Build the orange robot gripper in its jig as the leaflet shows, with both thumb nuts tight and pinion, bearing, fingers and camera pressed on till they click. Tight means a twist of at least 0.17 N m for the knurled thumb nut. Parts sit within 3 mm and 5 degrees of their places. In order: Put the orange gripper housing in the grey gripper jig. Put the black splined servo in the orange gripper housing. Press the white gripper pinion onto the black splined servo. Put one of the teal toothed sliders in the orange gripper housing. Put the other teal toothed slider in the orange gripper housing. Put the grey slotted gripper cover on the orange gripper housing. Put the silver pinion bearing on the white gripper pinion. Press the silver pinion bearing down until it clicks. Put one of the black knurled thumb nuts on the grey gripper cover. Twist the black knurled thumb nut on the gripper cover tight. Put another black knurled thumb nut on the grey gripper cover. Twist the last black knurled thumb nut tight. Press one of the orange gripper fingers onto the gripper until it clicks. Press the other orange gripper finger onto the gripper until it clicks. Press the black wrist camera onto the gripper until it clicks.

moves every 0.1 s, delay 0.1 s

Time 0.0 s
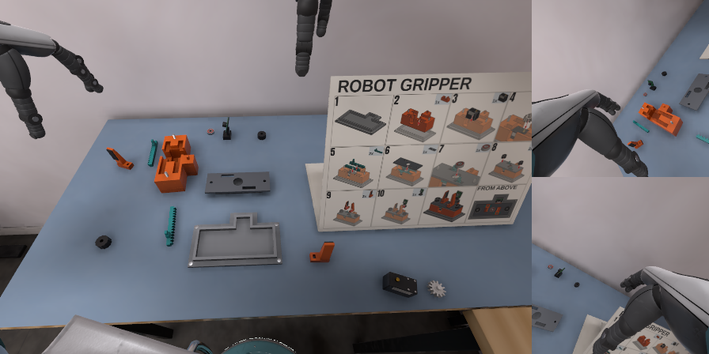C552 R513536325499600500525500597096t515488623i521606624m504606625e574503273 L423557322500600500476500403096t515512623i521394624m504394625e371555266

hold
L503505502500505500500
L508513506500512500500
L512518508500517500500
L513520509500520500500
L513520509500520500500
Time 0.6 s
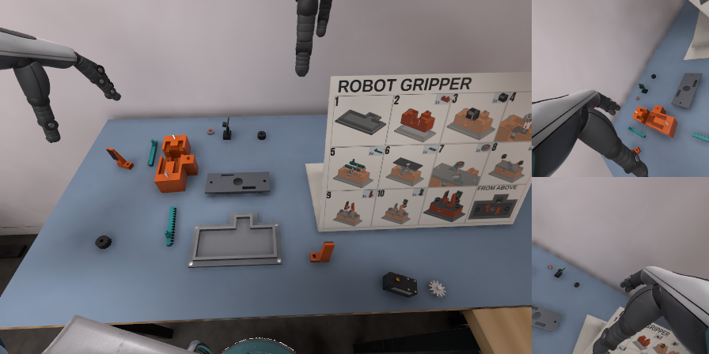C552 R513536325500600500525500597096t515488623i521606624m504606625e574503273 L427564325500600500455500411096t515512623i521394624m504394625e372560267

L512520509500520500500
L512520509500520500500
L513520509501519499500
L513520509501519499500
L513520509500520500500
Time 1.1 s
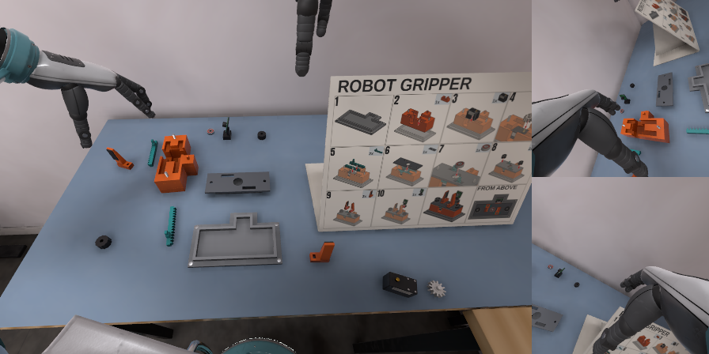C552 R513536325500600500525500597096t515488623i521606624m504606625e574503273 L434575330500600500426500432096t515512623i521394624m504394625e375565270

L513520509500520500500
L513520510500519500500
L513520509500519500500
L513520509500520500500
L512520509500520500500
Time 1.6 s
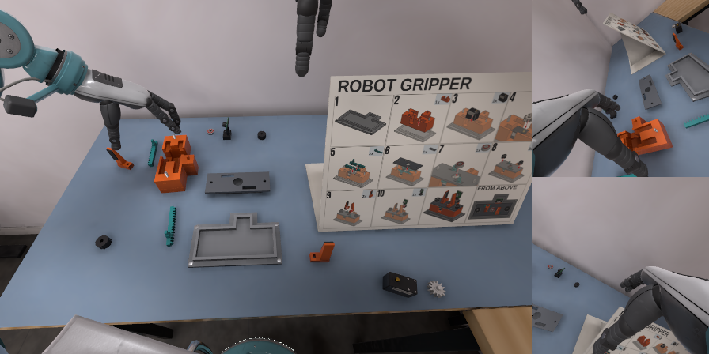C552 R513536325500600500525500597096t515488623i521606624m504606625e574503273 L441585335500600500407500463096t515512623i521394624m504394625e382571277

L512520509500519500500
L511521508501517500500
L509523506501513500500
L505518503500508500500
L502508501
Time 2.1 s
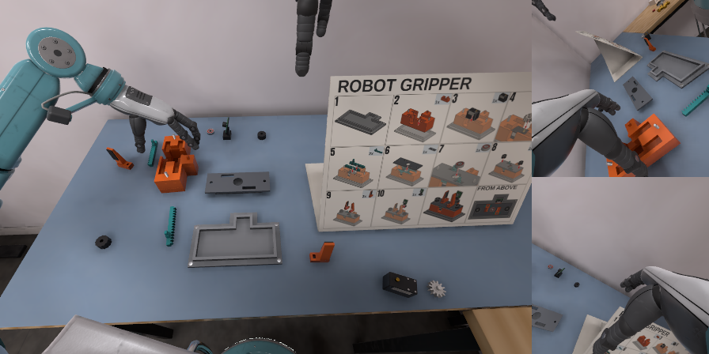C552 R513536325500600500525500597096t515488623i521606624m504606625e574503272 L446596338500600500401500489096t515512623i521394624m504394625e389576283

L501502500500501500500
L500500500
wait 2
L500509500
L500520500
L500527500
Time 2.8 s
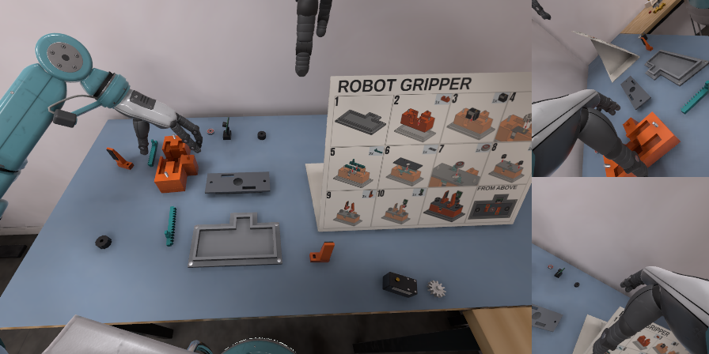C552 R513536325499600500525500597096t515488623i521606624m504606625e574503273 L446599338500600500400500490096t515512623i521394624m504394625e389578282

L500527501
L500521501
L500514500
L500507500
hold
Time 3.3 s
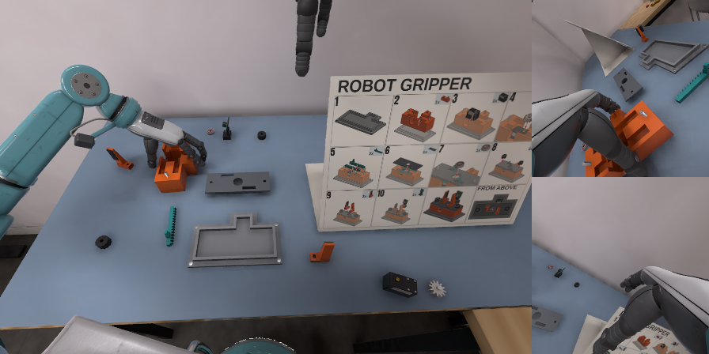C552 R513536325499600500525500597096t515488623i521606624m504606625e574503273 L446610338500600500400500490096t515512623i521394624m504394625e390581279

hold
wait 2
Lt500496501i500505501m500505500
hold
Li500505501m500505500
Lt500493500i500506500m500505500
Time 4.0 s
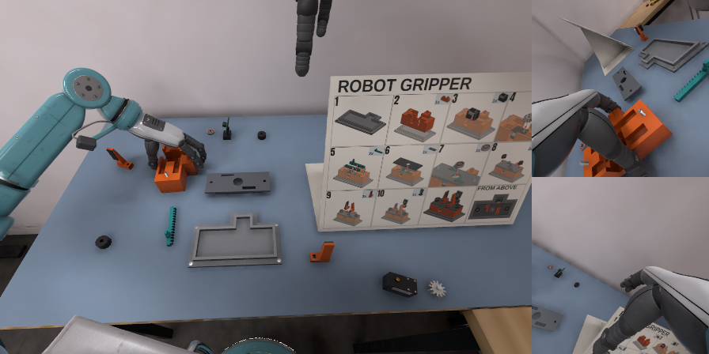C552 R513536325500600500525500597096t515488623i521606624m504606625e574503273 L446610338500600500400500490094t515508624i521400625m504398625e390581279

Lt500494500m500505500
Lt500495500i500504500m500505500
Lt500495500i500504500m500505500
Lt500494500i500505500m500505500
Lt500494500m500505500
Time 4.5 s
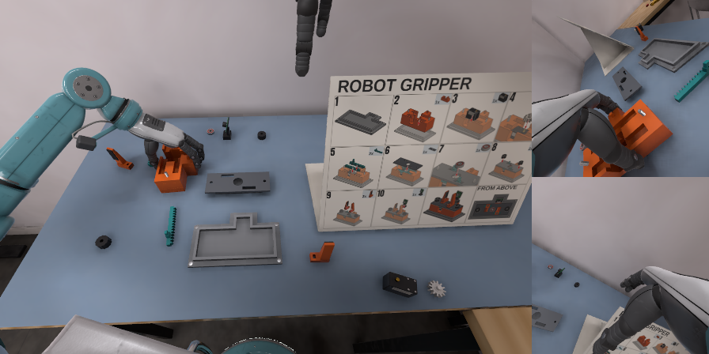C552 R513536325500600500525500597096t515488623i521606624m504606625e574503273 L446610338500600500400500490079t515500624i521407625m504406625e390581279

Lt500498500i500501500m500501500
Lt500488501i500506501m500503500
Lt501477500i500513501m500506500
Lt501470499i499519501m500509500
Lm500510500
Lt501471498i499520500m500511499
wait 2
L500496500
L500491500
L500483500
L500477500
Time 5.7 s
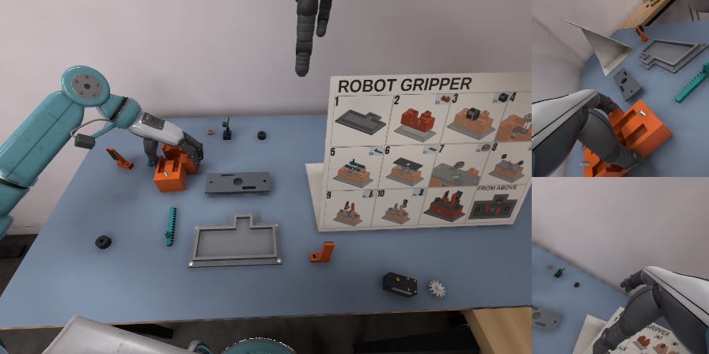C552 R513536325500600500525500597096t515488623i521606624m504606625e574503272 L446608338500600500400500490076t515499624i521408626m504407625e390580280

L500474500
L500476500
L500485500
hold
hold
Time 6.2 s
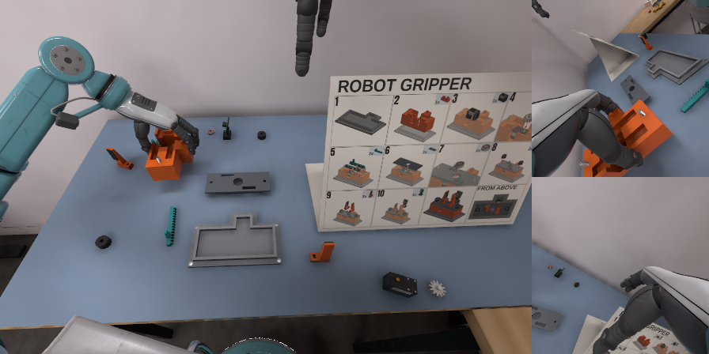C552 R513536325500600500525500597096t515488623i521606624m504606625e574503273 L446598338500600500401500490076t515499624i521408626m504407625e390576283

hold
B498503498
B491513493
B482526487
B474537483
B472541481
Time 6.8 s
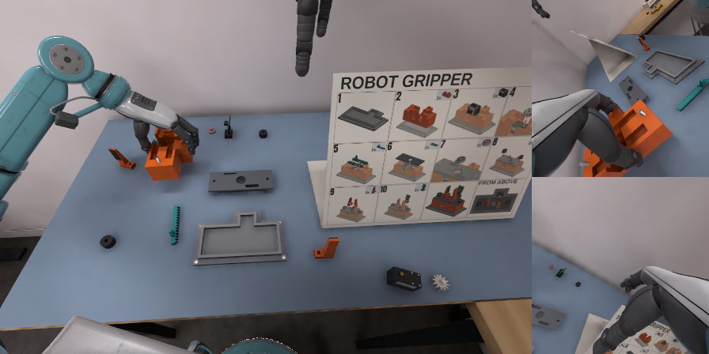C552 R513536325499600500525500597096t515488623i521606624m504606625e571503271 L446598338500600500400500490076t515499624i521408626m504407625e387576282

B474538481
B480529485
B488516492
hold
hold
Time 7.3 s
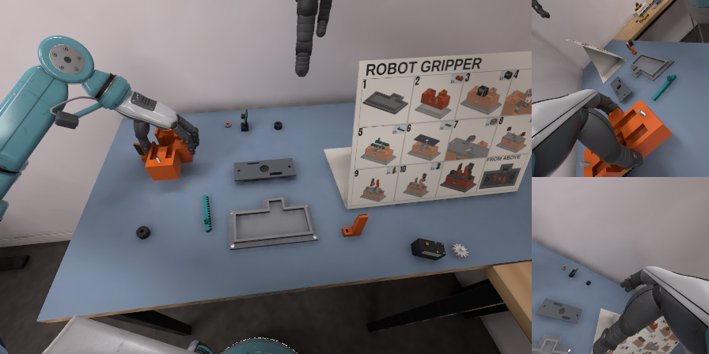C552 R513536325500600500525500597096t515488623i521606624m504606625e574503273 L446598339500600500400500490076t515499624i521408626m504407625e390577283

hold
hold
hold
hold
hold
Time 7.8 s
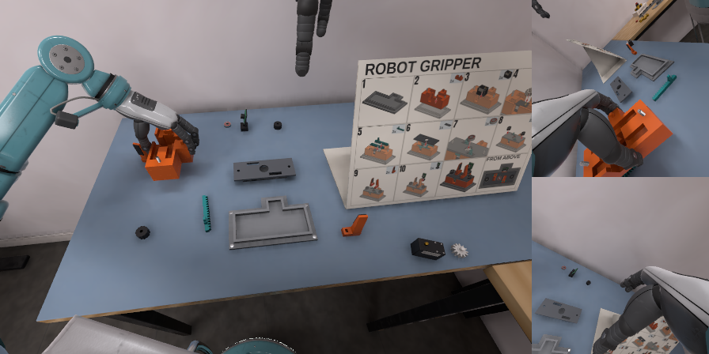C552 R513536325499600500525500597096t515488623i521606624m504606625e574503272 L446598338500600500400500490076t515499624i521408626m504407625e390576283

L509500495500493500500
L519500489500485500500
L524499486500482500500
L525499485500481500500
L525500485500481500500
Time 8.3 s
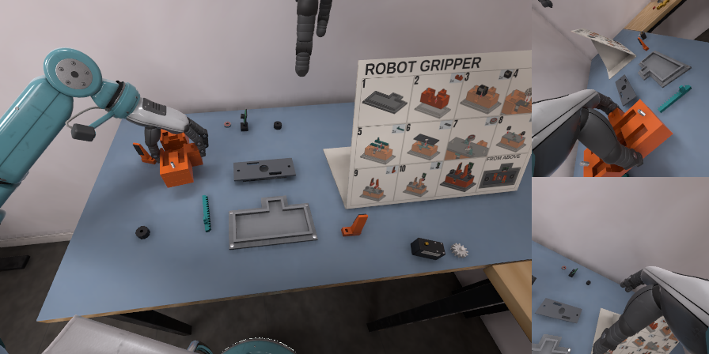C552 R513536325500600500525500597096t515488623i521606624m504606625e574503273 L455598333499600500406499466076t515499624i521408626m504407625e388579279

L525500486500481500500
L525500486500481500500
L525500486500482499500
L526500486500482499500
L525500486500481500500
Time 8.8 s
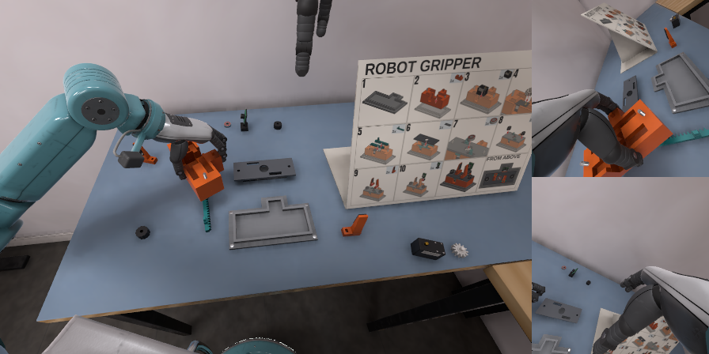C552 R513536325500600500525500597096t515488623i521606624m504606625e574503273 L468598326500600500422500437076t515499624i521408626m504407625e393584280

L525500486500481500500
L525499486500481500500
L525500485500481500500
L525500485500481500500
L525500486500481500500e538509515
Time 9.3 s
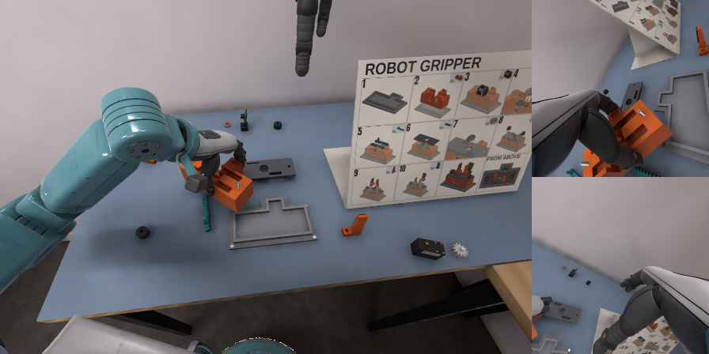C552 R513536325500600500525500597096t515488623i521606624m504606625e574503273 L481599318500600500449500414076t515499624i521408626m504407625e409591287

L526499486500481500500e536500519
L527498485500482500500e530484527
L527498485500482500500e522457541
L526500485500482500500e521433549
L524501487499481500500e529426544
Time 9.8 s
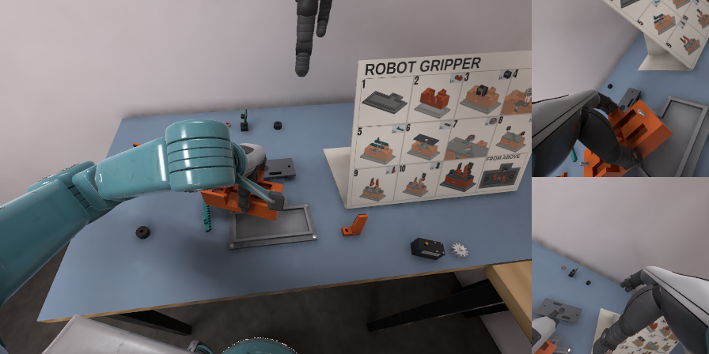C552 R513536325500600500525500597096t515488623i521606624m504606625e574503273 L495598310500600501480501402076t515499624i521408626m504407625e424576304

L523502487499480500500e540434532
L522504487499481500500e545448519
L518511490499485500500e537470508
L512517493499490499500e524489502
L505513496500495499500e512498500
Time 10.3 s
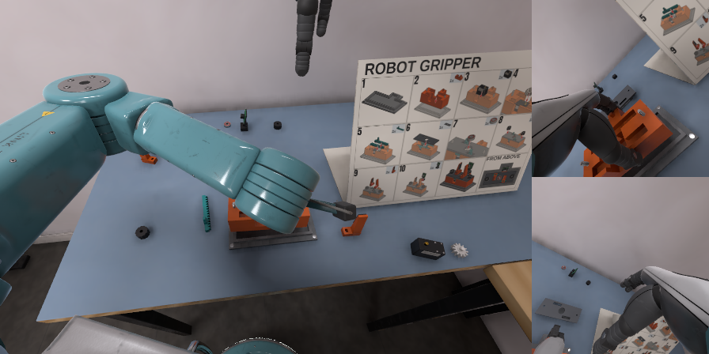C552 R513536325500600500525500597096t515488623i521606624m504606625e574503273 L505603305500600500510500400076t515499624i521408626m504407625e443554313

hold
L501499500
hold
hold
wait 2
L501502501499500501500e502497500
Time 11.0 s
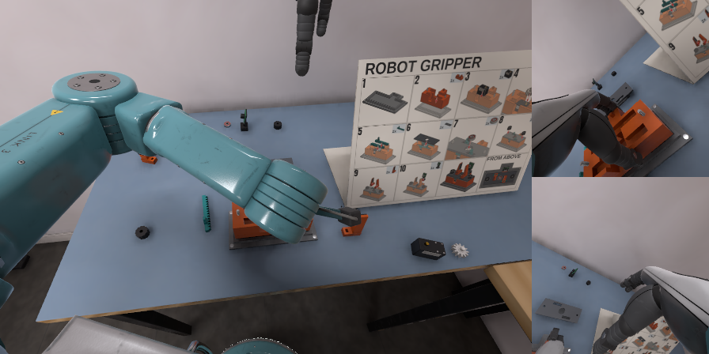C552 R513536325500600500525500597096t515488623i521606624m504606625e574503272 L505604304500600500511500401076t515499624i521408626m504407625e444554313

L501504502e503494500
L501504502500500501500e502492501
L500504500e502493501
L500504500e502493501
L500504500e501493501
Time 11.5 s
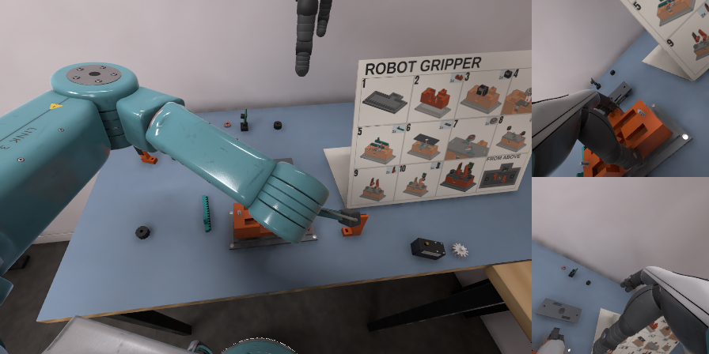C552 R513536325500600500525500597096t515488623i521606624m504606625e574503273 L506607305499600500511500401076t515499624i521408626m504407625e445551313

L500504500e502494500
L500504500e502494500
Le502496500
hold
hold
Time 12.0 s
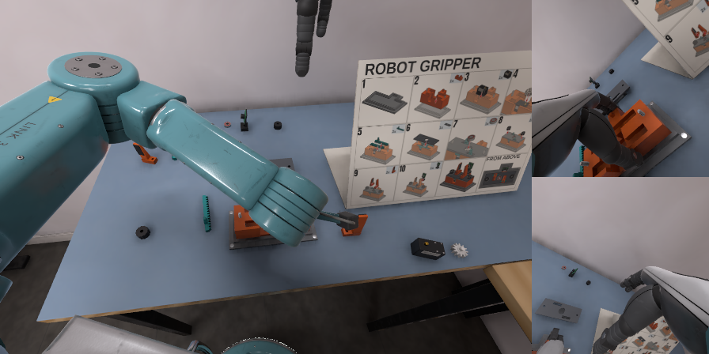C552 R513536325500600500525500597096t515488623i521606624m504606625e574503273 L506609305499600500511500401076t515499624i521408626m504407625e446549313

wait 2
L500500500t500485500i500509500m500505500
Lt499500500i500501500m500501500
Lt500501500i500499500m500499500
Lt500501500i500498500m500498500
Lt500501500i500498500m500498500
Lt500502500i500497500m500497500
Lt500508500i500495501m500492500
Lt500508500i500492500m500492500
hold
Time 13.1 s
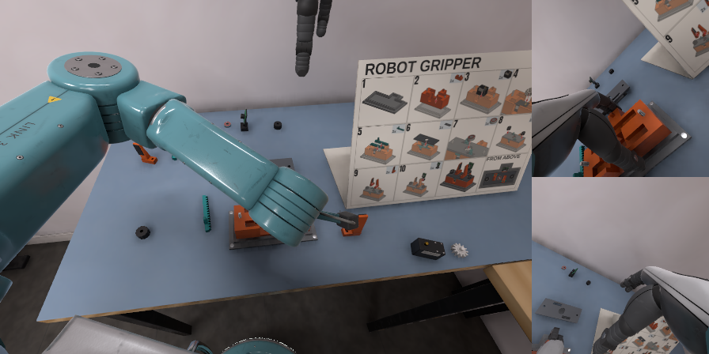C552 R513536325500600500525500597096t515488623i521606624m504606625e574503273 L506609305499600500511500401094t515508624i521399626m504399625e446549313

hold
L500498500
L500494500e501491501
L500486500e502479501
L500477500e503466500
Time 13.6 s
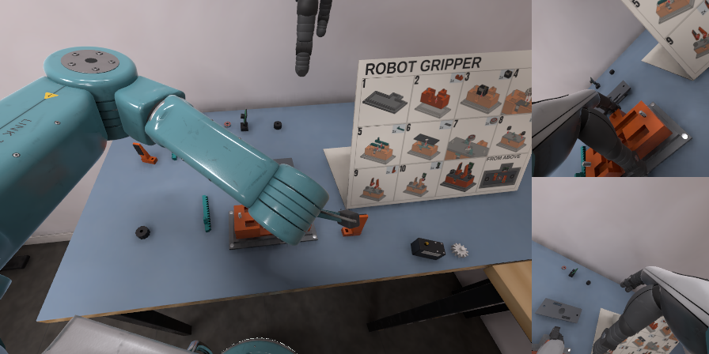C552 R513536325500600500525500597096t515488623i521606624m504606625e574503272 L506606305499600500511500401096t515510624i521397625m504397625e446544314

L500472500e502460499
L500472500e501461497
L500479500e499471497
L500489500
hold
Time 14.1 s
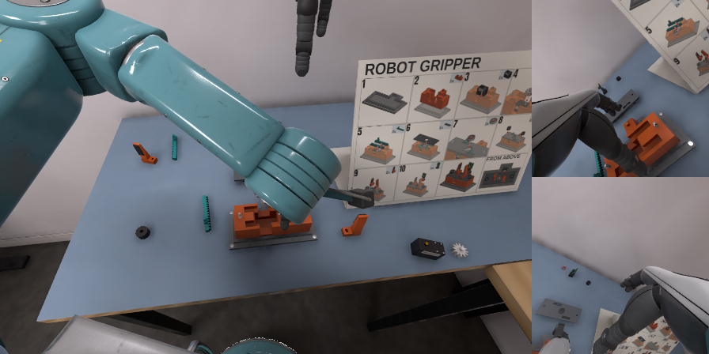C552 R513536325500600500525500597096t515488623i521606624m504606625e574503273 L506594305499600500511500401096t515510624i521397625m504397625e447529313

hold
L500500500
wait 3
Rm500499500
Ri498500500m500485500
Ri496500500m500453485
Ri495500500m501444465
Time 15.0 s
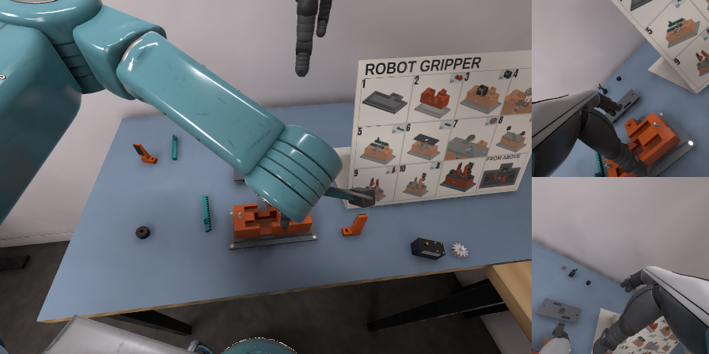C552 R513536325500600500525500597096t515488623i520606624m504598625e574503273 L506594305499600500511500401096t515510624i521397625m504397625e447529313

Rm502457453
Ri498500500m502481463
hold
hold
hold
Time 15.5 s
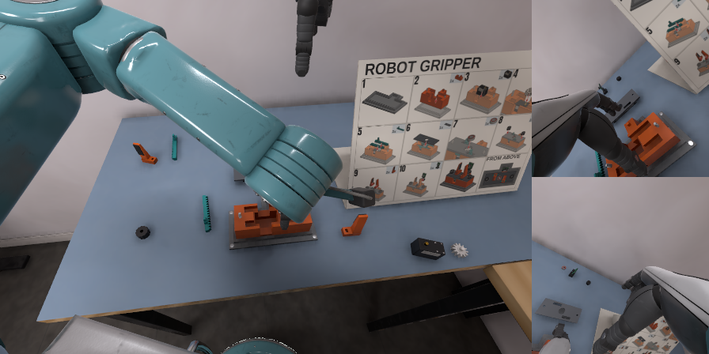C552 R513536325500600500525500597072t515488623i516605624m506544576e574503273 L506594305499600500511500401096t515510624i521397625m504397625e447529313

R505505497500492500500t500505501i499494501m500500499 L489496505500505500500
R511511493500485500500t500511501i499489501 L476492510500511500500
R513514492500481500500t500512501i500489501 L467490514499515500500
R513513493500481500500t500513500i500488500 L464488515499517500500
R513513493500481500500t500512500i500487500 L462487515500518499500e428493482
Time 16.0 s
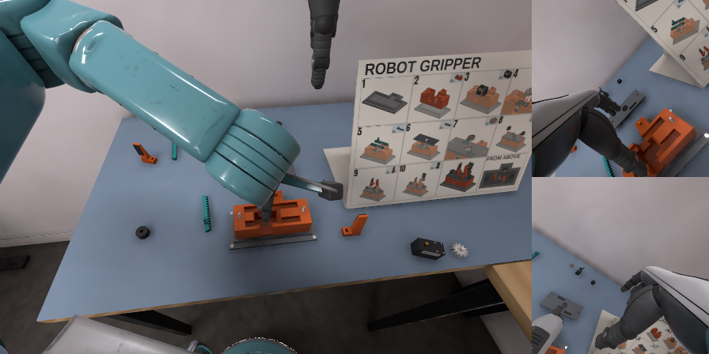C552 R517540322500600500503500600055t515499624i515594625m506544574e586509271 L496591310499600499494499400096t515510624i521397625m504397625e425526311

R513513492500481500500t500513500i500487500 L461487515500518499500
R513513492499481500500t500514500i500487500 L461487516500518500500
R514513492499481500500t500502500i500498500 L461488516500518500500
R514514492500481500500t500506500i500494500m500500499 L462488516500518500500
R513514492500481500500t500501500m500499500 L462488516500518500500
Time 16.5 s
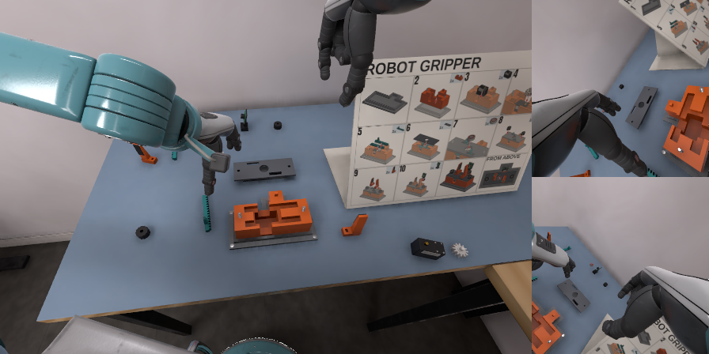C552 R525547318500600500469500595032t515514624i515578625m506544574e600518267 L475584318500600500462500407096t515510624i521397625m504397625e390529293

R513514492499481500500t500503500i500496500m500499500e522517489 L461487517500518500500
R513513493499481500500t500504500m500500501e519515489 L461487516500518500500
R513513493500481500500t500505499i500494499m500500499 L461487516500518501500
R514513492500481500500t500501500i500499500m500501500 L462488516500518501500
R514514492500481500500t500503500i500497500 L462488516500519500500
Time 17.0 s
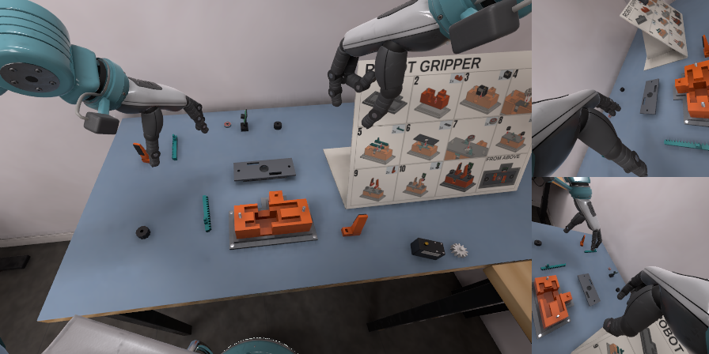C552 R531555314500600500438500578023t515519624i515572625m506543574e610528262 L455578326500600500434500424096t515510624i521397625m504397625e374535274

R513514493500481500500t500499500i500503500 L463489516500518500500
R513514493500481500500i500502500 L470496512500514501500
R513513492499481500500t500499500 L480504508500510501500
R513513492499481500500 L490505504
R514514492500481499500 L496502502500502500500
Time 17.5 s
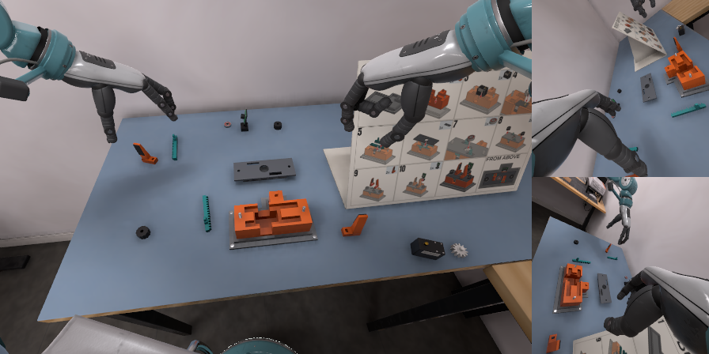C552 R538562310499600500415499552025t515519624i515574625m506544574e615537258 L440576333500600499418500443096t515510624i521397625m504397625e371538269

R514514493500481499500
R513513493500481500500
R513513493500481500500
R513514492500481500500
R513514492500481500500e502507498
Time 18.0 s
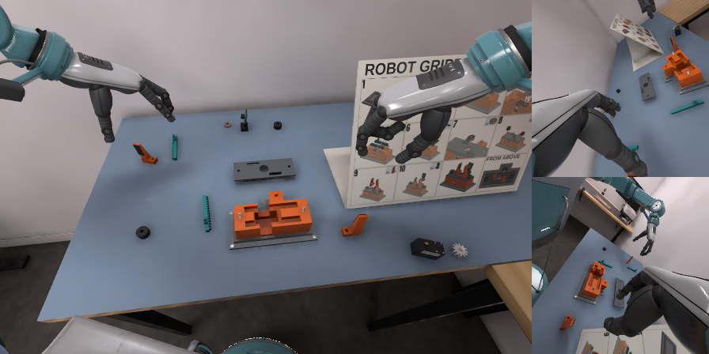C552 R545569306499600500402499520025t515519624i515574625m506544574e617543255 L440576333500600499417500444096t515510624i521397625m504397625e371538269

R513513492500481499500
R513513492500481499500
R513513492500480500500
R513514492500481500500
R513514493499481499500
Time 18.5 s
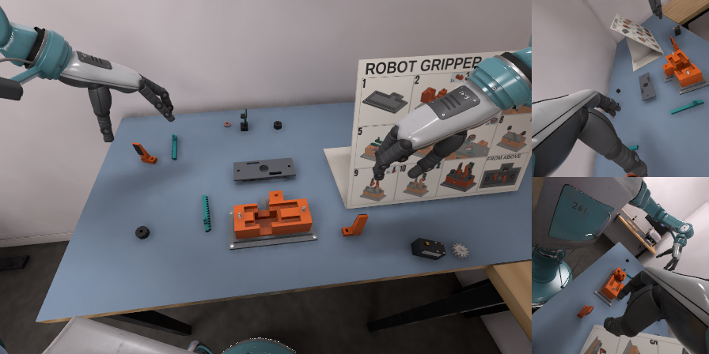C552 R552575301499600501401499485025t515519624i515574625m506544574e618547254 L440575333500600499417500444096t515510624i521397625m504397625e371538269

R513513493499481499500
R513513492500481500500
R513513492500481500500
R513514492500481499500e498502501
R513514493500481499500
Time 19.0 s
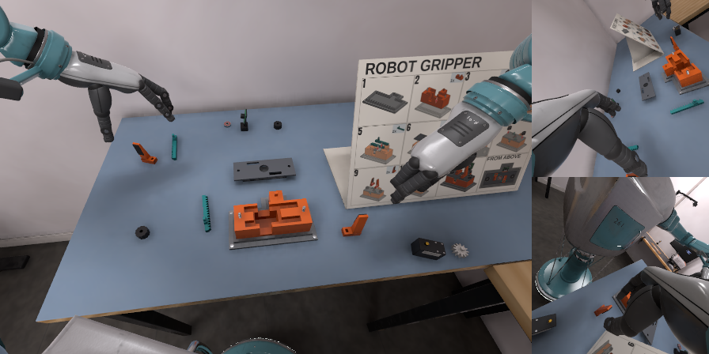C552 R559583297499600500412499452025t515519624i515574625m506544574e616550255 L440575333500600499417500444096t515510624i521397625m504397625e371538269

R513513492500481500500
R513513492500481500500
R513513492500481499500
R513513492500481499500e500496502
R513513492500481499500e501489502
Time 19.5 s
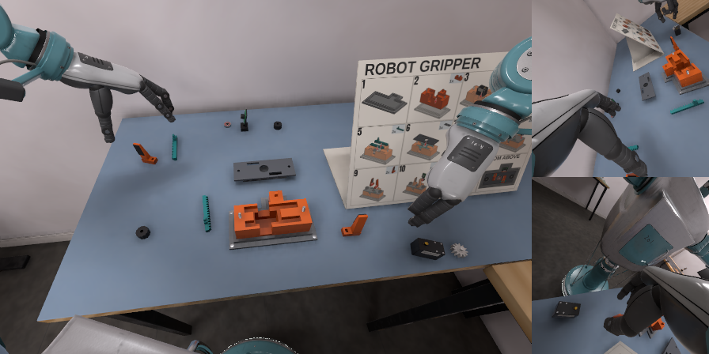C552 R566590293500600500434500425025t515519624i515574625m506544574e616552256 L440576333500600499417500444096t515510624i521397625m504397625e371538269

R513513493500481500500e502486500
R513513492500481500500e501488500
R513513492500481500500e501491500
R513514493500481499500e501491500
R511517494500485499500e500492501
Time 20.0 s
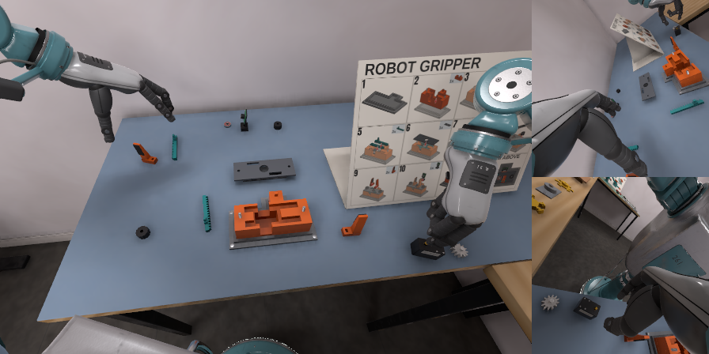C552 R573597289499600500465500407025t515519624i515574625m506544574e617546256 L440576333500600499417500444096t515510624i521397625m504397625e371538269

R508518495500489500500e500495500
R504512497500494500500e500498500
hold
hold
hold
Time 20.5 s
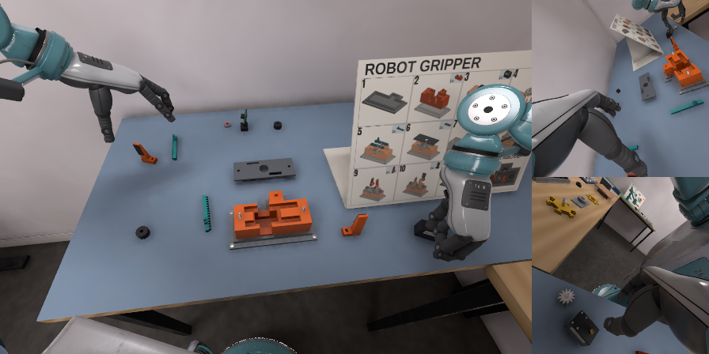C552 R576603287500600500478500402025t515519624i515574625m506544574e617545256 L440576333500600499417500444096t515510624i521397625m504397625e371538269

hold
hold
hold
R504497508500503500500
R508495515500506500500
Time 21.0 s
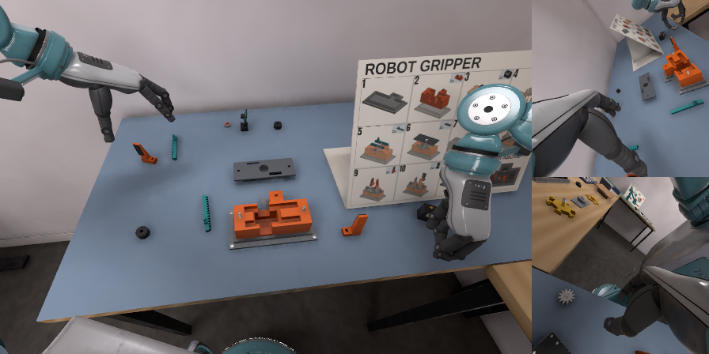C552 R576603287500600500477500403025t515519624i515574625m506544574e616545256 L440575333500600499417500444096t515510624i521397625m504397625e371538269

R510494519500507500500
R509495518500507500500
R508501514501505499500
R506507509501503499500
R503507505500502500500
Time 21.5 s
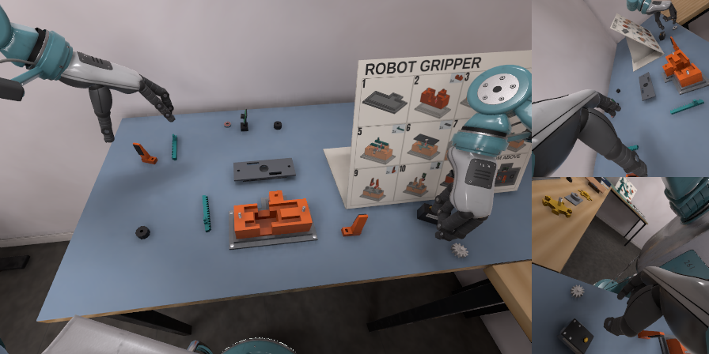C552 R581601296500600500467500406025t515519624i515574625m506544574e615545258 L440575333500600499417500444096t515510624i521397625m504397625e371538269

R500502502500501500500
R500500500
hold
hold
hold
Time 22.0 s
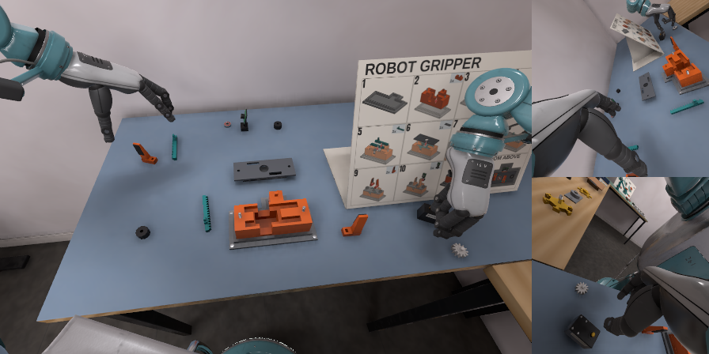C552 R581602297500600500466500406025t515519624i515574625m506544574e614545259 L440575333500600499417500444096t515510624i521397625m504397625e371538269

R500500501500508500500
R501499502500516500500
R503499502500519500500e507498491
R503500501500519500500
R503499501500519500500
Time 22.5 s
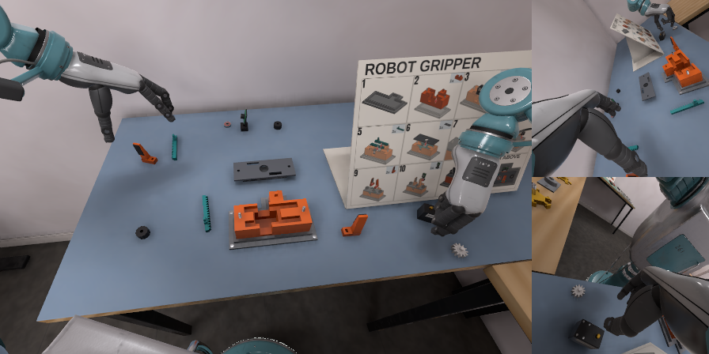C552 R582602297501600500443500418025t515519624i515574625m506544574e617545256 L440576333500600499417500444096t515510624i521397625m504397625e371538269

R503499501500519501500
R502499502500519501500
R502500502500519500500
R502499502500519500500
R503499501501519500500e509497486
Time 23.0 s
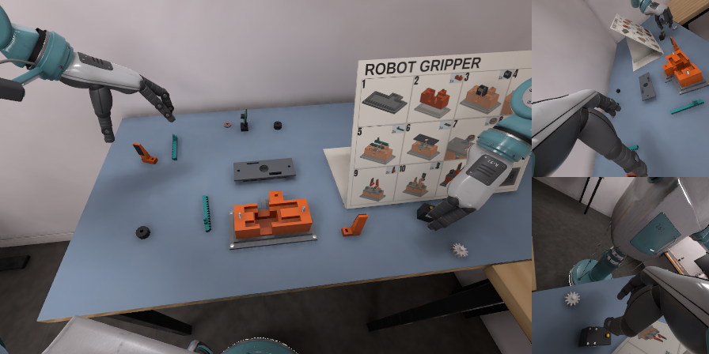C552 R583602298500600500418500442025t515519624i515574625m506544574e621546250 L440576333500600499417500444096t515510624i521397625m504397625e371538269

R503500501501519500500
R503500502500519500500
R502499502500519501500
R502499502500519501500
R502499501500519500500
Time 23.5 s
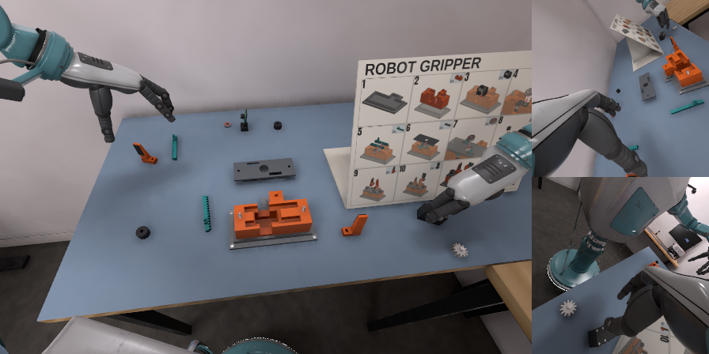C552 R584602299500600500404500474025t515519624i515574625m506544574e625546242 L440576333500600499417500444096t515510624i521397625m504397625e371538269

R503500501500519500500
R503500501500519500500e507496484
R503499502500519500500
R502499502501519501500
R502499501501519501500
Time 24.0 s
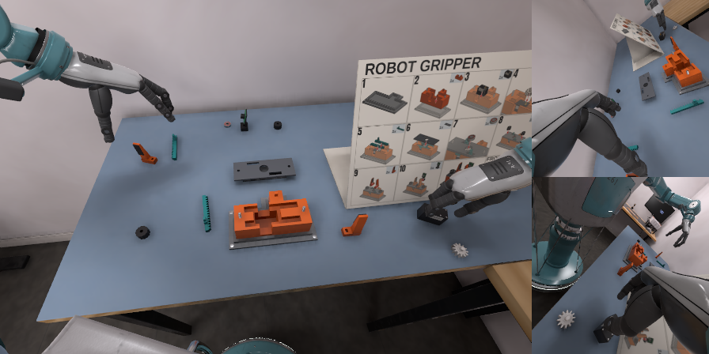C552 R586601300500600500400500509025t515519624i515574625m506544574e629544234 L440575333500600499417500444096t515510624i521397625m504397625e371538269

R503500501500519500500
R503499502500519500500
R502499502500519500500
R502499501500519500500
R503499501500519500500
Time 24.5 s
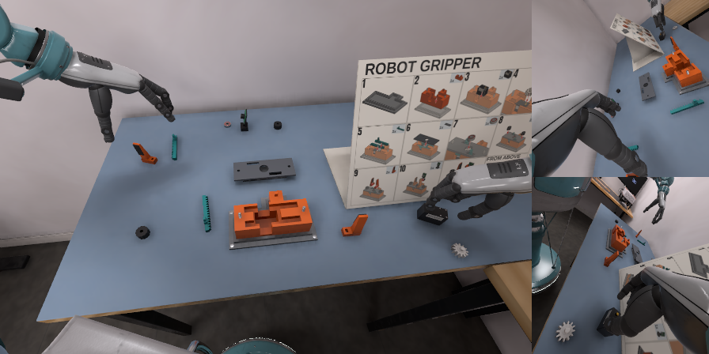C552 R587601301500600500410500543025t515519624i515574625m506544574e631544226 L440575333500600499417500444096t515510624i521397625m504397625e371538269

R503500502500519500500
R503500502501519500500
R502499501501519500500
R502499501500519501500
R502499502500519501500e501494493
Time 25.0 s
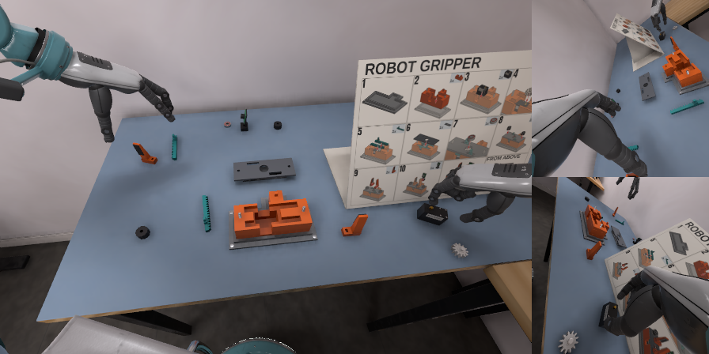C552 R588601301500600500430500571025t515519624i515574625m506544574e632543220 L440575333500600499417500444096t515510624i521397625m504397625e371538269

R502499502500519500500
R502499502500519500500
R502500501500519500500
R503500501500519500500
R503499501500519500500
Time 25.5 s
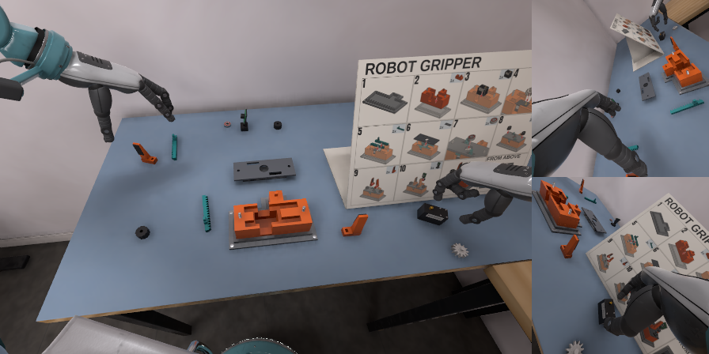C552 R589600302500600500458500591025t515519624i515574625m506544574e632542217 L440575333500600499417500444096t515510624i521397625m504397625e371538269

R502499502500519500500
R502499502500519500500
R502499502500520500500
R502499501500520500500
R502500501500519500500
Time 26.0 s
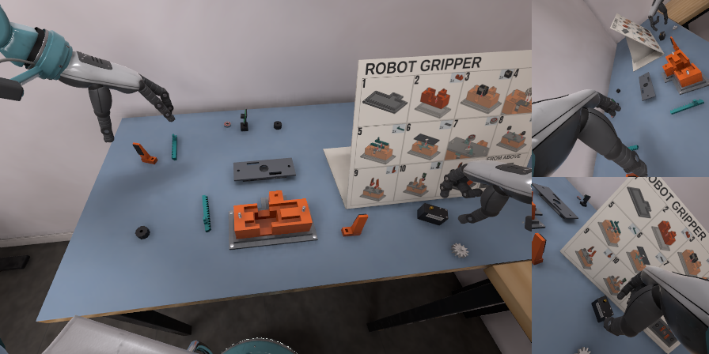C552 R591600303500600500493500600025t515519624i515574625m506544574e632542218 L440575333500600499417500444096t515510624i521397625m504397625e371538269

R502500502500519500500
R502500502500519500500
R502499502500519500500
R502500501500519500500
R502505501500516500500
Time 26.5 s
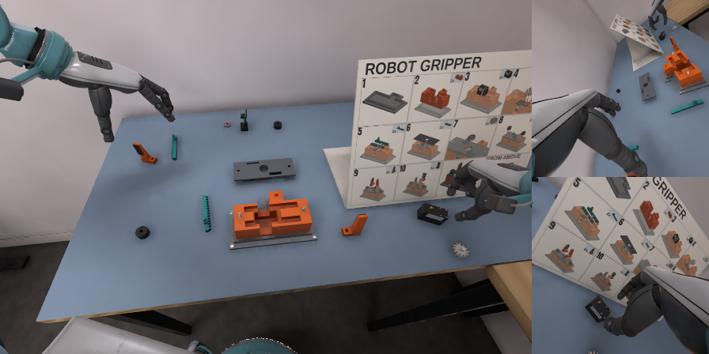C552 R592600304500600500527500596025t515519624i515574625m506544574e631543223 L440575333500600499417500444096t515510624i521397625m504397625e371538269

R501510501500512500500
R501508501
R500503500500502500500
hold
hold
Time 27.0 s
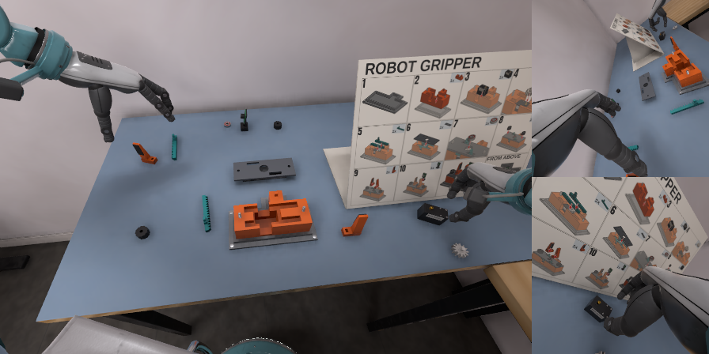C552 R592602304500600500538500593025t515519624i515574625m506544574e631544226 L440575333500600499417500444096t515510624i521397625m504397625e371538269

hold
R496506502
R492512503e497501511
R493517503
R496517502
R499514500
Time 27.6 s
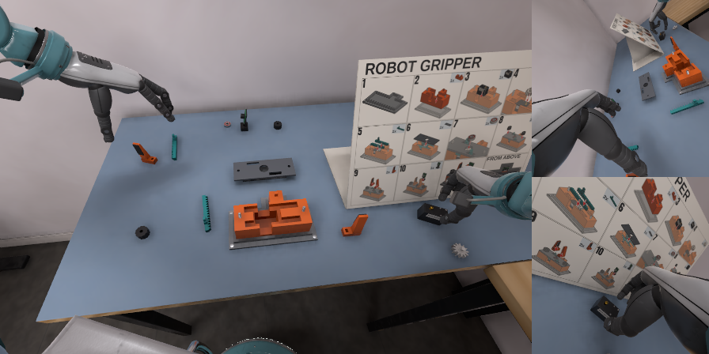C552 R590607305500600500538500593025t515519624i515574625m506544574e630545229 L440575333500600499417500444096t515510624i521397625m504397625e371538269

R500509500
R500505500
hold
hold
hold
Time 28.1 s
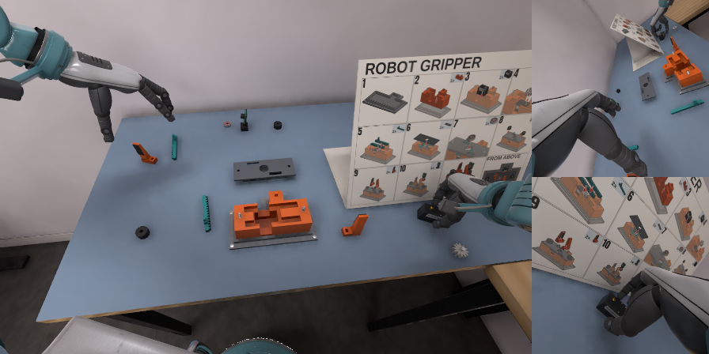C552 R590611305500600500538500593025t515519624i515574625m506544574e630546230 L440575333500600499417500444096t515510624i521397625m504397625e371538269

hold
Rt500505500i500496500
hold
Ri500496500
Rt500504500i500496500
Rt500503500i500496500
Rt500503500i500496500
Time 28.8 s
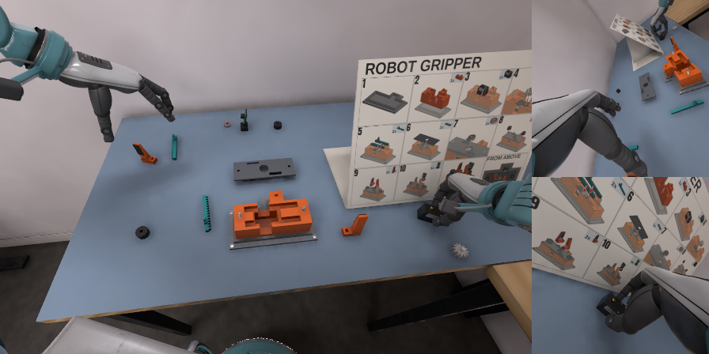C552 R590611305500600500538500593016t516525624i516569625m506544574e630546229 L440575333500600499417500444096t515510624i521397625m504397625e371538269

Rt500504500i500496500
Ri500496500
Rt500504500i500496500
Rt499500500i500499500
Rt500505498i500494498m500500499
Rt501511497i502489497m500500497
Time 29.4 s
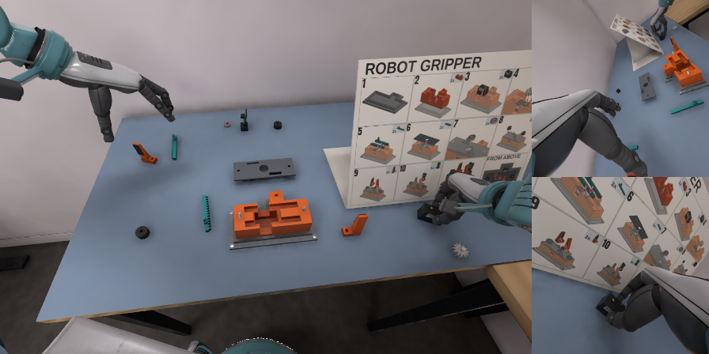C552 R590611305500600500538500593012t515528624i515565626m506544574e630546229 L440575333500600499417500444096t515510624i521397625m504397625e371538269

Rt501516495i502485495
Rt501515496m500500497
Rm500500497
Rm500500497
Rm500500497
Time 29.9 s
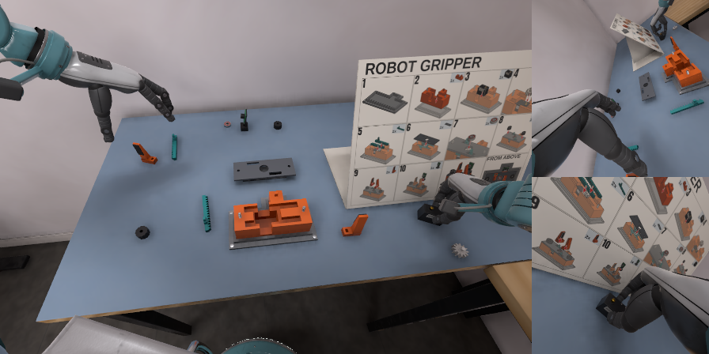C552 R590611305500600500538500593010t515529624i515564625m506544570e630546229 L440575333500600499417500444096t515510624i521397625m504397625e371538269

Rm500500497
hold
R500497500m500500497
R500491500
R500480500500501499500m500500497
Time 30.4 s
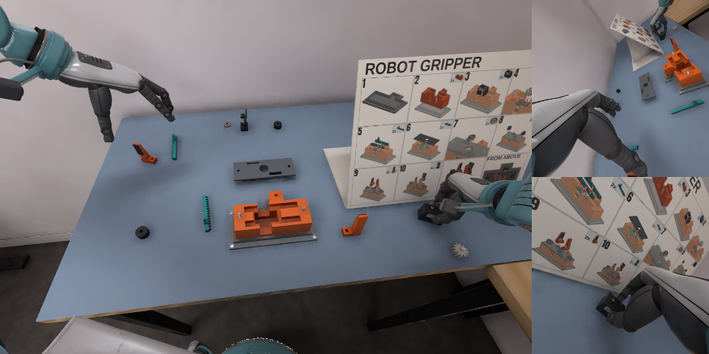C552 R590609305500600500538500593010t515529624i515564625m507544565e630546229 L440575333500600499417500444096t515510624i521397625m504397625e371538269

R500467500
R497459500500497500500
R492460499499491500500
R488470499499486500500
R485484500500482500500e501491496
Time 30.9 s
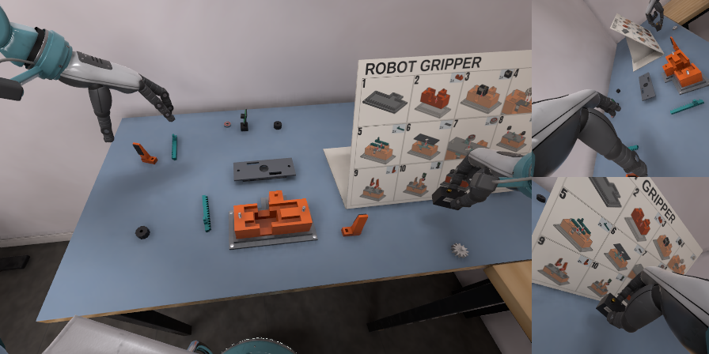C552 R587592305500600500527500596010t515529624i515564625m507544563e630540228 L440575333500600499417500444096t515510624i521397625m504397625e371538269

R484494500500481500500
R483498499500481500500
R482499499500480501500
R483500499500480501500
R484500499500480500500
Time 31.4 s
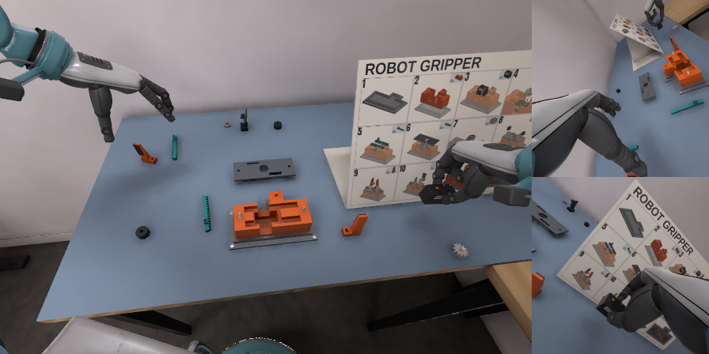C552 R578590305500600500492500600010t515529624i515564625m507544563e630539227 L440575333500600499417500444096t515510624i521397625m504397625e371538269

R483500499500480500500
R482500499500481500500
R483500499500481500500
R483500499500480501500
R483500500500480501500
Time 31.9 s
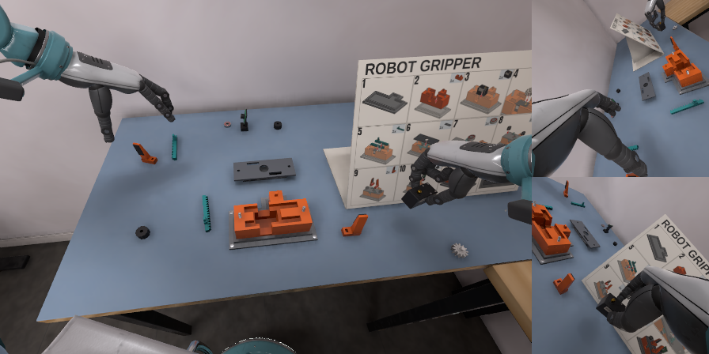C552 R569590304500600500457500590010t515529624i515564625m507544563e630539230 L440575333500600499417500444096t515510624i521397625m504397625e371538269

R483500500500481500500
R483500499500481500500e495496513
R483500499500480500500
R484500499500480500500
R483500499500480500500
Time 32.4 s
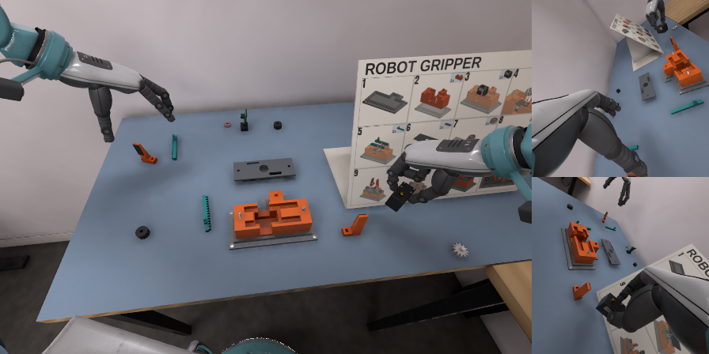C552 R560590304500600500428500569010t515529624i515564625m507544563e628539236 L440575333500600499417500444096t515510624i521397625m504397625e371538269

R483500499500480500500
R483500499499481500500
R483500499499481500500
R483500499500480500500
R483500499500480500500
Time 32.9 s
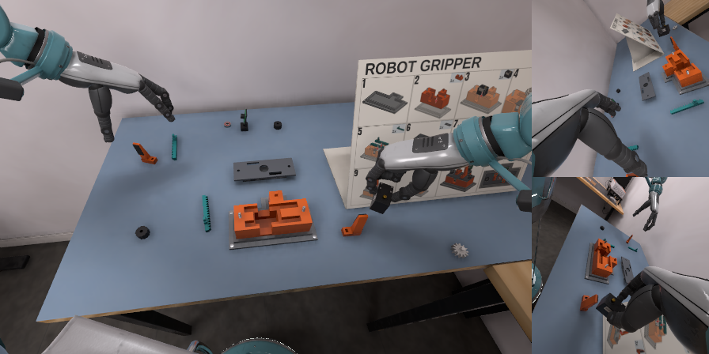C552 R551590303500600500408500539010t515529624i515564625m507544563e624540245 L440575333500600499417500444096t515510624i521397625m504397625e371538269

R483500499500480500500
R483500500500480500500e487501520
R483500499500481500500e486500520
R483500499500481500500
R482500499500480500500
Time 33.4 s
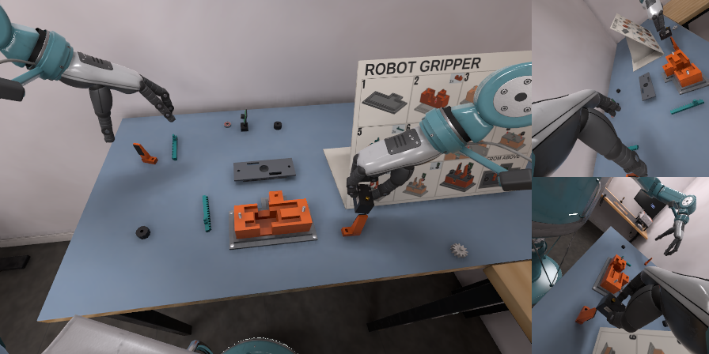C552 R542590303500600500400500504010t515529624i515564625m507544563e617542256 L440576333500600499417500444096t515510624i521397625m504397625e371538269

R482500499500480500500
R483500499499481500500
R483500499499481500500
R483500500500480500500
R483500499500480500500e478499519
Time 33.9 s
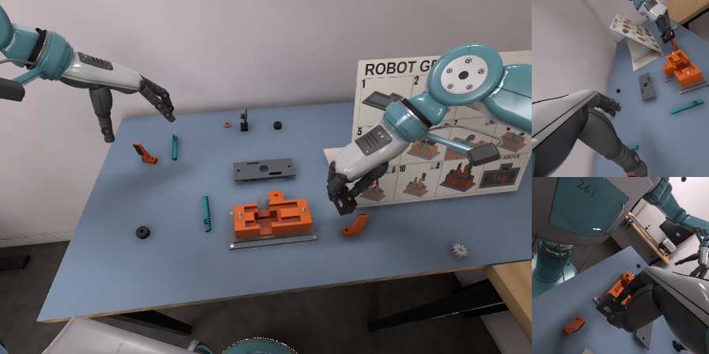C552 R533590303500600499405500468010t515529624i515564625m507544563e607544267 L440576333500600499417500444096t515510624i521397625m504397625e371538269

R483500499500481500500
R483499499500481499500
R482500499500480499500
R482500499500480500500
R483500499500481500500
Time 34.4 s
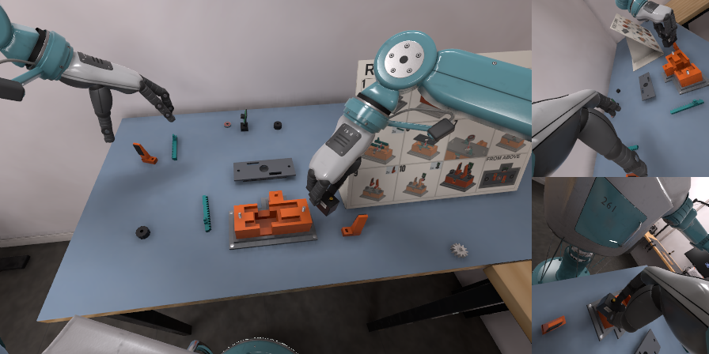C552 R524590302501600499423500436010t515529624i515564625m507544563e594544276 L440576333500600499417500444096t515510624i521397625m504397625e371538269

R483500499500481500500
R483500499500480500500e471497513
R483500499500480500500
R483500499500481499500
R483500499500481499500
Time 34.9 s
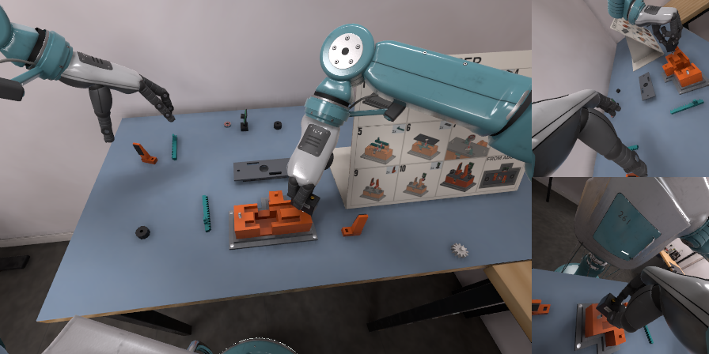C552 R515590301501600499450500413010t515529624i515564625m507544563e578544282 L440575333500600499417500444096t515510624i521397625m504397625e371538269

R483500499500480500500
R483500499500480500500
R482500499500481500500e467495505
R482500499501481500500e468488503
R483500499501480500500e467488502
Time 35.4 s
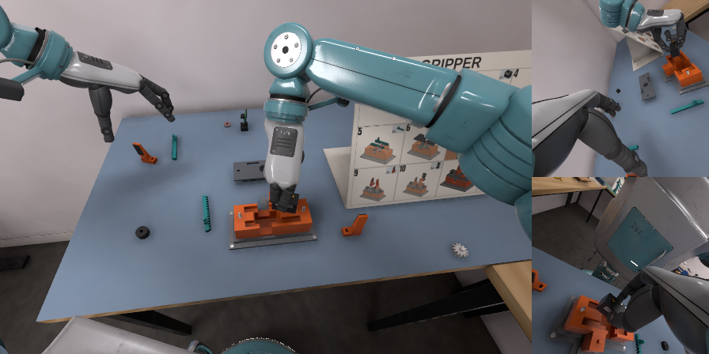C552 R505590301501600500484500401010t515529624i515564625m507544563e561542285 L440575333500600499417500444096t515510624i521397625m504397625e371538269

R483502499500480499500e466494499
R485509499500483499500e470502499
R489518500500488500500e479508498
R494519500500493500500
R498510500501497500500
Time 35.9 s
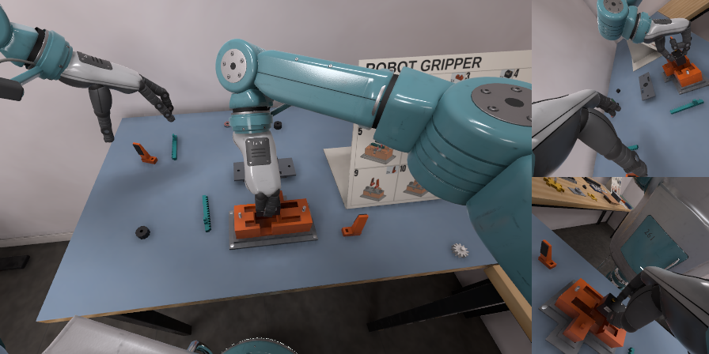C552 R499596301502600499511499401010t515529624i515564625m507544563e548543285 L440575333500600499417500444096t515510624i521397625m504397625e371538269

hold
hold
hold
hold
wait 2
R500506499499500504500
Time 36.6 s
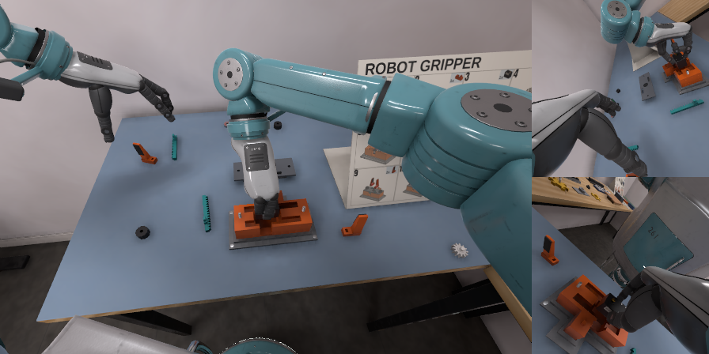C552 R499597301502600501511500401010t515529624i515564625m507544563e548543285 L440575333500600499417500444096t515510624i521397625m504397625e371538269

R501511499498500508500
R501510500498500506500t502515496i502487496m500501499
R501506500499500503500
R501503499
R503501500
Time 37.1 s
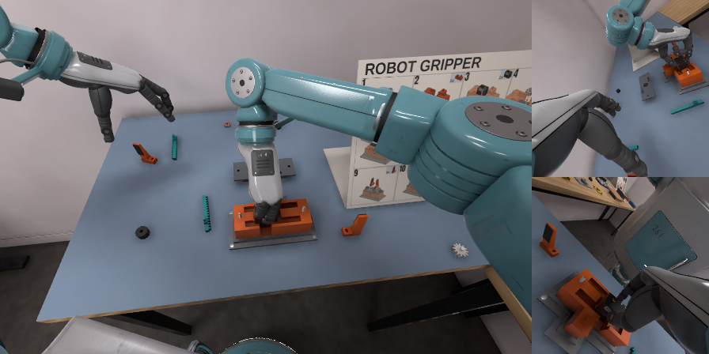C552 R499601300494600498511499401010t515529624i515564625m507545562e551547285 L440575333500600499417500444096t515510624i521397625m504397625e371538269

R501500500500500497500
R499501500501500495500
R497502500501500494500
R498502500501500494500
R498502499
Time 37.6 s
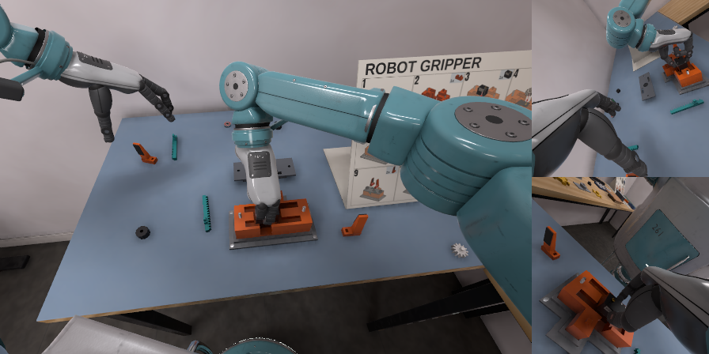C552 R499601301501600499511499401010t516530624i515564625m507545562e547546285 L440575333500600499417500444096t515510624i521397625m504397625e371538269

hold
R499501500
hold
hold
hold
hold
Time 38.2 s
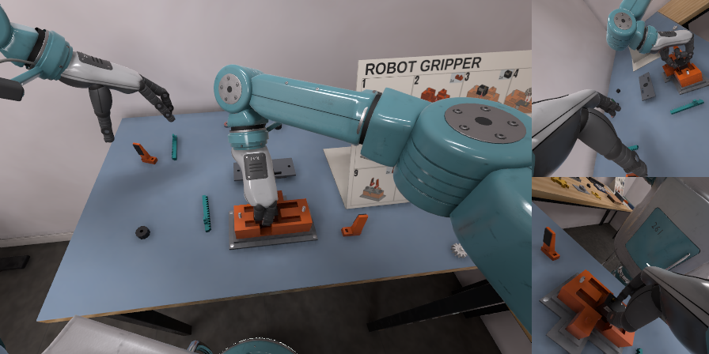C552 R499602300502600500511499401010t516530624i515564625m507545562e547547284 L440575333500600499417500444096t515510624i521397625m504397625e371538269

R500507500
R500513500
R500517500
R500515500
R500509499
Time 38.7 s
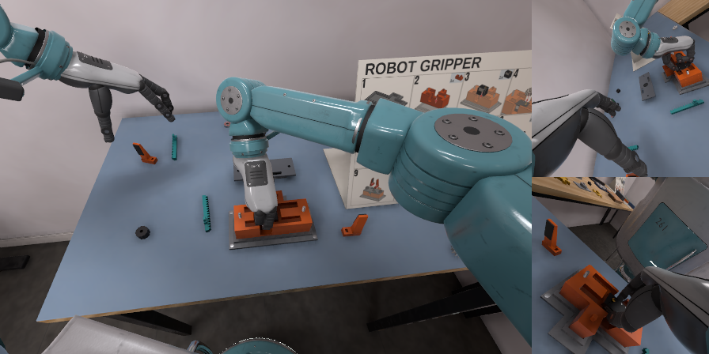C552 R499608300502600499511499401010t516530624i515564625m507545562e546550284 L440575333500600499417500444096t515510624i521397625m504397625e371538269

R500503499
R500501500
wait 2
Rt501511497i501490497
Rt500504499i500497499
Rt500499500i500501500
Rt500499500i500501500
Rt500498500i500502500
Rt500498500i500502500
Rt500495500i500505500m500499502
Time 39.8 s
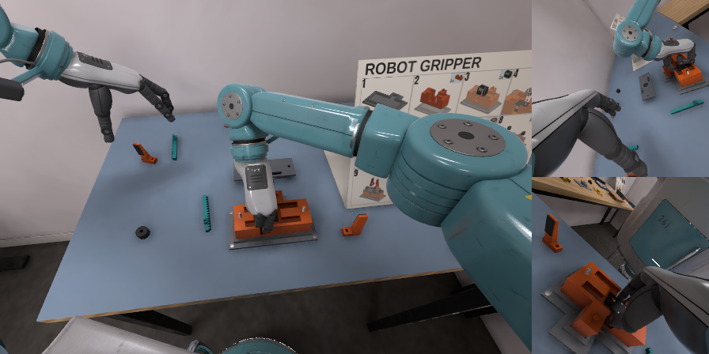C552 R499609300502600500511499401014t515527624i515566625m507545562e546551284 L440575333500600499417500444096t515510624i521397625m504397625e371538269

Rt500495500m500499506
Ri500504500m500500507
Rm500500506
R500499500m500500506
R500496500m500500502
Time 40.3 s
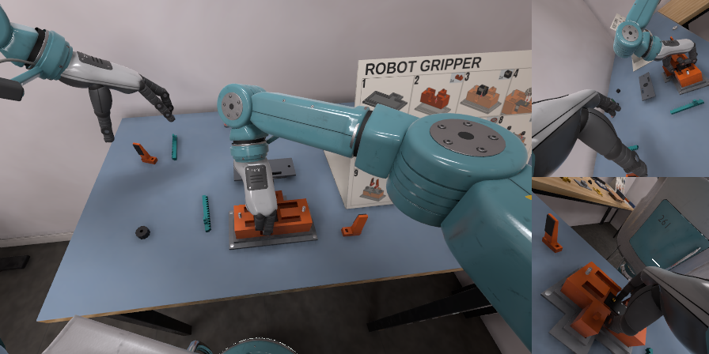C552 R499609300502600500511499401021t515522624i515571625m507544571e546551284 L440575333500600499417500444096t515510624i521397625m504397625e371538269

R500490500m500500502e500491501
R500481500m500500502e501486502
R500473500
R500471500
R500473500
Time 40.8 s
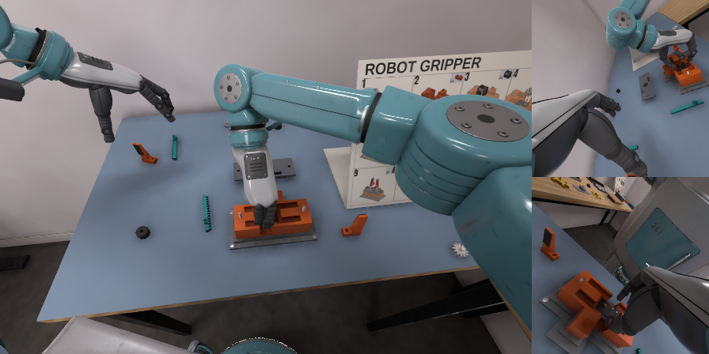C552 R499598300502600500511500401021t515522624i515572625m507544574e547544285 L440576333500600499417500444096t515510624i521397625m504397625e371538269

R500483500
hold
hold
R500500500
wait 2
Rt500499501i500502501
Rt500492502i500510502
Rt500480502i500520502
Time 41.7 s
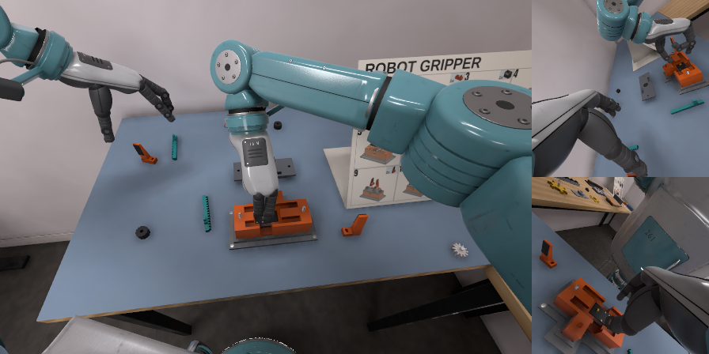C552 R499594300502600500511499401025t515520625i515575626m507544574e547542285 L440575333500600499417500444096t515510624i521397625m504397625e371538269

Rt500472499i500528498
Rt500474497i500524497
hold
hold
hold
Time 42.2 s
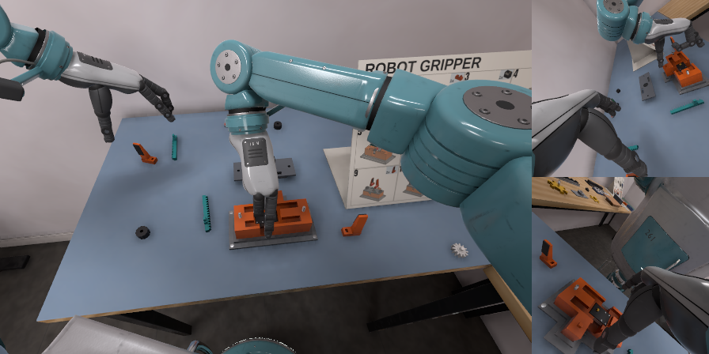C552 R499594300502600500511499401071t515488623i515605624m507544574e547542285 L440575333500600499417500444096t515510624i521397625m504397625e371538269

hold
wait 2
R513501498500506500500t500504501i500490502
R526502496500513500500t500509502i500484501e539500503
R535503496500517500500t500513501i500484496e551500500
R536503495500519500500t500512499i500488491e552501497
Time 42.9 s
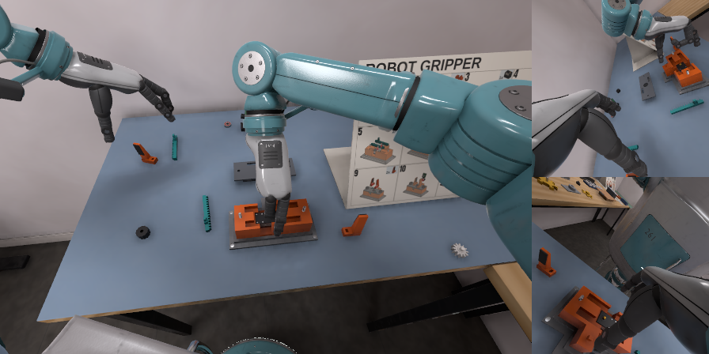C552 R508595299502600500496500400056t515496625i515590624m507544574e561542285 L440576333500600499417500444096t515510624i521397625m504397625e371538269

R536503494500519500500t500510495i501489483e553502493
R537502494499519501500t500509490i501489487e551502489
R538502495499519501500t500512484i501490492e549501486
R537503495500519500500t500510486i501490498
R537503495500519500500t501511491i501489500
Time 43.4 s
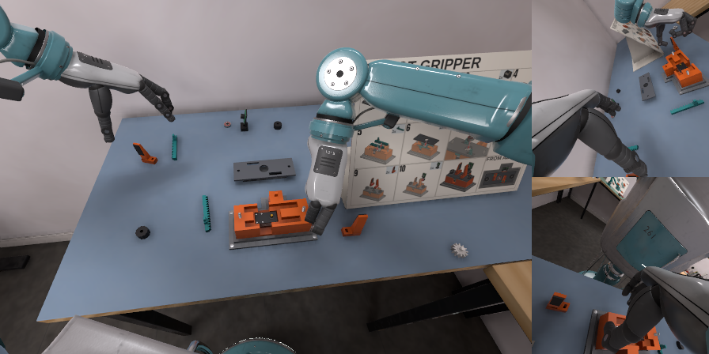C552 R527596296502600500462500408029t516515610i516573608m507544574e587543279 L440575333500600499417500444096t515510624i521397625m504397625e371538269

R537503495500518500500t501510497i501495500 L500500500
R537503495500518500500t502510499i501495500
R537503495500519500500t500503500i500499499e538499472
R536503495500519500500t500498499i501496498m500500499e536498470
R536503494500519500500t500498500i500499500m500500501e532499470
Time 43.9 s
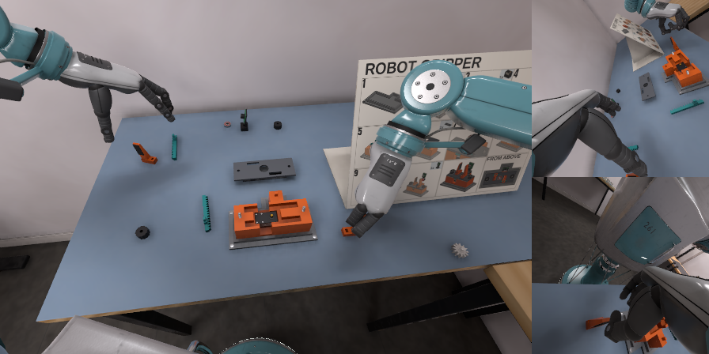C552 R546598294501600500433501426016t517524607i518565607m507544574e609544265 L440575333500600499417500444096t515510624i521397625m504397625e371538269

R534503495500518500500t501503500e529501469
R532503496500518501500e525500469
R530503496500519501500t501505500
R528503497500519500500t500501499i500499499
R526503498500519500500t500502499i501496499m500500498
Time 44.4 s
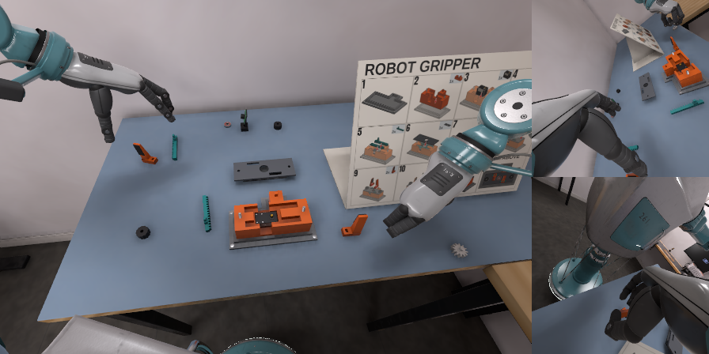C552 R563600291500600500412500453012t518527607i518565608m507544575e622544249 L440576333500600500417500444096t515510624i521397625m504397625e371538269

R524503498500519500500t499500500i500499500m499500500
R523503497500519500500t500502499i500498499m500500499
R522503498500518500500t500501500i499502500m500500501
R520503499500518500500
R519503499500519500500i500502501
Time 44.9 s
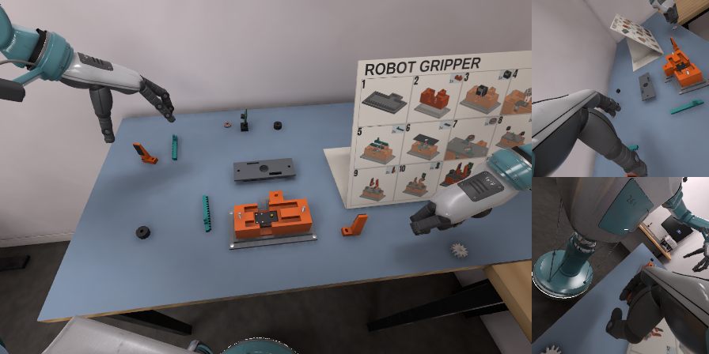C552 R575601290500600500401500486010t517529606i518564607m506544574e628545234 L440576333500600499417500444096t515510624i521397625m504397625e371538269

R518502499500519500500
R518502499500519500500
R517503500500519500500
R516504500500518500500
R515503500500518499500
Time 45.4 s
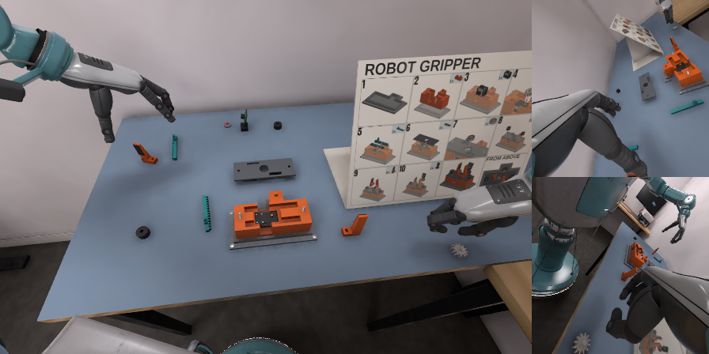C552 R584603290500600499402500520010t517529606i518564608m506544574e631545223 L440576333500600499417500444096t515510624i521397625m504397625e371538269

R514503500500519499500
R514503500501519500500
R514503499501519500500
R515503499500519500500
R514503500500518500500
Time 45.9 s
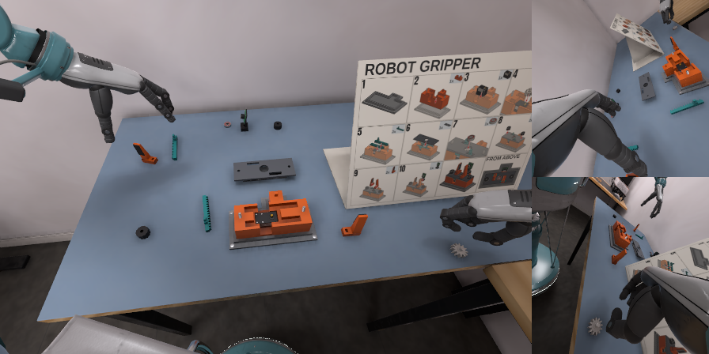C552 R592604290500600500415501553010t517529606i518564608m506544574e632544213 L440576333500600499417500444096t515510624i521397625m504397625e371538269

R514503501500518500500
R514503500500518500500
R512508500501516500500
R509512500501512500500
R505509499500506500500
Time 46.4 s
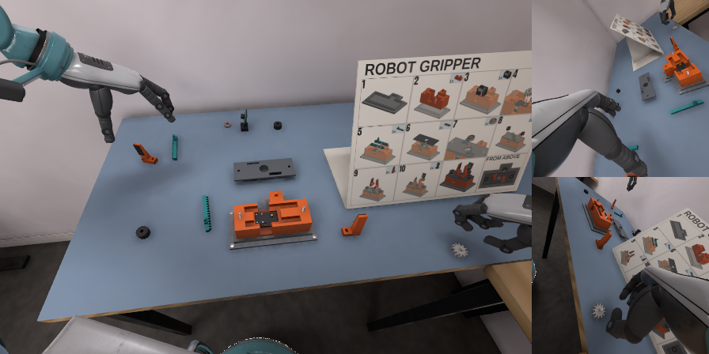C552 R598608290500600500434500575010t517529606i518564608m506544574e632544206 L440576333500600499417500444096t515510624i521397625m504397625e371538269

hold
R500501500
hold
hold
hold
R496505497
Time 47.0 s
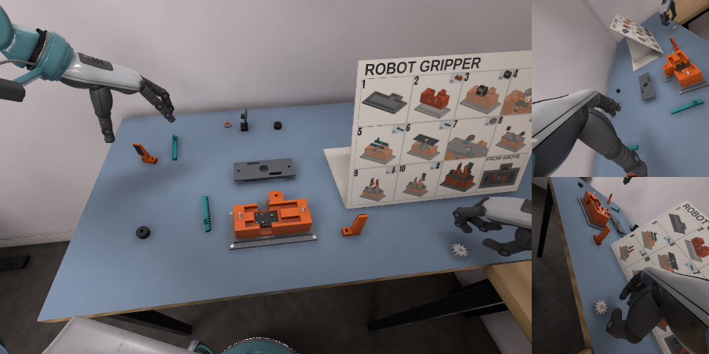C552 R599609290500600500435500576010t517529606i518564608m506544574e632544206 L440576333500600499417500444096t515510624i521397625m504397625e371538269

R492511494
R493516494
R497517497
R499514499
R500510500
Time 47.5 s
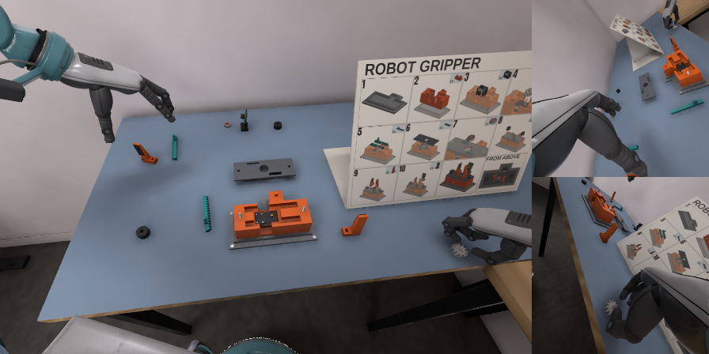C552 R596616288500600500435500576010t517529606i518564608m506544574e632546206 L440576333500600499417500444096t515510624i521397625m504397625e371538269

hold
hold
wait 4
Rt500502500i500497500
Rt500505500i500495500
hold
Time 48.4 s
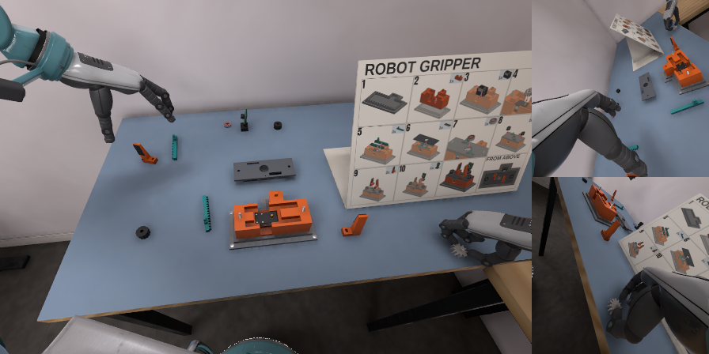C552 R596617288500600500435500576007t518531606i518562608m506544574e632546206 L440576333500600499417500444096t515510624i521397625m504397625e371538269

Ri500495500
Rt500502500i501495500
Ri501495500
Rt500502500i501495500
Rt500503500i500495500
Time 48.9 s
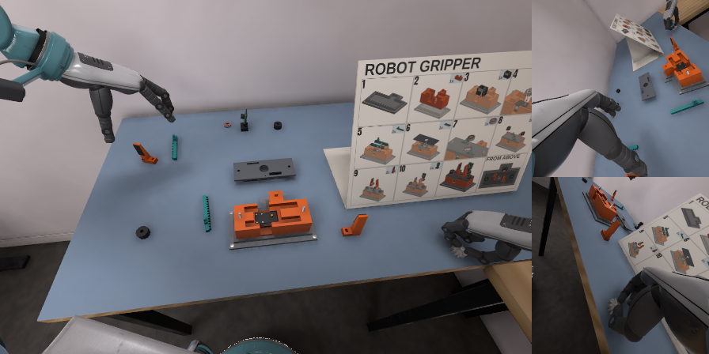C552 R596617288500600500435500576000t517535606i519555608m506544574e632546206 L440576333500600499417500444096t515510624i521397625m504397625e371538269

Rt500503500i500498500
Rt500500499i500498498m500500499
R500501500t501502498i501497497m500500497
hold
Rt501503499i501496499m500500497
Rt500503499m500500497
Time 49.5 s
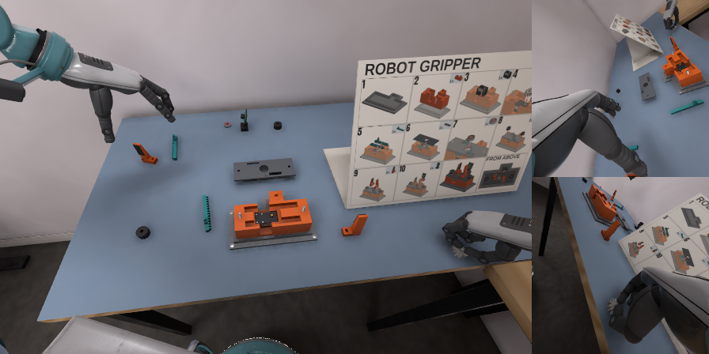C552 R596617288500600500435500576000t518535606i519554607m507544572e632546206 L440576333500600499417500444096t515510624i521397625m504397625e371538269

Ri500497499m500500497
Rm500500497
Rm500500497
R500500500
R500496500
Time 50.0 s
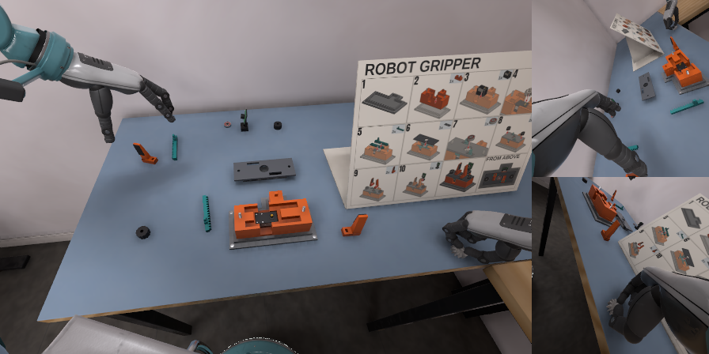C552 R596617288500600500435500576000t518535606i519553608m507544567e632546207 L440576333500600499417500444096t515510624i521397625m504397625e371538269

R500489500
R500476500t501504498i501496498m500500499
R499466501500501500500
R492458502500502500500m500500497
R483459503500503500500t500505498
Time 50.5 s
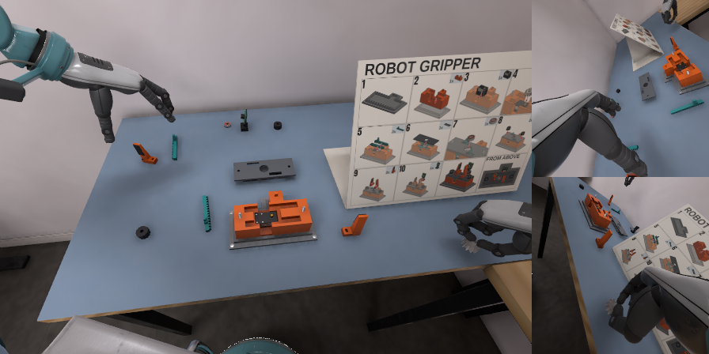C552 R595603288500600500436500577000t518536606i519553608m507544565e632544204 L440576333500600499417500444096t515510624i521397625m504397625e371538269

R468472504500505500500m500501498
R455487507500508500500m500501499e501497523
R449496508500509501500e500497531
R448499508500509501500e499497537
R447501507500509501500
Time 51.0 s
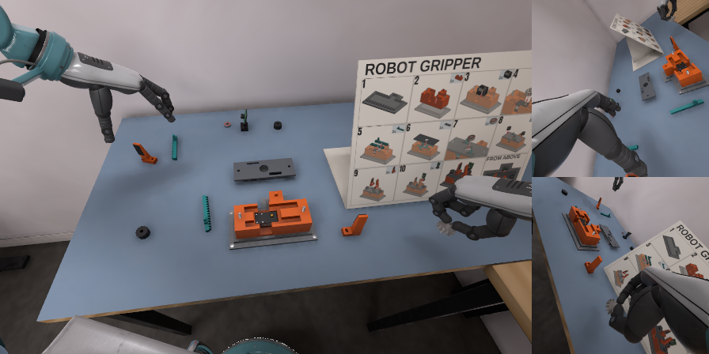C552 R573596292501600500447501585000t518536606i519553608m507545563e632542216 L440576333500600499417500444096t515510624i521397625m504397625e371538269

R447500507500510500500
R447500507500510501500
R447500507500510501500
R448500508500509501500e471502561
R448500508500509501500e464501560
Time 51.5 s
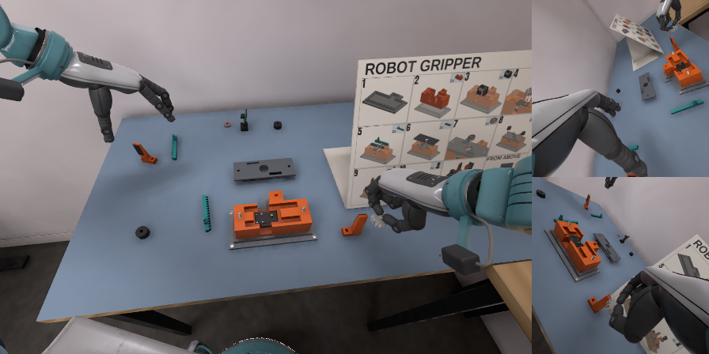C552 R545596296500600499462501593000t518536606i519553608m507545563e623543247 L440575333500600499417500444096t515510624i521397625m504397625e371538269

R448500508500510500500e457502559
R447500507500510500500e451504555
R447500507500509500500e446504549
R448500507500509501500e444504541
R450503507500509501500e444505533
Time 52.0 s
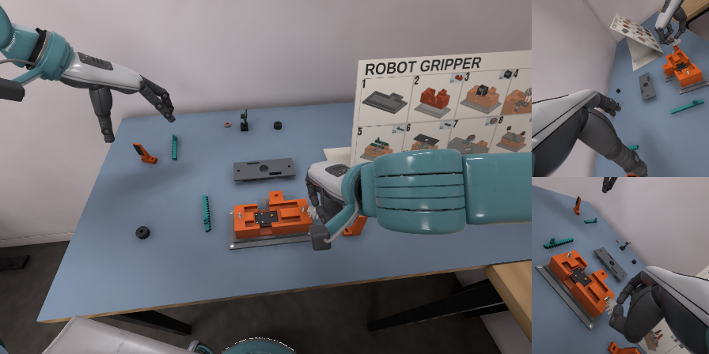C552 R518596300500600499479501598000t518536606i519553608m507545563e597545274 L440576333500600499417500444096t515510624i521397625m504397625e371538269

R454507507501508500500e447506526
R468515504501505500500
R483520502500503500500
R495515501
hold
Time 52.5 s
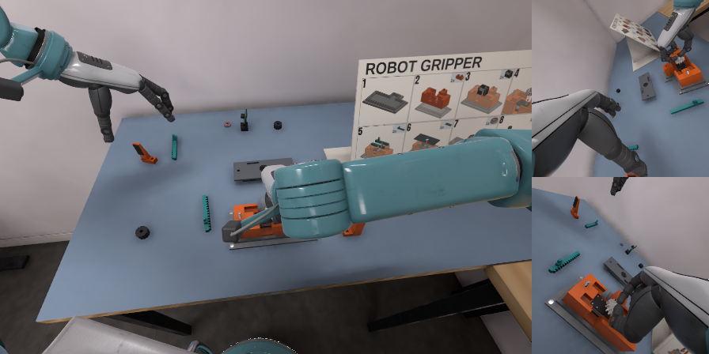C552 R503602302500600499488501599000t518536606i519553608m507545563e580549281 L440575333500600499417500444096t515510624i521397625m504397625e371538269

hold
hold
R500500500
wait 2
R500500500502500498500
R501501500505499496500
R501501500506499494500
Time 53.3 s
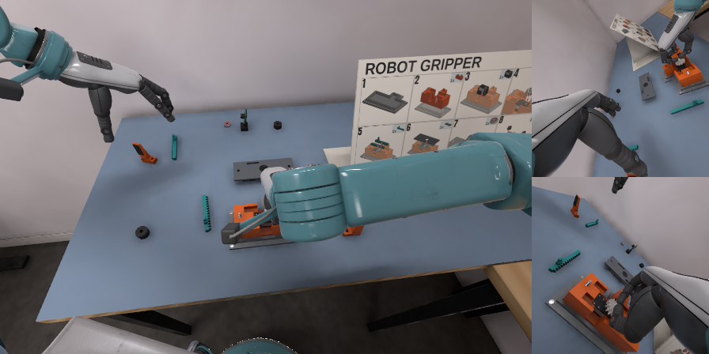C552 R503603302502600501488499599000t518536606i519553608m507545563e579549282 L440575333500600499417500444096t515510624i521397625m504397625e371538269

R500500500505500495500
R500500501503500497500
hold
hold
hold
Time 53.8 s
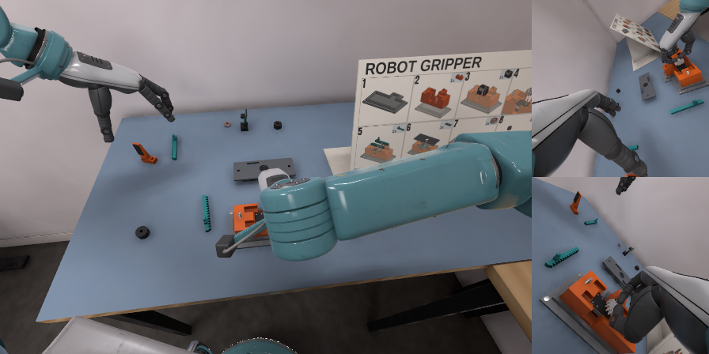C552 R504603302508599507487494599000t518536606i519553608m507545563e576548282 L440575333500600499417500444096t515510624i521397625m504397625e371538269

hold
R500502499500500499500
R500503499
R500503500
R500502500
R501502500
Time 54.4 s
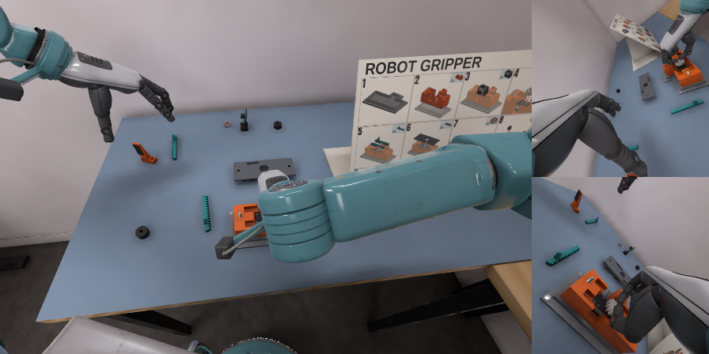C552 R504604302508599507486494599000t518536606i519553608m507545563e576549283 L440575333500600499417500444096t515510624i521397625m504397625e371538269

R502501500
R501501501
hold
R498500500
R498500500
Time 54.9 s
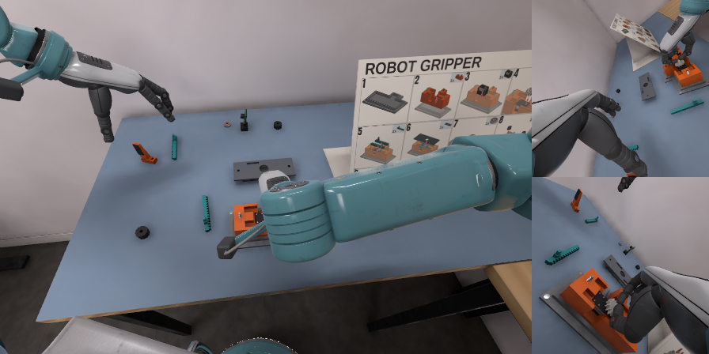C552 R504604302508599507486494599000t518536606i519553608m507545563e576549282 L440575333500600499417500444096t515510624i521397625m504397625e371538269

R499500499
R500501498
hold
R501500499
R501500500
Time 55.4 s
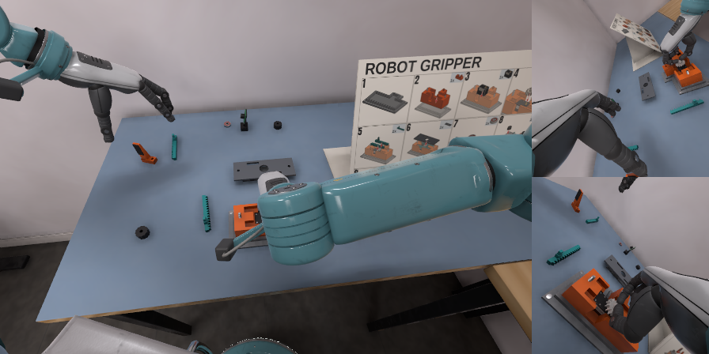C552 R504604302508599507486494599000t518536606i519553608m507545563e576549282 L440575333500600499417500444096t515510624i521397625m504397625e371538269

R500501501
R500502501
R500503500
hold
hold
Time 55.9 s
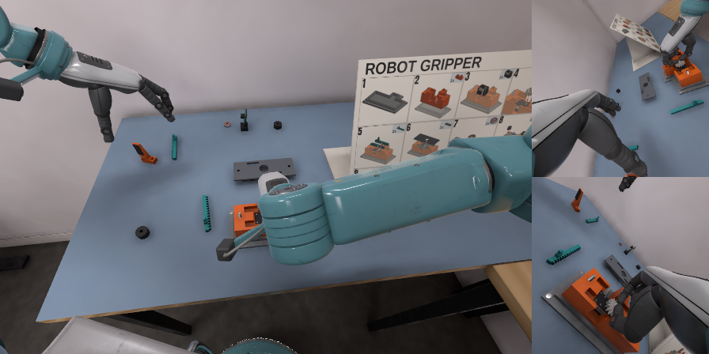C552 R504605302508599507486494599000t518536606i519553608m507545563e576550282 L440575333500600499417500444096t515510624i521397625m504397625e371538269

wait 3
R500505500
R500508500
R500510500
R501512500e499502500
hold
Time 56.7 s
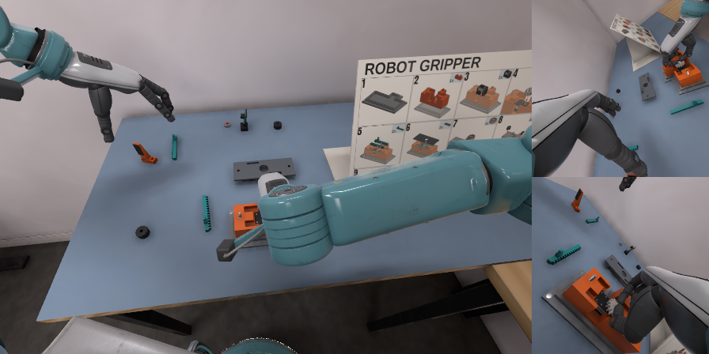C552 R504606303508599508486493599000t517535605i519553607m507545563e576550283 L440575333500600500417500444096t515510624i521397625m504397625e371538269

hold
hold
hold
hold
R501504499t500502500i500498500
R501499499t501500500i500499500
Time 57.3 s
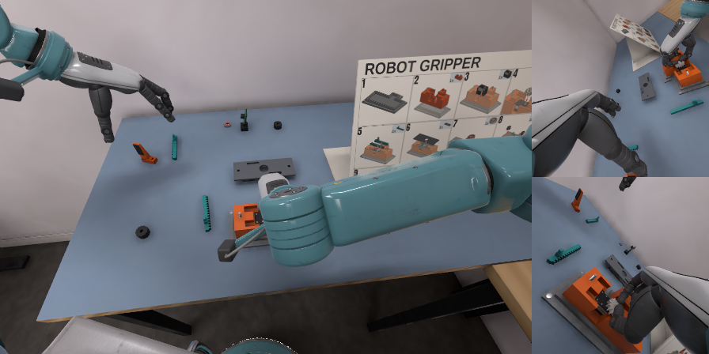C552 R504606302508599508486493599000t517536605i519553606m507545563e576550283 L440575333500600499417500444096t515510624i521397625m504397625e371538269

R500498500t500499500i500501500
Rt500498500i500502500
R500499500t500497500i500503500
R500499500i499506500m500499504
R500496500t500499501i499506501m500499507
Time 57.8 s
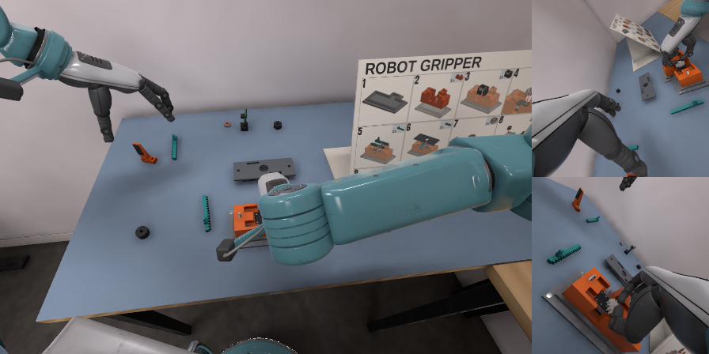C552 R504605302508599507486494599003t517533605i519556607m507545564e576549282 L440575333500600499417500444096t515510624i521397625m504397625e371538269

R500492500m500498508
R500486500m500500506
R500480500m500500504
R500477500
R500479500m499500502
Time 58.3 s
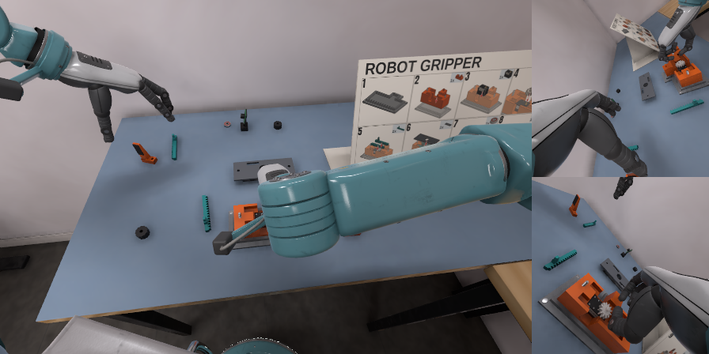C552 R504597302508599507486494599005t517533606i518561608m507544573e576545283 L440575333500600499417500444096t515510624i521397625m504397625e371538269

R500487500
Rm500500501
R500500500
hold
hold
R490500501498499501500t500496500i499505500e493498502
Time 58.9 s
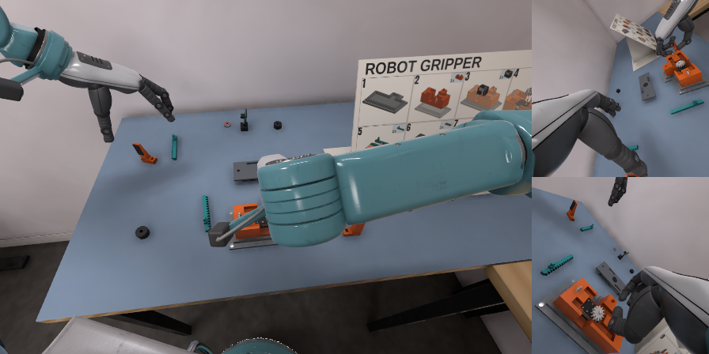C552 R504594302508599507486494599005t517533606i518561608m507543574e576543283 L440575333500600499417500444096t515510624i521397625m504397625e371538269

R478500502497498503500e485500503
R466502503496497505500e477504504
R460506502496497505500
R458512502496496504500
R459516503498496503500
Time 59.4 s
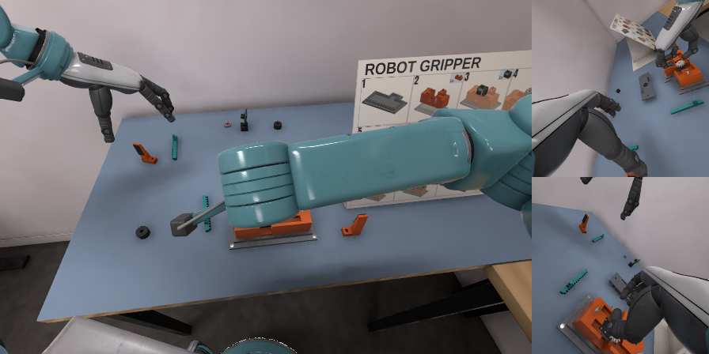C552 R486596303502600500482500598011t517529606i517566608m507543574e564546285 L440576333500600499417500444096t515510624i521397625m504397625e371538269

R461521502499496502500e468523499
R465524501500497501500e470533495
R476524501e479534493
R487520501501499500500e489528493
R495512500e496517495
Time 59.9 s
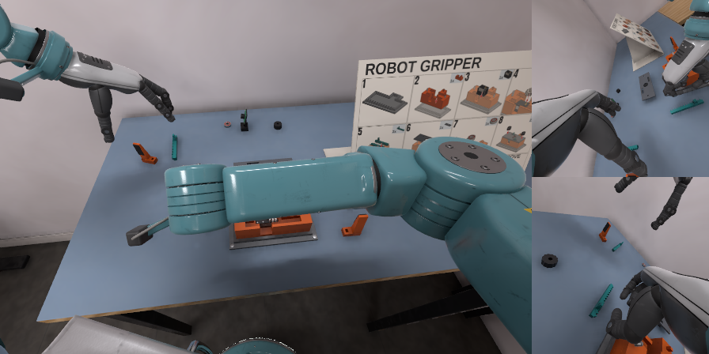C552 R471608304501600499477501597011t517529606i517566608m507543574e551560283 L440576333500600499417500444096t515510624i521397625m504397625e371538269

hold
hold
hold
hold
R496506499500500501500e497510497
R492511497e494519494
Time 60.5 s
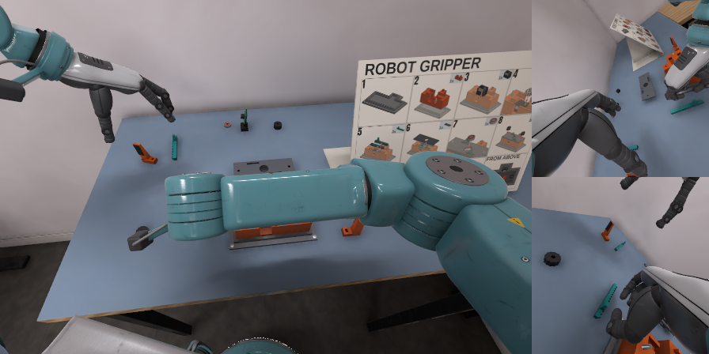C552 R471609304500600500477500597011t517529606i517566608m507543574e550564282 L440576333500600499417500444096t515510624i521397625m504397625e371538269

R492515497e494519493
R496516499e497517493
R499513499e500516493
R500509500e501513494
R500505500e501507497
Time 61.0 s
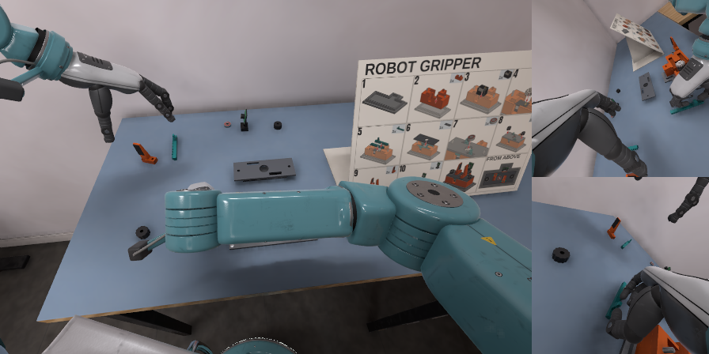C552 R468616303500600500477500597011t517529606i517566608m507543574e548572278 L440576333500600499417500444096t515510624i521397625m504397625e371538269

hold
hold
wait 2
Rt500505500i500495500
hold
hold
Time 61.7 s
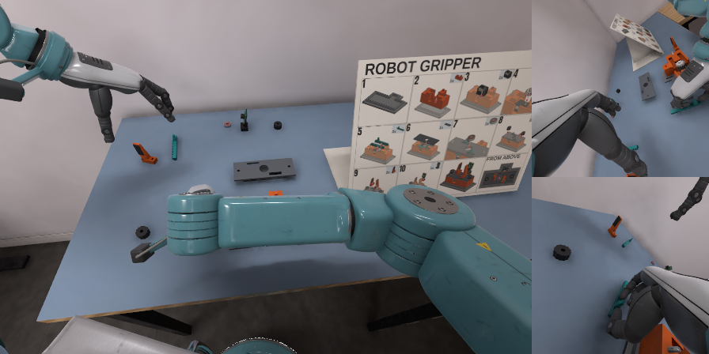C552 R468617303500600500477500597008t517531606i518564608m507543574e548573278 L440576333500600499417500444096t515510624i521397625m504397625e371538269

Ri500495500
Ri500495500
Rt500501500i500495500
Rt501502500i501495500
Rt500503500i500497500
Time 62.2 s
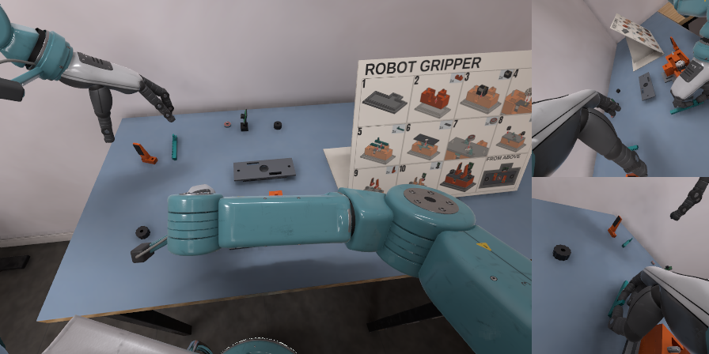C552 R468617303500600500477500597001t517534606i518557608m507543574e548573278 L440576333500600499417500444096t515510624i521397625m504397625e371538269

Rt500500499i500499499
Rt500502498i500497497m500500497
Ri501497497
Rt501504498i501496498m500500497
Rt501503499m500500497
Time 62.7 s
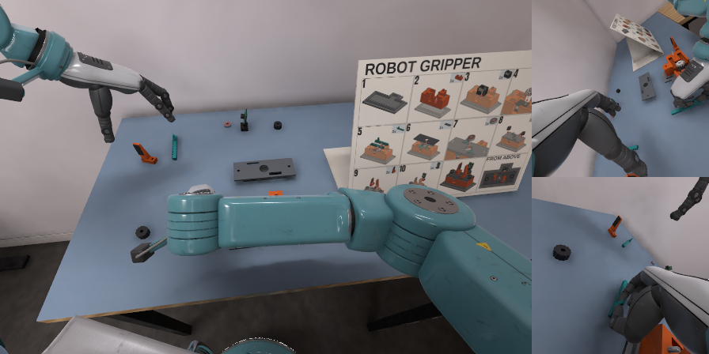C552 R468617303500600500477500597000t517535606i519556607m507544571e548573278 L440576333500600499417500444096t515510624i521397625m504397625e371538269

Rm500500497
Rm500500497
R500497500t500503499m500500497
R500492500
R500481500m500500497
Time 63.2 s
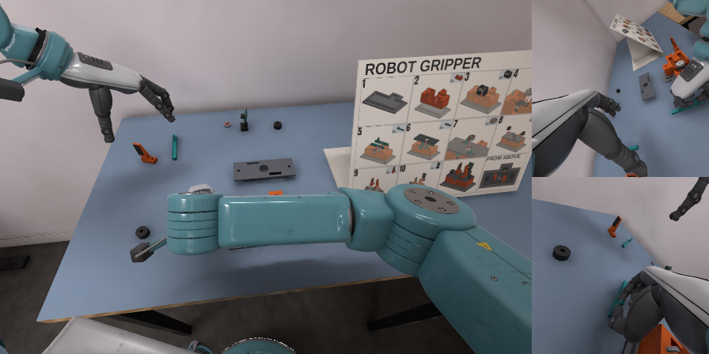C552 R468615303500600500477500597000t518535606i519556608m507544567e548572278 L440576333500600499417500444096t515510624i521397625m504397625e371538269

R500468500e499483507
R502461500500497500500e504470512
R507460500500492500500e513460514
R513468499500487500500e523465511
R517481498500484500500e530477506
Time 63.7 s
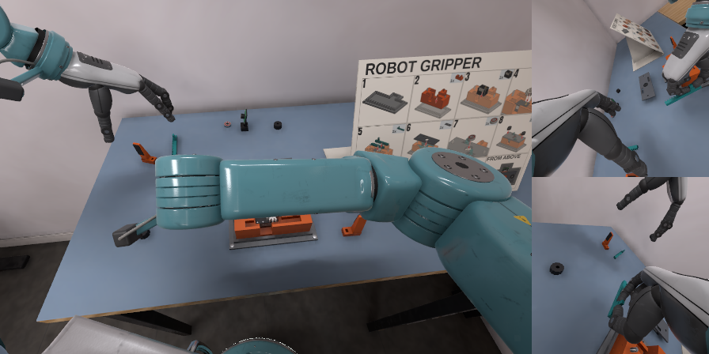C552 R471598303500600500467500594000t518535606i519556608m507544565e553558283 L440576333500600499417500444096t515510624i521397625m504397625e371538269

R519493498499482500500e534487503
R519498498499481500500e535493500
R520499499500481500500
R519500498500481500500
R519501498500481500500
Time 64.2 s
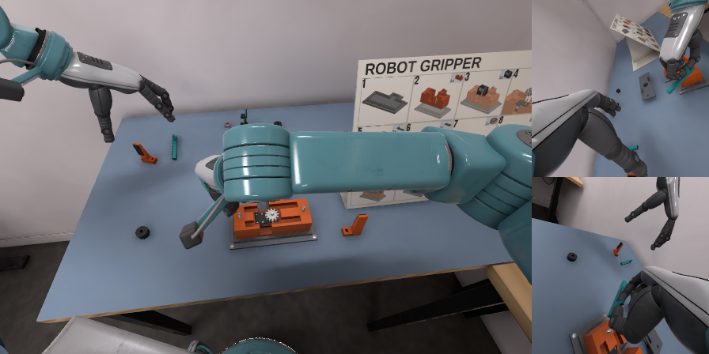C552 R481596301500600500437500578000t518535606i519556608m507544565e570554283 L440575333500600500417500444096t515510624i521397625m504397625e371538269

R519500498500481500500
R520500498500481500500
R519500498500481500500
R519500499500481500500
R519500499500481500500
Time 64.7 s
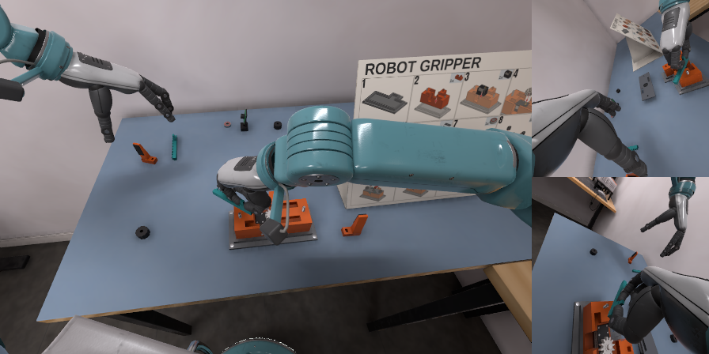C552 R491596300499600501414499551000t518535606i519556608m507544565e585554279 L440576333500600499417500444096t515510624i521397625m504397625e371538269

R519500498500481500500
R519500498500480500500
R520500498501480500500
R520501498501481500500
R519502498500481500500
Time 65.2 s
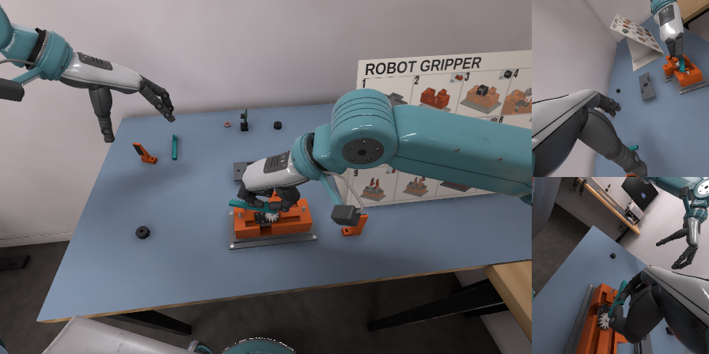C552 R502596299499600502402498518000t518535606i519556608m507544565e594554274 L440576333500600499417500444096t515510624i521397625m504397625e371538269

R519505499500481499500
R516511499501483499500
R512519499501488500500
R507519499500493500500
R503511500e501502499
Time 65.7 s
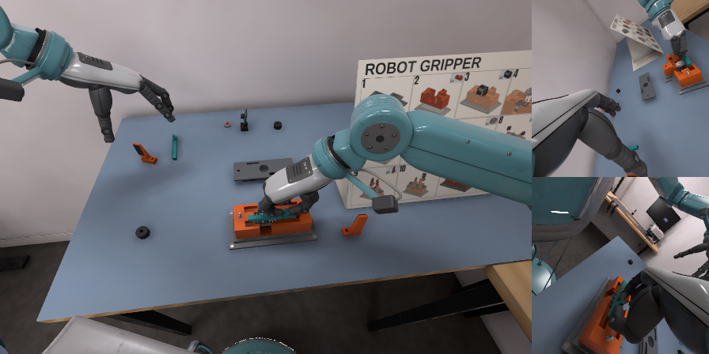C552 R509602299498600502400498493000t518535606i519556608m507544565e597558271 L440576333500600499417500444096t515510624i521397625m504397625e371538269

hold
hold
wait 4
R500500499500500501500
R500501499501500502500
R500502499501500502500
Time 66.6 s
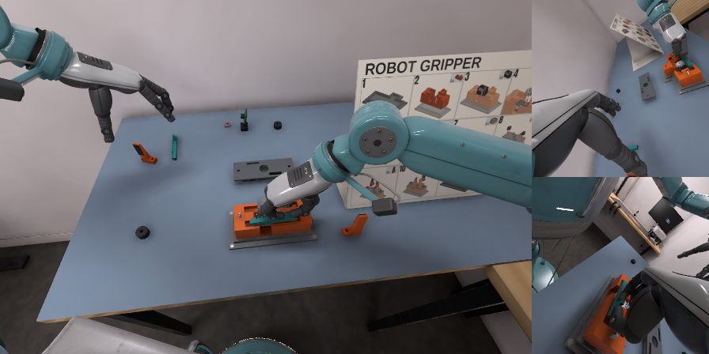C552 R509603298498600502400498493000t518535606i519556608m507544565e598558271 L440576333500600499417500444096t515510624i521397625m504397625e371538269

R500503500
R500505500
R500506500
R500506500
R500506500
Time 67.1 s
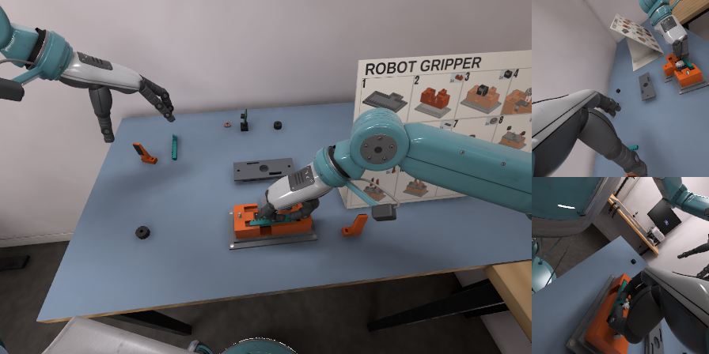C552 R509605298496600503400497493000t518535606i519556608m507544565e598560270 L440576333500600499417500444096t515510624i521397625m504397625e371538269

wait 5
Rt500502499i500498499
Rt499500500i500499500
Rt500499500i500501500
Rt500498500i500502500
Rt500497501i500503500
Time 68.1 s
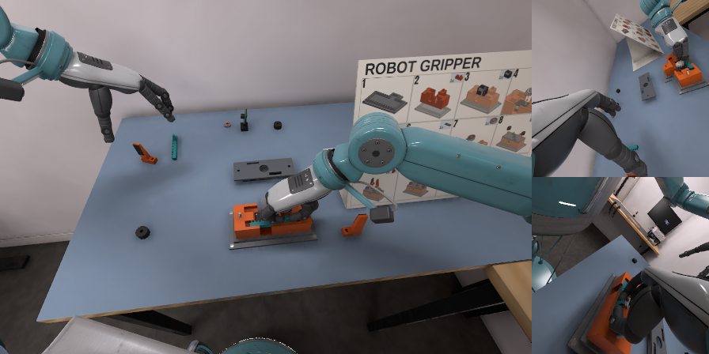C552 R509606298496600503400497493002t517534606i519557608m507544565e598560270 L440576333500600499417500444096t515510624i521397625m504397625e371538269

Rt500496501i500503500
Rt500495501i499507500m500500503
Rt500498500m500500506
Rm500500506
Rm500500506
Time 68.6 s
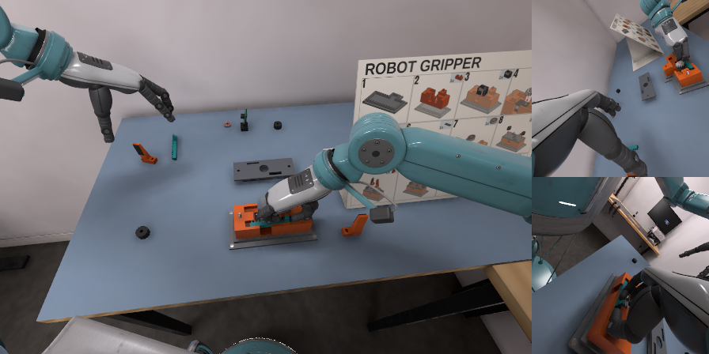C552 R509606298496600503400497493010t517529607i518564608m507543570e598560270 L440576333500600499417500444096t515510624i521397625m504397625e371538269

R500498500
R500494500
R500487500
R500479500
R500474500m499500501
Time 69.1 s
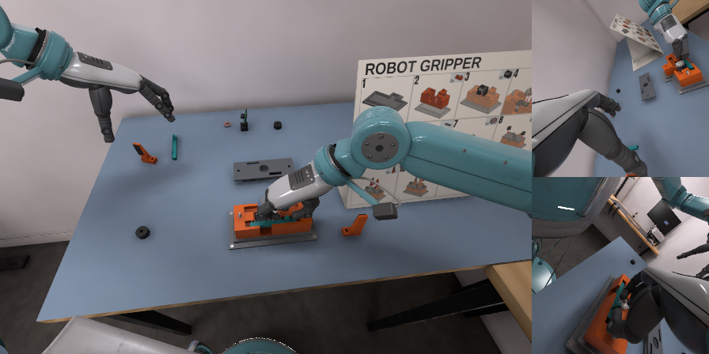C552 R509601298496600503400496493010t517529607i518565608m507543573e598558271 L440576333500600499417500444096t515510624i521397625m504397625e371538269

R500473500
R499480500m500500501
R499490500
hold
hold
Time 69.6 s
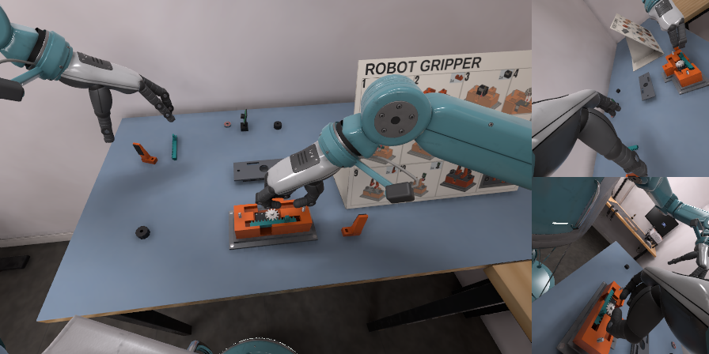C552 R509593298496600503400497493010t517529607i518565608m507543574e598554272 L440576333500600499417500444096t515510624i521397625m504397625e371538269

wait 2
Lm500501500
Li498499500m500515499
Lt500501500i496499500m500540487
Lt500502499i495498499m501554464
Lm502543453
Lm502521463
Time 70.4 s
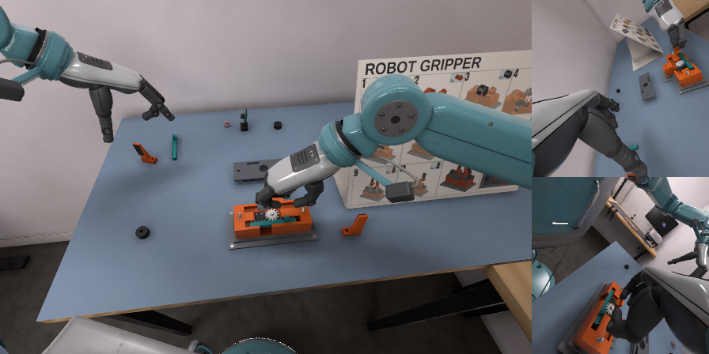C552 R509593298496600503400497493010t517529607i518565608m507543574e598554272 L440576333500600499417500444074t515512623i516395624m505451593e371538269

Lm501505482
Lm501501494
Lm500500498
R507496500499502500500 L500504505500501500500t500491502i499505502
R520488499499507500500 L498511514500504500500t500485502i499511502
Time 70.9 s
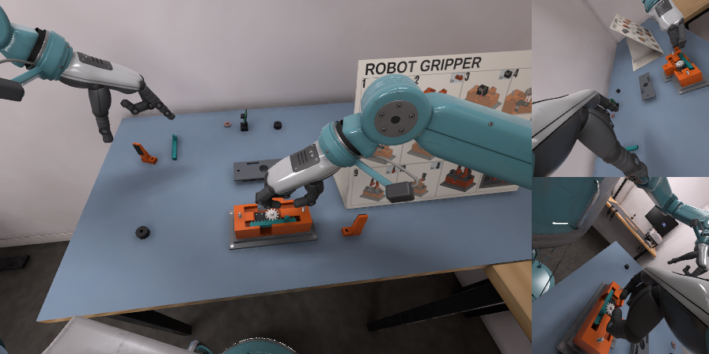C552 R510592298496600502400497494010t517529607i518565608m506543574e599554271 L440576333500600500417500444070t515510623i515395624m506456575e371538269

R533479499499512500500e528484481 L497519523500507500500t500484499i499511502
R542473498499515499500 L497525531501509500500t500488494i500512498e511495522
R546470498499516499500 L496528535501510501500t500490488i500510493
R547470498499517499500 L495529537501510501500t501490484i500510488
R547470498498517499500 L495530537500511500500t501490487i501511484
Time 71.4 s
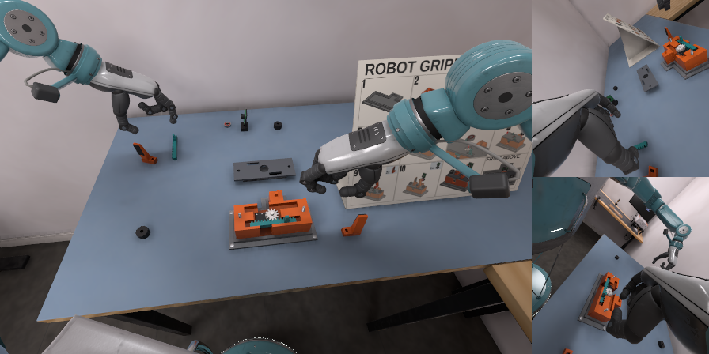C552 R531579297498600502402497520010t517529607i518565608m507543574e615545257 L438589349499600500409499458037t516488614i515415619m506456574e378536281

R547469498498517499500 L495529538501511500500t501488492i501510488
R547469498499517499500 L496529537501510500500t501490497i502510493
R547470497499517499500 L496529536501510500500t501489499i501510498
R547470498499517499500 L496528530501509500500t501495500i501506500
R547469498499517500500e512485468 L497524520501506501500t500502500i500501500m500500499
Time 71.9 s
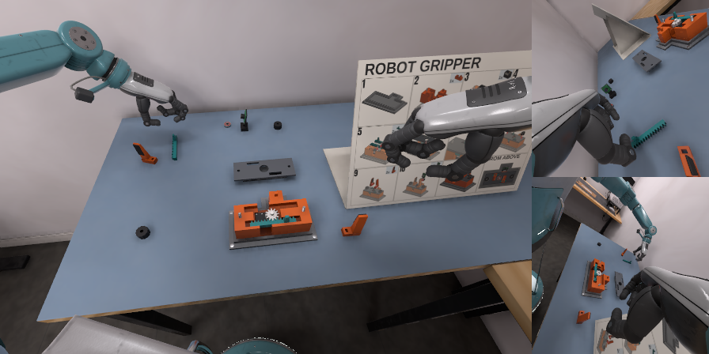C552 R556563296499600501413499550010t517529607i518565608m506543574e626538239 L436604368500600500403500476015t517473606i517431607m506456574e394543298

R547469498499517500500 L498517510t499506500i500501500m500500499
R548469497499517499500 Lt500501500i501505500m501500500
R547470498499517499500 L499502500t500497500i500505500m500500501
R547470498499517499500 L499500500
R547470498500517500500 Lt501496500i500501500
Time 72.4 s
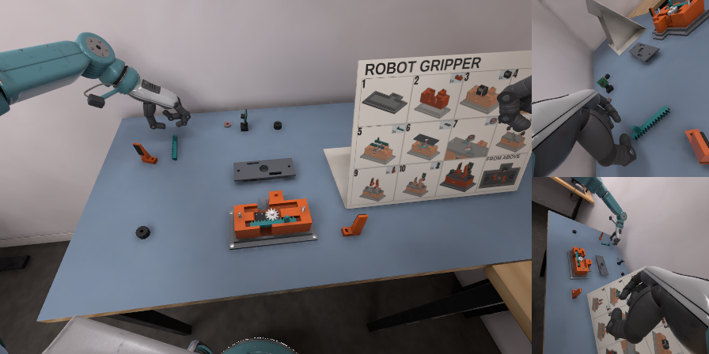C552 R581546295499600499433500574010t517529607i518565608m506543574e630533225 L435609370499600500402499479013t517474606i517435608m506457574e397546301

R547470498500517500500 Lt500501500
R542476498500515499500 Lt500499499i500503499m500500498
R531488499500512499500 Lt500498500i500501500m500500499
R519498499500507499500 Lt500498500i500502500
R508501500500503499500 Li500499501m500500501
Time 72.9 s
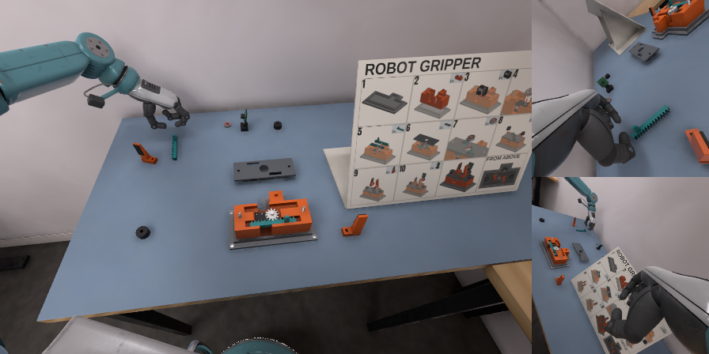C552 R600537293499600500452500588010t517529607i518565608m507543574e631532220 L435609370499600500402499478010t517472606i518436607m506457573e397546301

R502500500 Lt501499500
Li500499500
Lt500499500
L501503498
L501508493500500499500
L501513491e494502497
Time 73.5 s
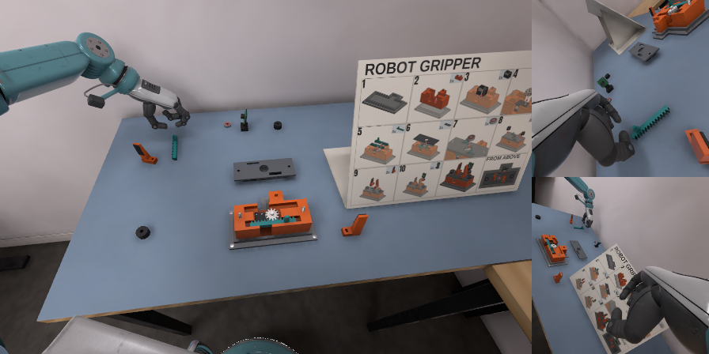C552 R600537293500600500453500588010t517529607i518565608m507543574e631532220 L435610370499600500402500478009t517471606i518435608m506457574e396546300

L501515494
L501514498
L501512499
L500508499
hold
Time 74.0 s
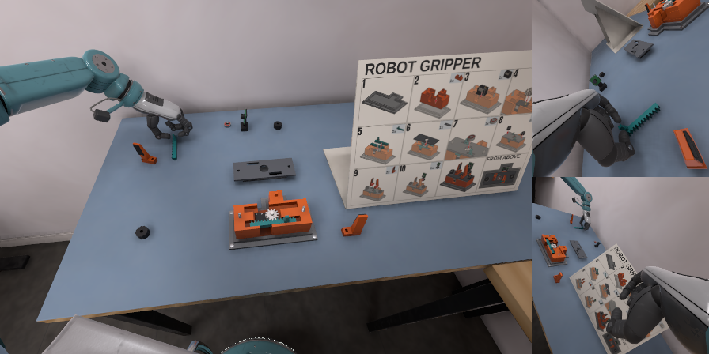C552 R600537293500600500452500588010t517529607i518565608m507543574e631532220 L436616367500600500402500478009t517471606i518435608m506457574e396548299

hold
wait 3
Lt500495500i500505500
hold
hold
Li500505500
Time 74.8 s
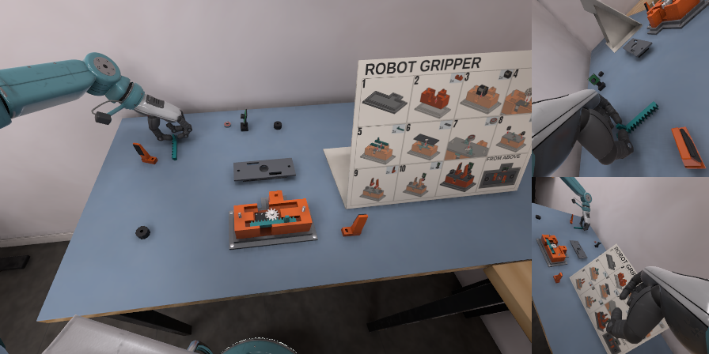C552 R600537293500600500452500588010t517529607i518565608m507543574e631532220 L436617367500600500402500478003t517466606i518440608m506457574e396548299

Lt500499500i500505500
Lt500499500i501505500
Lt500498500i501505500
Lt500497500i501505500
Lt500501500i500501500
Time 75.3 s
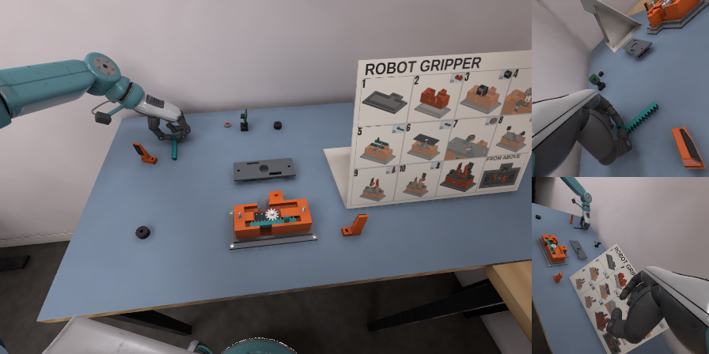C552 R600537293500600500452500588010t517529607i518565608m507543574e631532220 L436617367500600500402500478000t517464607i519446609m506457574e396548299

Lt500499499i500502498m500500499
Lt501497498i501503497m500500497
hold
Lt501495498i501504498m500500497
Lt500496498m500500497
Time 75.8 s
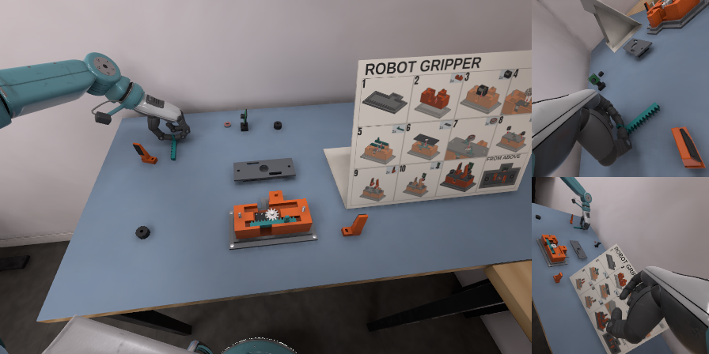C552 R600537293500600500452500588010t517529607i518565608m506543574e631532220 L436617367500600500402500478000t518464606i520446608m506457571e396548299

Li500504498m500500497
Lm500500497
Lm500500497
L500497500
L500492500t501496498m500500497
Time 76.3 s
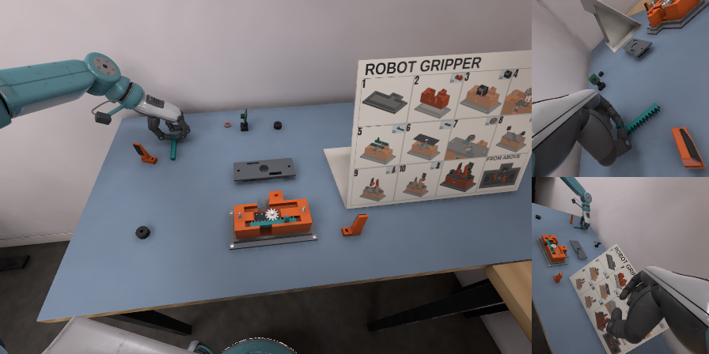C552 R600537293500600500452500588010t517529607i518565608m506543574e631532220 L436616367500600500402500478000t517464606i519446608m506456567e396548299

L500482500
L500469500
L503460497499498500500m500499498
L509457491499494500500e486476488
L515466485500489500500
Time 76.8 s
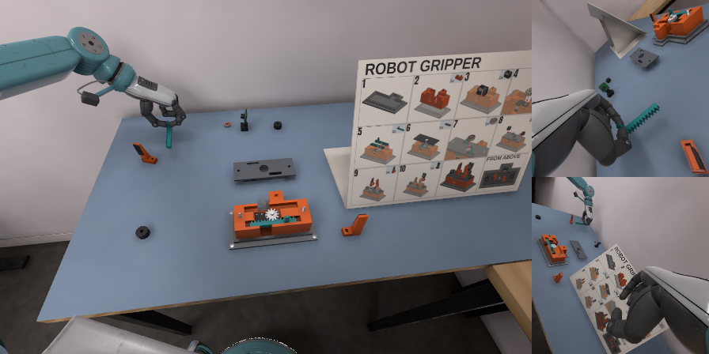C552 R600537293500600500452500588010t517529607i518565608m507543574e631532220 L437600365500600500403500475000t518464606i519446608m506456563e391541296

L521481478500484500500
L524494474500482500500
L526498473500481499500
L526499473499481499500
L526500472499481499500
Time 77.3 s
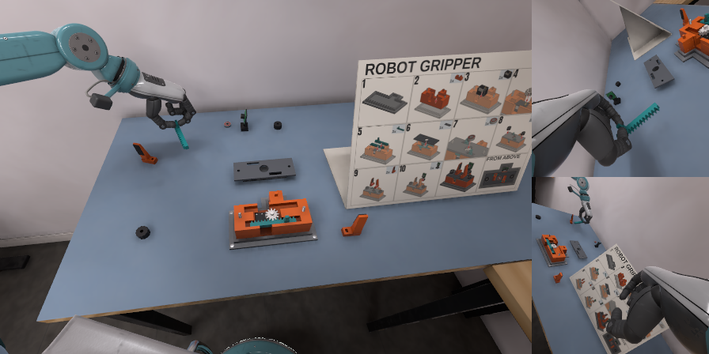C552 R600537293500600500452500588010t517529607i518565608m507543574e631532220 L450595353500600500416500446000t518464606i519446608m506455563e383535288

L526500473499481499500
L527500473500481499500e501491500
L526500473500481500500
L526499473500481500500
L526499474500481500500
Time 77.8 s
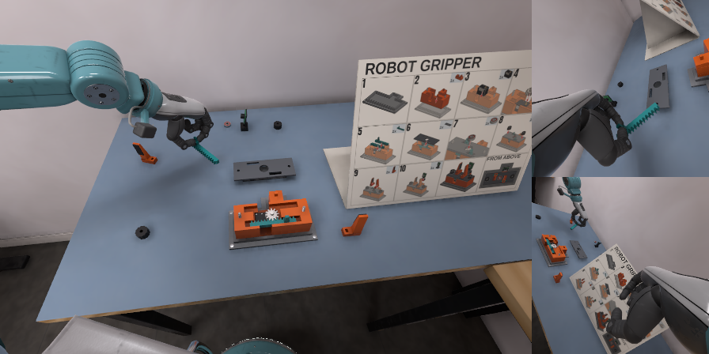C552 R600537293500600500452500588010t517529607i518565608m507543574e631532220 L463595338500600500439500421000t518464606i519446608m506455563e384531288

L526500474500480499500
L526500474500480499500
L526500473500481499500
L526500473500481500500e540492528
Re501497499 L526500473500481500500e546489528
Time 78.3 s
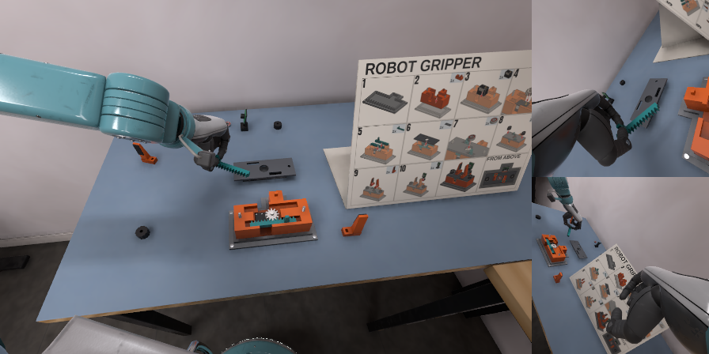C552 R600536293500600500452500588010t517529607i518565608m507543574e631532220 L477595324500600501470501405000t518464606i519446608m506455563e398529300

L526499474500481500500
L526499473500480500500
L526502472500480500500
R500501501 L527504473501481500500
L522510478501484500500
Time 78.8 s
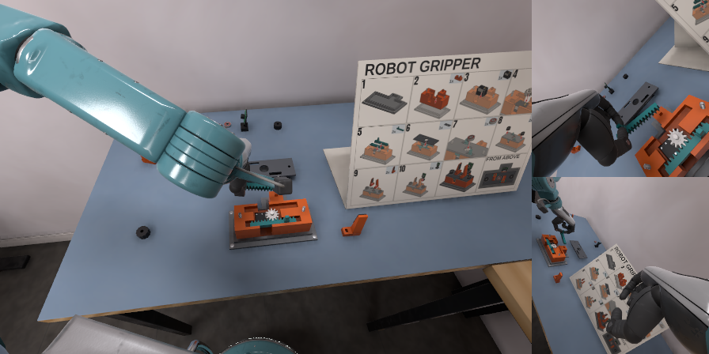C552 R600537294500600500452500588010t517529607i518565608m507543574e631532220 L490596310500600502505502400000t518464606i519446608m506455563e427528312

L514519485500489500500
L507520492e521512503
L502511497500498500500
hold
hold
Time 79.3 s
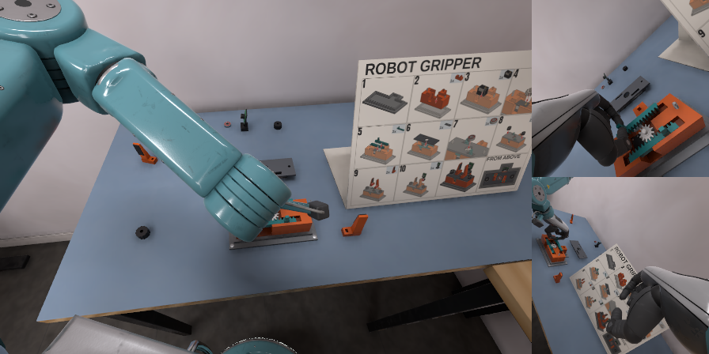C552 R600537294500600500452500588010t517529607i518565608m507543574e631532220 L494602305500600503515502401000t518464606i519446608m506455563e438532313

hold
hold
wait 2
L501502501500501499500
L501504501501503498500
L500505501
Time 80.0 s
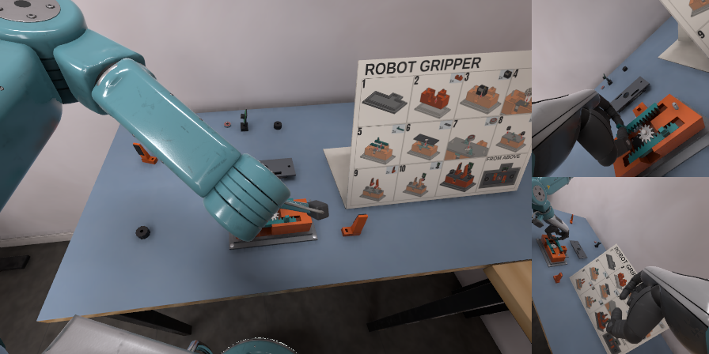C552 R600537294500600500452500588010t517529607i518565608m507543574e631532220 L495603306501600503513503401000t518464606i519446608m506455563e438533313

L500504500
L500505500
L500506500
L500506500
L500505500
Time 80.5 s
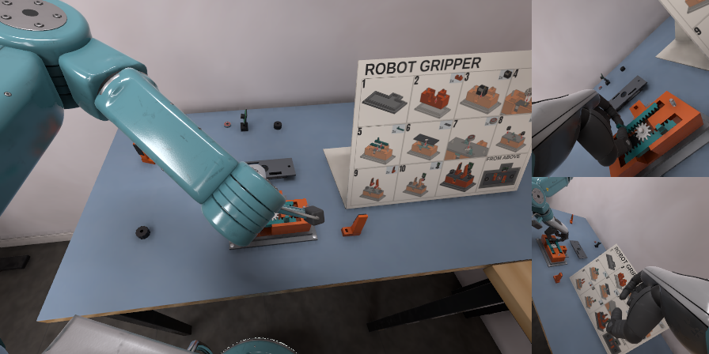C552 R600537294500600500452500588010t517529607i518565608m507543574e631532220 L495605306502600503513503401000t518464606i519446608m506455563e438535314

L500504500
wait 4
Lt500498499i500502499
Lt500499500i500501500
Lt500501500i500499500
Lt500502500i500498500
Lt500503500i500497500
L500500500t500504500i500497500
Lt500506502i499492500m500501504
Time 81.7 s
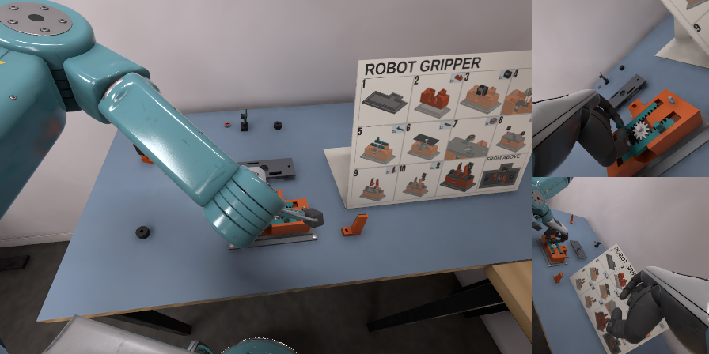C552 R600537294500600500452500588010t517529607i518565608m507543574e631532220 L495606306502600503513503401002t518467606i519444608m506455563e438536314

Lt500503501m500500506
Lt500501500m500500507
Lm500500506
L500498500m500501505
L500494500
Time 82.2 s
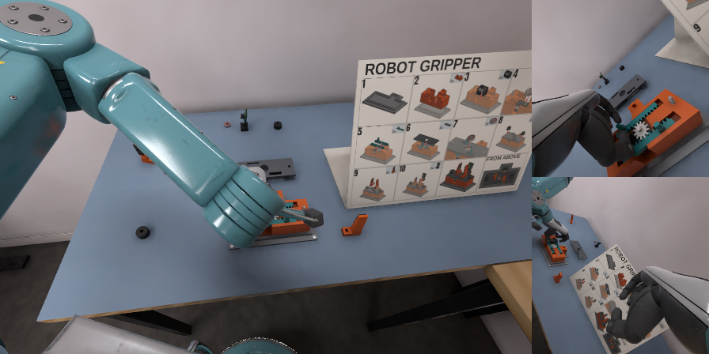C552 R600537294500600500452500588010t517529607i518565608m507543574e631532220 L495606306502600503513503401009t517470606i518436608m506456571e438535314

L500487500m500500502
L500479500
L500475500e497482497
L500474500
L500480500
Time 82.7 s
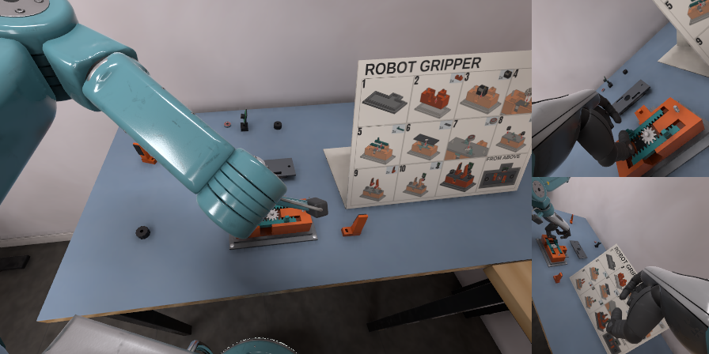C552 R600537294500600500452500588010t517529607i518565608m507543574e631532220 L495597306502600503513503401008t518470606i518436608m506457574e436528313

hold
L500498500
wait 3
Lt500501501i500499502m500500501
Lt501507509i499491511m499499510
Lt501518517i500476517m498486535
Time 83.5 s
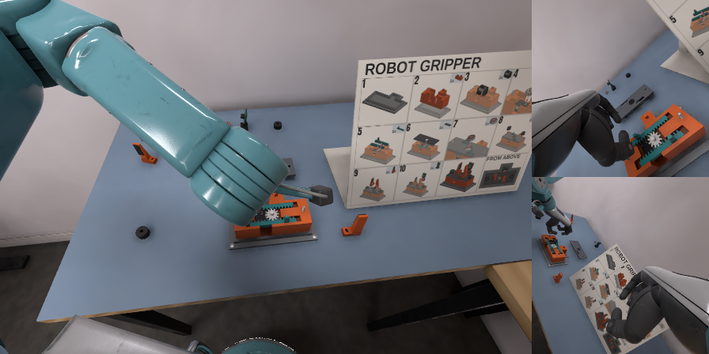C552 R600537294500600500452500588010t517529607i518565608m507543574e631532220 L495593306502600503513503401009t518470607i518435609m506457574e435527312

Lt500531517i504464514m499463548
Lt498532509i504469505m501442539
Lt498525501i506483499m502455518
Lt497513498i504494498m502472502
Lm500487499
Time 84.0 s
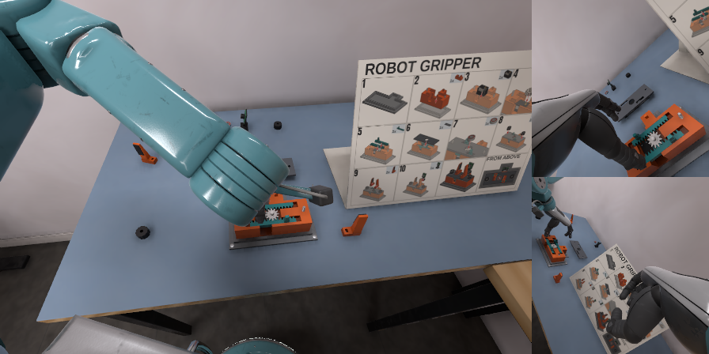C552 R600537294500600500452500588010t517529607i518565608m506543574e631532220 L495593306502600503513503401094t517509624i522396625m506403626e435527312

hold
Lm500496500
L500500508t500494501i500504500m500509500
L500500521499500500500t500489501i500509500m500512500
L499502535498500501500t500487501i500509500m500512500
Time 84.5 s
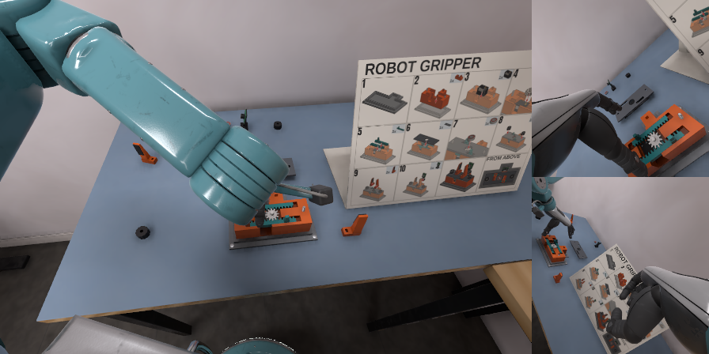C552 R600537294500600500452500588010t517529607i518565608m507543574e631532220 L495593308501600503513503401094t515509624i523401626m506399625e433527312

L499505545t500490500m500505500e482501498
L499510550499501501500t500495500i500500499m500505500e484505499
L499516550t500497500i500502499m500504500e489509500
L499521541i500499500m500501500e495512501
L499521528t500493500i500501500m500502500
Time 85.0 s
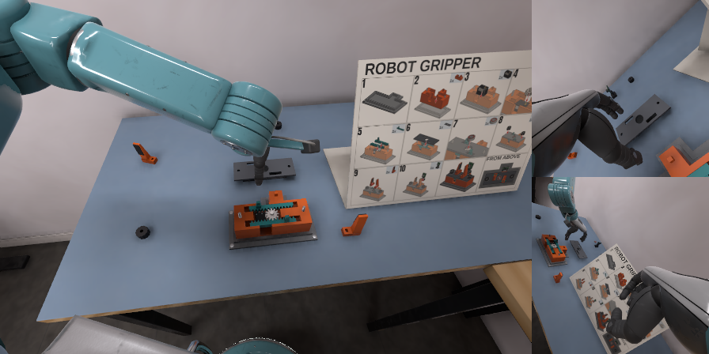C552 R600537294500600500452500588010t517529607i518565608m507543574e631531220 L494599332500600500512500401072t515496624i523409625m506409625e427531312

L500517514t500499500i500502500
L500509505t500496500i500504500m500503500
Lt500503500i500502500m500501500
hold
hold
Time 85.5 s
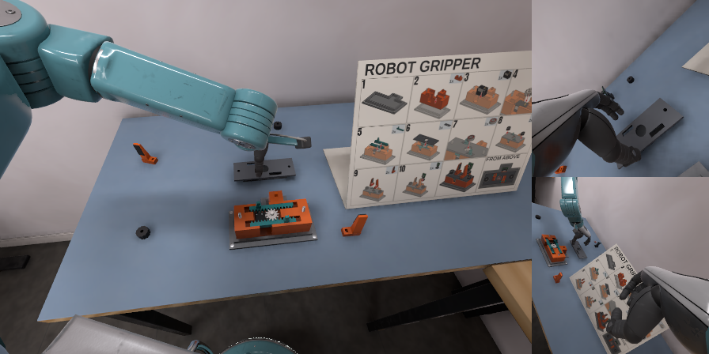C552 R600537294500600500452500588010t517529607i518565608m507543574e631532220 L494604337500600501512501401067t515494625i523411626m506411625e427534312

hold
hold
L501507500499501500500
L501513499
L500516499
L500515500
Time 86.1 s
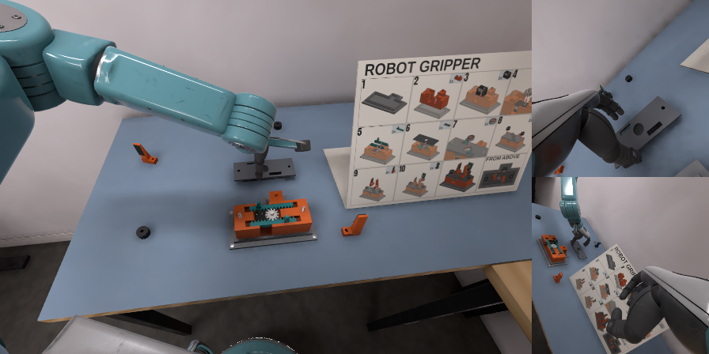C552 R600537294500600500452500588010t517529607i518565608m507543574e631532220 L494608337500600500511500401069t515495625i523411626m506411625e428536313

L500513500
L500509500
L500504500
hold
hold
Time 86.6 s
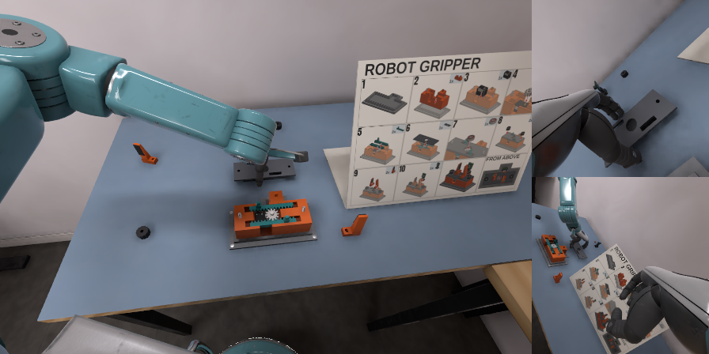C552 R600537294500600500452500588010t517529607i518565608m507543574e631532220 L494613337500600500511500401069t515495625i523411626m506411625e428539313

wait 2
Lt500496500i500504500m500505500
hold
Lt500496500i500504500m500505500
Lt500496500i500504500m500505500
Lt500496500i500504500m500505500
Lt500496500i500504500m500505500
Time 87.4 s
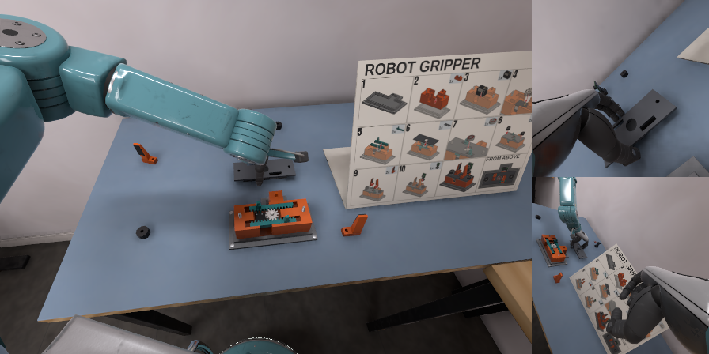C552 R600537294500600500452500588010t517529607i518565608m507543574e631532220 L494613337500600500511500401059t515491625i523416626m506418625e428539313

Lt500496500i500505500m500505500
Lt500501500i500505500m501500500
Li500505500m500499500
Lt500496500i500501500m500502500
Lt500488499i500502499m500505499
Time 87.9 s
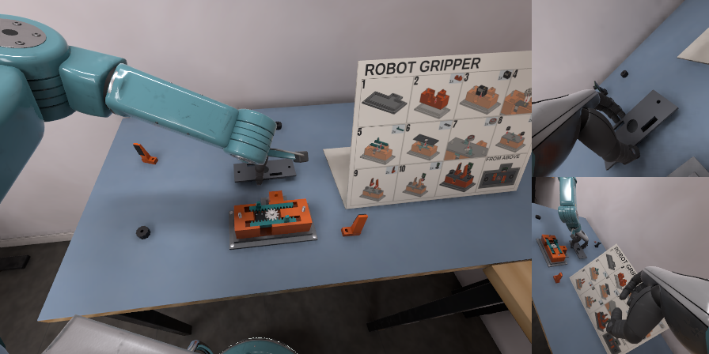C552 R600537294500600500452500588010t517529607i518565608m507543574e631532220 L494613337500600500511500401055t515491625i523422626m506420625e428539313

Lt501481498i500505499m500508498
Li500507499
Lt501483498i499509499m500509498
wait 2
L500495500
L500488500
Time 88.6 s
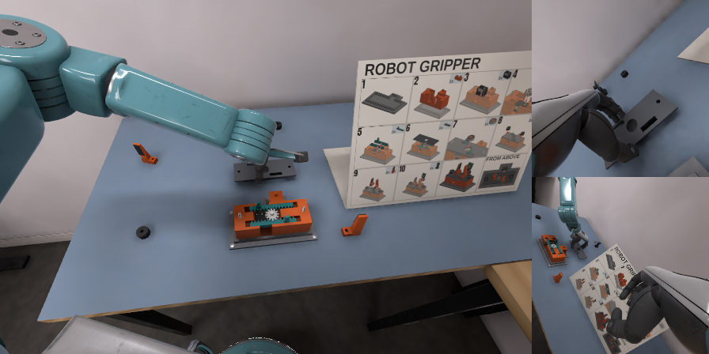C552 R600537294500600500452500588010t517529607i518565608m507543574e631532220 L494612337500600500511500401051t515487624i523421625m507422625e428539313

L500477498e497484499
L501467493e497478498
L502464481e498477497
L504467468500501500500
L505480457
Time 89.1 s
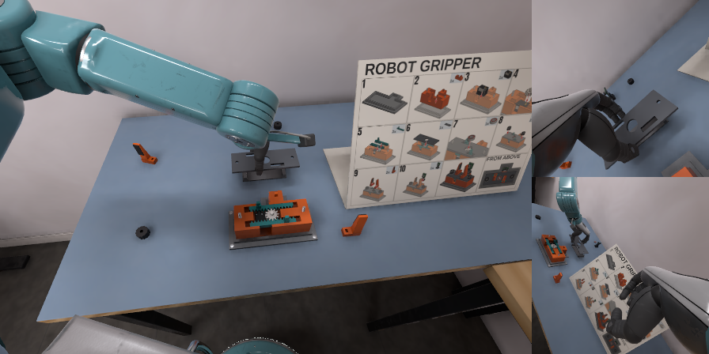C552 R600537294500600500452500588010t517529607i518565608m507543574e631532220 L495596329500600500510500401051t515487624i523421625m507422625e427529312

L506493450
L506499447499500500500e522497503
L506501449e529498502
L505506461e526502502
L503511474
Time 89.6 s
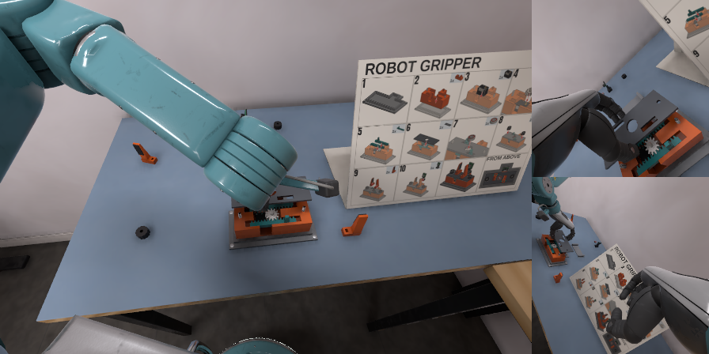C552 R600537294500600500452500588010t517529607i518565608m506543574e631532220 L498595305501600500510500400051t515487624i523421625m507422625e438528313

L501508487
L501503496499501500500
hold
L500500500
hold
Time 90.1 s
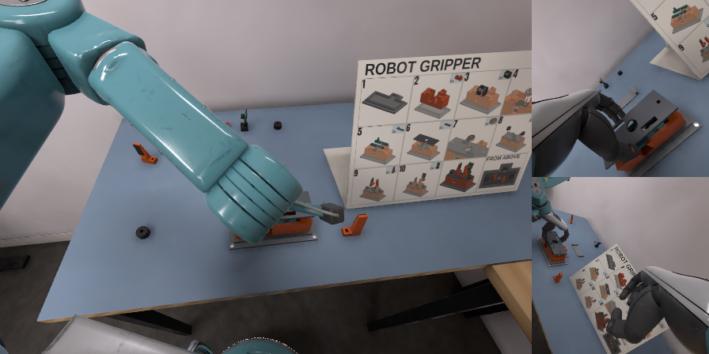C552 R600537294500600500452500588010t517529607i518565608m507543574e631532220 L498597301501600499509499400051t515487624i523421625m507422625e441529313

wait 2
L500502500
L500504500500499499500
L500505500
L500506500
L500506500
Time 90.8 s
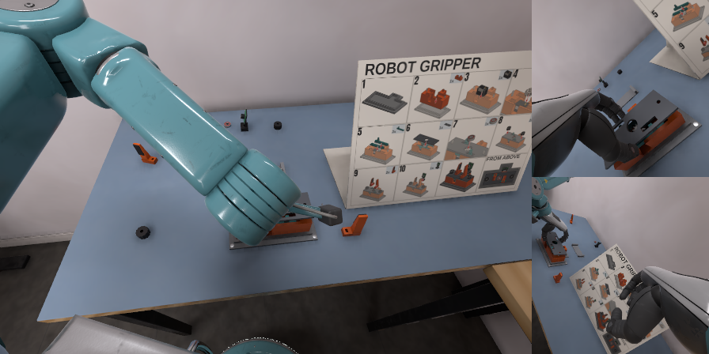C552 R600537294500600500452500588010t517529607i518565608m506543574e631532220 L498599301502600499510499400051t515487624i523421625m507422625e441531313

L500506499
L500505500
L500503500
L501501500
hold
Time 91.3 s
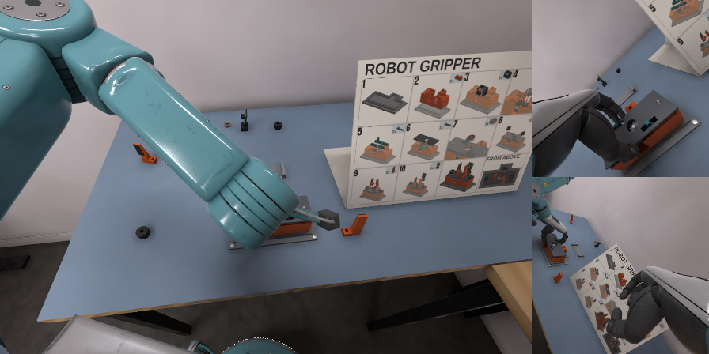C552 R600537294500600500452500588010t517529607i518565608m507543574e631532220 L498601301501600499510499400051t515487624i523421625m507422625e441532313

L500500501
L499500501
L498501500t502483498m499509498
hold
L500500499
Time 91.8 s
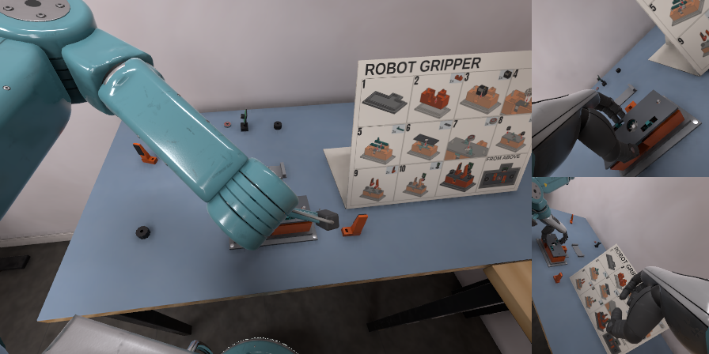C552 R600537294500600500452500588010t517529607i518565608m506543574e631532220 L498602301502600499510499400051t516487624i523421625m506422625e441533313

L501500499
hold
L500501500
L500504500
L500506500
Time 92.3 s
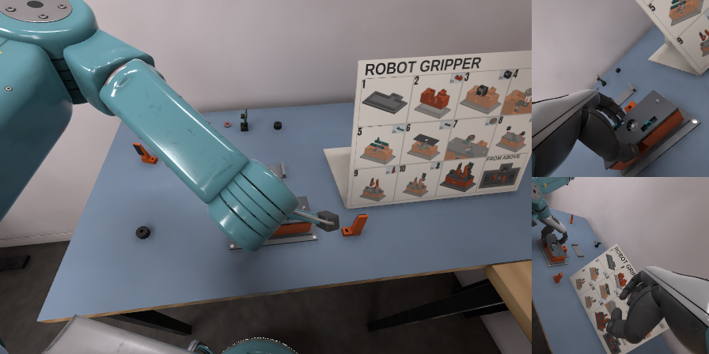C552 R600537294500600500452500588010t517529607i518565608m507543574e631532220 L498602301501600499510499400051t516487624i523421625m506422625e441533313

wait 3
L500501500
hold
hold
Lt501491499i500504499m500504499
Lt500501500i500501500m500501500
Li500499500m500499500
Lt500501500i500498500m500498500
Lt500501500i500498500m500498500
Lt500502500i500497500m500497500
Lt500507500i500493500m500492500
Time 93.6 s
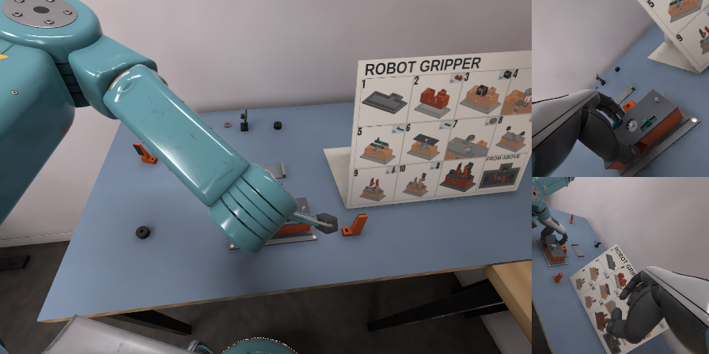C552 R600537294500600500452500588010t517529607i518565608m507543574e631532220 L498603301501600499510499400056t515490624i524419625m506419625e442534314

Lt500505500
Li500495500
hold
L500498500
L500495500
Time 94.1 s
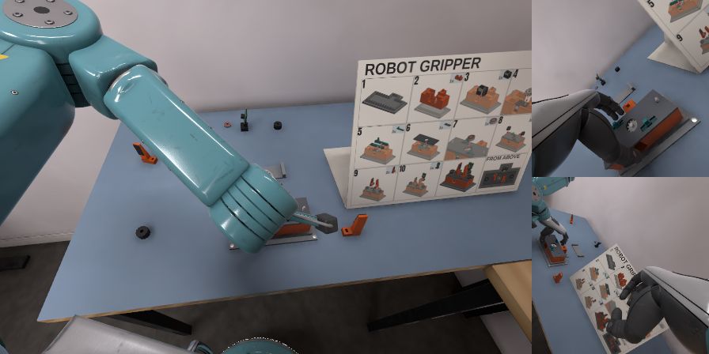C552 R600537294500600500452500588010t517529607i518565608m507543574e631532220 L498603301501600499510499400068t515495624i524412625m506412625e442534314

L500490500
L500485500
L500481500e497484498
L500480500e498480497
L500484500e498483497
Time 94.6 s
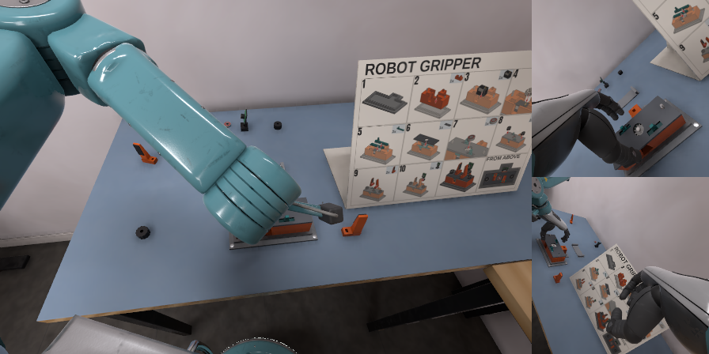C552 R600537293500600500452500588010t517529607i518565608m507543574e631532220 L498595301502600499510499400068t515495624i524412625m506412625e440527313

Le499490498
hold
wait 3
Li500499500m500501500
Lt500504501i498495501m499512498
Lt500510500i495488500m499533481
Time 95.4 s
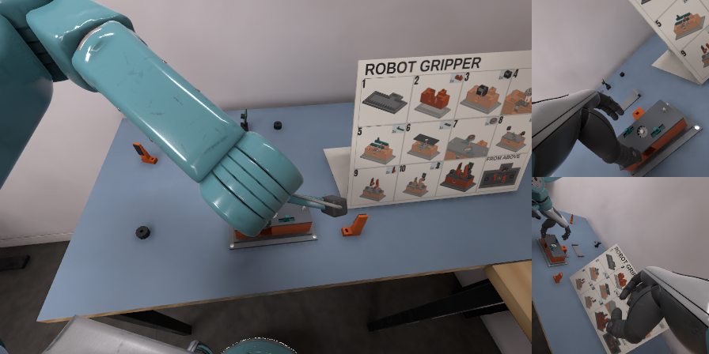C552 R600537294500600500452500588010t517529607i518565608m507543574e631532220 L498593301502600499510499400068t515495624i524411625m506412625e440525312

Lt500514499i494487499m500540463
Lt500513498i494488498m501529457
Lm501514471
Lm501504488
Li499500500m500502493
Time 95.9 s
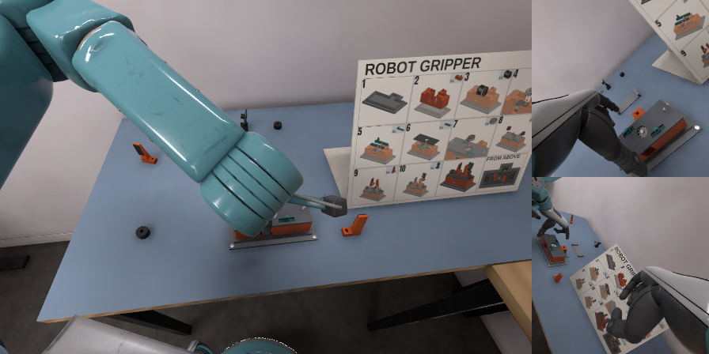C552 R600537294500600500452500588010t517529607i518565608m507543574e631532220 L498593301501600499510499400072t515512623i516394624m506456580e440525312

hold
hold
L494502513500504500500t500490502i500505502m500500499
L486506528500508500500t500485502i500511502
L480508540501510500500t500485499i500511501
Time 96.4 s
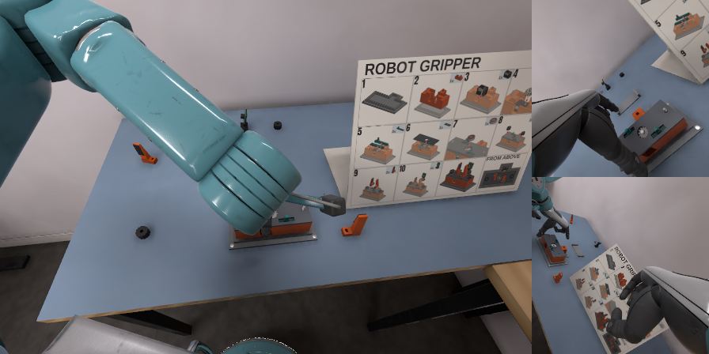C552 R600537294500600500452500588010t517529607i518565608m507543574e631532220 L496594305501600499506499400066t515507624i515397625m506457574e433526312

L477510545501512500500t500490495i500512498
L476510548500513500500t500491490i500510492e448505487
L475510549500513500500t501489484i500512485e453505485
L475509549501513500500t501490486i501511484e461508485
L475510549501513500500t501489491i501510490e468509486
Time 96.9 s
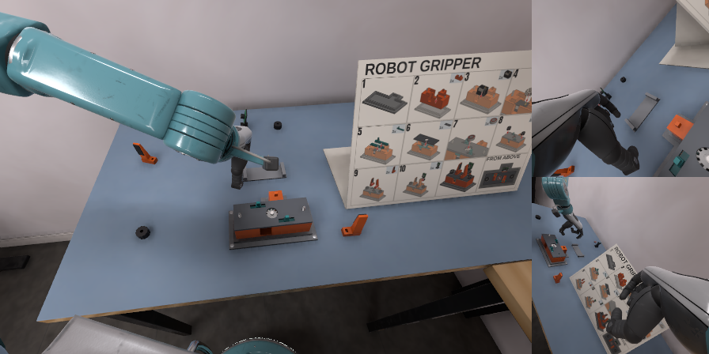C552 R600537293500600500452500588010t517529607i518565608m506543574e631532220 L484599329500600499484499401034t516487613i516419615m506457574e408529306

L475510549501513500500t499497498i499499500e474506487
L476510548501514500500t500496499i500503499m500500498
L478510549501514500500t500499500i500502499m500499500
L481510551500513500500t501496499i501502497m500500501
L486508553500513500500i500503499m500500501
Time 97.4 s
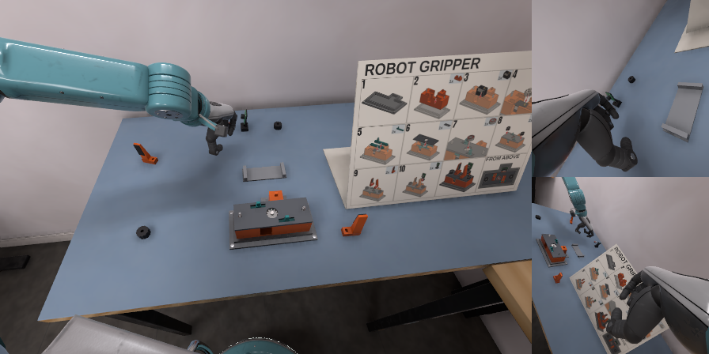C552 R600537294500600500452500588010t517529607i518565608m507543574e631532220 L472605355500600500460500408024t516480607i516425608m506456574e401533302

L490506554500514500500t500501499
L494504555501514500500t500500499i501504499m500500497
L497505553501513500500t500499500i500502500m500500499
L500510540501510500500t499500500
L501515525501507500500t500499501m500500501
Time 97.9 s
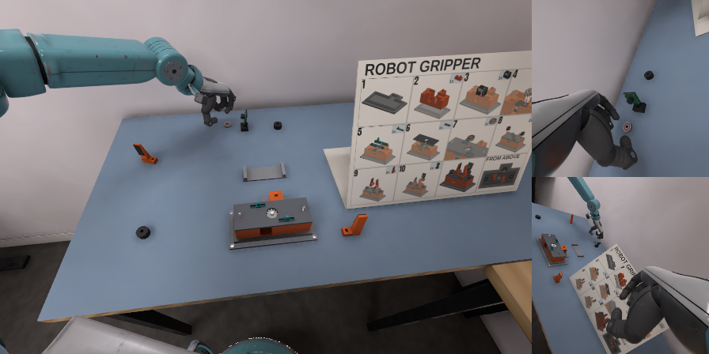C552 R600537294500600500452500588010t517529607i518565608m506543574e631532220 L468608383500600499440499420020t517478606i517429607m506456573e413541309

L501511511t500499500i500502500
Li500501500m500500501
hold
L500501500i500499500
L500501500
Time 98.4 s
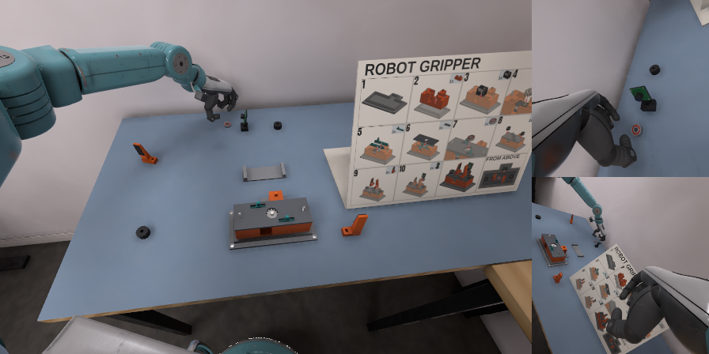C552 R600537294500600500452500588010t517529607i518565608m506543574e631532220 L468611387500600500437500423019t517477606i517430607m506457574e416545310

hold
hold
hold
L503505496
L506511493500500499500e499500500
L506516494e502503501
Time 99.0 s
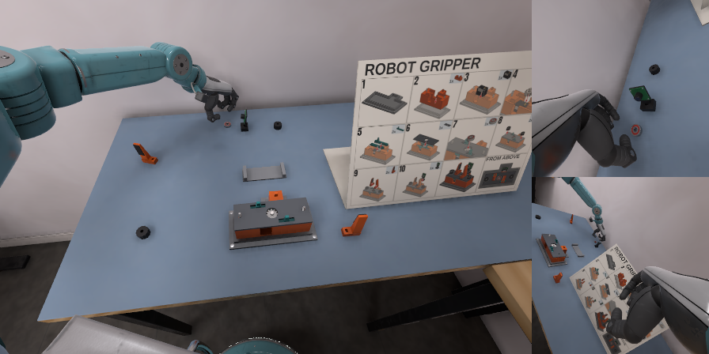C552 R600537294500600500452500588010t517529607i518565608m507543574e631532220 L469613386500600500437500423019t517477606i517429607m506456574e416545310

L503516497
L501513499
L500509500
L500505500
hold
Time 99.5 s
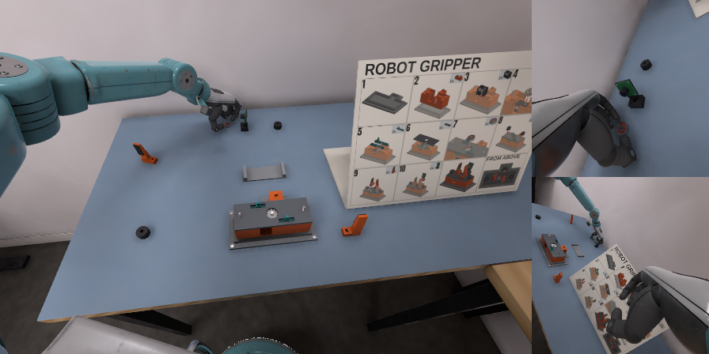C552 R600537294500600500452500588010t517529607i518565608m507543574e631532220 L470619385500600500437500423019t517477606i517429607m506456574e417547310

hold
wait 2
Lt501495500i501505500
hold
hold
Li500505500
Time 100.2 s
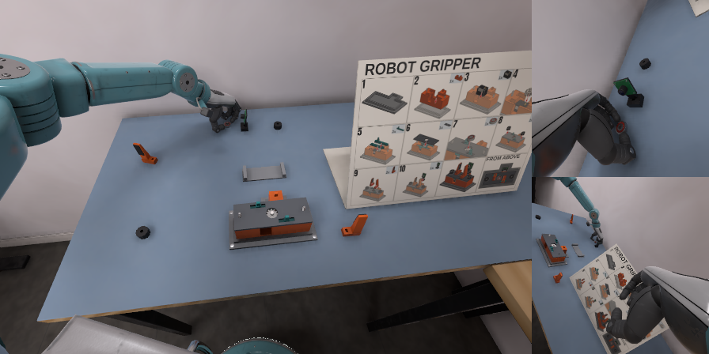C552 R600537294500600500452500588010t517529607i518565608m507543574e631532220 L470620385500600500437501423013t517473606i518433607m506456574e417547310

hold
Lt500499500i500505500
Lt500498500i500505500
Lt500497500
Lt500501500i500501500
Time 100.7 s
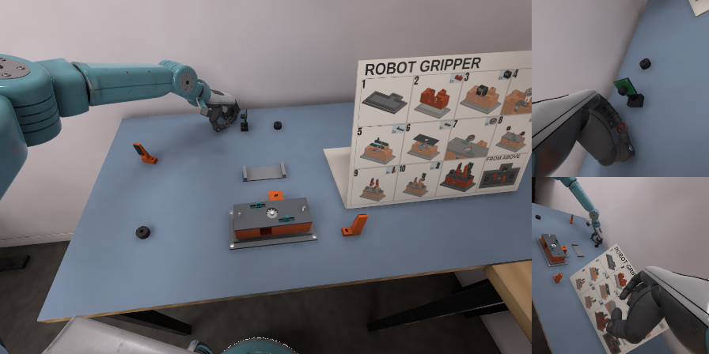C552 R600537294500600500452500588010t517529607i518565608m507543574e631532220 L470620385501600500437501423008t517471606i518439608m506457574e417547310

Lt500499499i500502499m500500499
Lt501497498i501503497m500500497
Li501503498
Lt500496499i501504498m500500497
Lm500500497
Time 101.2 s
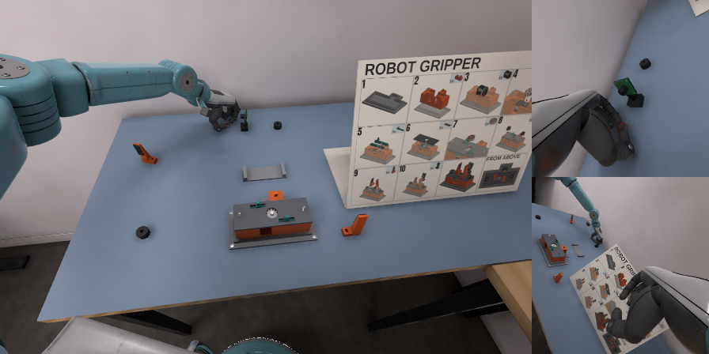C552 R600537294500600500452500588010t517529607i518565608m507543574e631532220 L470620385500600500437501423007t518470606i518438607m506456571e417547310

Li500505498m500500497
Lm500500497
hold
L500497501m500500497
L500492501
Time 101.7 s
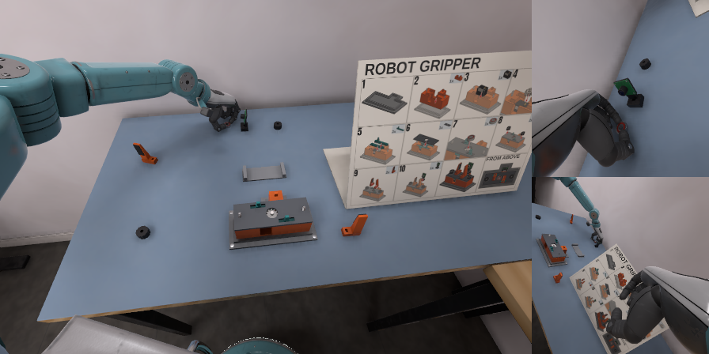C552 R600537294500600500452500588010t517529607i518565608m506543574e631532220 L470619385500600500437500423007t518469607i518438608m506456567e417547310

L500481500m500500497
L500468500
L502459495500499500500
L506456486500497500500m500499498e488466495
L510465473499493500500e486463492
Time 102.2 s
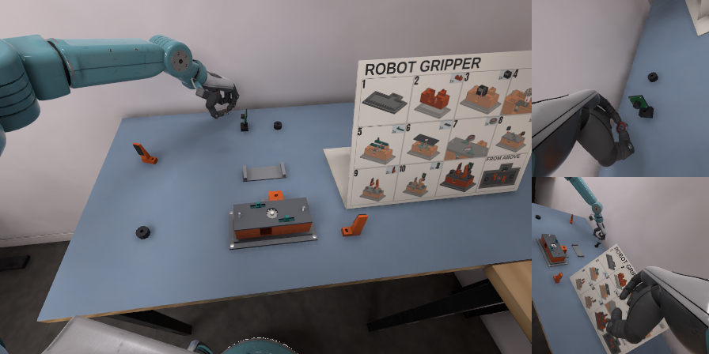C552 R600537294500600500452500588010t517529607i518565608m506543574e631532220 L471603382500600501438501421007t518469607i518438608m506456564e413537309

L515481460499489500500e486468490
L518495451499486500500
L520499448499486500500
L520500448499486500500
L520500449500485500500
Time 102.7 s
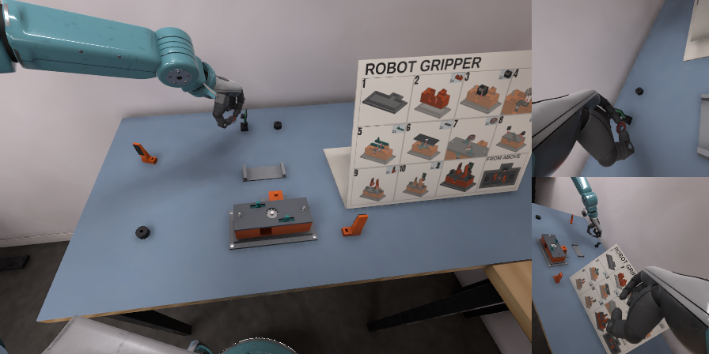C552 R600537293500600500452500588010t517529607i518565608m507543574e631532220 L480598358500600500458500409008t518469607i518438608m506455563e408525305

L520500449500485499500
L520500449499486499500e516493505
L520500449499486500500e525492508
L521500448499486500500e531494510
L520502448499486500500e539496510
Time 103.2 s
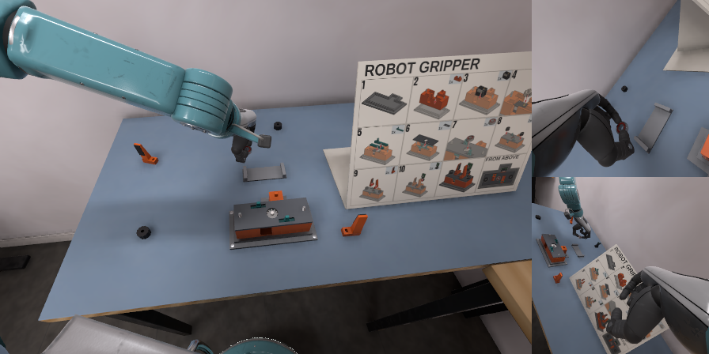C552 R600537294500600500452500588010t517529607i518565608m507543574e631532220 L490598331501600501482501402008t518469607i518438608m506455563e417522308

L520500449499486500500e543497510
L519500448499485500500e551498508
L519502449499485501500e556501506
L517505458499488500500e549505503
L511515470499492500500e537512502
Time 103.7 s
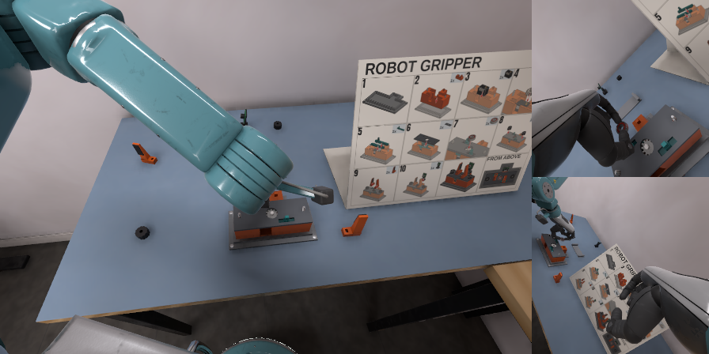C552 R600537294500600500452500588010t517529607i518565608m506543574e631532220 L500599305501600501507500400008t518469607i518438608m506455563e442522311

L506517485
L503510495
hold
hold
hold
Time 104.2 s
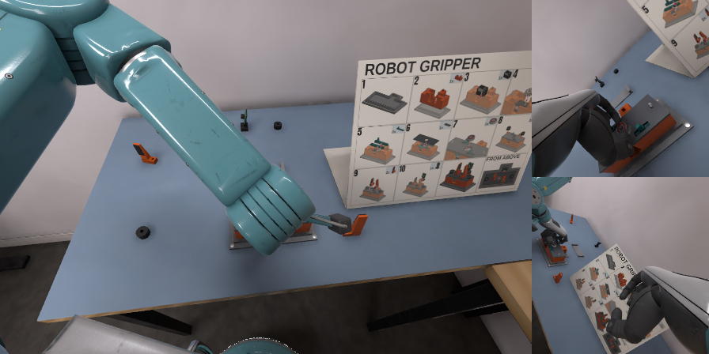C552 R600537294500600500452500588010t517529607i518565608m507543574e631532220 L502603301501600500511500401008t518469607i518438608m506455563e448526312

hold
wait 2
L500502501499499498500
L500504502498499497500
L500505501498500497500
L500504501
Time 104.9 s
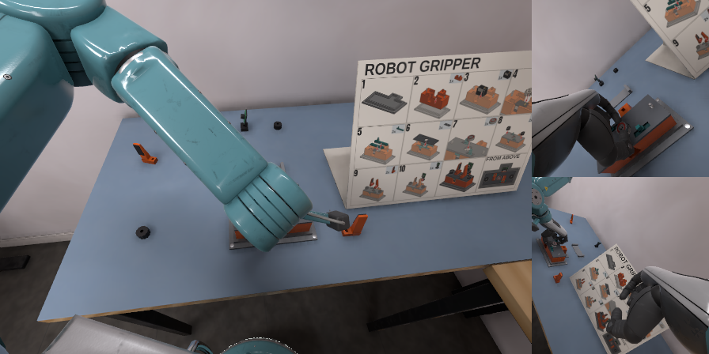C552 R600537294500600500452500588010t517529607i518565608m507543574e631532220 L502604302503600498511498401008t518469607i518438608m506455563e446527312

L500503500
L500503500
hold
hold
hold
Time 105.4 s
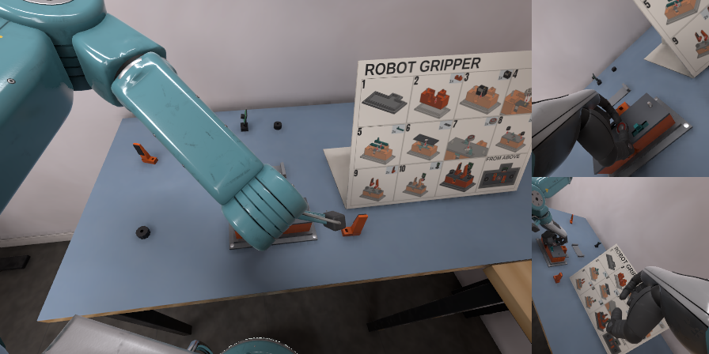C552 R600537294500600500452500588010t517529607i518565608m507543574e631532220 L502605302504600498511497401008t518469607i518438608m506455563e446528312

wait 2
Lt499498499i500503499
Lt500501500i500501500
Li500499500
Lt500502500i500498500
Lt500503500i500497500
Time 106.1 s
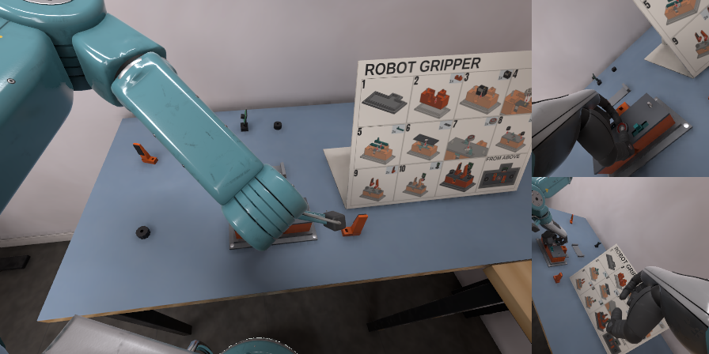C552 R600537294500600500452500588010t517529607i518565608m506543574e631532220 L502605302504600498511497401009t518470607i518437608m506455563e446528312

Li500497500
hold
hold
L500499500
L500495500
L500494500i500499500m500501503
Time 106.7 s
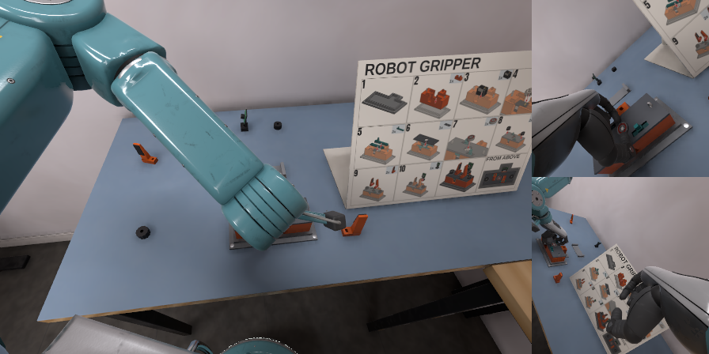C552 R600537294500600500452500588010t517529607i518565608m507543574e631532220 L502605302504600498511497401013t518473607i518435608m506455563e446527312

Lm500501506
hold
Lm500500506
Lm500500506
hold
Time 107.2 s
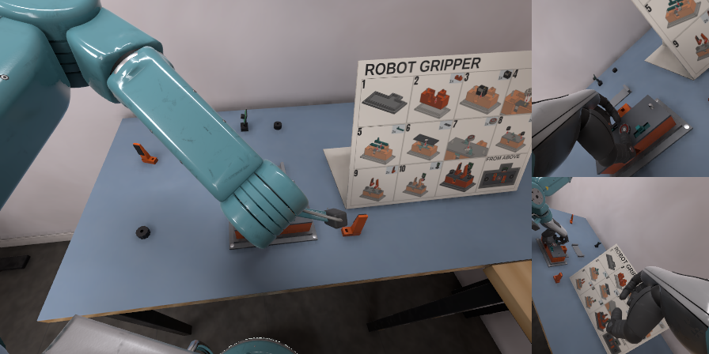C552 R600537294500600500452500588010t517529607i518565608m507543574e631532220 L502604302504600498511497401013t518473607i518434608m506457571e446527312

Lm500500503
hold
hold
L500500500501500501500t500495500i500505500
L500500499501500502500
L500500499502500503500t500495500i500505500
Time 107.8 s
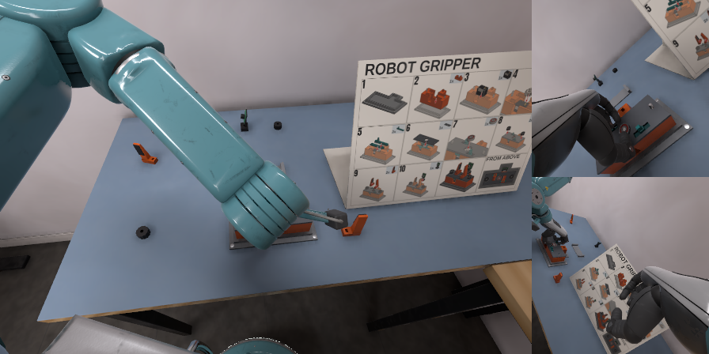C552 R600537294500600500452500588010t517529607i518565608m507543574e631532220 L502604302503600498511498401008t518470607i518437608m506457574e447527312

L500501500502500503500i501505500
L500503500i501505500
L500505500t500498500
L500506500t500498500i500502500
L500507499t500497500
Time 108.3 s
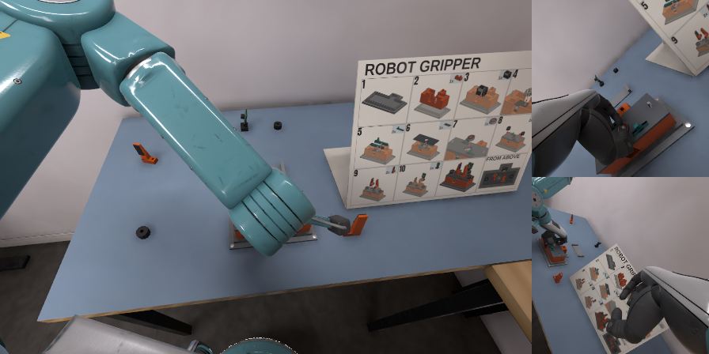C552 R600537294500600500452500588010t517529607i518565608m507543574e631532220 L502605302501600501511501401002t518466606i519443607m506457574e449527312

L499510499t500499499i500502499
L499512499t501495497i501507497m500500498
Lt502490495i502511495m500500497
Lt502489495i502511495m500500497
Lt501491497i501509497m500500497
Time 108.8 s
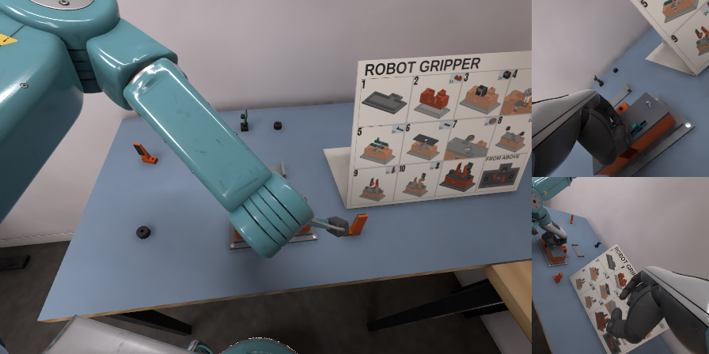C552 R600537294500600500452500588010t517529607i518565608m507543574e631532220 L502606302501600501512501401000t518460602i520448603m506457571e449528312

Lt501494499i501506499m500500497
Lt500495499m500500497
Lt500497500i498503501m500500497
Lt500498500i498502501m500500497
Lt500500501i498500502m500500497
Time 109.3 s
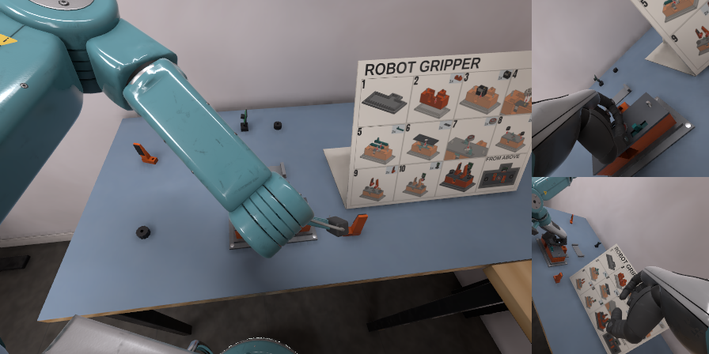C552 R600537294500600500452500588010t517529607i518565608m507543574e631532220 L502606302501600501511501401000t518459602i521448603m506457567e449528312

L498507498t500501502
L498500498t501504503i499496503m500500501
L498492498t500509504i498490504m500500502
L499482499t500512503i498487503m500500507e497484497
L500475500t499510502i498489502
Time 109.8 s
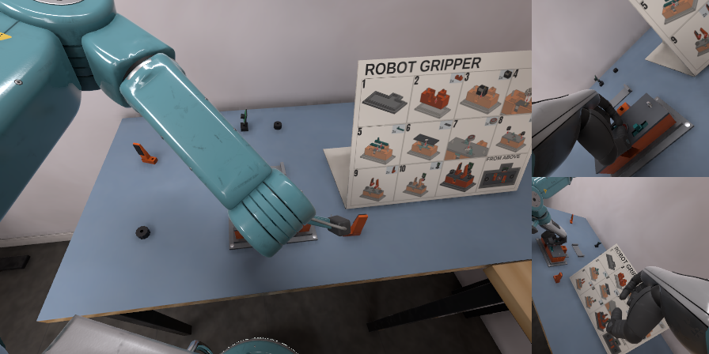C552 R600537294500600500452500588010t517529607i518565608m507543574e631532220 L502602301500600500511500401004t518467606i518440607m506457568e449525312

L500474500m500500506
L499477500m500500504
L500486500t500501500
L500494500
hold
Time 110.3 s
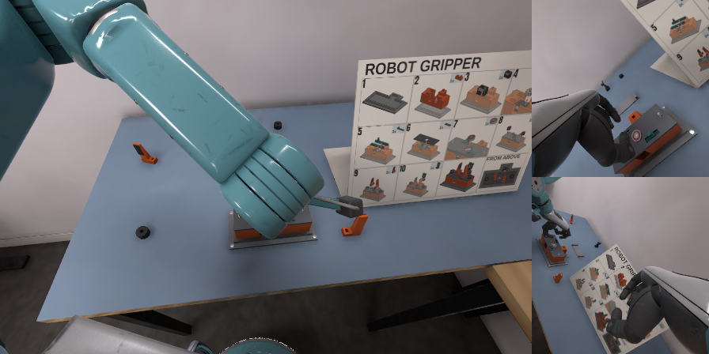C552 R600537294500600500452500588010t517529607i518565608m507543574e631532220 L502593301500600500511500401012t517473607i517433608m506457574e446519310

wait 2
Lt500501501i500499502
Lt501506509i499491511m499499511
Lt501519517i502477517m498488533
Lt501530516i502467513m499458547
Lt499530508i505474505m501445539
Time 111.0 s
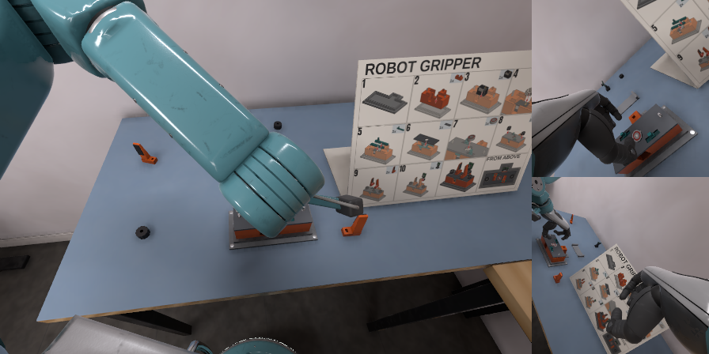C552 R600537294500600500452500588010t517529607i518565608m506543574e631532220 L501593301500600500511500401046t518490623i518410625m505446607e446519310

Lt498522500i506487500m502451518
Lt497511498i505494499m502471503
Lt498506499m501487499
hold
Li500499500m500498500
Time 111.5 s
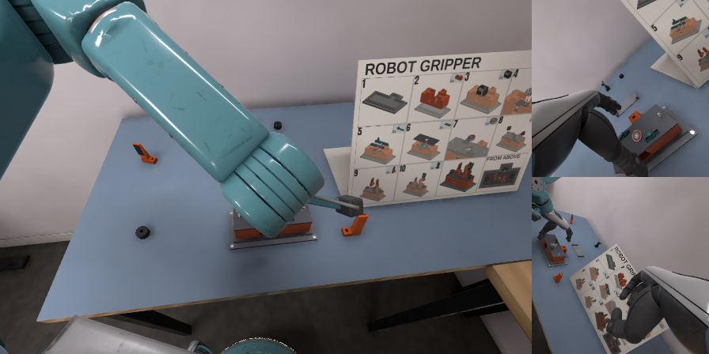C552 R600537294500600500452500588010t517529607i518565608m507543574e631532220 L501593301500600500511500401096t515513623i524395624m507394625e446519310

L501501502t500493501i500505501m500502500
L503501515500503500500t500488501i500512501m500508500
L504502531500506500500t500484501i500514501m500512500
L505504544500509500500t500486500i500512500m500512500
L506505552500511500500t500487500i500511500m500512500e476503501
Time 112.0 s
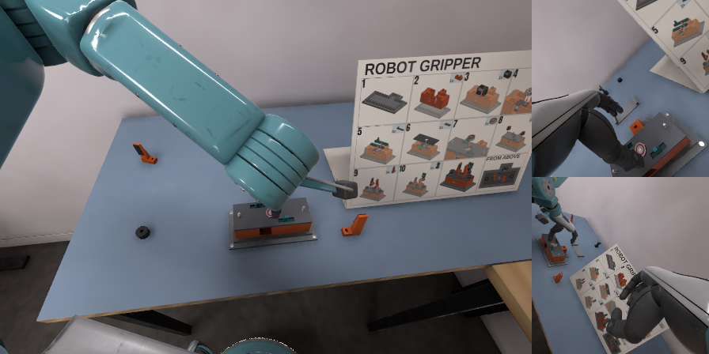C552 R600537294500600500452500588010t517529607i518565608m506543574e631532220 L503594313500600500503500400075t516497624i524409626m507405625e440521311

L505505555500511500500t500486500i500511500m500512500
L505504556500511500500t500486500i500511500m500512500
L503506556500512500500t500489500i500512500m500512500
L502507556501512499500t500497500i500505500m500512500e490509501
L501508556501513499500t500498500i500505500m500505500e494508501
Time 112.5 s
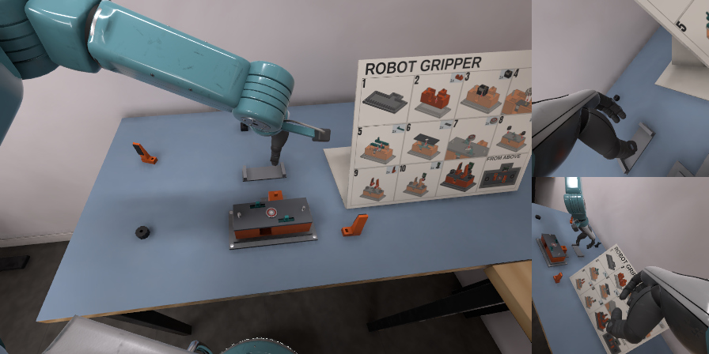C552 R600537293500600500452500588010t517529607i518565608m507543574e631532220 L505597341499600499483499402041t515480624i524425626m507423625e432525312

L501508556501513499500t500502500i500501500
L500509556501512499500t500497500i500504500m500500499
L500509555501512499500t499500500i500501500m500502500
L500509555501513500500t500498500i500502500
L501509554501512500500t500493499i500504499m500504500
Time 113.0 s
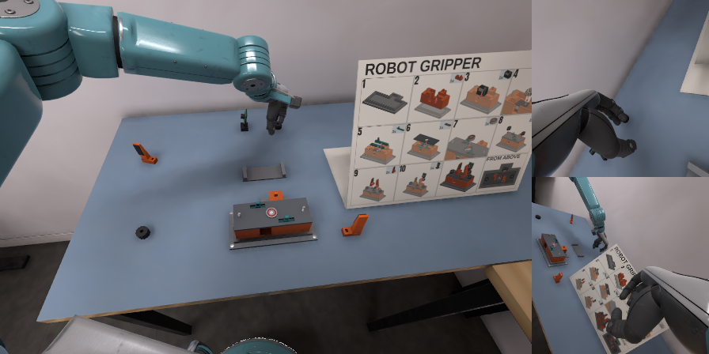C552 R600537294500600500452500588010t517529607i518565608m507543574e631532220 L505602371499600499461499408037t515480624i524428626m507427625e435534313

L501512543501509499500t500499500i500499500m500501500
L501514528501506499500i500499500
L501511514500504499500
hold
hold
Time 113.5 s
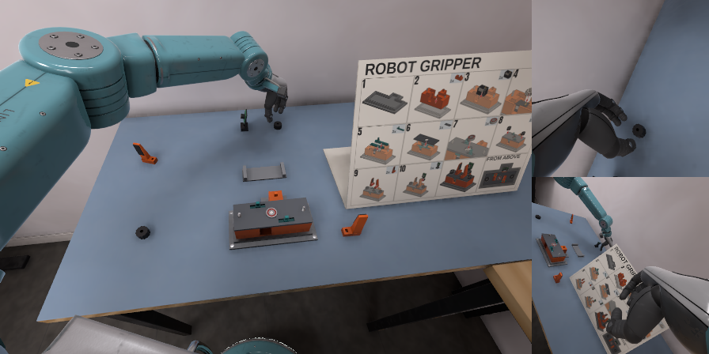C552 R600537294500600500452500588010t517529607i518565608m507543574e631532220 L506607384500600499451499413035t515478624i524428625m507428625e443543314

hold
hold
L504505498501500500500e503498500
L508511495
L509514495
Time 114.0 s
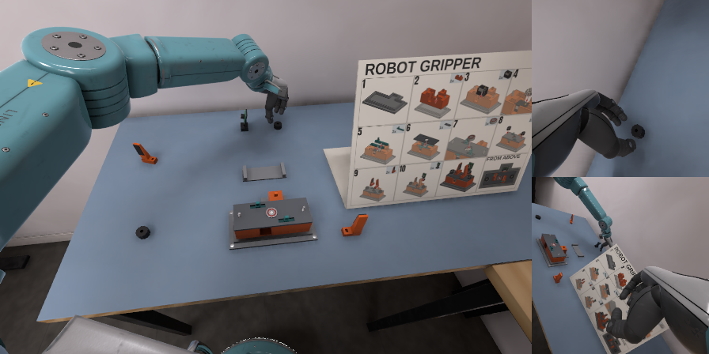C552 R600537294500600500452500588010t517529607i518565608m507543574e631532220 L507609383500600500451500413035t515478624i524428625m507428625e444543314

L505515498
L501513500
L500509500
hold
hold
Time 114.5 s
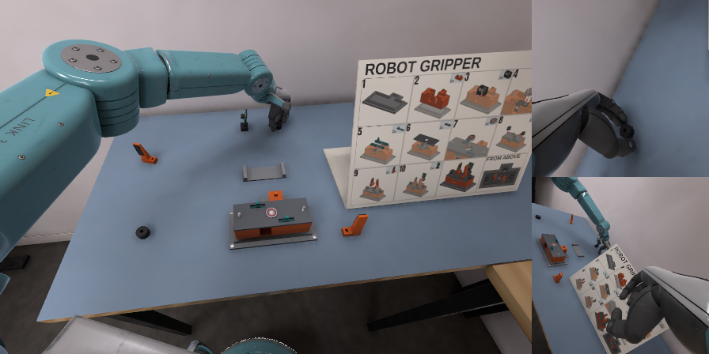C552 R600537294500600500452500588010t517529607i518565608m507543574e631532220 L508615382500600500451500413035t515478624i524428625m507428625e445546314

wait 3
Lt500495500i500505500m500505500
hold
Li500505500m500505500
Lt500496500i500505500m500505500
Lt500496500i500505500m500505500
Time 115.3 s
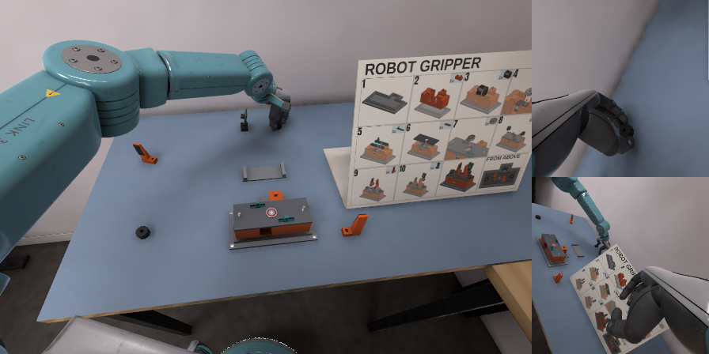C552 R600537294500600500452500588010t517529607i518565608m507543574e631532220 L508614382500600500451500413025t515473624i524434625m507433625e445546314

Lt500496500i500505500m500505500
Lt500496500i500505500m500505500
Lt500499500i500501500m500501500
Lt500493498i499503499m499502499
Lt501488496i499505498m499504497
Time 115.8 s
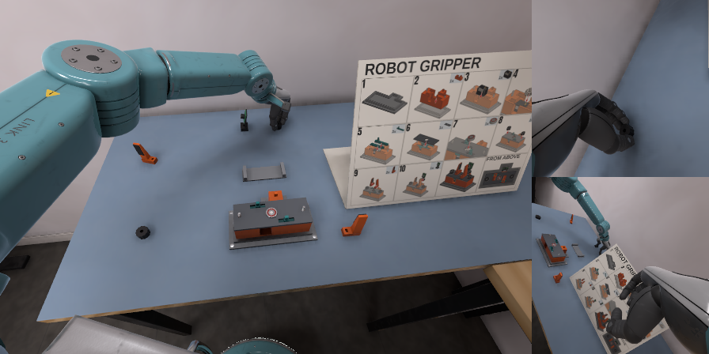C552 R600537294500600500452500588010t517529607i518565608m507543574e631532220 L508614382500600500451500413019t515472625i524438626m507437626e445546314

Lt501486496i499506498m499506497
Li499507498m500507498
Lm500507498
Lt501492498i499505498m500505498
hold
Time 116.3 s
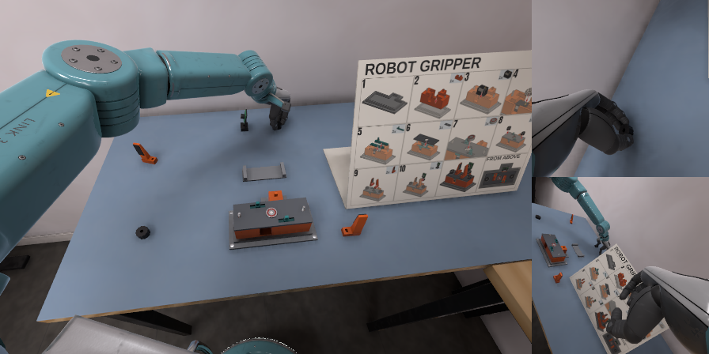C552 R600537294500600500452500588010t517529607i518565608m507543574e631532220 L508614382500600500451500413017t515470624i524439625m506438625e445546314

L500498500i499504499
L500493500t501491498m500504499
L500483499500499500500
L501473497
L502470486500499500500
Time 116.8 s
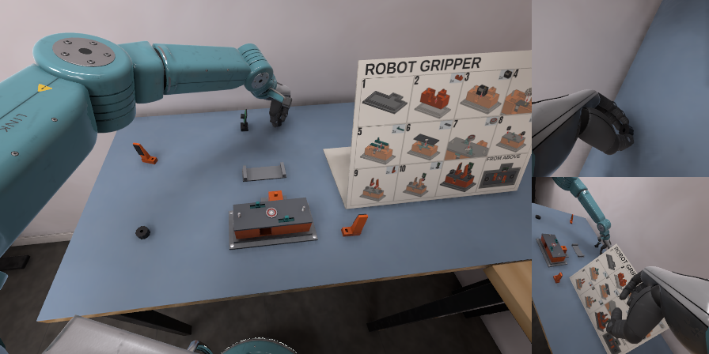C552 R600537294500600500452500588010t517529607i518565608m507543574e631532220 L509608382500600500452500412017t515470624i523438626m506437625e444542314

L504478468500498500500e481471499
L505486455500496500500e481471498
L506491450500496500500t500490497i499506498m500505497e485476497
L507493449499496500500t500488497m500506497
L507493449499496500500t501487497i499507498
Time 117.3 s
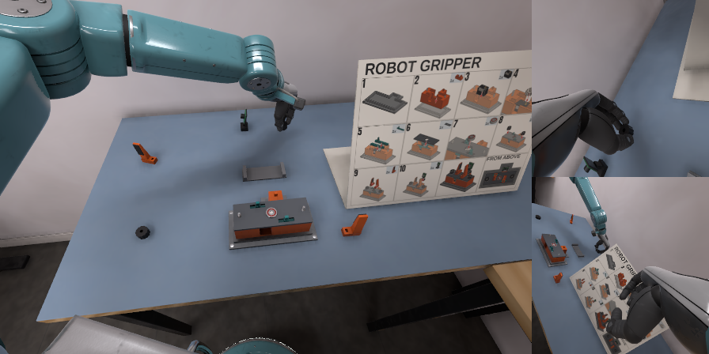C552 R600537294500600500452500588010t517529607i518565608m507543574e631532220 L511600360500600501457501410017t515470624i523439625m506438625e435529313

L507493448499496500500
L506493449499496501500e501486497
L506493449499496501500t501487496e506488498
L507493448500496500500e511489498
L507494448499496500500e514490498
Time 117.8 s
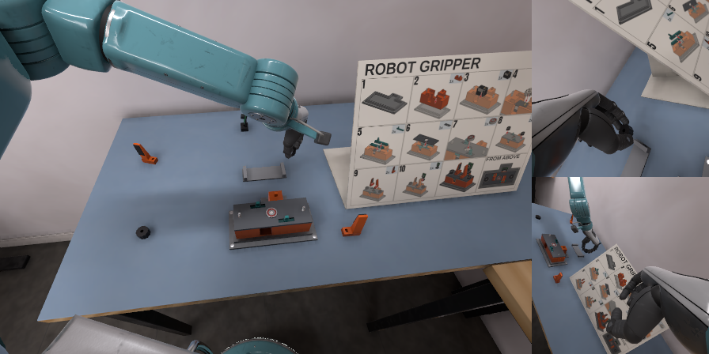C552 R600537293500600500452500588010t517529607i518565608m507543574e631532220 L514596333500600501464501407017t515470624i524439625m507437625e436523312

L508492449499496500500e520489497
L507494449499495501500
L507497449500493501500
L506502456500493500500
L504508469499495500500
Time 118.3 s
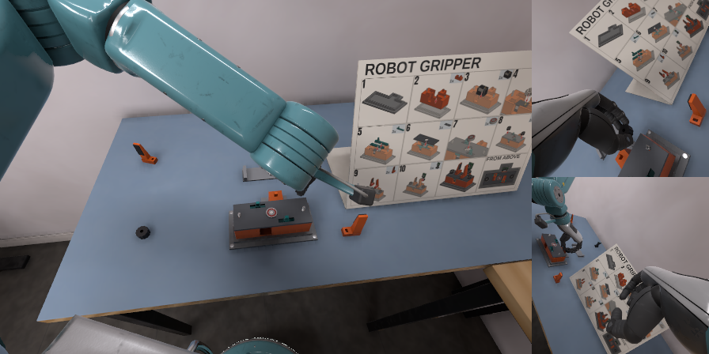C552 R600537294500600500452500588010t517529607i518565608m507543574e631532220 L518594307500600501474501403017t515470624i524439625m507437625e448520310

L502510483499497500500t502489497i499505498m500506498
Lt502491498i500504499m500505499e509500498
hold
hold
hold
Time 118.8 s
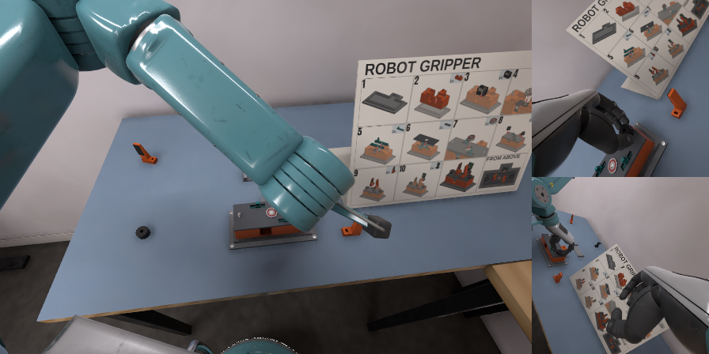C552 R600537294500600500452500588010t517529607i518565608m506543574e631532220 L518597303500600501476501403017t515470624i524438626m507437626e453521310

hold
L500500500
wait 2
L500501501500500503500
L499502501499500505500
L499503501
L500504501
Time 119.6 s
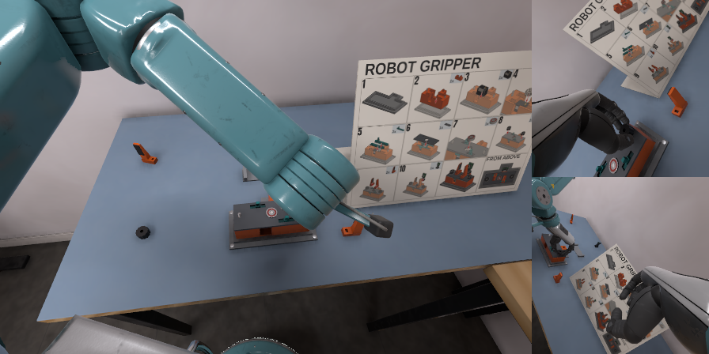C552 R600537294500600500452500588010t517529607i518565608m507543574e631532220 L518597303496600500476499403017t515470624i524439626m507437626e454521310

L500505500
L500505500
L500504500
hold
hold
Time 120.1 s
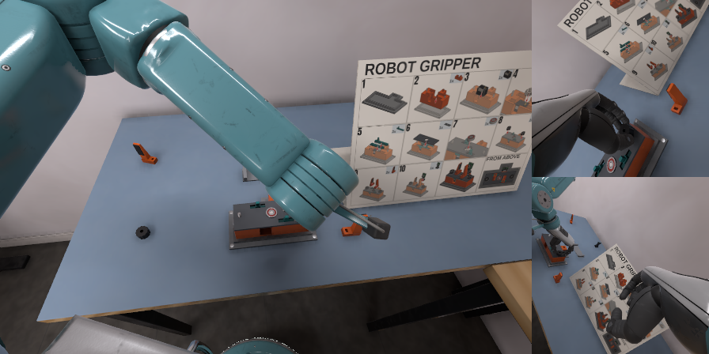C552 R600537294500600500452500588010t517529607i518565608m506543574e631532220 L518599303496600500476499403017t515470624i524439626m506438625e454522310

Lt501489497i499505499m499506498
Lt501487496i498506498m499506497
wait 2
L499500499500508498500t501491498i499504499m500504499
L498500499500518496500
L498500500500534497500e462499504
L498500500499546499500t500490497m500505498e454495501
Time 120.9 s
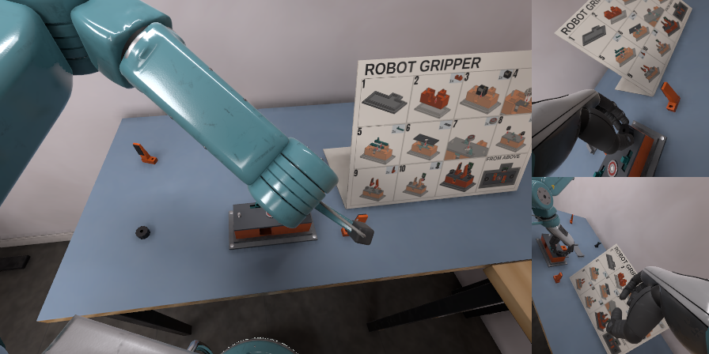C552 R600537294500600500452500588010t517529607i518565608m507543574e631532220 L518599303500600500452500412017t516470624i523438626m506438625e446522311

L498500500499551500500t500489497i499506498
L499501500500550500500t500488497i499507498m500506498e465492496
L499501500500545500500i499508497m500507497
L499501500499539500500
L499500501499532500500e502480493
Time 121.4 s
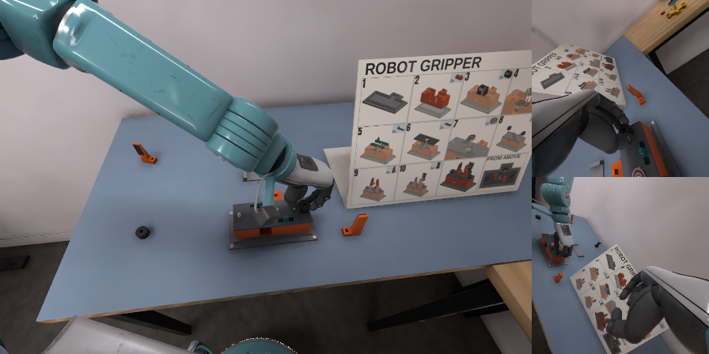C552 R600537293500600500452500588010t517529607i518565608m507543574e631532220 L517599303499600500403499477017t516469624i524438625m507437625e431516309

L499500501500526499500e500495498
L500500502500524499500e492516505
L500500502500524500500
L500500501500528500500
L500500500500533500500
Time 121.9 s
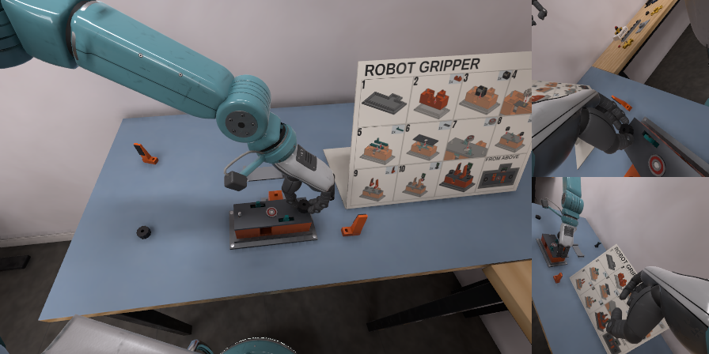C552 R600538294500600500452500588010t517529607i518565608m507543574e631532220 L518600304500600501403499524017t516470624i524438625m507438625e429524311

L500500501500540500500t499488496i499507498
L500500501500546500500e522533507
L500500501500552500500
L501500500500555500500e545516502
L501500500500556500500
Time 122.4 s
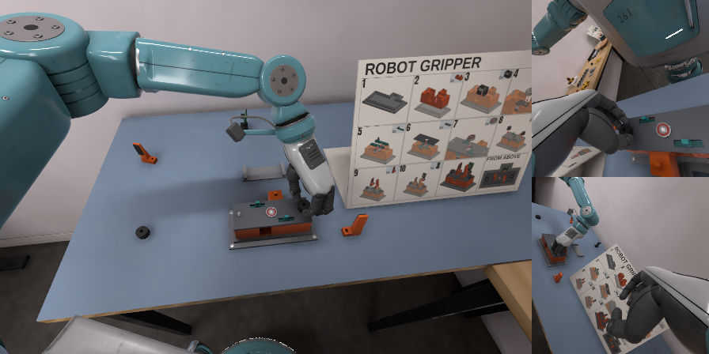C552 R600537293500600500452500588010t517529607i518565608m507543574e631532220 L518599303500600500454500589017t516470624i524438625m507437625e441540314

L501500500500555500500e553504495
L501500500501538500500
L501500500501516501500
hold
Lt499491498i499504499m500505498
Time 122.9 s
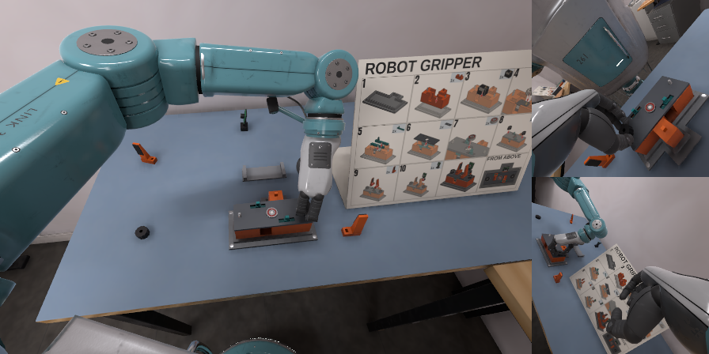C552 R600537293500600500452500588010t517529607i518565608m507543574e631532220 L518599303500600499506501600017t515470624i524439625m507438625e456541312

L500500501501500500500
hold
L500500501500499500500t500495499i500503499m500503499
L500500500500496500500t500499500i500501500m500501500
L500500500500492500500t500501500i500499500m500499500
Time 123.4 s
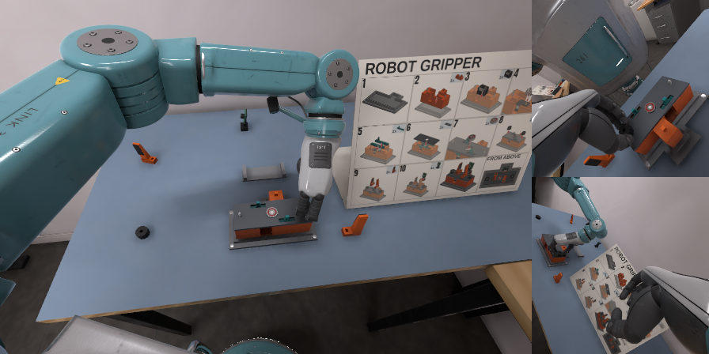C552 R600537293500600500452500588010t517529607i518565608m507543574e631532220 L518599303500600500504500600018t515471624i524438625m507437625e455541312

L500500500500485500500t500501500i500498500m500499500
L500500500500476500500t500502500i500498500m500498500
L499500501500463500500t500503500i500497500m500498500e466495504
L499500501500453500500t500502500m500498500
L499500500500449500500e454485499
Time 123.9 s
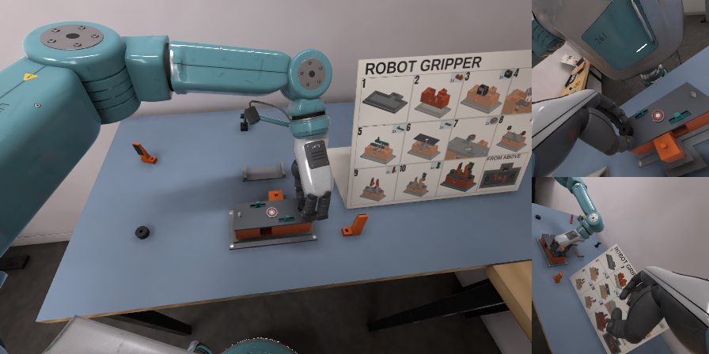C552 R600537293500600500452500588010t517529607i518565608m507543574e631532220 L518599303499600500453499588025t515474625i524434626m507434626e441539314

L499500499500450499500
L499499500500454499500i500499500
L500500500500459499500e483469494
L500500500500464499500i500499500
L500500499500470500500
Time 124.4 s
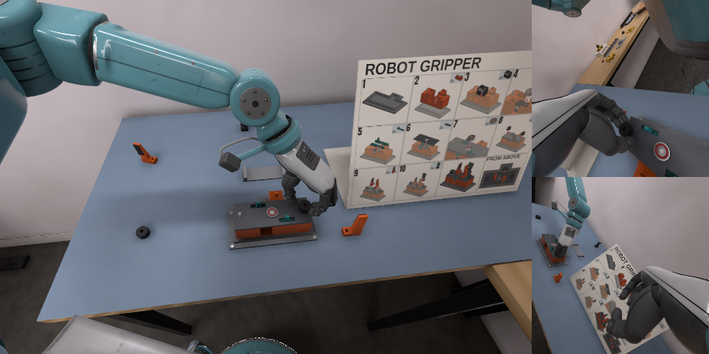C552 R600537293500600500452500588010t517529607i518565608m507543574e631532220 L518599304500600501404499528026t515474625i524433626m507433626e428525311

L500499499499474500500e508464491
L499500499499476500500e507479494
L499500499499476500500m499500500
L500500499500474500500
L501500500500470500500
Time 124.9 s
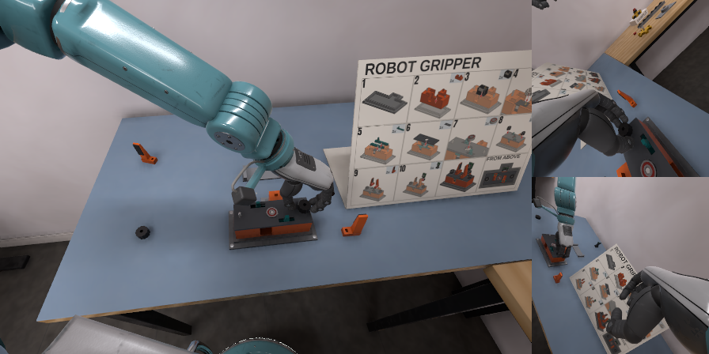C552 R600537294500600500452500588010t517529607i518565608m507543574e631532220 L517599303499600500402499483026t515474625i524433626m506432626e431516309

L501500501500465499500m500500499
L500500501501460499500
L501499500501456500500e528510505
L501499499500452500500
L501500499500449500500e548504500
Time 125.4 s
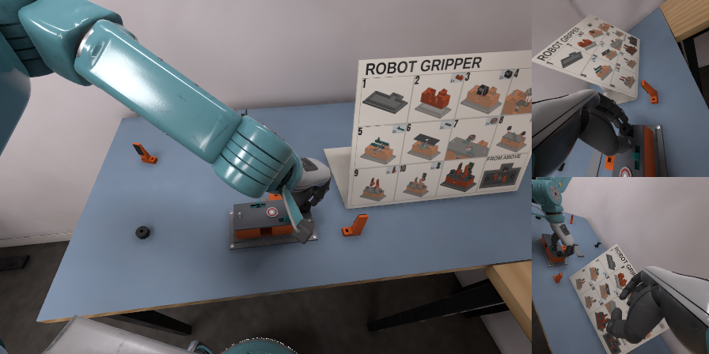C552 R600537293500600500452500588010t517529607i518565608m507543574e631532220 L517599303500600500439500421026t515474625i524433626m506432625e440524312

L501501500500448500500
L501501499500448501500e551508494
L500501499500448501500e549505490
L501500499500448501500
L501500499500448500500e532530494
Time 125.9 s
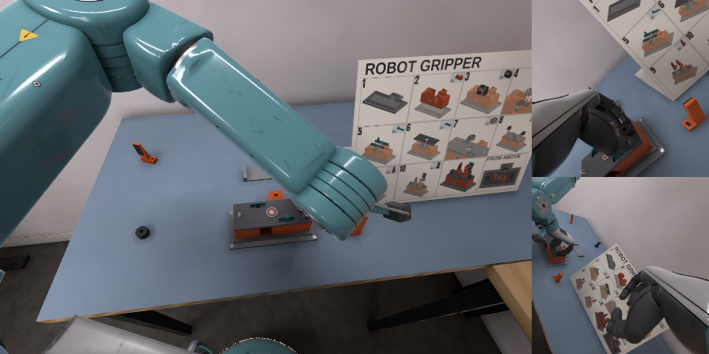C552 R600537294500600500452500588010t517529607i518565608m507543574e631532220 L518599303501600500529500404026t515474625i524433626m506432625e463528309

L500501499500456501500e520542498
L499501500500475501500
hold
hold
hold
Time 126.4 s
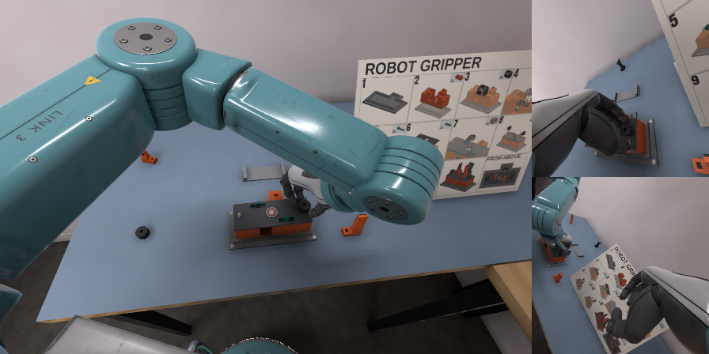C552 R600537293500600500452500588010t517529607i518565608m507543574e631532220 L518599303500600501565500424026t515474625i524433626m506432625e469538308

hold
hold
L501500500500502500500t500498500i500502500m500501500
L502500500500505500500t500496500i500504500m500504500
L501500501500512500500t500496500
L500500501500521500500t501491498i499505499m500503499e490487503
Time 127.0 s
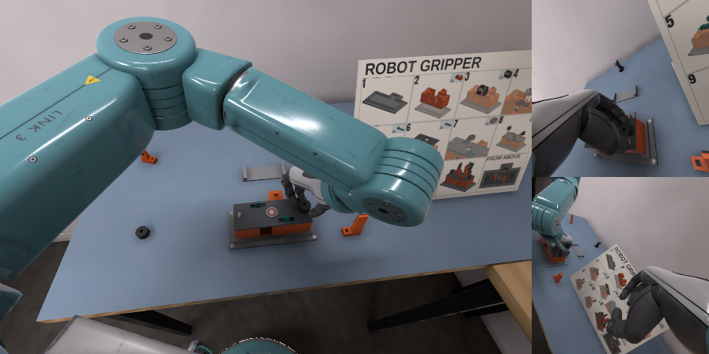C552 R600537293500600500452500588010t517529607i518565608m506543574e631532220 L518599303500600501560500420022t515472625i524435626m506434625e468538308

L500500500499535500500t502482494i498508497m500506497e482477504
L500500500500546500500t502481494i498509497m500506497
L499500500500551500500t501483495i499510497m500507498
L499500500500551500500t501483495
L499500501499551500500t501483494
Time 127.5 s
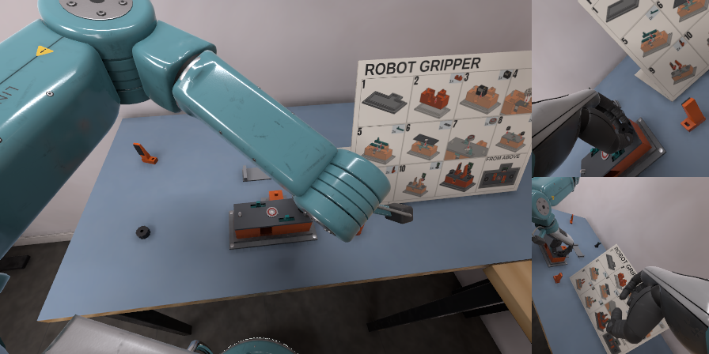C552 R600537294500600500452500588010t517529607i518565608m507543574e631532220 L518599303500600500491500400017t516468624i524437625m507437624e453530312

L499500501499551500500t501485495i498509498
L499500501500550500500t500488496i498507498m499504498e452496500
L500500501500549500500t500490497i499506498m500503499
L500500501499545500500t499492498i499505498m500502499e469490495
L499500501499541500500t499493498
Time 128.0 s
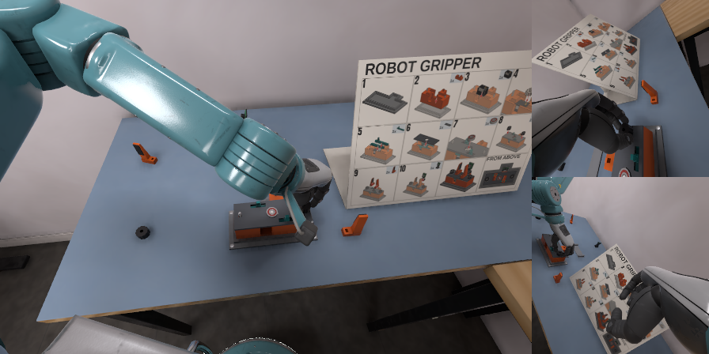C552 R600537293500600500452500588010t517529607i518565608m507543574e631531220 L518599303499600501416500446017t516469624i524437625m506437624e430526312

L499500501499535500500t499492498
L500500501499530499500t500491497m500503499
L501500501499525499500t500489497i499507499m500504499
L501500502500523500500t500488497
L501500502501523500500t500487496i499508498m500505498
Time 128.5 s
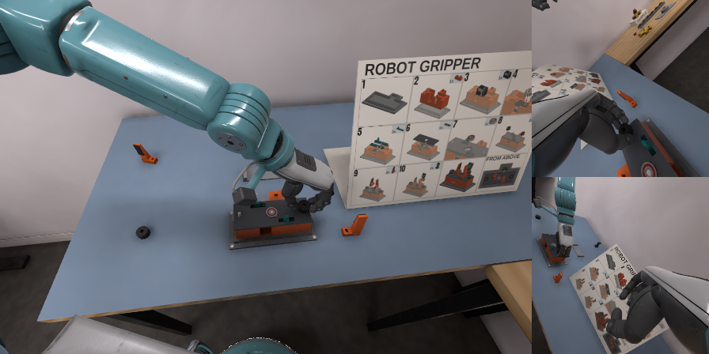C552 R600537294500600500452500588010t517529607i518565608m507543574e631532220 L518600303500600500400500500017t515469624i524437626m506436625e428522310

L500500501500525500500t500488497i499507498
L500500501500529500500t499491497i499505498m500502499
L500500501500535500500t499493498i499504499m500501500
L500500501500542500500t499495499i499503499e519530506
L501500501500547500500t499494499i499504499
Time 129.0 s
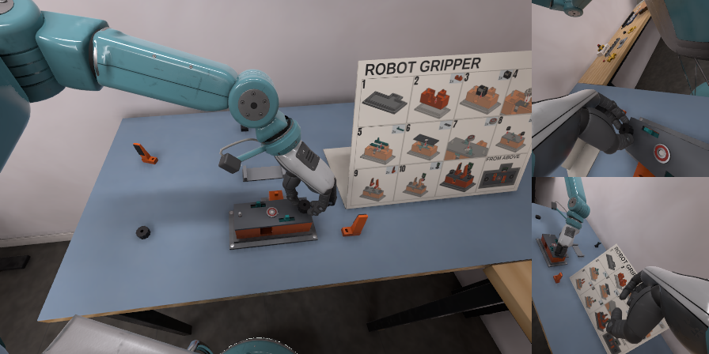C552 R600537294500600500452500588010t517529607i518565608m507543574e631532220 L518599304500600500414500551018t515469624i524436626m507436625e431536313

L501500500500550501500
L501500500500552501500e546511500
L501501500501552500500t499496499i500503499m500501500
L501500500501549500500t498497499m500500499
L501500500500532501500t498498499i500502499m500499500e533500495
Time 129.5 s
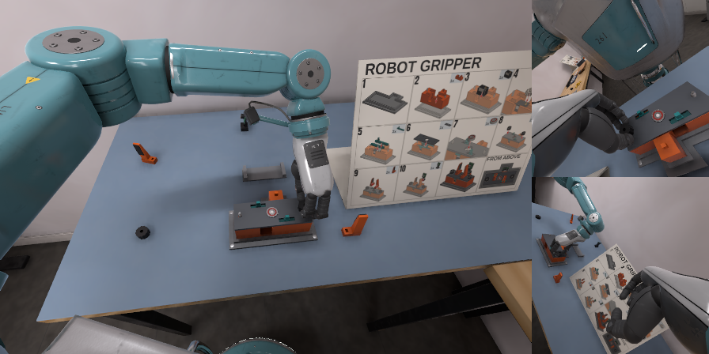C552 R600537294500600500452500588010t517529607i518565608m507543574e631532220 L518599304501600500487500599018t515469624i524436626m506436625e453543313

hold
Lt499496499i499503499m500501500
L499500500t500492498i499505499m500503499
Lt500493498
L500500500501497500500t500498500i500501500m500501500
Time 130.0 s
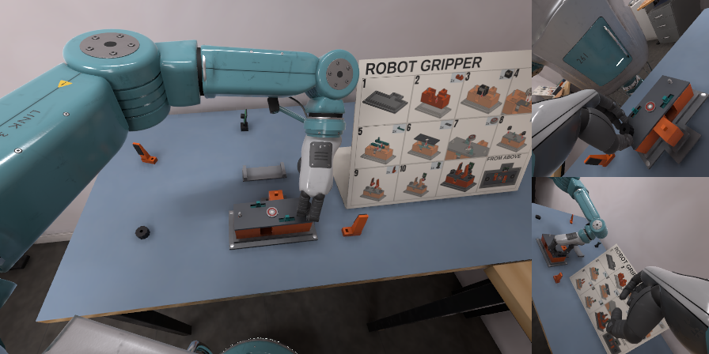C552 R600537293500600500452500588010t517529607i518565608m507543574e631532220 L518599303500600499506501600018t514469624i524436625m507437624e456542312

L500500500501494500500t500501500i500499500m500498500
L499500500500487500500t500502500i500498500m500497500
L500500500500480500500t500503500i500497500m500497500
L499500500500467500500e469497504
L499500500500455500500
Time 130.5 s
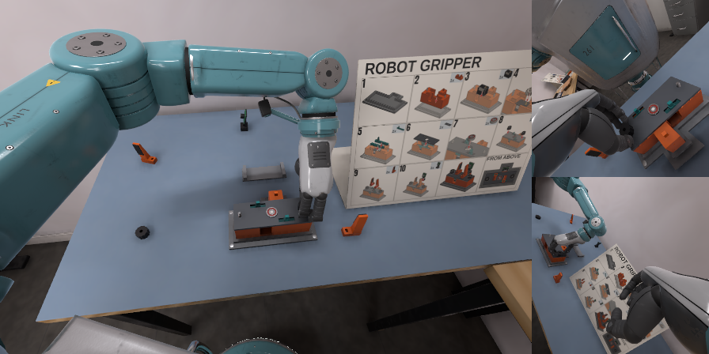C552 R600537293500600500452500588010t517529607i518565608m506543574e631532220 L518599303500600501482499598023t514472624i524434626m507434625e448542313

L499500500500449500500e454490501
L499500500499449499500t501501500
L499499500499452499500e467479496
L500499500500457499500
L500500499500463499500e488464493
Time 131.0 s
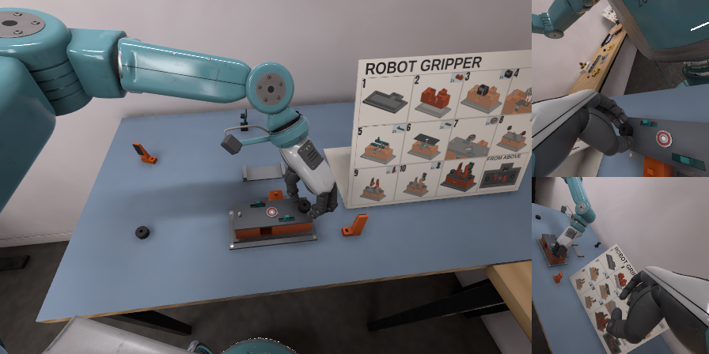C552 R600537293500600500452500588010t517529607i518565608m507543574e631532220 L518599304499600500413499549025t515473624i524433626m507433625e429532312

L500500499500469499500i499500500m500499501
L500499500500473500500
L500500499499476500500
L499500499499476500500
L499500499499475500500
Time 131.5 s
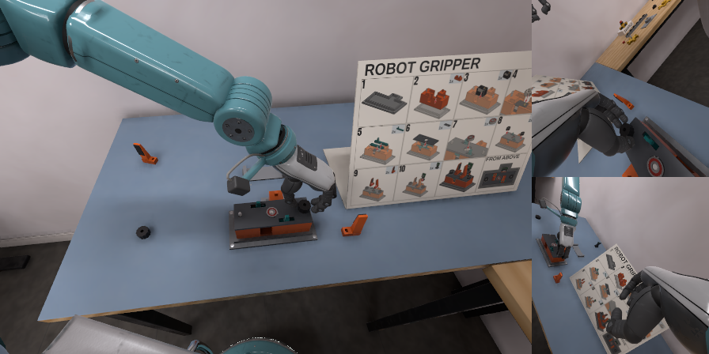C552 R600537294500600500452500588010t517529607i518565608m506543574e631532220 L518600303500600500400500499026t515473624i523433626m507432626e431517309

L500500500500471500500
L501500500500467500500
L502499500500461499500
L502499500500457499500e524511505
L501500500501453500500
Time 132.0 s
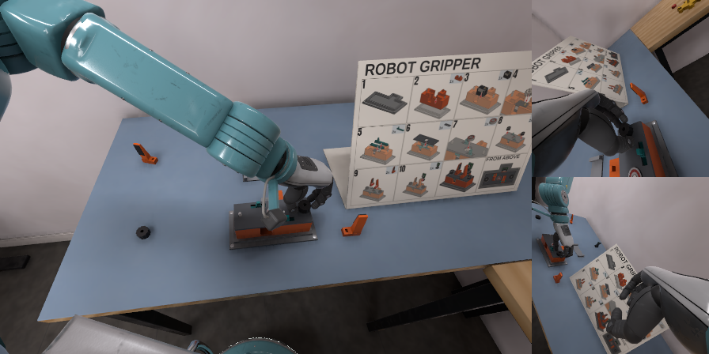C552 R600537294500600500452500588010t517529607i518565608m507543574e631532220 L518600303500600499418500443026t515473624i523433626m507432626e435524312

L501500500500450500500e546506501
L501500499500448500500
L500501499500448501500e550506495
L501501499500448501500
L501501499500448501500
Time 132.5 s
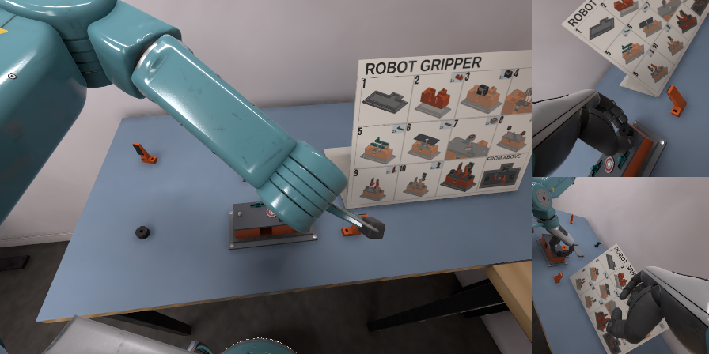C552 R600537293500600500452500588010t517529607i518565608m507543574e631532220 L518599303501600500495500400026t515473624i523433626m507432626e458528310

L501501499500448501500
L500500500500451501500e526527494
L500500499500469501500
hold
L500500500500499500500
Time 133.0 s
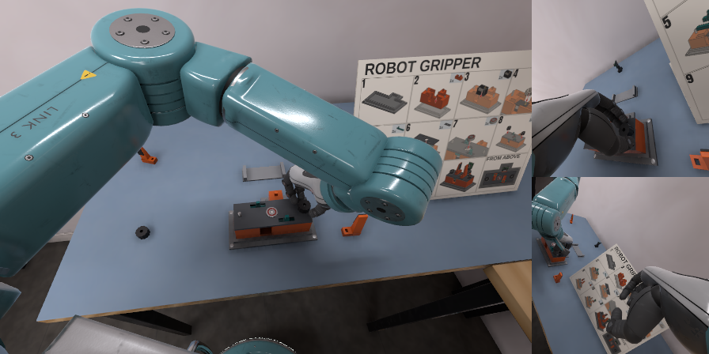C552 R600537294500600500452500588010t517529607i518565608m506543574e631532220 L518599303500600500564500423026t515473624i523433626m507432626e469537308

hold
hold
hold
L500500500500502500500t500499500i500501500m500501500
L500500500500505500500t501490498i500506499m500506498
L500500500500512500500t500498500i500503500m500503500
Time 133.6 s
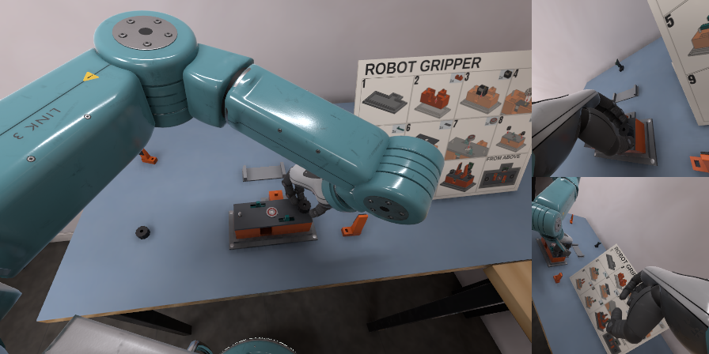C552 R600537294500600500452500588010t517529607i518565608m506543574e631532220 L518599303500600500562500421023t515471624i523434626m507434625e469537308

L500500500500522500500t501493499i500504499m500504499e487505505
L500500500500535500500t501482494i499510497m499509496
L499501500500545500500t502473489i498513495m499513494
L499500500500550500500t501477491i498511496
L499500501500551500500m500512496e456486508
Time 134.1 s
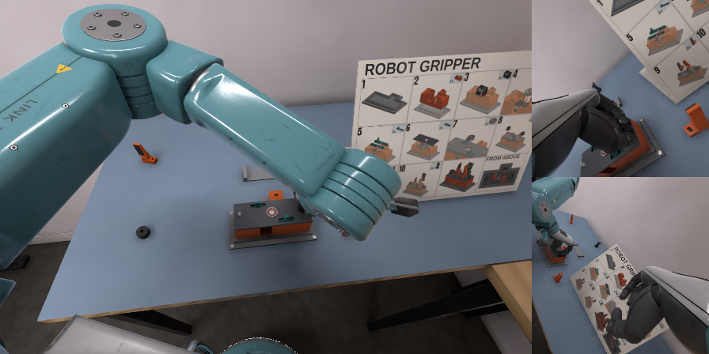C552 R600537294500600500452500588010t517529607i518565608m507543574e631532220 L518600303500600500501500400015t517467623i523438625m506436624e456535312

L499500501500552500500t500480493i499510497m500511496
L499500501500552500500t500481493i499509497
L499500501499550500500t500484494i499507498m500508497e449493500
L499500501499548499500t499487496i499505499m500507498
L499500501500545499500t499489497i499504499m500506498e466491495
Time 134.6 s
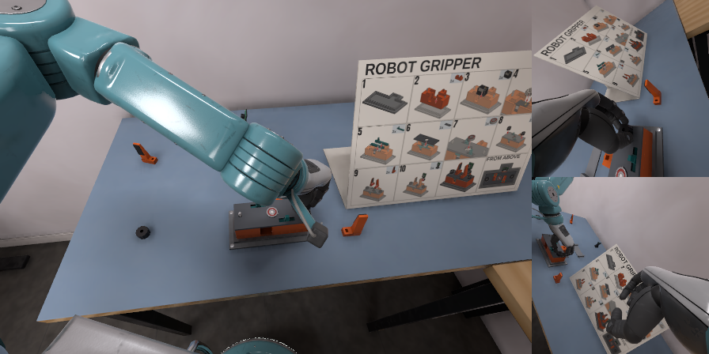C552 R600537294500600500452500588010t517529607i518565608m507543574e631532220 L518600303499600500421499439016t516468624i523438625m506436625e432531313

L499500501500541500500t498490497m500505498
L500500502499535500500t498492497i500504499
L500500502499530500500t498493498i500503499m500504498
L500500502499526499500
L501500502500523500500t499490497i499504499m500506498
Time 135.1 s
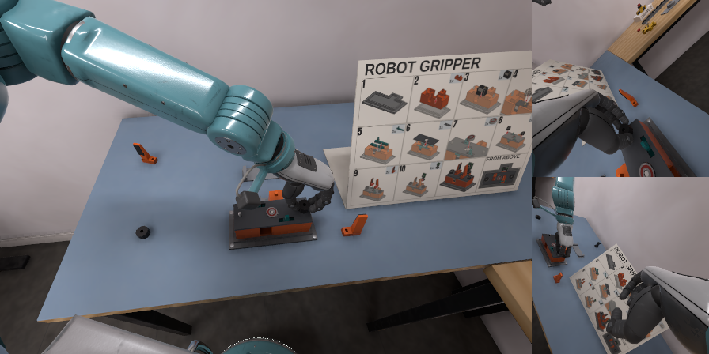C552 R600537294500600500452500588010t517529607i518565608m507543574e631532220 L518600303500600500400500497017t516468624i524438625m506436625e427525311

L501500502500523500500t499487496i499505499m500507498
L501500501500525500500t499486496
L500500502500529500500
L500500501500534500500t499488496
L501500501500541500500t498490497i499504499m499506498
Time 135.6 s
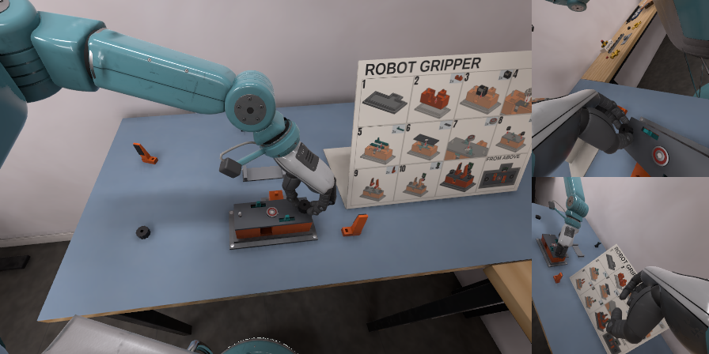C552 R600537294500600500452500588010t517529607i518565608m506543574e631532220 L518599303500600501411500545016t516468624i524438625m507436625e428535313

L501501501500547501500t498492498i499503499m500505498e532522505
L501501501499550501500t498493498m500504498
L502500501499552501500t498494498i500502499e547511500
L502500500500552500500t497494498
L502500500500549500500t497493498i500503499e548502494
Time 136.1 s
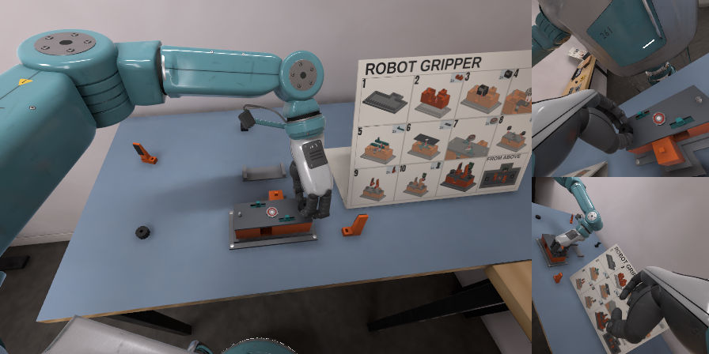C552 R600537293500600500452500588010t517529607i518565608m506543574e631532220 L518599304501600500479500598017t516468624i524437625m507436625e448543313

L501500499500531501500t498489497i499504499m499506498
L501500499500512501500t498487496i499506499m499507498
Lt498486496
Lm500508498
Lt499490497i499504499m500506498
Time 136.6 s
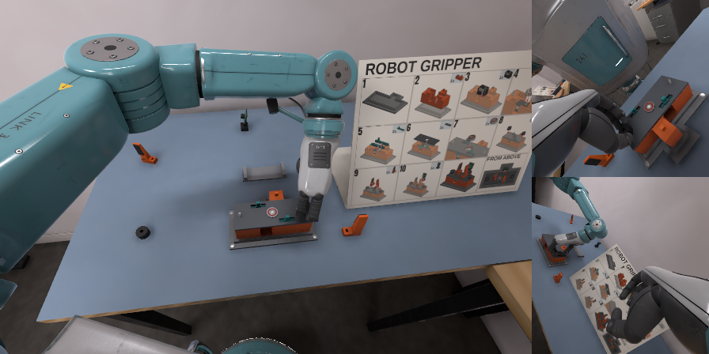C552 R600537293500600500452500588010t517529607i518565608m507543574e631532220 L518599304501600499506501600016t516468624i524438625m506436625e456543312

L501500499501497501500t500497499i500501499m500502499
L501500499501494501500t500501500i500499500m500499500
L501500500500487500500t500501500i500498500m500498500
L501500500500480500500t500501500i500498500m500498500
L500500500500467500500t500501500i500498500m500498500e469497504
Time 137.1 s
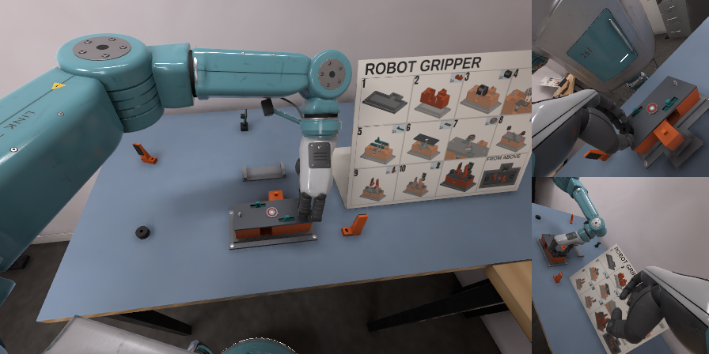C552 R600537293500600500452500588010t517529607i518565608m507543574e631532220 L518599304500600500488500599020t516470624i524435625m506434625e451543313

L499500500500455500500t500501500
L498500500500449500500t500501500e453490501
L499500500500449500500
L500500500499452499500i500499500e466479496
L500500500499456499500
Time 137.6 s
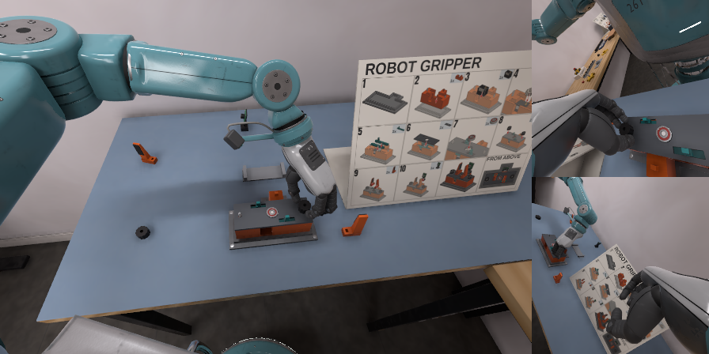C552 R600537294500600500452500588010t517529607i518565608m507543574e631532220 L518600304499600501417499556023t516471624i524434625m506433625e431537313

L499500499500463499500
L499499499500469499500t499501500
L500499499499473500500
L500500499499476500500t499501500
L500500499500476500500t500501500i500499500
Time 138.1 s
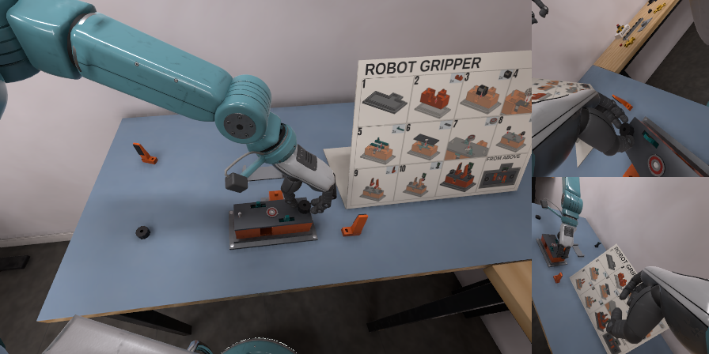C552 R600537294500600500452500588010t517529607i518565608m507543574e631532220 L518600303500600500400500503024t515472624i524433625m506433625e428522311

L500500499500475500500t500501500
L500500500500472500500
L500500501500467500500t500501500
L501500500500461500500e515512505
L502500500500457499500
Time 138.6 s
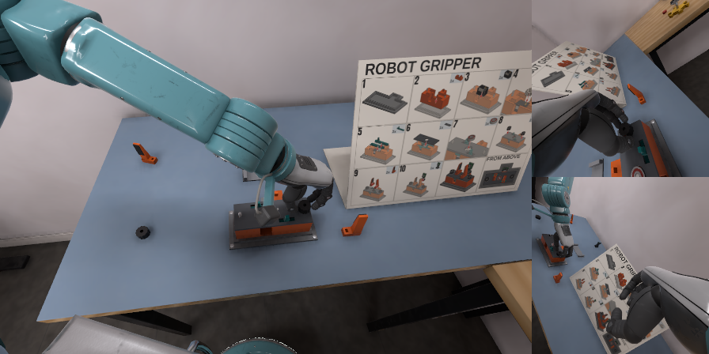C552 R600537294500600500452500588010t517529607i518565608m507543574e631532220 L518600303499600500414499450026t515473624i524433625m506433625e431525312

L502500500500453499500e538506503
L501500500500450500500
L500500499500448501500
L500500499500448501500e551508495
L501500499500448501500
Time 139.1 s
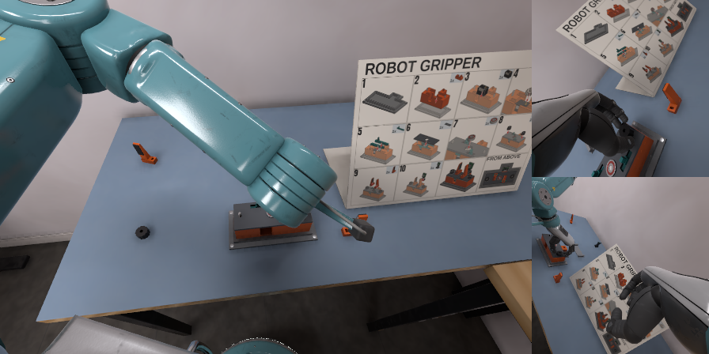C552 R600537293500600500452500588010t517529607i518565608m507543574e631532220 L518599303501600500485500401026t515474624i524433625m506433625e453529312

L501501499500448501500e545510490
L501501499500448501500
L500500500500451501500e527527493
L500500499500469501500
L499501500500488501500
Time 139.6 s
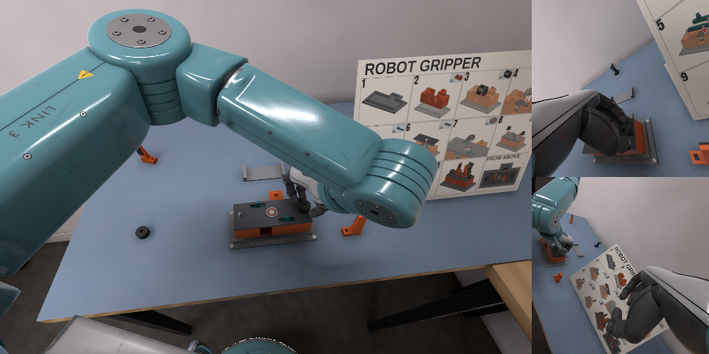C552 R600537293500600500452500588010t517529607i518565608m507543574e631532220 L518599303500600500563500423026t515474624i524433625m506433625e469539308

L500500500
hold
hold
hold
L500500500500502500500t500496500i500504500m500504500
L500500500500506500500t501491498i499505499m500505498
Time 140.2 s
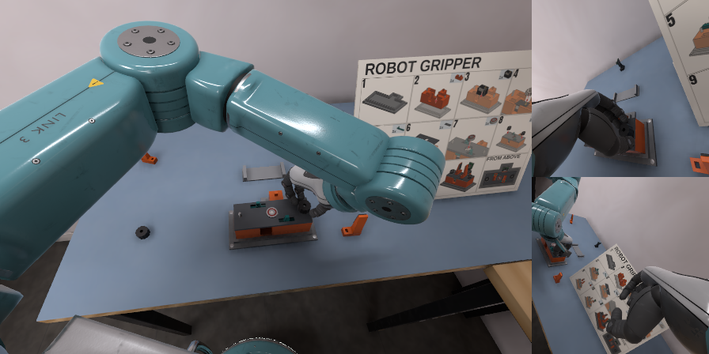C552 R600537294500600500452500588010t517529607i518565608m507543574e631532220 L518599303500600500564500423026t515474624i524433625m506433625e469539308

L500500500500513500500t500499500i500502500m500502500
L500500500500521500500t500497499i499502499m500503499e490486503
L500500500500534499500t501486496i499508498m500508497e483477504
L499500500500545500500t502473490i498514496m499514494
L499500500500551500500t503470487i498515495m499515493
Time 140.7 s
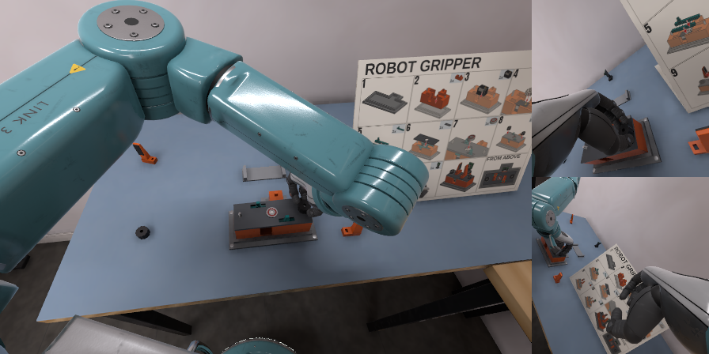C552 R600537294500600500452500588010t517529607i518565608m506543574e631532220 L518599303500600500529500404017t516469623i524437625m506436625e462532310

L499500500499552500500t502472488
L499500500499552500500t501475490i498512496m500513495
L499500501500551500500t500479493i498510497m500511496e448495504
L499500501500550500500t500483495i499508498m501509497
L499500501500549500500t499487496i499506498m500507497e457494497
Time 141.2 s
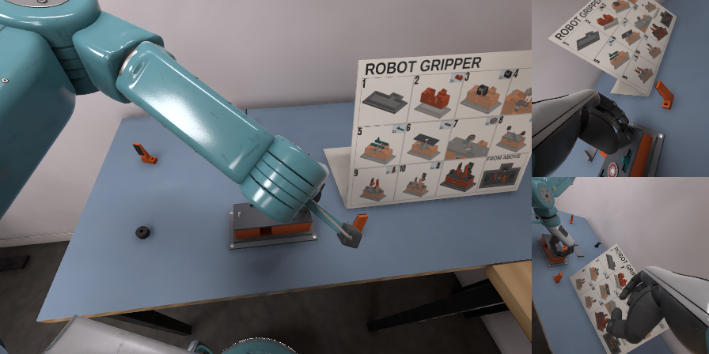C552 R600537293500600500452500588010t517529607i518565608m507543574e631532220 L518599303499600500440500420015t516468624i524438625m506437625e438528313

L499500501499545499500t499491497i499504499m500505498
L499500501499540500500t498494498i499502499m500504499
L499501502499535500500t498496499i500501500m500503499e492484495
L500501502499530500500t499495499m500504499
L500500502500526499500t499492498i500504499m500505498
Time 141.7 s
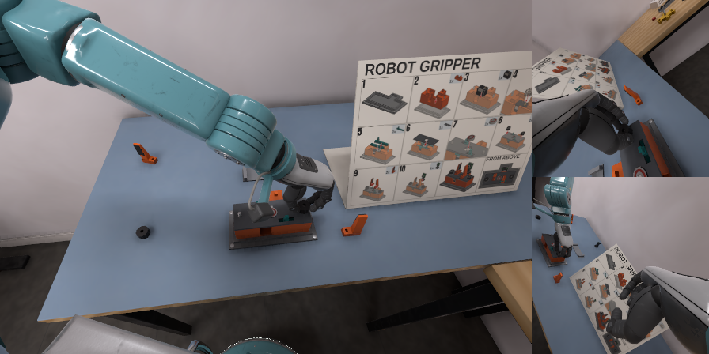C552 R600537294500600500452500588010t517529607i518565608m507543574e631532220 L518600303499600500402499483017t516469624i524437625m506436625e428522310

L501500502500523499500t499491498i499504499
L501500502500523500500
L501500502500524500500t499492498
L501501502500529500500
L500500502500535500500t499493498i500503499m500504499
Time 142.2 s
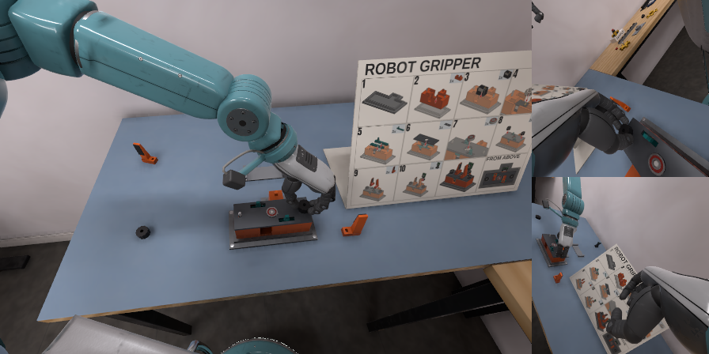C552 R600537294500600500452500588010t517529607i518565608m507543574e631532220 L518600303500600501404500527017t516469624i524438625m506437625e428529312

L501500502499541500500t498494498i500502499
L501501502499546501500e530525505
L501501501500550500500m500504499
L501500501500552500500t498492498i499503499e546511500
L502500500500552501500t498490497i499504499m500506498
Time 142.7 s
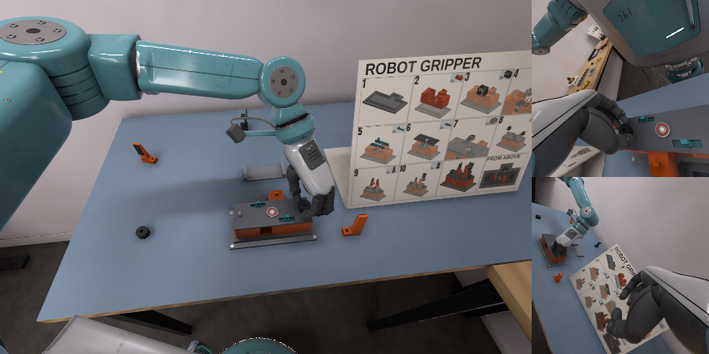C552 R600537293500600500452500588010t517529607i518565608m507543574e631531220 L518600303501600500452500588017t516469624i524437625m506437625e443541314

L502500500500549501500i499505499
L502500500500531500500
L501500499500512501500
hold
Lt498492498i499503499m500505498
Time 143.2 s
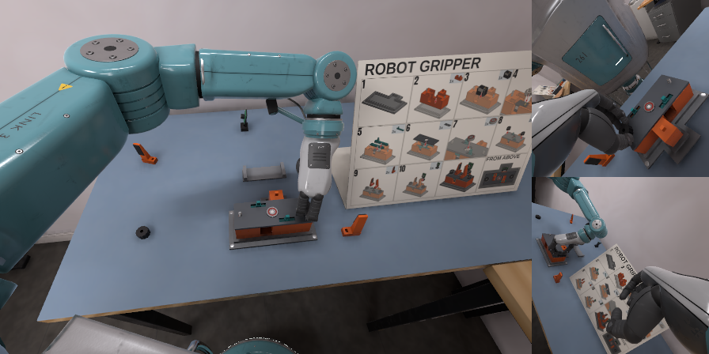C552 R600537294500600500452500588010t517529607i518565608m507543574e631532220 L518600304500600500506500600017t516469624i524438625m507437626e456543312

L502500500t499494499i500502500m500503499
L501500500500497500500t500498500i500501500m500501500e499497501
L501500500500493500500t500501500i500499500m500499500
L501500500500487500500m500499500
L501500500500480500500t500502500i500498500m500498500
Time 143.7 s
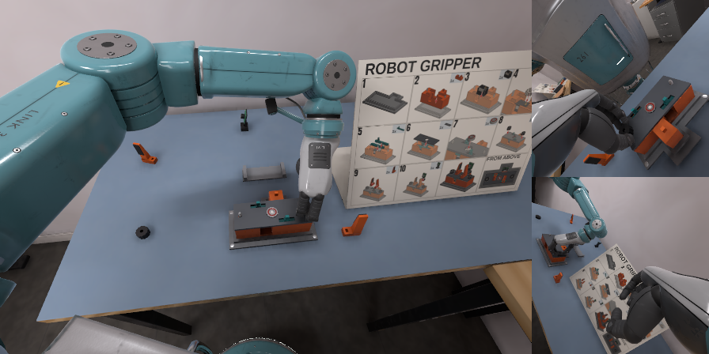C552 R600537293500600500452500588010t517529607i518565608m507543574e631532220 L518599303500600500500500600019t516471624i524437625m507436626e454542313

L500501500500467500500t499502500i500498500m500498500e469497504
L499501500500455500500
L499500500500449500500i500498500
L499499500500449500500i500499500e458484498
L499499500500452500500m500499500
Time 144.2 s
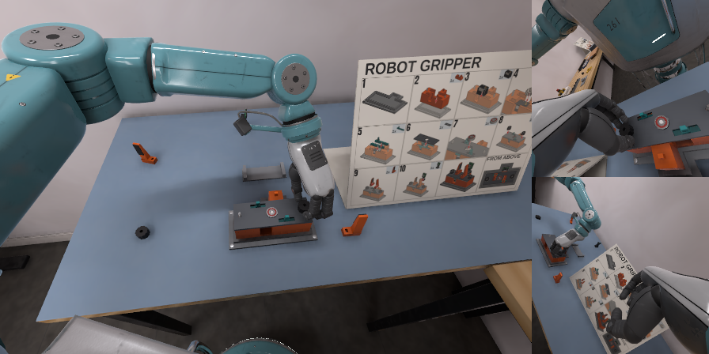C552 R600537293500600500452500588010t517529607i518565608m507543574e631532220 L518600303500600501435499576024t516473624i524434625m507434626e434538314

L499499500499456499500i500499500e477469494
L500500499499463499500t500501500
L500500499500469500500
L500500499500473500500
L500499499500476500500
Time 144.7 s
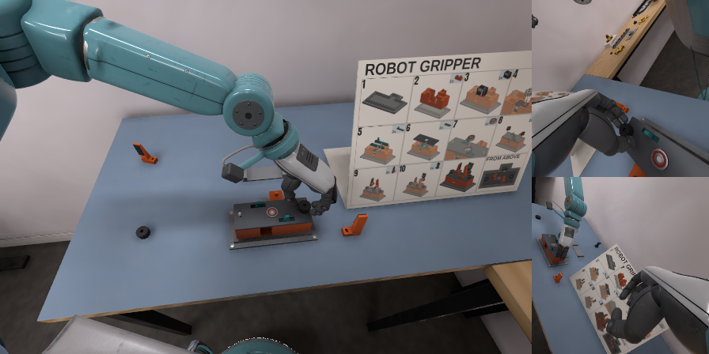C552 R600537294500600500452500588010t517529607i518565608m507543574e631532220 L518600304499600501401499516025t516473624i524433625m507433626e430521310

L499500499499476500500
L499500499499475500500
L500500500500471500500
L501500501500467500500
L501500501501461499500m499500499
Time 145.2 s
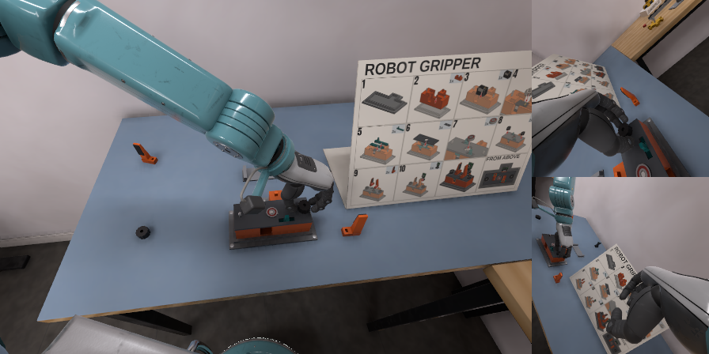C552 R600537294500600500452500588010t517529607i518565608m506543574e631532220 L518600303499600500405499469026t516474624i524433625m507432626e431521310

L501500500501457499500
L502499499500453499500e535508504
L502500499500450500500
L501500499500448501500e551504498
L500501499500448501500
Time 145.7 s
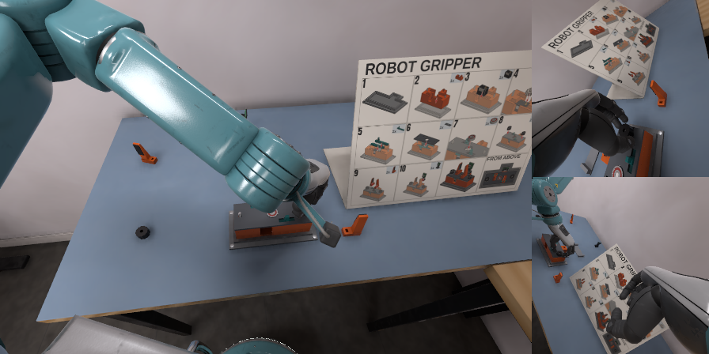C552 R600537293500600500452500588010t517529607i518565608m507543574e631532220 L518599303501600500458500409026t516474624i524433625m506432625e449526312

L500500500500448501500e547509492
L501501499500448501500
L501500499500448501500e536523492
L501501499500451501500e527529494
L500501500500469501500
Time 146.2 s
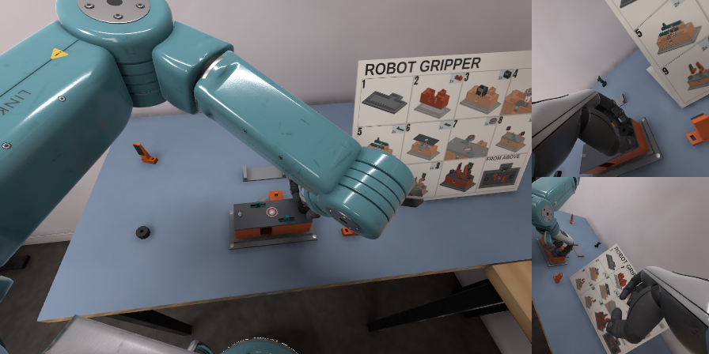C552 R600537294500600500452500588010t517529607i518565608m506543574e631532220 L518599303500600500549500413026t516474624i524433625m506432625e468536308

hold
L500500499500499500500
hold
L500500500500500500500
hold
L500500500t500498500i500503500m500502500
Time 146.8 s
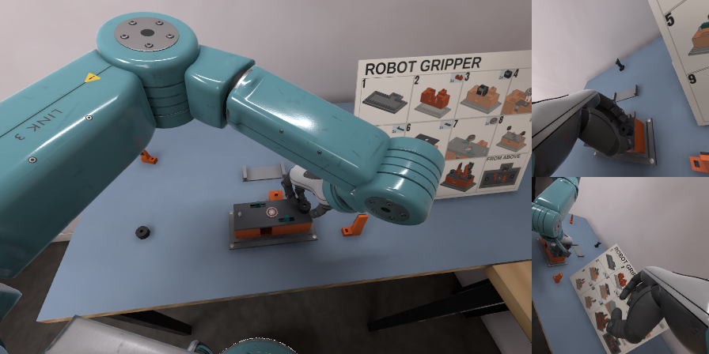C552 R600537293500600500452500588010t517529607i518565608m507543574e631532220 L518599303500600500564500423026t516474624i524433625m506432625e470537308

L500500500500502500500t500496500i500504500m500504500
L500501500500505500500t499500500i499501500m501500500
L500500500500513500500t500491498i499504499m500503499e493501503
L500500500500522500500t502481494i498510497m500508497e487506505
L500500500500534500500t503471489i498515495m499513495
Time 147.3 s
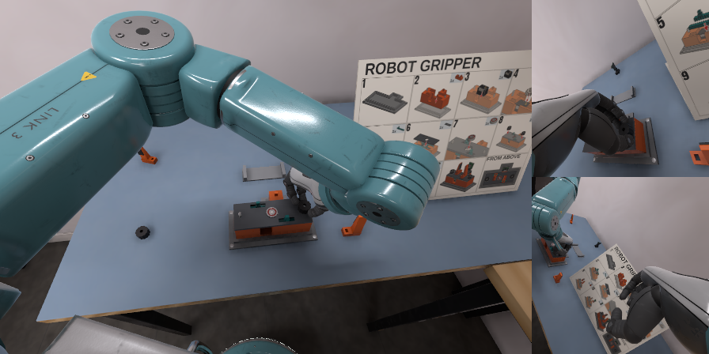C552 R600537294500600500452500588010t517529607i518565608m507543574e631532220 L518600303500600500549500413018t515468624i524436625m506436624e467538309

L500500500500545500500t503473489i498515495m499512495
L499500500500551500500i498516495m500512495
L499500501499551500500t502477491i498514495m500511496e456486508
L499500501499551500500t501480493i498513496m500509497
L500500501500551499500t500483494i498510497m500507497e449491503
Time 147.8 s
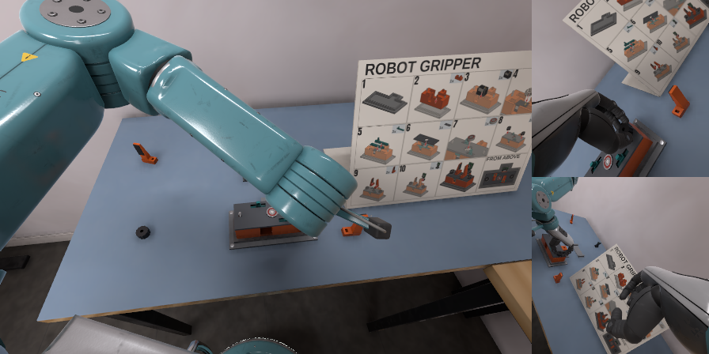C552 R600537293500600500452500588010t517529607i518565608m507543574e631532220 L518600303499600500464500407015t516468624i524437625m505437624e447532313

L500500501500551499500t500487496i498507498m501505498
L500500501500549500500t500490497i499505498m501503499
L500500501499545500500t499493498i499504499m501502499e468491495
L500500501499541500500t499494498
L500500501499535500500t499493498i499505499
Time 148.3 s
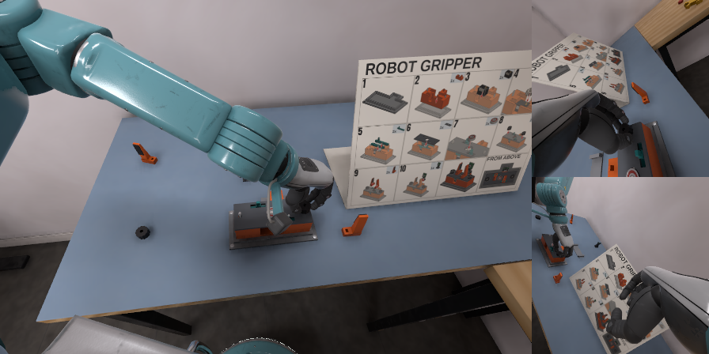C552 R600537294500600500452500588010t517529607i518565608m507543574e631532220 L518600303499600500406499466017t516469624i524436625m506436624e428528312

L500500501500530500500t500490497i499506498m500504499
L500500501500526499500t500487497i499507498m500505499
L500500501500524499500t500486496m500505498
L500500501500523500500i498507498
L501500501501525500500t500489496m500504498
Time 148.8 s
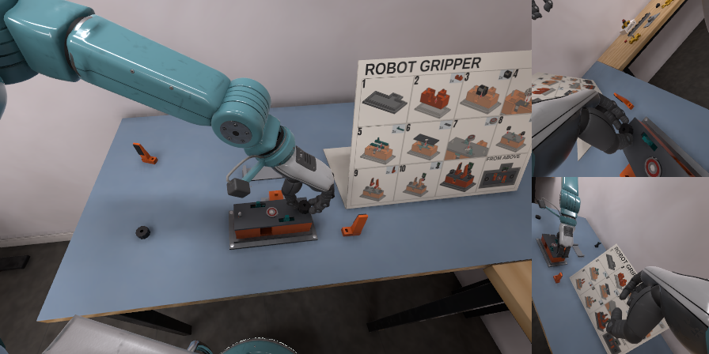C552 R600537294500600500452500588010t517529607i518565608m507543574e631532220 L518600303500600500401500513016t516468624i524437625m506437624e427526311

L501500501501529500500t499490497i499506498m500503499
L501500500500535500500t499491497
L501500500500542500500t499489497i499507498e520527505
L501500500500547500500t499488497m500504499
L501500500500550501500t499488496
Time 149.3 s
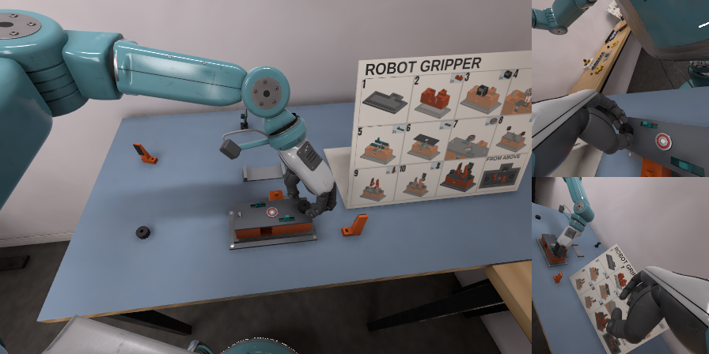C552 R600537294500600500452500588010t517529607i518565608m507543574e631532220 L518600304500600500430500571017t516469624i524437625m506437625e434540314

L501500500500552501500e548511501
L501500500500553500500t499489497
L501500499500549500500t499490497i499506498
L501500499500531501500e533499495
L501500499501513501500m500503498
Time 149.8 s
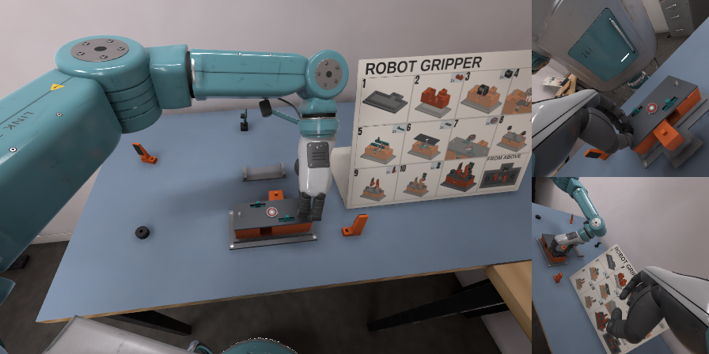C552 R600537293500600500452500588010t517529607i518565608m507543574e631532220 L518599303501600499504501600017t516468624i524437625m506437625e455543312

Lt498490497
hold
Lt499492498i499505499m500503499
L500500499500497501500t500497500i500502500m500501500
L500500499500493501500t500501500i500499500m500499500
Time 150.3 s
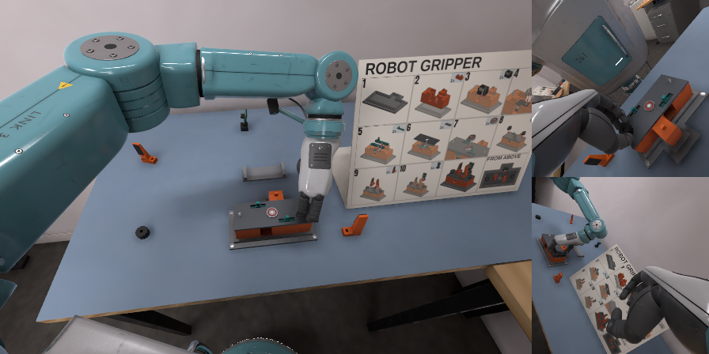C552 R600537293500600500452500588010t517529607i518565608m507543574e631532220 L518600303501600500505500600017t516469624i525436625m506437624e456543312

L500500500501487501500t500501500i500499500m500499500
L500500500501480500500t500502500i500498500m500498500
L499500500500467500500i500498500
L499500500500455500500e458495503
L499500500500450500500
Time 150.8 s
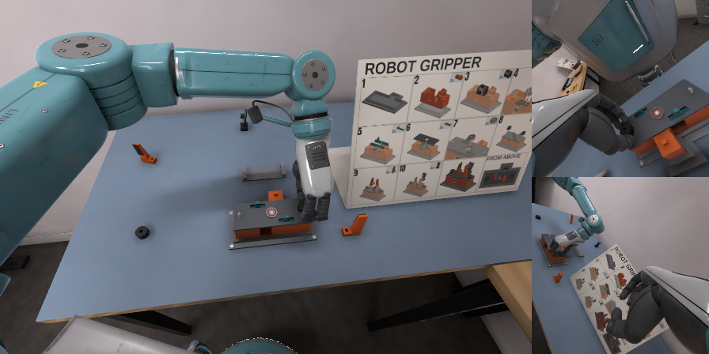C552 R600537293500600500452500588010t517529607i518565608m506543574e631532220 L518600303500600501458499591023t516472624i525434625m506434625e443542314

L499500500500449500500e458484498
L499501500499452499500t500501500i499500500m500499500
L499500500500457499500t499502500e475472495
L499500499500463499500
L500499499500469500500
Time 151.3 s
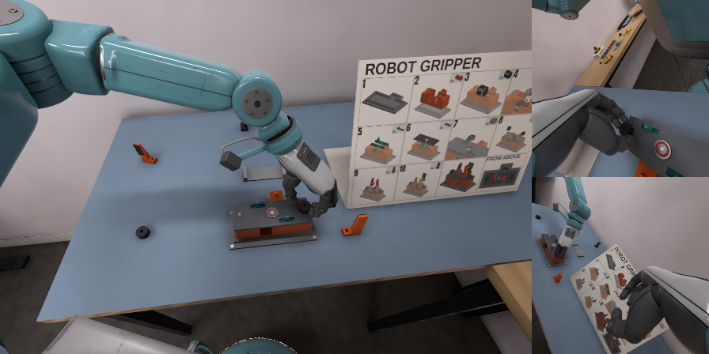C552 R600537293500600500452500588010t517529607i518565608m506543574e631532220 L518600304500600501405499531024t515473624i524433625m506433625e428530312

L500499499499473500500m500499501
L500500499499476499500
L500500499500476500500
L500500499500475500500
L500500500500471500500
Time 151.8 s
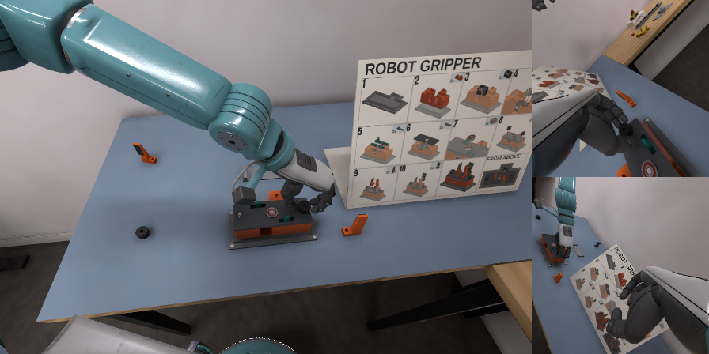C552 R600537294500600500452500588010t517529607i518565608m506543574e631532220 L518600303499600500401499485025t515473624i524433625m506432626e429521310

L500500501500467500500e505513504
L501499500500462500500
L502499500500457499500e524510505
L502500500500452499500
L501500500500450500500e546504501
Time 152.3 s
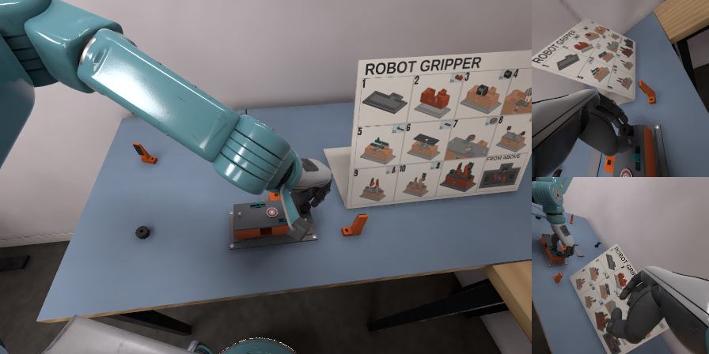C552 R600537293500600500452500588010t517529607i518565608m507543574e631532220 L518600303500600500435500424025t515473624i524433625m506432626e438527313

L501501499500449501500
L501500499501448501500
L500501499500447501500e548512493
L500501499500448501500e542508491
L501501499500448501500e536516491
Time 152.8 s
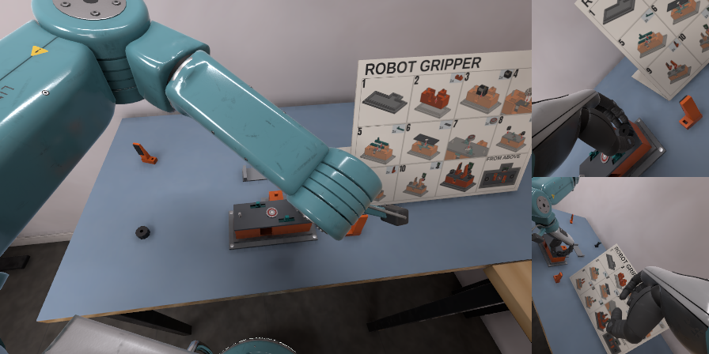C552 R600537293500600500452500588010t517529607i518565608m507543574e631532220 L518600303501600500523500403025t515473624i524433625m506432626e462532310

L501500499500451501500e527528493
L500500499500469501500
hold
L500500500500499500500
hold
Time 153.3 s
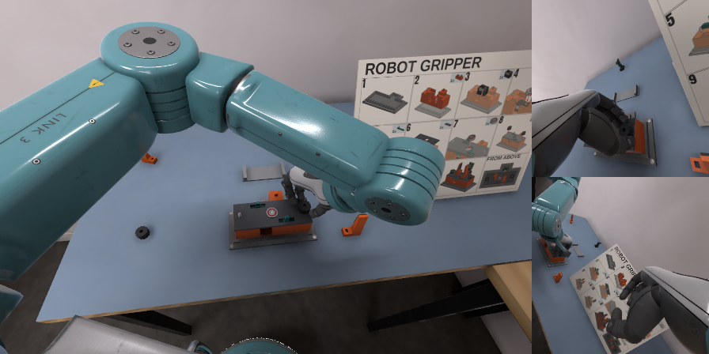C552 R600537293500600500452500588010t517529607i518565608m507543574e631532220 L519599303500600500564500423025t515473624i524433625m506432626e469539308

L500501500500500500500
hold
hold
L500500500500502500500t500497500i500503500m500504500
L500500500500505500500t500496499i500502499m500503499
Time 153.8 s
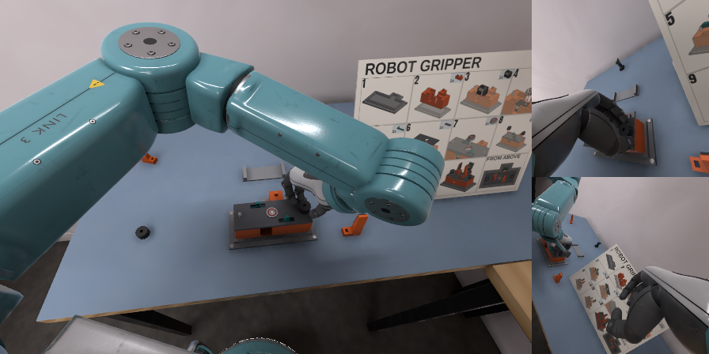C552 R600537293500600500452500588010t517529607i518565608m507543574e631532220 L518600303500600500564500423025t515473624i524434625m506433626e469539308

L500500500500513500500t501484496i499508498m500508497
L500500500500522500500t503473490i498514496m499513494e490485503
L500500500500534500500t504469486i498516494m499516492e483474504
L500499500500545500500t503471487m499515493
L499499500500551500500t502476491i498513496m500513495
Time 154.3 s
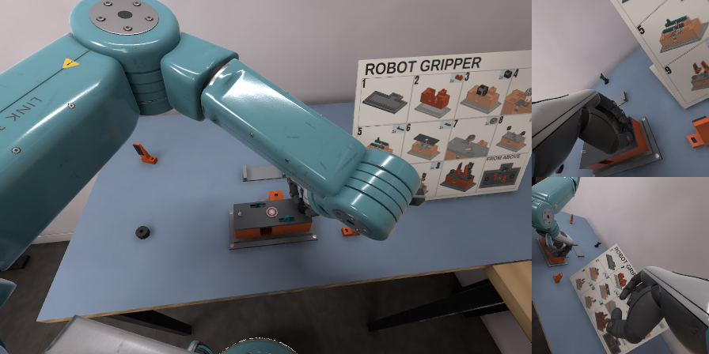C552 R600537294500600500452500588010t517529607i518565608m507543574e631532220 L518600303500600500520500402014t516466623i524438624m505436624e462532310

L499499501499551500500
L499499501499551500500t501479492i498511497m501511496
L500500501500551500500t501483494i498508497m501508496
L500500501500550499500t500488497i499505499m501506498e451496500
L500500501499549500500t500492498i499503499m500504499
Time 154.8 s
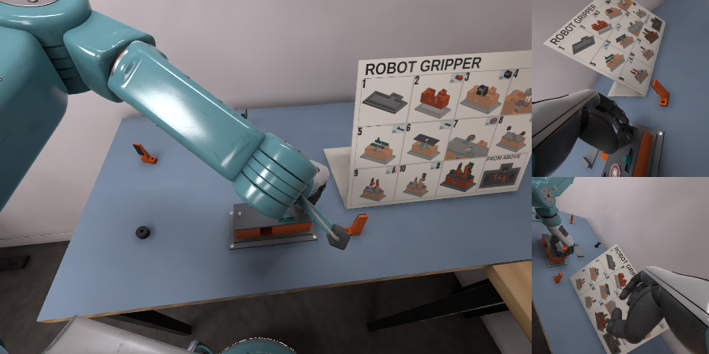C552 R600537294500600500452500588010t517529607i518565608m507543574e631532220 L518600303500600500433500426016t516468624i524438625m506437625e438529313

L500500501499545500500t500494498i499502499m500503499
L500500500500541500500t499496498i499502499m500502499e481487495
L500500500500535499500t499497499i500501500
L500500501499530499500t499493498i500503499m500504498
L500500501499526500500t500487496i499506498m500506497
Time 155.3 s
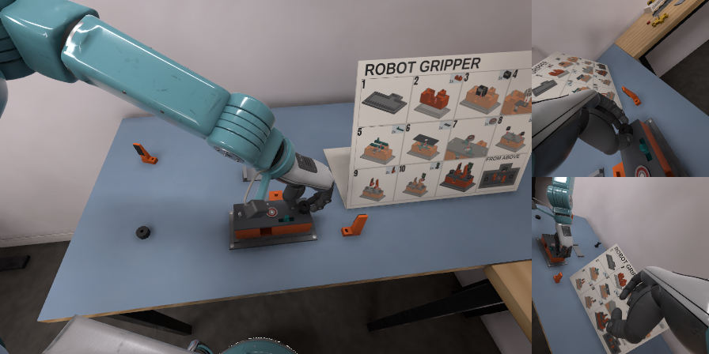C552 R600537294500600500452500588010t517529607i518565608m506543574e631532220 L518600303500600500401500487017t515469624i524437625m506436625e428522311

L501500501500524500500t501483495i498508498m500508497
L501499501501524500500t501482494i498508498m500508497
L500499501501525500500t501483495
L500500501500529500500t500482494i499508497m500508497
L501500500500535500500t500484495
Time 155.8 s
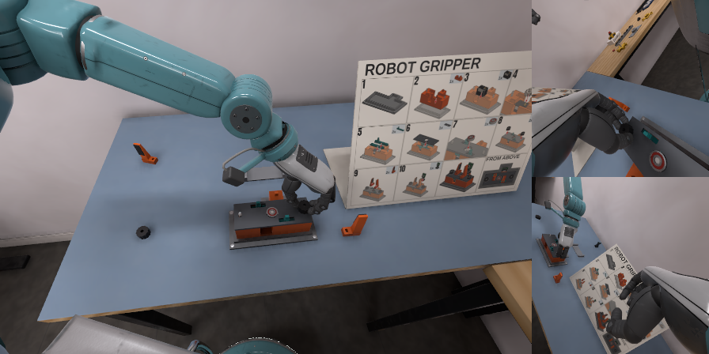C552 R600537294500600500452500588010t517529607i518565608m507543574e631532220 L518600304499600500405499532016t516468624i524437625m506437625e428529312

L501500500500542500500t499486496i499507498m500506498
L501500500500547500500t499488496i499506498e529525505
L501500500500550500500m500505498
L501500500500552500500t499489497i499505499
L501500499500553501500t499490497m500504499e550507497
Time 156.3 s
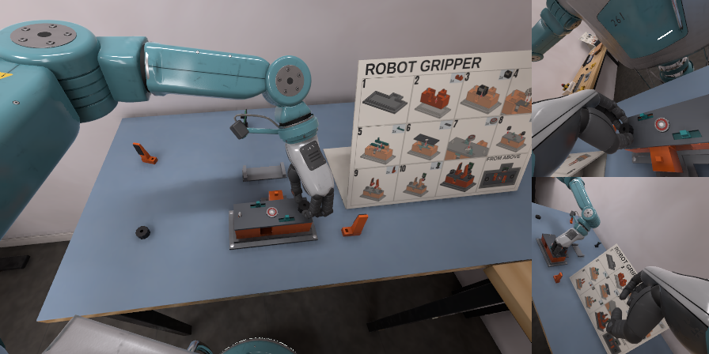C552 R600537293500600500452500588010t517529607i518565608m506543574e631532220 L518600304501600500460500592016t516468624i524437625m506437625e443542314

L501500499500549501500
L501500499500531501500t498491497
L500500499500513501500t498492498i499504499
Lt498493498m500503499
hold
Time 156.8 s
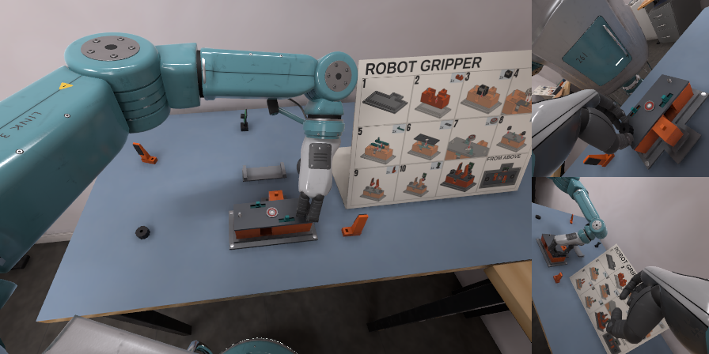C552 R600537293500600500452500588010t517529607i518565608m506543574e631532220 L518600303500600499507501600017t516469624i524437625m506436625e456543312

L500500500501499500500t499496499i499502499m500502499
L500500500501497500500t500499500i500501500m500501500
L500500500500494500500t500501500i500499500m500499500
L500500500500487501500t500501500i500499500m500499500e490497502
L500500500500480500500t500502500i500498500m500498500
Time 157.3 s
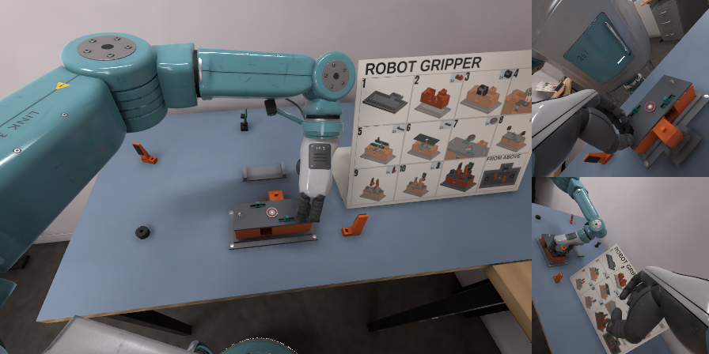C552 R600537293500600500452500588010t517529607i518565608m506543574e631532220 L518600303500600500496500600020t516470624i525436625m506435625e454542313

L500500500500467500500t500502500i500498500m500497500
L499500500500455500500i500498500m500498500e457494503
L499500500500449500500
L499500500500449499500e457483498
L499500500500452499500t500501500
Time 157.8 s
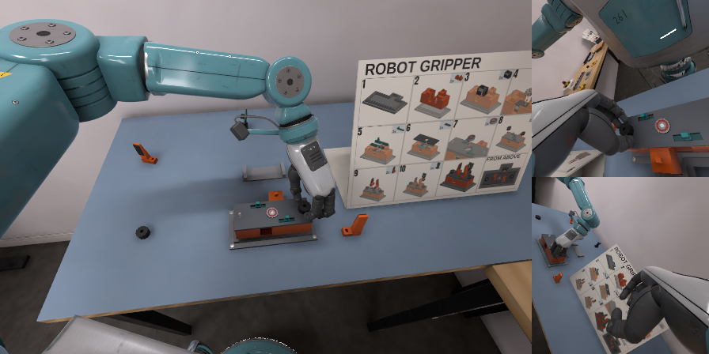C552 R600537294500600500452500588010t517529607i518565608m506543574e631532220 L518600304499600501428499569024t515472624i525433625m506433625e434538314

L499499500500456499500i499500500
L500499499499463499500e489467494
L500500499499469499500t500501500
L500500500500473500500
Re500499500 L500500499500476500500e507475494
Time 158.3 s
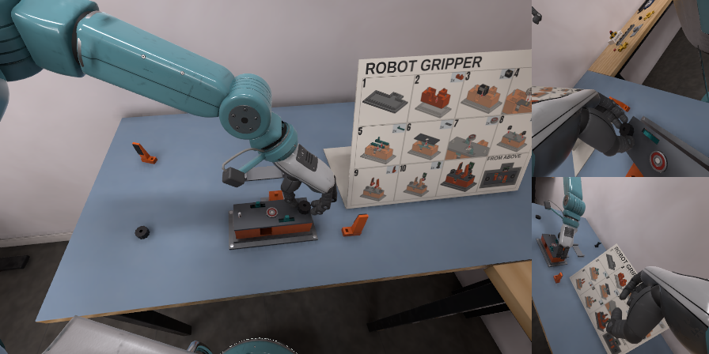C552 R600537293500600500452500588010t517529607i518565608m507543574e631531220 L518600303500600501401500511025t515473624i524433625m506433625e430520310

L499500498499476500500e499496498
L499500499499475500500
L500500501500471500500
L501500501500467500500
L502499501500461499500
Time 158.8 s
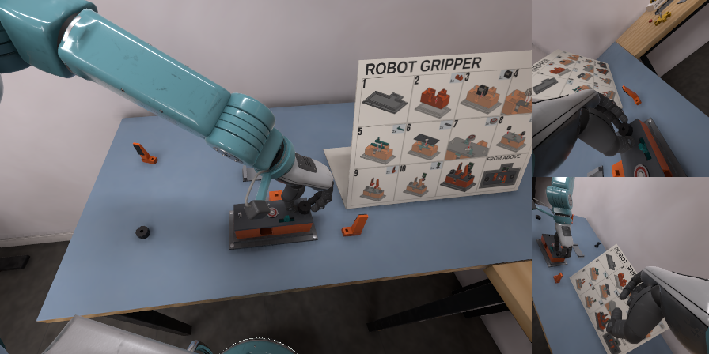C552 R600537294500600500452500588010t517529607i518565608m507543574e631531220 L518600303499600500407499463025t515473624i524433625m506433625e430524311

L501499500501456499500e525510505
L501500499501452500500
L502500499500450500500e547504501
L501501500500449500500
L501501499500448501500e552504494
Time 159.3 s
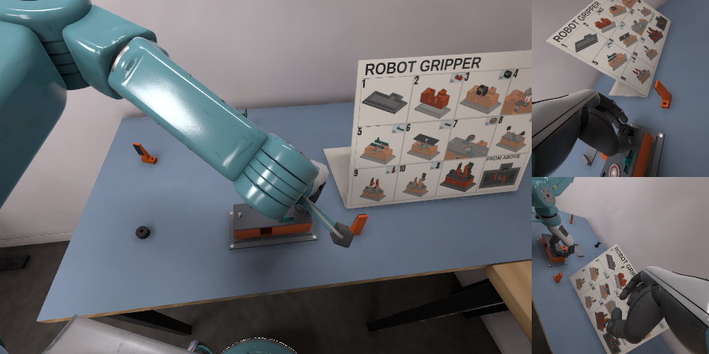C552 R600537294500600500452500588010t517529607i518565608m507543574e631531220 L518600303501600500468500405025t515473624i524433625m506433625e448528312

L500501499500447501500e550504491
L501500499500448501500
L501500499500448501500e534529493
L501500499500451501500
L500501499500469501500
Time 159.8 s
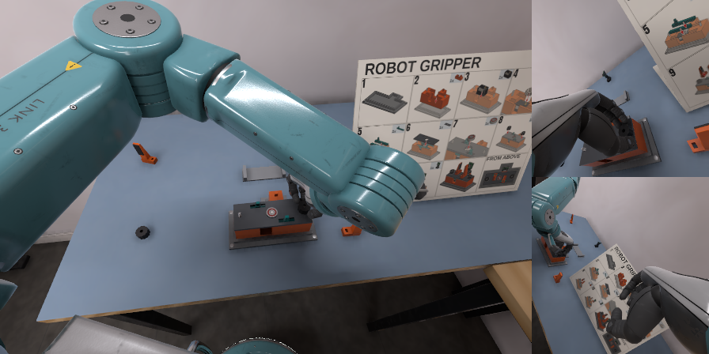C552 R600537293500600500452500588010t517529607i518565608m507543574e631531220 L519600303500600500557500418025t515473624i524433625m506433625e468537308

hold
hold
L499500500500500500500
hold
hold
L500500500499502500500t500498500i500503500m500503500
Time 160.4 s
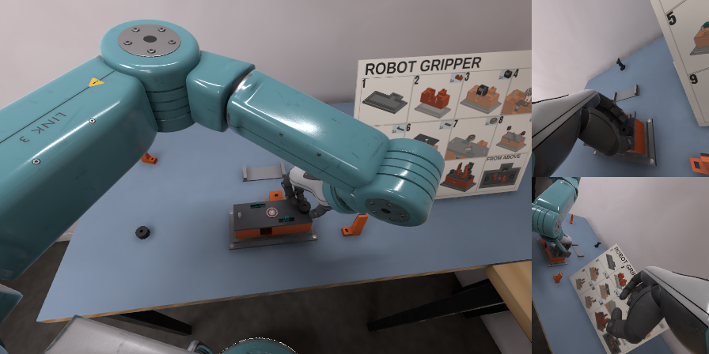C552 R600537294500600500452500588010t517529607i518565608m507543574e631531220 L518600303500600501565500424025t515473624i524433625m506433625e470539308

L500500500499505500500t500497499i500502499m500502499
L500500500500513500500t501485496i499508498m500508497
L500500500500522500500t500497500i500502500m500501500e490488503
L500500500500536500500t501489498i499506499m500506498e481477505
L499500500500548500500t502477491i498512496m499513495
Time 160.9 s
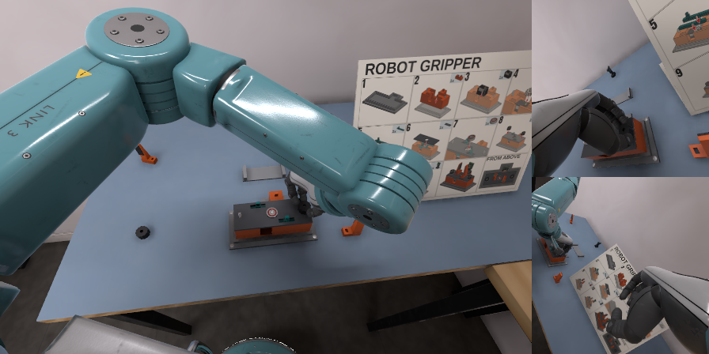C552 R600537294500600500452500588010t517529607i518565608m507543574e631531220 L518600303500600500537500407018t516469624i523437625m506436625e465534309

L499501500500553500500t503468485i498516494m499517492
L499500501500554500500t502473488i498513495m499514494
L499500501500555500500t501476491i499513496
L499500501500555500500t500480492i499511496m500512495
L499500501499553500500t499483494i499509498m500510497e450494499
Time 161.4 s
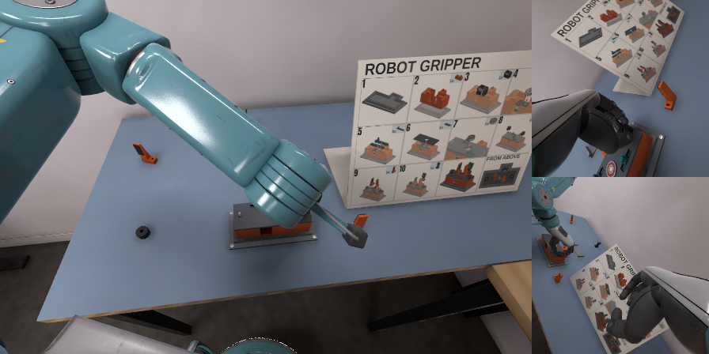C552 R600537294500600500452500588010t517529607i518565608m507543574e631531220 L518600303499600501443500418015t517467623i524438625m505437624e441529313

L499500501499550500500t498487496i499506498m501507498
L499500501499546499500t498491497i499505499m500506498e472488494
L499501501499541499500t498494498i499503499m500505498
L499501501499534500500t498496499i500502500m500504499
L500501502499529500500t498495499
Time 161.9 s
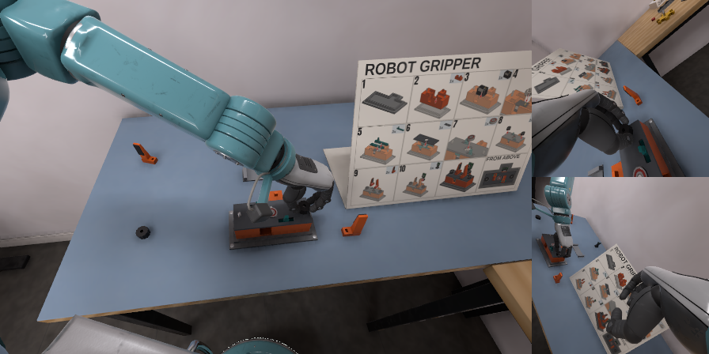C552 R600537294500600500452500588010t517529607i518565608m507543574e631531220 L518600303499600500401499483017t516469624i524438625m506436625e429522311

L500500502500526500500t498492498i500504499m500505498
L500500502500525499500i499503499
L501501502499526500500i499504499
L501501502500530500500t498493498i499503499m500505499
L501501502500537500500
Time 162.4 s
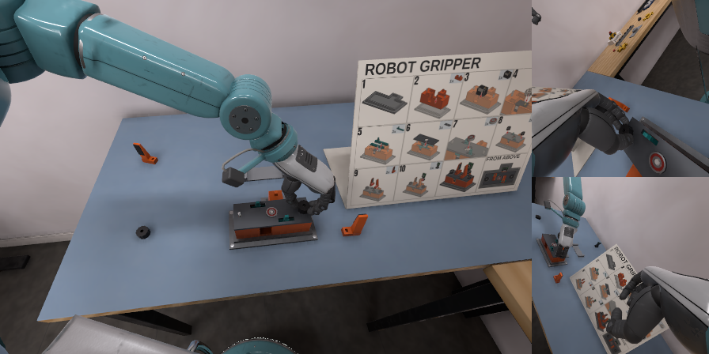C552 R600537294500600500452500588010t517529607i518565608m507543574e631531220 L518600303500600500405500532017t516469624i524438625m506437625e428529312

L501501502500543500500m500504499
L501501501500549500500e531526505
L501501501500553500500t498494499i500502500
L501500501500555501500e550512500
L501500501500552501500
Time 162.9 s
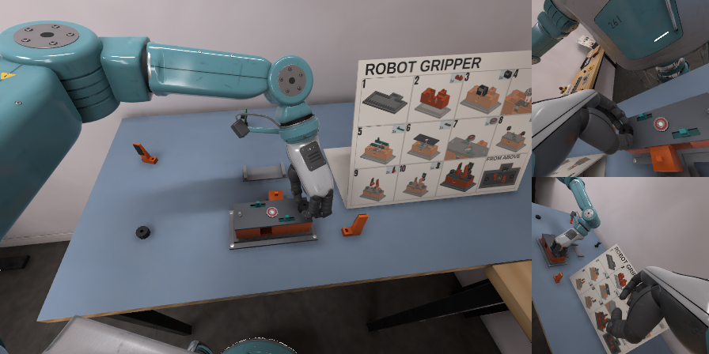C552 R600537294500600500452500588010t517529607i518565608m507543574e631531220 L518600303501600500465500594017t516469624i524438625m506437625e444541314

L502501500500533501500t498495499m500503499
L501501500500513501500t498497499i500501499
Lt498498499m500502499
hold
Lt499499500i499500500m500501500
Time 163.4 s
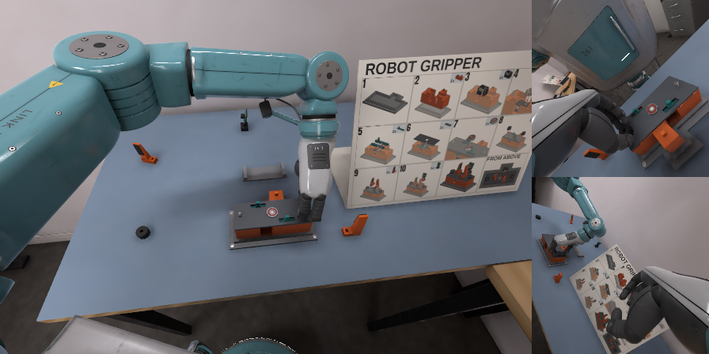C552 R600537293500600500452500588010t517529607i518565608m507543574e631531220 L518600303500600500494500600018t516470624i524438625m507437625e453543313

L501500500500497500500i500501500
L501500500500493500500t500501500i500499500m500499500
L500501500500487500500t500501500m500499500e489497502
L500501500500480500500t500502500i500498500m500498500
L500500500500466500500t500502500i500497500m500497500
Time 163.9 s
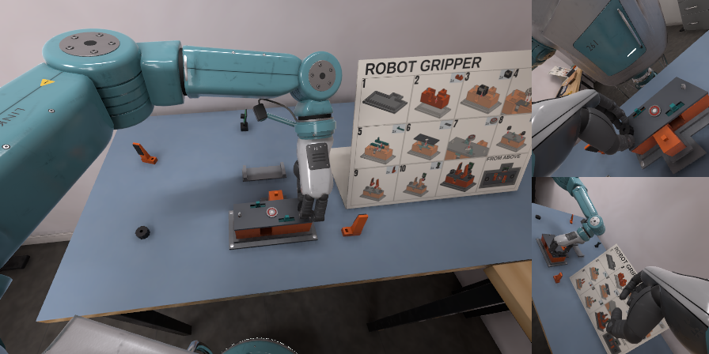C552 R600537293500600500452500588010t517529607i518565608m507543574e631531220 L518600303500600500476500597021t516472624i524436625m507435626e448542313

L499500501500454500500t500502500e458491501
L498500501500449500500
L499499500500450500500i500499500e462477496
L500500499500455499500t499500500i500499500
L500500499500460499500e486466494
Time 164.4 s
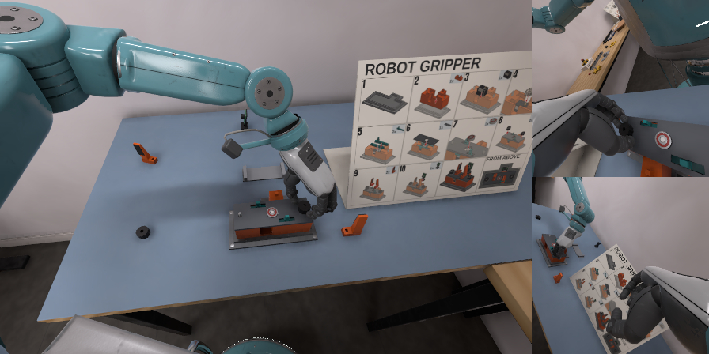C552 R600537294500600500452500588010t517529607i518565608m507543574e631531220 L518600304499600501411499546026t516474624i524433625m507433626e430533313

L500500499499467499500
L500499499499472499500
L500499499500475500500
Re501500500 L499500499500476500500e504486496
L500500499499475500500
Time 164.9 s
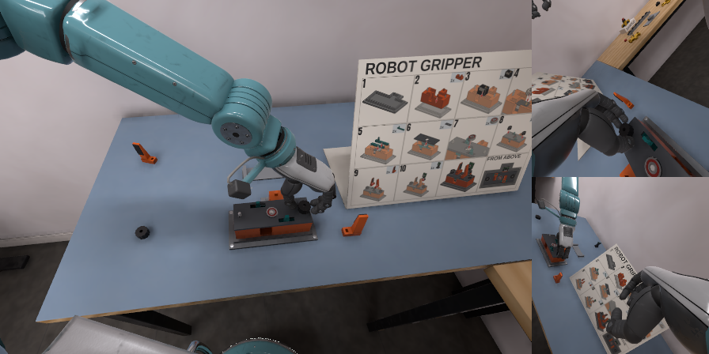C552 R600537293500600500452500588010t517529607i518565608m507543574e631531220 L518600303499600501400499496026t515474624i524433625m507433626e430517309

L500500501499471500500
L501500500500466500500
L501499500501461499500
L501499500501456499500
L501500500500451500500e537509504
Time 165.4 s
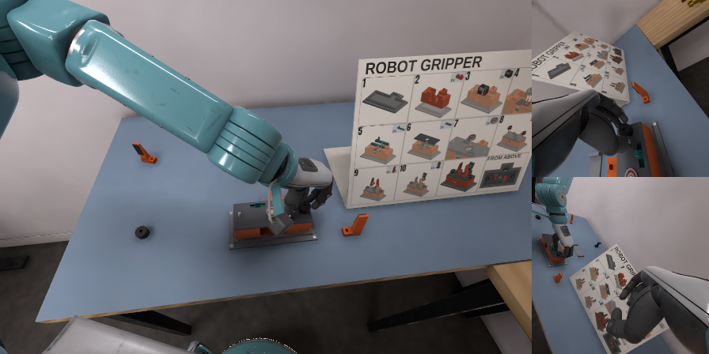C552 R600536293500600500452500588010t517529607i518565608m507543574e631531220 L518599303500600500423500437026t515474624i524433625m507433626e434526312

L502501499500449500500
L502500499500447500500e552506498
L500501499500447501500e553505494
L500501500500447501500e549503491
L501500499500447501500
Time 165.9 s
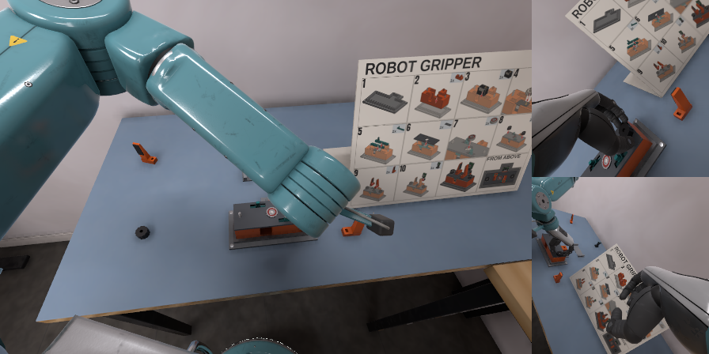C552 R600537293500600500452500588010t517529607i518565608m506543574e631531219 L518600303501600500506500400026t515474624i524433625m507433626e458529310

L501500499500446501500
L500501500500447501500e532516490
L500501500500450501500
L500500499500463500500
L500500499500478500500
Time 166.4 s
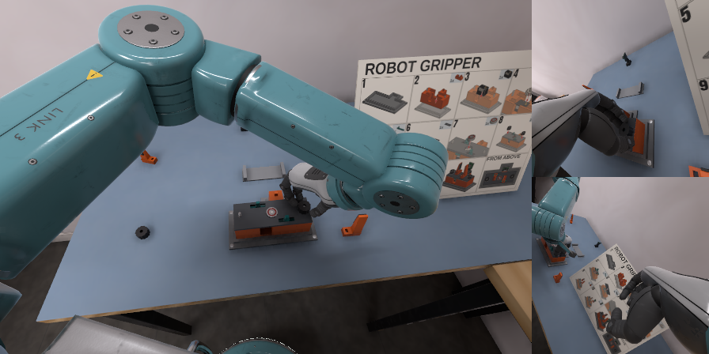C552 R600537293500600500452500588010t517529607i518565608m507543574e631531220 L518600303500600500581500441026t515474624i524433625m507433626e472537306

L501501499500487501500e510477492
L501501499499489501500e519443480
L500499501500488500500e521440474
L500498502501492499500i499500500e512468483
L500499501500497499500
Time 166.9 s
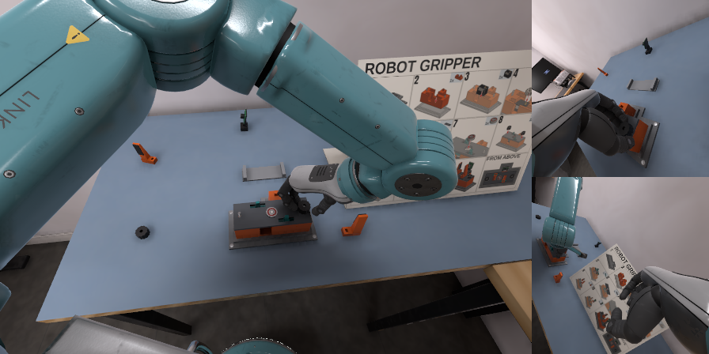C552 R600537294500600500452500588010t517529607i518565608m507543574e631531220 L519600303500600501591501460026t515474624i524433625m507433626e480519298

hold
hold
hold
Lt500496500i500503500m500504500
Lt500495500i500504500m500505500
Li500504500
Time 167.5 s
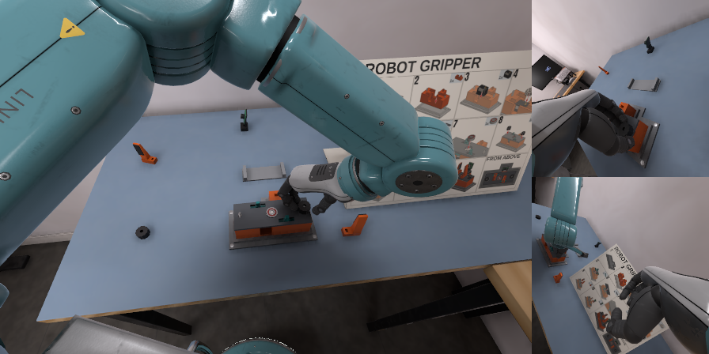C552 R600537294500600500452500588010t517529607i518565608m507543574e631531220 L519600303500600500592500460023t515472624i523433625m507434626e480519298

L500500500t500496499i500501500m500503499
Lt501487496i499506498m499507497
Lt502479492i499510497m499511495
L500500500500503500500
L500500500500512500500t502482494i499510497e494506506
L500500500500522500500t501486496i498508498m500509497e489512511
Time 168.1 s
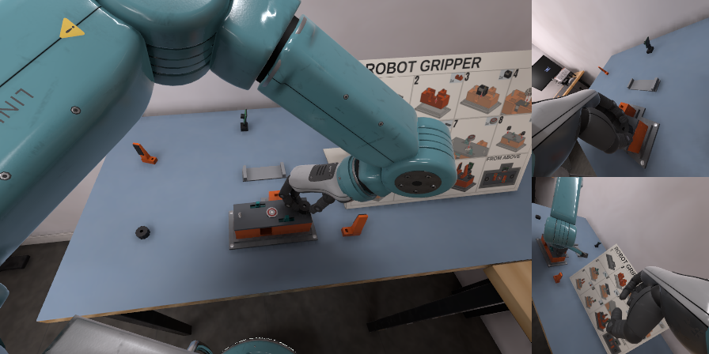C552 R600537294500600500452500588010t517529607i518565608m507543574e631531220 L518600303500600500590500456016t516467623i524436625m506437625e479519299

L500500500500526500500e485513513
L500500500500526500500m500508497e484511512
L500500500500523500500e485512511
L500500500500520500500t500487496i499507498m500507497e488513509
L501500500500518500500t500489496e488510508
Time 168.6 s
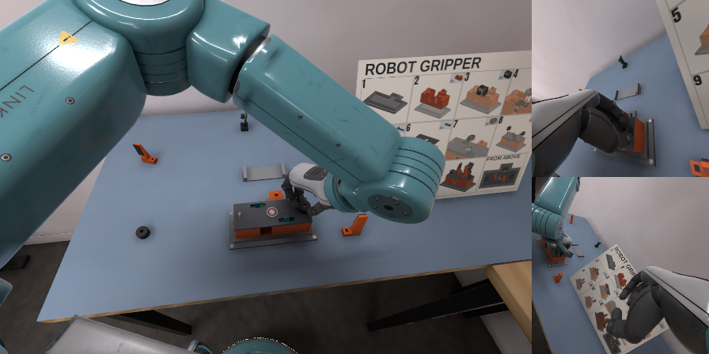C552 R600537294500600500452500588010t517529607i518565608m506543574e631531220 L518600303500600500563500422016t516468624i523436625m506437625e471526305

L501500500500518500500t500490497m500506498e487511508
L501500500500518500500i500506498e488511507
L501500500500518499500t500488496m500507497
L501500500500518499500t500485496i499508498m500508497
L501500500500518500500t500484495
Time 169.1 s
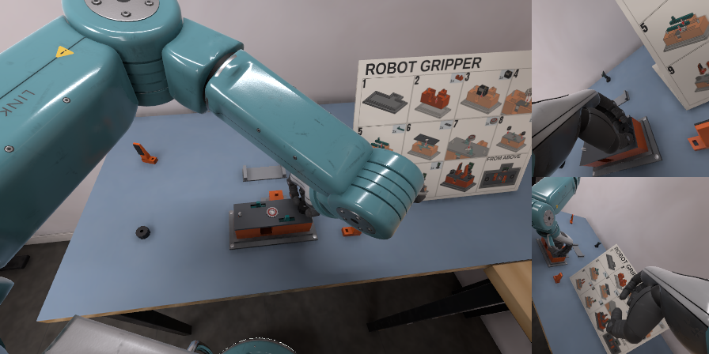C552 R600537293500600500452500588010t517529607i518565608m507543574e631531220 L518600303500600500534500406016t516468624i524436625m506437625e465529309

L501500500500517500500
L501500500500518500500
L501500500500518500500t499487496i499507498
L501500500500516500500t499488496i499506498m500507497
L501500500499510500500t499489496m501506497
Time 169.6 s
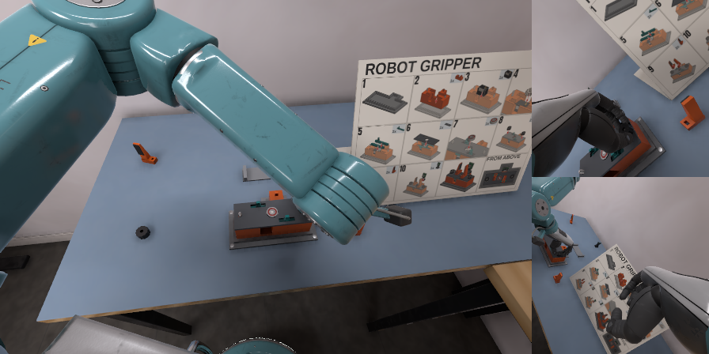C552 R600537294500600500452500588010t517529607i518565608m506543574e631531220 L518600303500600501503501400016t516468624i524436625m506437625e459527310

Lt499489497
Lt498489497i499505499
Lt498486495i499507498m500507497
Lt498484495m500508497
Lt498485495
L501499500500502500500
L501499500500508500500
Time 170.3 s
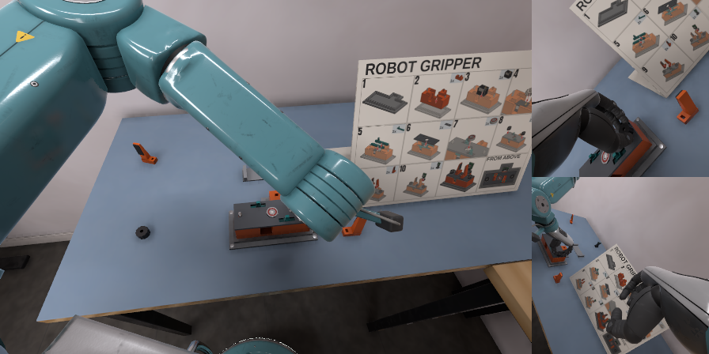C552 R600537293500600500452500588010t517529607i518565608m507543574e631531220 L518600303500600500496500400016t516468624i524437625m506437625e457527310

L501500500500514500500e490495501
L501500500500518499500
L501499499500517499500t497486496m500507498
L501499500500510500500
L502500500500504500500
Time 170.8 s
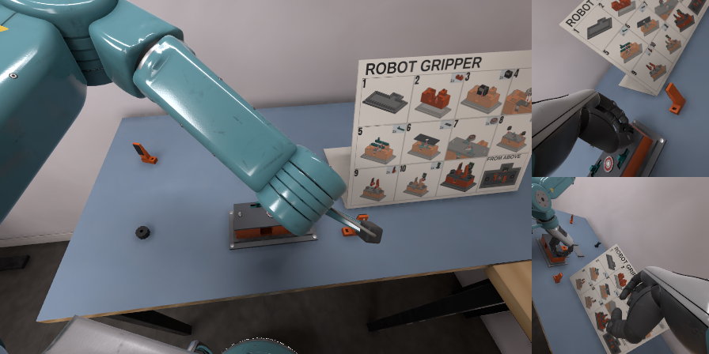C552 R600537293500600500452500588010t517529607i518565608m507543574e631531219 L518600303500600500472500404016t517468624i524437625m506437626e451525311

L502500500t496487496i499506498m500506497
Lt496489496i499505498
Lt495491497i499504499m501505498
hold
L501500500500502500500t495487496i499506499m501506498
L501500500500508500500t496486495m500508497
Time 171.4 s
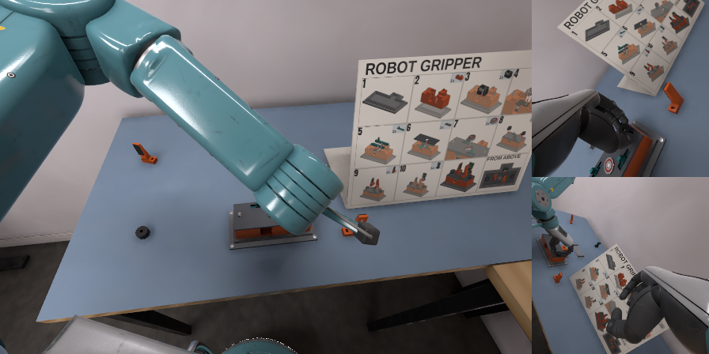C552 R600537293500600500452500588010t517529607i518565608m507543574e631531220 L518600303500600501471501404017t516468624i523437625m506436626e451525311

L500500500499514500500m500507497e487494500
L500500500499518500500t496487496i500504498
L500500500500517500500t496489497i500503499m500506498
L500500500500510500500
Lt494488496i500504499
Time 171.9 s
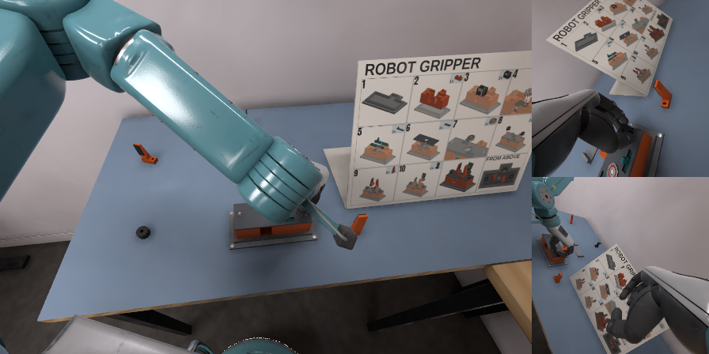C552 R600537294500600500452500588010t517529607i518565608m507543574e631531220 L518600303500600500449500414016t517468624i523437625m506437625e445524312

L500500500500501500500
Lt493489496
Li499503499
Lt493490497m500505498
L500500501500500500500t495493498i500502500m500504499
L500500501500497500500t499498500i500501500m500501500
L499500501500493500500t500501500i501500500m500499500
L499500500500487500500t500501500i500499500m500499500
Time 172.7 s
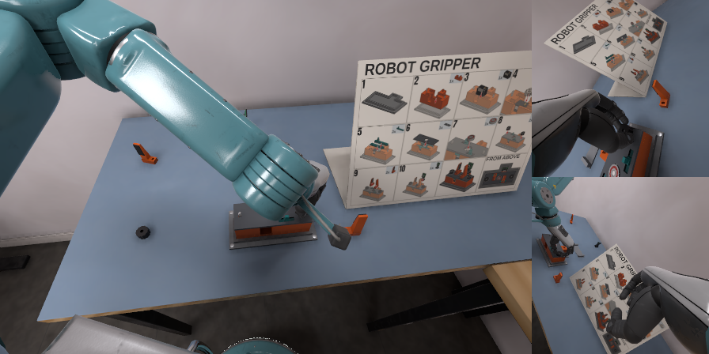C552 R600537294500600500452500588010t517529607i518565608m506543574e631531220 L518600303500600500451500413017t518469625i524437625m506436626e445524312

L500500500500481500500t499502500i500498500m500498500
L501500500500475500500t499502500i500497500m500497500e524503498
L501500500500471500500t499502500
L500500500500470500500i500499500
L500500499500472500500t499502500i500499500e524505495
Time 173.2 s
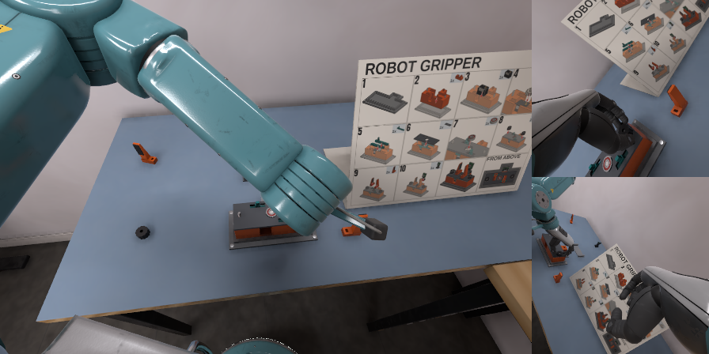C552 R600537293500600500452500588010t517529607i518565608m507543574e631531220 L518600303500600500490500400023t517472625i524434625m506433626e457527311

L500500499500483501500m500500499
L501500500t499501500
L500501501500499500500t499501500
hold
hold
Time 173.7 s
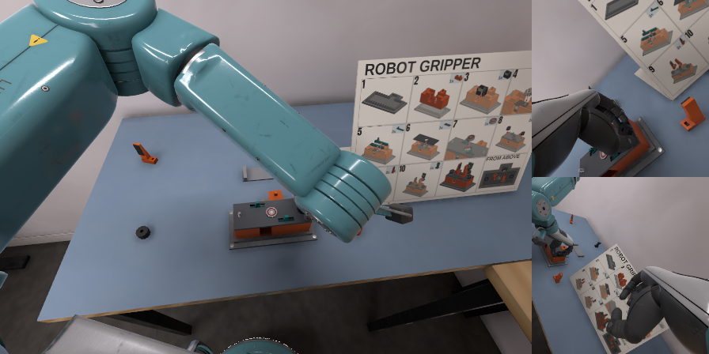C552 R600537294500600500452500588010t517529607i518565608m507543574e631531219 L518600303500600500511500401025t516473625i524433625m506433625e461528310

Lt499499500
Lt499495500i500504500m500504500
hold
Li500504500m500505500
L499500500t501492498i499503499m500503499
Lt502480493i498508497m500508496
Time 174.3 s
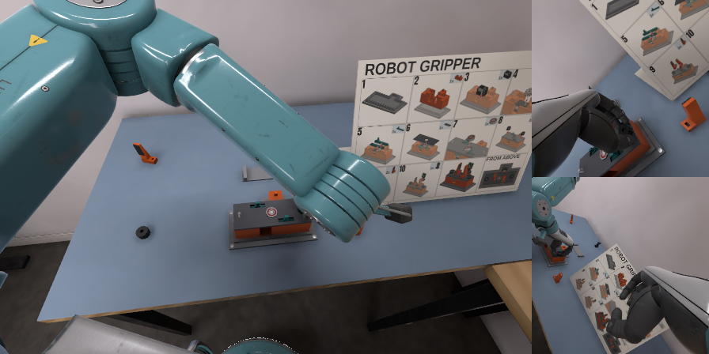C552 R600537294500600500452500588010t517529607i518565608m507543574e631531220 L518600303500600500511500401019t515470625i524436625m506436626e461528310

L500500500t503473489i498512496m500511495
Lt502477491i498510496m500510495
Li498512497m499511496
L500499501500503500500t503478492
L500499501500508500500t503479492i498511497
L500500500500512500500t503480493m500510496
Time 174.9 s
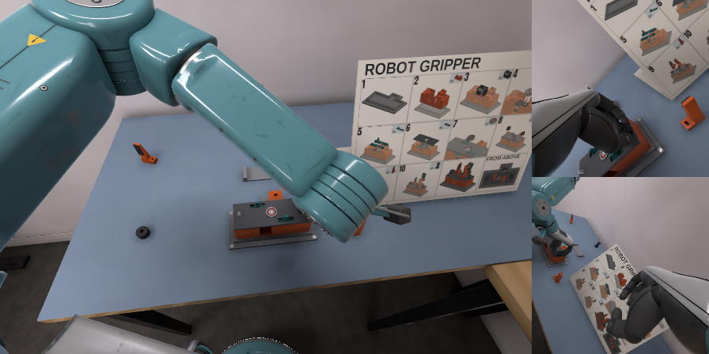C552 R600537294500600500452500588010t517529607i518565608m507543574e631531220 L518600303500600500506500400016t515468624i524437625m506437625e459527310

L500500500500513500500t502482494i499509497m500508497
L500500500500513500500t501485495i499507497m500506497
L500499500500513500500t499486496i499506498m500505498
L500499500500510500500t498488496m501504498
Lt497486496i499507498m501505498
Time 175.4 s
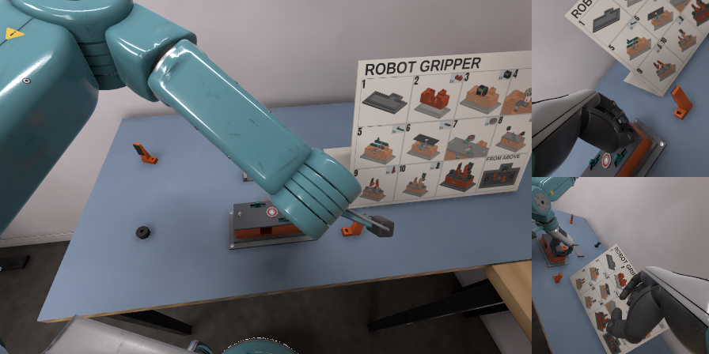C552 R600537294500600500452500588010t517529607i518565608m507543574e631531219 L518600303500600500484500401016t518468624i524437625m505438625e454526311

Lt496485495i499508498
hold
hold
L501500500500507500500t495486496
L501500500500515500500e488495501
L500499500500519500500t494487496i499507498
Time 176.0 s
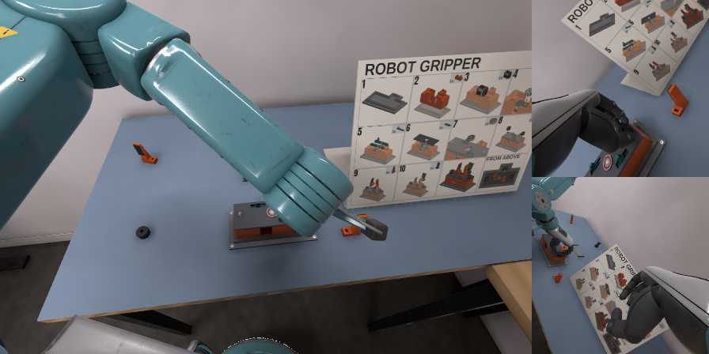C552 R600537294500600500452500588010t517529607i518565608m506543574e631531220 L518600303500600500474500403015t518468624i524437625m506437625e452526311

L500499500500518500500t493488496i499506498m500504498
L500499500500511500500t493490496i499505498
Lt492491497m501503499
L500500500500501500500i500503499m501505498
Lt494487496i500505499m501507498
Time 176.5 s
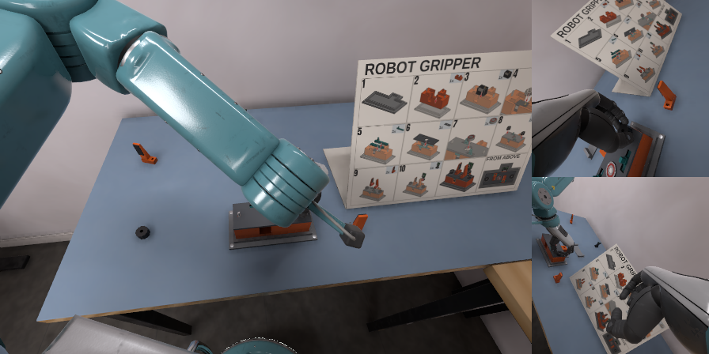C552 R600537294500600500452500588010t517529607i518565608m506543574e631531220 L518600303500600500458500409016t517468624i524438625m506436625e447525312

Lt494485495m500508497
Li499505499
L499500501t495489497i499504499m500506498
L499500501500496500500t498496499i500501499m500502499
L499500501500492500500t500501500i500499500m500499500
L499500501500487500500t500501500i500498500
L499498501500484500500t499502500i500498500m500498500
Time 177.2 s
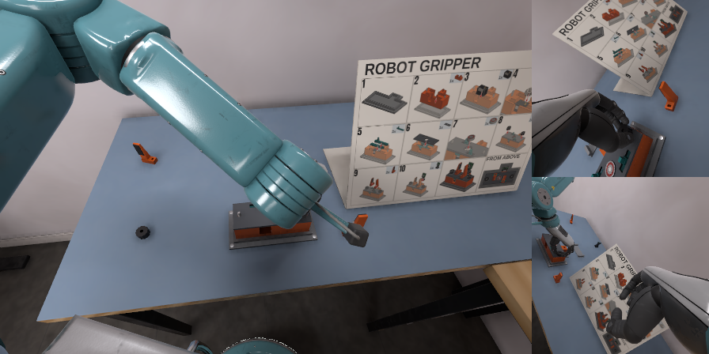C552 R600537294500600500452500588010t517529607i518565608m507543574e631531220 L518600303500600500466500406018t518469625i524438625m506435625e450525312

L499494500500489500500t499502500i500497500m500498500e508494498
L500489500t499505499i500495500m500495500
L500485500t499505499i500495500m500497500
L500484499t499504500
L500489500t499502500
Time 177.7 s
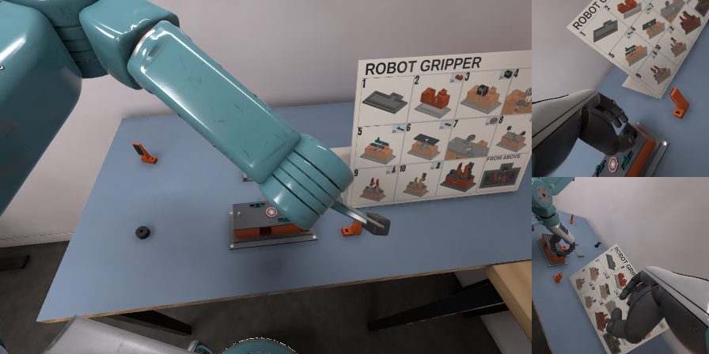C552 R600537293500600500452500588010t517529607i518565608m507543574e631531220 L518595303500600500478500402028t516475624i524432625m507431625e451522310

hold
Lt499500500i500500501
hold
hold
B496502500
B485508500
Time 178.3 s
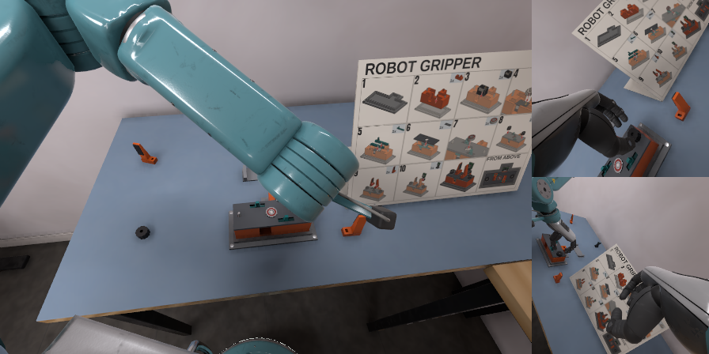C552 R600537293500600500452500588010t517529607i518565608m507543574e631531219 L518593303500600500478500402030t515476624i524431626m507431625e450521310

B472515501
L498498497 B463520501
B463520501
B472515500
B487507500
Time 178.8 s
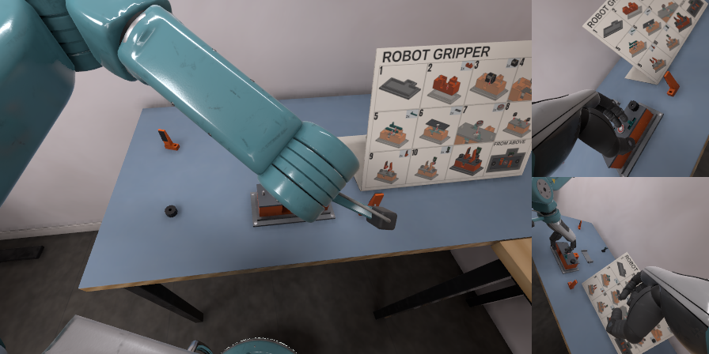C552 R600537294500600500452500588010t517529607i518565608m507543574e632531220 L518593303500600501478501403030t515476624i524431626m507431625e451521311

hold
hold
hold
hold
hold
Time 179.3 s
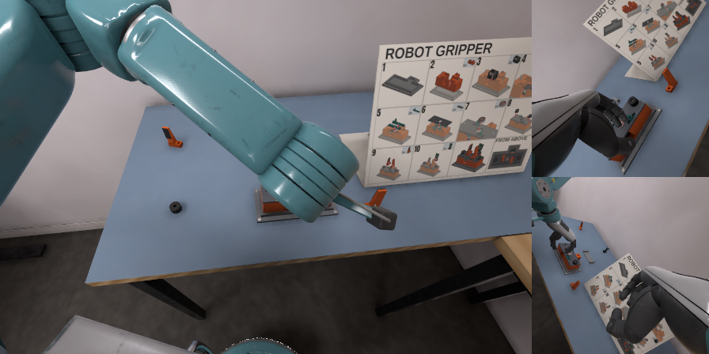C552 R600537293500600500452500588010t517529607i518565608m506543574e631531220 L518593303500600500478500403030t515476624i524431626m507431625e451521310

hold
L489500507500504500500t500502500i500498500m500498500
L476500515500509500500t500503500i500497500m500497500
L464500522500513500500
L458500526500515500500e430501495
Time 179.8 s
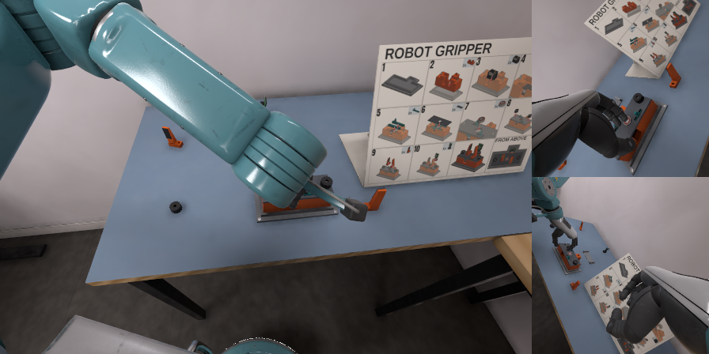C552 R600537293500600500452500588010t517529607i518565608m507543574e631531219 L509593308500600500467500406035t515478624i524429626m507428625e436521311

L455501525500516500500e425502488
L453502522500516500500e427504480
L451504518500517500500
L450505513500517500500
L449508506500516500500
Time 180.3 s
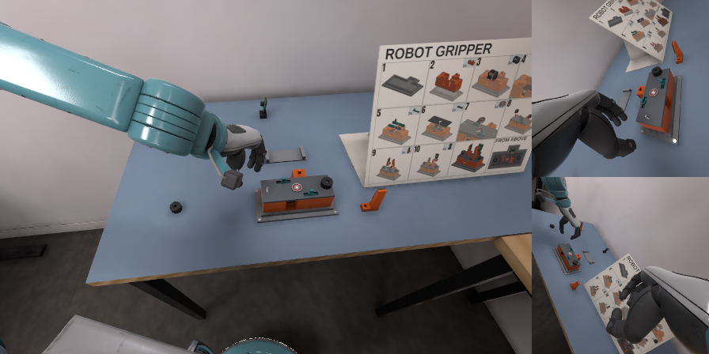C552 R600537294500600500452500588010t517529607i518565608m506543574e631531220 L484595319500600500440500420036t515479624i524428626m507428625e399525300

L449510502500516501500
L449512496500516501500
L450512491500515500500e456530447
L451513489500515500500e463532445
L453514489500514501500
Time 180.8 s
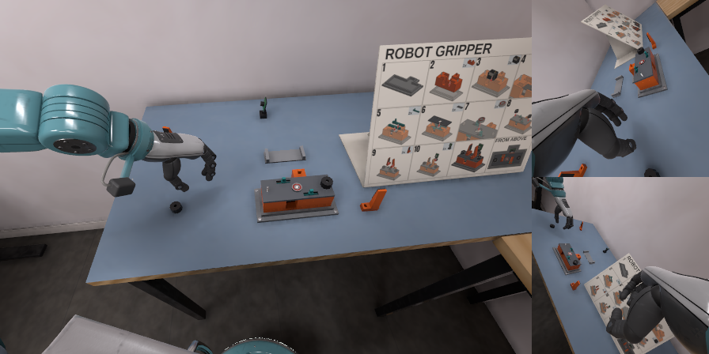C552 R600537294500600500452500588010t517529607i518565608m506543574e631531220 L458600317501600500420501439036t515479624i524428626m507428625e373539273

L464516492500511501500
L478517495500507501500
L490511499
hold
hold
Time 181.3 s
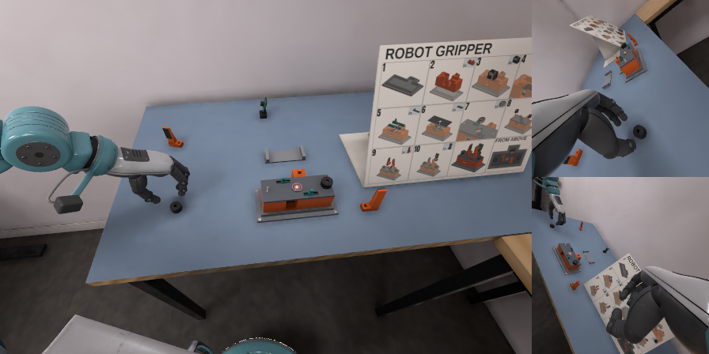C552 R600537294500600500452500588010t517529607i518565608m507543574e631531220 L447606314500600501414500448036t515479624i524428626m507428625e368544262

L500500500
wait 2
L503506495499501500500
L505511492
L505515493
L502516496
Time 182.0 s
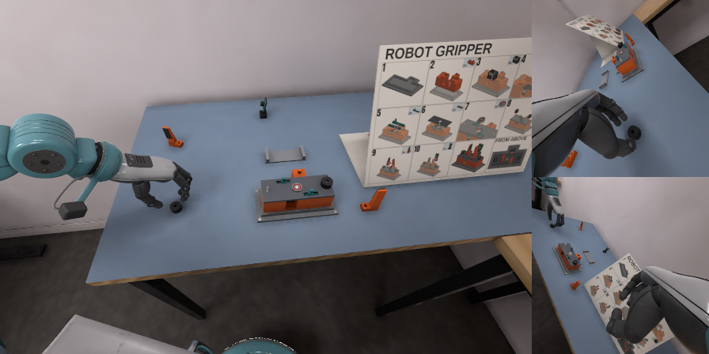C552 R600537294500600500452500588010t517529607i518565608m507543574e631531220 L448610312500600500414500449036t515479624i524428626m507428625e369544264

L501513498
L500509500
L500505500
hold
hold
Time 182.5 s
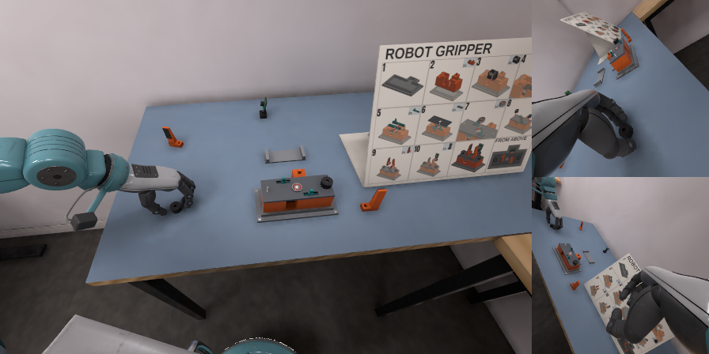C552 R600537294500600500452500588010t517529607i518565608m507543574e631531220 L449615312500600500414500449036t515479624i524428626m507428625e369544265

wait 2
Lt500495500i500507500m500505500
hold
Lt500495500i500507499m500505500
Lt500496500i499507499m500505500
Lt500496500i500506500m500505500
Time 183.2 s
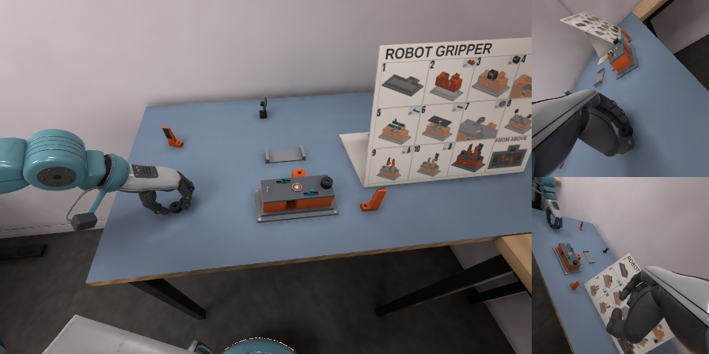C552 R600537294500600500452500588010t517529607i518565608m507543574e631531220 L449615312500600500414500449023t515473624i524436625m507433625e369544265

Lt500496500m500505500
Lt500501500i500499500m500505500
Lm500505500
Lt500496499i499504499m500501499
Lt501489498i499507499m500502499
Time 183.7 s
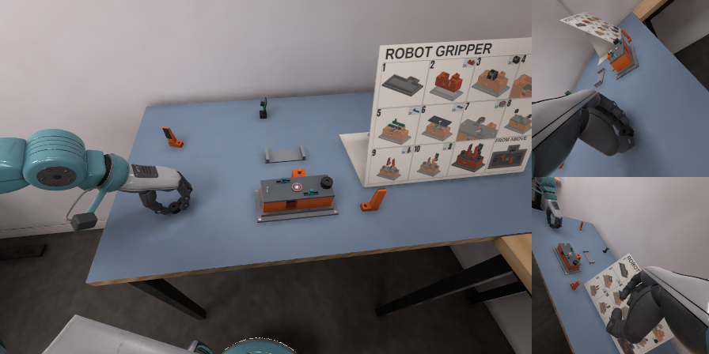C552 R600537294500600500452500588010t517529607i518565608m506543574e631531220 L449615312500600500414500449020t515474624i524438625m507439626e369544265

hold
Lt501492498i499504499m500502499
Lt501492498i499505498m499503498
Lt501491498m499504498
hold
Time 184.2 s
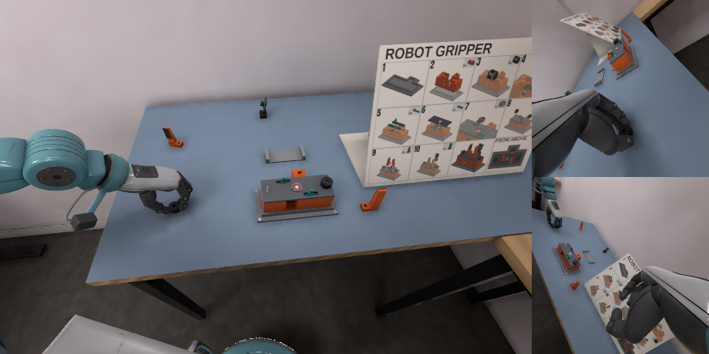C552 R600537294500600500452500588010t517529607i518565608m507543574e631531220 L449615312500600500414500449017t515472624i524440625m506438625e369544265

hold
L500494500
L500487501
L502475503500499500500
L505466506500497500500
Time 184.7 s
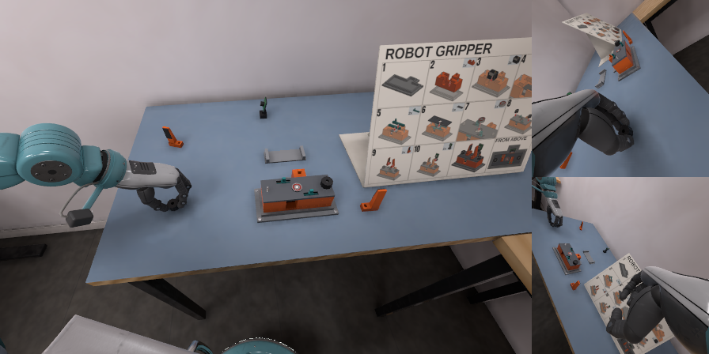C552 R600537294500600500452500588010t517529607i518565608m507543574e631531220 L449609312500600500414500449017t515471624i524440625m506438625e369543264

L515467513500491500500
L526474519500484500500
L537484514500481500500
L544491503500481500500t501490498
L547494496500481500500t501488497i499506498
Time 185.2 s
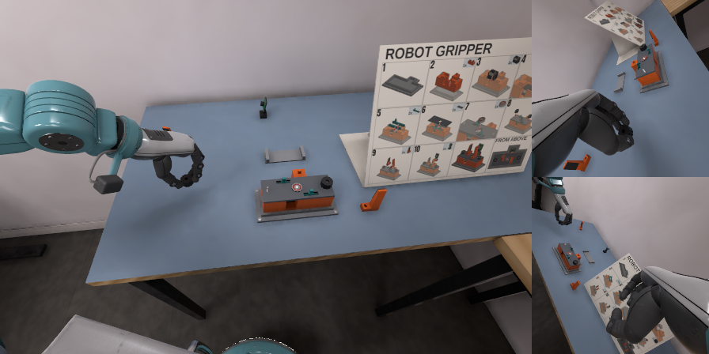C552 R600537294500600500452500588010t517529607i518565608m507543574e631531220 L464597318499600499430499428017t515471624i524440625m506438625e377537280

L548494496500480499500t502487497i499507498m500505498
L548495496500480499500t502487496
L549496496500480499500
L549495496500480499500
L547496496500481499500
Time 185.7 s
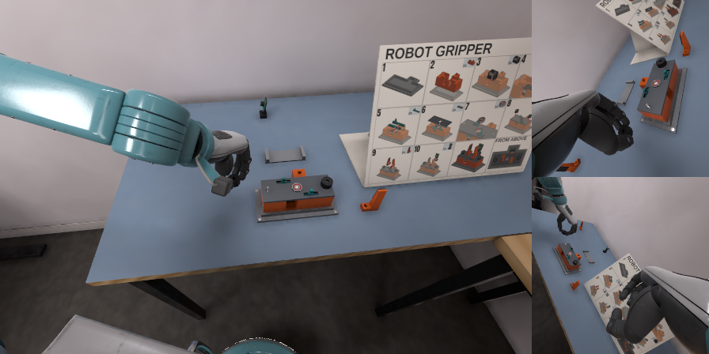C552 R600537294500600500452500588010t517529607i518565608m507543574e631531220 L489595316500600499460500408016t515471624i524440625m506438625e407532306

L537502496500485499500e557497520
L525508497500490499500
L512506499500495500500
L504503499500498500500
hold
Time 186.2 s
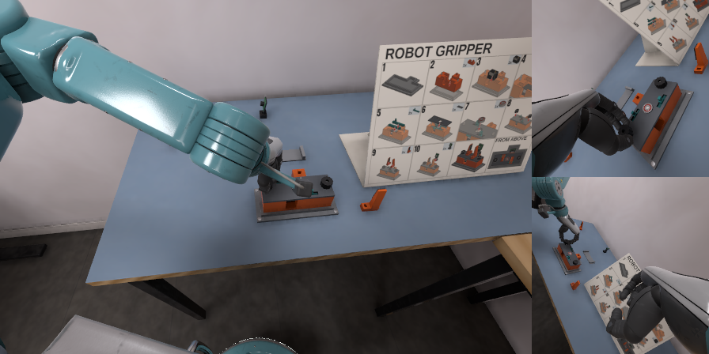C552 R600537293500600500452500588010t517529607i518565608m507543574e631531220 L501596314501600499476500403016t515471624i524440625m506438625e426532312

hold
hold
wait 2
L500500501501500498500
L499501501502500497500
L499502501502500497500i498508497
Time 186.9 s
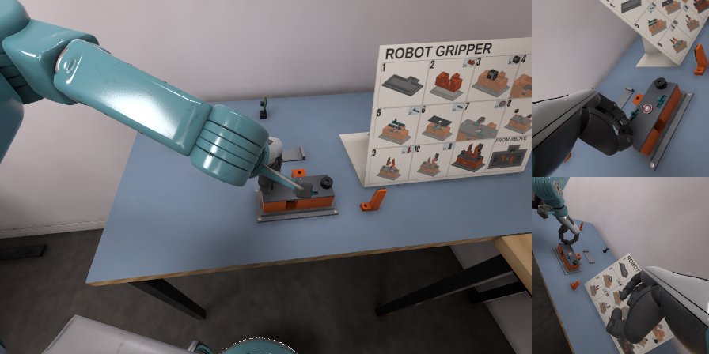C552 R600537293500600500452500588010t517529607i518565608m507543574e631531220 L501597315503600501476502403016t515471624i524440625m506438625e424533312

L500502501502500497500
L500502500
L500503500
L500505500
L500506500t503492498i499506498m500503499
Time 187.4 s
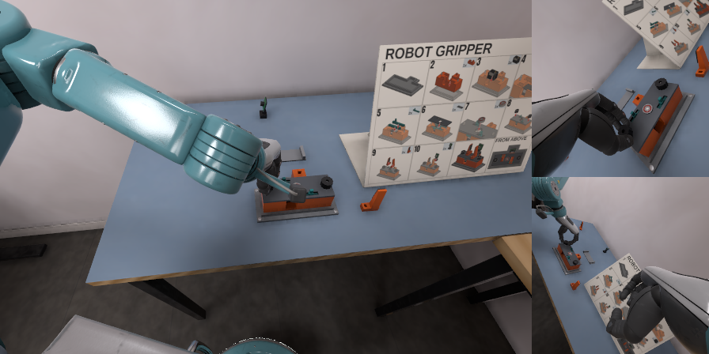C552 R600537293500600500452500588010t517529607i518565608m507543574e631531220 L501598315506600503476504403016t515471624i524441625m506438625e424534312

hold
hold
Lt502491498
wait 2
L499500500500504501500
L499499500499507503500
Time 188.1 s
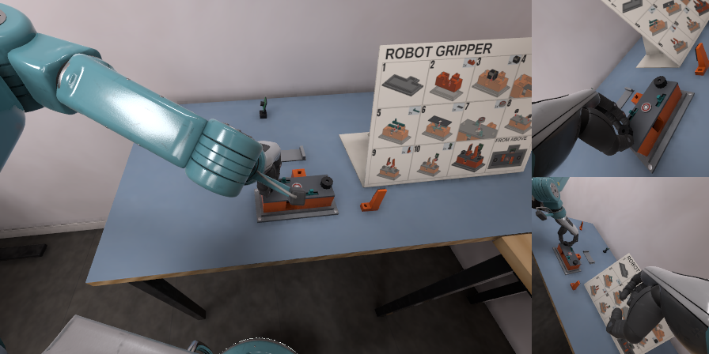C552 R600537293500600500452500588010t517529607i518565608m506543574e631531220 L501599315506600502474504404017t515471624i524440625m506438625e423535312

L499499500499509504500
L499499500499512504500t500490498i499508498m500504499
L498500500499526503500t500489497m500504498e479493493
L498500500500540502500t500488497i498510497m500505498
L498500500500545501500
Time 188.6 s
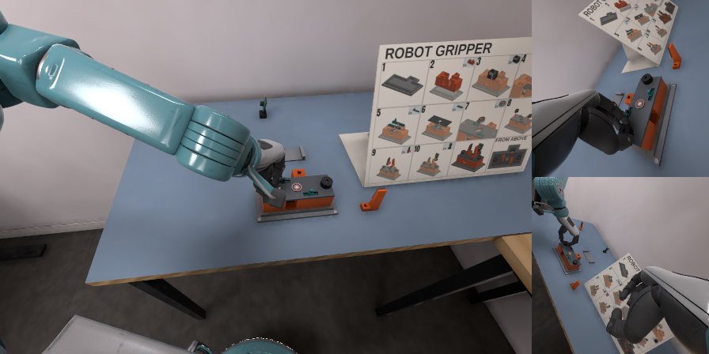C552 R600537293500600500452500588010t517529607i518565608m506543574e631531220 L500599315500600500439500421017t516470624i525439626m506438625e415532309

L498500500500543500500
L498500501500538500500e483488491
L498500501500535500500
L498500501500531500500
L498500502500529500500
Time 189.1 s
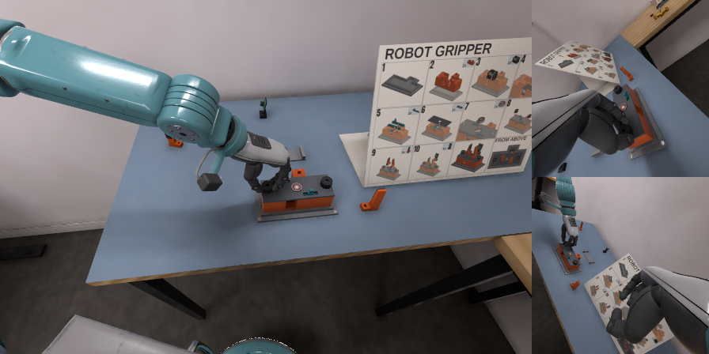C552 R600537294500600500452500588010t517529607i518565608m506543574e631531220 L500599315500600500403500477016t516470624i524439626m506438625e408528306

L498500502500529500500
L499500502500530500500
L499500502500532500500
L499500502500537500500
L499501502500543501500t499489497
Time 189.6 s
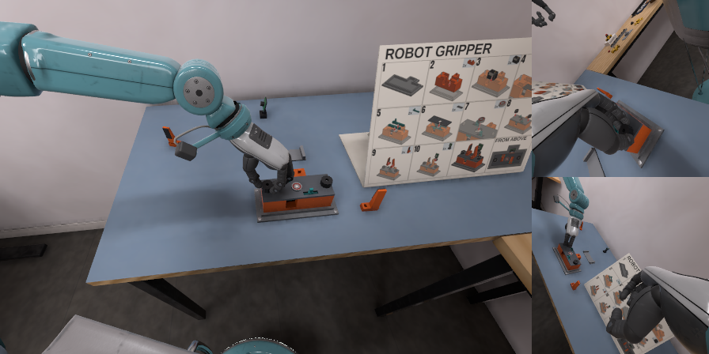C552 R600537294500600500452500588010t517529607i518565608m507543574e631531220 L500599315500600501406500533017t516470624i524439626m506438625e411535308

L500501501500548501500e533517513
L500501501500552500500
L501500502500553500500e547508511
L501500502500553500500
L501500501500553500500e551500505
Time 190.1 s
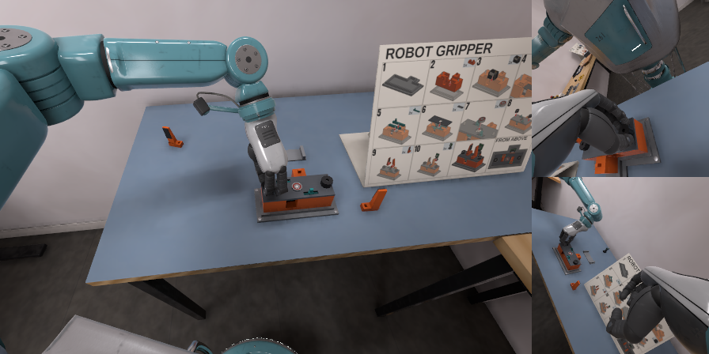C552 R600537294500600500452500588010t517529607i518565608m506543574e631531220 L500599315501600500469500595016t515470624i524440626m506438625e431542314

L501501501500553501500
L501500501501553501500
L502500500501553500500e540496497
L502500500501554500500e535491496
L502500500501554500500e529483495
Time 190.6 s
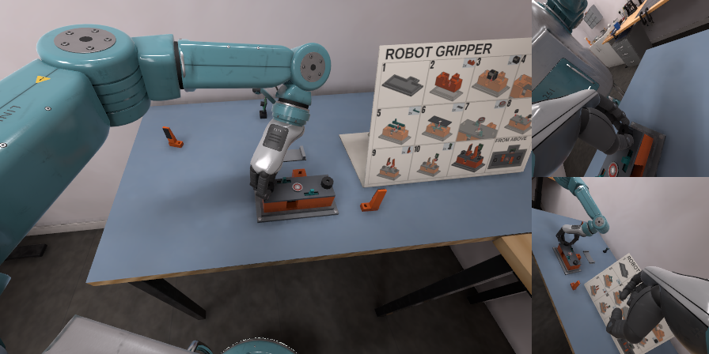C552 R600537294500600500452500588010t517529607i518565608m506543574e631531220 L500599315501600500560500580016t515470624i524440626m506438625e453540313

L501499500500550501500
L501499499500532501500e512489496
hold
hold
hold
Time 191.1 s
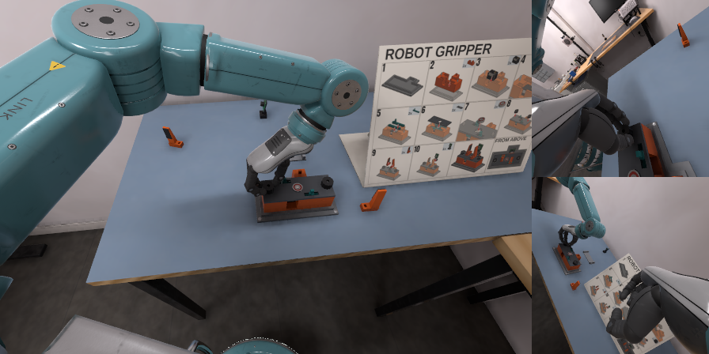C552 R600537294500600500452500588010t517529607i518565608m507543574e631531220 L500599315500600500590500544016t515470624i524440626m506438625e458535311

L501500500500498500500t501491498i499507498m500504499
L501500500500494500500t500497499i500502499m500501499
L501500500500487500500t500501500i500499500m500499500
L500500500500479500500t500502500m500499500
L500500500500466499500t500502500i499498500m500499500
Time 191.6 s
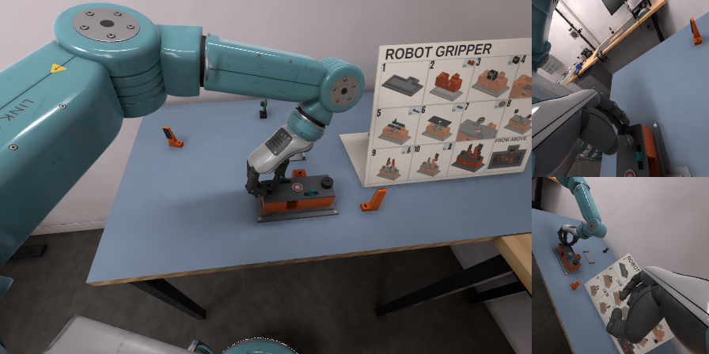C552 R600537294500600500452500588010t517529607i518565608m507543574e631531220 L500599315499600500580500560019t514472624i524439626m507436626e457537312

L500500501500453499500t500503500i499498500m500498500e479504505
L500500501500446500500t500503500i500496500m500497500
L500500501500445500500t500501500m500497499e463502504
L499500500500445500500i500498499
L498499500500445500500i500500499m500500499e451498499
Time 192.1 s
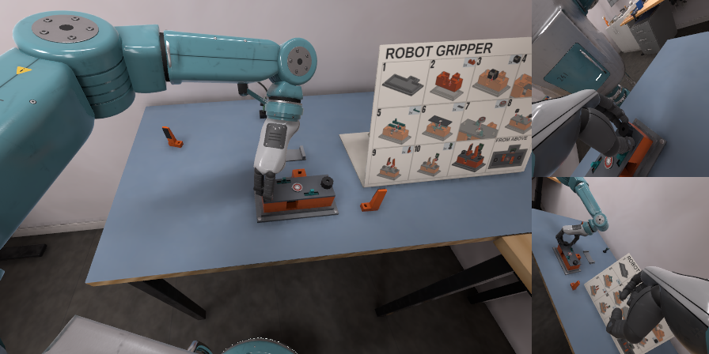C552 R600537293500600500452500588010t517529607i518565608m507543574e631531220 L500599315500600501500499600026t514474624i524434626m507432625e441538314

L499500500500445499500i500501500m500501500
L499500500500446499500e449493492
L499500500500446499500
L499500500500447499500i499501500e459482487
L499500499500451499500
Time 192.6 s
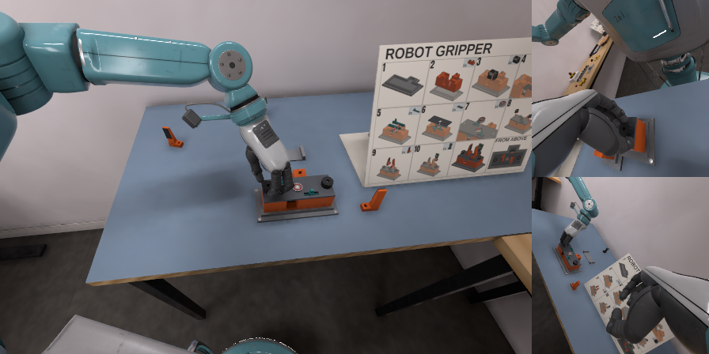C552 R600537293500600500452500588010t517529607i518565608m507543574e631531220 L500599315499600501416499554025t514474624i524434626m507433625e417534310

L499500500500456499500
L499500500500462499500
L500500500500466500500
L500500499500471500500e506471494
L500500499499474500500i500502499e500490497
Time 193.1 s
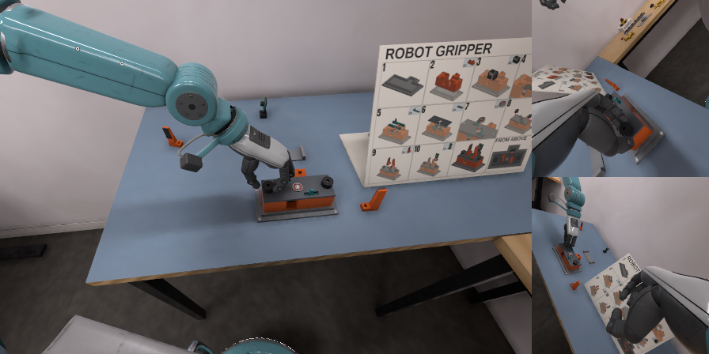C552 R600537294500600500452500588010t517529607i518565608m507543574e631531220 L500599315499600501401499490025t514474624i524434626m507433625e412519305

L499500499499472500500
Re501501501 L499500500500468500500e495515503
L500499501501463500500
L500500501501459499500
L501500501501455499500
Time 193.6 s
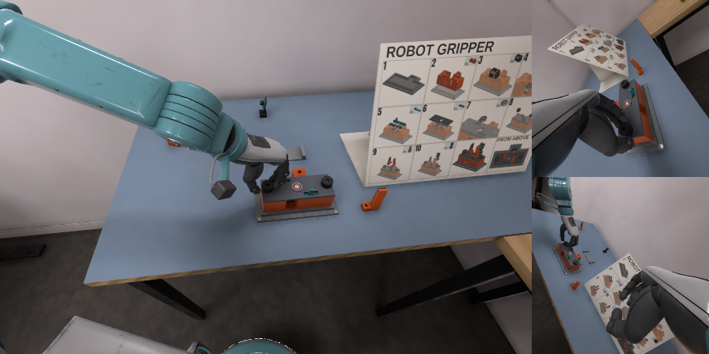C552 R600536293500600500452500588010t517529607i518565608m507543574e631531220 L500598314499600500424499435025t514474624i524435625m507433625e413524307

L501500500500451500500e539504513
L501500500500448500500i499502500
L501500500500447500500e553502510
L500501500500446500500i500500501e557499505
L500501500500445501500
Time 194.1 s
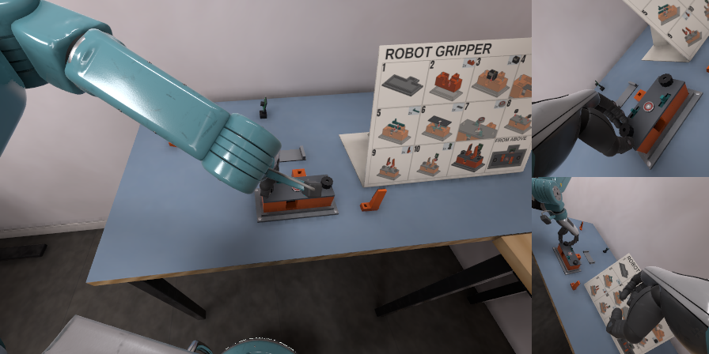C552 R600537294500600500452500588010t517529607i518565608m507543574e631531219 L500599315501600499507499400025t514474624i523436626m507433625e436526312

L500500500500445501500e546508500
L500501499500445501500i500497499e542504497
L500500500500447501500t501500500e536494494
L501500500500452501500e530488492
L501499500500467500500
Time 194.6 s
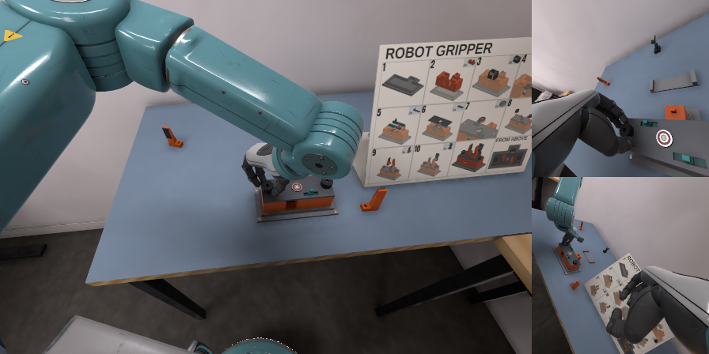C552 R600537293500600500452500588010t517529607i518565608m507543574e631531219 L500599315500600500586500448026t515474624i524433625m507433625e456526310

L500500500500486500500
hold
L500500500
hold
hold
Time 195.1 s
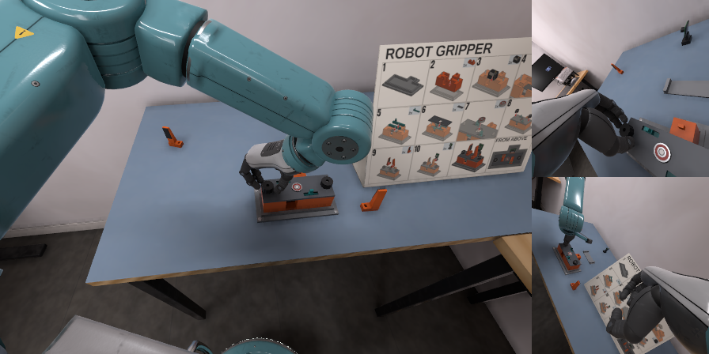C552 R600537293500600500452500588010t517529607i518565608m507543574e631531219 L500599314500600500591500459026t515474624i524433625m507433625e458526310

L500500500500502500500t500499500m500501500
L501500500500505500500t500496500i500504500m500504500
L501500500500512500500e498494499
L500500500500522500500t500499500i500501500m500501500
L499500500500536500500t501492498i500502499m499503499
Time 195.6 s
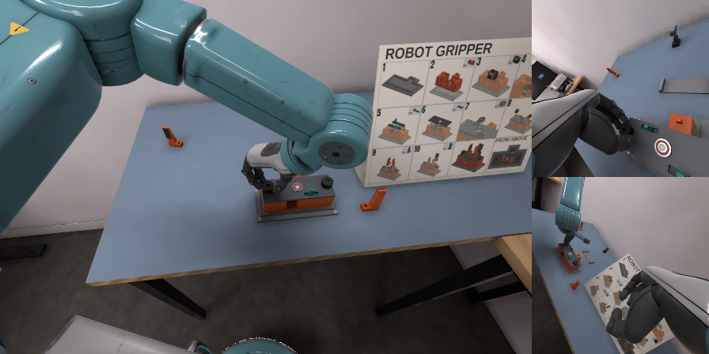C552 R600537294500600500452500588010t517529607i518565608m507543574e631531219 L501599315500600500583500444021t515471624i524435625m507436625e457524310

L500500500500547500500t502483495i499507498m499507497e477486501
L499500500500552500500t502474490i498512496m499512495
L499500501500554500500e462486500
L499499501500554500500t501476491i498511497m500512495
L499499501500554499500t501478492e449493497
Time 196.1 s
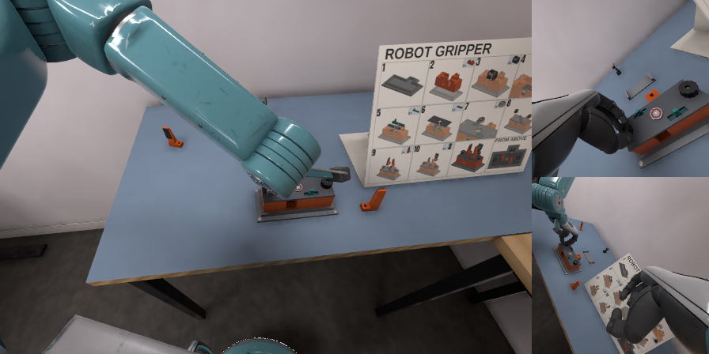C552 R600537294500600500452500588010t517529607i518565608m506543574e631531219 L500599315499600500504500400015t517467623i523437624m506437624e441518310

L499500501499553499500t500479492i499510497m500511496
L499500501499552500500t500482494i499508498m500509497e449498491
L499499501500549500500t499485495i499506498m500507497
L499500501500546500500t499488497i499505499m500506498e463505491
Re500499498 L499500501499542500500t498491497i500504499m500505498e471510493
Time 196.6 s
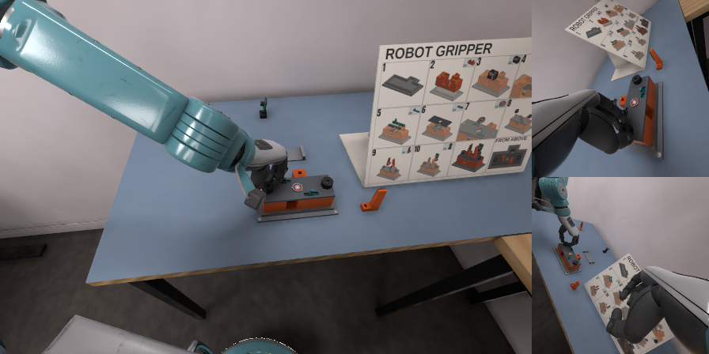C552 R600537294500600500452500588010t517529607i518565608m507543574e631531219 L500600315499600501423499436016t516468624i523437625m506437625e417517306

L499500501499537499500t498492498i500503499m500504499e480509496
Re500503502 L500500502499532499500t498494498i500503499m501503499e488509498
L500500502499529500500t498495498i499502499e495507501
L501500502500529500500m500504498e495517503
L500500502500529499500t499493498i499503499m500505498
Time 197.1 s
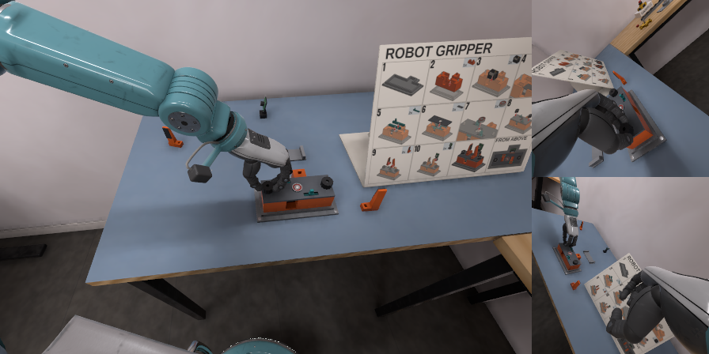C552 R600537293500600500452500588010t517529607i518565608m507543574e631531220 L500599314499600500400499491018t515469624i524436625m507436625e410522305

L499500501500532500500t499488497i499505499m500506498
L500500501500536500500t500482495i499508498m500509497
L501500501500542500500t500483494m499510496
L500500501500547500500t500484495e528521512
L501500501500552500500t499487496i499506498m500508497
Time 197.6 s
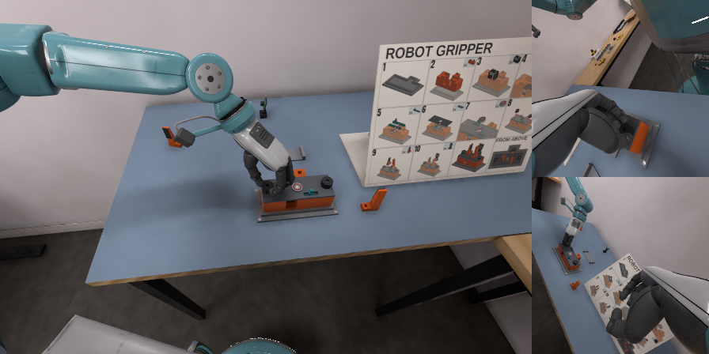C552 R600537293500600500452500588010t517529607i518565608m507543574e631531220 L500599315500600500417500556016t516467624i524437625m506437625e416536310

L501500500500554500500t499490497m500507498
L501500500500555500500t499491497i499505499m501506498e550506510
L501500500501555501500t499492498i499504499m500505498
L501500500501555501500t499492498i499503499e551496502
L501500500501554501500t499493498
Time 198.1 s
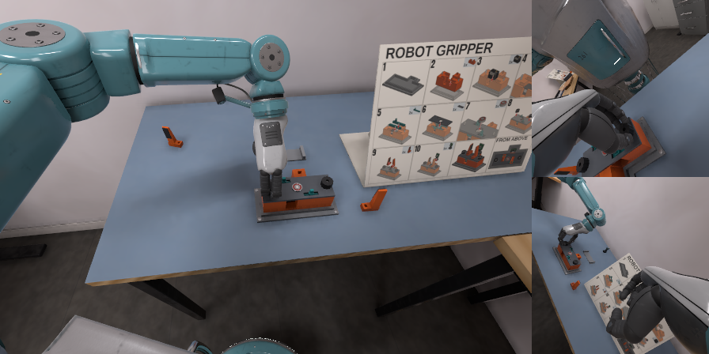C552 R600537293500600500452500588010t517529607i518565608m507543574e631531220 L500599315501600499502501600017t515469624i524437625m506437625e441540314

L500500500501554501500t499493498i500502499e542492496
L500501500501555501500
L500500500501555501500t499492497i500503499
L500500500501552501500t499490497i499504499m500506498e519491495
L500500500501535500500t499488497i499505499
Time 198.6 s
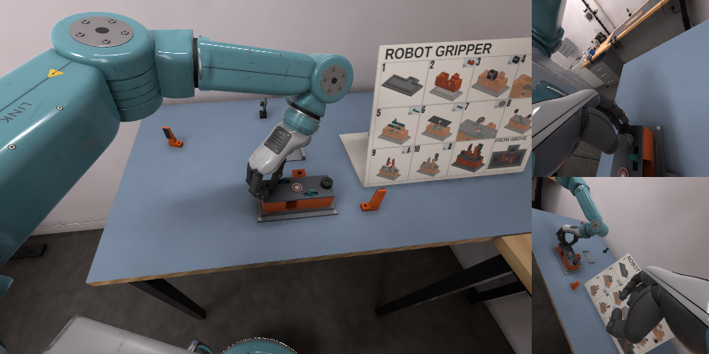C552 R600537294500600500452500588010t517529607i518565608m507543574e631531220 L501600315500600499584500555017t515469624i524437625m506437625e457537312

Lt500485496i499506499m500508497
hold
Lt500486496
Lt500490497i499503499m500505498
L500500501500498500500t500496499i500501499m500502499
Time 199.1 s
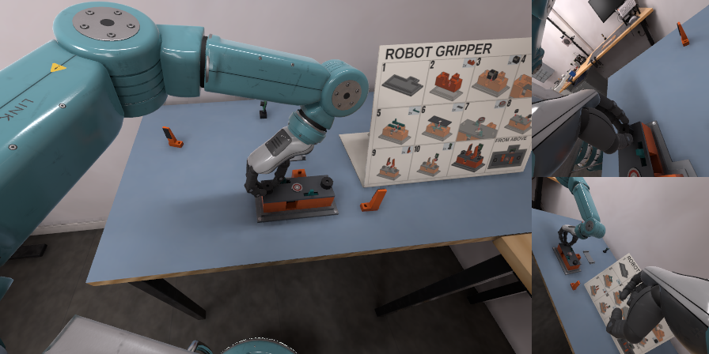C552 R600537294500600500452500588010t517529607i518565608m507543574e631531220 L501599315500600500590500544016t515469624i524437625m506437625e458536312

L500500501500494500500t500501500i500499500m500499500
L500500500500488500500t500501500i500499500m500499500
L500500500500481500500t500502500i500498500m500499500
L500500500500467500500t500502500i500498500m500498500
L500500500500453500500i500498500e480504504
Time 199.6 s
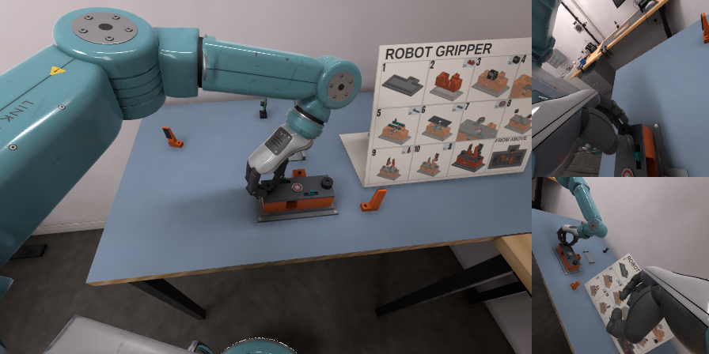C552 R600537294500600500452500588010t517529607i518565608m507543574e631531220 L501599315500600500572500569021t514471624i524435625m506434625e455538312

L499500501500447500500
L499500501500446500500t501502500e464502504
L499500500500445500500
L499500500500445500500e452498500
L499500500500445499500
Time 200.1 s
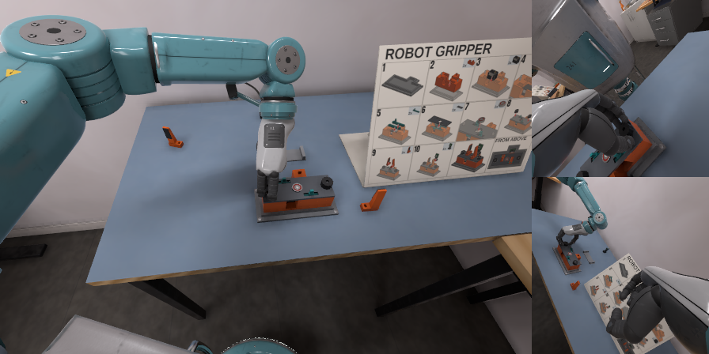C552 R600537293500600500452500588010t517529607i518565608m506543574e631531220 L500599315499600501482499598025t515473624i524434625m506433625e436539314

L499499500500445499500i500499500e449494493
L499499500500445499500
L499500500500446499500e457485487
L500500499500451499500
L500499499500456499500e478473488
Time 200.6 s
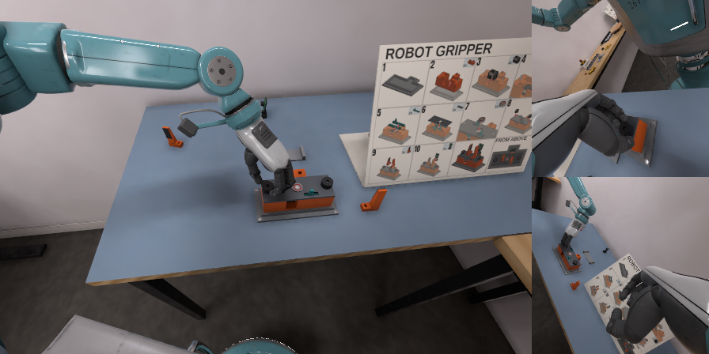C552 R600537293500600500452500588010t517529607i518565608m507543574e631531220 L500599315499600500409499540025t515473624i524433625m506433625e414532309

L500500499500461499500
L500500499500466499500
L500500498500470499500e501475494
Re501500500 L500500498500473500500e497494497
L500500499500472500500
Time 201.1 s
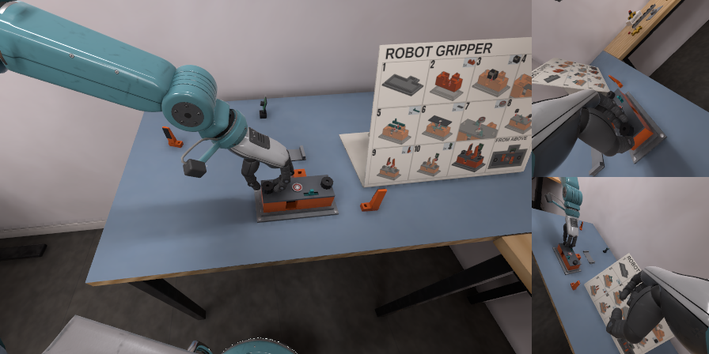C552 R600537293500600500452500588010t517529607i518565608m507543574e631531220 L500599314499600500402499481025t515473624i524433625m506433625e411520305

L500500500500468500500
L501499501500463500500
L501499501500459499500
L501499500501455499500
L501500500501451500500
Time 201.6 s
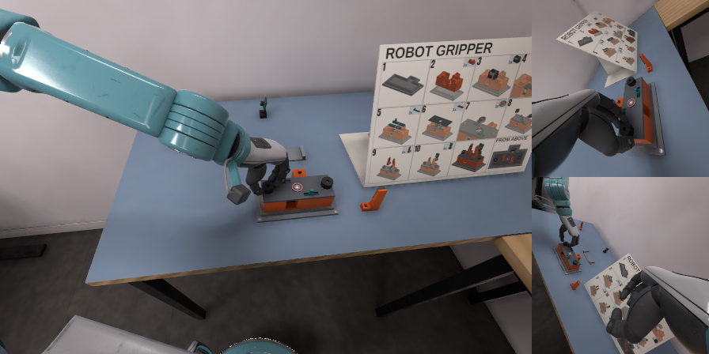C552 R600537293500600500452500588010t517529607i518565608m507543574e631531220 L500599314500600500436500423026t515473624i524433625m506433625e416527308

L501500500500448500500e549503513
L501501500500447500500e555499510
L501501499500446501500e557499506
L501501499500445501500e553504503
L501500499500444501500e550498498
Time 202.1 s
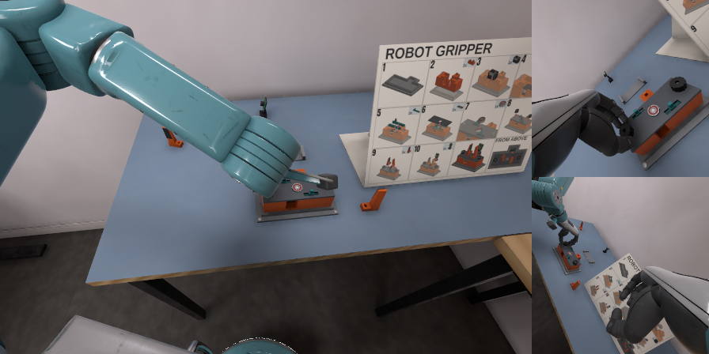C552 R600537294500600500452500588010t517529607i518565608m507543574e631531220 L500599315501600500526500403026t515473624i524433625m506433625e441529313

L501500499500445501500e543499496
L500500500500448501500e535495494
L500501500499452500500e528491493
L501500500500467500500e519491494
L501499500500485500500
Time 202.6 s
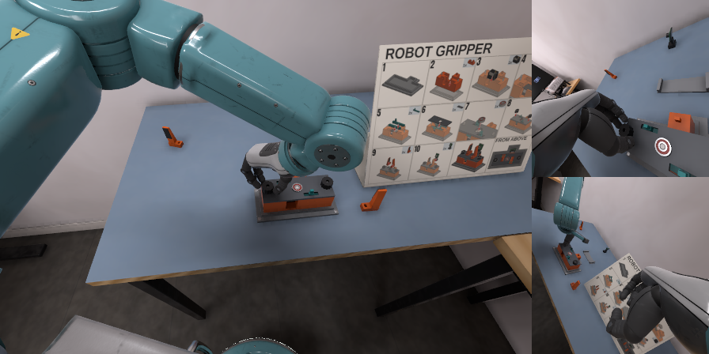C552 R600537293500600500452500588010t517529607i518565608m507543574e631531219 L501599315500600500590500457026t515473624i524433625m506433625e458525310

hold
hold
L500501500
hold
Lm500501500
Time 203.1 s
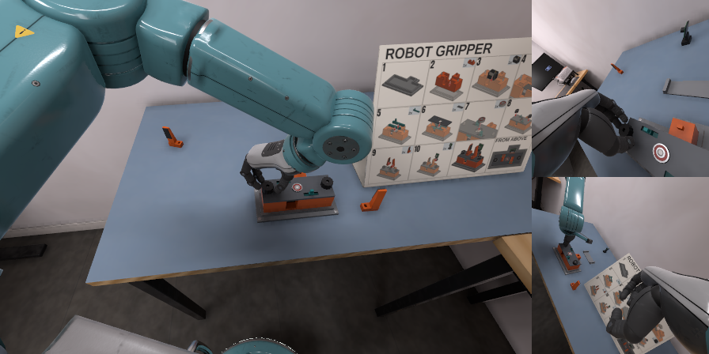C552 R600537293500600500452500588010t517529607i518565608m507543574e631531220 L501599315500600500592500460026t515473624i524433625m506433625e458525310

L500500500500502500500t500496500i500504500m500504500
L500500500500504500500
L500500500500510500500t500499500i500502500m500501500
L500500500500518500500t501492498i499502499m500505498
L500500500500531500500t502482494i498507498m500509496e489490500
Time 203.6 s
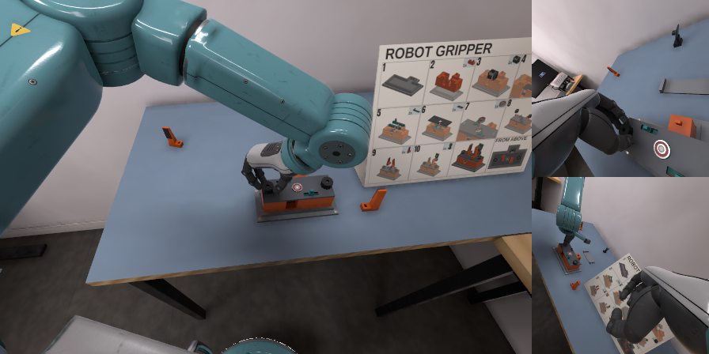C552 R600537293500600500452500588010t517529607i518565608m507543574e631531220 L501599315500600500584500447020t515471624i524436625m506436625e457524310

L500500500500544500500t502476491i498510497m499512495
L499499500500552500500e472483500
L499499500500554500500t501478492i499510497m499512495
L499499500500554500500
L499499501500554500500t500481493i499509497m500510496e452491498
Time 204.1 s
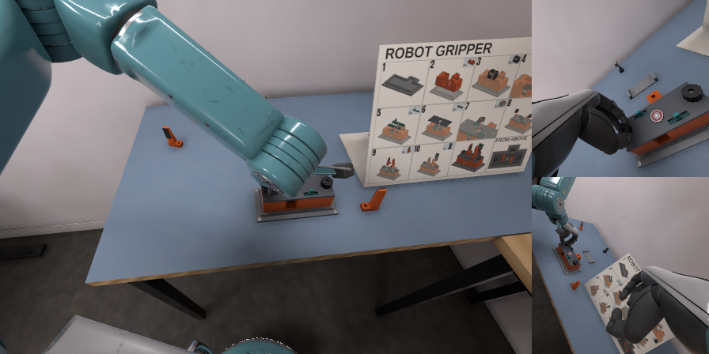C552 R600537293500600500452500588010t517529607i518565608m506543574e631531220 L501599314500600500510500401016t516468623i524438624m505437625e442518310

L498500501500553500500t500482494i499507498
L499500501500552500500t499484495i499506498m500508497e449496492
L499500501500550500500t499486496i499505499m500507498
L499499502499548499500t498488497i499504499m500506498e459501489
L498500502499543500500t499489497e467507492
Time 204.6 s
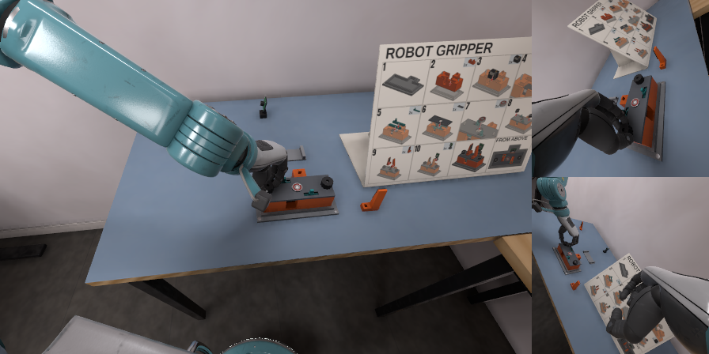C552 R600536293500600500452500588010t517529607i518565608m507543574e631531220 L500599314499600500426499433017t516469624i524437625m506437625e418516306

L499500502499539500500t498491497i499503499m500505498e476510495
L499500502499534499500t498493498i500502499m500504498e485510498
L500500502500530499500t498494498e492507500
L500500503500528499500t498493498i500503499m500505498e495515502
L501500502499528500500t498490497i499505499m500507498
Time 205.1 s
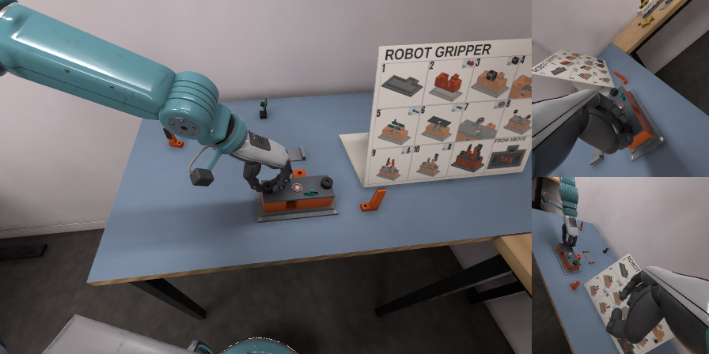C552 R600537294500600500452500588010t517529607i518565608m507543574e631531220 L500600315499600501401500488018t516469624i524436625m506436625e411522305

L500500502499530500500t499486495i499506498m500508497
L500500502500534500500t499484495i499507498m500509497
L500500502499539500500i499507498
L501500502499545500500
L501500502499550500500t499486495e535519513
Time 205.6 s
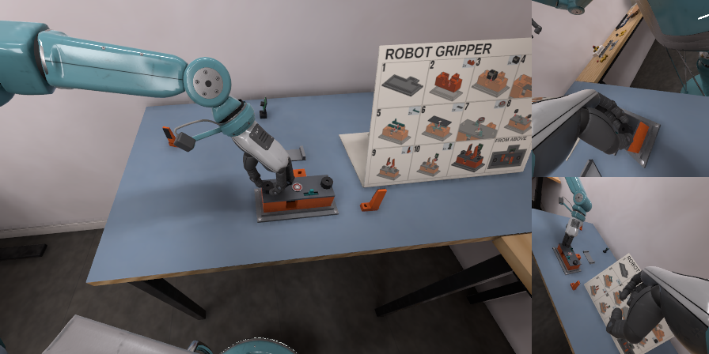C552 R600537294500600500452500588010t517529607i518565608m507543574e631531220 L500600315500600501415499552016t516468624i524437625m506436625e415536310

L502500501499553500500t498487496
L502500501499554501500
L502500501499554501500t498488497i499506499m500508497e551504507
L502500500500554501500
L502499500500555501500t499489497i499505499e550494500
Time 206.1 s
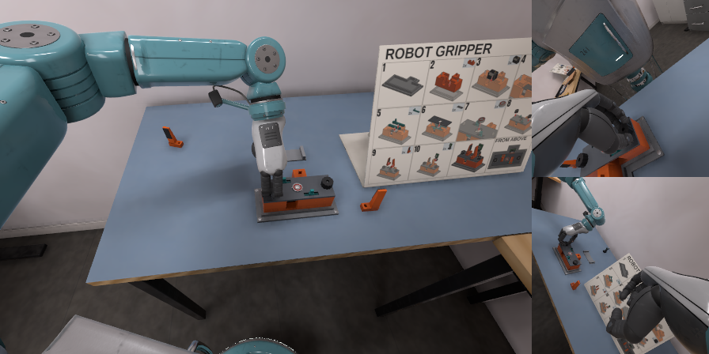C552 R600537293500600500452500588010t517529607i518565608m507543574e631531220 L500599315501600501495499600017t515468624i524437625m506436626e439540314

L501500500500555501500t499490497i499504499m500506498
L501500499500554501500t498493498i500502499m500505498e540494496
L501500499500554501500t498496499i500501500m500504499
L501500499500554501500t498497499m500503499e525492495
L501500499500541501500t499497499i499500500
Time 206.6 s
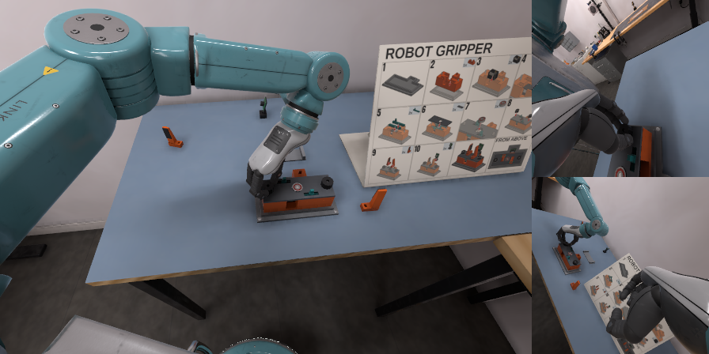C552 R600537293500600500452500588010t517529607i518565608m507543574e631531220 L500599315501600500581499559018t514470624i524437625m507436626e457537312

L501500499500520501500
Lt500497499m500502499
Lt500495499m500503499
Lt500492498i500502499m500504498
L500500500500498500500t500496499i500501499m500502499
L500500500500495500500t500501500i500499500m500500501
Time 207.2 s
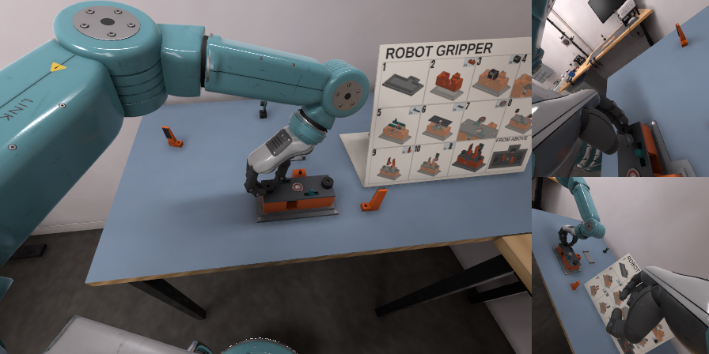C552 R600537293500600500452500588010t517529607i518565608m507543574e631531220 L501599315500600500590500544018t515470624i523437625m507436625e458536311

L500500500500489500500t500502500m500499500
L500500500500483500500t500502500i500498501m500498500
L499500500500471500500t500503500i500497500m500498499e491503502
L499500500500457500500t500502500i500498500
L499500501500449500500m500499500e473504504
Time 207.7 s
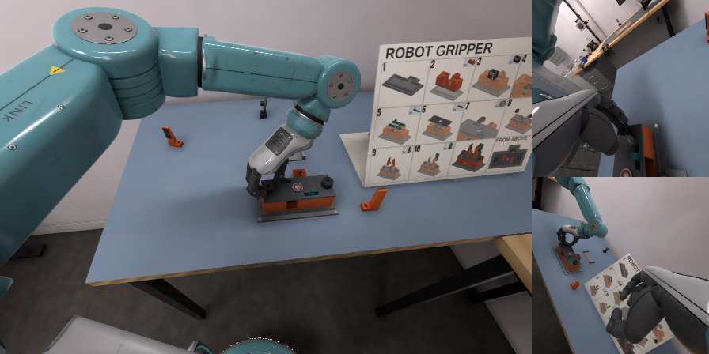C552 R600537293500600500452500588010t517529607i518565608m507543574e631531219 L500599315500600501569500572024t515473624i523434625m507433625e454538312

L500500501500446499500m500499500
L500500501500445499500e458500503
L499500500499445499500
L499499500499445500500
L499500500500445500500e449495494
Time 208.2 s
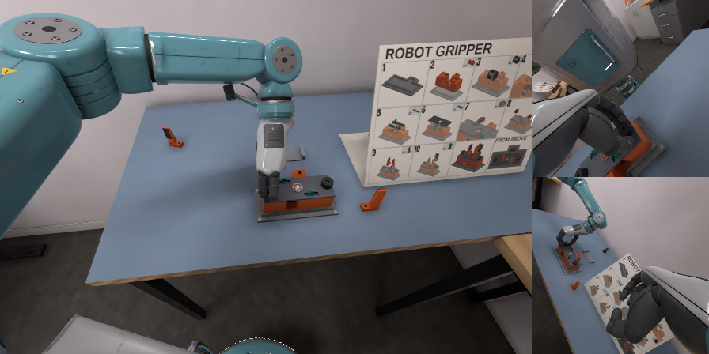C552 R600537294500600500452500588010t517529607i518565608m507543574e631531220 L500600315500600500478499597025t515473624i523433625m507432625e433539314

L499500500500446499500
L499499500500446499500e453485487
L499499499500449499500
L500499499501454499500e474473487
L500500499500460499500
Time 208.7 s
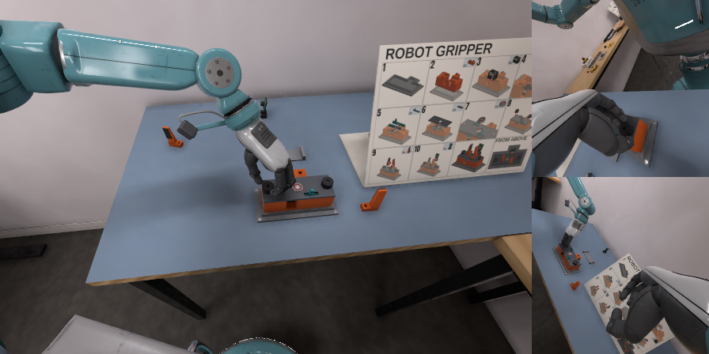C552 R600537294500600500452500588010t517529607i518565608m507543574e631531220 L500600315499600500407499537025t515473624i523433625m507432625e412530308

L500500499500465499500
L500500499500469500500
L500499499500473500500e505476495
L500500498499474500500e496502500
L500501499499471500500
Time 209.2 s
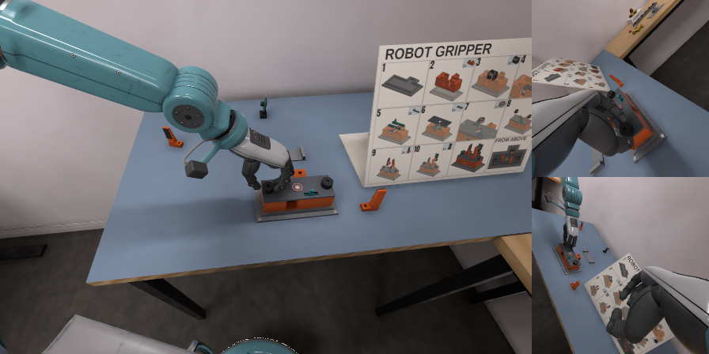C552 R600537293500600500452500588010t517529607i518565608m507543574e631531220 L500599315499600500402499480025t515473624i523433625m507432625e412519305

L500500501500467500500
L501499501501462499500
L501499500501457499500
L501500500501452500500
L501500500500449500500e543505514
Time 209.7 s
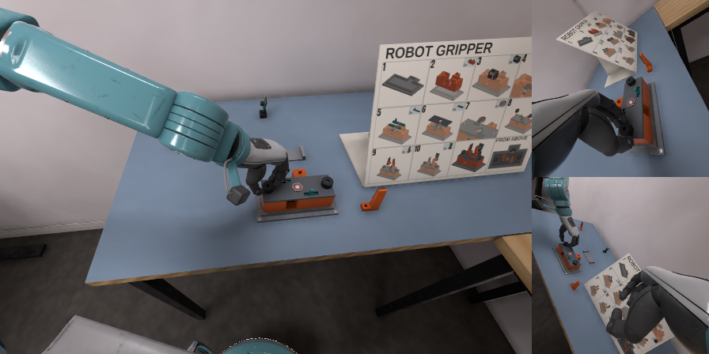C552 R600536293500600500452500588010t517529607i518565608m507543574e631531220 L500599314500600500436500423025t515473624i523433625m507432625e418527309

L502500500500447500500
L501500500500446500500e557497507
L501501499500446501500
L501500499500445501500e551500500
L501501499500445501500e547500497
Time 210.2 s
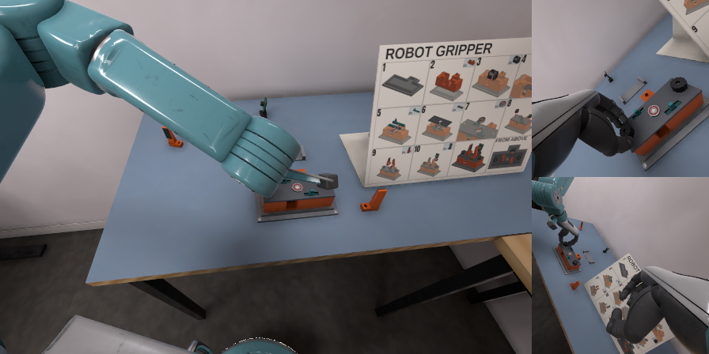C552 R600537294500600500452500588010t517529607i518565608m507543574e631531220 L501600315501600500526500404025t515473624i523433625m507432625e444528313

L501500500500446501500e539498495
L500500500499450501500e532493493
L500500500500458501500e525488492
L501500500500476500500
hold
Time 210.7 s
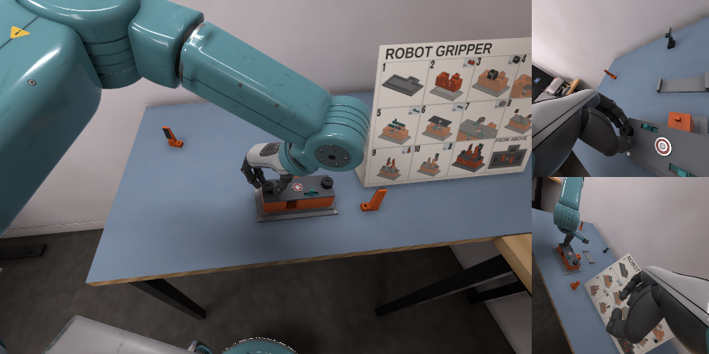C552 R600537294500600500452500588010t517529607i518565608m507543574e631531220 L501600315500600500590501457025t515473624i523433625m507432625e459525310

hold
hold
hold
L500500500500502500500t501497500i500503500m500504500
L499500500500505500500t501496499i500501499m500502499
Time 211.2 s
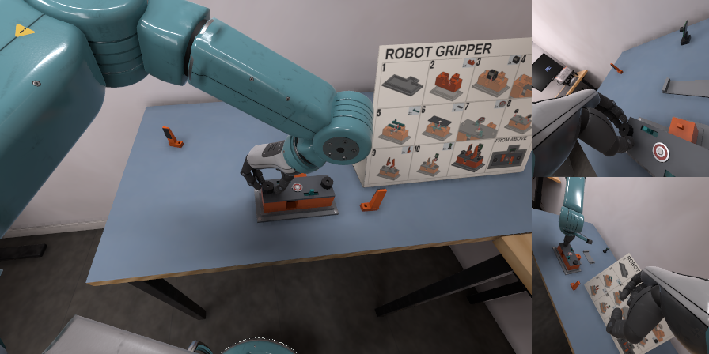C552 R600537294500600500452500588010t517529607i518565608m507543574e631531220 L501600315500600500591500459024t515473624i523434625m507433625e459525310

L499500500500512500500t502484496i499507498m499508497
L500500500500522500500t500499500i500501500m500501500
L500500500500536500500t501487496i500506499m500506498e487488500
L499500501500547500500t502474490i499513496m500512495
L499500501500553500500t504466485i498518494m499516493
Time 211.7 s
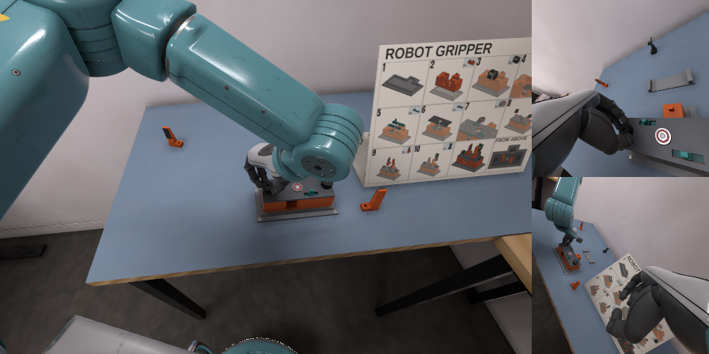C552 R600537293500600500452500588010t517529607i518565608m507543574e631531220 L500599315500600500559500420016t516468623i524436625m507437624e453520310

L499499501500554500500t503469486i498515494m499514494e462487500
L499500501500554500500t503471487i498514495
L499500500500554500500t502475490i498512496m500511495e451492497
L499500501500553499500t502479492i498510497m500509496
L499500501500552499500t501483495i498508498m500507498e449498491
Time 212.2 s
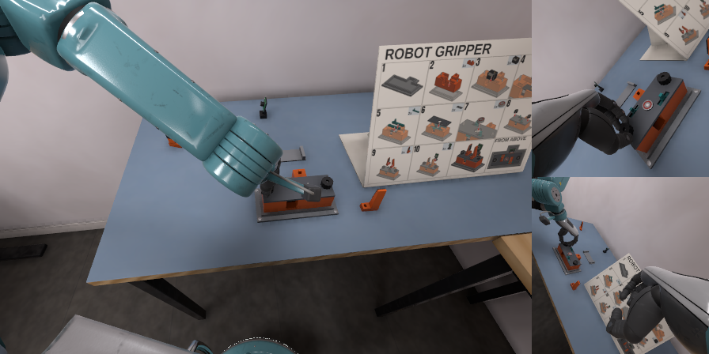C552 R600537294500600500452500588010t517529607i518565608m507543574e631531219 L500600315499600500466500406015t516468623i524437625m506438624e430517309

L499500501500549500500t500487496i498506498m500506498
L500500501499546500500t500490497i499505499m500504499e460509492
Re500499499 L499500501499542500500t499493498i499504499m500503499e468516494
Re501500500 L499500502499538500500t499494498e478513496
L500500502500534500500t499493498i499505499e488512499
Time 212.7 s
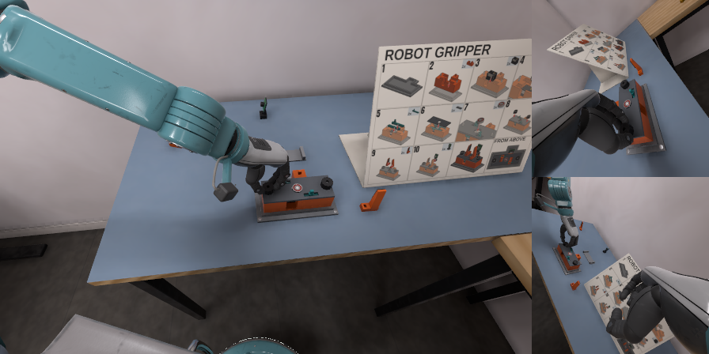C552 R600537294500600500452500588010t517529607i518565608m507543574e631532220 L500600315499600500408499460017t516468624i524435625m506437625e412521306

Re500501501 L500500502500531499500t499491497i499506498m500504498e492512500
L500500502500529499500t500488497i499507498m500505498
L500500501500529500500t500487496i499507498m500505498
L500501501500532501500t500486496i499508498m500506498
L500500501500536500500
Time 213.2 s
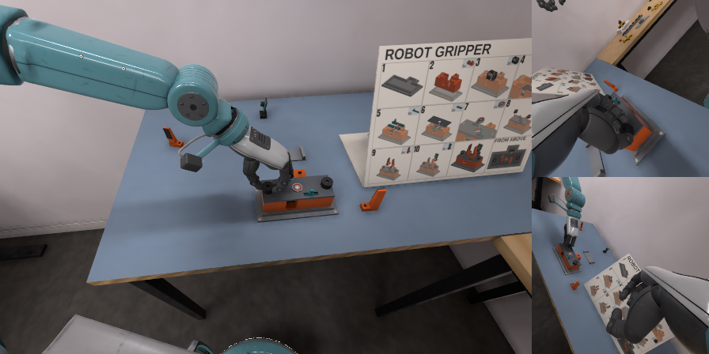C552 R600537294500600500452500588010t517529607i518565608m507543574e631532220 L500600315499600500401499514017t516468624i524436625m507438625e410529307

L500500501500543500500
L500500501500548500500t499488496
L501500500500552500500t499490497i498508498m499505498e539515513
L501500500500554500500t499491497i498507498
L501500500500555501500t499492497i499506498m500504498e551505509
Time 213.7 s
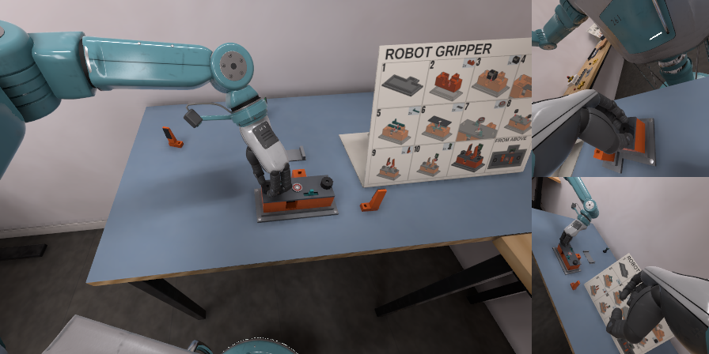C552 R600537294500600500452500588010t517529607i518565608m507543574e631531220 L500600315500600500447500585017t516468624i523436625m506437625e426540313

L501500500501555501500t499492498m500504499
L501500500501555500500t500490497e550496502
L500500500501554500500t500487496i499507498m500505498
L500500500501554501500e542492496
L501500500501555501500t500486496i499508498m500506498
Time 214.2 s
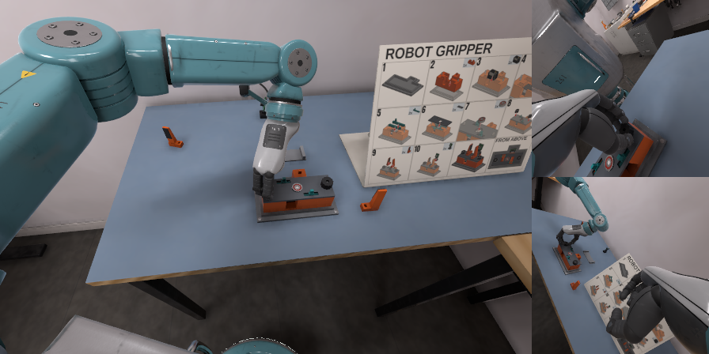C552 R600537293500600500452500588010t517529607i518565608m507543574e631531220 L500600315501600499541501591017t515469624i524436625m506438625e450539313

L500500500502555501500e528492495
L500500500502551500500
L500500501501533500500t500487497m500505498
Lt500489497i498506498m500504498
Lt500490497
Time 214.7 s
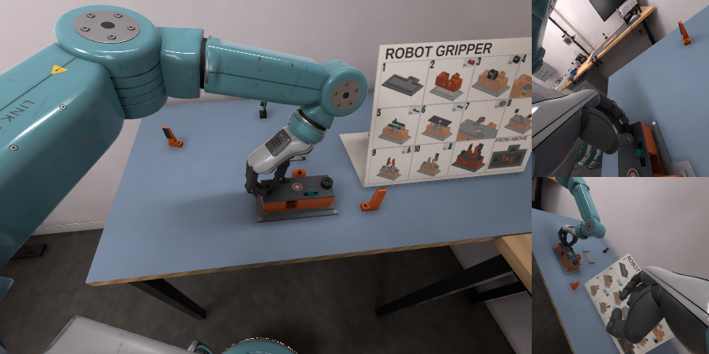C552 R600537293500600500452500588010t517529607i518565608m507543574e631531220 L501600315500600499590500544017t515469624i524437625m506438625e458537312

Lt500493498i499505499m500503499
Lt500494498i500504499m500502499
Lt500493498
L500500500500499500500t500496499i499502499m500501499
L500500500500496500500t500499500i499500500m500501500
L500500500500490500500t500501500i499499500m500499500
L500500501500484500500t500502500i500498500m500499500e498501501
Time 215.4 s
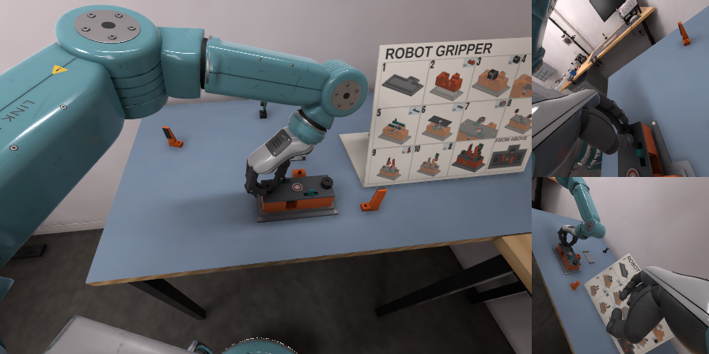C552 R600537293500600500452500588010t517529607i518565608m507543574e631531220 L501600315500600500588500548019t515470624i523435625m506437625e458537312

L500500501500473500500t500502500i500498500m500498500
L499500501500459500500i500498500e483502503
L499501500500449500500i500499500m500499500
L500500500500445500500
L500500500500445500500i500501500e459501503
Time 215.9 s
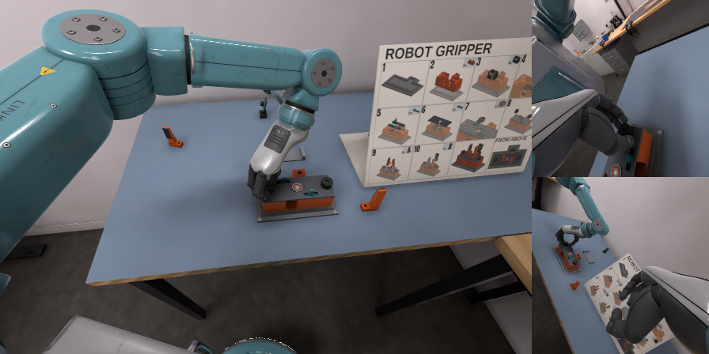C552 R600537294500600500452500588010t517529607i518565608m507543574e631531220 L500600315500600501539500592023t515472624i523433625m506434625e448539314

L499500500500445500500t500501500i501500500m500499500
L499500500500445499500
L499500500500446499500t500502500e448495494
L499499500500446499500
L499499500500446499500e454486488
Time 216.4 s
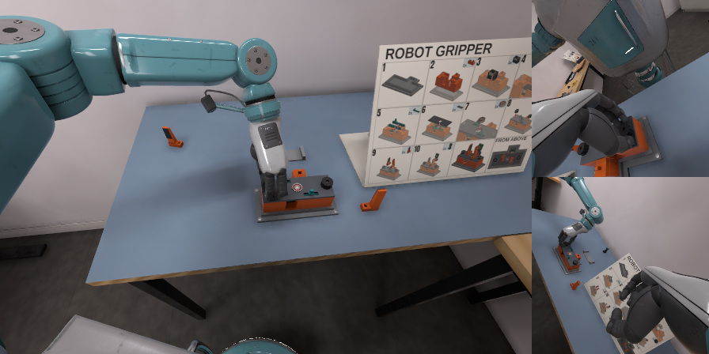C552 R600537293500600500452500588010t517529607i518565608m507543574e631531220 L500600315499600501443499582025t515473624i524433625m506433625e423537312

L499500499500448499500
L499500499500453499500e473475487
L500499499500459499500
L500499499500465499500
L500500499500469499500
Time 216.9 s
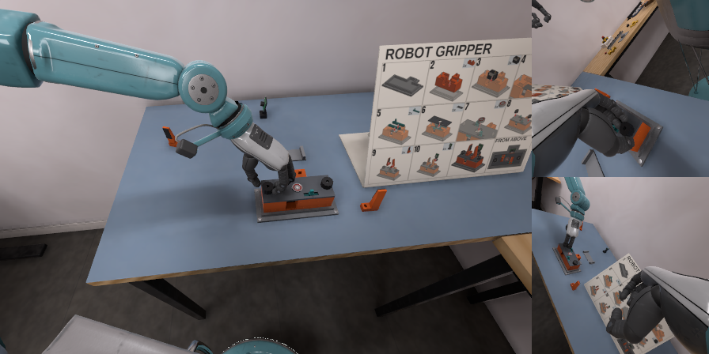C552 R600537294500600500452500588010t517529607i518565608m507543574e631532220 L500600315499600500401499511026t515474624i524433625m506433625e411524306

L500500499500473500500e506475495
L500500498499475500500e497499499
Re501501501 L500500499499472500500e492517502
L500500501500467500500
L501499501501462500500
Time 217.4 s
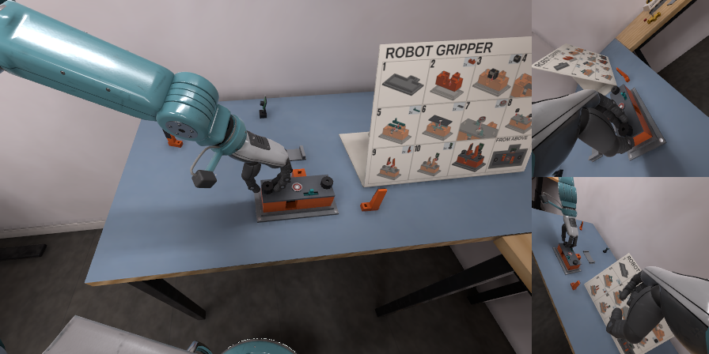C552 R600536293500600500452500588010t517529607i518565608m507543574e631531219 L500599314499600499408499461026t515474624i524433625m506433625e411522305

L501499500501457500500
L501500500500453499500e530509512
L501500500500449499500
L501500500501447500500e553502512
L501501500500446501500e559499508
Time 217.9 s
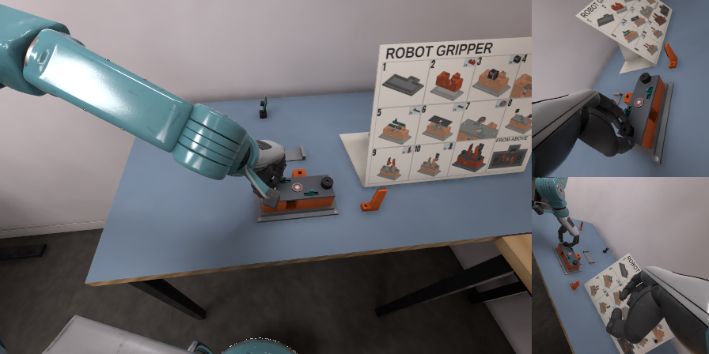C552 R600537293500600500452500588010t517529607i518565608m507543574e631531220 L500599315501600500467500406026t515474624i524433625m506433625e427527312

L501501500500446501500e557501504
L501501499500445501500e551503501
L501500499500445501500e547499497
L501500499500446501500e540498495
L501500499500449501500e534493493
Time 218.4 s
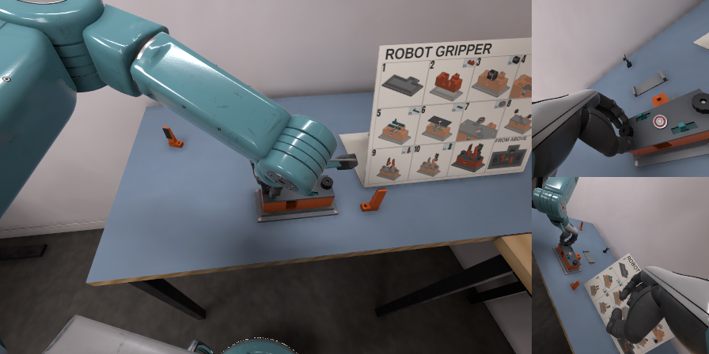C552 R600537294500600500452500588010t517529607i518565608m506543574e631531220 L501600315500600500560500420026t515474624i524433625m506433625e452528312

L500500500499457500500e525491493
L500500500500475500500
L500500500500491500500
hold
hold
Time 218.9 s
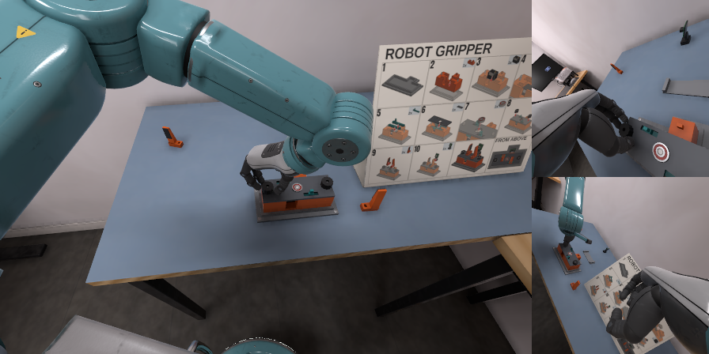C552 R600537294500600500452500588010t517529607i518565608m507543574e631531220 L501600315500600500592500460026t515474624i524433625m506433625e459526310

hold
L500500500500502500500t501498500i500502500m500501500
L500500500500505500500t501490498i499505499m500504499
L500500500500513500500t500498500i500502500m500502500e497492499
L500500500500522500500t501495499i499503499m500503499
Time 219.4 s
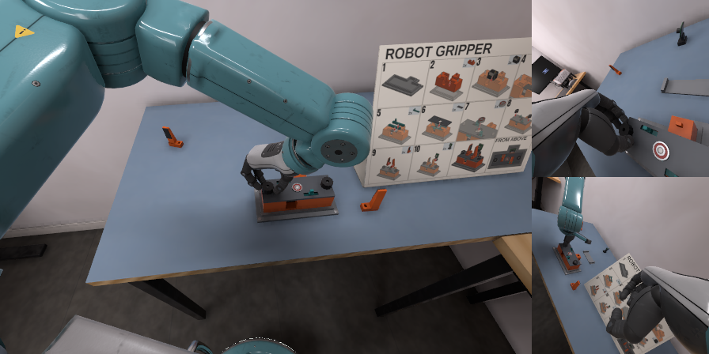C552 R600537293500600500452500588010t517529607i518565608m507543574e631531220 L501600315500600500587500451019t515469624i524435625m506435625e458524310

L499500500500535500500t502482494i499509497m500509496
L499500500500547500500t504469486i498516494m499515493
L499500500500553500500t503468485m499515493e469487501
L499499501500554500500t502469486i498514495m499515494
L499499501500554500500t501472488m500514494e455488499
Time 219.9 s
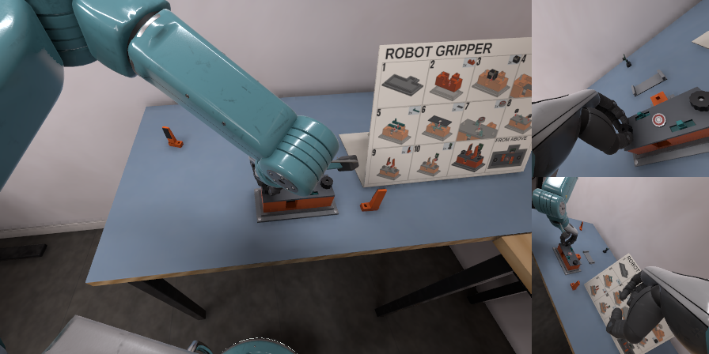C552 R600537294500600500452500588010t517529607i518565608m507543574e631531220 L500600315500600500524500403014t517467623i524438624m506437624e445519310

L499500501500554500500t500474489i497513496m500513495
L499500501500554500500t500477491i498510497m500511496e449496494
L499499501500552500500t499482493i498507498m500508497
L499500501500550499500t498486495i499506498m500506497
L499500502499547499500t498489497i499504499m500505498e459510491
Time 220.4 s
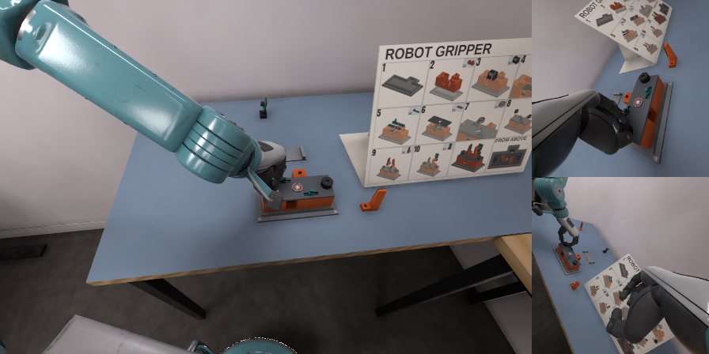C552 R600537294500600500452500588010t517529607i518565608m507543574e631531220 L500600314499600500435500424015t517468623i524438625m506437625e421517307

L499500502499542500500t498491497i500503499m500504498e468513494
L499500502500537500500t498490497i499504499m500505498e480509496
L499500502500533499500t498488497i499505499m500506498e488511498
L500500502500531499500t498485495i499507498m500508497e491512500
L500500503499529500500t499484495i499508498m500509497
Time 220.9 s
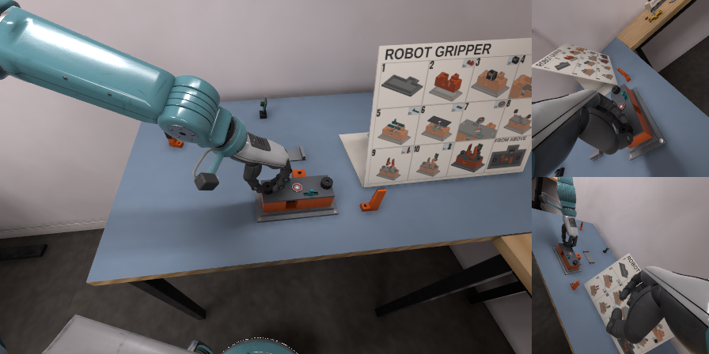C552 R600537293500600500452500588010t517529607i518565608m507543574e631531220 L500600314500600501402500482016t516468624i524437625m506436625e410522305

L500500503499529500500t499483494i499509498m500510497
L500500502500532500500i499508498
L500500502500536500500t499485495m499509497
L500501502499542500500t498487496i499506498m499507497
L501501502499548500500t498489497i499505499m499506498e530522513
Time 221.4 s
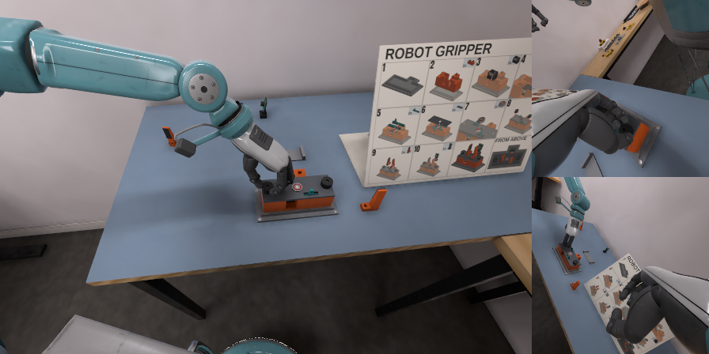C552 R600537294500600500452500588010t517529607i518565608m507543574e631531220 L500600315499600501410499543016t516468624i524438625m506436625e413535309

L501500502499552500500t498491497i499504499
L501500502500553500500t498492498
L502500501500554500500t497493498i499504499m500505498e550507509
L502500501500555501500t497494499i499503499
L502500500500555501500t497495498e552496502
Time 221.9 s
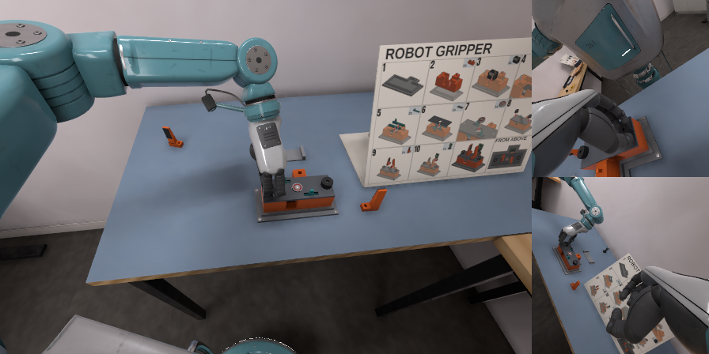C552 R600537294500600500452500588010t517529607i518565608m506543574e631531220 L500600315501600501484499599017t515468624i524437625m506436625e436540314

L501500500500554501500m500504499
L501500500500554501500t498495498i500502499m500503499e544494497
L502500500500555501500t499494498m500504498
L501500499500555501500t499489497i499504499m500506498e528492494
L501500499500551501500t500487496i499505498m500508497
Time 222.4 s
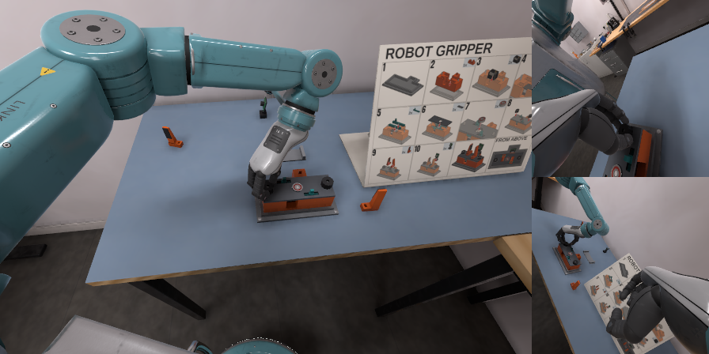C552 R600537293500600500452500588010t517529607i518565608m507543574e631531220 L500600315501600500574499568017t515469624i524438625m506436625e455537312

L501500499500532501500t500484495i499507498m500509497
L501500499500512501500i499506498
Lt500487496i499504499m500507498
Lt500490497i499503499m500505498
Lt500493499i500502500m500504499
L500500500500497500500t500497500i500501500m500502500
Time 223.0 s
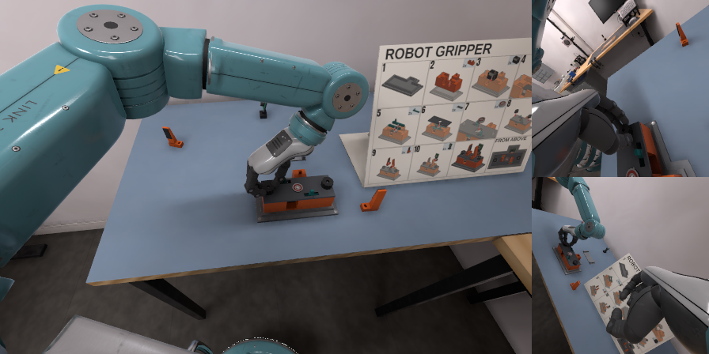C552 R600537294500600500452500588010t517529607i518565608m507543574e631531220 L501600315499600500590500544016t515468624i524438625m507436625e459537311

L500500500500493500500t500501500i500500499m500499500
L500500500500487499500i500499499
L500500500500480499500t500502499i500498499m500498499
L499500500500466500500i500498500e488503503
L500500500500453500500
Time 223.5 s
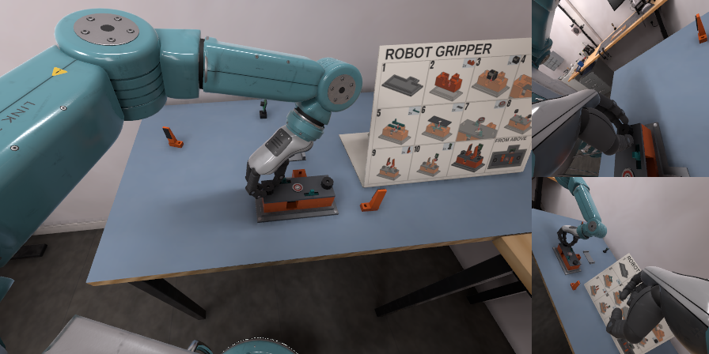C552 R600537294500600500452500588010t517529607i518565608m507543574e631531220 L501600315500600500577500564021t514471624i524436624m507434625e456538312

L500500501500446500500e471503505
L499500501500445500500
L499500501500445500500e456500502
L499500500500445499500
L499500500500445499500m500501500e449496496
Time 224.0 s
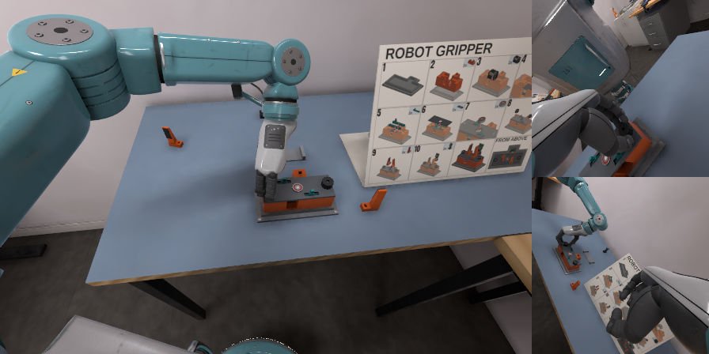C552 R600537293500600500452500588010t517529607i518565608m507543574e631531219 L500600315499600501490499599023t515471623i524434624m507433625e436539314

L499500500500445499500i499501500
L499499500500446499500e452488489
L499500500500447499500i499502500
L500500500500451499500i500502500
L500500500500456499500e481474489
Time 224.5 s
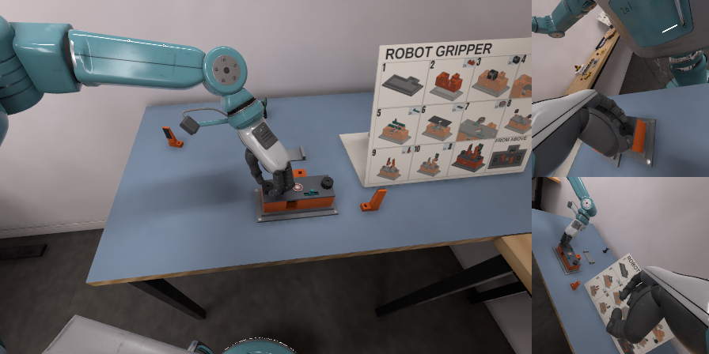C552 R600537294500600500452500588010t517529607i518565608m507543574e631531220 L500600315499600501411499546022t515471623i524435625m507434625e414533309

L500500500500462499500i500502500
L500499500500466499500
L499499499500470500500e504473494
L499500499499473500500e498495498
L500501499499471500500
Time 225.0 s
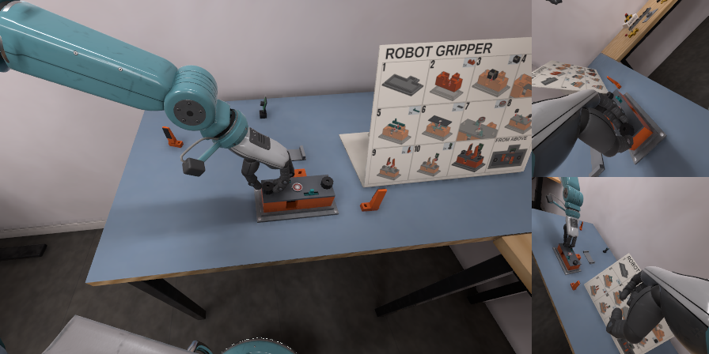C552 R600537294500600500452500588010t517529607i518565608m507543574e631532220 L500600315499600500401499485022t515471623i524435625m507434625e412520305

L500501501500468500500
L501499502501477499500i499502499
L500499501501490499500
hold
hold
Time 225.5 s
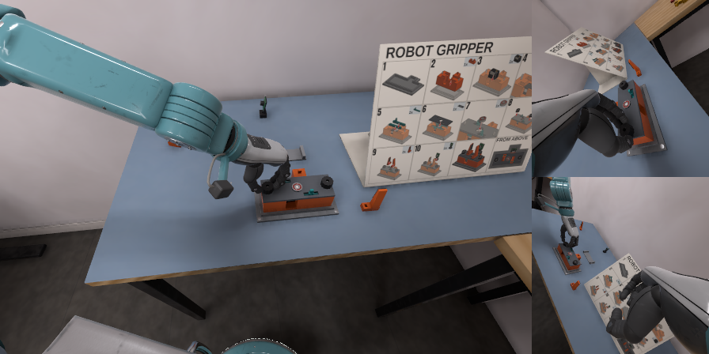C552 R600536293500600500452500588010t517529607i518565608m507543574e631531220 L500599315500600500413500451022t514472623i523436625m507434625e411523306

Li500501499
hold
Lt501501501i500498500
Lt501498501i500496501m500504500
hold
Lt500499500m500501500
Lt501489497i500505499m499503498
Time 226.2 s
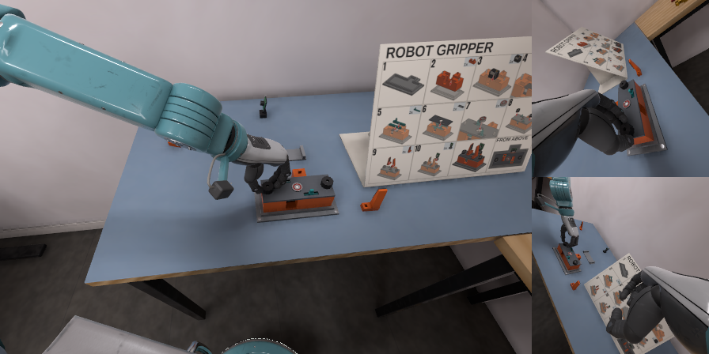C552 R600536293500600500452500588010t517529607i518565608m507543574e631531220 L500599315500600500413500451022t515471624i524432625m507436625e411523306

Lt502479493i499511497m499508496
Lt502483495i499508498m499507497
Lt502482494i499508498m500508497
Lt503479492i498510497m500510496
L500500500500507500500t503477491i498511497m500511496
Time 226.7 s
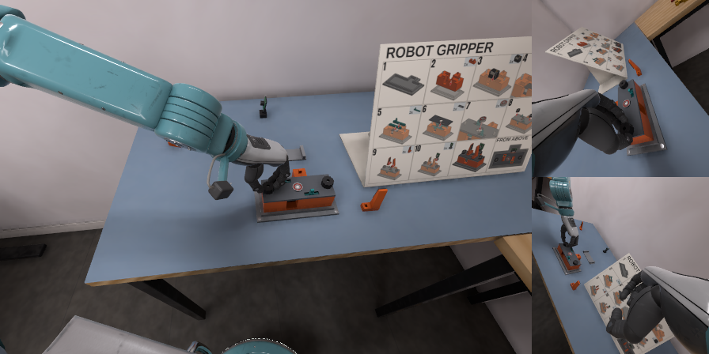C552 R600536293500600500452500588010t517529607i518565608m507543574e631531220 L500599315500600500413500451016t515468623i524436624m506437624e411523306

L500500499500515500500t503475490i498512496m499512495
L500500499500520500500t503474489i499513496
L500500500500521500500t502475490e500498499
L500500500500521500500e497504500
L500500500500521500500
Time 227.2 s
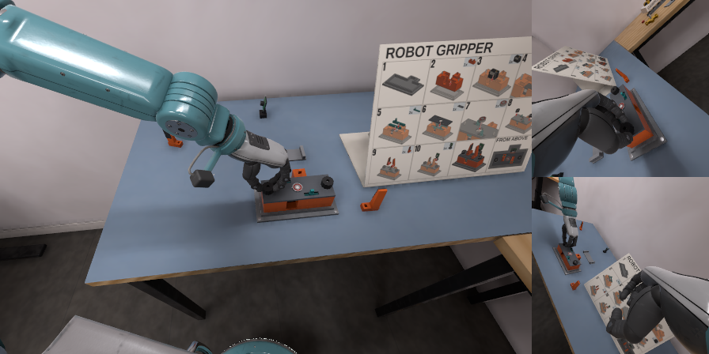C552 R600537294500600500452500588010t517529607i518565608m507543574e631531219 L500600315500600500402500482015t516467623i524436625m506438624e410522305

L500500500500520500500t501477491i498512496m500510496
L500500500500519501500t501478492i498512497
L500500500500519501500
L500500499500518500500t500479492m500509496
L500500499500518500500t500480493i498511497
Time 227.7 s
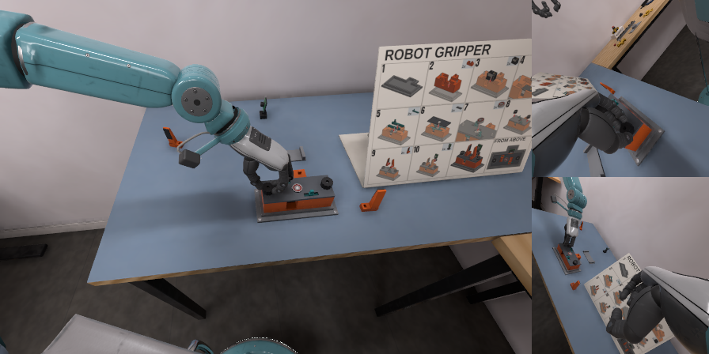C552 R600538294500600500452500588010t517529607i518565608m507543574e631532219 L500601315500600500401500516015t516467624i524436625m506438624e410530307

L500500500500518500500t500481493m500509497
L500500500500518500500i499510497m500508497
L500500500500518500500t500482494
L500500500500518500500t500483494i499509497
L499500500500518500500t500484494m500507497e511505505
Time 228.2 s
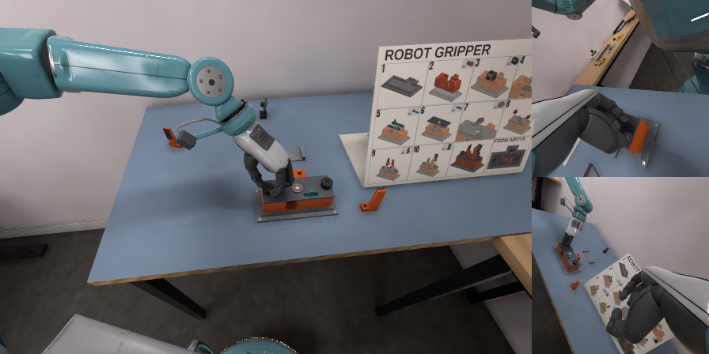C552 R600538294500600500452500588010t517529607i518565608m507543574e631532219 L500601315500600500412500547016t515467624i524436625m506438624e414536309

L499500500500518500500t500485495i499508498
L499500500500518501500t501484494i499509497
L499500499500512501500t501481493i498510496m499509496
hold
Lt501480493i498511497m499510496
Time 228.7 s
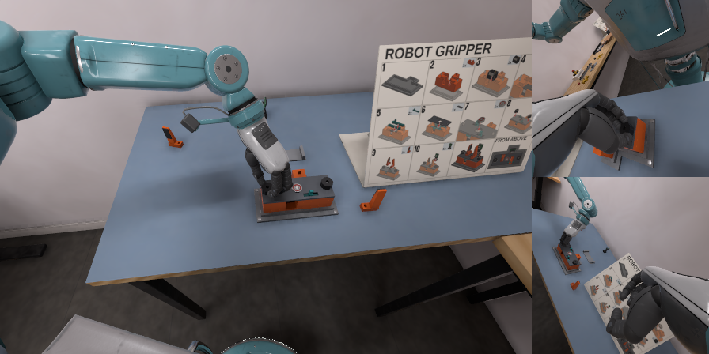C552 R600537294500600500452500588010t517529607i518565608m507543574e631531219 L500600315500600500426500567016t515467623i523435625m506438624e419538311

L499500500500500500500t502476490i499513496m500512495
Lt502474490i499514496
Lt502475490
Lt502477491i498513496
L499500500500505500500t502479492i498512496m500511496
L499500500500513500500t502481493i498511497m500510496
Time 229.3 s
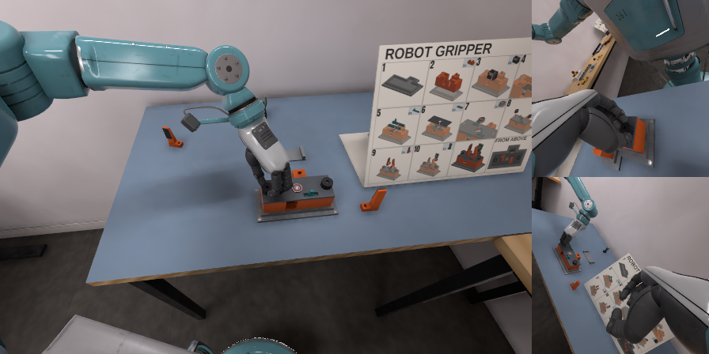C552 R600537294500600500452500588010t517529607i518565608m507543574e631531220 L500600315500600500426500568015t515467624i524436625m506438624e420538311

L499500500500517501500t501482493m500509496
L499500500501517501500t501483494i499510497
L499500500501512500500m500508497e510498502
L499500500500505500500t500484495
Lt500485495i499509497
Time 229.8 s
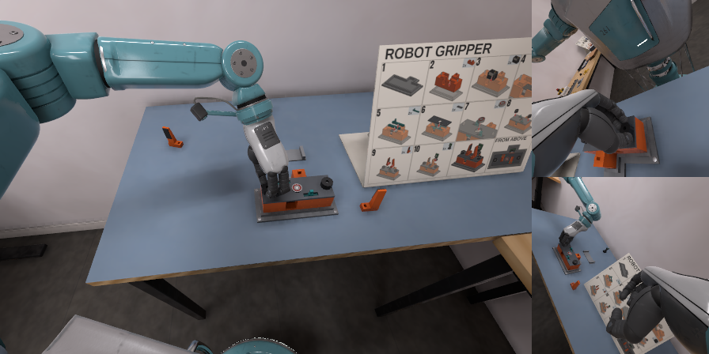C552 R600537294500600500452500588010t517529607i518565608m507543574e631531220 L500600315501600500445500584015t515467624i524435625m507438625e425539312

hold
L498500500t500485495m499507497
hold
Lt500484494
L499500500501506501500
L499500500501513501500t501483494i498510497m500508497
L499500500500517500500t501481493i498511496m500509496
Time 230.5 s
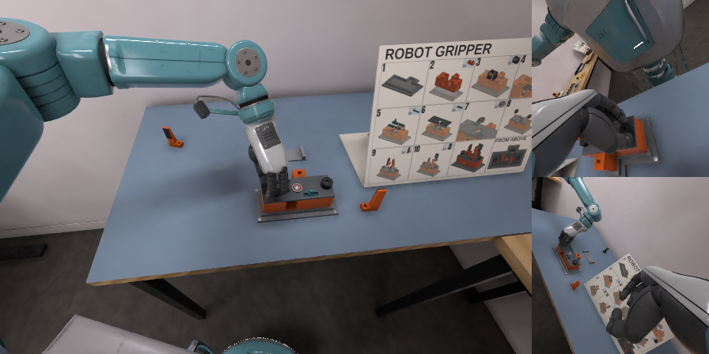C552 R600537294500600500452500588010t517529607i518565608m507543574e631531220 L500600315500600500453500588015t515467624i523435625m506438624e428539313

L499500500500517500500t501479492i498512496m500510496
L499500500500512501500i499512496m500509496
hold
hold
L498500500501507500500
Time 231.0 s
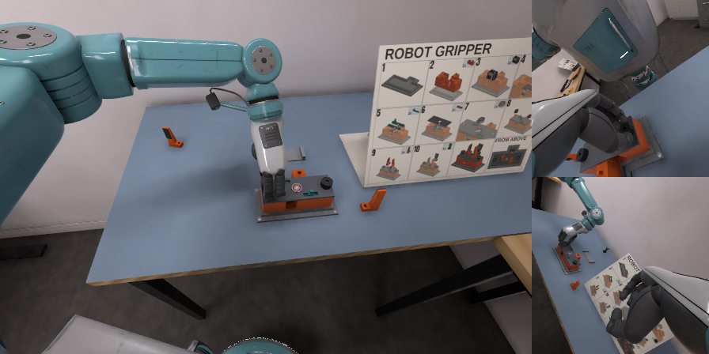C552 R600537294500600500452500588010t517529607i518565608m507543574e631531219 L500600315500600499469501595015t516467624i523436625m506439624e432541314

L498500500501514500500e511496501
L499500501501518501500t499480492
L499500501500517501500
L498500500500511501500
L498500500
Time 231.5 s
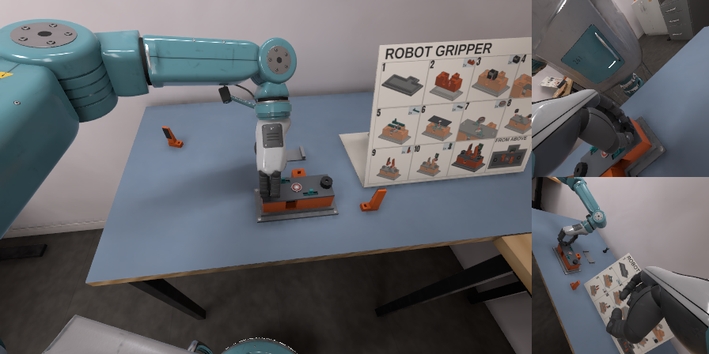C552 R600537293500600500452500588010t517529607i518565608m506543574e631531220 L500600315500600499494501600015t517467623i523435625m506439624e439540314

hold
Lt497479492
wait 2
L498500501501508500500
L498500501501515500500t496480492
L499500501501518501500
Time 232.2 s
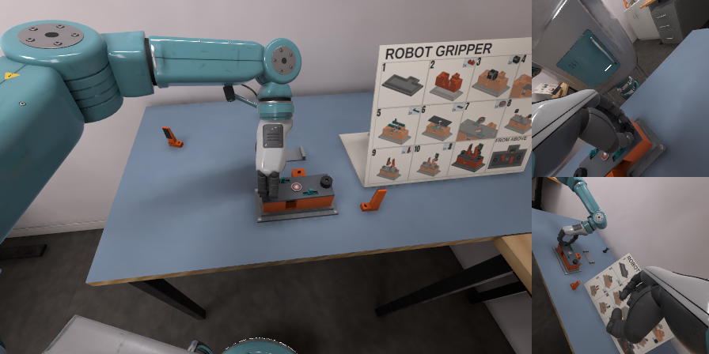C552 R600537294500600500452500588010t517529607i518565608m507543574e631531220 L500600315501600499505500600015t517467624i523435625m506439624e441540314

L499500501501517501500
L499500501501511501500
Lt495480492m501506497
hold
hold
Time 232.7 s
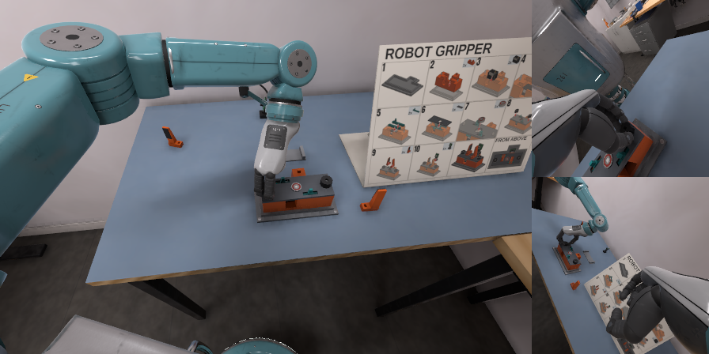C552 R600537294500600500452500588010t517529607i518565608m507543574e631531220 L501600315500600500520500598015t517467623i523435625m506440624e445541314

L498500501501497500500t497490497i500506498m500503499
L498500501501494500500t501500500i500501500m499500500e496496501
L498500501500488500500t500501500i500499500m499499500
L498500501500480501500t500501500i500498500m500498500
L498500500501467501500t500501500i500497500m500498500
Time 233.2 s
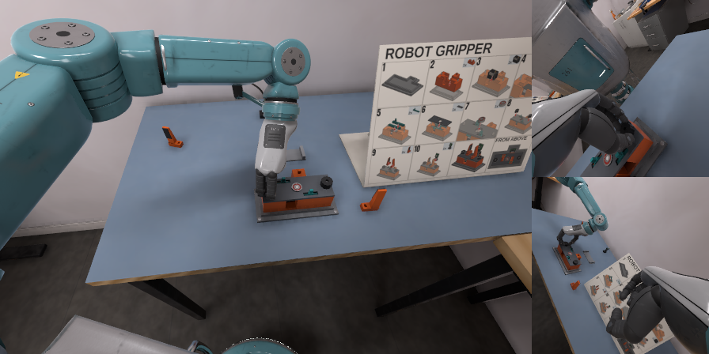C552 R600537293500600500452500588010t517529607i518565608m506543574e631531220 L500600315500600499503501600019t516470624i523434625m505438624e441540314

L498500501501456500500i500498500e460497498
L498500501500451500500t501500499i500501500
L499500501500453500500i500503500e457493493
L500500500500469500500m500501499
hold
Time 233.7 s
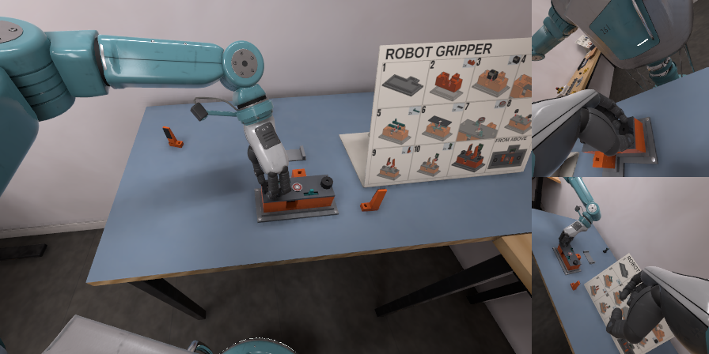C552 R600537293500600500452500588010t517529607i518565608m507543574e631531220 L500600315499600500436499577021t517471623i523434625m505436624e423538312

hold
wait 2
L499500501t498499501i500503500m501502501
hold
Lt499498501i500499500m501498501
Lt500496499i500503499m500502499
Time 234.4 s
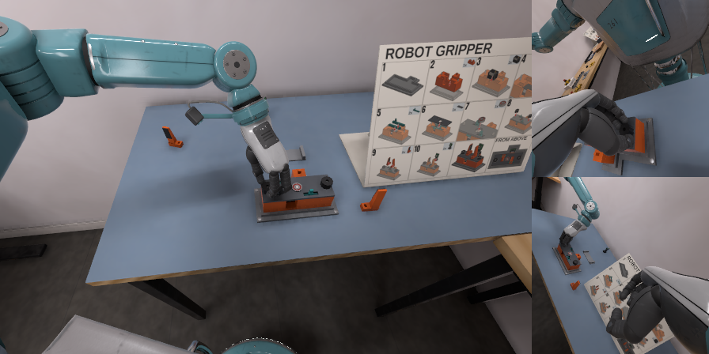C552 R600537293500600500452500588010t517529607i518565608m507543574e631531220 L500600315500600500435500576020t515470624i524435625m506436625e422538312

Lt502481494i499510497m500509496
Lt503470487i498517494m499515493
Lt504469486i497518494m499516493
Li497518494m499516493
L500500500500502500500t504471487
L500500501500507500500t504473488i497517494m500515494
L500500501500511500500t504476490i497514495m500513495
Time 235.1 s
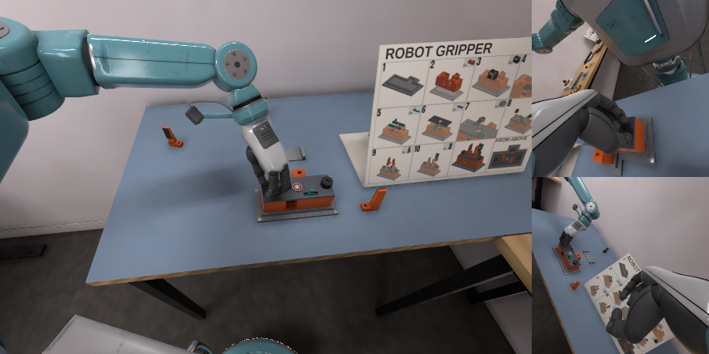C552 R600537293500600500452500588010t517529607i518565608m506543574e631531220 L500600315500600500438500578015t515467623i524436625m505437625e423539312

L500500500500513500500t502480493i498512496m500511496
L499500500500513500500t501485495i498510497m500508497
L499500500500513500500t499486495i498510497m501507497
L499500500501510500500t498487495m501506497
Lt497488496i499509497
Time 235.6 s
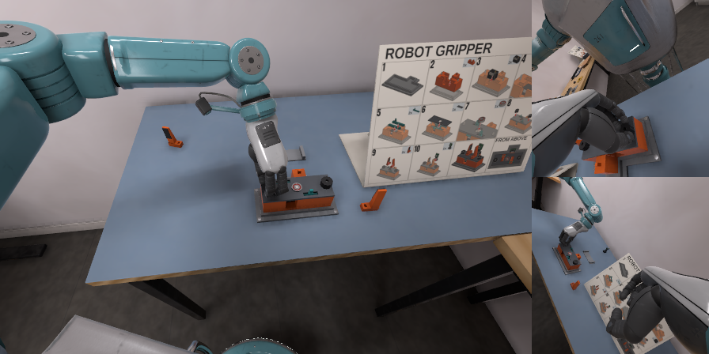C552 R600537293500600500452500588010t517529607i518565608m506543574e631531220 L500600315501600500456500590015t519467623i524436625m506438625e428540313

L498500500500502501500t496487496i499510497
Lt497482494i498513496m500508497
Lt497480493m500509496
Lt496481493
Lt496482493
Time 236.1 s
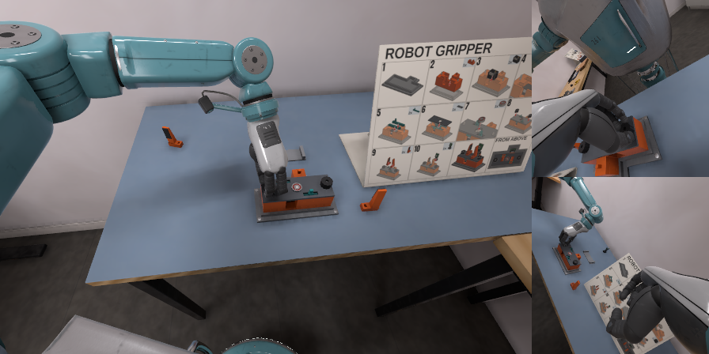C552 R600537293500600500452500588010t517529607i518565608m507543574e631531220 L500600315500600500458500591015t518467623i524436625m505438625e429540313

L498500500500504500500t496483494
L499500500500511500500e510497501
L499500500500516501500t495484494m501508497
L499500500500518501500
L498500500500515501500t492484494i499512496m501507497
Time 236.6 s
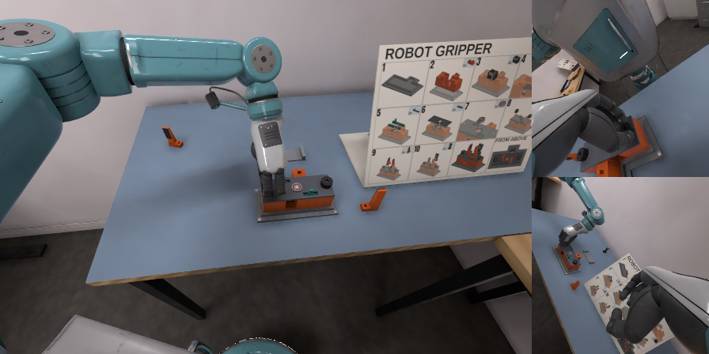C552 R600537294500600500452500588010t517529607i518565608m507543574e631531220 L500600315500600500475500597014t520467623i524435625m505439624e434540314

hold
Lt490485494m501505497
Lt490486495i498511497
Lt489486495m501505498
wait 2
L498501500501509500500
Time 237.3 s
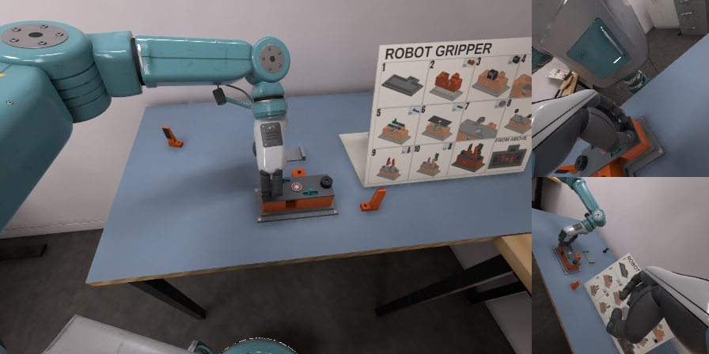C552 R600537294500600500452500588010t517529607i518565608m507543574e631531220 L500600315500600500481500598015t519467624i524435626m505439624e436540314

L498501500501516500500
L498501500500519501500
L498501500500518501500t490487495m502504498e516497500
L498501500500512501500t490488495
Li499511497
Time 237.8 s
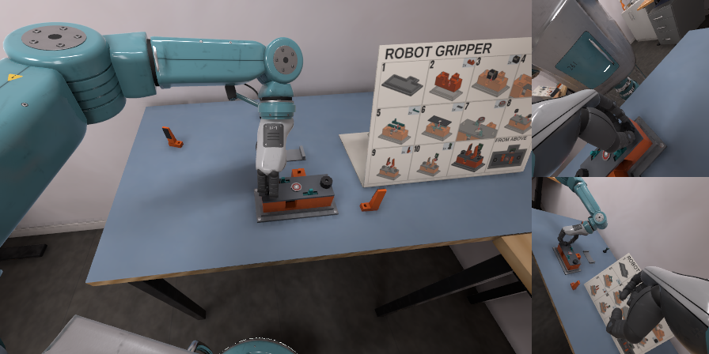C552 R600537293500600500452500588010t517529607i518565608m506543574e631531220 L501600315501600500506500600015t520467624i524435626m505440624e442540314

Lm501503499
Lt489486495
Lt491484494i498513496m501504498
Lt500486496i498514496m500504499
L497501501501500501500t501491497i498510497m500503499
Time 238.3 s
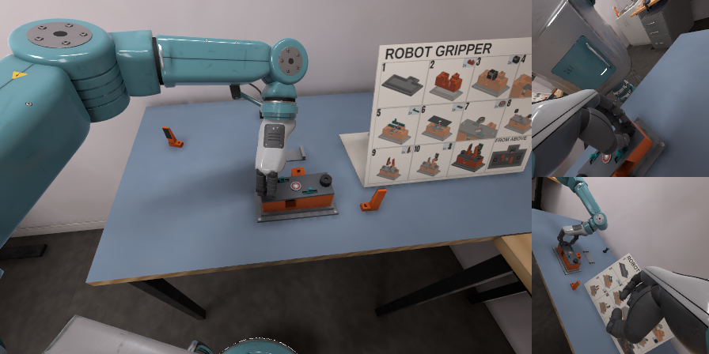C552 R600537294500600500452500588010t517529607i518565608m507543574e631531220 L501600315501600499508501600011t509465622i525436626m506441624e443540314

L498501501501497501500t501497499i499503499m500501500
L498501502500492501500t500501500i500499500m500499500
L498500502500487500500t500501500i500498500m500498500
L498499501501484500500t501502500i500498500m500497500
L498494500501489500500t501503500i500498500m500497500
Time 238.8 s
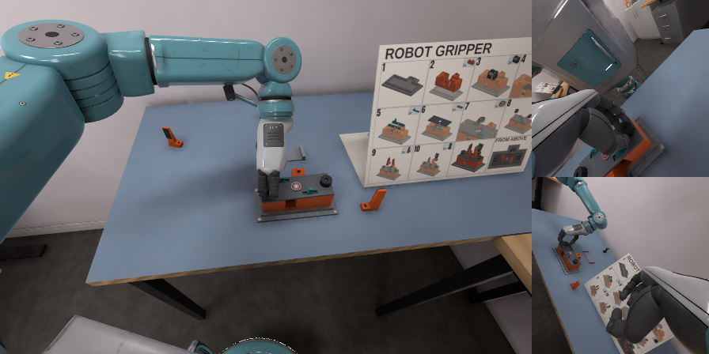C552 R600537293500600500452500588010t517529607i518565608m507543574e631531220 L500600315500600500492500600016t509467623i525433626m506439624e439540314

L498489500t502506501i500496500m500494500
L499484500t503506501i499497500m501493500
L500483500t504505502i499499500
L500488500t503504501m501497501
Lt502502501
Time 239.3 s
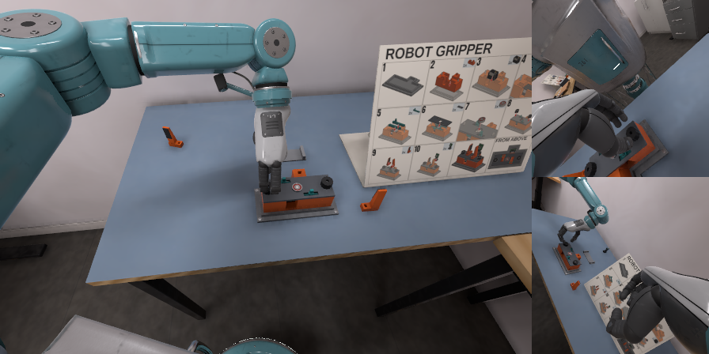C552 R600537293500600500452500588010t517529607i518565608m507543574e631531220 L500593315500600501488499599029t513474624i524430626m507430625e437537314

hold
Lt501501500
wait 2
L494500505500492500500t501502500i500498500m500498500e490496499
L488500510499484500500e479496498
L484500512499480500500
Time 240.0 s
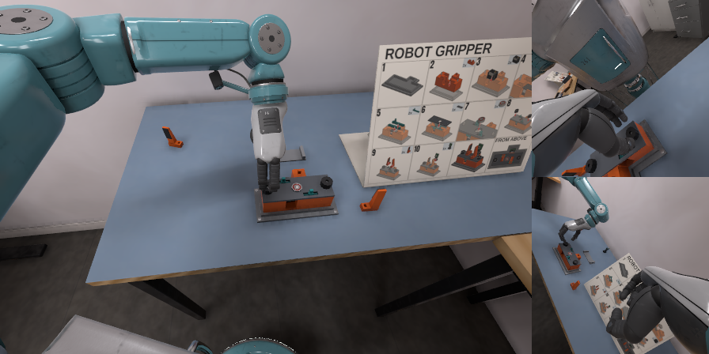C552 R600537294500600500452500588010t517529607i518565608m507543574e631531220 L498593317500600500477500597033t515477624i524429626m507429625e433536313

L484500512500481500500t500501500
L484499512500481500500
L484500511500481500500
L484500512500481500500
L484500512500481500500e477497493
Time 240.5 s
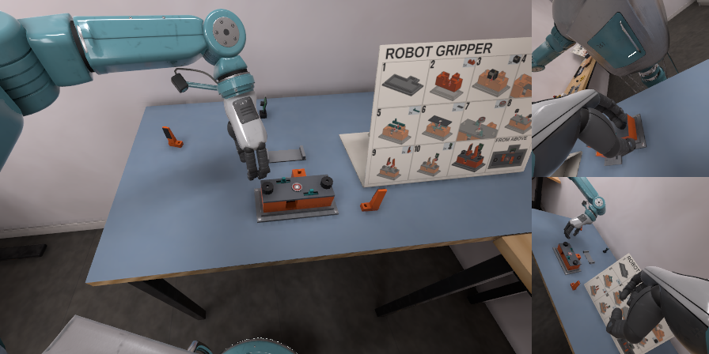C552 R600537293500600500452500588010t517529607i518565608m507543574e631531220 L489593323500600500445500583034t515477624i524429626m507428625e419537311

L484500512500481500500e477497492
L484500511500481500500e477498491
L484500511500481500500e477499490
L484500512500481500500e477498489
L484500512500481500500
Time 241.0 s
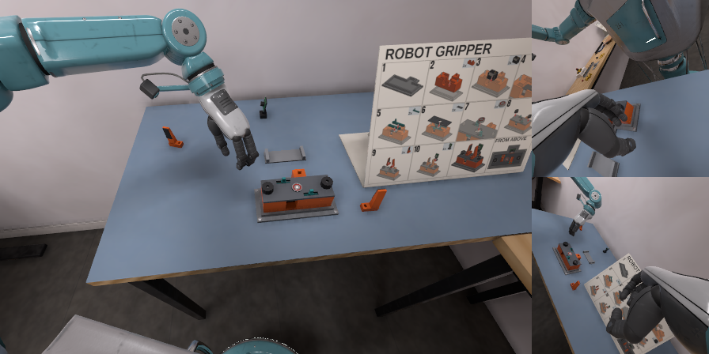C552 R600537294500600500452500588010t517529607i518565608m507543574e631531220 L481593330500600500419500559034t515478624i524429626m507428625e407536306

L484500512500481500500
L484500511500481500500
L484500511500481500500
L484500512500480500500
L484500512500481500500
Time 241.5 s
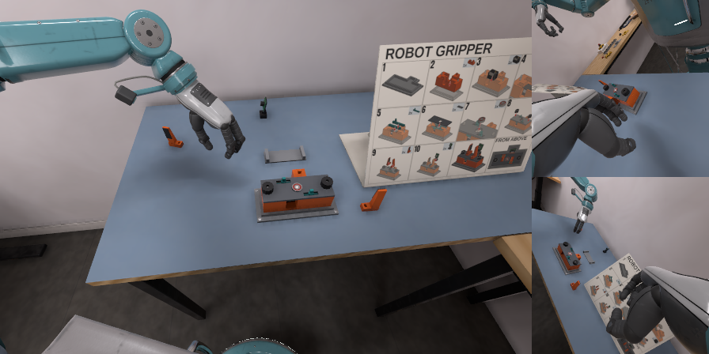C552 R600537293500600500452500588010t517529607i518565608m506543574e631531220 L472593336500600500404500527034t515478624i524429626m507428625e397536300

L484500511500481500500e486494489
L484500511500481500500e487494489
L485499512500481500500
L484500512500481500500
L484500512500481500500
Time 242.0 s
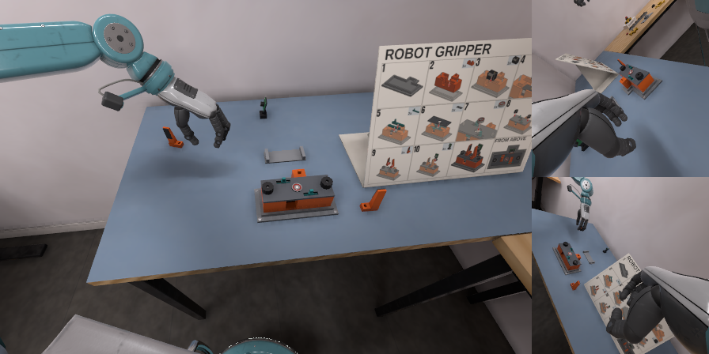C552 R600537294500600500452500588010t517529607i518565608m507543574e631531220 L464593342500600499400500492034t515478624i524429626m507428625e390534295

L484500511500481501500
L484500511500481501500
L484500512501481500500
L485500512501481500500
L484500511500481500500
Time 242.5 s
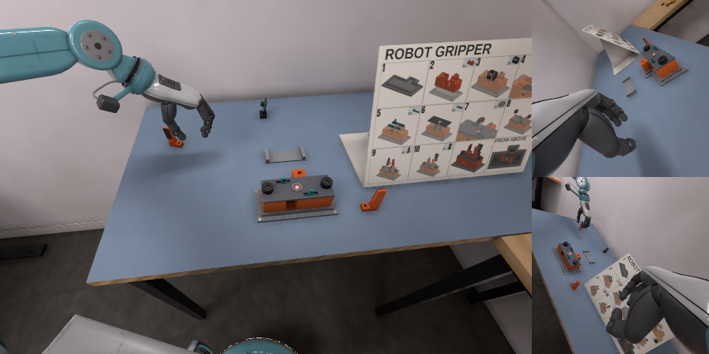C552 R600537294500600500452500588010t517529607i518565608m507543574e631531220 L456593348500600500409500458034t515478624i524429626m507428625e385534289

L484500511500481500500
L484500512500481500500e495495494
L485500512500481500500
L484499512500480500500
L484500511500480501500
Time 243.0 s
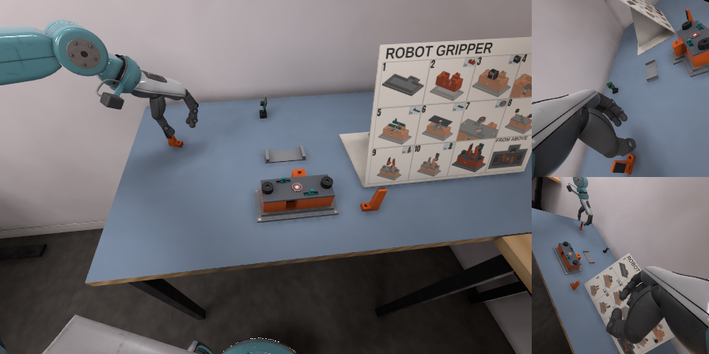C552 R600537293500600500452500588010t517529607i518565608m507543574e631531219 L447592354500600499429500429034t515478624i524429626m507428625e382532286

L484500511500481501500
L485500512501481500500
L484500512501481500500
L484500511500481500500
L485501511500481500500
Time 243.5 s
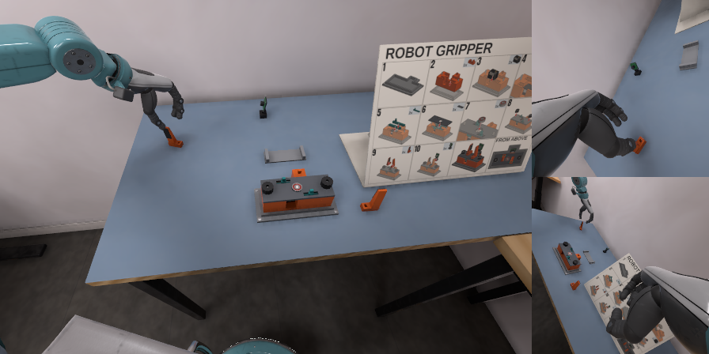C552 R600537293500600500452500588010t517529607i518565608m507543574e631531220 L439592360500600499458500409034t515478624i524429626m507428625e381532285

L487506510500484501500
L490510507500488501500
L495508504500493500500
hold
hold
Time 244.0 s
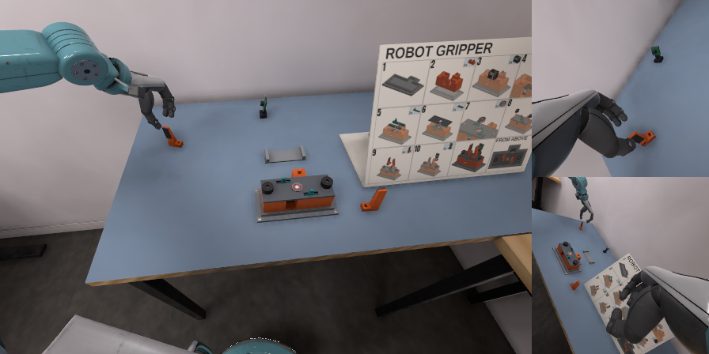C552 R600537293500600500452500588010t517529607i518565608m507543574e631531220 L435595364500600499475499403034t515478624i524429626m507428625e382533286

L500500500
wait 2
L505508498e502498502
L510517497501500500500e505501506
L509524498e505505507
L503528499e504511506
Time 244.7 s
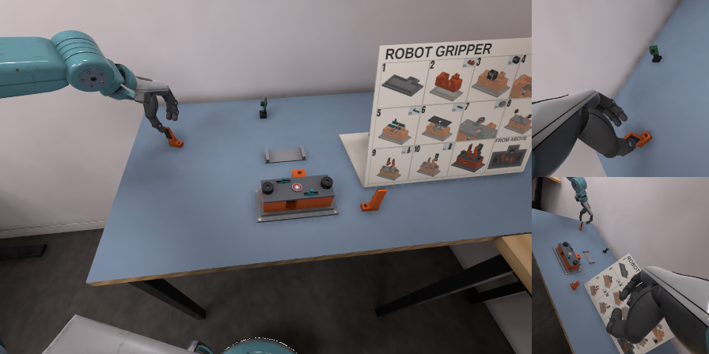C552 R600537294500600500452500588010t517529607i518565608m507543574e631532220 L437600363500600500475500403034t515478624i524429626m507428625e383533288

L501529500e503514505
L500527500
L499523500
L500515501
L500507500
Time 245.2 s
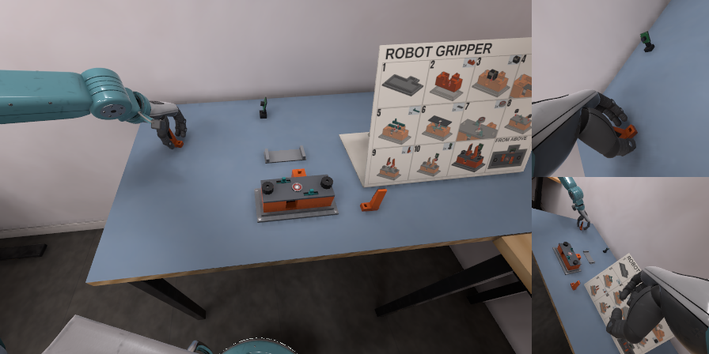C552 R600537293500600500452500588010t517529607i518565608m506543574e631531219 L438614363500600500475500403034t515478624i524429626m507428625e385539290

hold
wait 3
Lt500495500i500506500m500505500
hold
Lt500495500i500506500m500505500
Lt500495500i500507500m500506500
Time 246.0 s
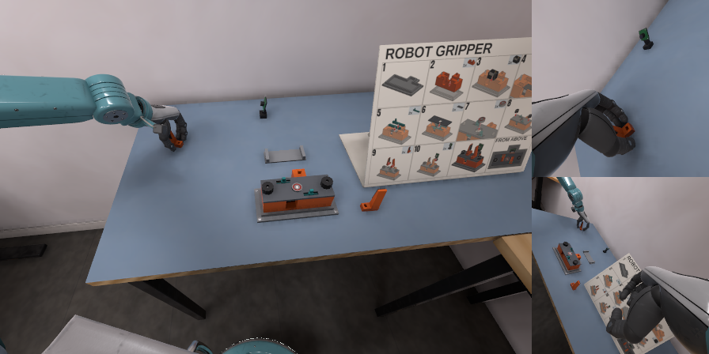C552 R600537293500600500452500588010t517529607i518565608m506543574e631531220 L438615363500600500475500403025t515474624i524434626m507433625e385539290

Lt500496500i500506500m500505500
Lt500496500i500507500m500506500
Lt500496500i500507500m500506500
Lt500495500i500507500m500506500
Lt500499500i500503499m500501500
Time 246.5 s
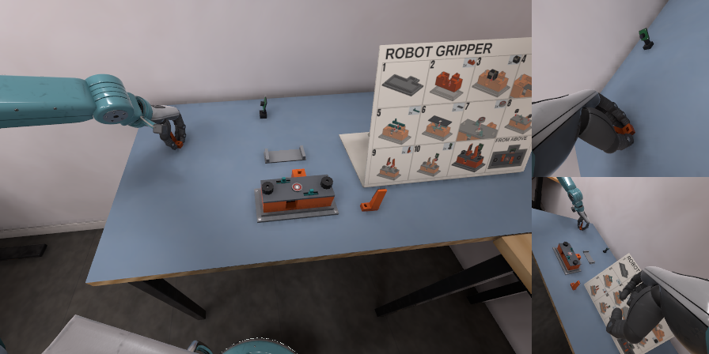C552 R600537293500600500452500588010t517529607i518565608m507543574e631531220 L438615363500600500475500403013t515469625i524442627m507440626e385539290

Lt500494498i499504498m499502498
Lt501489496i498505497m499503497
Lt501486495i498506497m499505497
Lt502487496
Li499507498
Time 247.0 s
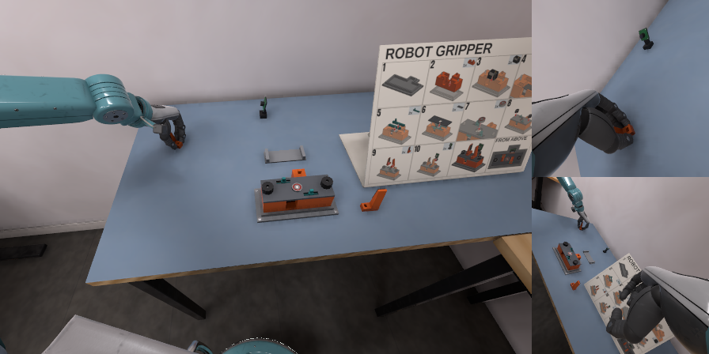C552 R600537293500600500452500588010t517529607i518565608m507543574e631531220 L438615363500600500475500403011t515468624i524443626m506441625e385539290

hold
hold
L500495500
L500488499
L503475498500501500500
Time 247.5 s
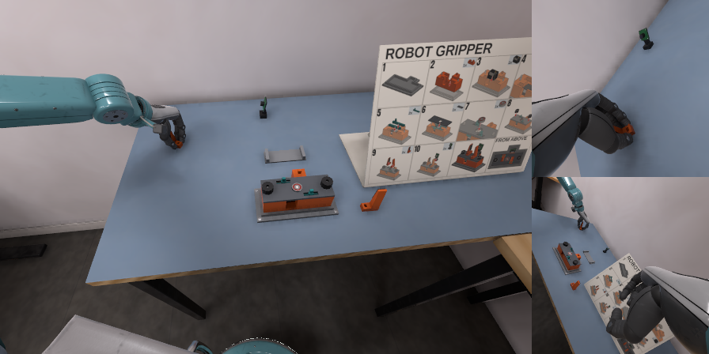C552 R600537293500600500452500588010t517529607i518565608m506543574e631531220 L438613363500600500475500403011t515468624i524443626m506441625e384538290

L509467495500504500500
L524471487500509501500
L538480478500514501500
L546486474500517500500e509490508
L547488473499518500500
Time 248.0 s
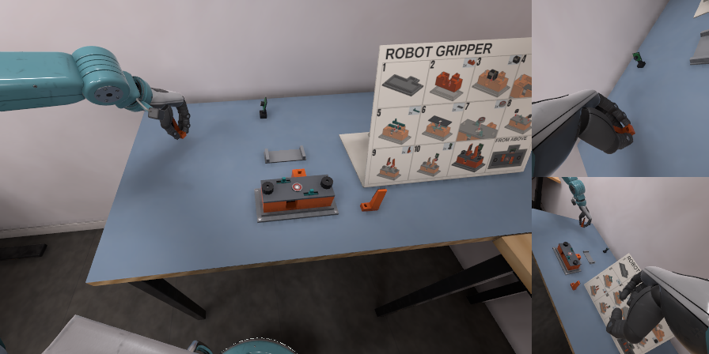C552 R600537293500600500452500588010t517529607i518565608m507543574e631531220 L449600356499600501461500408011t515468624i524443626m506441625e385534290

L547489473499518500500
L546491473499518500500
L547491473500518499500e517492514
L547492472500518499500e522491516
L547493472499518500500e524492517
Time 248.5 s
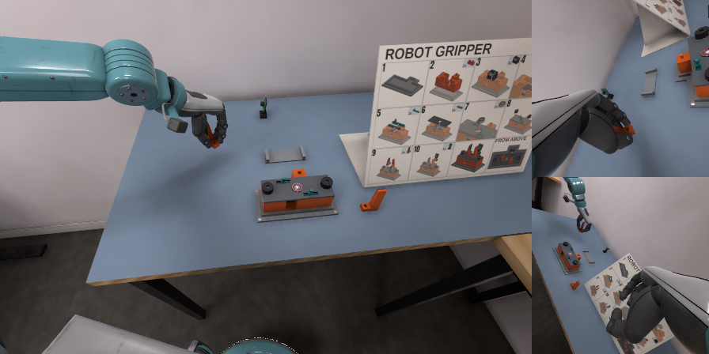C552 R600537293500600500452500588010t517529607i518565608m507543574e631531220 L474595342500600501433500426011t515468624i524443626m506441625e394529297

L548495473499518499500e526491517
L548497473500518499500i498508497
L547498473500517499500
L547499472499518499500
L547499473499518499500
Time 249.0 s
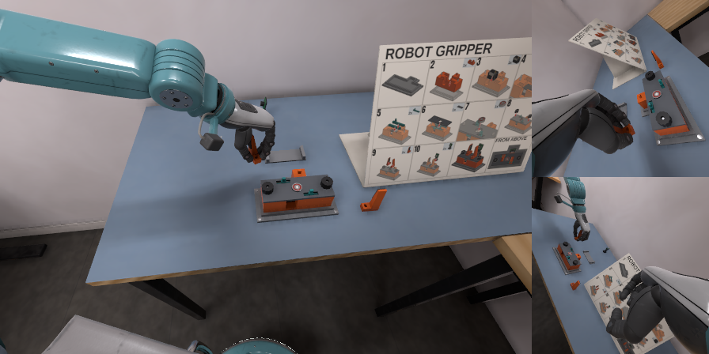C552 R600537293500600500452500588010t517529607i518565608m506543574e631531220 L499593327500600500413500451011t515468624i524443626m506441625e410526306

L548500473499518499500e540497514
L546501473500517499500e542498512
L535505479500513499500e532501508
L522510487500509499500
L510508494
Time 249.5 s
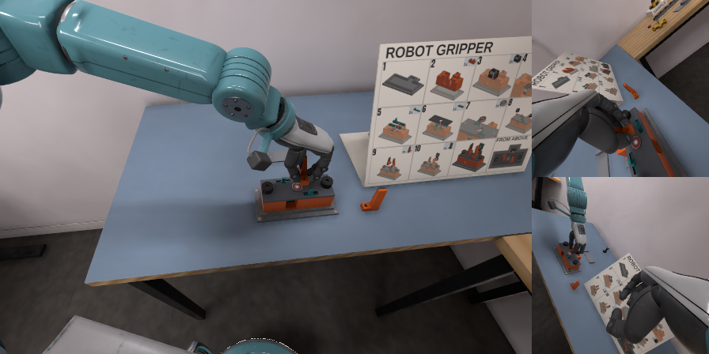C552 R600537293500600500452500588010t517529607i518565608m507543574e631531219 L521594314501600499403500478011t515468624i524443626m506441625e428526311

hold
hold
L500500500
hold
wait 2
L500501501499501499500
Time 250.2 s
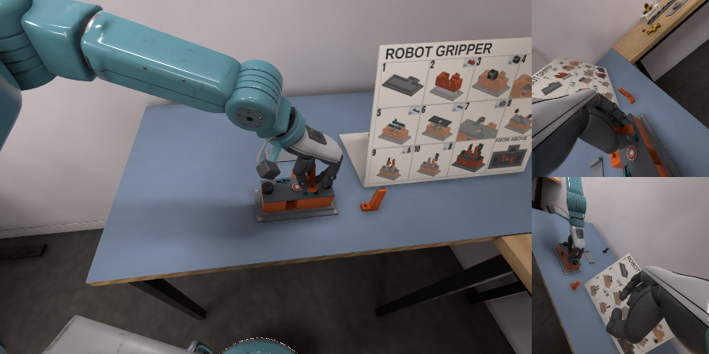C552 R600537293500600500452500588010t517529607i518565608m507543574e631531220 L523596314501600499402501480011t515468624i524443626m506441625e429527312

L501502501499501498500
L501502501
L500502501
hold
L499501500
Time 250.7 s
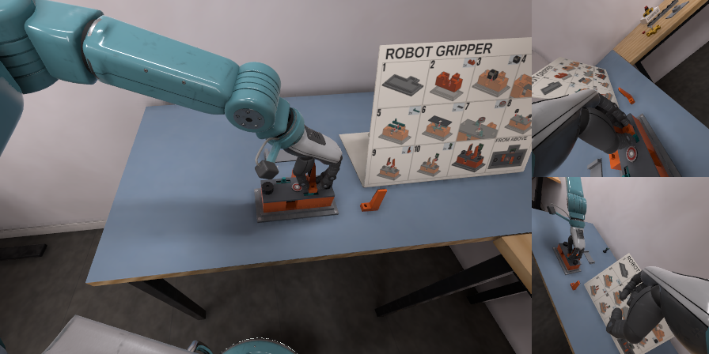C552 R600537293500600500452500588010t517529607i518565608m507543574e631531220 L523597314503600498402503481011t515468624i524443626m506441625e428529312

hold
L500500499
L501500499
L502500500
hold
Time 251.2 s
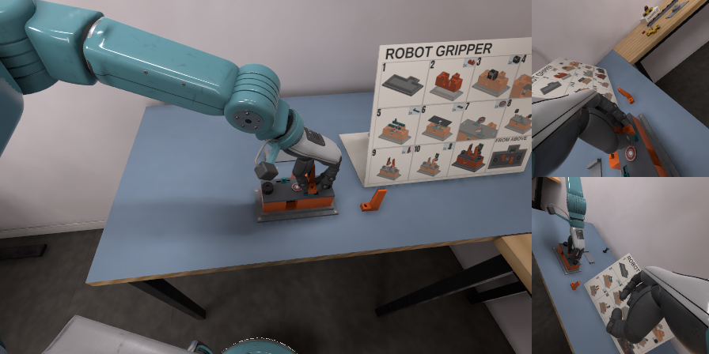C552 R600537293500600500452500588010t517529607i518565608m507543574e631531220 L523597314503600498402503481011t515468624i524443626m506441625e428529312

L500500502
hold
L499501501
hold
L500501499
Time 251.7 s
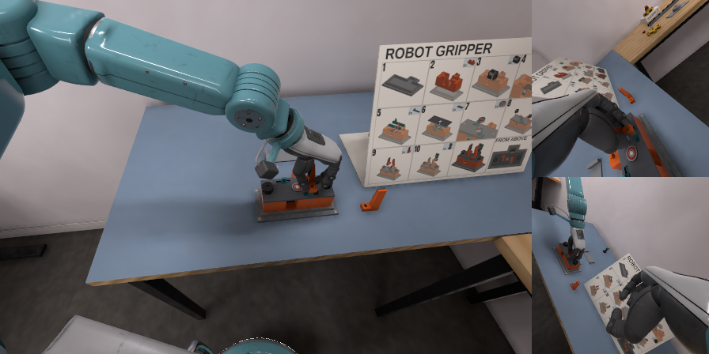C552 R600537293500600500452500588010t517529607i518565608m507543574e631531220 L523597314503600498402503481011t515468624i524443626m506441625e428529312

L500502499
L500504499
L500504500
L500504500
hold
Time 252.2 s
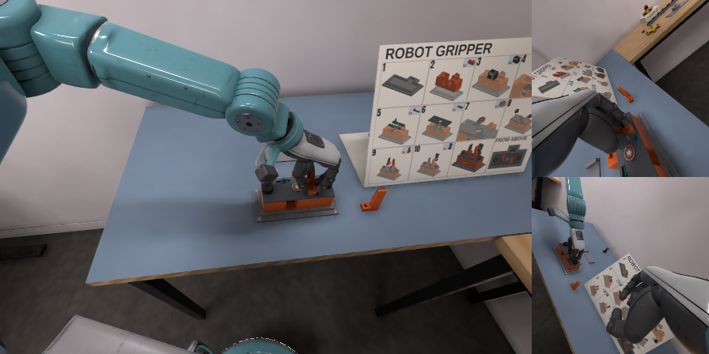C552 R600537293500600500452500588010t517529607i518565608m507543574e631531220 L523599314503600498402503481011t515468624i524443626m506441625e429530312

hold
Li498508497m500504499
hold
hold
L500501500t502480494i498512496m500508497
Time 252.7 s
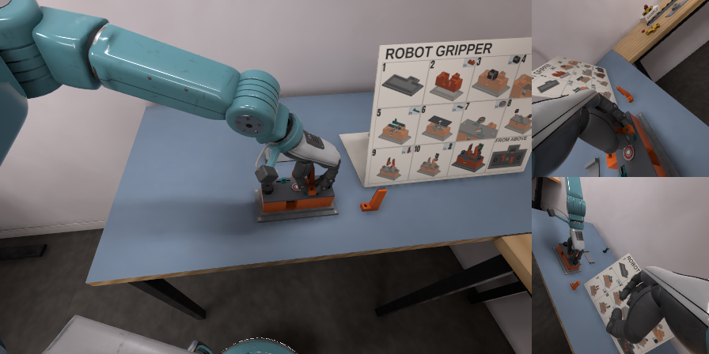C552 R600537293500600500452500588010t517529607i518565608m507543574e631531220 L523599314503600498402503481011t515468624i524443626m506441625e429530312

L500502500t504471488i497517493m499513494
L500504500t504470488
L500506500t504469487i495518492m499514494
L499509500
L499511500t505469487m499513494
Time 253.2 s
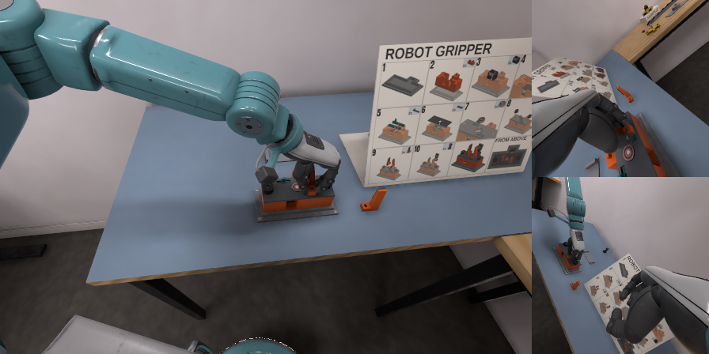C552 R600537294500600500452500588010t517529607i518565608m507543574e631531220 L523600314504600499402503481010t514468624i521444626m507442625e429531313

L499511500
Li500517493m498513493
hold
hold
hold
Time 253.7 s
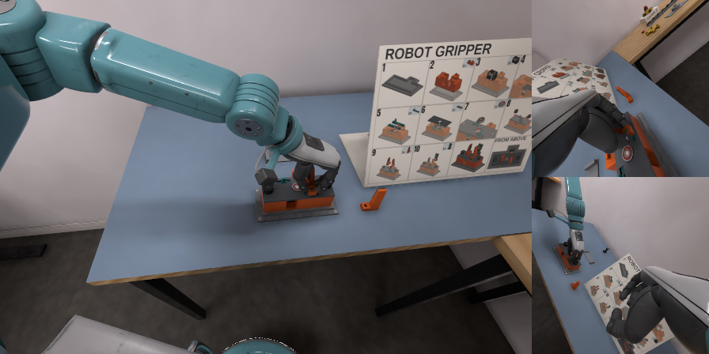C552 R600537294500600500452500588010t517529607i518565608m507543574e631531220 L524600314504600499402504481010t514468624i522444626m505443624e429531313

L499506501
L499502501
L499498501
L499495501
L500494500
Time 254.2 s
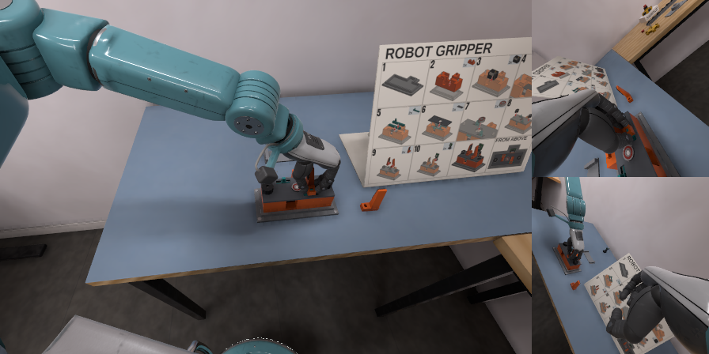C552 R600537293500600500452500588010t517529607i518565608m507543574e631531219 L523599314503600498402502481010t514468624i523444626m505442625e428530312

hold
hold
hold
hold
L500502499t502484495i499509497m501507497
L500504499t501500500i500501500m500501500
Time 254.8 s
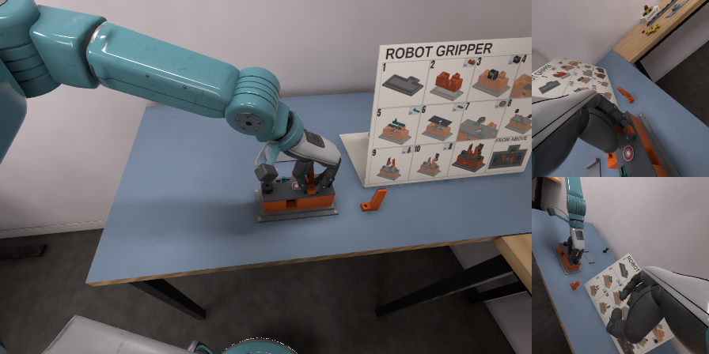C552 R600537293500600500452500588010t517529607i518565608m507543574e631531220 L523598314503600498402503481010t514468624i523444626m505442625e428530312

Lt500501500i500499500m500499500
L500501500t500502500i499499500m499499500
Li499498499m499498499
L500500500t500502500i500497500m499497500
L500497500t500504500i500496500m500495500
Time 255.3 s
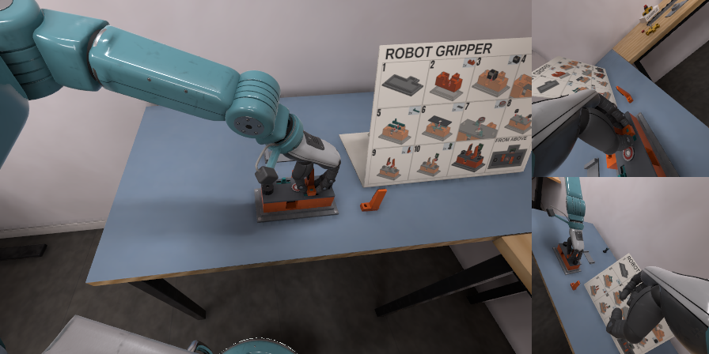C552 R600537293500600500452500588010t517529607i518565608m507543574e631531220 L523599314503600498402503481016t514471624i522441626m504440625e428531312

L500492500i500497500m500495500
L500484500t500501500i500496500m501498500e499488498
L500477500t501498500i501497500e499485497
L500471501t501497500i501498500e497483496
L500467501m501500501
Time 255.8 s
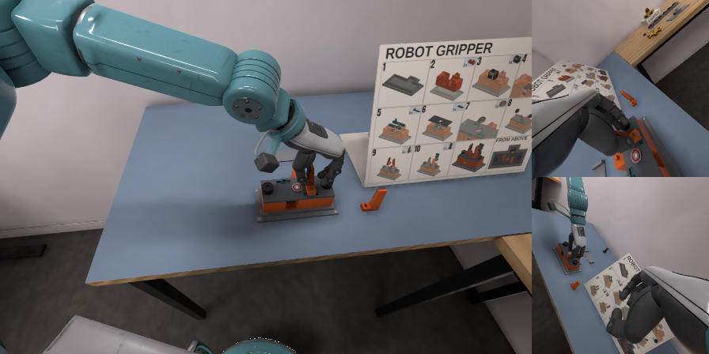C552 R600537293500600500452500588010t517529607i518565608m507543574e631531220 L523590314503600498402503481021t514472625i523436626m505436625e427525311

L500469501
L500475500m501500500
L500485500i501500500
hold
hold
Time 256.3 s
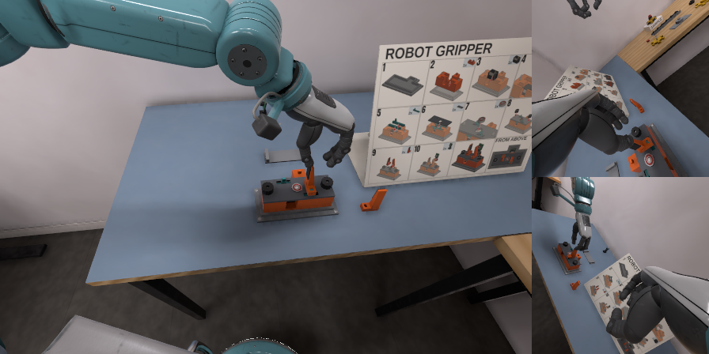C552 R600537293500600500452500588010t517529607i518565608m507543574e631531220 L523579314503600498402503481020t515471625i524436626m506436625e426520310

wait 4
Rt501497504i499504506m499500504
Rt501487513i500517515m499505522
Rt500473518i500530517m497528544
Rt499465512i506532510m499552544
Rt499473504i505523501m500552528
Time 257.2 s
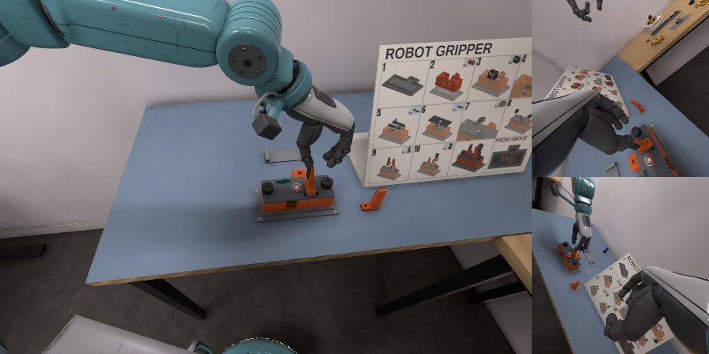C552 R600537293500600500452500588046t518511623i517589625m504555608e631531220 L523579314503600498402503481020t515471625i524436626m506436625e426520310

Rt498485499i506511499m503535508
Rt498492499i503505499m502519501
hold
hold
R491512504500503500500t500503501i500498501m500497500 L487499503500498500500
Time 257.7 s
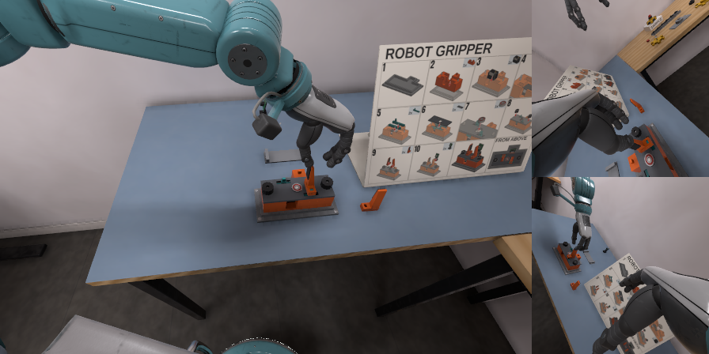C552 R600537293500600500452500588096t515487623i524606624m506605626e631531220 L523579314503600498402503481020t515471625i524436626m506436625e426520310

R482525508500505500500t500509501i500492501m500491499 L473498506500496501500
R473535512500507500500t500514501i500489501m500489499 L461497508500495501500e465497489
R470541514500509500500t500513500i500490500m500489500 L455496509501494501500e459497485
R468544514500510500500t500511500m500488500 L452495510501493501500e456502482
R467544514501510500500t500513500i500493499m500488500 L450496510500493502500e458505480
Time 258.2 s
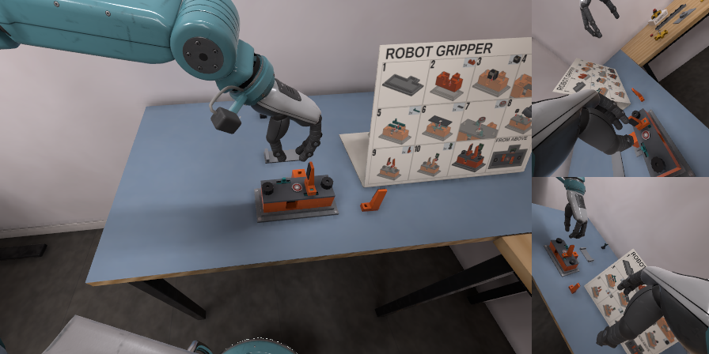C552 R589553299500600499464501593076t515502624i524593626m506593625e631535222 L506578318502600500404502473020t515471625i524436626m506436625e408520303

R467544515501509500500t500514500i500489500m500488500 L450496510500493502500e459505477
R468544515500509501500t500512500i500488500m500488500 L451496510500493501500
R468544514500509501500t500510500i500489500m500488500 L451496510500493501500
R468544515501509500500t500503500i500488500m501495500 L451497511500494501500
R468544515501510500500t500502500i500495500m501495500 L451496511500494501500
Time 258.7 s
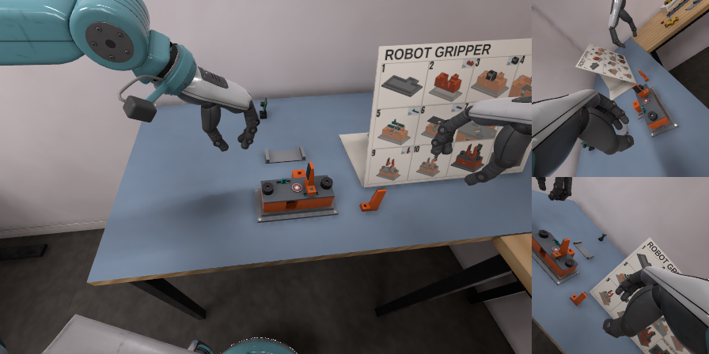C552 R572577307500600499480501598042t515519624i524578626m506574625e628541235 L480576323501600500408501460020t515471625i524436626m506436625e387526290

R469543514500510500500t500502500i500495500 L451495510500493501500
R477537510500507500500t500499500i500499500m500499500e487516526 L451495510500493501500
R486529506501504500500t500504499i500496499m500498499e492512515 L451496510500493501500
R494517503t500502500i500499500m499500500 L451496510500493500500
Rt500503500i500498500m500498500 L454497509500493500500
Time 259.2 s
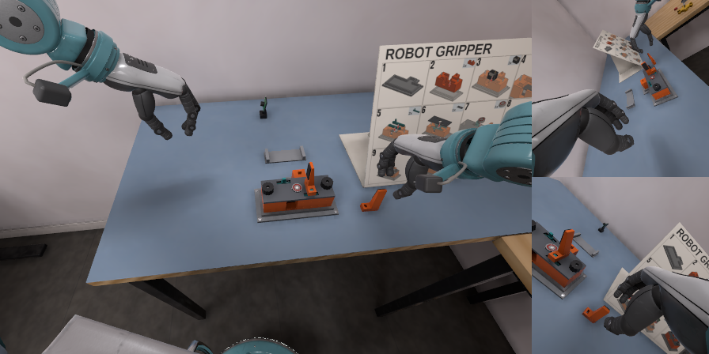C552 R560595312500600500493500600035t515521624i524571625m507571625e623548247 L454573328500600500414500449020t515471625i524436626m506436625e373534274

R500500500500500500500t500506499i500497499m500497499 L465503508500495501500
Rt499500500i501500500m500500501 L478509505499497501500
Rt500499500i500501500m500501500 L490507503
Rm500502501 L497503500
R500500500
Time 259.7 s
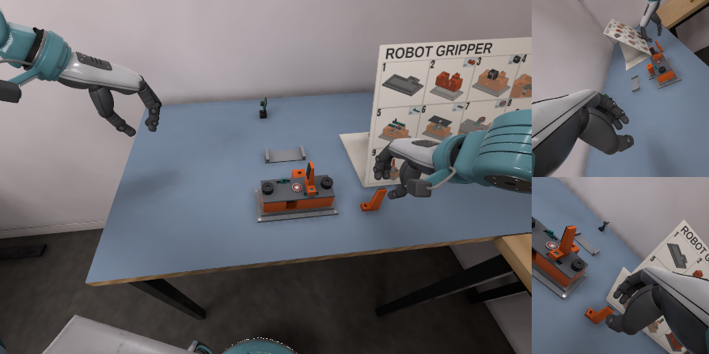C552 R559595312500600500493500600032t515523624i524571625m506571625e623548247 L440575331500600500417500444020t515471625i524436626m506436625e371537268

hold
R499502500
R494508500
R490516499
R493524499
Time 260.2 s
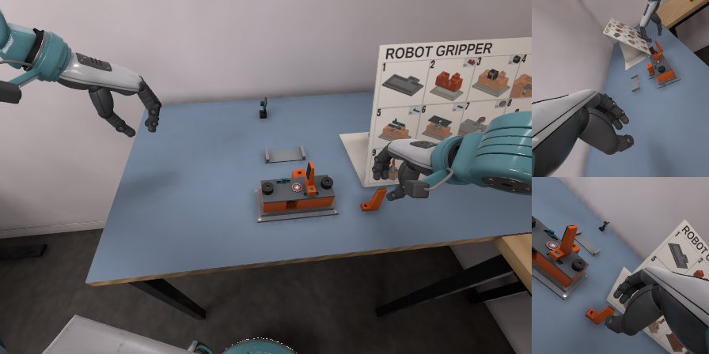C552 R558598312500600500493500600034t515523624i524571625m507571625e621550248 L440575331500600500417500444020t515471625i524436626m506436625e371537268

R497527499
R500529500
R500528500
R500522500
R500514500
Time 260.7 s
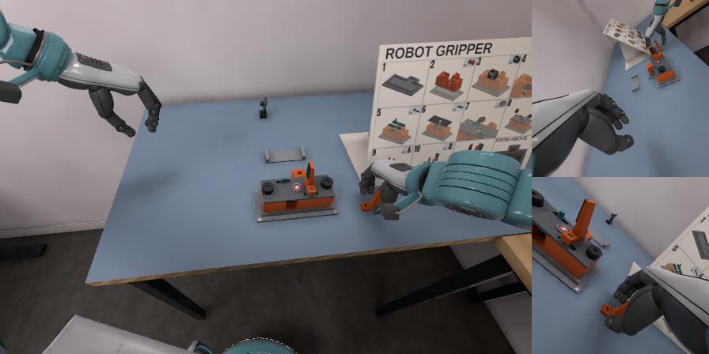C552 R557612312500600500493500600034t515523624i524571625m507571625e620558248 L440575331500600500417500444020t515471625i524436626m506436625e371537268

R500507500
hold
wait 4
Rt500502500i500498500m500497500
Rt500504500i500496500m500495500
Rt500504500i500496500m500495500
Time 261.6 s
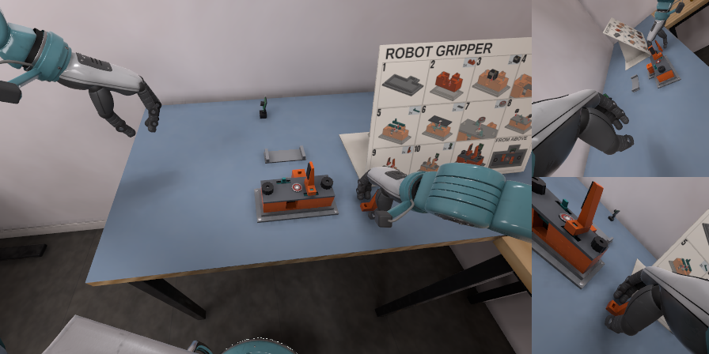C552 R557614312500600500493500600032t515523624i524570625m507570625e620559248 L440575331500600500417500444020t515471625i524436626m506436625e371537268

Rt500504500i500496500m500495500
Rt500503500i500496500m500495500
Rt500503500i500496500m500495500
Rt500503500i500496500m500494500
Rt500504500i500496500m500494500
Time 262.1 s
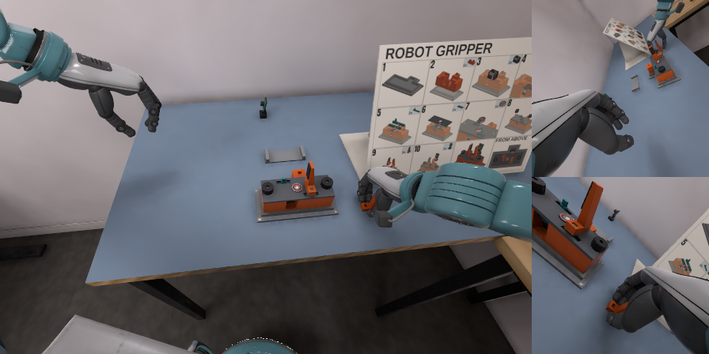C552 R557614312500600500493500600019t516528624i524564625m506562626e620559248 L440575331500600500417500444020t515471625i524436626m506436625e371537268

Ri500496500m500494500
Rt499501500i500495500m500497499
Rt499499500i500495500m500500499
Ri500495500
Rt500505499i500500499m500497499
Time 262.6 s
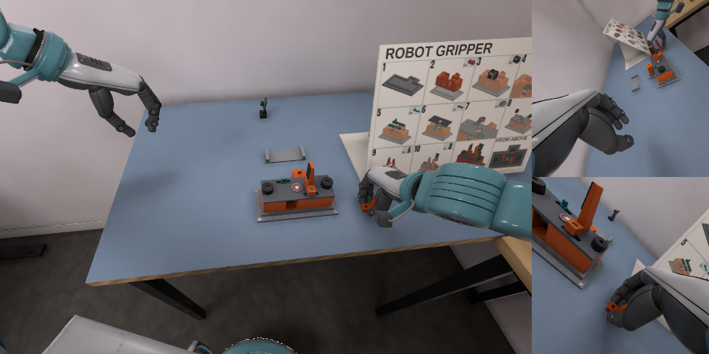C552 R557614312500600500493500600014t515529625i524558626m507558625e620559248 L440575331500600500417500444020t515471625i524436626m506436625e371537268

Rt501511498i499499499m500494499
Rt502515496i499498498m499493497
Ri499495498m499493497
Ri499494498m499492497
hold
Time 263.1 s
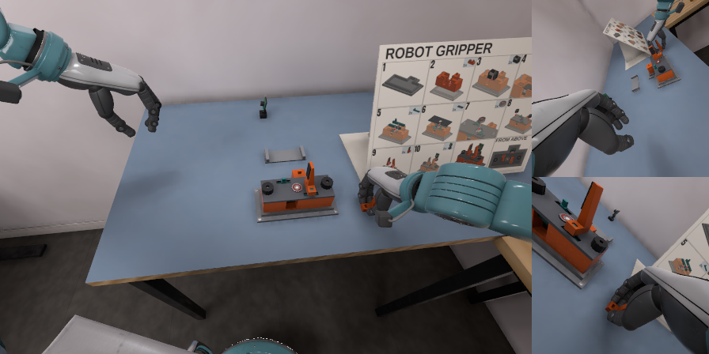C552 R557614312500600500493500600011t516532624i524559625m506557625e620559248 L440575331500600500417500444020t515471625i524436626m506436625e371537268

hold
R500495500e501493501
R500487500
R500472500
R500460500
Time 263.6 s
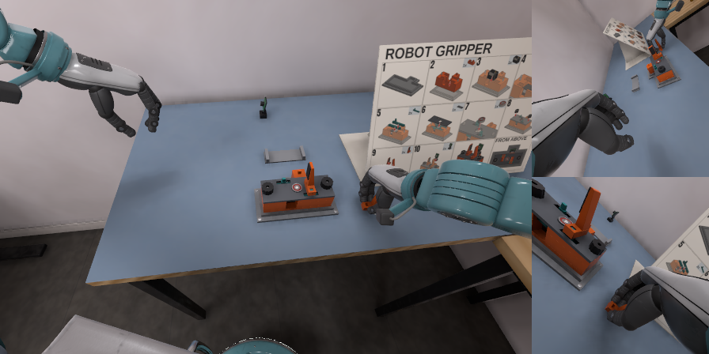C552 R557611312500600500493500600011t516531624i524558625m506557626e621555248 L440575331500600500417500444020t515471625i524436626m506436625e371537268

R498451503499501500500
R495450505499504500500
R489461513500510500500e485480524
R482477520500516500500e476486534
R479491524500519500500
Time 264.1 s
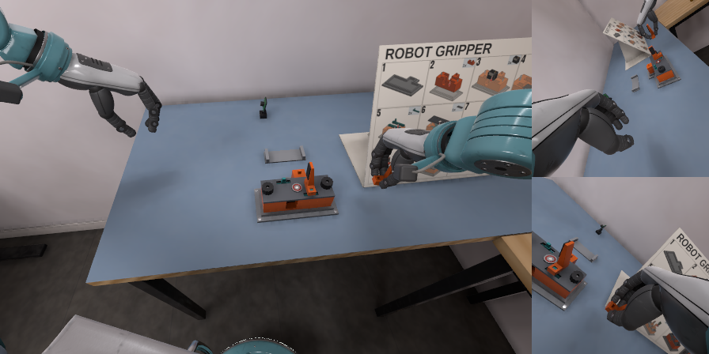C552 R553589316500600500503500600011t516531624i524558625m506557626e615545258 L440575331500600500417500444020t515471625i524436626m506436625e371538268

R479497525500520500500
R479499525500520500500t500512497
R478500524500520500500
R478501524501520500500
R479500525501520499500
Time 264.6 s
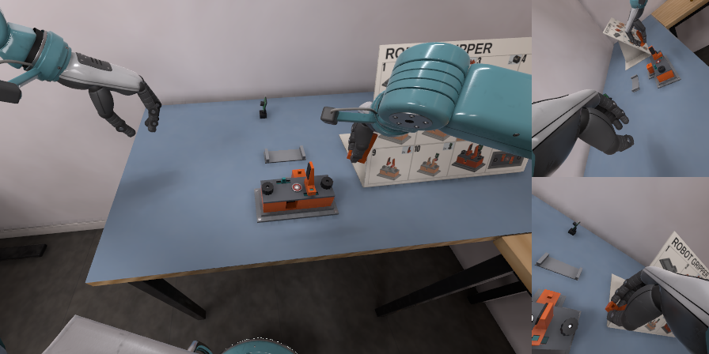C552 R542587329499600499538501592011t516531624i523558625m506556626e596545274 L440575331500600500417500444020t515471625i524436626m506436625e371537268

R479500524500520499500
R479500523500519500500
R478500519501519500500e457493515
R478500515501520500500e457486512
R478499509501520500500e458486509
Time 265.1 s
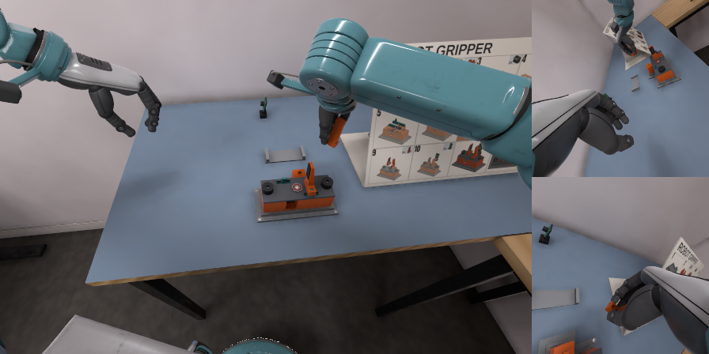C552 R531587340500600499569501573011t516531625i523558625m506556626e573542283 L440575331500600500417499444020t515471625i524436626m506436625e370537268

R479500503501519500500t499513496i499496499m500493496e461488506
R479500494500519500500e465490503
R478499485500520500500e468491501
R477500473500520500500e474491500
R478500463500519499500e480491499
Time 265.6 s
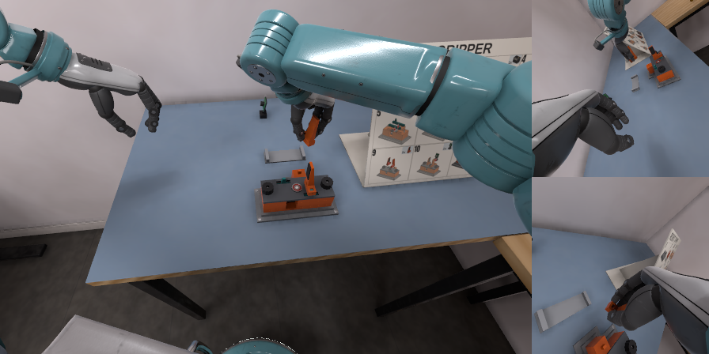C552 R519587338499600499590501543011t515531624i523558625m507557625e555537285 L440575331500600500417500444020t515471625i524436626m506436625e371537268

R479504458500519500500e482490499
R480509459499517500500e483490498
R486518471499512500500e488500499
R493523485499506500500e493510500
R498518494e499509500
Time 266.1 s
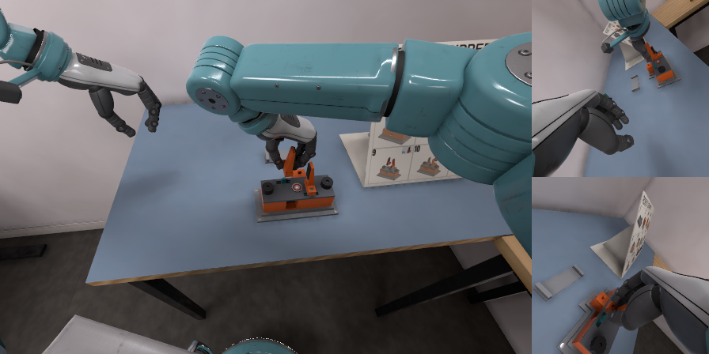C552 R510592320500600500599500516011t515531624i523558625m507557625e549535285 L440575331500600500417500444020t515471625i524436626m506436625e371537268

hold
hold
hold
Rt500512497m499491496
hold
hold
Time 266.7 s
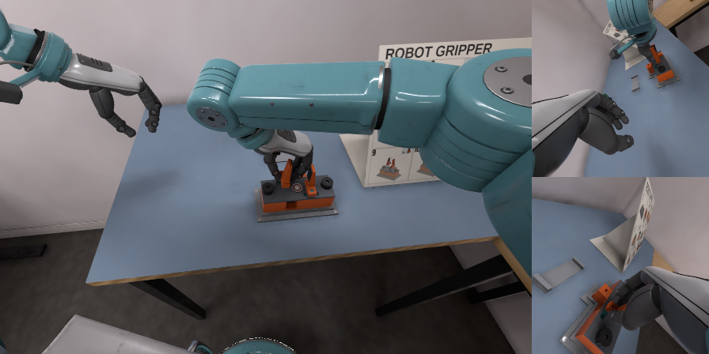C552 R510596319500600499599500516011t515531624i523558625m507557625e548536285 L440575331500600500417500444020t515471625i524436626m506436625e371537268

R500501499500501498500
R500503498501502497500
R500503498
R500503499500501499500
R501502500
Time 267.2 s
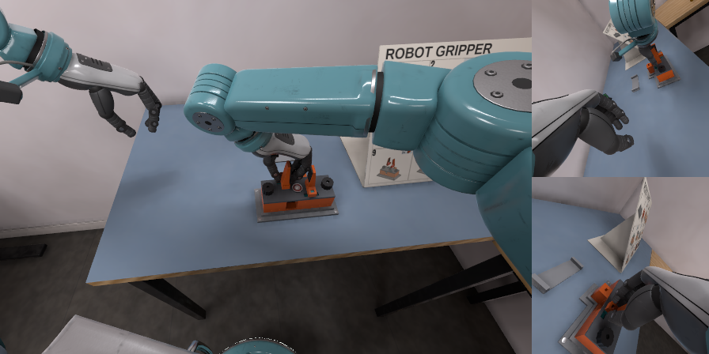C552 R510596318503600500599498514011t515531625i523558625m507556625e547537285 L440575331500600500417500444020t515471625i524436626m506436625e371537268

hold
hold
R500502501
hold
R499502499
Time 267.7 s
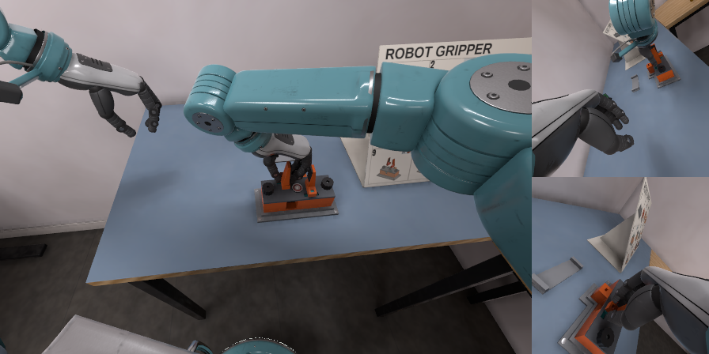C552 R510597319503600499599497514011t515531625i523558625m508556625e546537284 L440575331500600500417500444020t515471625i524436626m506436625e371537268

hold
R500501497
hold
R501502499
hold
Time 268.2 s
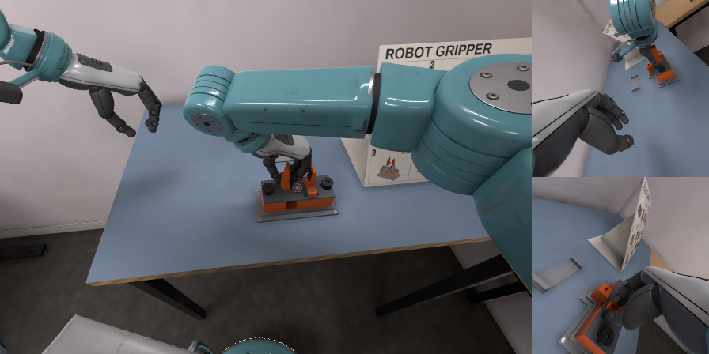C552 R510597318503600500599497514011t515531625i523558625m508556625e547537285 L440575331500600500417500444020t515471625i524436626m506436625e371537268

R500503500
R500504500
R500506500t501512496i500497499m498491496
R500507499
R500508499
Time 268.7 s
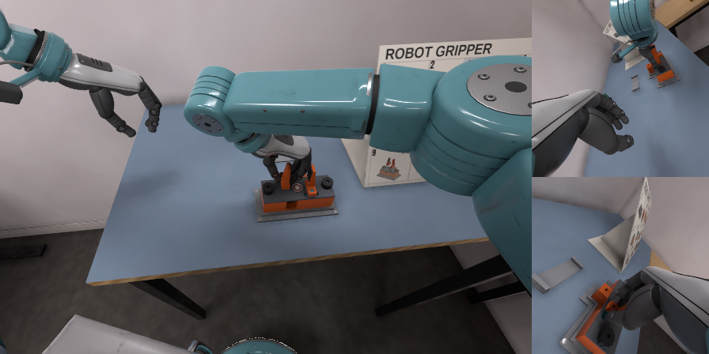C552 R510597319503600500599497514011t516531624i524558625m507556625e546538285 L440575331500600500417500444020t515471625i524436626m506436625e371537268

hold
hold
R501507498
hold
hold
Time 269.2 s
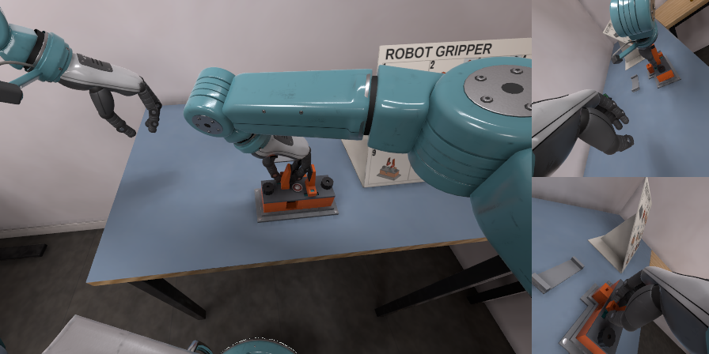C552 R510597319504600499599496514011t516531624i524558625m507556625e546538285 L440575331500600500417500444020t515471625i524436626m506436625e371537268

R501503498
R501500498
R501497498
R500494499
hold
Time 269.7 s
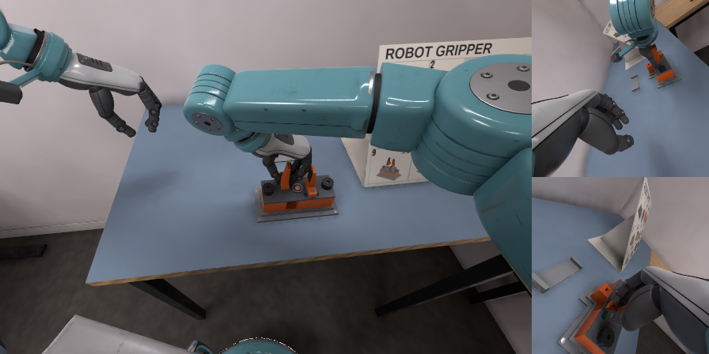C552 R510596318503600499599497514011t516531624i524558625m506556625e547537284 L440575331500600500417500444020t515471625i524436626m506436625e371537268

R500498500
hold
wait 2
R500500500500498500500
R501501499499496500500
R501501499498495500500
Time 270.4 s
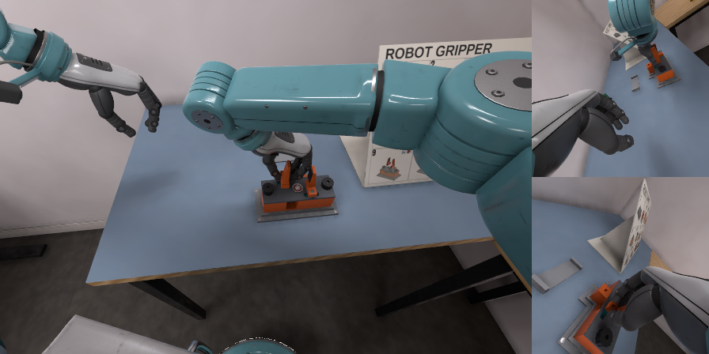C552 R510596318503600499599497517011t516531624i524558625m506556625e547537285 L440575331500600500417500444020t515471625i524436626m506436625e371537268

R501501499498496499500
hold
R501501499500499500500
hold
R500500500
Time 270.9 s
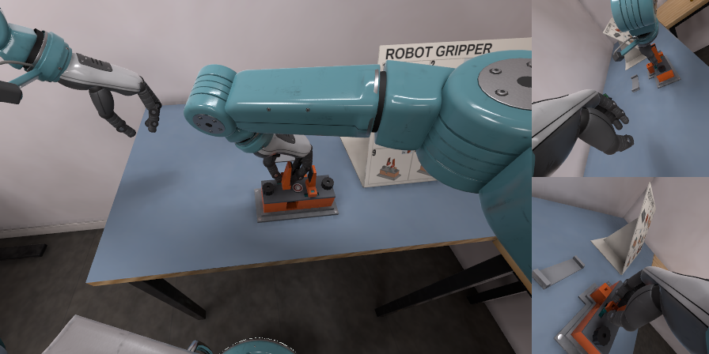C552 R510596318504600497598497521011t516531624i524558625m506556625e548537285 L440575331500600500417500444020t515471625i524436626m506436625e371537268

hold
Rt499512497
hold
hold
R501501500
R501502501499499500500
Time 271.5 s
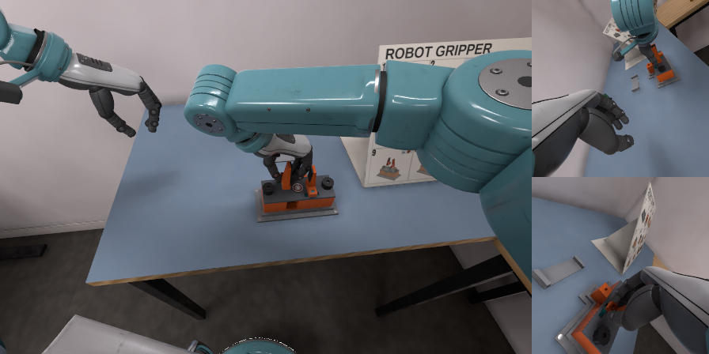C552 R510596318503600497598497521011t516530624i524558625m506556625e548537285 L440575331500600500417500444020t515471625i524436626m506436625e371537268

R501503501
R501503500
hold
R501501500
hold
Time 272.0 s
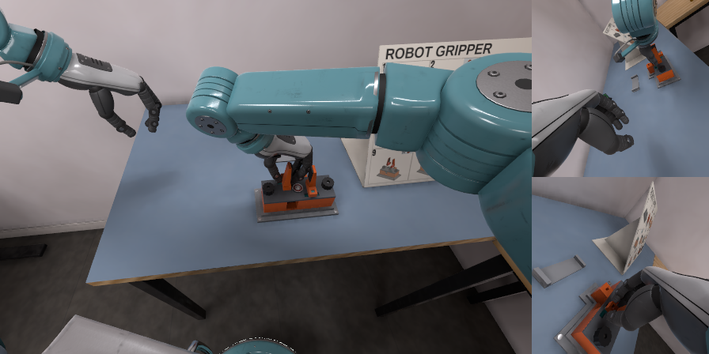C552 R510597318504600496598497522011t516530624i524558625m506555625e548537285 L440575331500600500417500444020t515471625i524436626m506436625e371537268

R500501501
R499501501
R499501500
R499500498
hold
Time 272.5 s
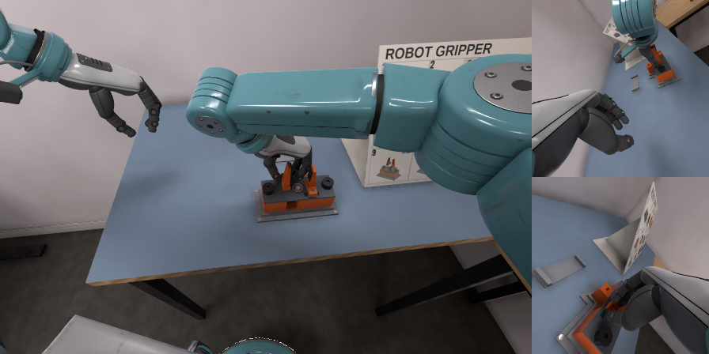C552 R510597318504600496598497522011t516530624i524558625m506556625e548537285 L440575331500600500417500444020t515471625i524436626m506436625e371537268

R501500498
R502501499
R501501500t498512497
R500501501
R500503501
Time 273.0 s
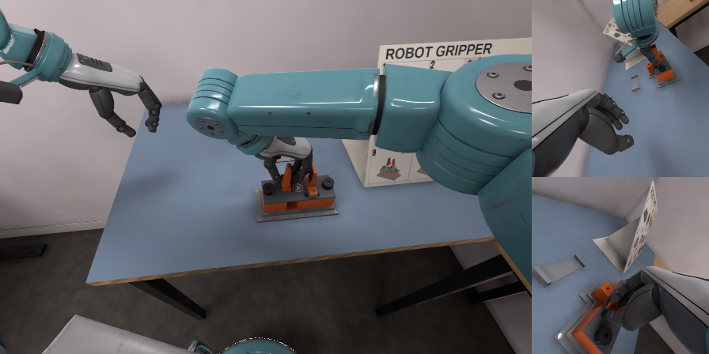C552 R510597318504600496598497522012t516530624i524558625m506555625e548537285 L440575331500600500417500444020t515471625i524436626m506436625e371537268

R500504500
R500504500
R500504500e502506500
Re500507501
hold
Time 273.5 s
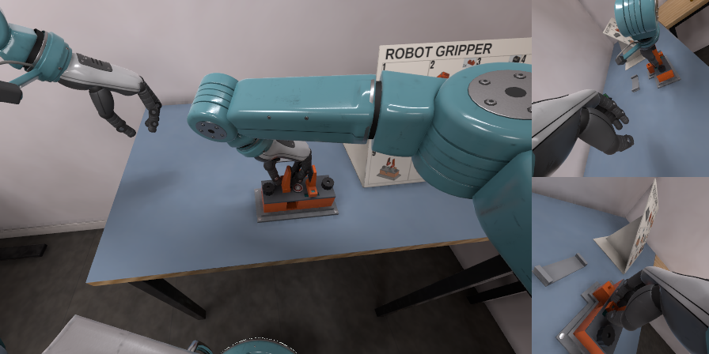C552 R510599318504600497598497522011t515530625i524558625m506555625e548540285 L440575331500600500417500444020t515471625i524436626m506436625e371537268

hold
hold
hold
R501502499t500521493i499493498m499489494
R501503499t501530488i498488496m499484491
R500505499t501531487i498488495m499484490
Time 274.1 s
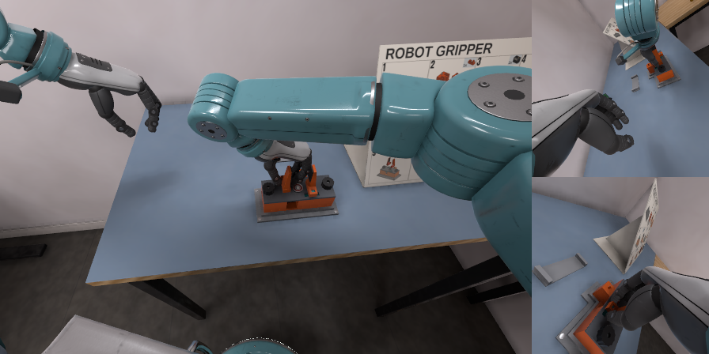C552 R510599318504600497598497522010t515531624i524558625m505555625e548540285 L440575331500600500417500444020t515471625i524436626m506436625e371537268

R500507499t502531487i498487495m500483490
R501510499
R501512499
R501511498t504531487i497486494m500485493
hold
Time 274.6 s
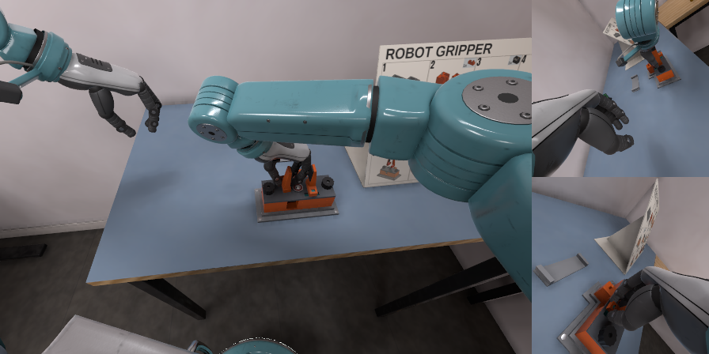C552 R510600319504600497597496522010t515532624i525557625m505555625e548540285 L440575331500600500417500444020t515471625i524436626m506436625e371537268

hold
R501506497
R501502497
R501499497
R501496498
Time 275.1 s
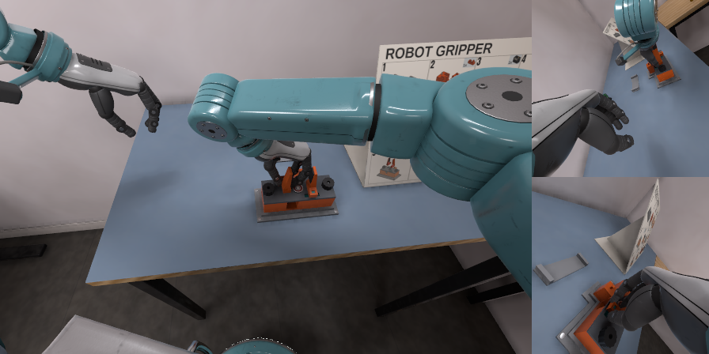C552 R510599318504600496597497523010t514531624i524557625m502555625e548540285 L440575331500600500417500444020t515471625i524436626m506436625e371537268

hold
hold
R500499500
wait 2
R500502501t502517495i498493498m503492496
R500504501t501500500i500499500m500499500
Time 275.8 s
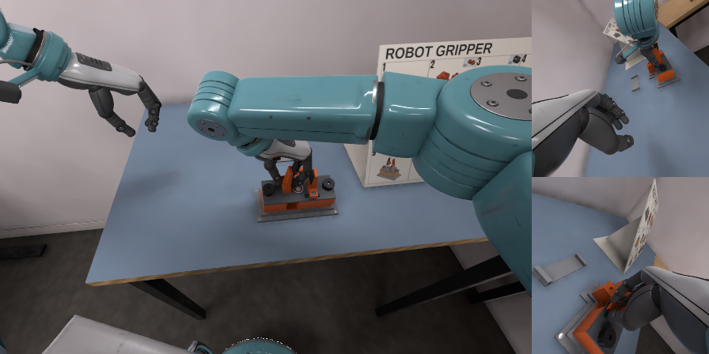C552 R510598318504600497598497522010t514531624i524557625m502555626e548540285 L440575331500600500417500444020t515471625i524436626m506436625e371537268

R500504501t500499500i500501500m499501500
Rt500499500i500501500m499501500
Rt500499500i500502500m499502500
Rt500498500i500503500m499504500
R501499499t501497499i500505499m499507499
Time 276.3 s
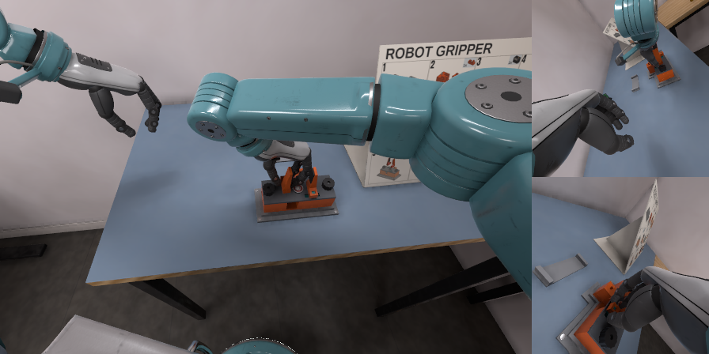C552 R510599319504600497597497522015t514528625i524560625m502557626e548540285 L440575331500600500417500444020t515471625i524436626m506436625e371537268

R501494499m499507500e501493500
R501484499t501500500i500502500m499507500e500485500
R500476499t500501500e500478499 L500500500
R500470499m499503500e499474498
R501467500m499501500e499471496
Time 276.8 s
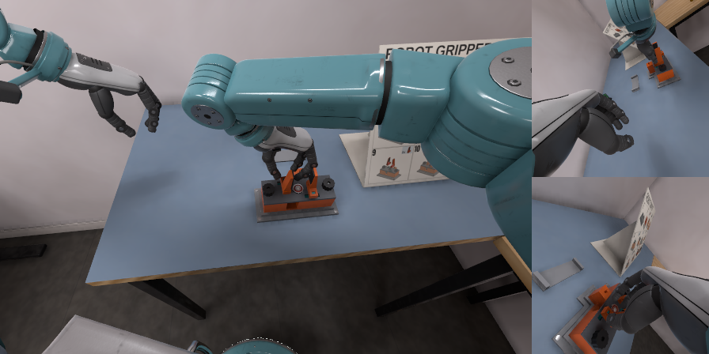C552 R510590318504600497598497522022t515527624i524563625m501564625e548531284 L440575331500600500417500444020t515471625i524436626m506436625e371537268

R501468500e499473495
R500474499m500500501e498480496
R499486500t500501500i500501500m503500500e498488497
Rt500502500m504499500
R500500500
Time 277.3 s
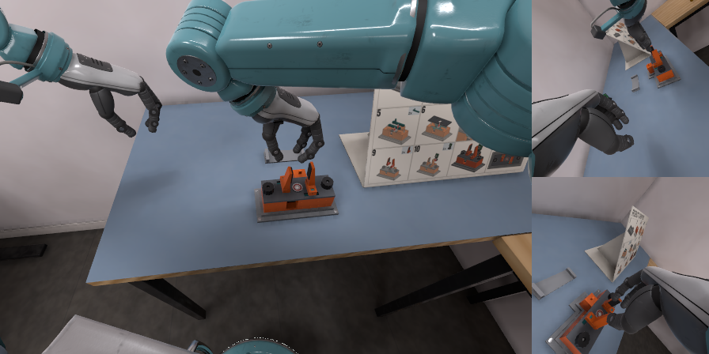C552 R510579318503600497598497522021t515528624i524564625m502565625e547523282 L440575331500600500417500444020t515471625i524436626m506436625e371537268

Rm503500500
Ri499500500m503500500
Rt500501500
hold
hold
B501500504
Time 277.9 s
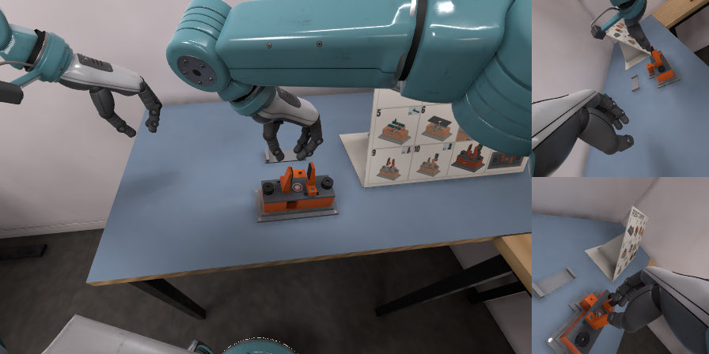C552 R510579318504600497598497522020t515529624i524564625m506564625e547523282 L440575331500600500417500444020t515471625i524436626m506436625e371537268

B503502516
B505504533
B506506549
B507507560
B508508565
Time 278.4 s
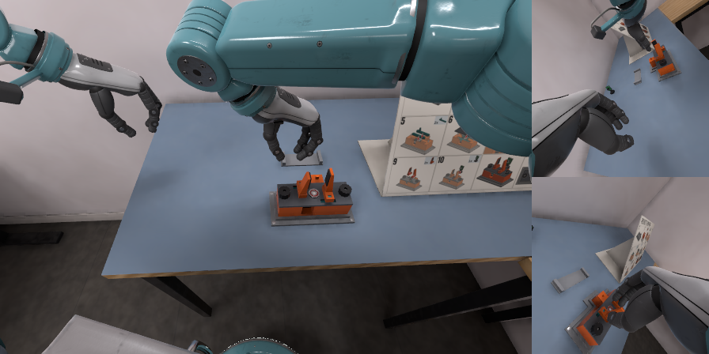C552 R510579318503600496598497522019t515530624i523564625m506564625e545523284 L440575331500600500417500444020t515471625i524436626m506436625e369537266

B509508565
B508508560
B506506550
B504504536
B502502519
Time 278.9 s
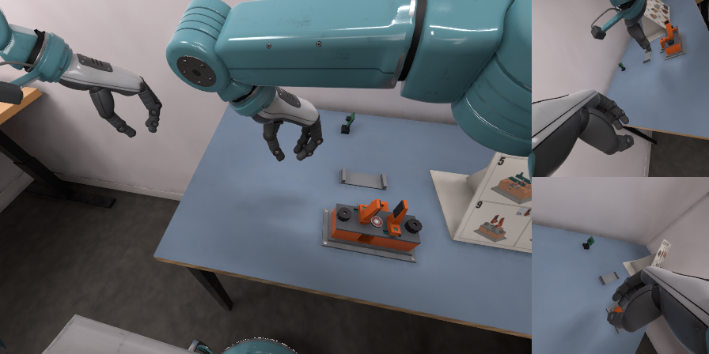C552 R510579318504600496598497522019t515530624i523564625m506564625e547523283 L440576331500600500417500444020t515471625i524436626m506436625e370537267

hold
hold
hold
hold
R501500502500499500500t500498500i500501500m500501500
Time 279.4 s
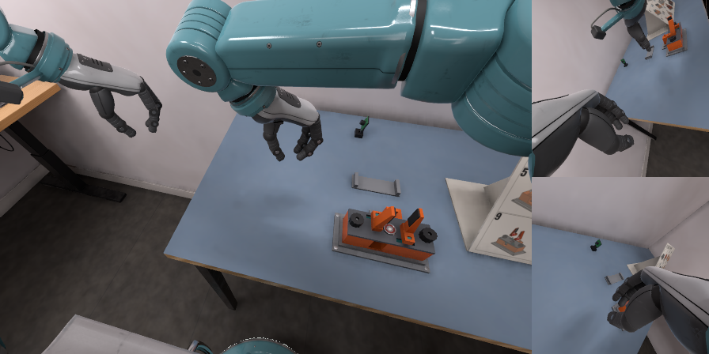C552 R510579318504600497598497522019t515530624i523564625m506564625e547523282 L440575331500600500417500444020t515471625i524436626m506436625e371537268

R510502509500495500500t500493500i500507500m500507500
R520505518500490501500t500488500i500513500m500513500
R528508525501486501500t500488500i500513500m500513500e532507503
R533509530501483501500m500508500e537512503
R535509532501482502500e538510501
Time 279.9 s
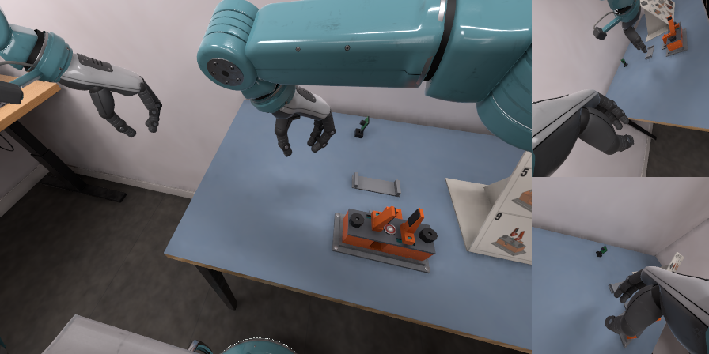C552 R519582326503600498593498537043t515518624i524577625m506577625e559525284 L440575331500600500417500444020t515471625i524436626m506436625e371537268

R536508533501482502500
R536509532501482501500
R535509532501482501500
R535509533501482501500
R536509533501482501500
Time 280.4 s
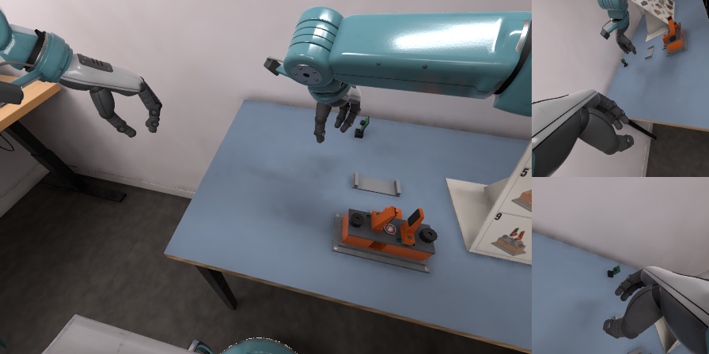C552 R538586344501600499576500565048t515516624i524578625m506578625e576529282 L440576331500600500417500444020t515471625i524436626m506436625e371537268

R536509533501482501500
R536508533501482501500
R535509533501482500500
R535509533501482500500
R535509533500482500500
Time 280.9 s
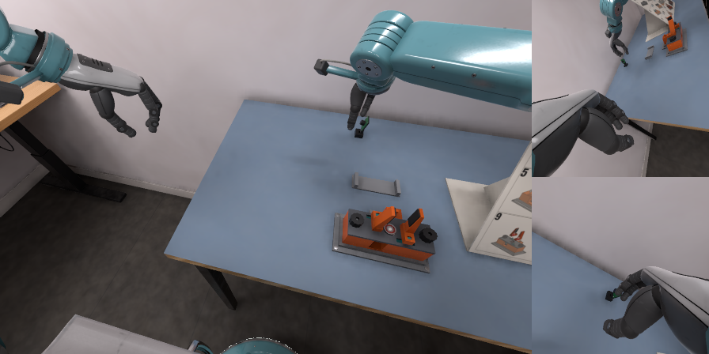C552 R557591361500600499550500586048t515516624i524578625m506578625e586535279 L440576331500600500417500444020t515471625i524436626m506436625e371537268

R534509532501483500500
R525512524501487501500
R515514515501491501500
R507510508
hold
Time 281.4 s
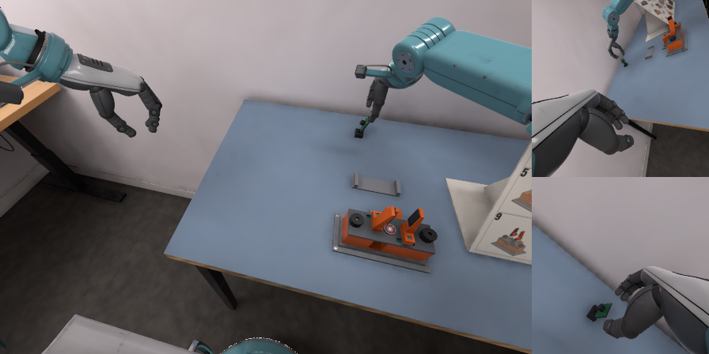C552 R570597373500600499528501596048t515516624i524579625m506578625e585542280 L440576331500600500417500444020t515471625i524436626m506436625e371537268

hold
hold
hold
R495508501500499500500
R491516502
R492523502
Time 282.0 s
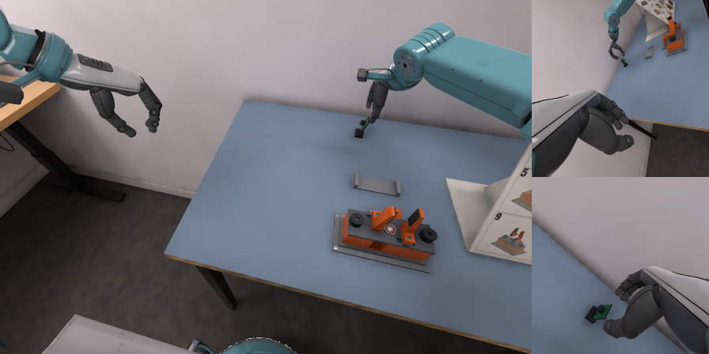C552 R569600374500600500527500596048t515516624i524579625m506578625e583544281 L440575331500600500417500444020t515471625i524436626m506436625e371537268

R496525501
R500526500
R500525500
R500519500
R500513500e497504501
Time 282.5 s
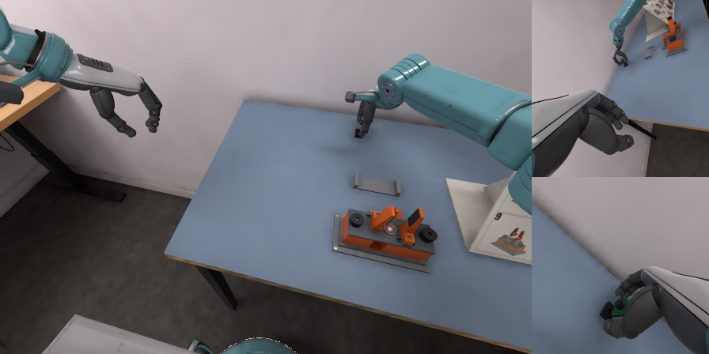C552 R567613374500600500527500596048t515516624i524579625m506578625e580551281 L440576331500600500417500444020t515471625i524436626m506436625e371537268

R500506500
R500502500
hold
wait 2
Rt501506500i500495500m500495500
hold
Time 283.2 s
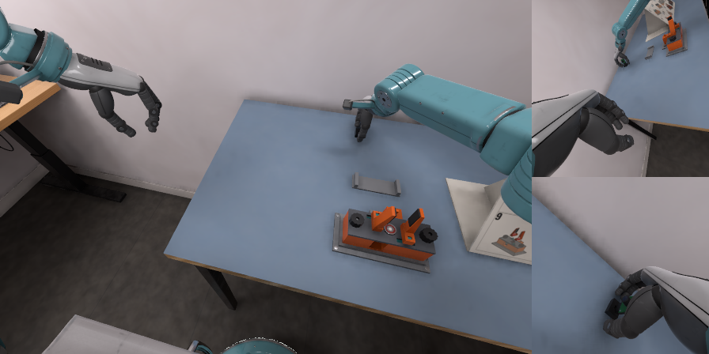C552 R568615374500600500527500596047t515516624i524578625m506578625e579551281 L440575331500600500417500444020t515471625i524436626m506436625e371537268

Rm500495500
Rt500503500i500496500m500495500
Rt500503500i500496500m500495500
Ri500496500m500495500
Rt500503500i500496500m500495500
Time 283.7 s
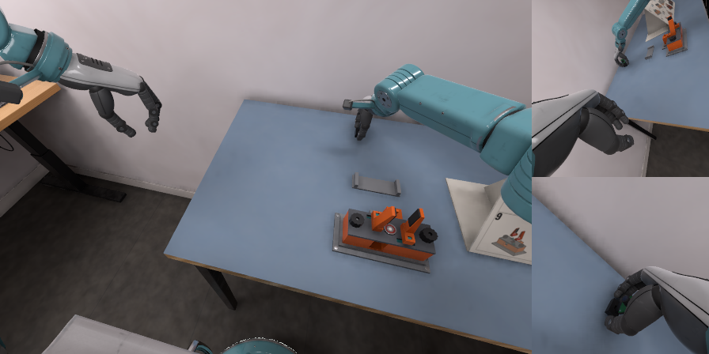C552 R568615374500600500527500596033t515523624i523571625m506570625e579551281 L440575331500600500417500444020t515471625i524436626m506436625e371537268

Rt500503500i500496500m500495500
Rt500503500i500496500m500495500
Rt500503500i500496500m500494500
Rt500499500i500496500m500500499
Ri500496500
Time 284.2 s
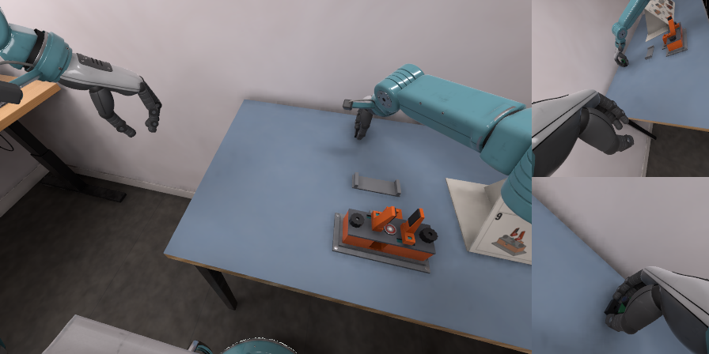C552 R568615374500600500527500596025t516524624i524566625m506564626e579551281 L440575331500600500417500444020t515471625i524436626m506436625e371537268

Rt500503500i500499500m500497499
Rt500510498i500499499m500494499
Rt501515497i499497499m500492498
Rt501515496i499495498
Rt501514497m499492497
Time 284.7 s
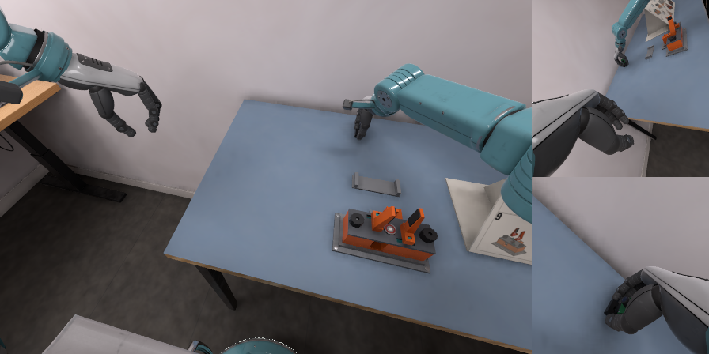C552 R568615374500600500527500596024t516525624i523565625m507563626e579551281 L440575331500600500417500444020t515471625i524436626m506436625e371537268

hold
hold
R500495500
R500488500
R500477498500498500500
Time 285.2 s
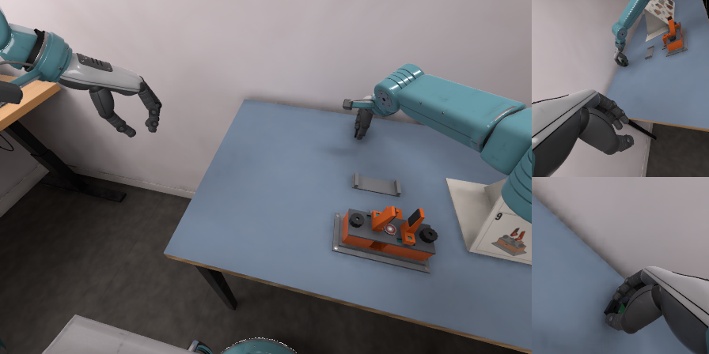C552 R567613374500600500527500596023t516526624i523565625m506563626e580550281 L440575331500600500417500444020t515471625i524436626m506436625e371537268

R500470494500496500500
R499475485500490500500
R498485476500484500500
R499493471500481500500e538490480
R499496470499481501500
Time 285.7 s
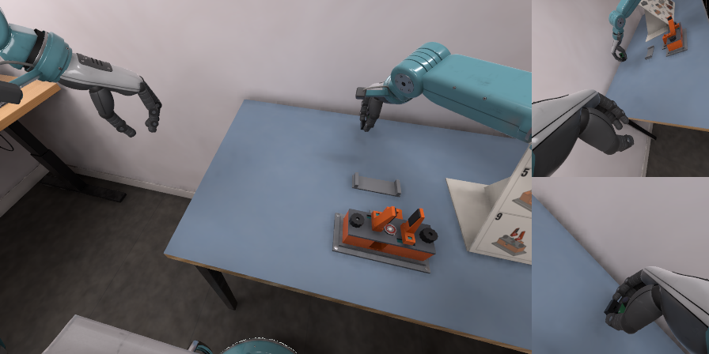C552 R567602367500600501510499599023t516526624i523565625m506563626e595543275 L440575331500600500417500444020t515471625i524436626m506436625e371537268

R498496470499481501500
R497497470499481500500
R498497471500481500500
R498497471499481500500
R498497471499481500500t499513497
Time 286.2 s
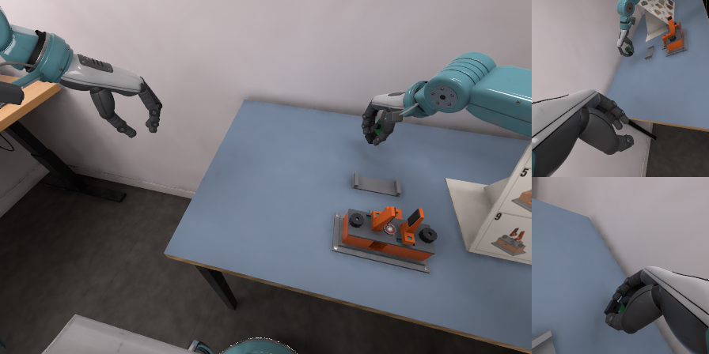C552 R566601351501600501476499597023t516526624i523565625m506563626e609542264 L440576331500600500417500444020t515471625i524436626m506436625e371537268

R498497471499480501500
R498497471499481501500e517499481
R498497471499481500500e515498482
R498497471499481500500e513499484
R498497471499481500500
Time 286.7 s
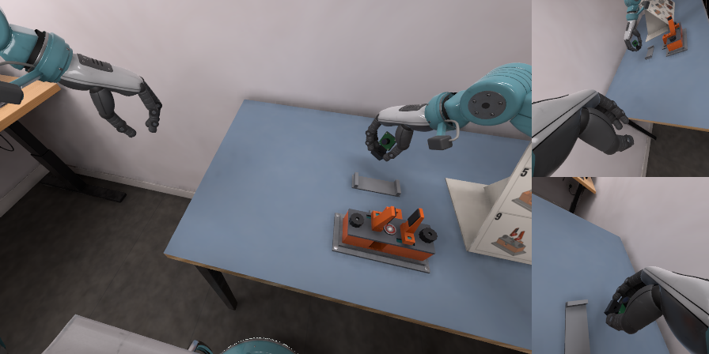C552 R565599336501600500444500583023t515526624i523564625m506563626e618542255 L440575331500600500417500444020t515471625i524436626m506436625e371538268

R498497471500481500500
R498497471500481500500
R498497471499481500500
R498497471499481500500
R498497471499481500500
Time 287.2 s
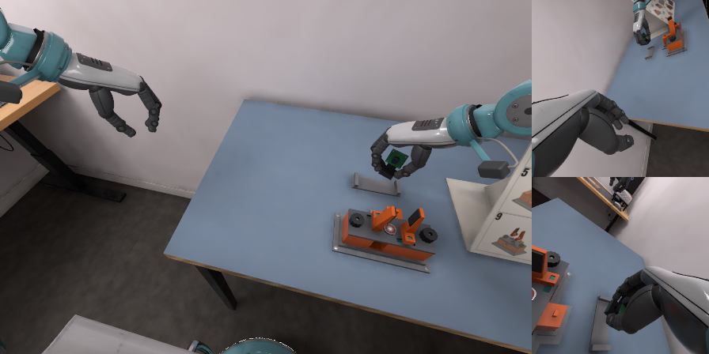C552 R564597320501600501419500559023t515526624i523564625m506563626e623543247 L440575331500600500417500444020t515471625i524436626m506436625e371537268

R498497471499481500500
R498497471499481500500
R498498472499482500500t501513497m500491496e504498491
R499503477499485500500
R499508483499488500500
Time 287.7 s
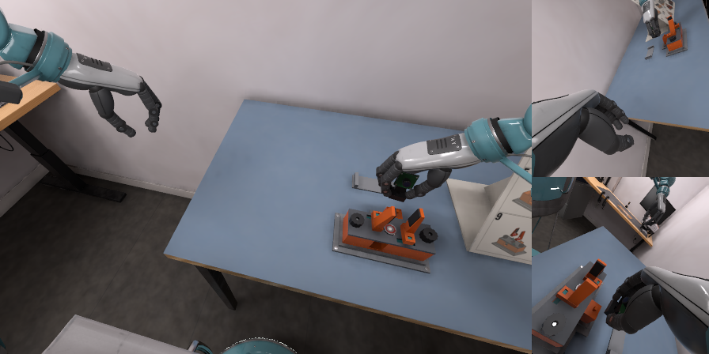C552 R563596305501600501404500529023t515526624i523564625m506563625e625544241 L440576331500600500417500444020t515471625i524436626m506436625e371537268

R499508490
R500503497500498500500
R500500500
hold
hold
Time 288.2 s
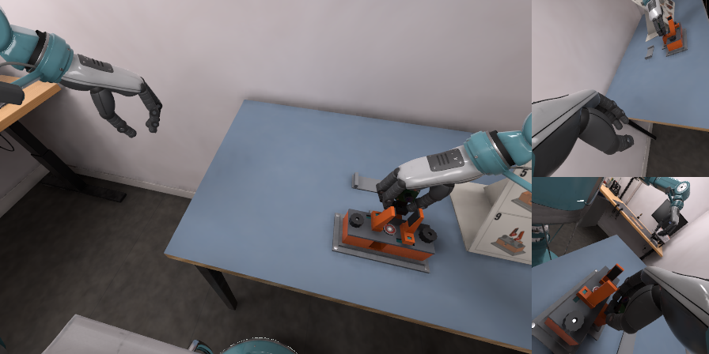C552 R562598302501600500402501521023t516525624i523564625m506563625e626545241 L440576331500600500417500444020t515471625i524436626m506436625e371537268

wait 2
R500501500501500500500
R501503499502500500500
R501503499502500500500
R501503499
hold
R501501500
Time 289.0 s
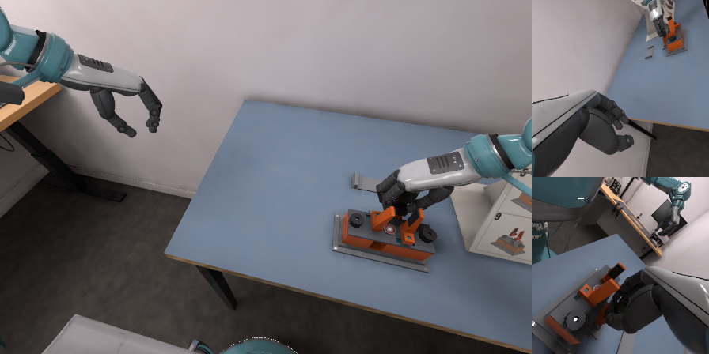C552 R563599302501600503402500521023t516525624i523564625m506563625e626546240 L440576331500600500417500444020t515471625i524436626m506436625e371537268

hold
R500500501
R499500501
R498500501
R498500499i500496500
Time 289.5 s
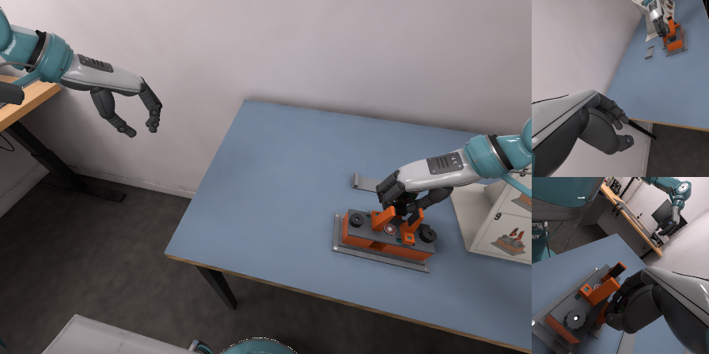C552 R563599302501600502402500521023t516525624i523564625m506563625e626546240 L440576331500600500417500444020t515471625i524436626m506436625e371537268

hold
R500501498
R501501499
hold
R501501501
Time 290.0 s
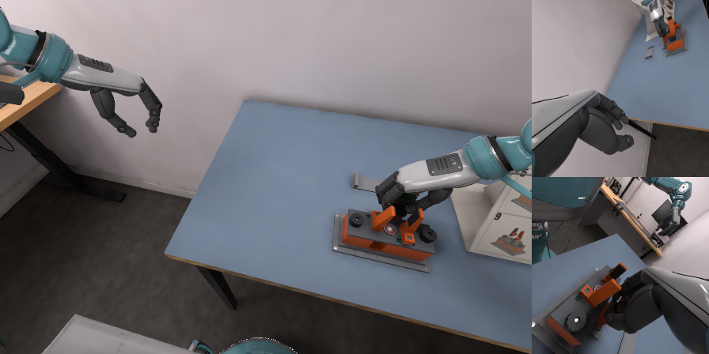C552 R563600302501600503402500521023t516525624i524564626m506563625e626546240 L440576331500600500417500444020t515471625i524436626m506436625e371537268

R500502501
R500503500
R500504500
R500504500
hold
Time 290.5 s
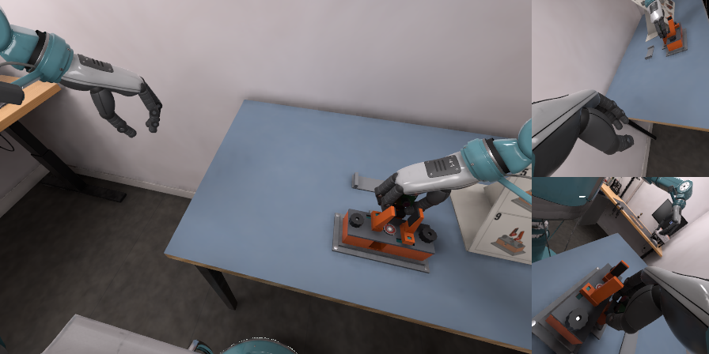C552 R563601302501600502402500521023t516525624i524564626m507563625e626547240 L440576331500600500417500444020t515471625i524436626m506436625e371537268

R500501500
hold
hold
hold
R500501500t501521494i499492497m499488495
R500502500t502530489i498487495m499483492
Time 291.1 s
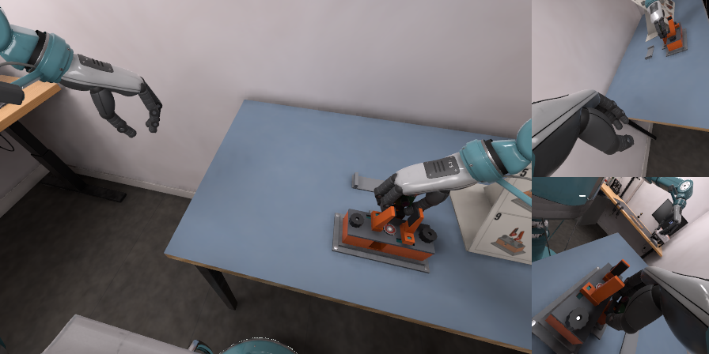C552 R563601302501600502402500521023t516525624i524564626m506563625e626547240 L440576331500600500417500444020t515471625i524436626m506436625e371537268

R500504500t502531489
R500506500t502532488i498487496m499483492
R500508500
R501510500
R501510500
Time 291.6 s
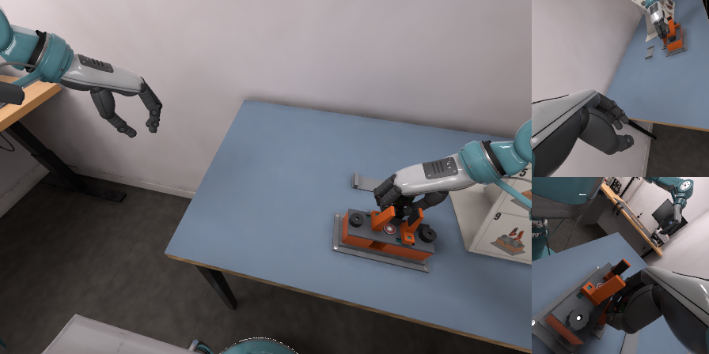C552 R563602302500600503402500521022t516526624i523563625m506562625e626547240 L440576331500600500417500444020t515471625i524436626m506436625e371538269

hold
Rt503531488i498486495m499484493
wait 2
R501505500
R501501500
R501497500
R501494500
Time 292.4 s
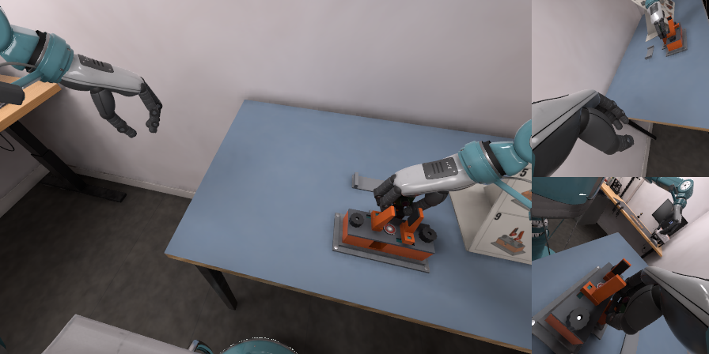C552 R563602302501600503402500521022t516526624i523563625m506562625e626547240 L440576331500600500417500444020t515471625i524436626m506436625e371537268

hold
R500496500
hold
hold
hold
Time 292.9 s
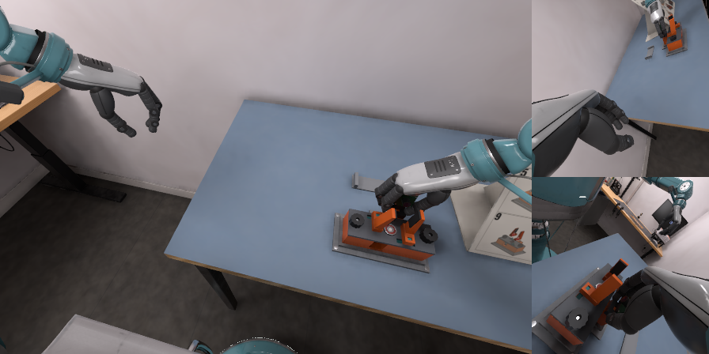C552 R563601301501600502402500521022t516526624i523563625m506562625e626547240 L440576331500600500417500444020t515471625i524436626m506436625e371537268

R500501501t501516496i499493498m500491497
R500503501t500501500i500499500m500499500
R500503501t500499500i500501500m500501500
Rt500499500i500502500m500502500
Rt500499500i500502500m500502500
Rt500498500i500503500m500503500
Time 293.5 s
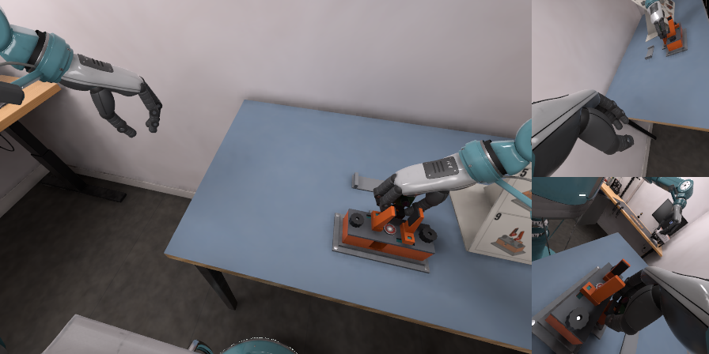C552 R563602302501600503402500521027t516523624i523566625m507565626e626547240 L440576331500600500417500444020t515471625i524436626m506436625e371537268

Rt500493500i500508500m500510500
Ri500508500m500510500
Rt500496500i500508500
R500499500i501504500
R500496500t500501500
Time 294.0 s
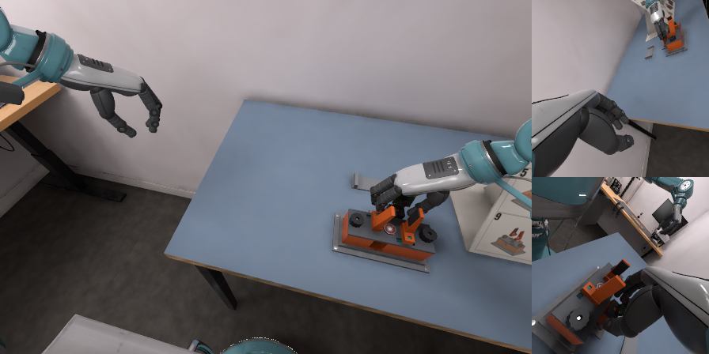C552 R563602302501600502402500521043t516517624i523575625m507575626e626547240 L440576331500600500417500444020t515471625i524436626m506436625e371537268

R500491500
R500482500
R500474500e501487500
R500467500e501484500
R500464500e501485499
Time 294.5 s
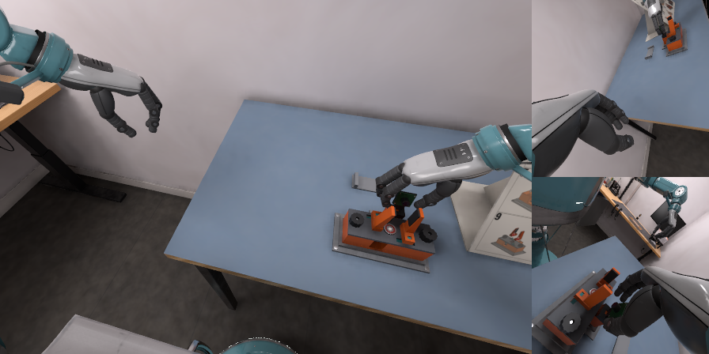C552 R563591302501600503402500521042t516518624i524576625m507575626e626542240 L440575331500600500417500444020t515471625i524436626m506436625e371537268

R500466500
R500472500
R500484500
hold
hold
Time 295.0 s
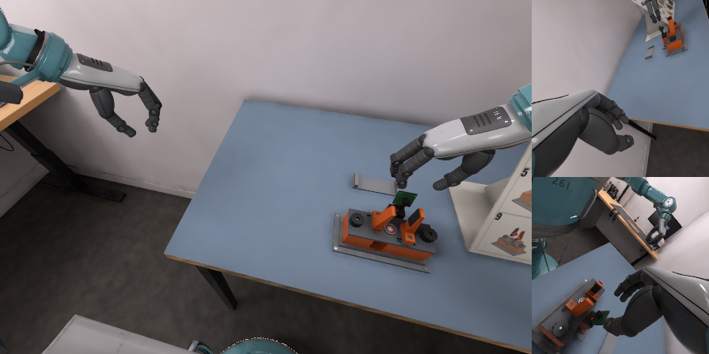C552 R563579302501600503402500521042t516518624i524576625m507575626e626538240 L440575331500600500417500444020t515471625i524436626m506436625e371537268

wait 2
R510495495500505500500
R521489488500511500500
R530485483500515500500
R533484482500516500500
R534483482500517500500
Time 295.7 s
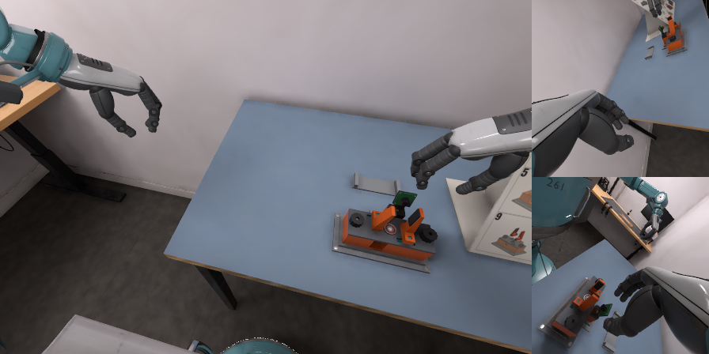C552 R572575297501600503407500537042t516518624i524576625m507575626e630537227 L440575331500600500417500444020t515471625i524436626m506436625e371537268

R533483482500517500500
R530485483500515500500
R525488486499512500500
R515493492499507500500
hold
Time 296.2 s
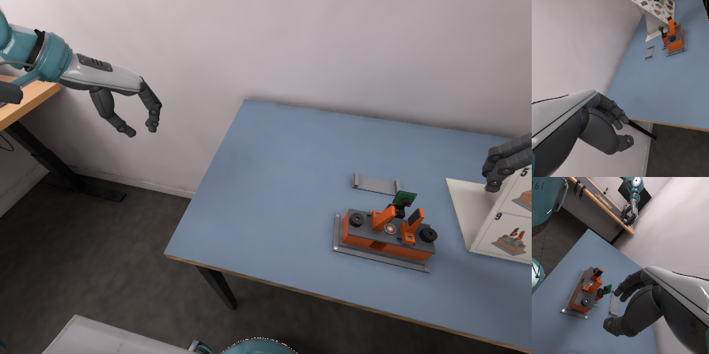C552 R587567288501600502420500560042t516518624i524576625m507575626e632537211 L440575331500600500417500444020t515471625i524436626m506436625e371537268

hold
hold
hold
hold
hold
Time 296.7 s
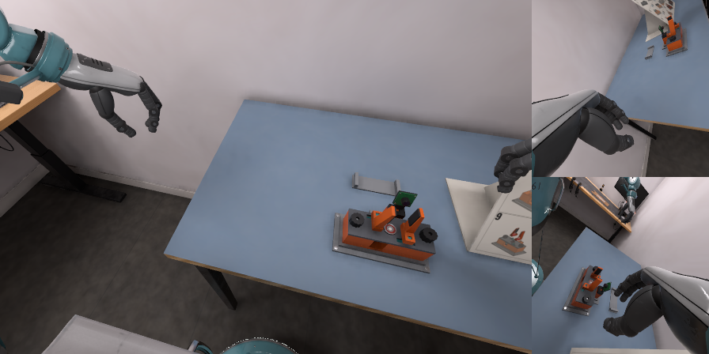C552 R588567288501600502420500560042t516518624i524576625m507575626e632537211 L440575331500600500417500444020t515471625i524436626m506436625e371537268

hold
hold
hold
hold
hold
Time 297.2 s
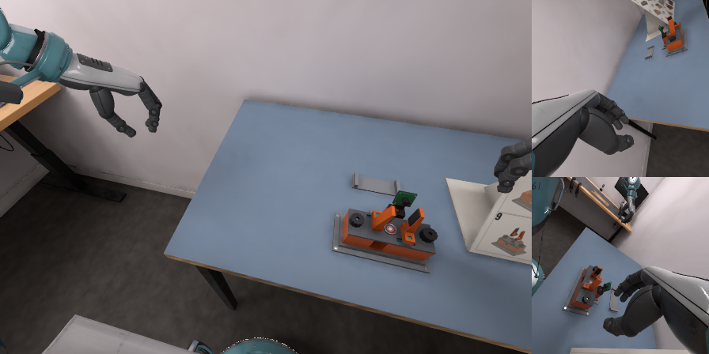C552 R588567288502600502420500560042t516518624i524576625m507575626e632537211 L440575331500600500417500444020t515471625i524436626m506436625e371537268

done
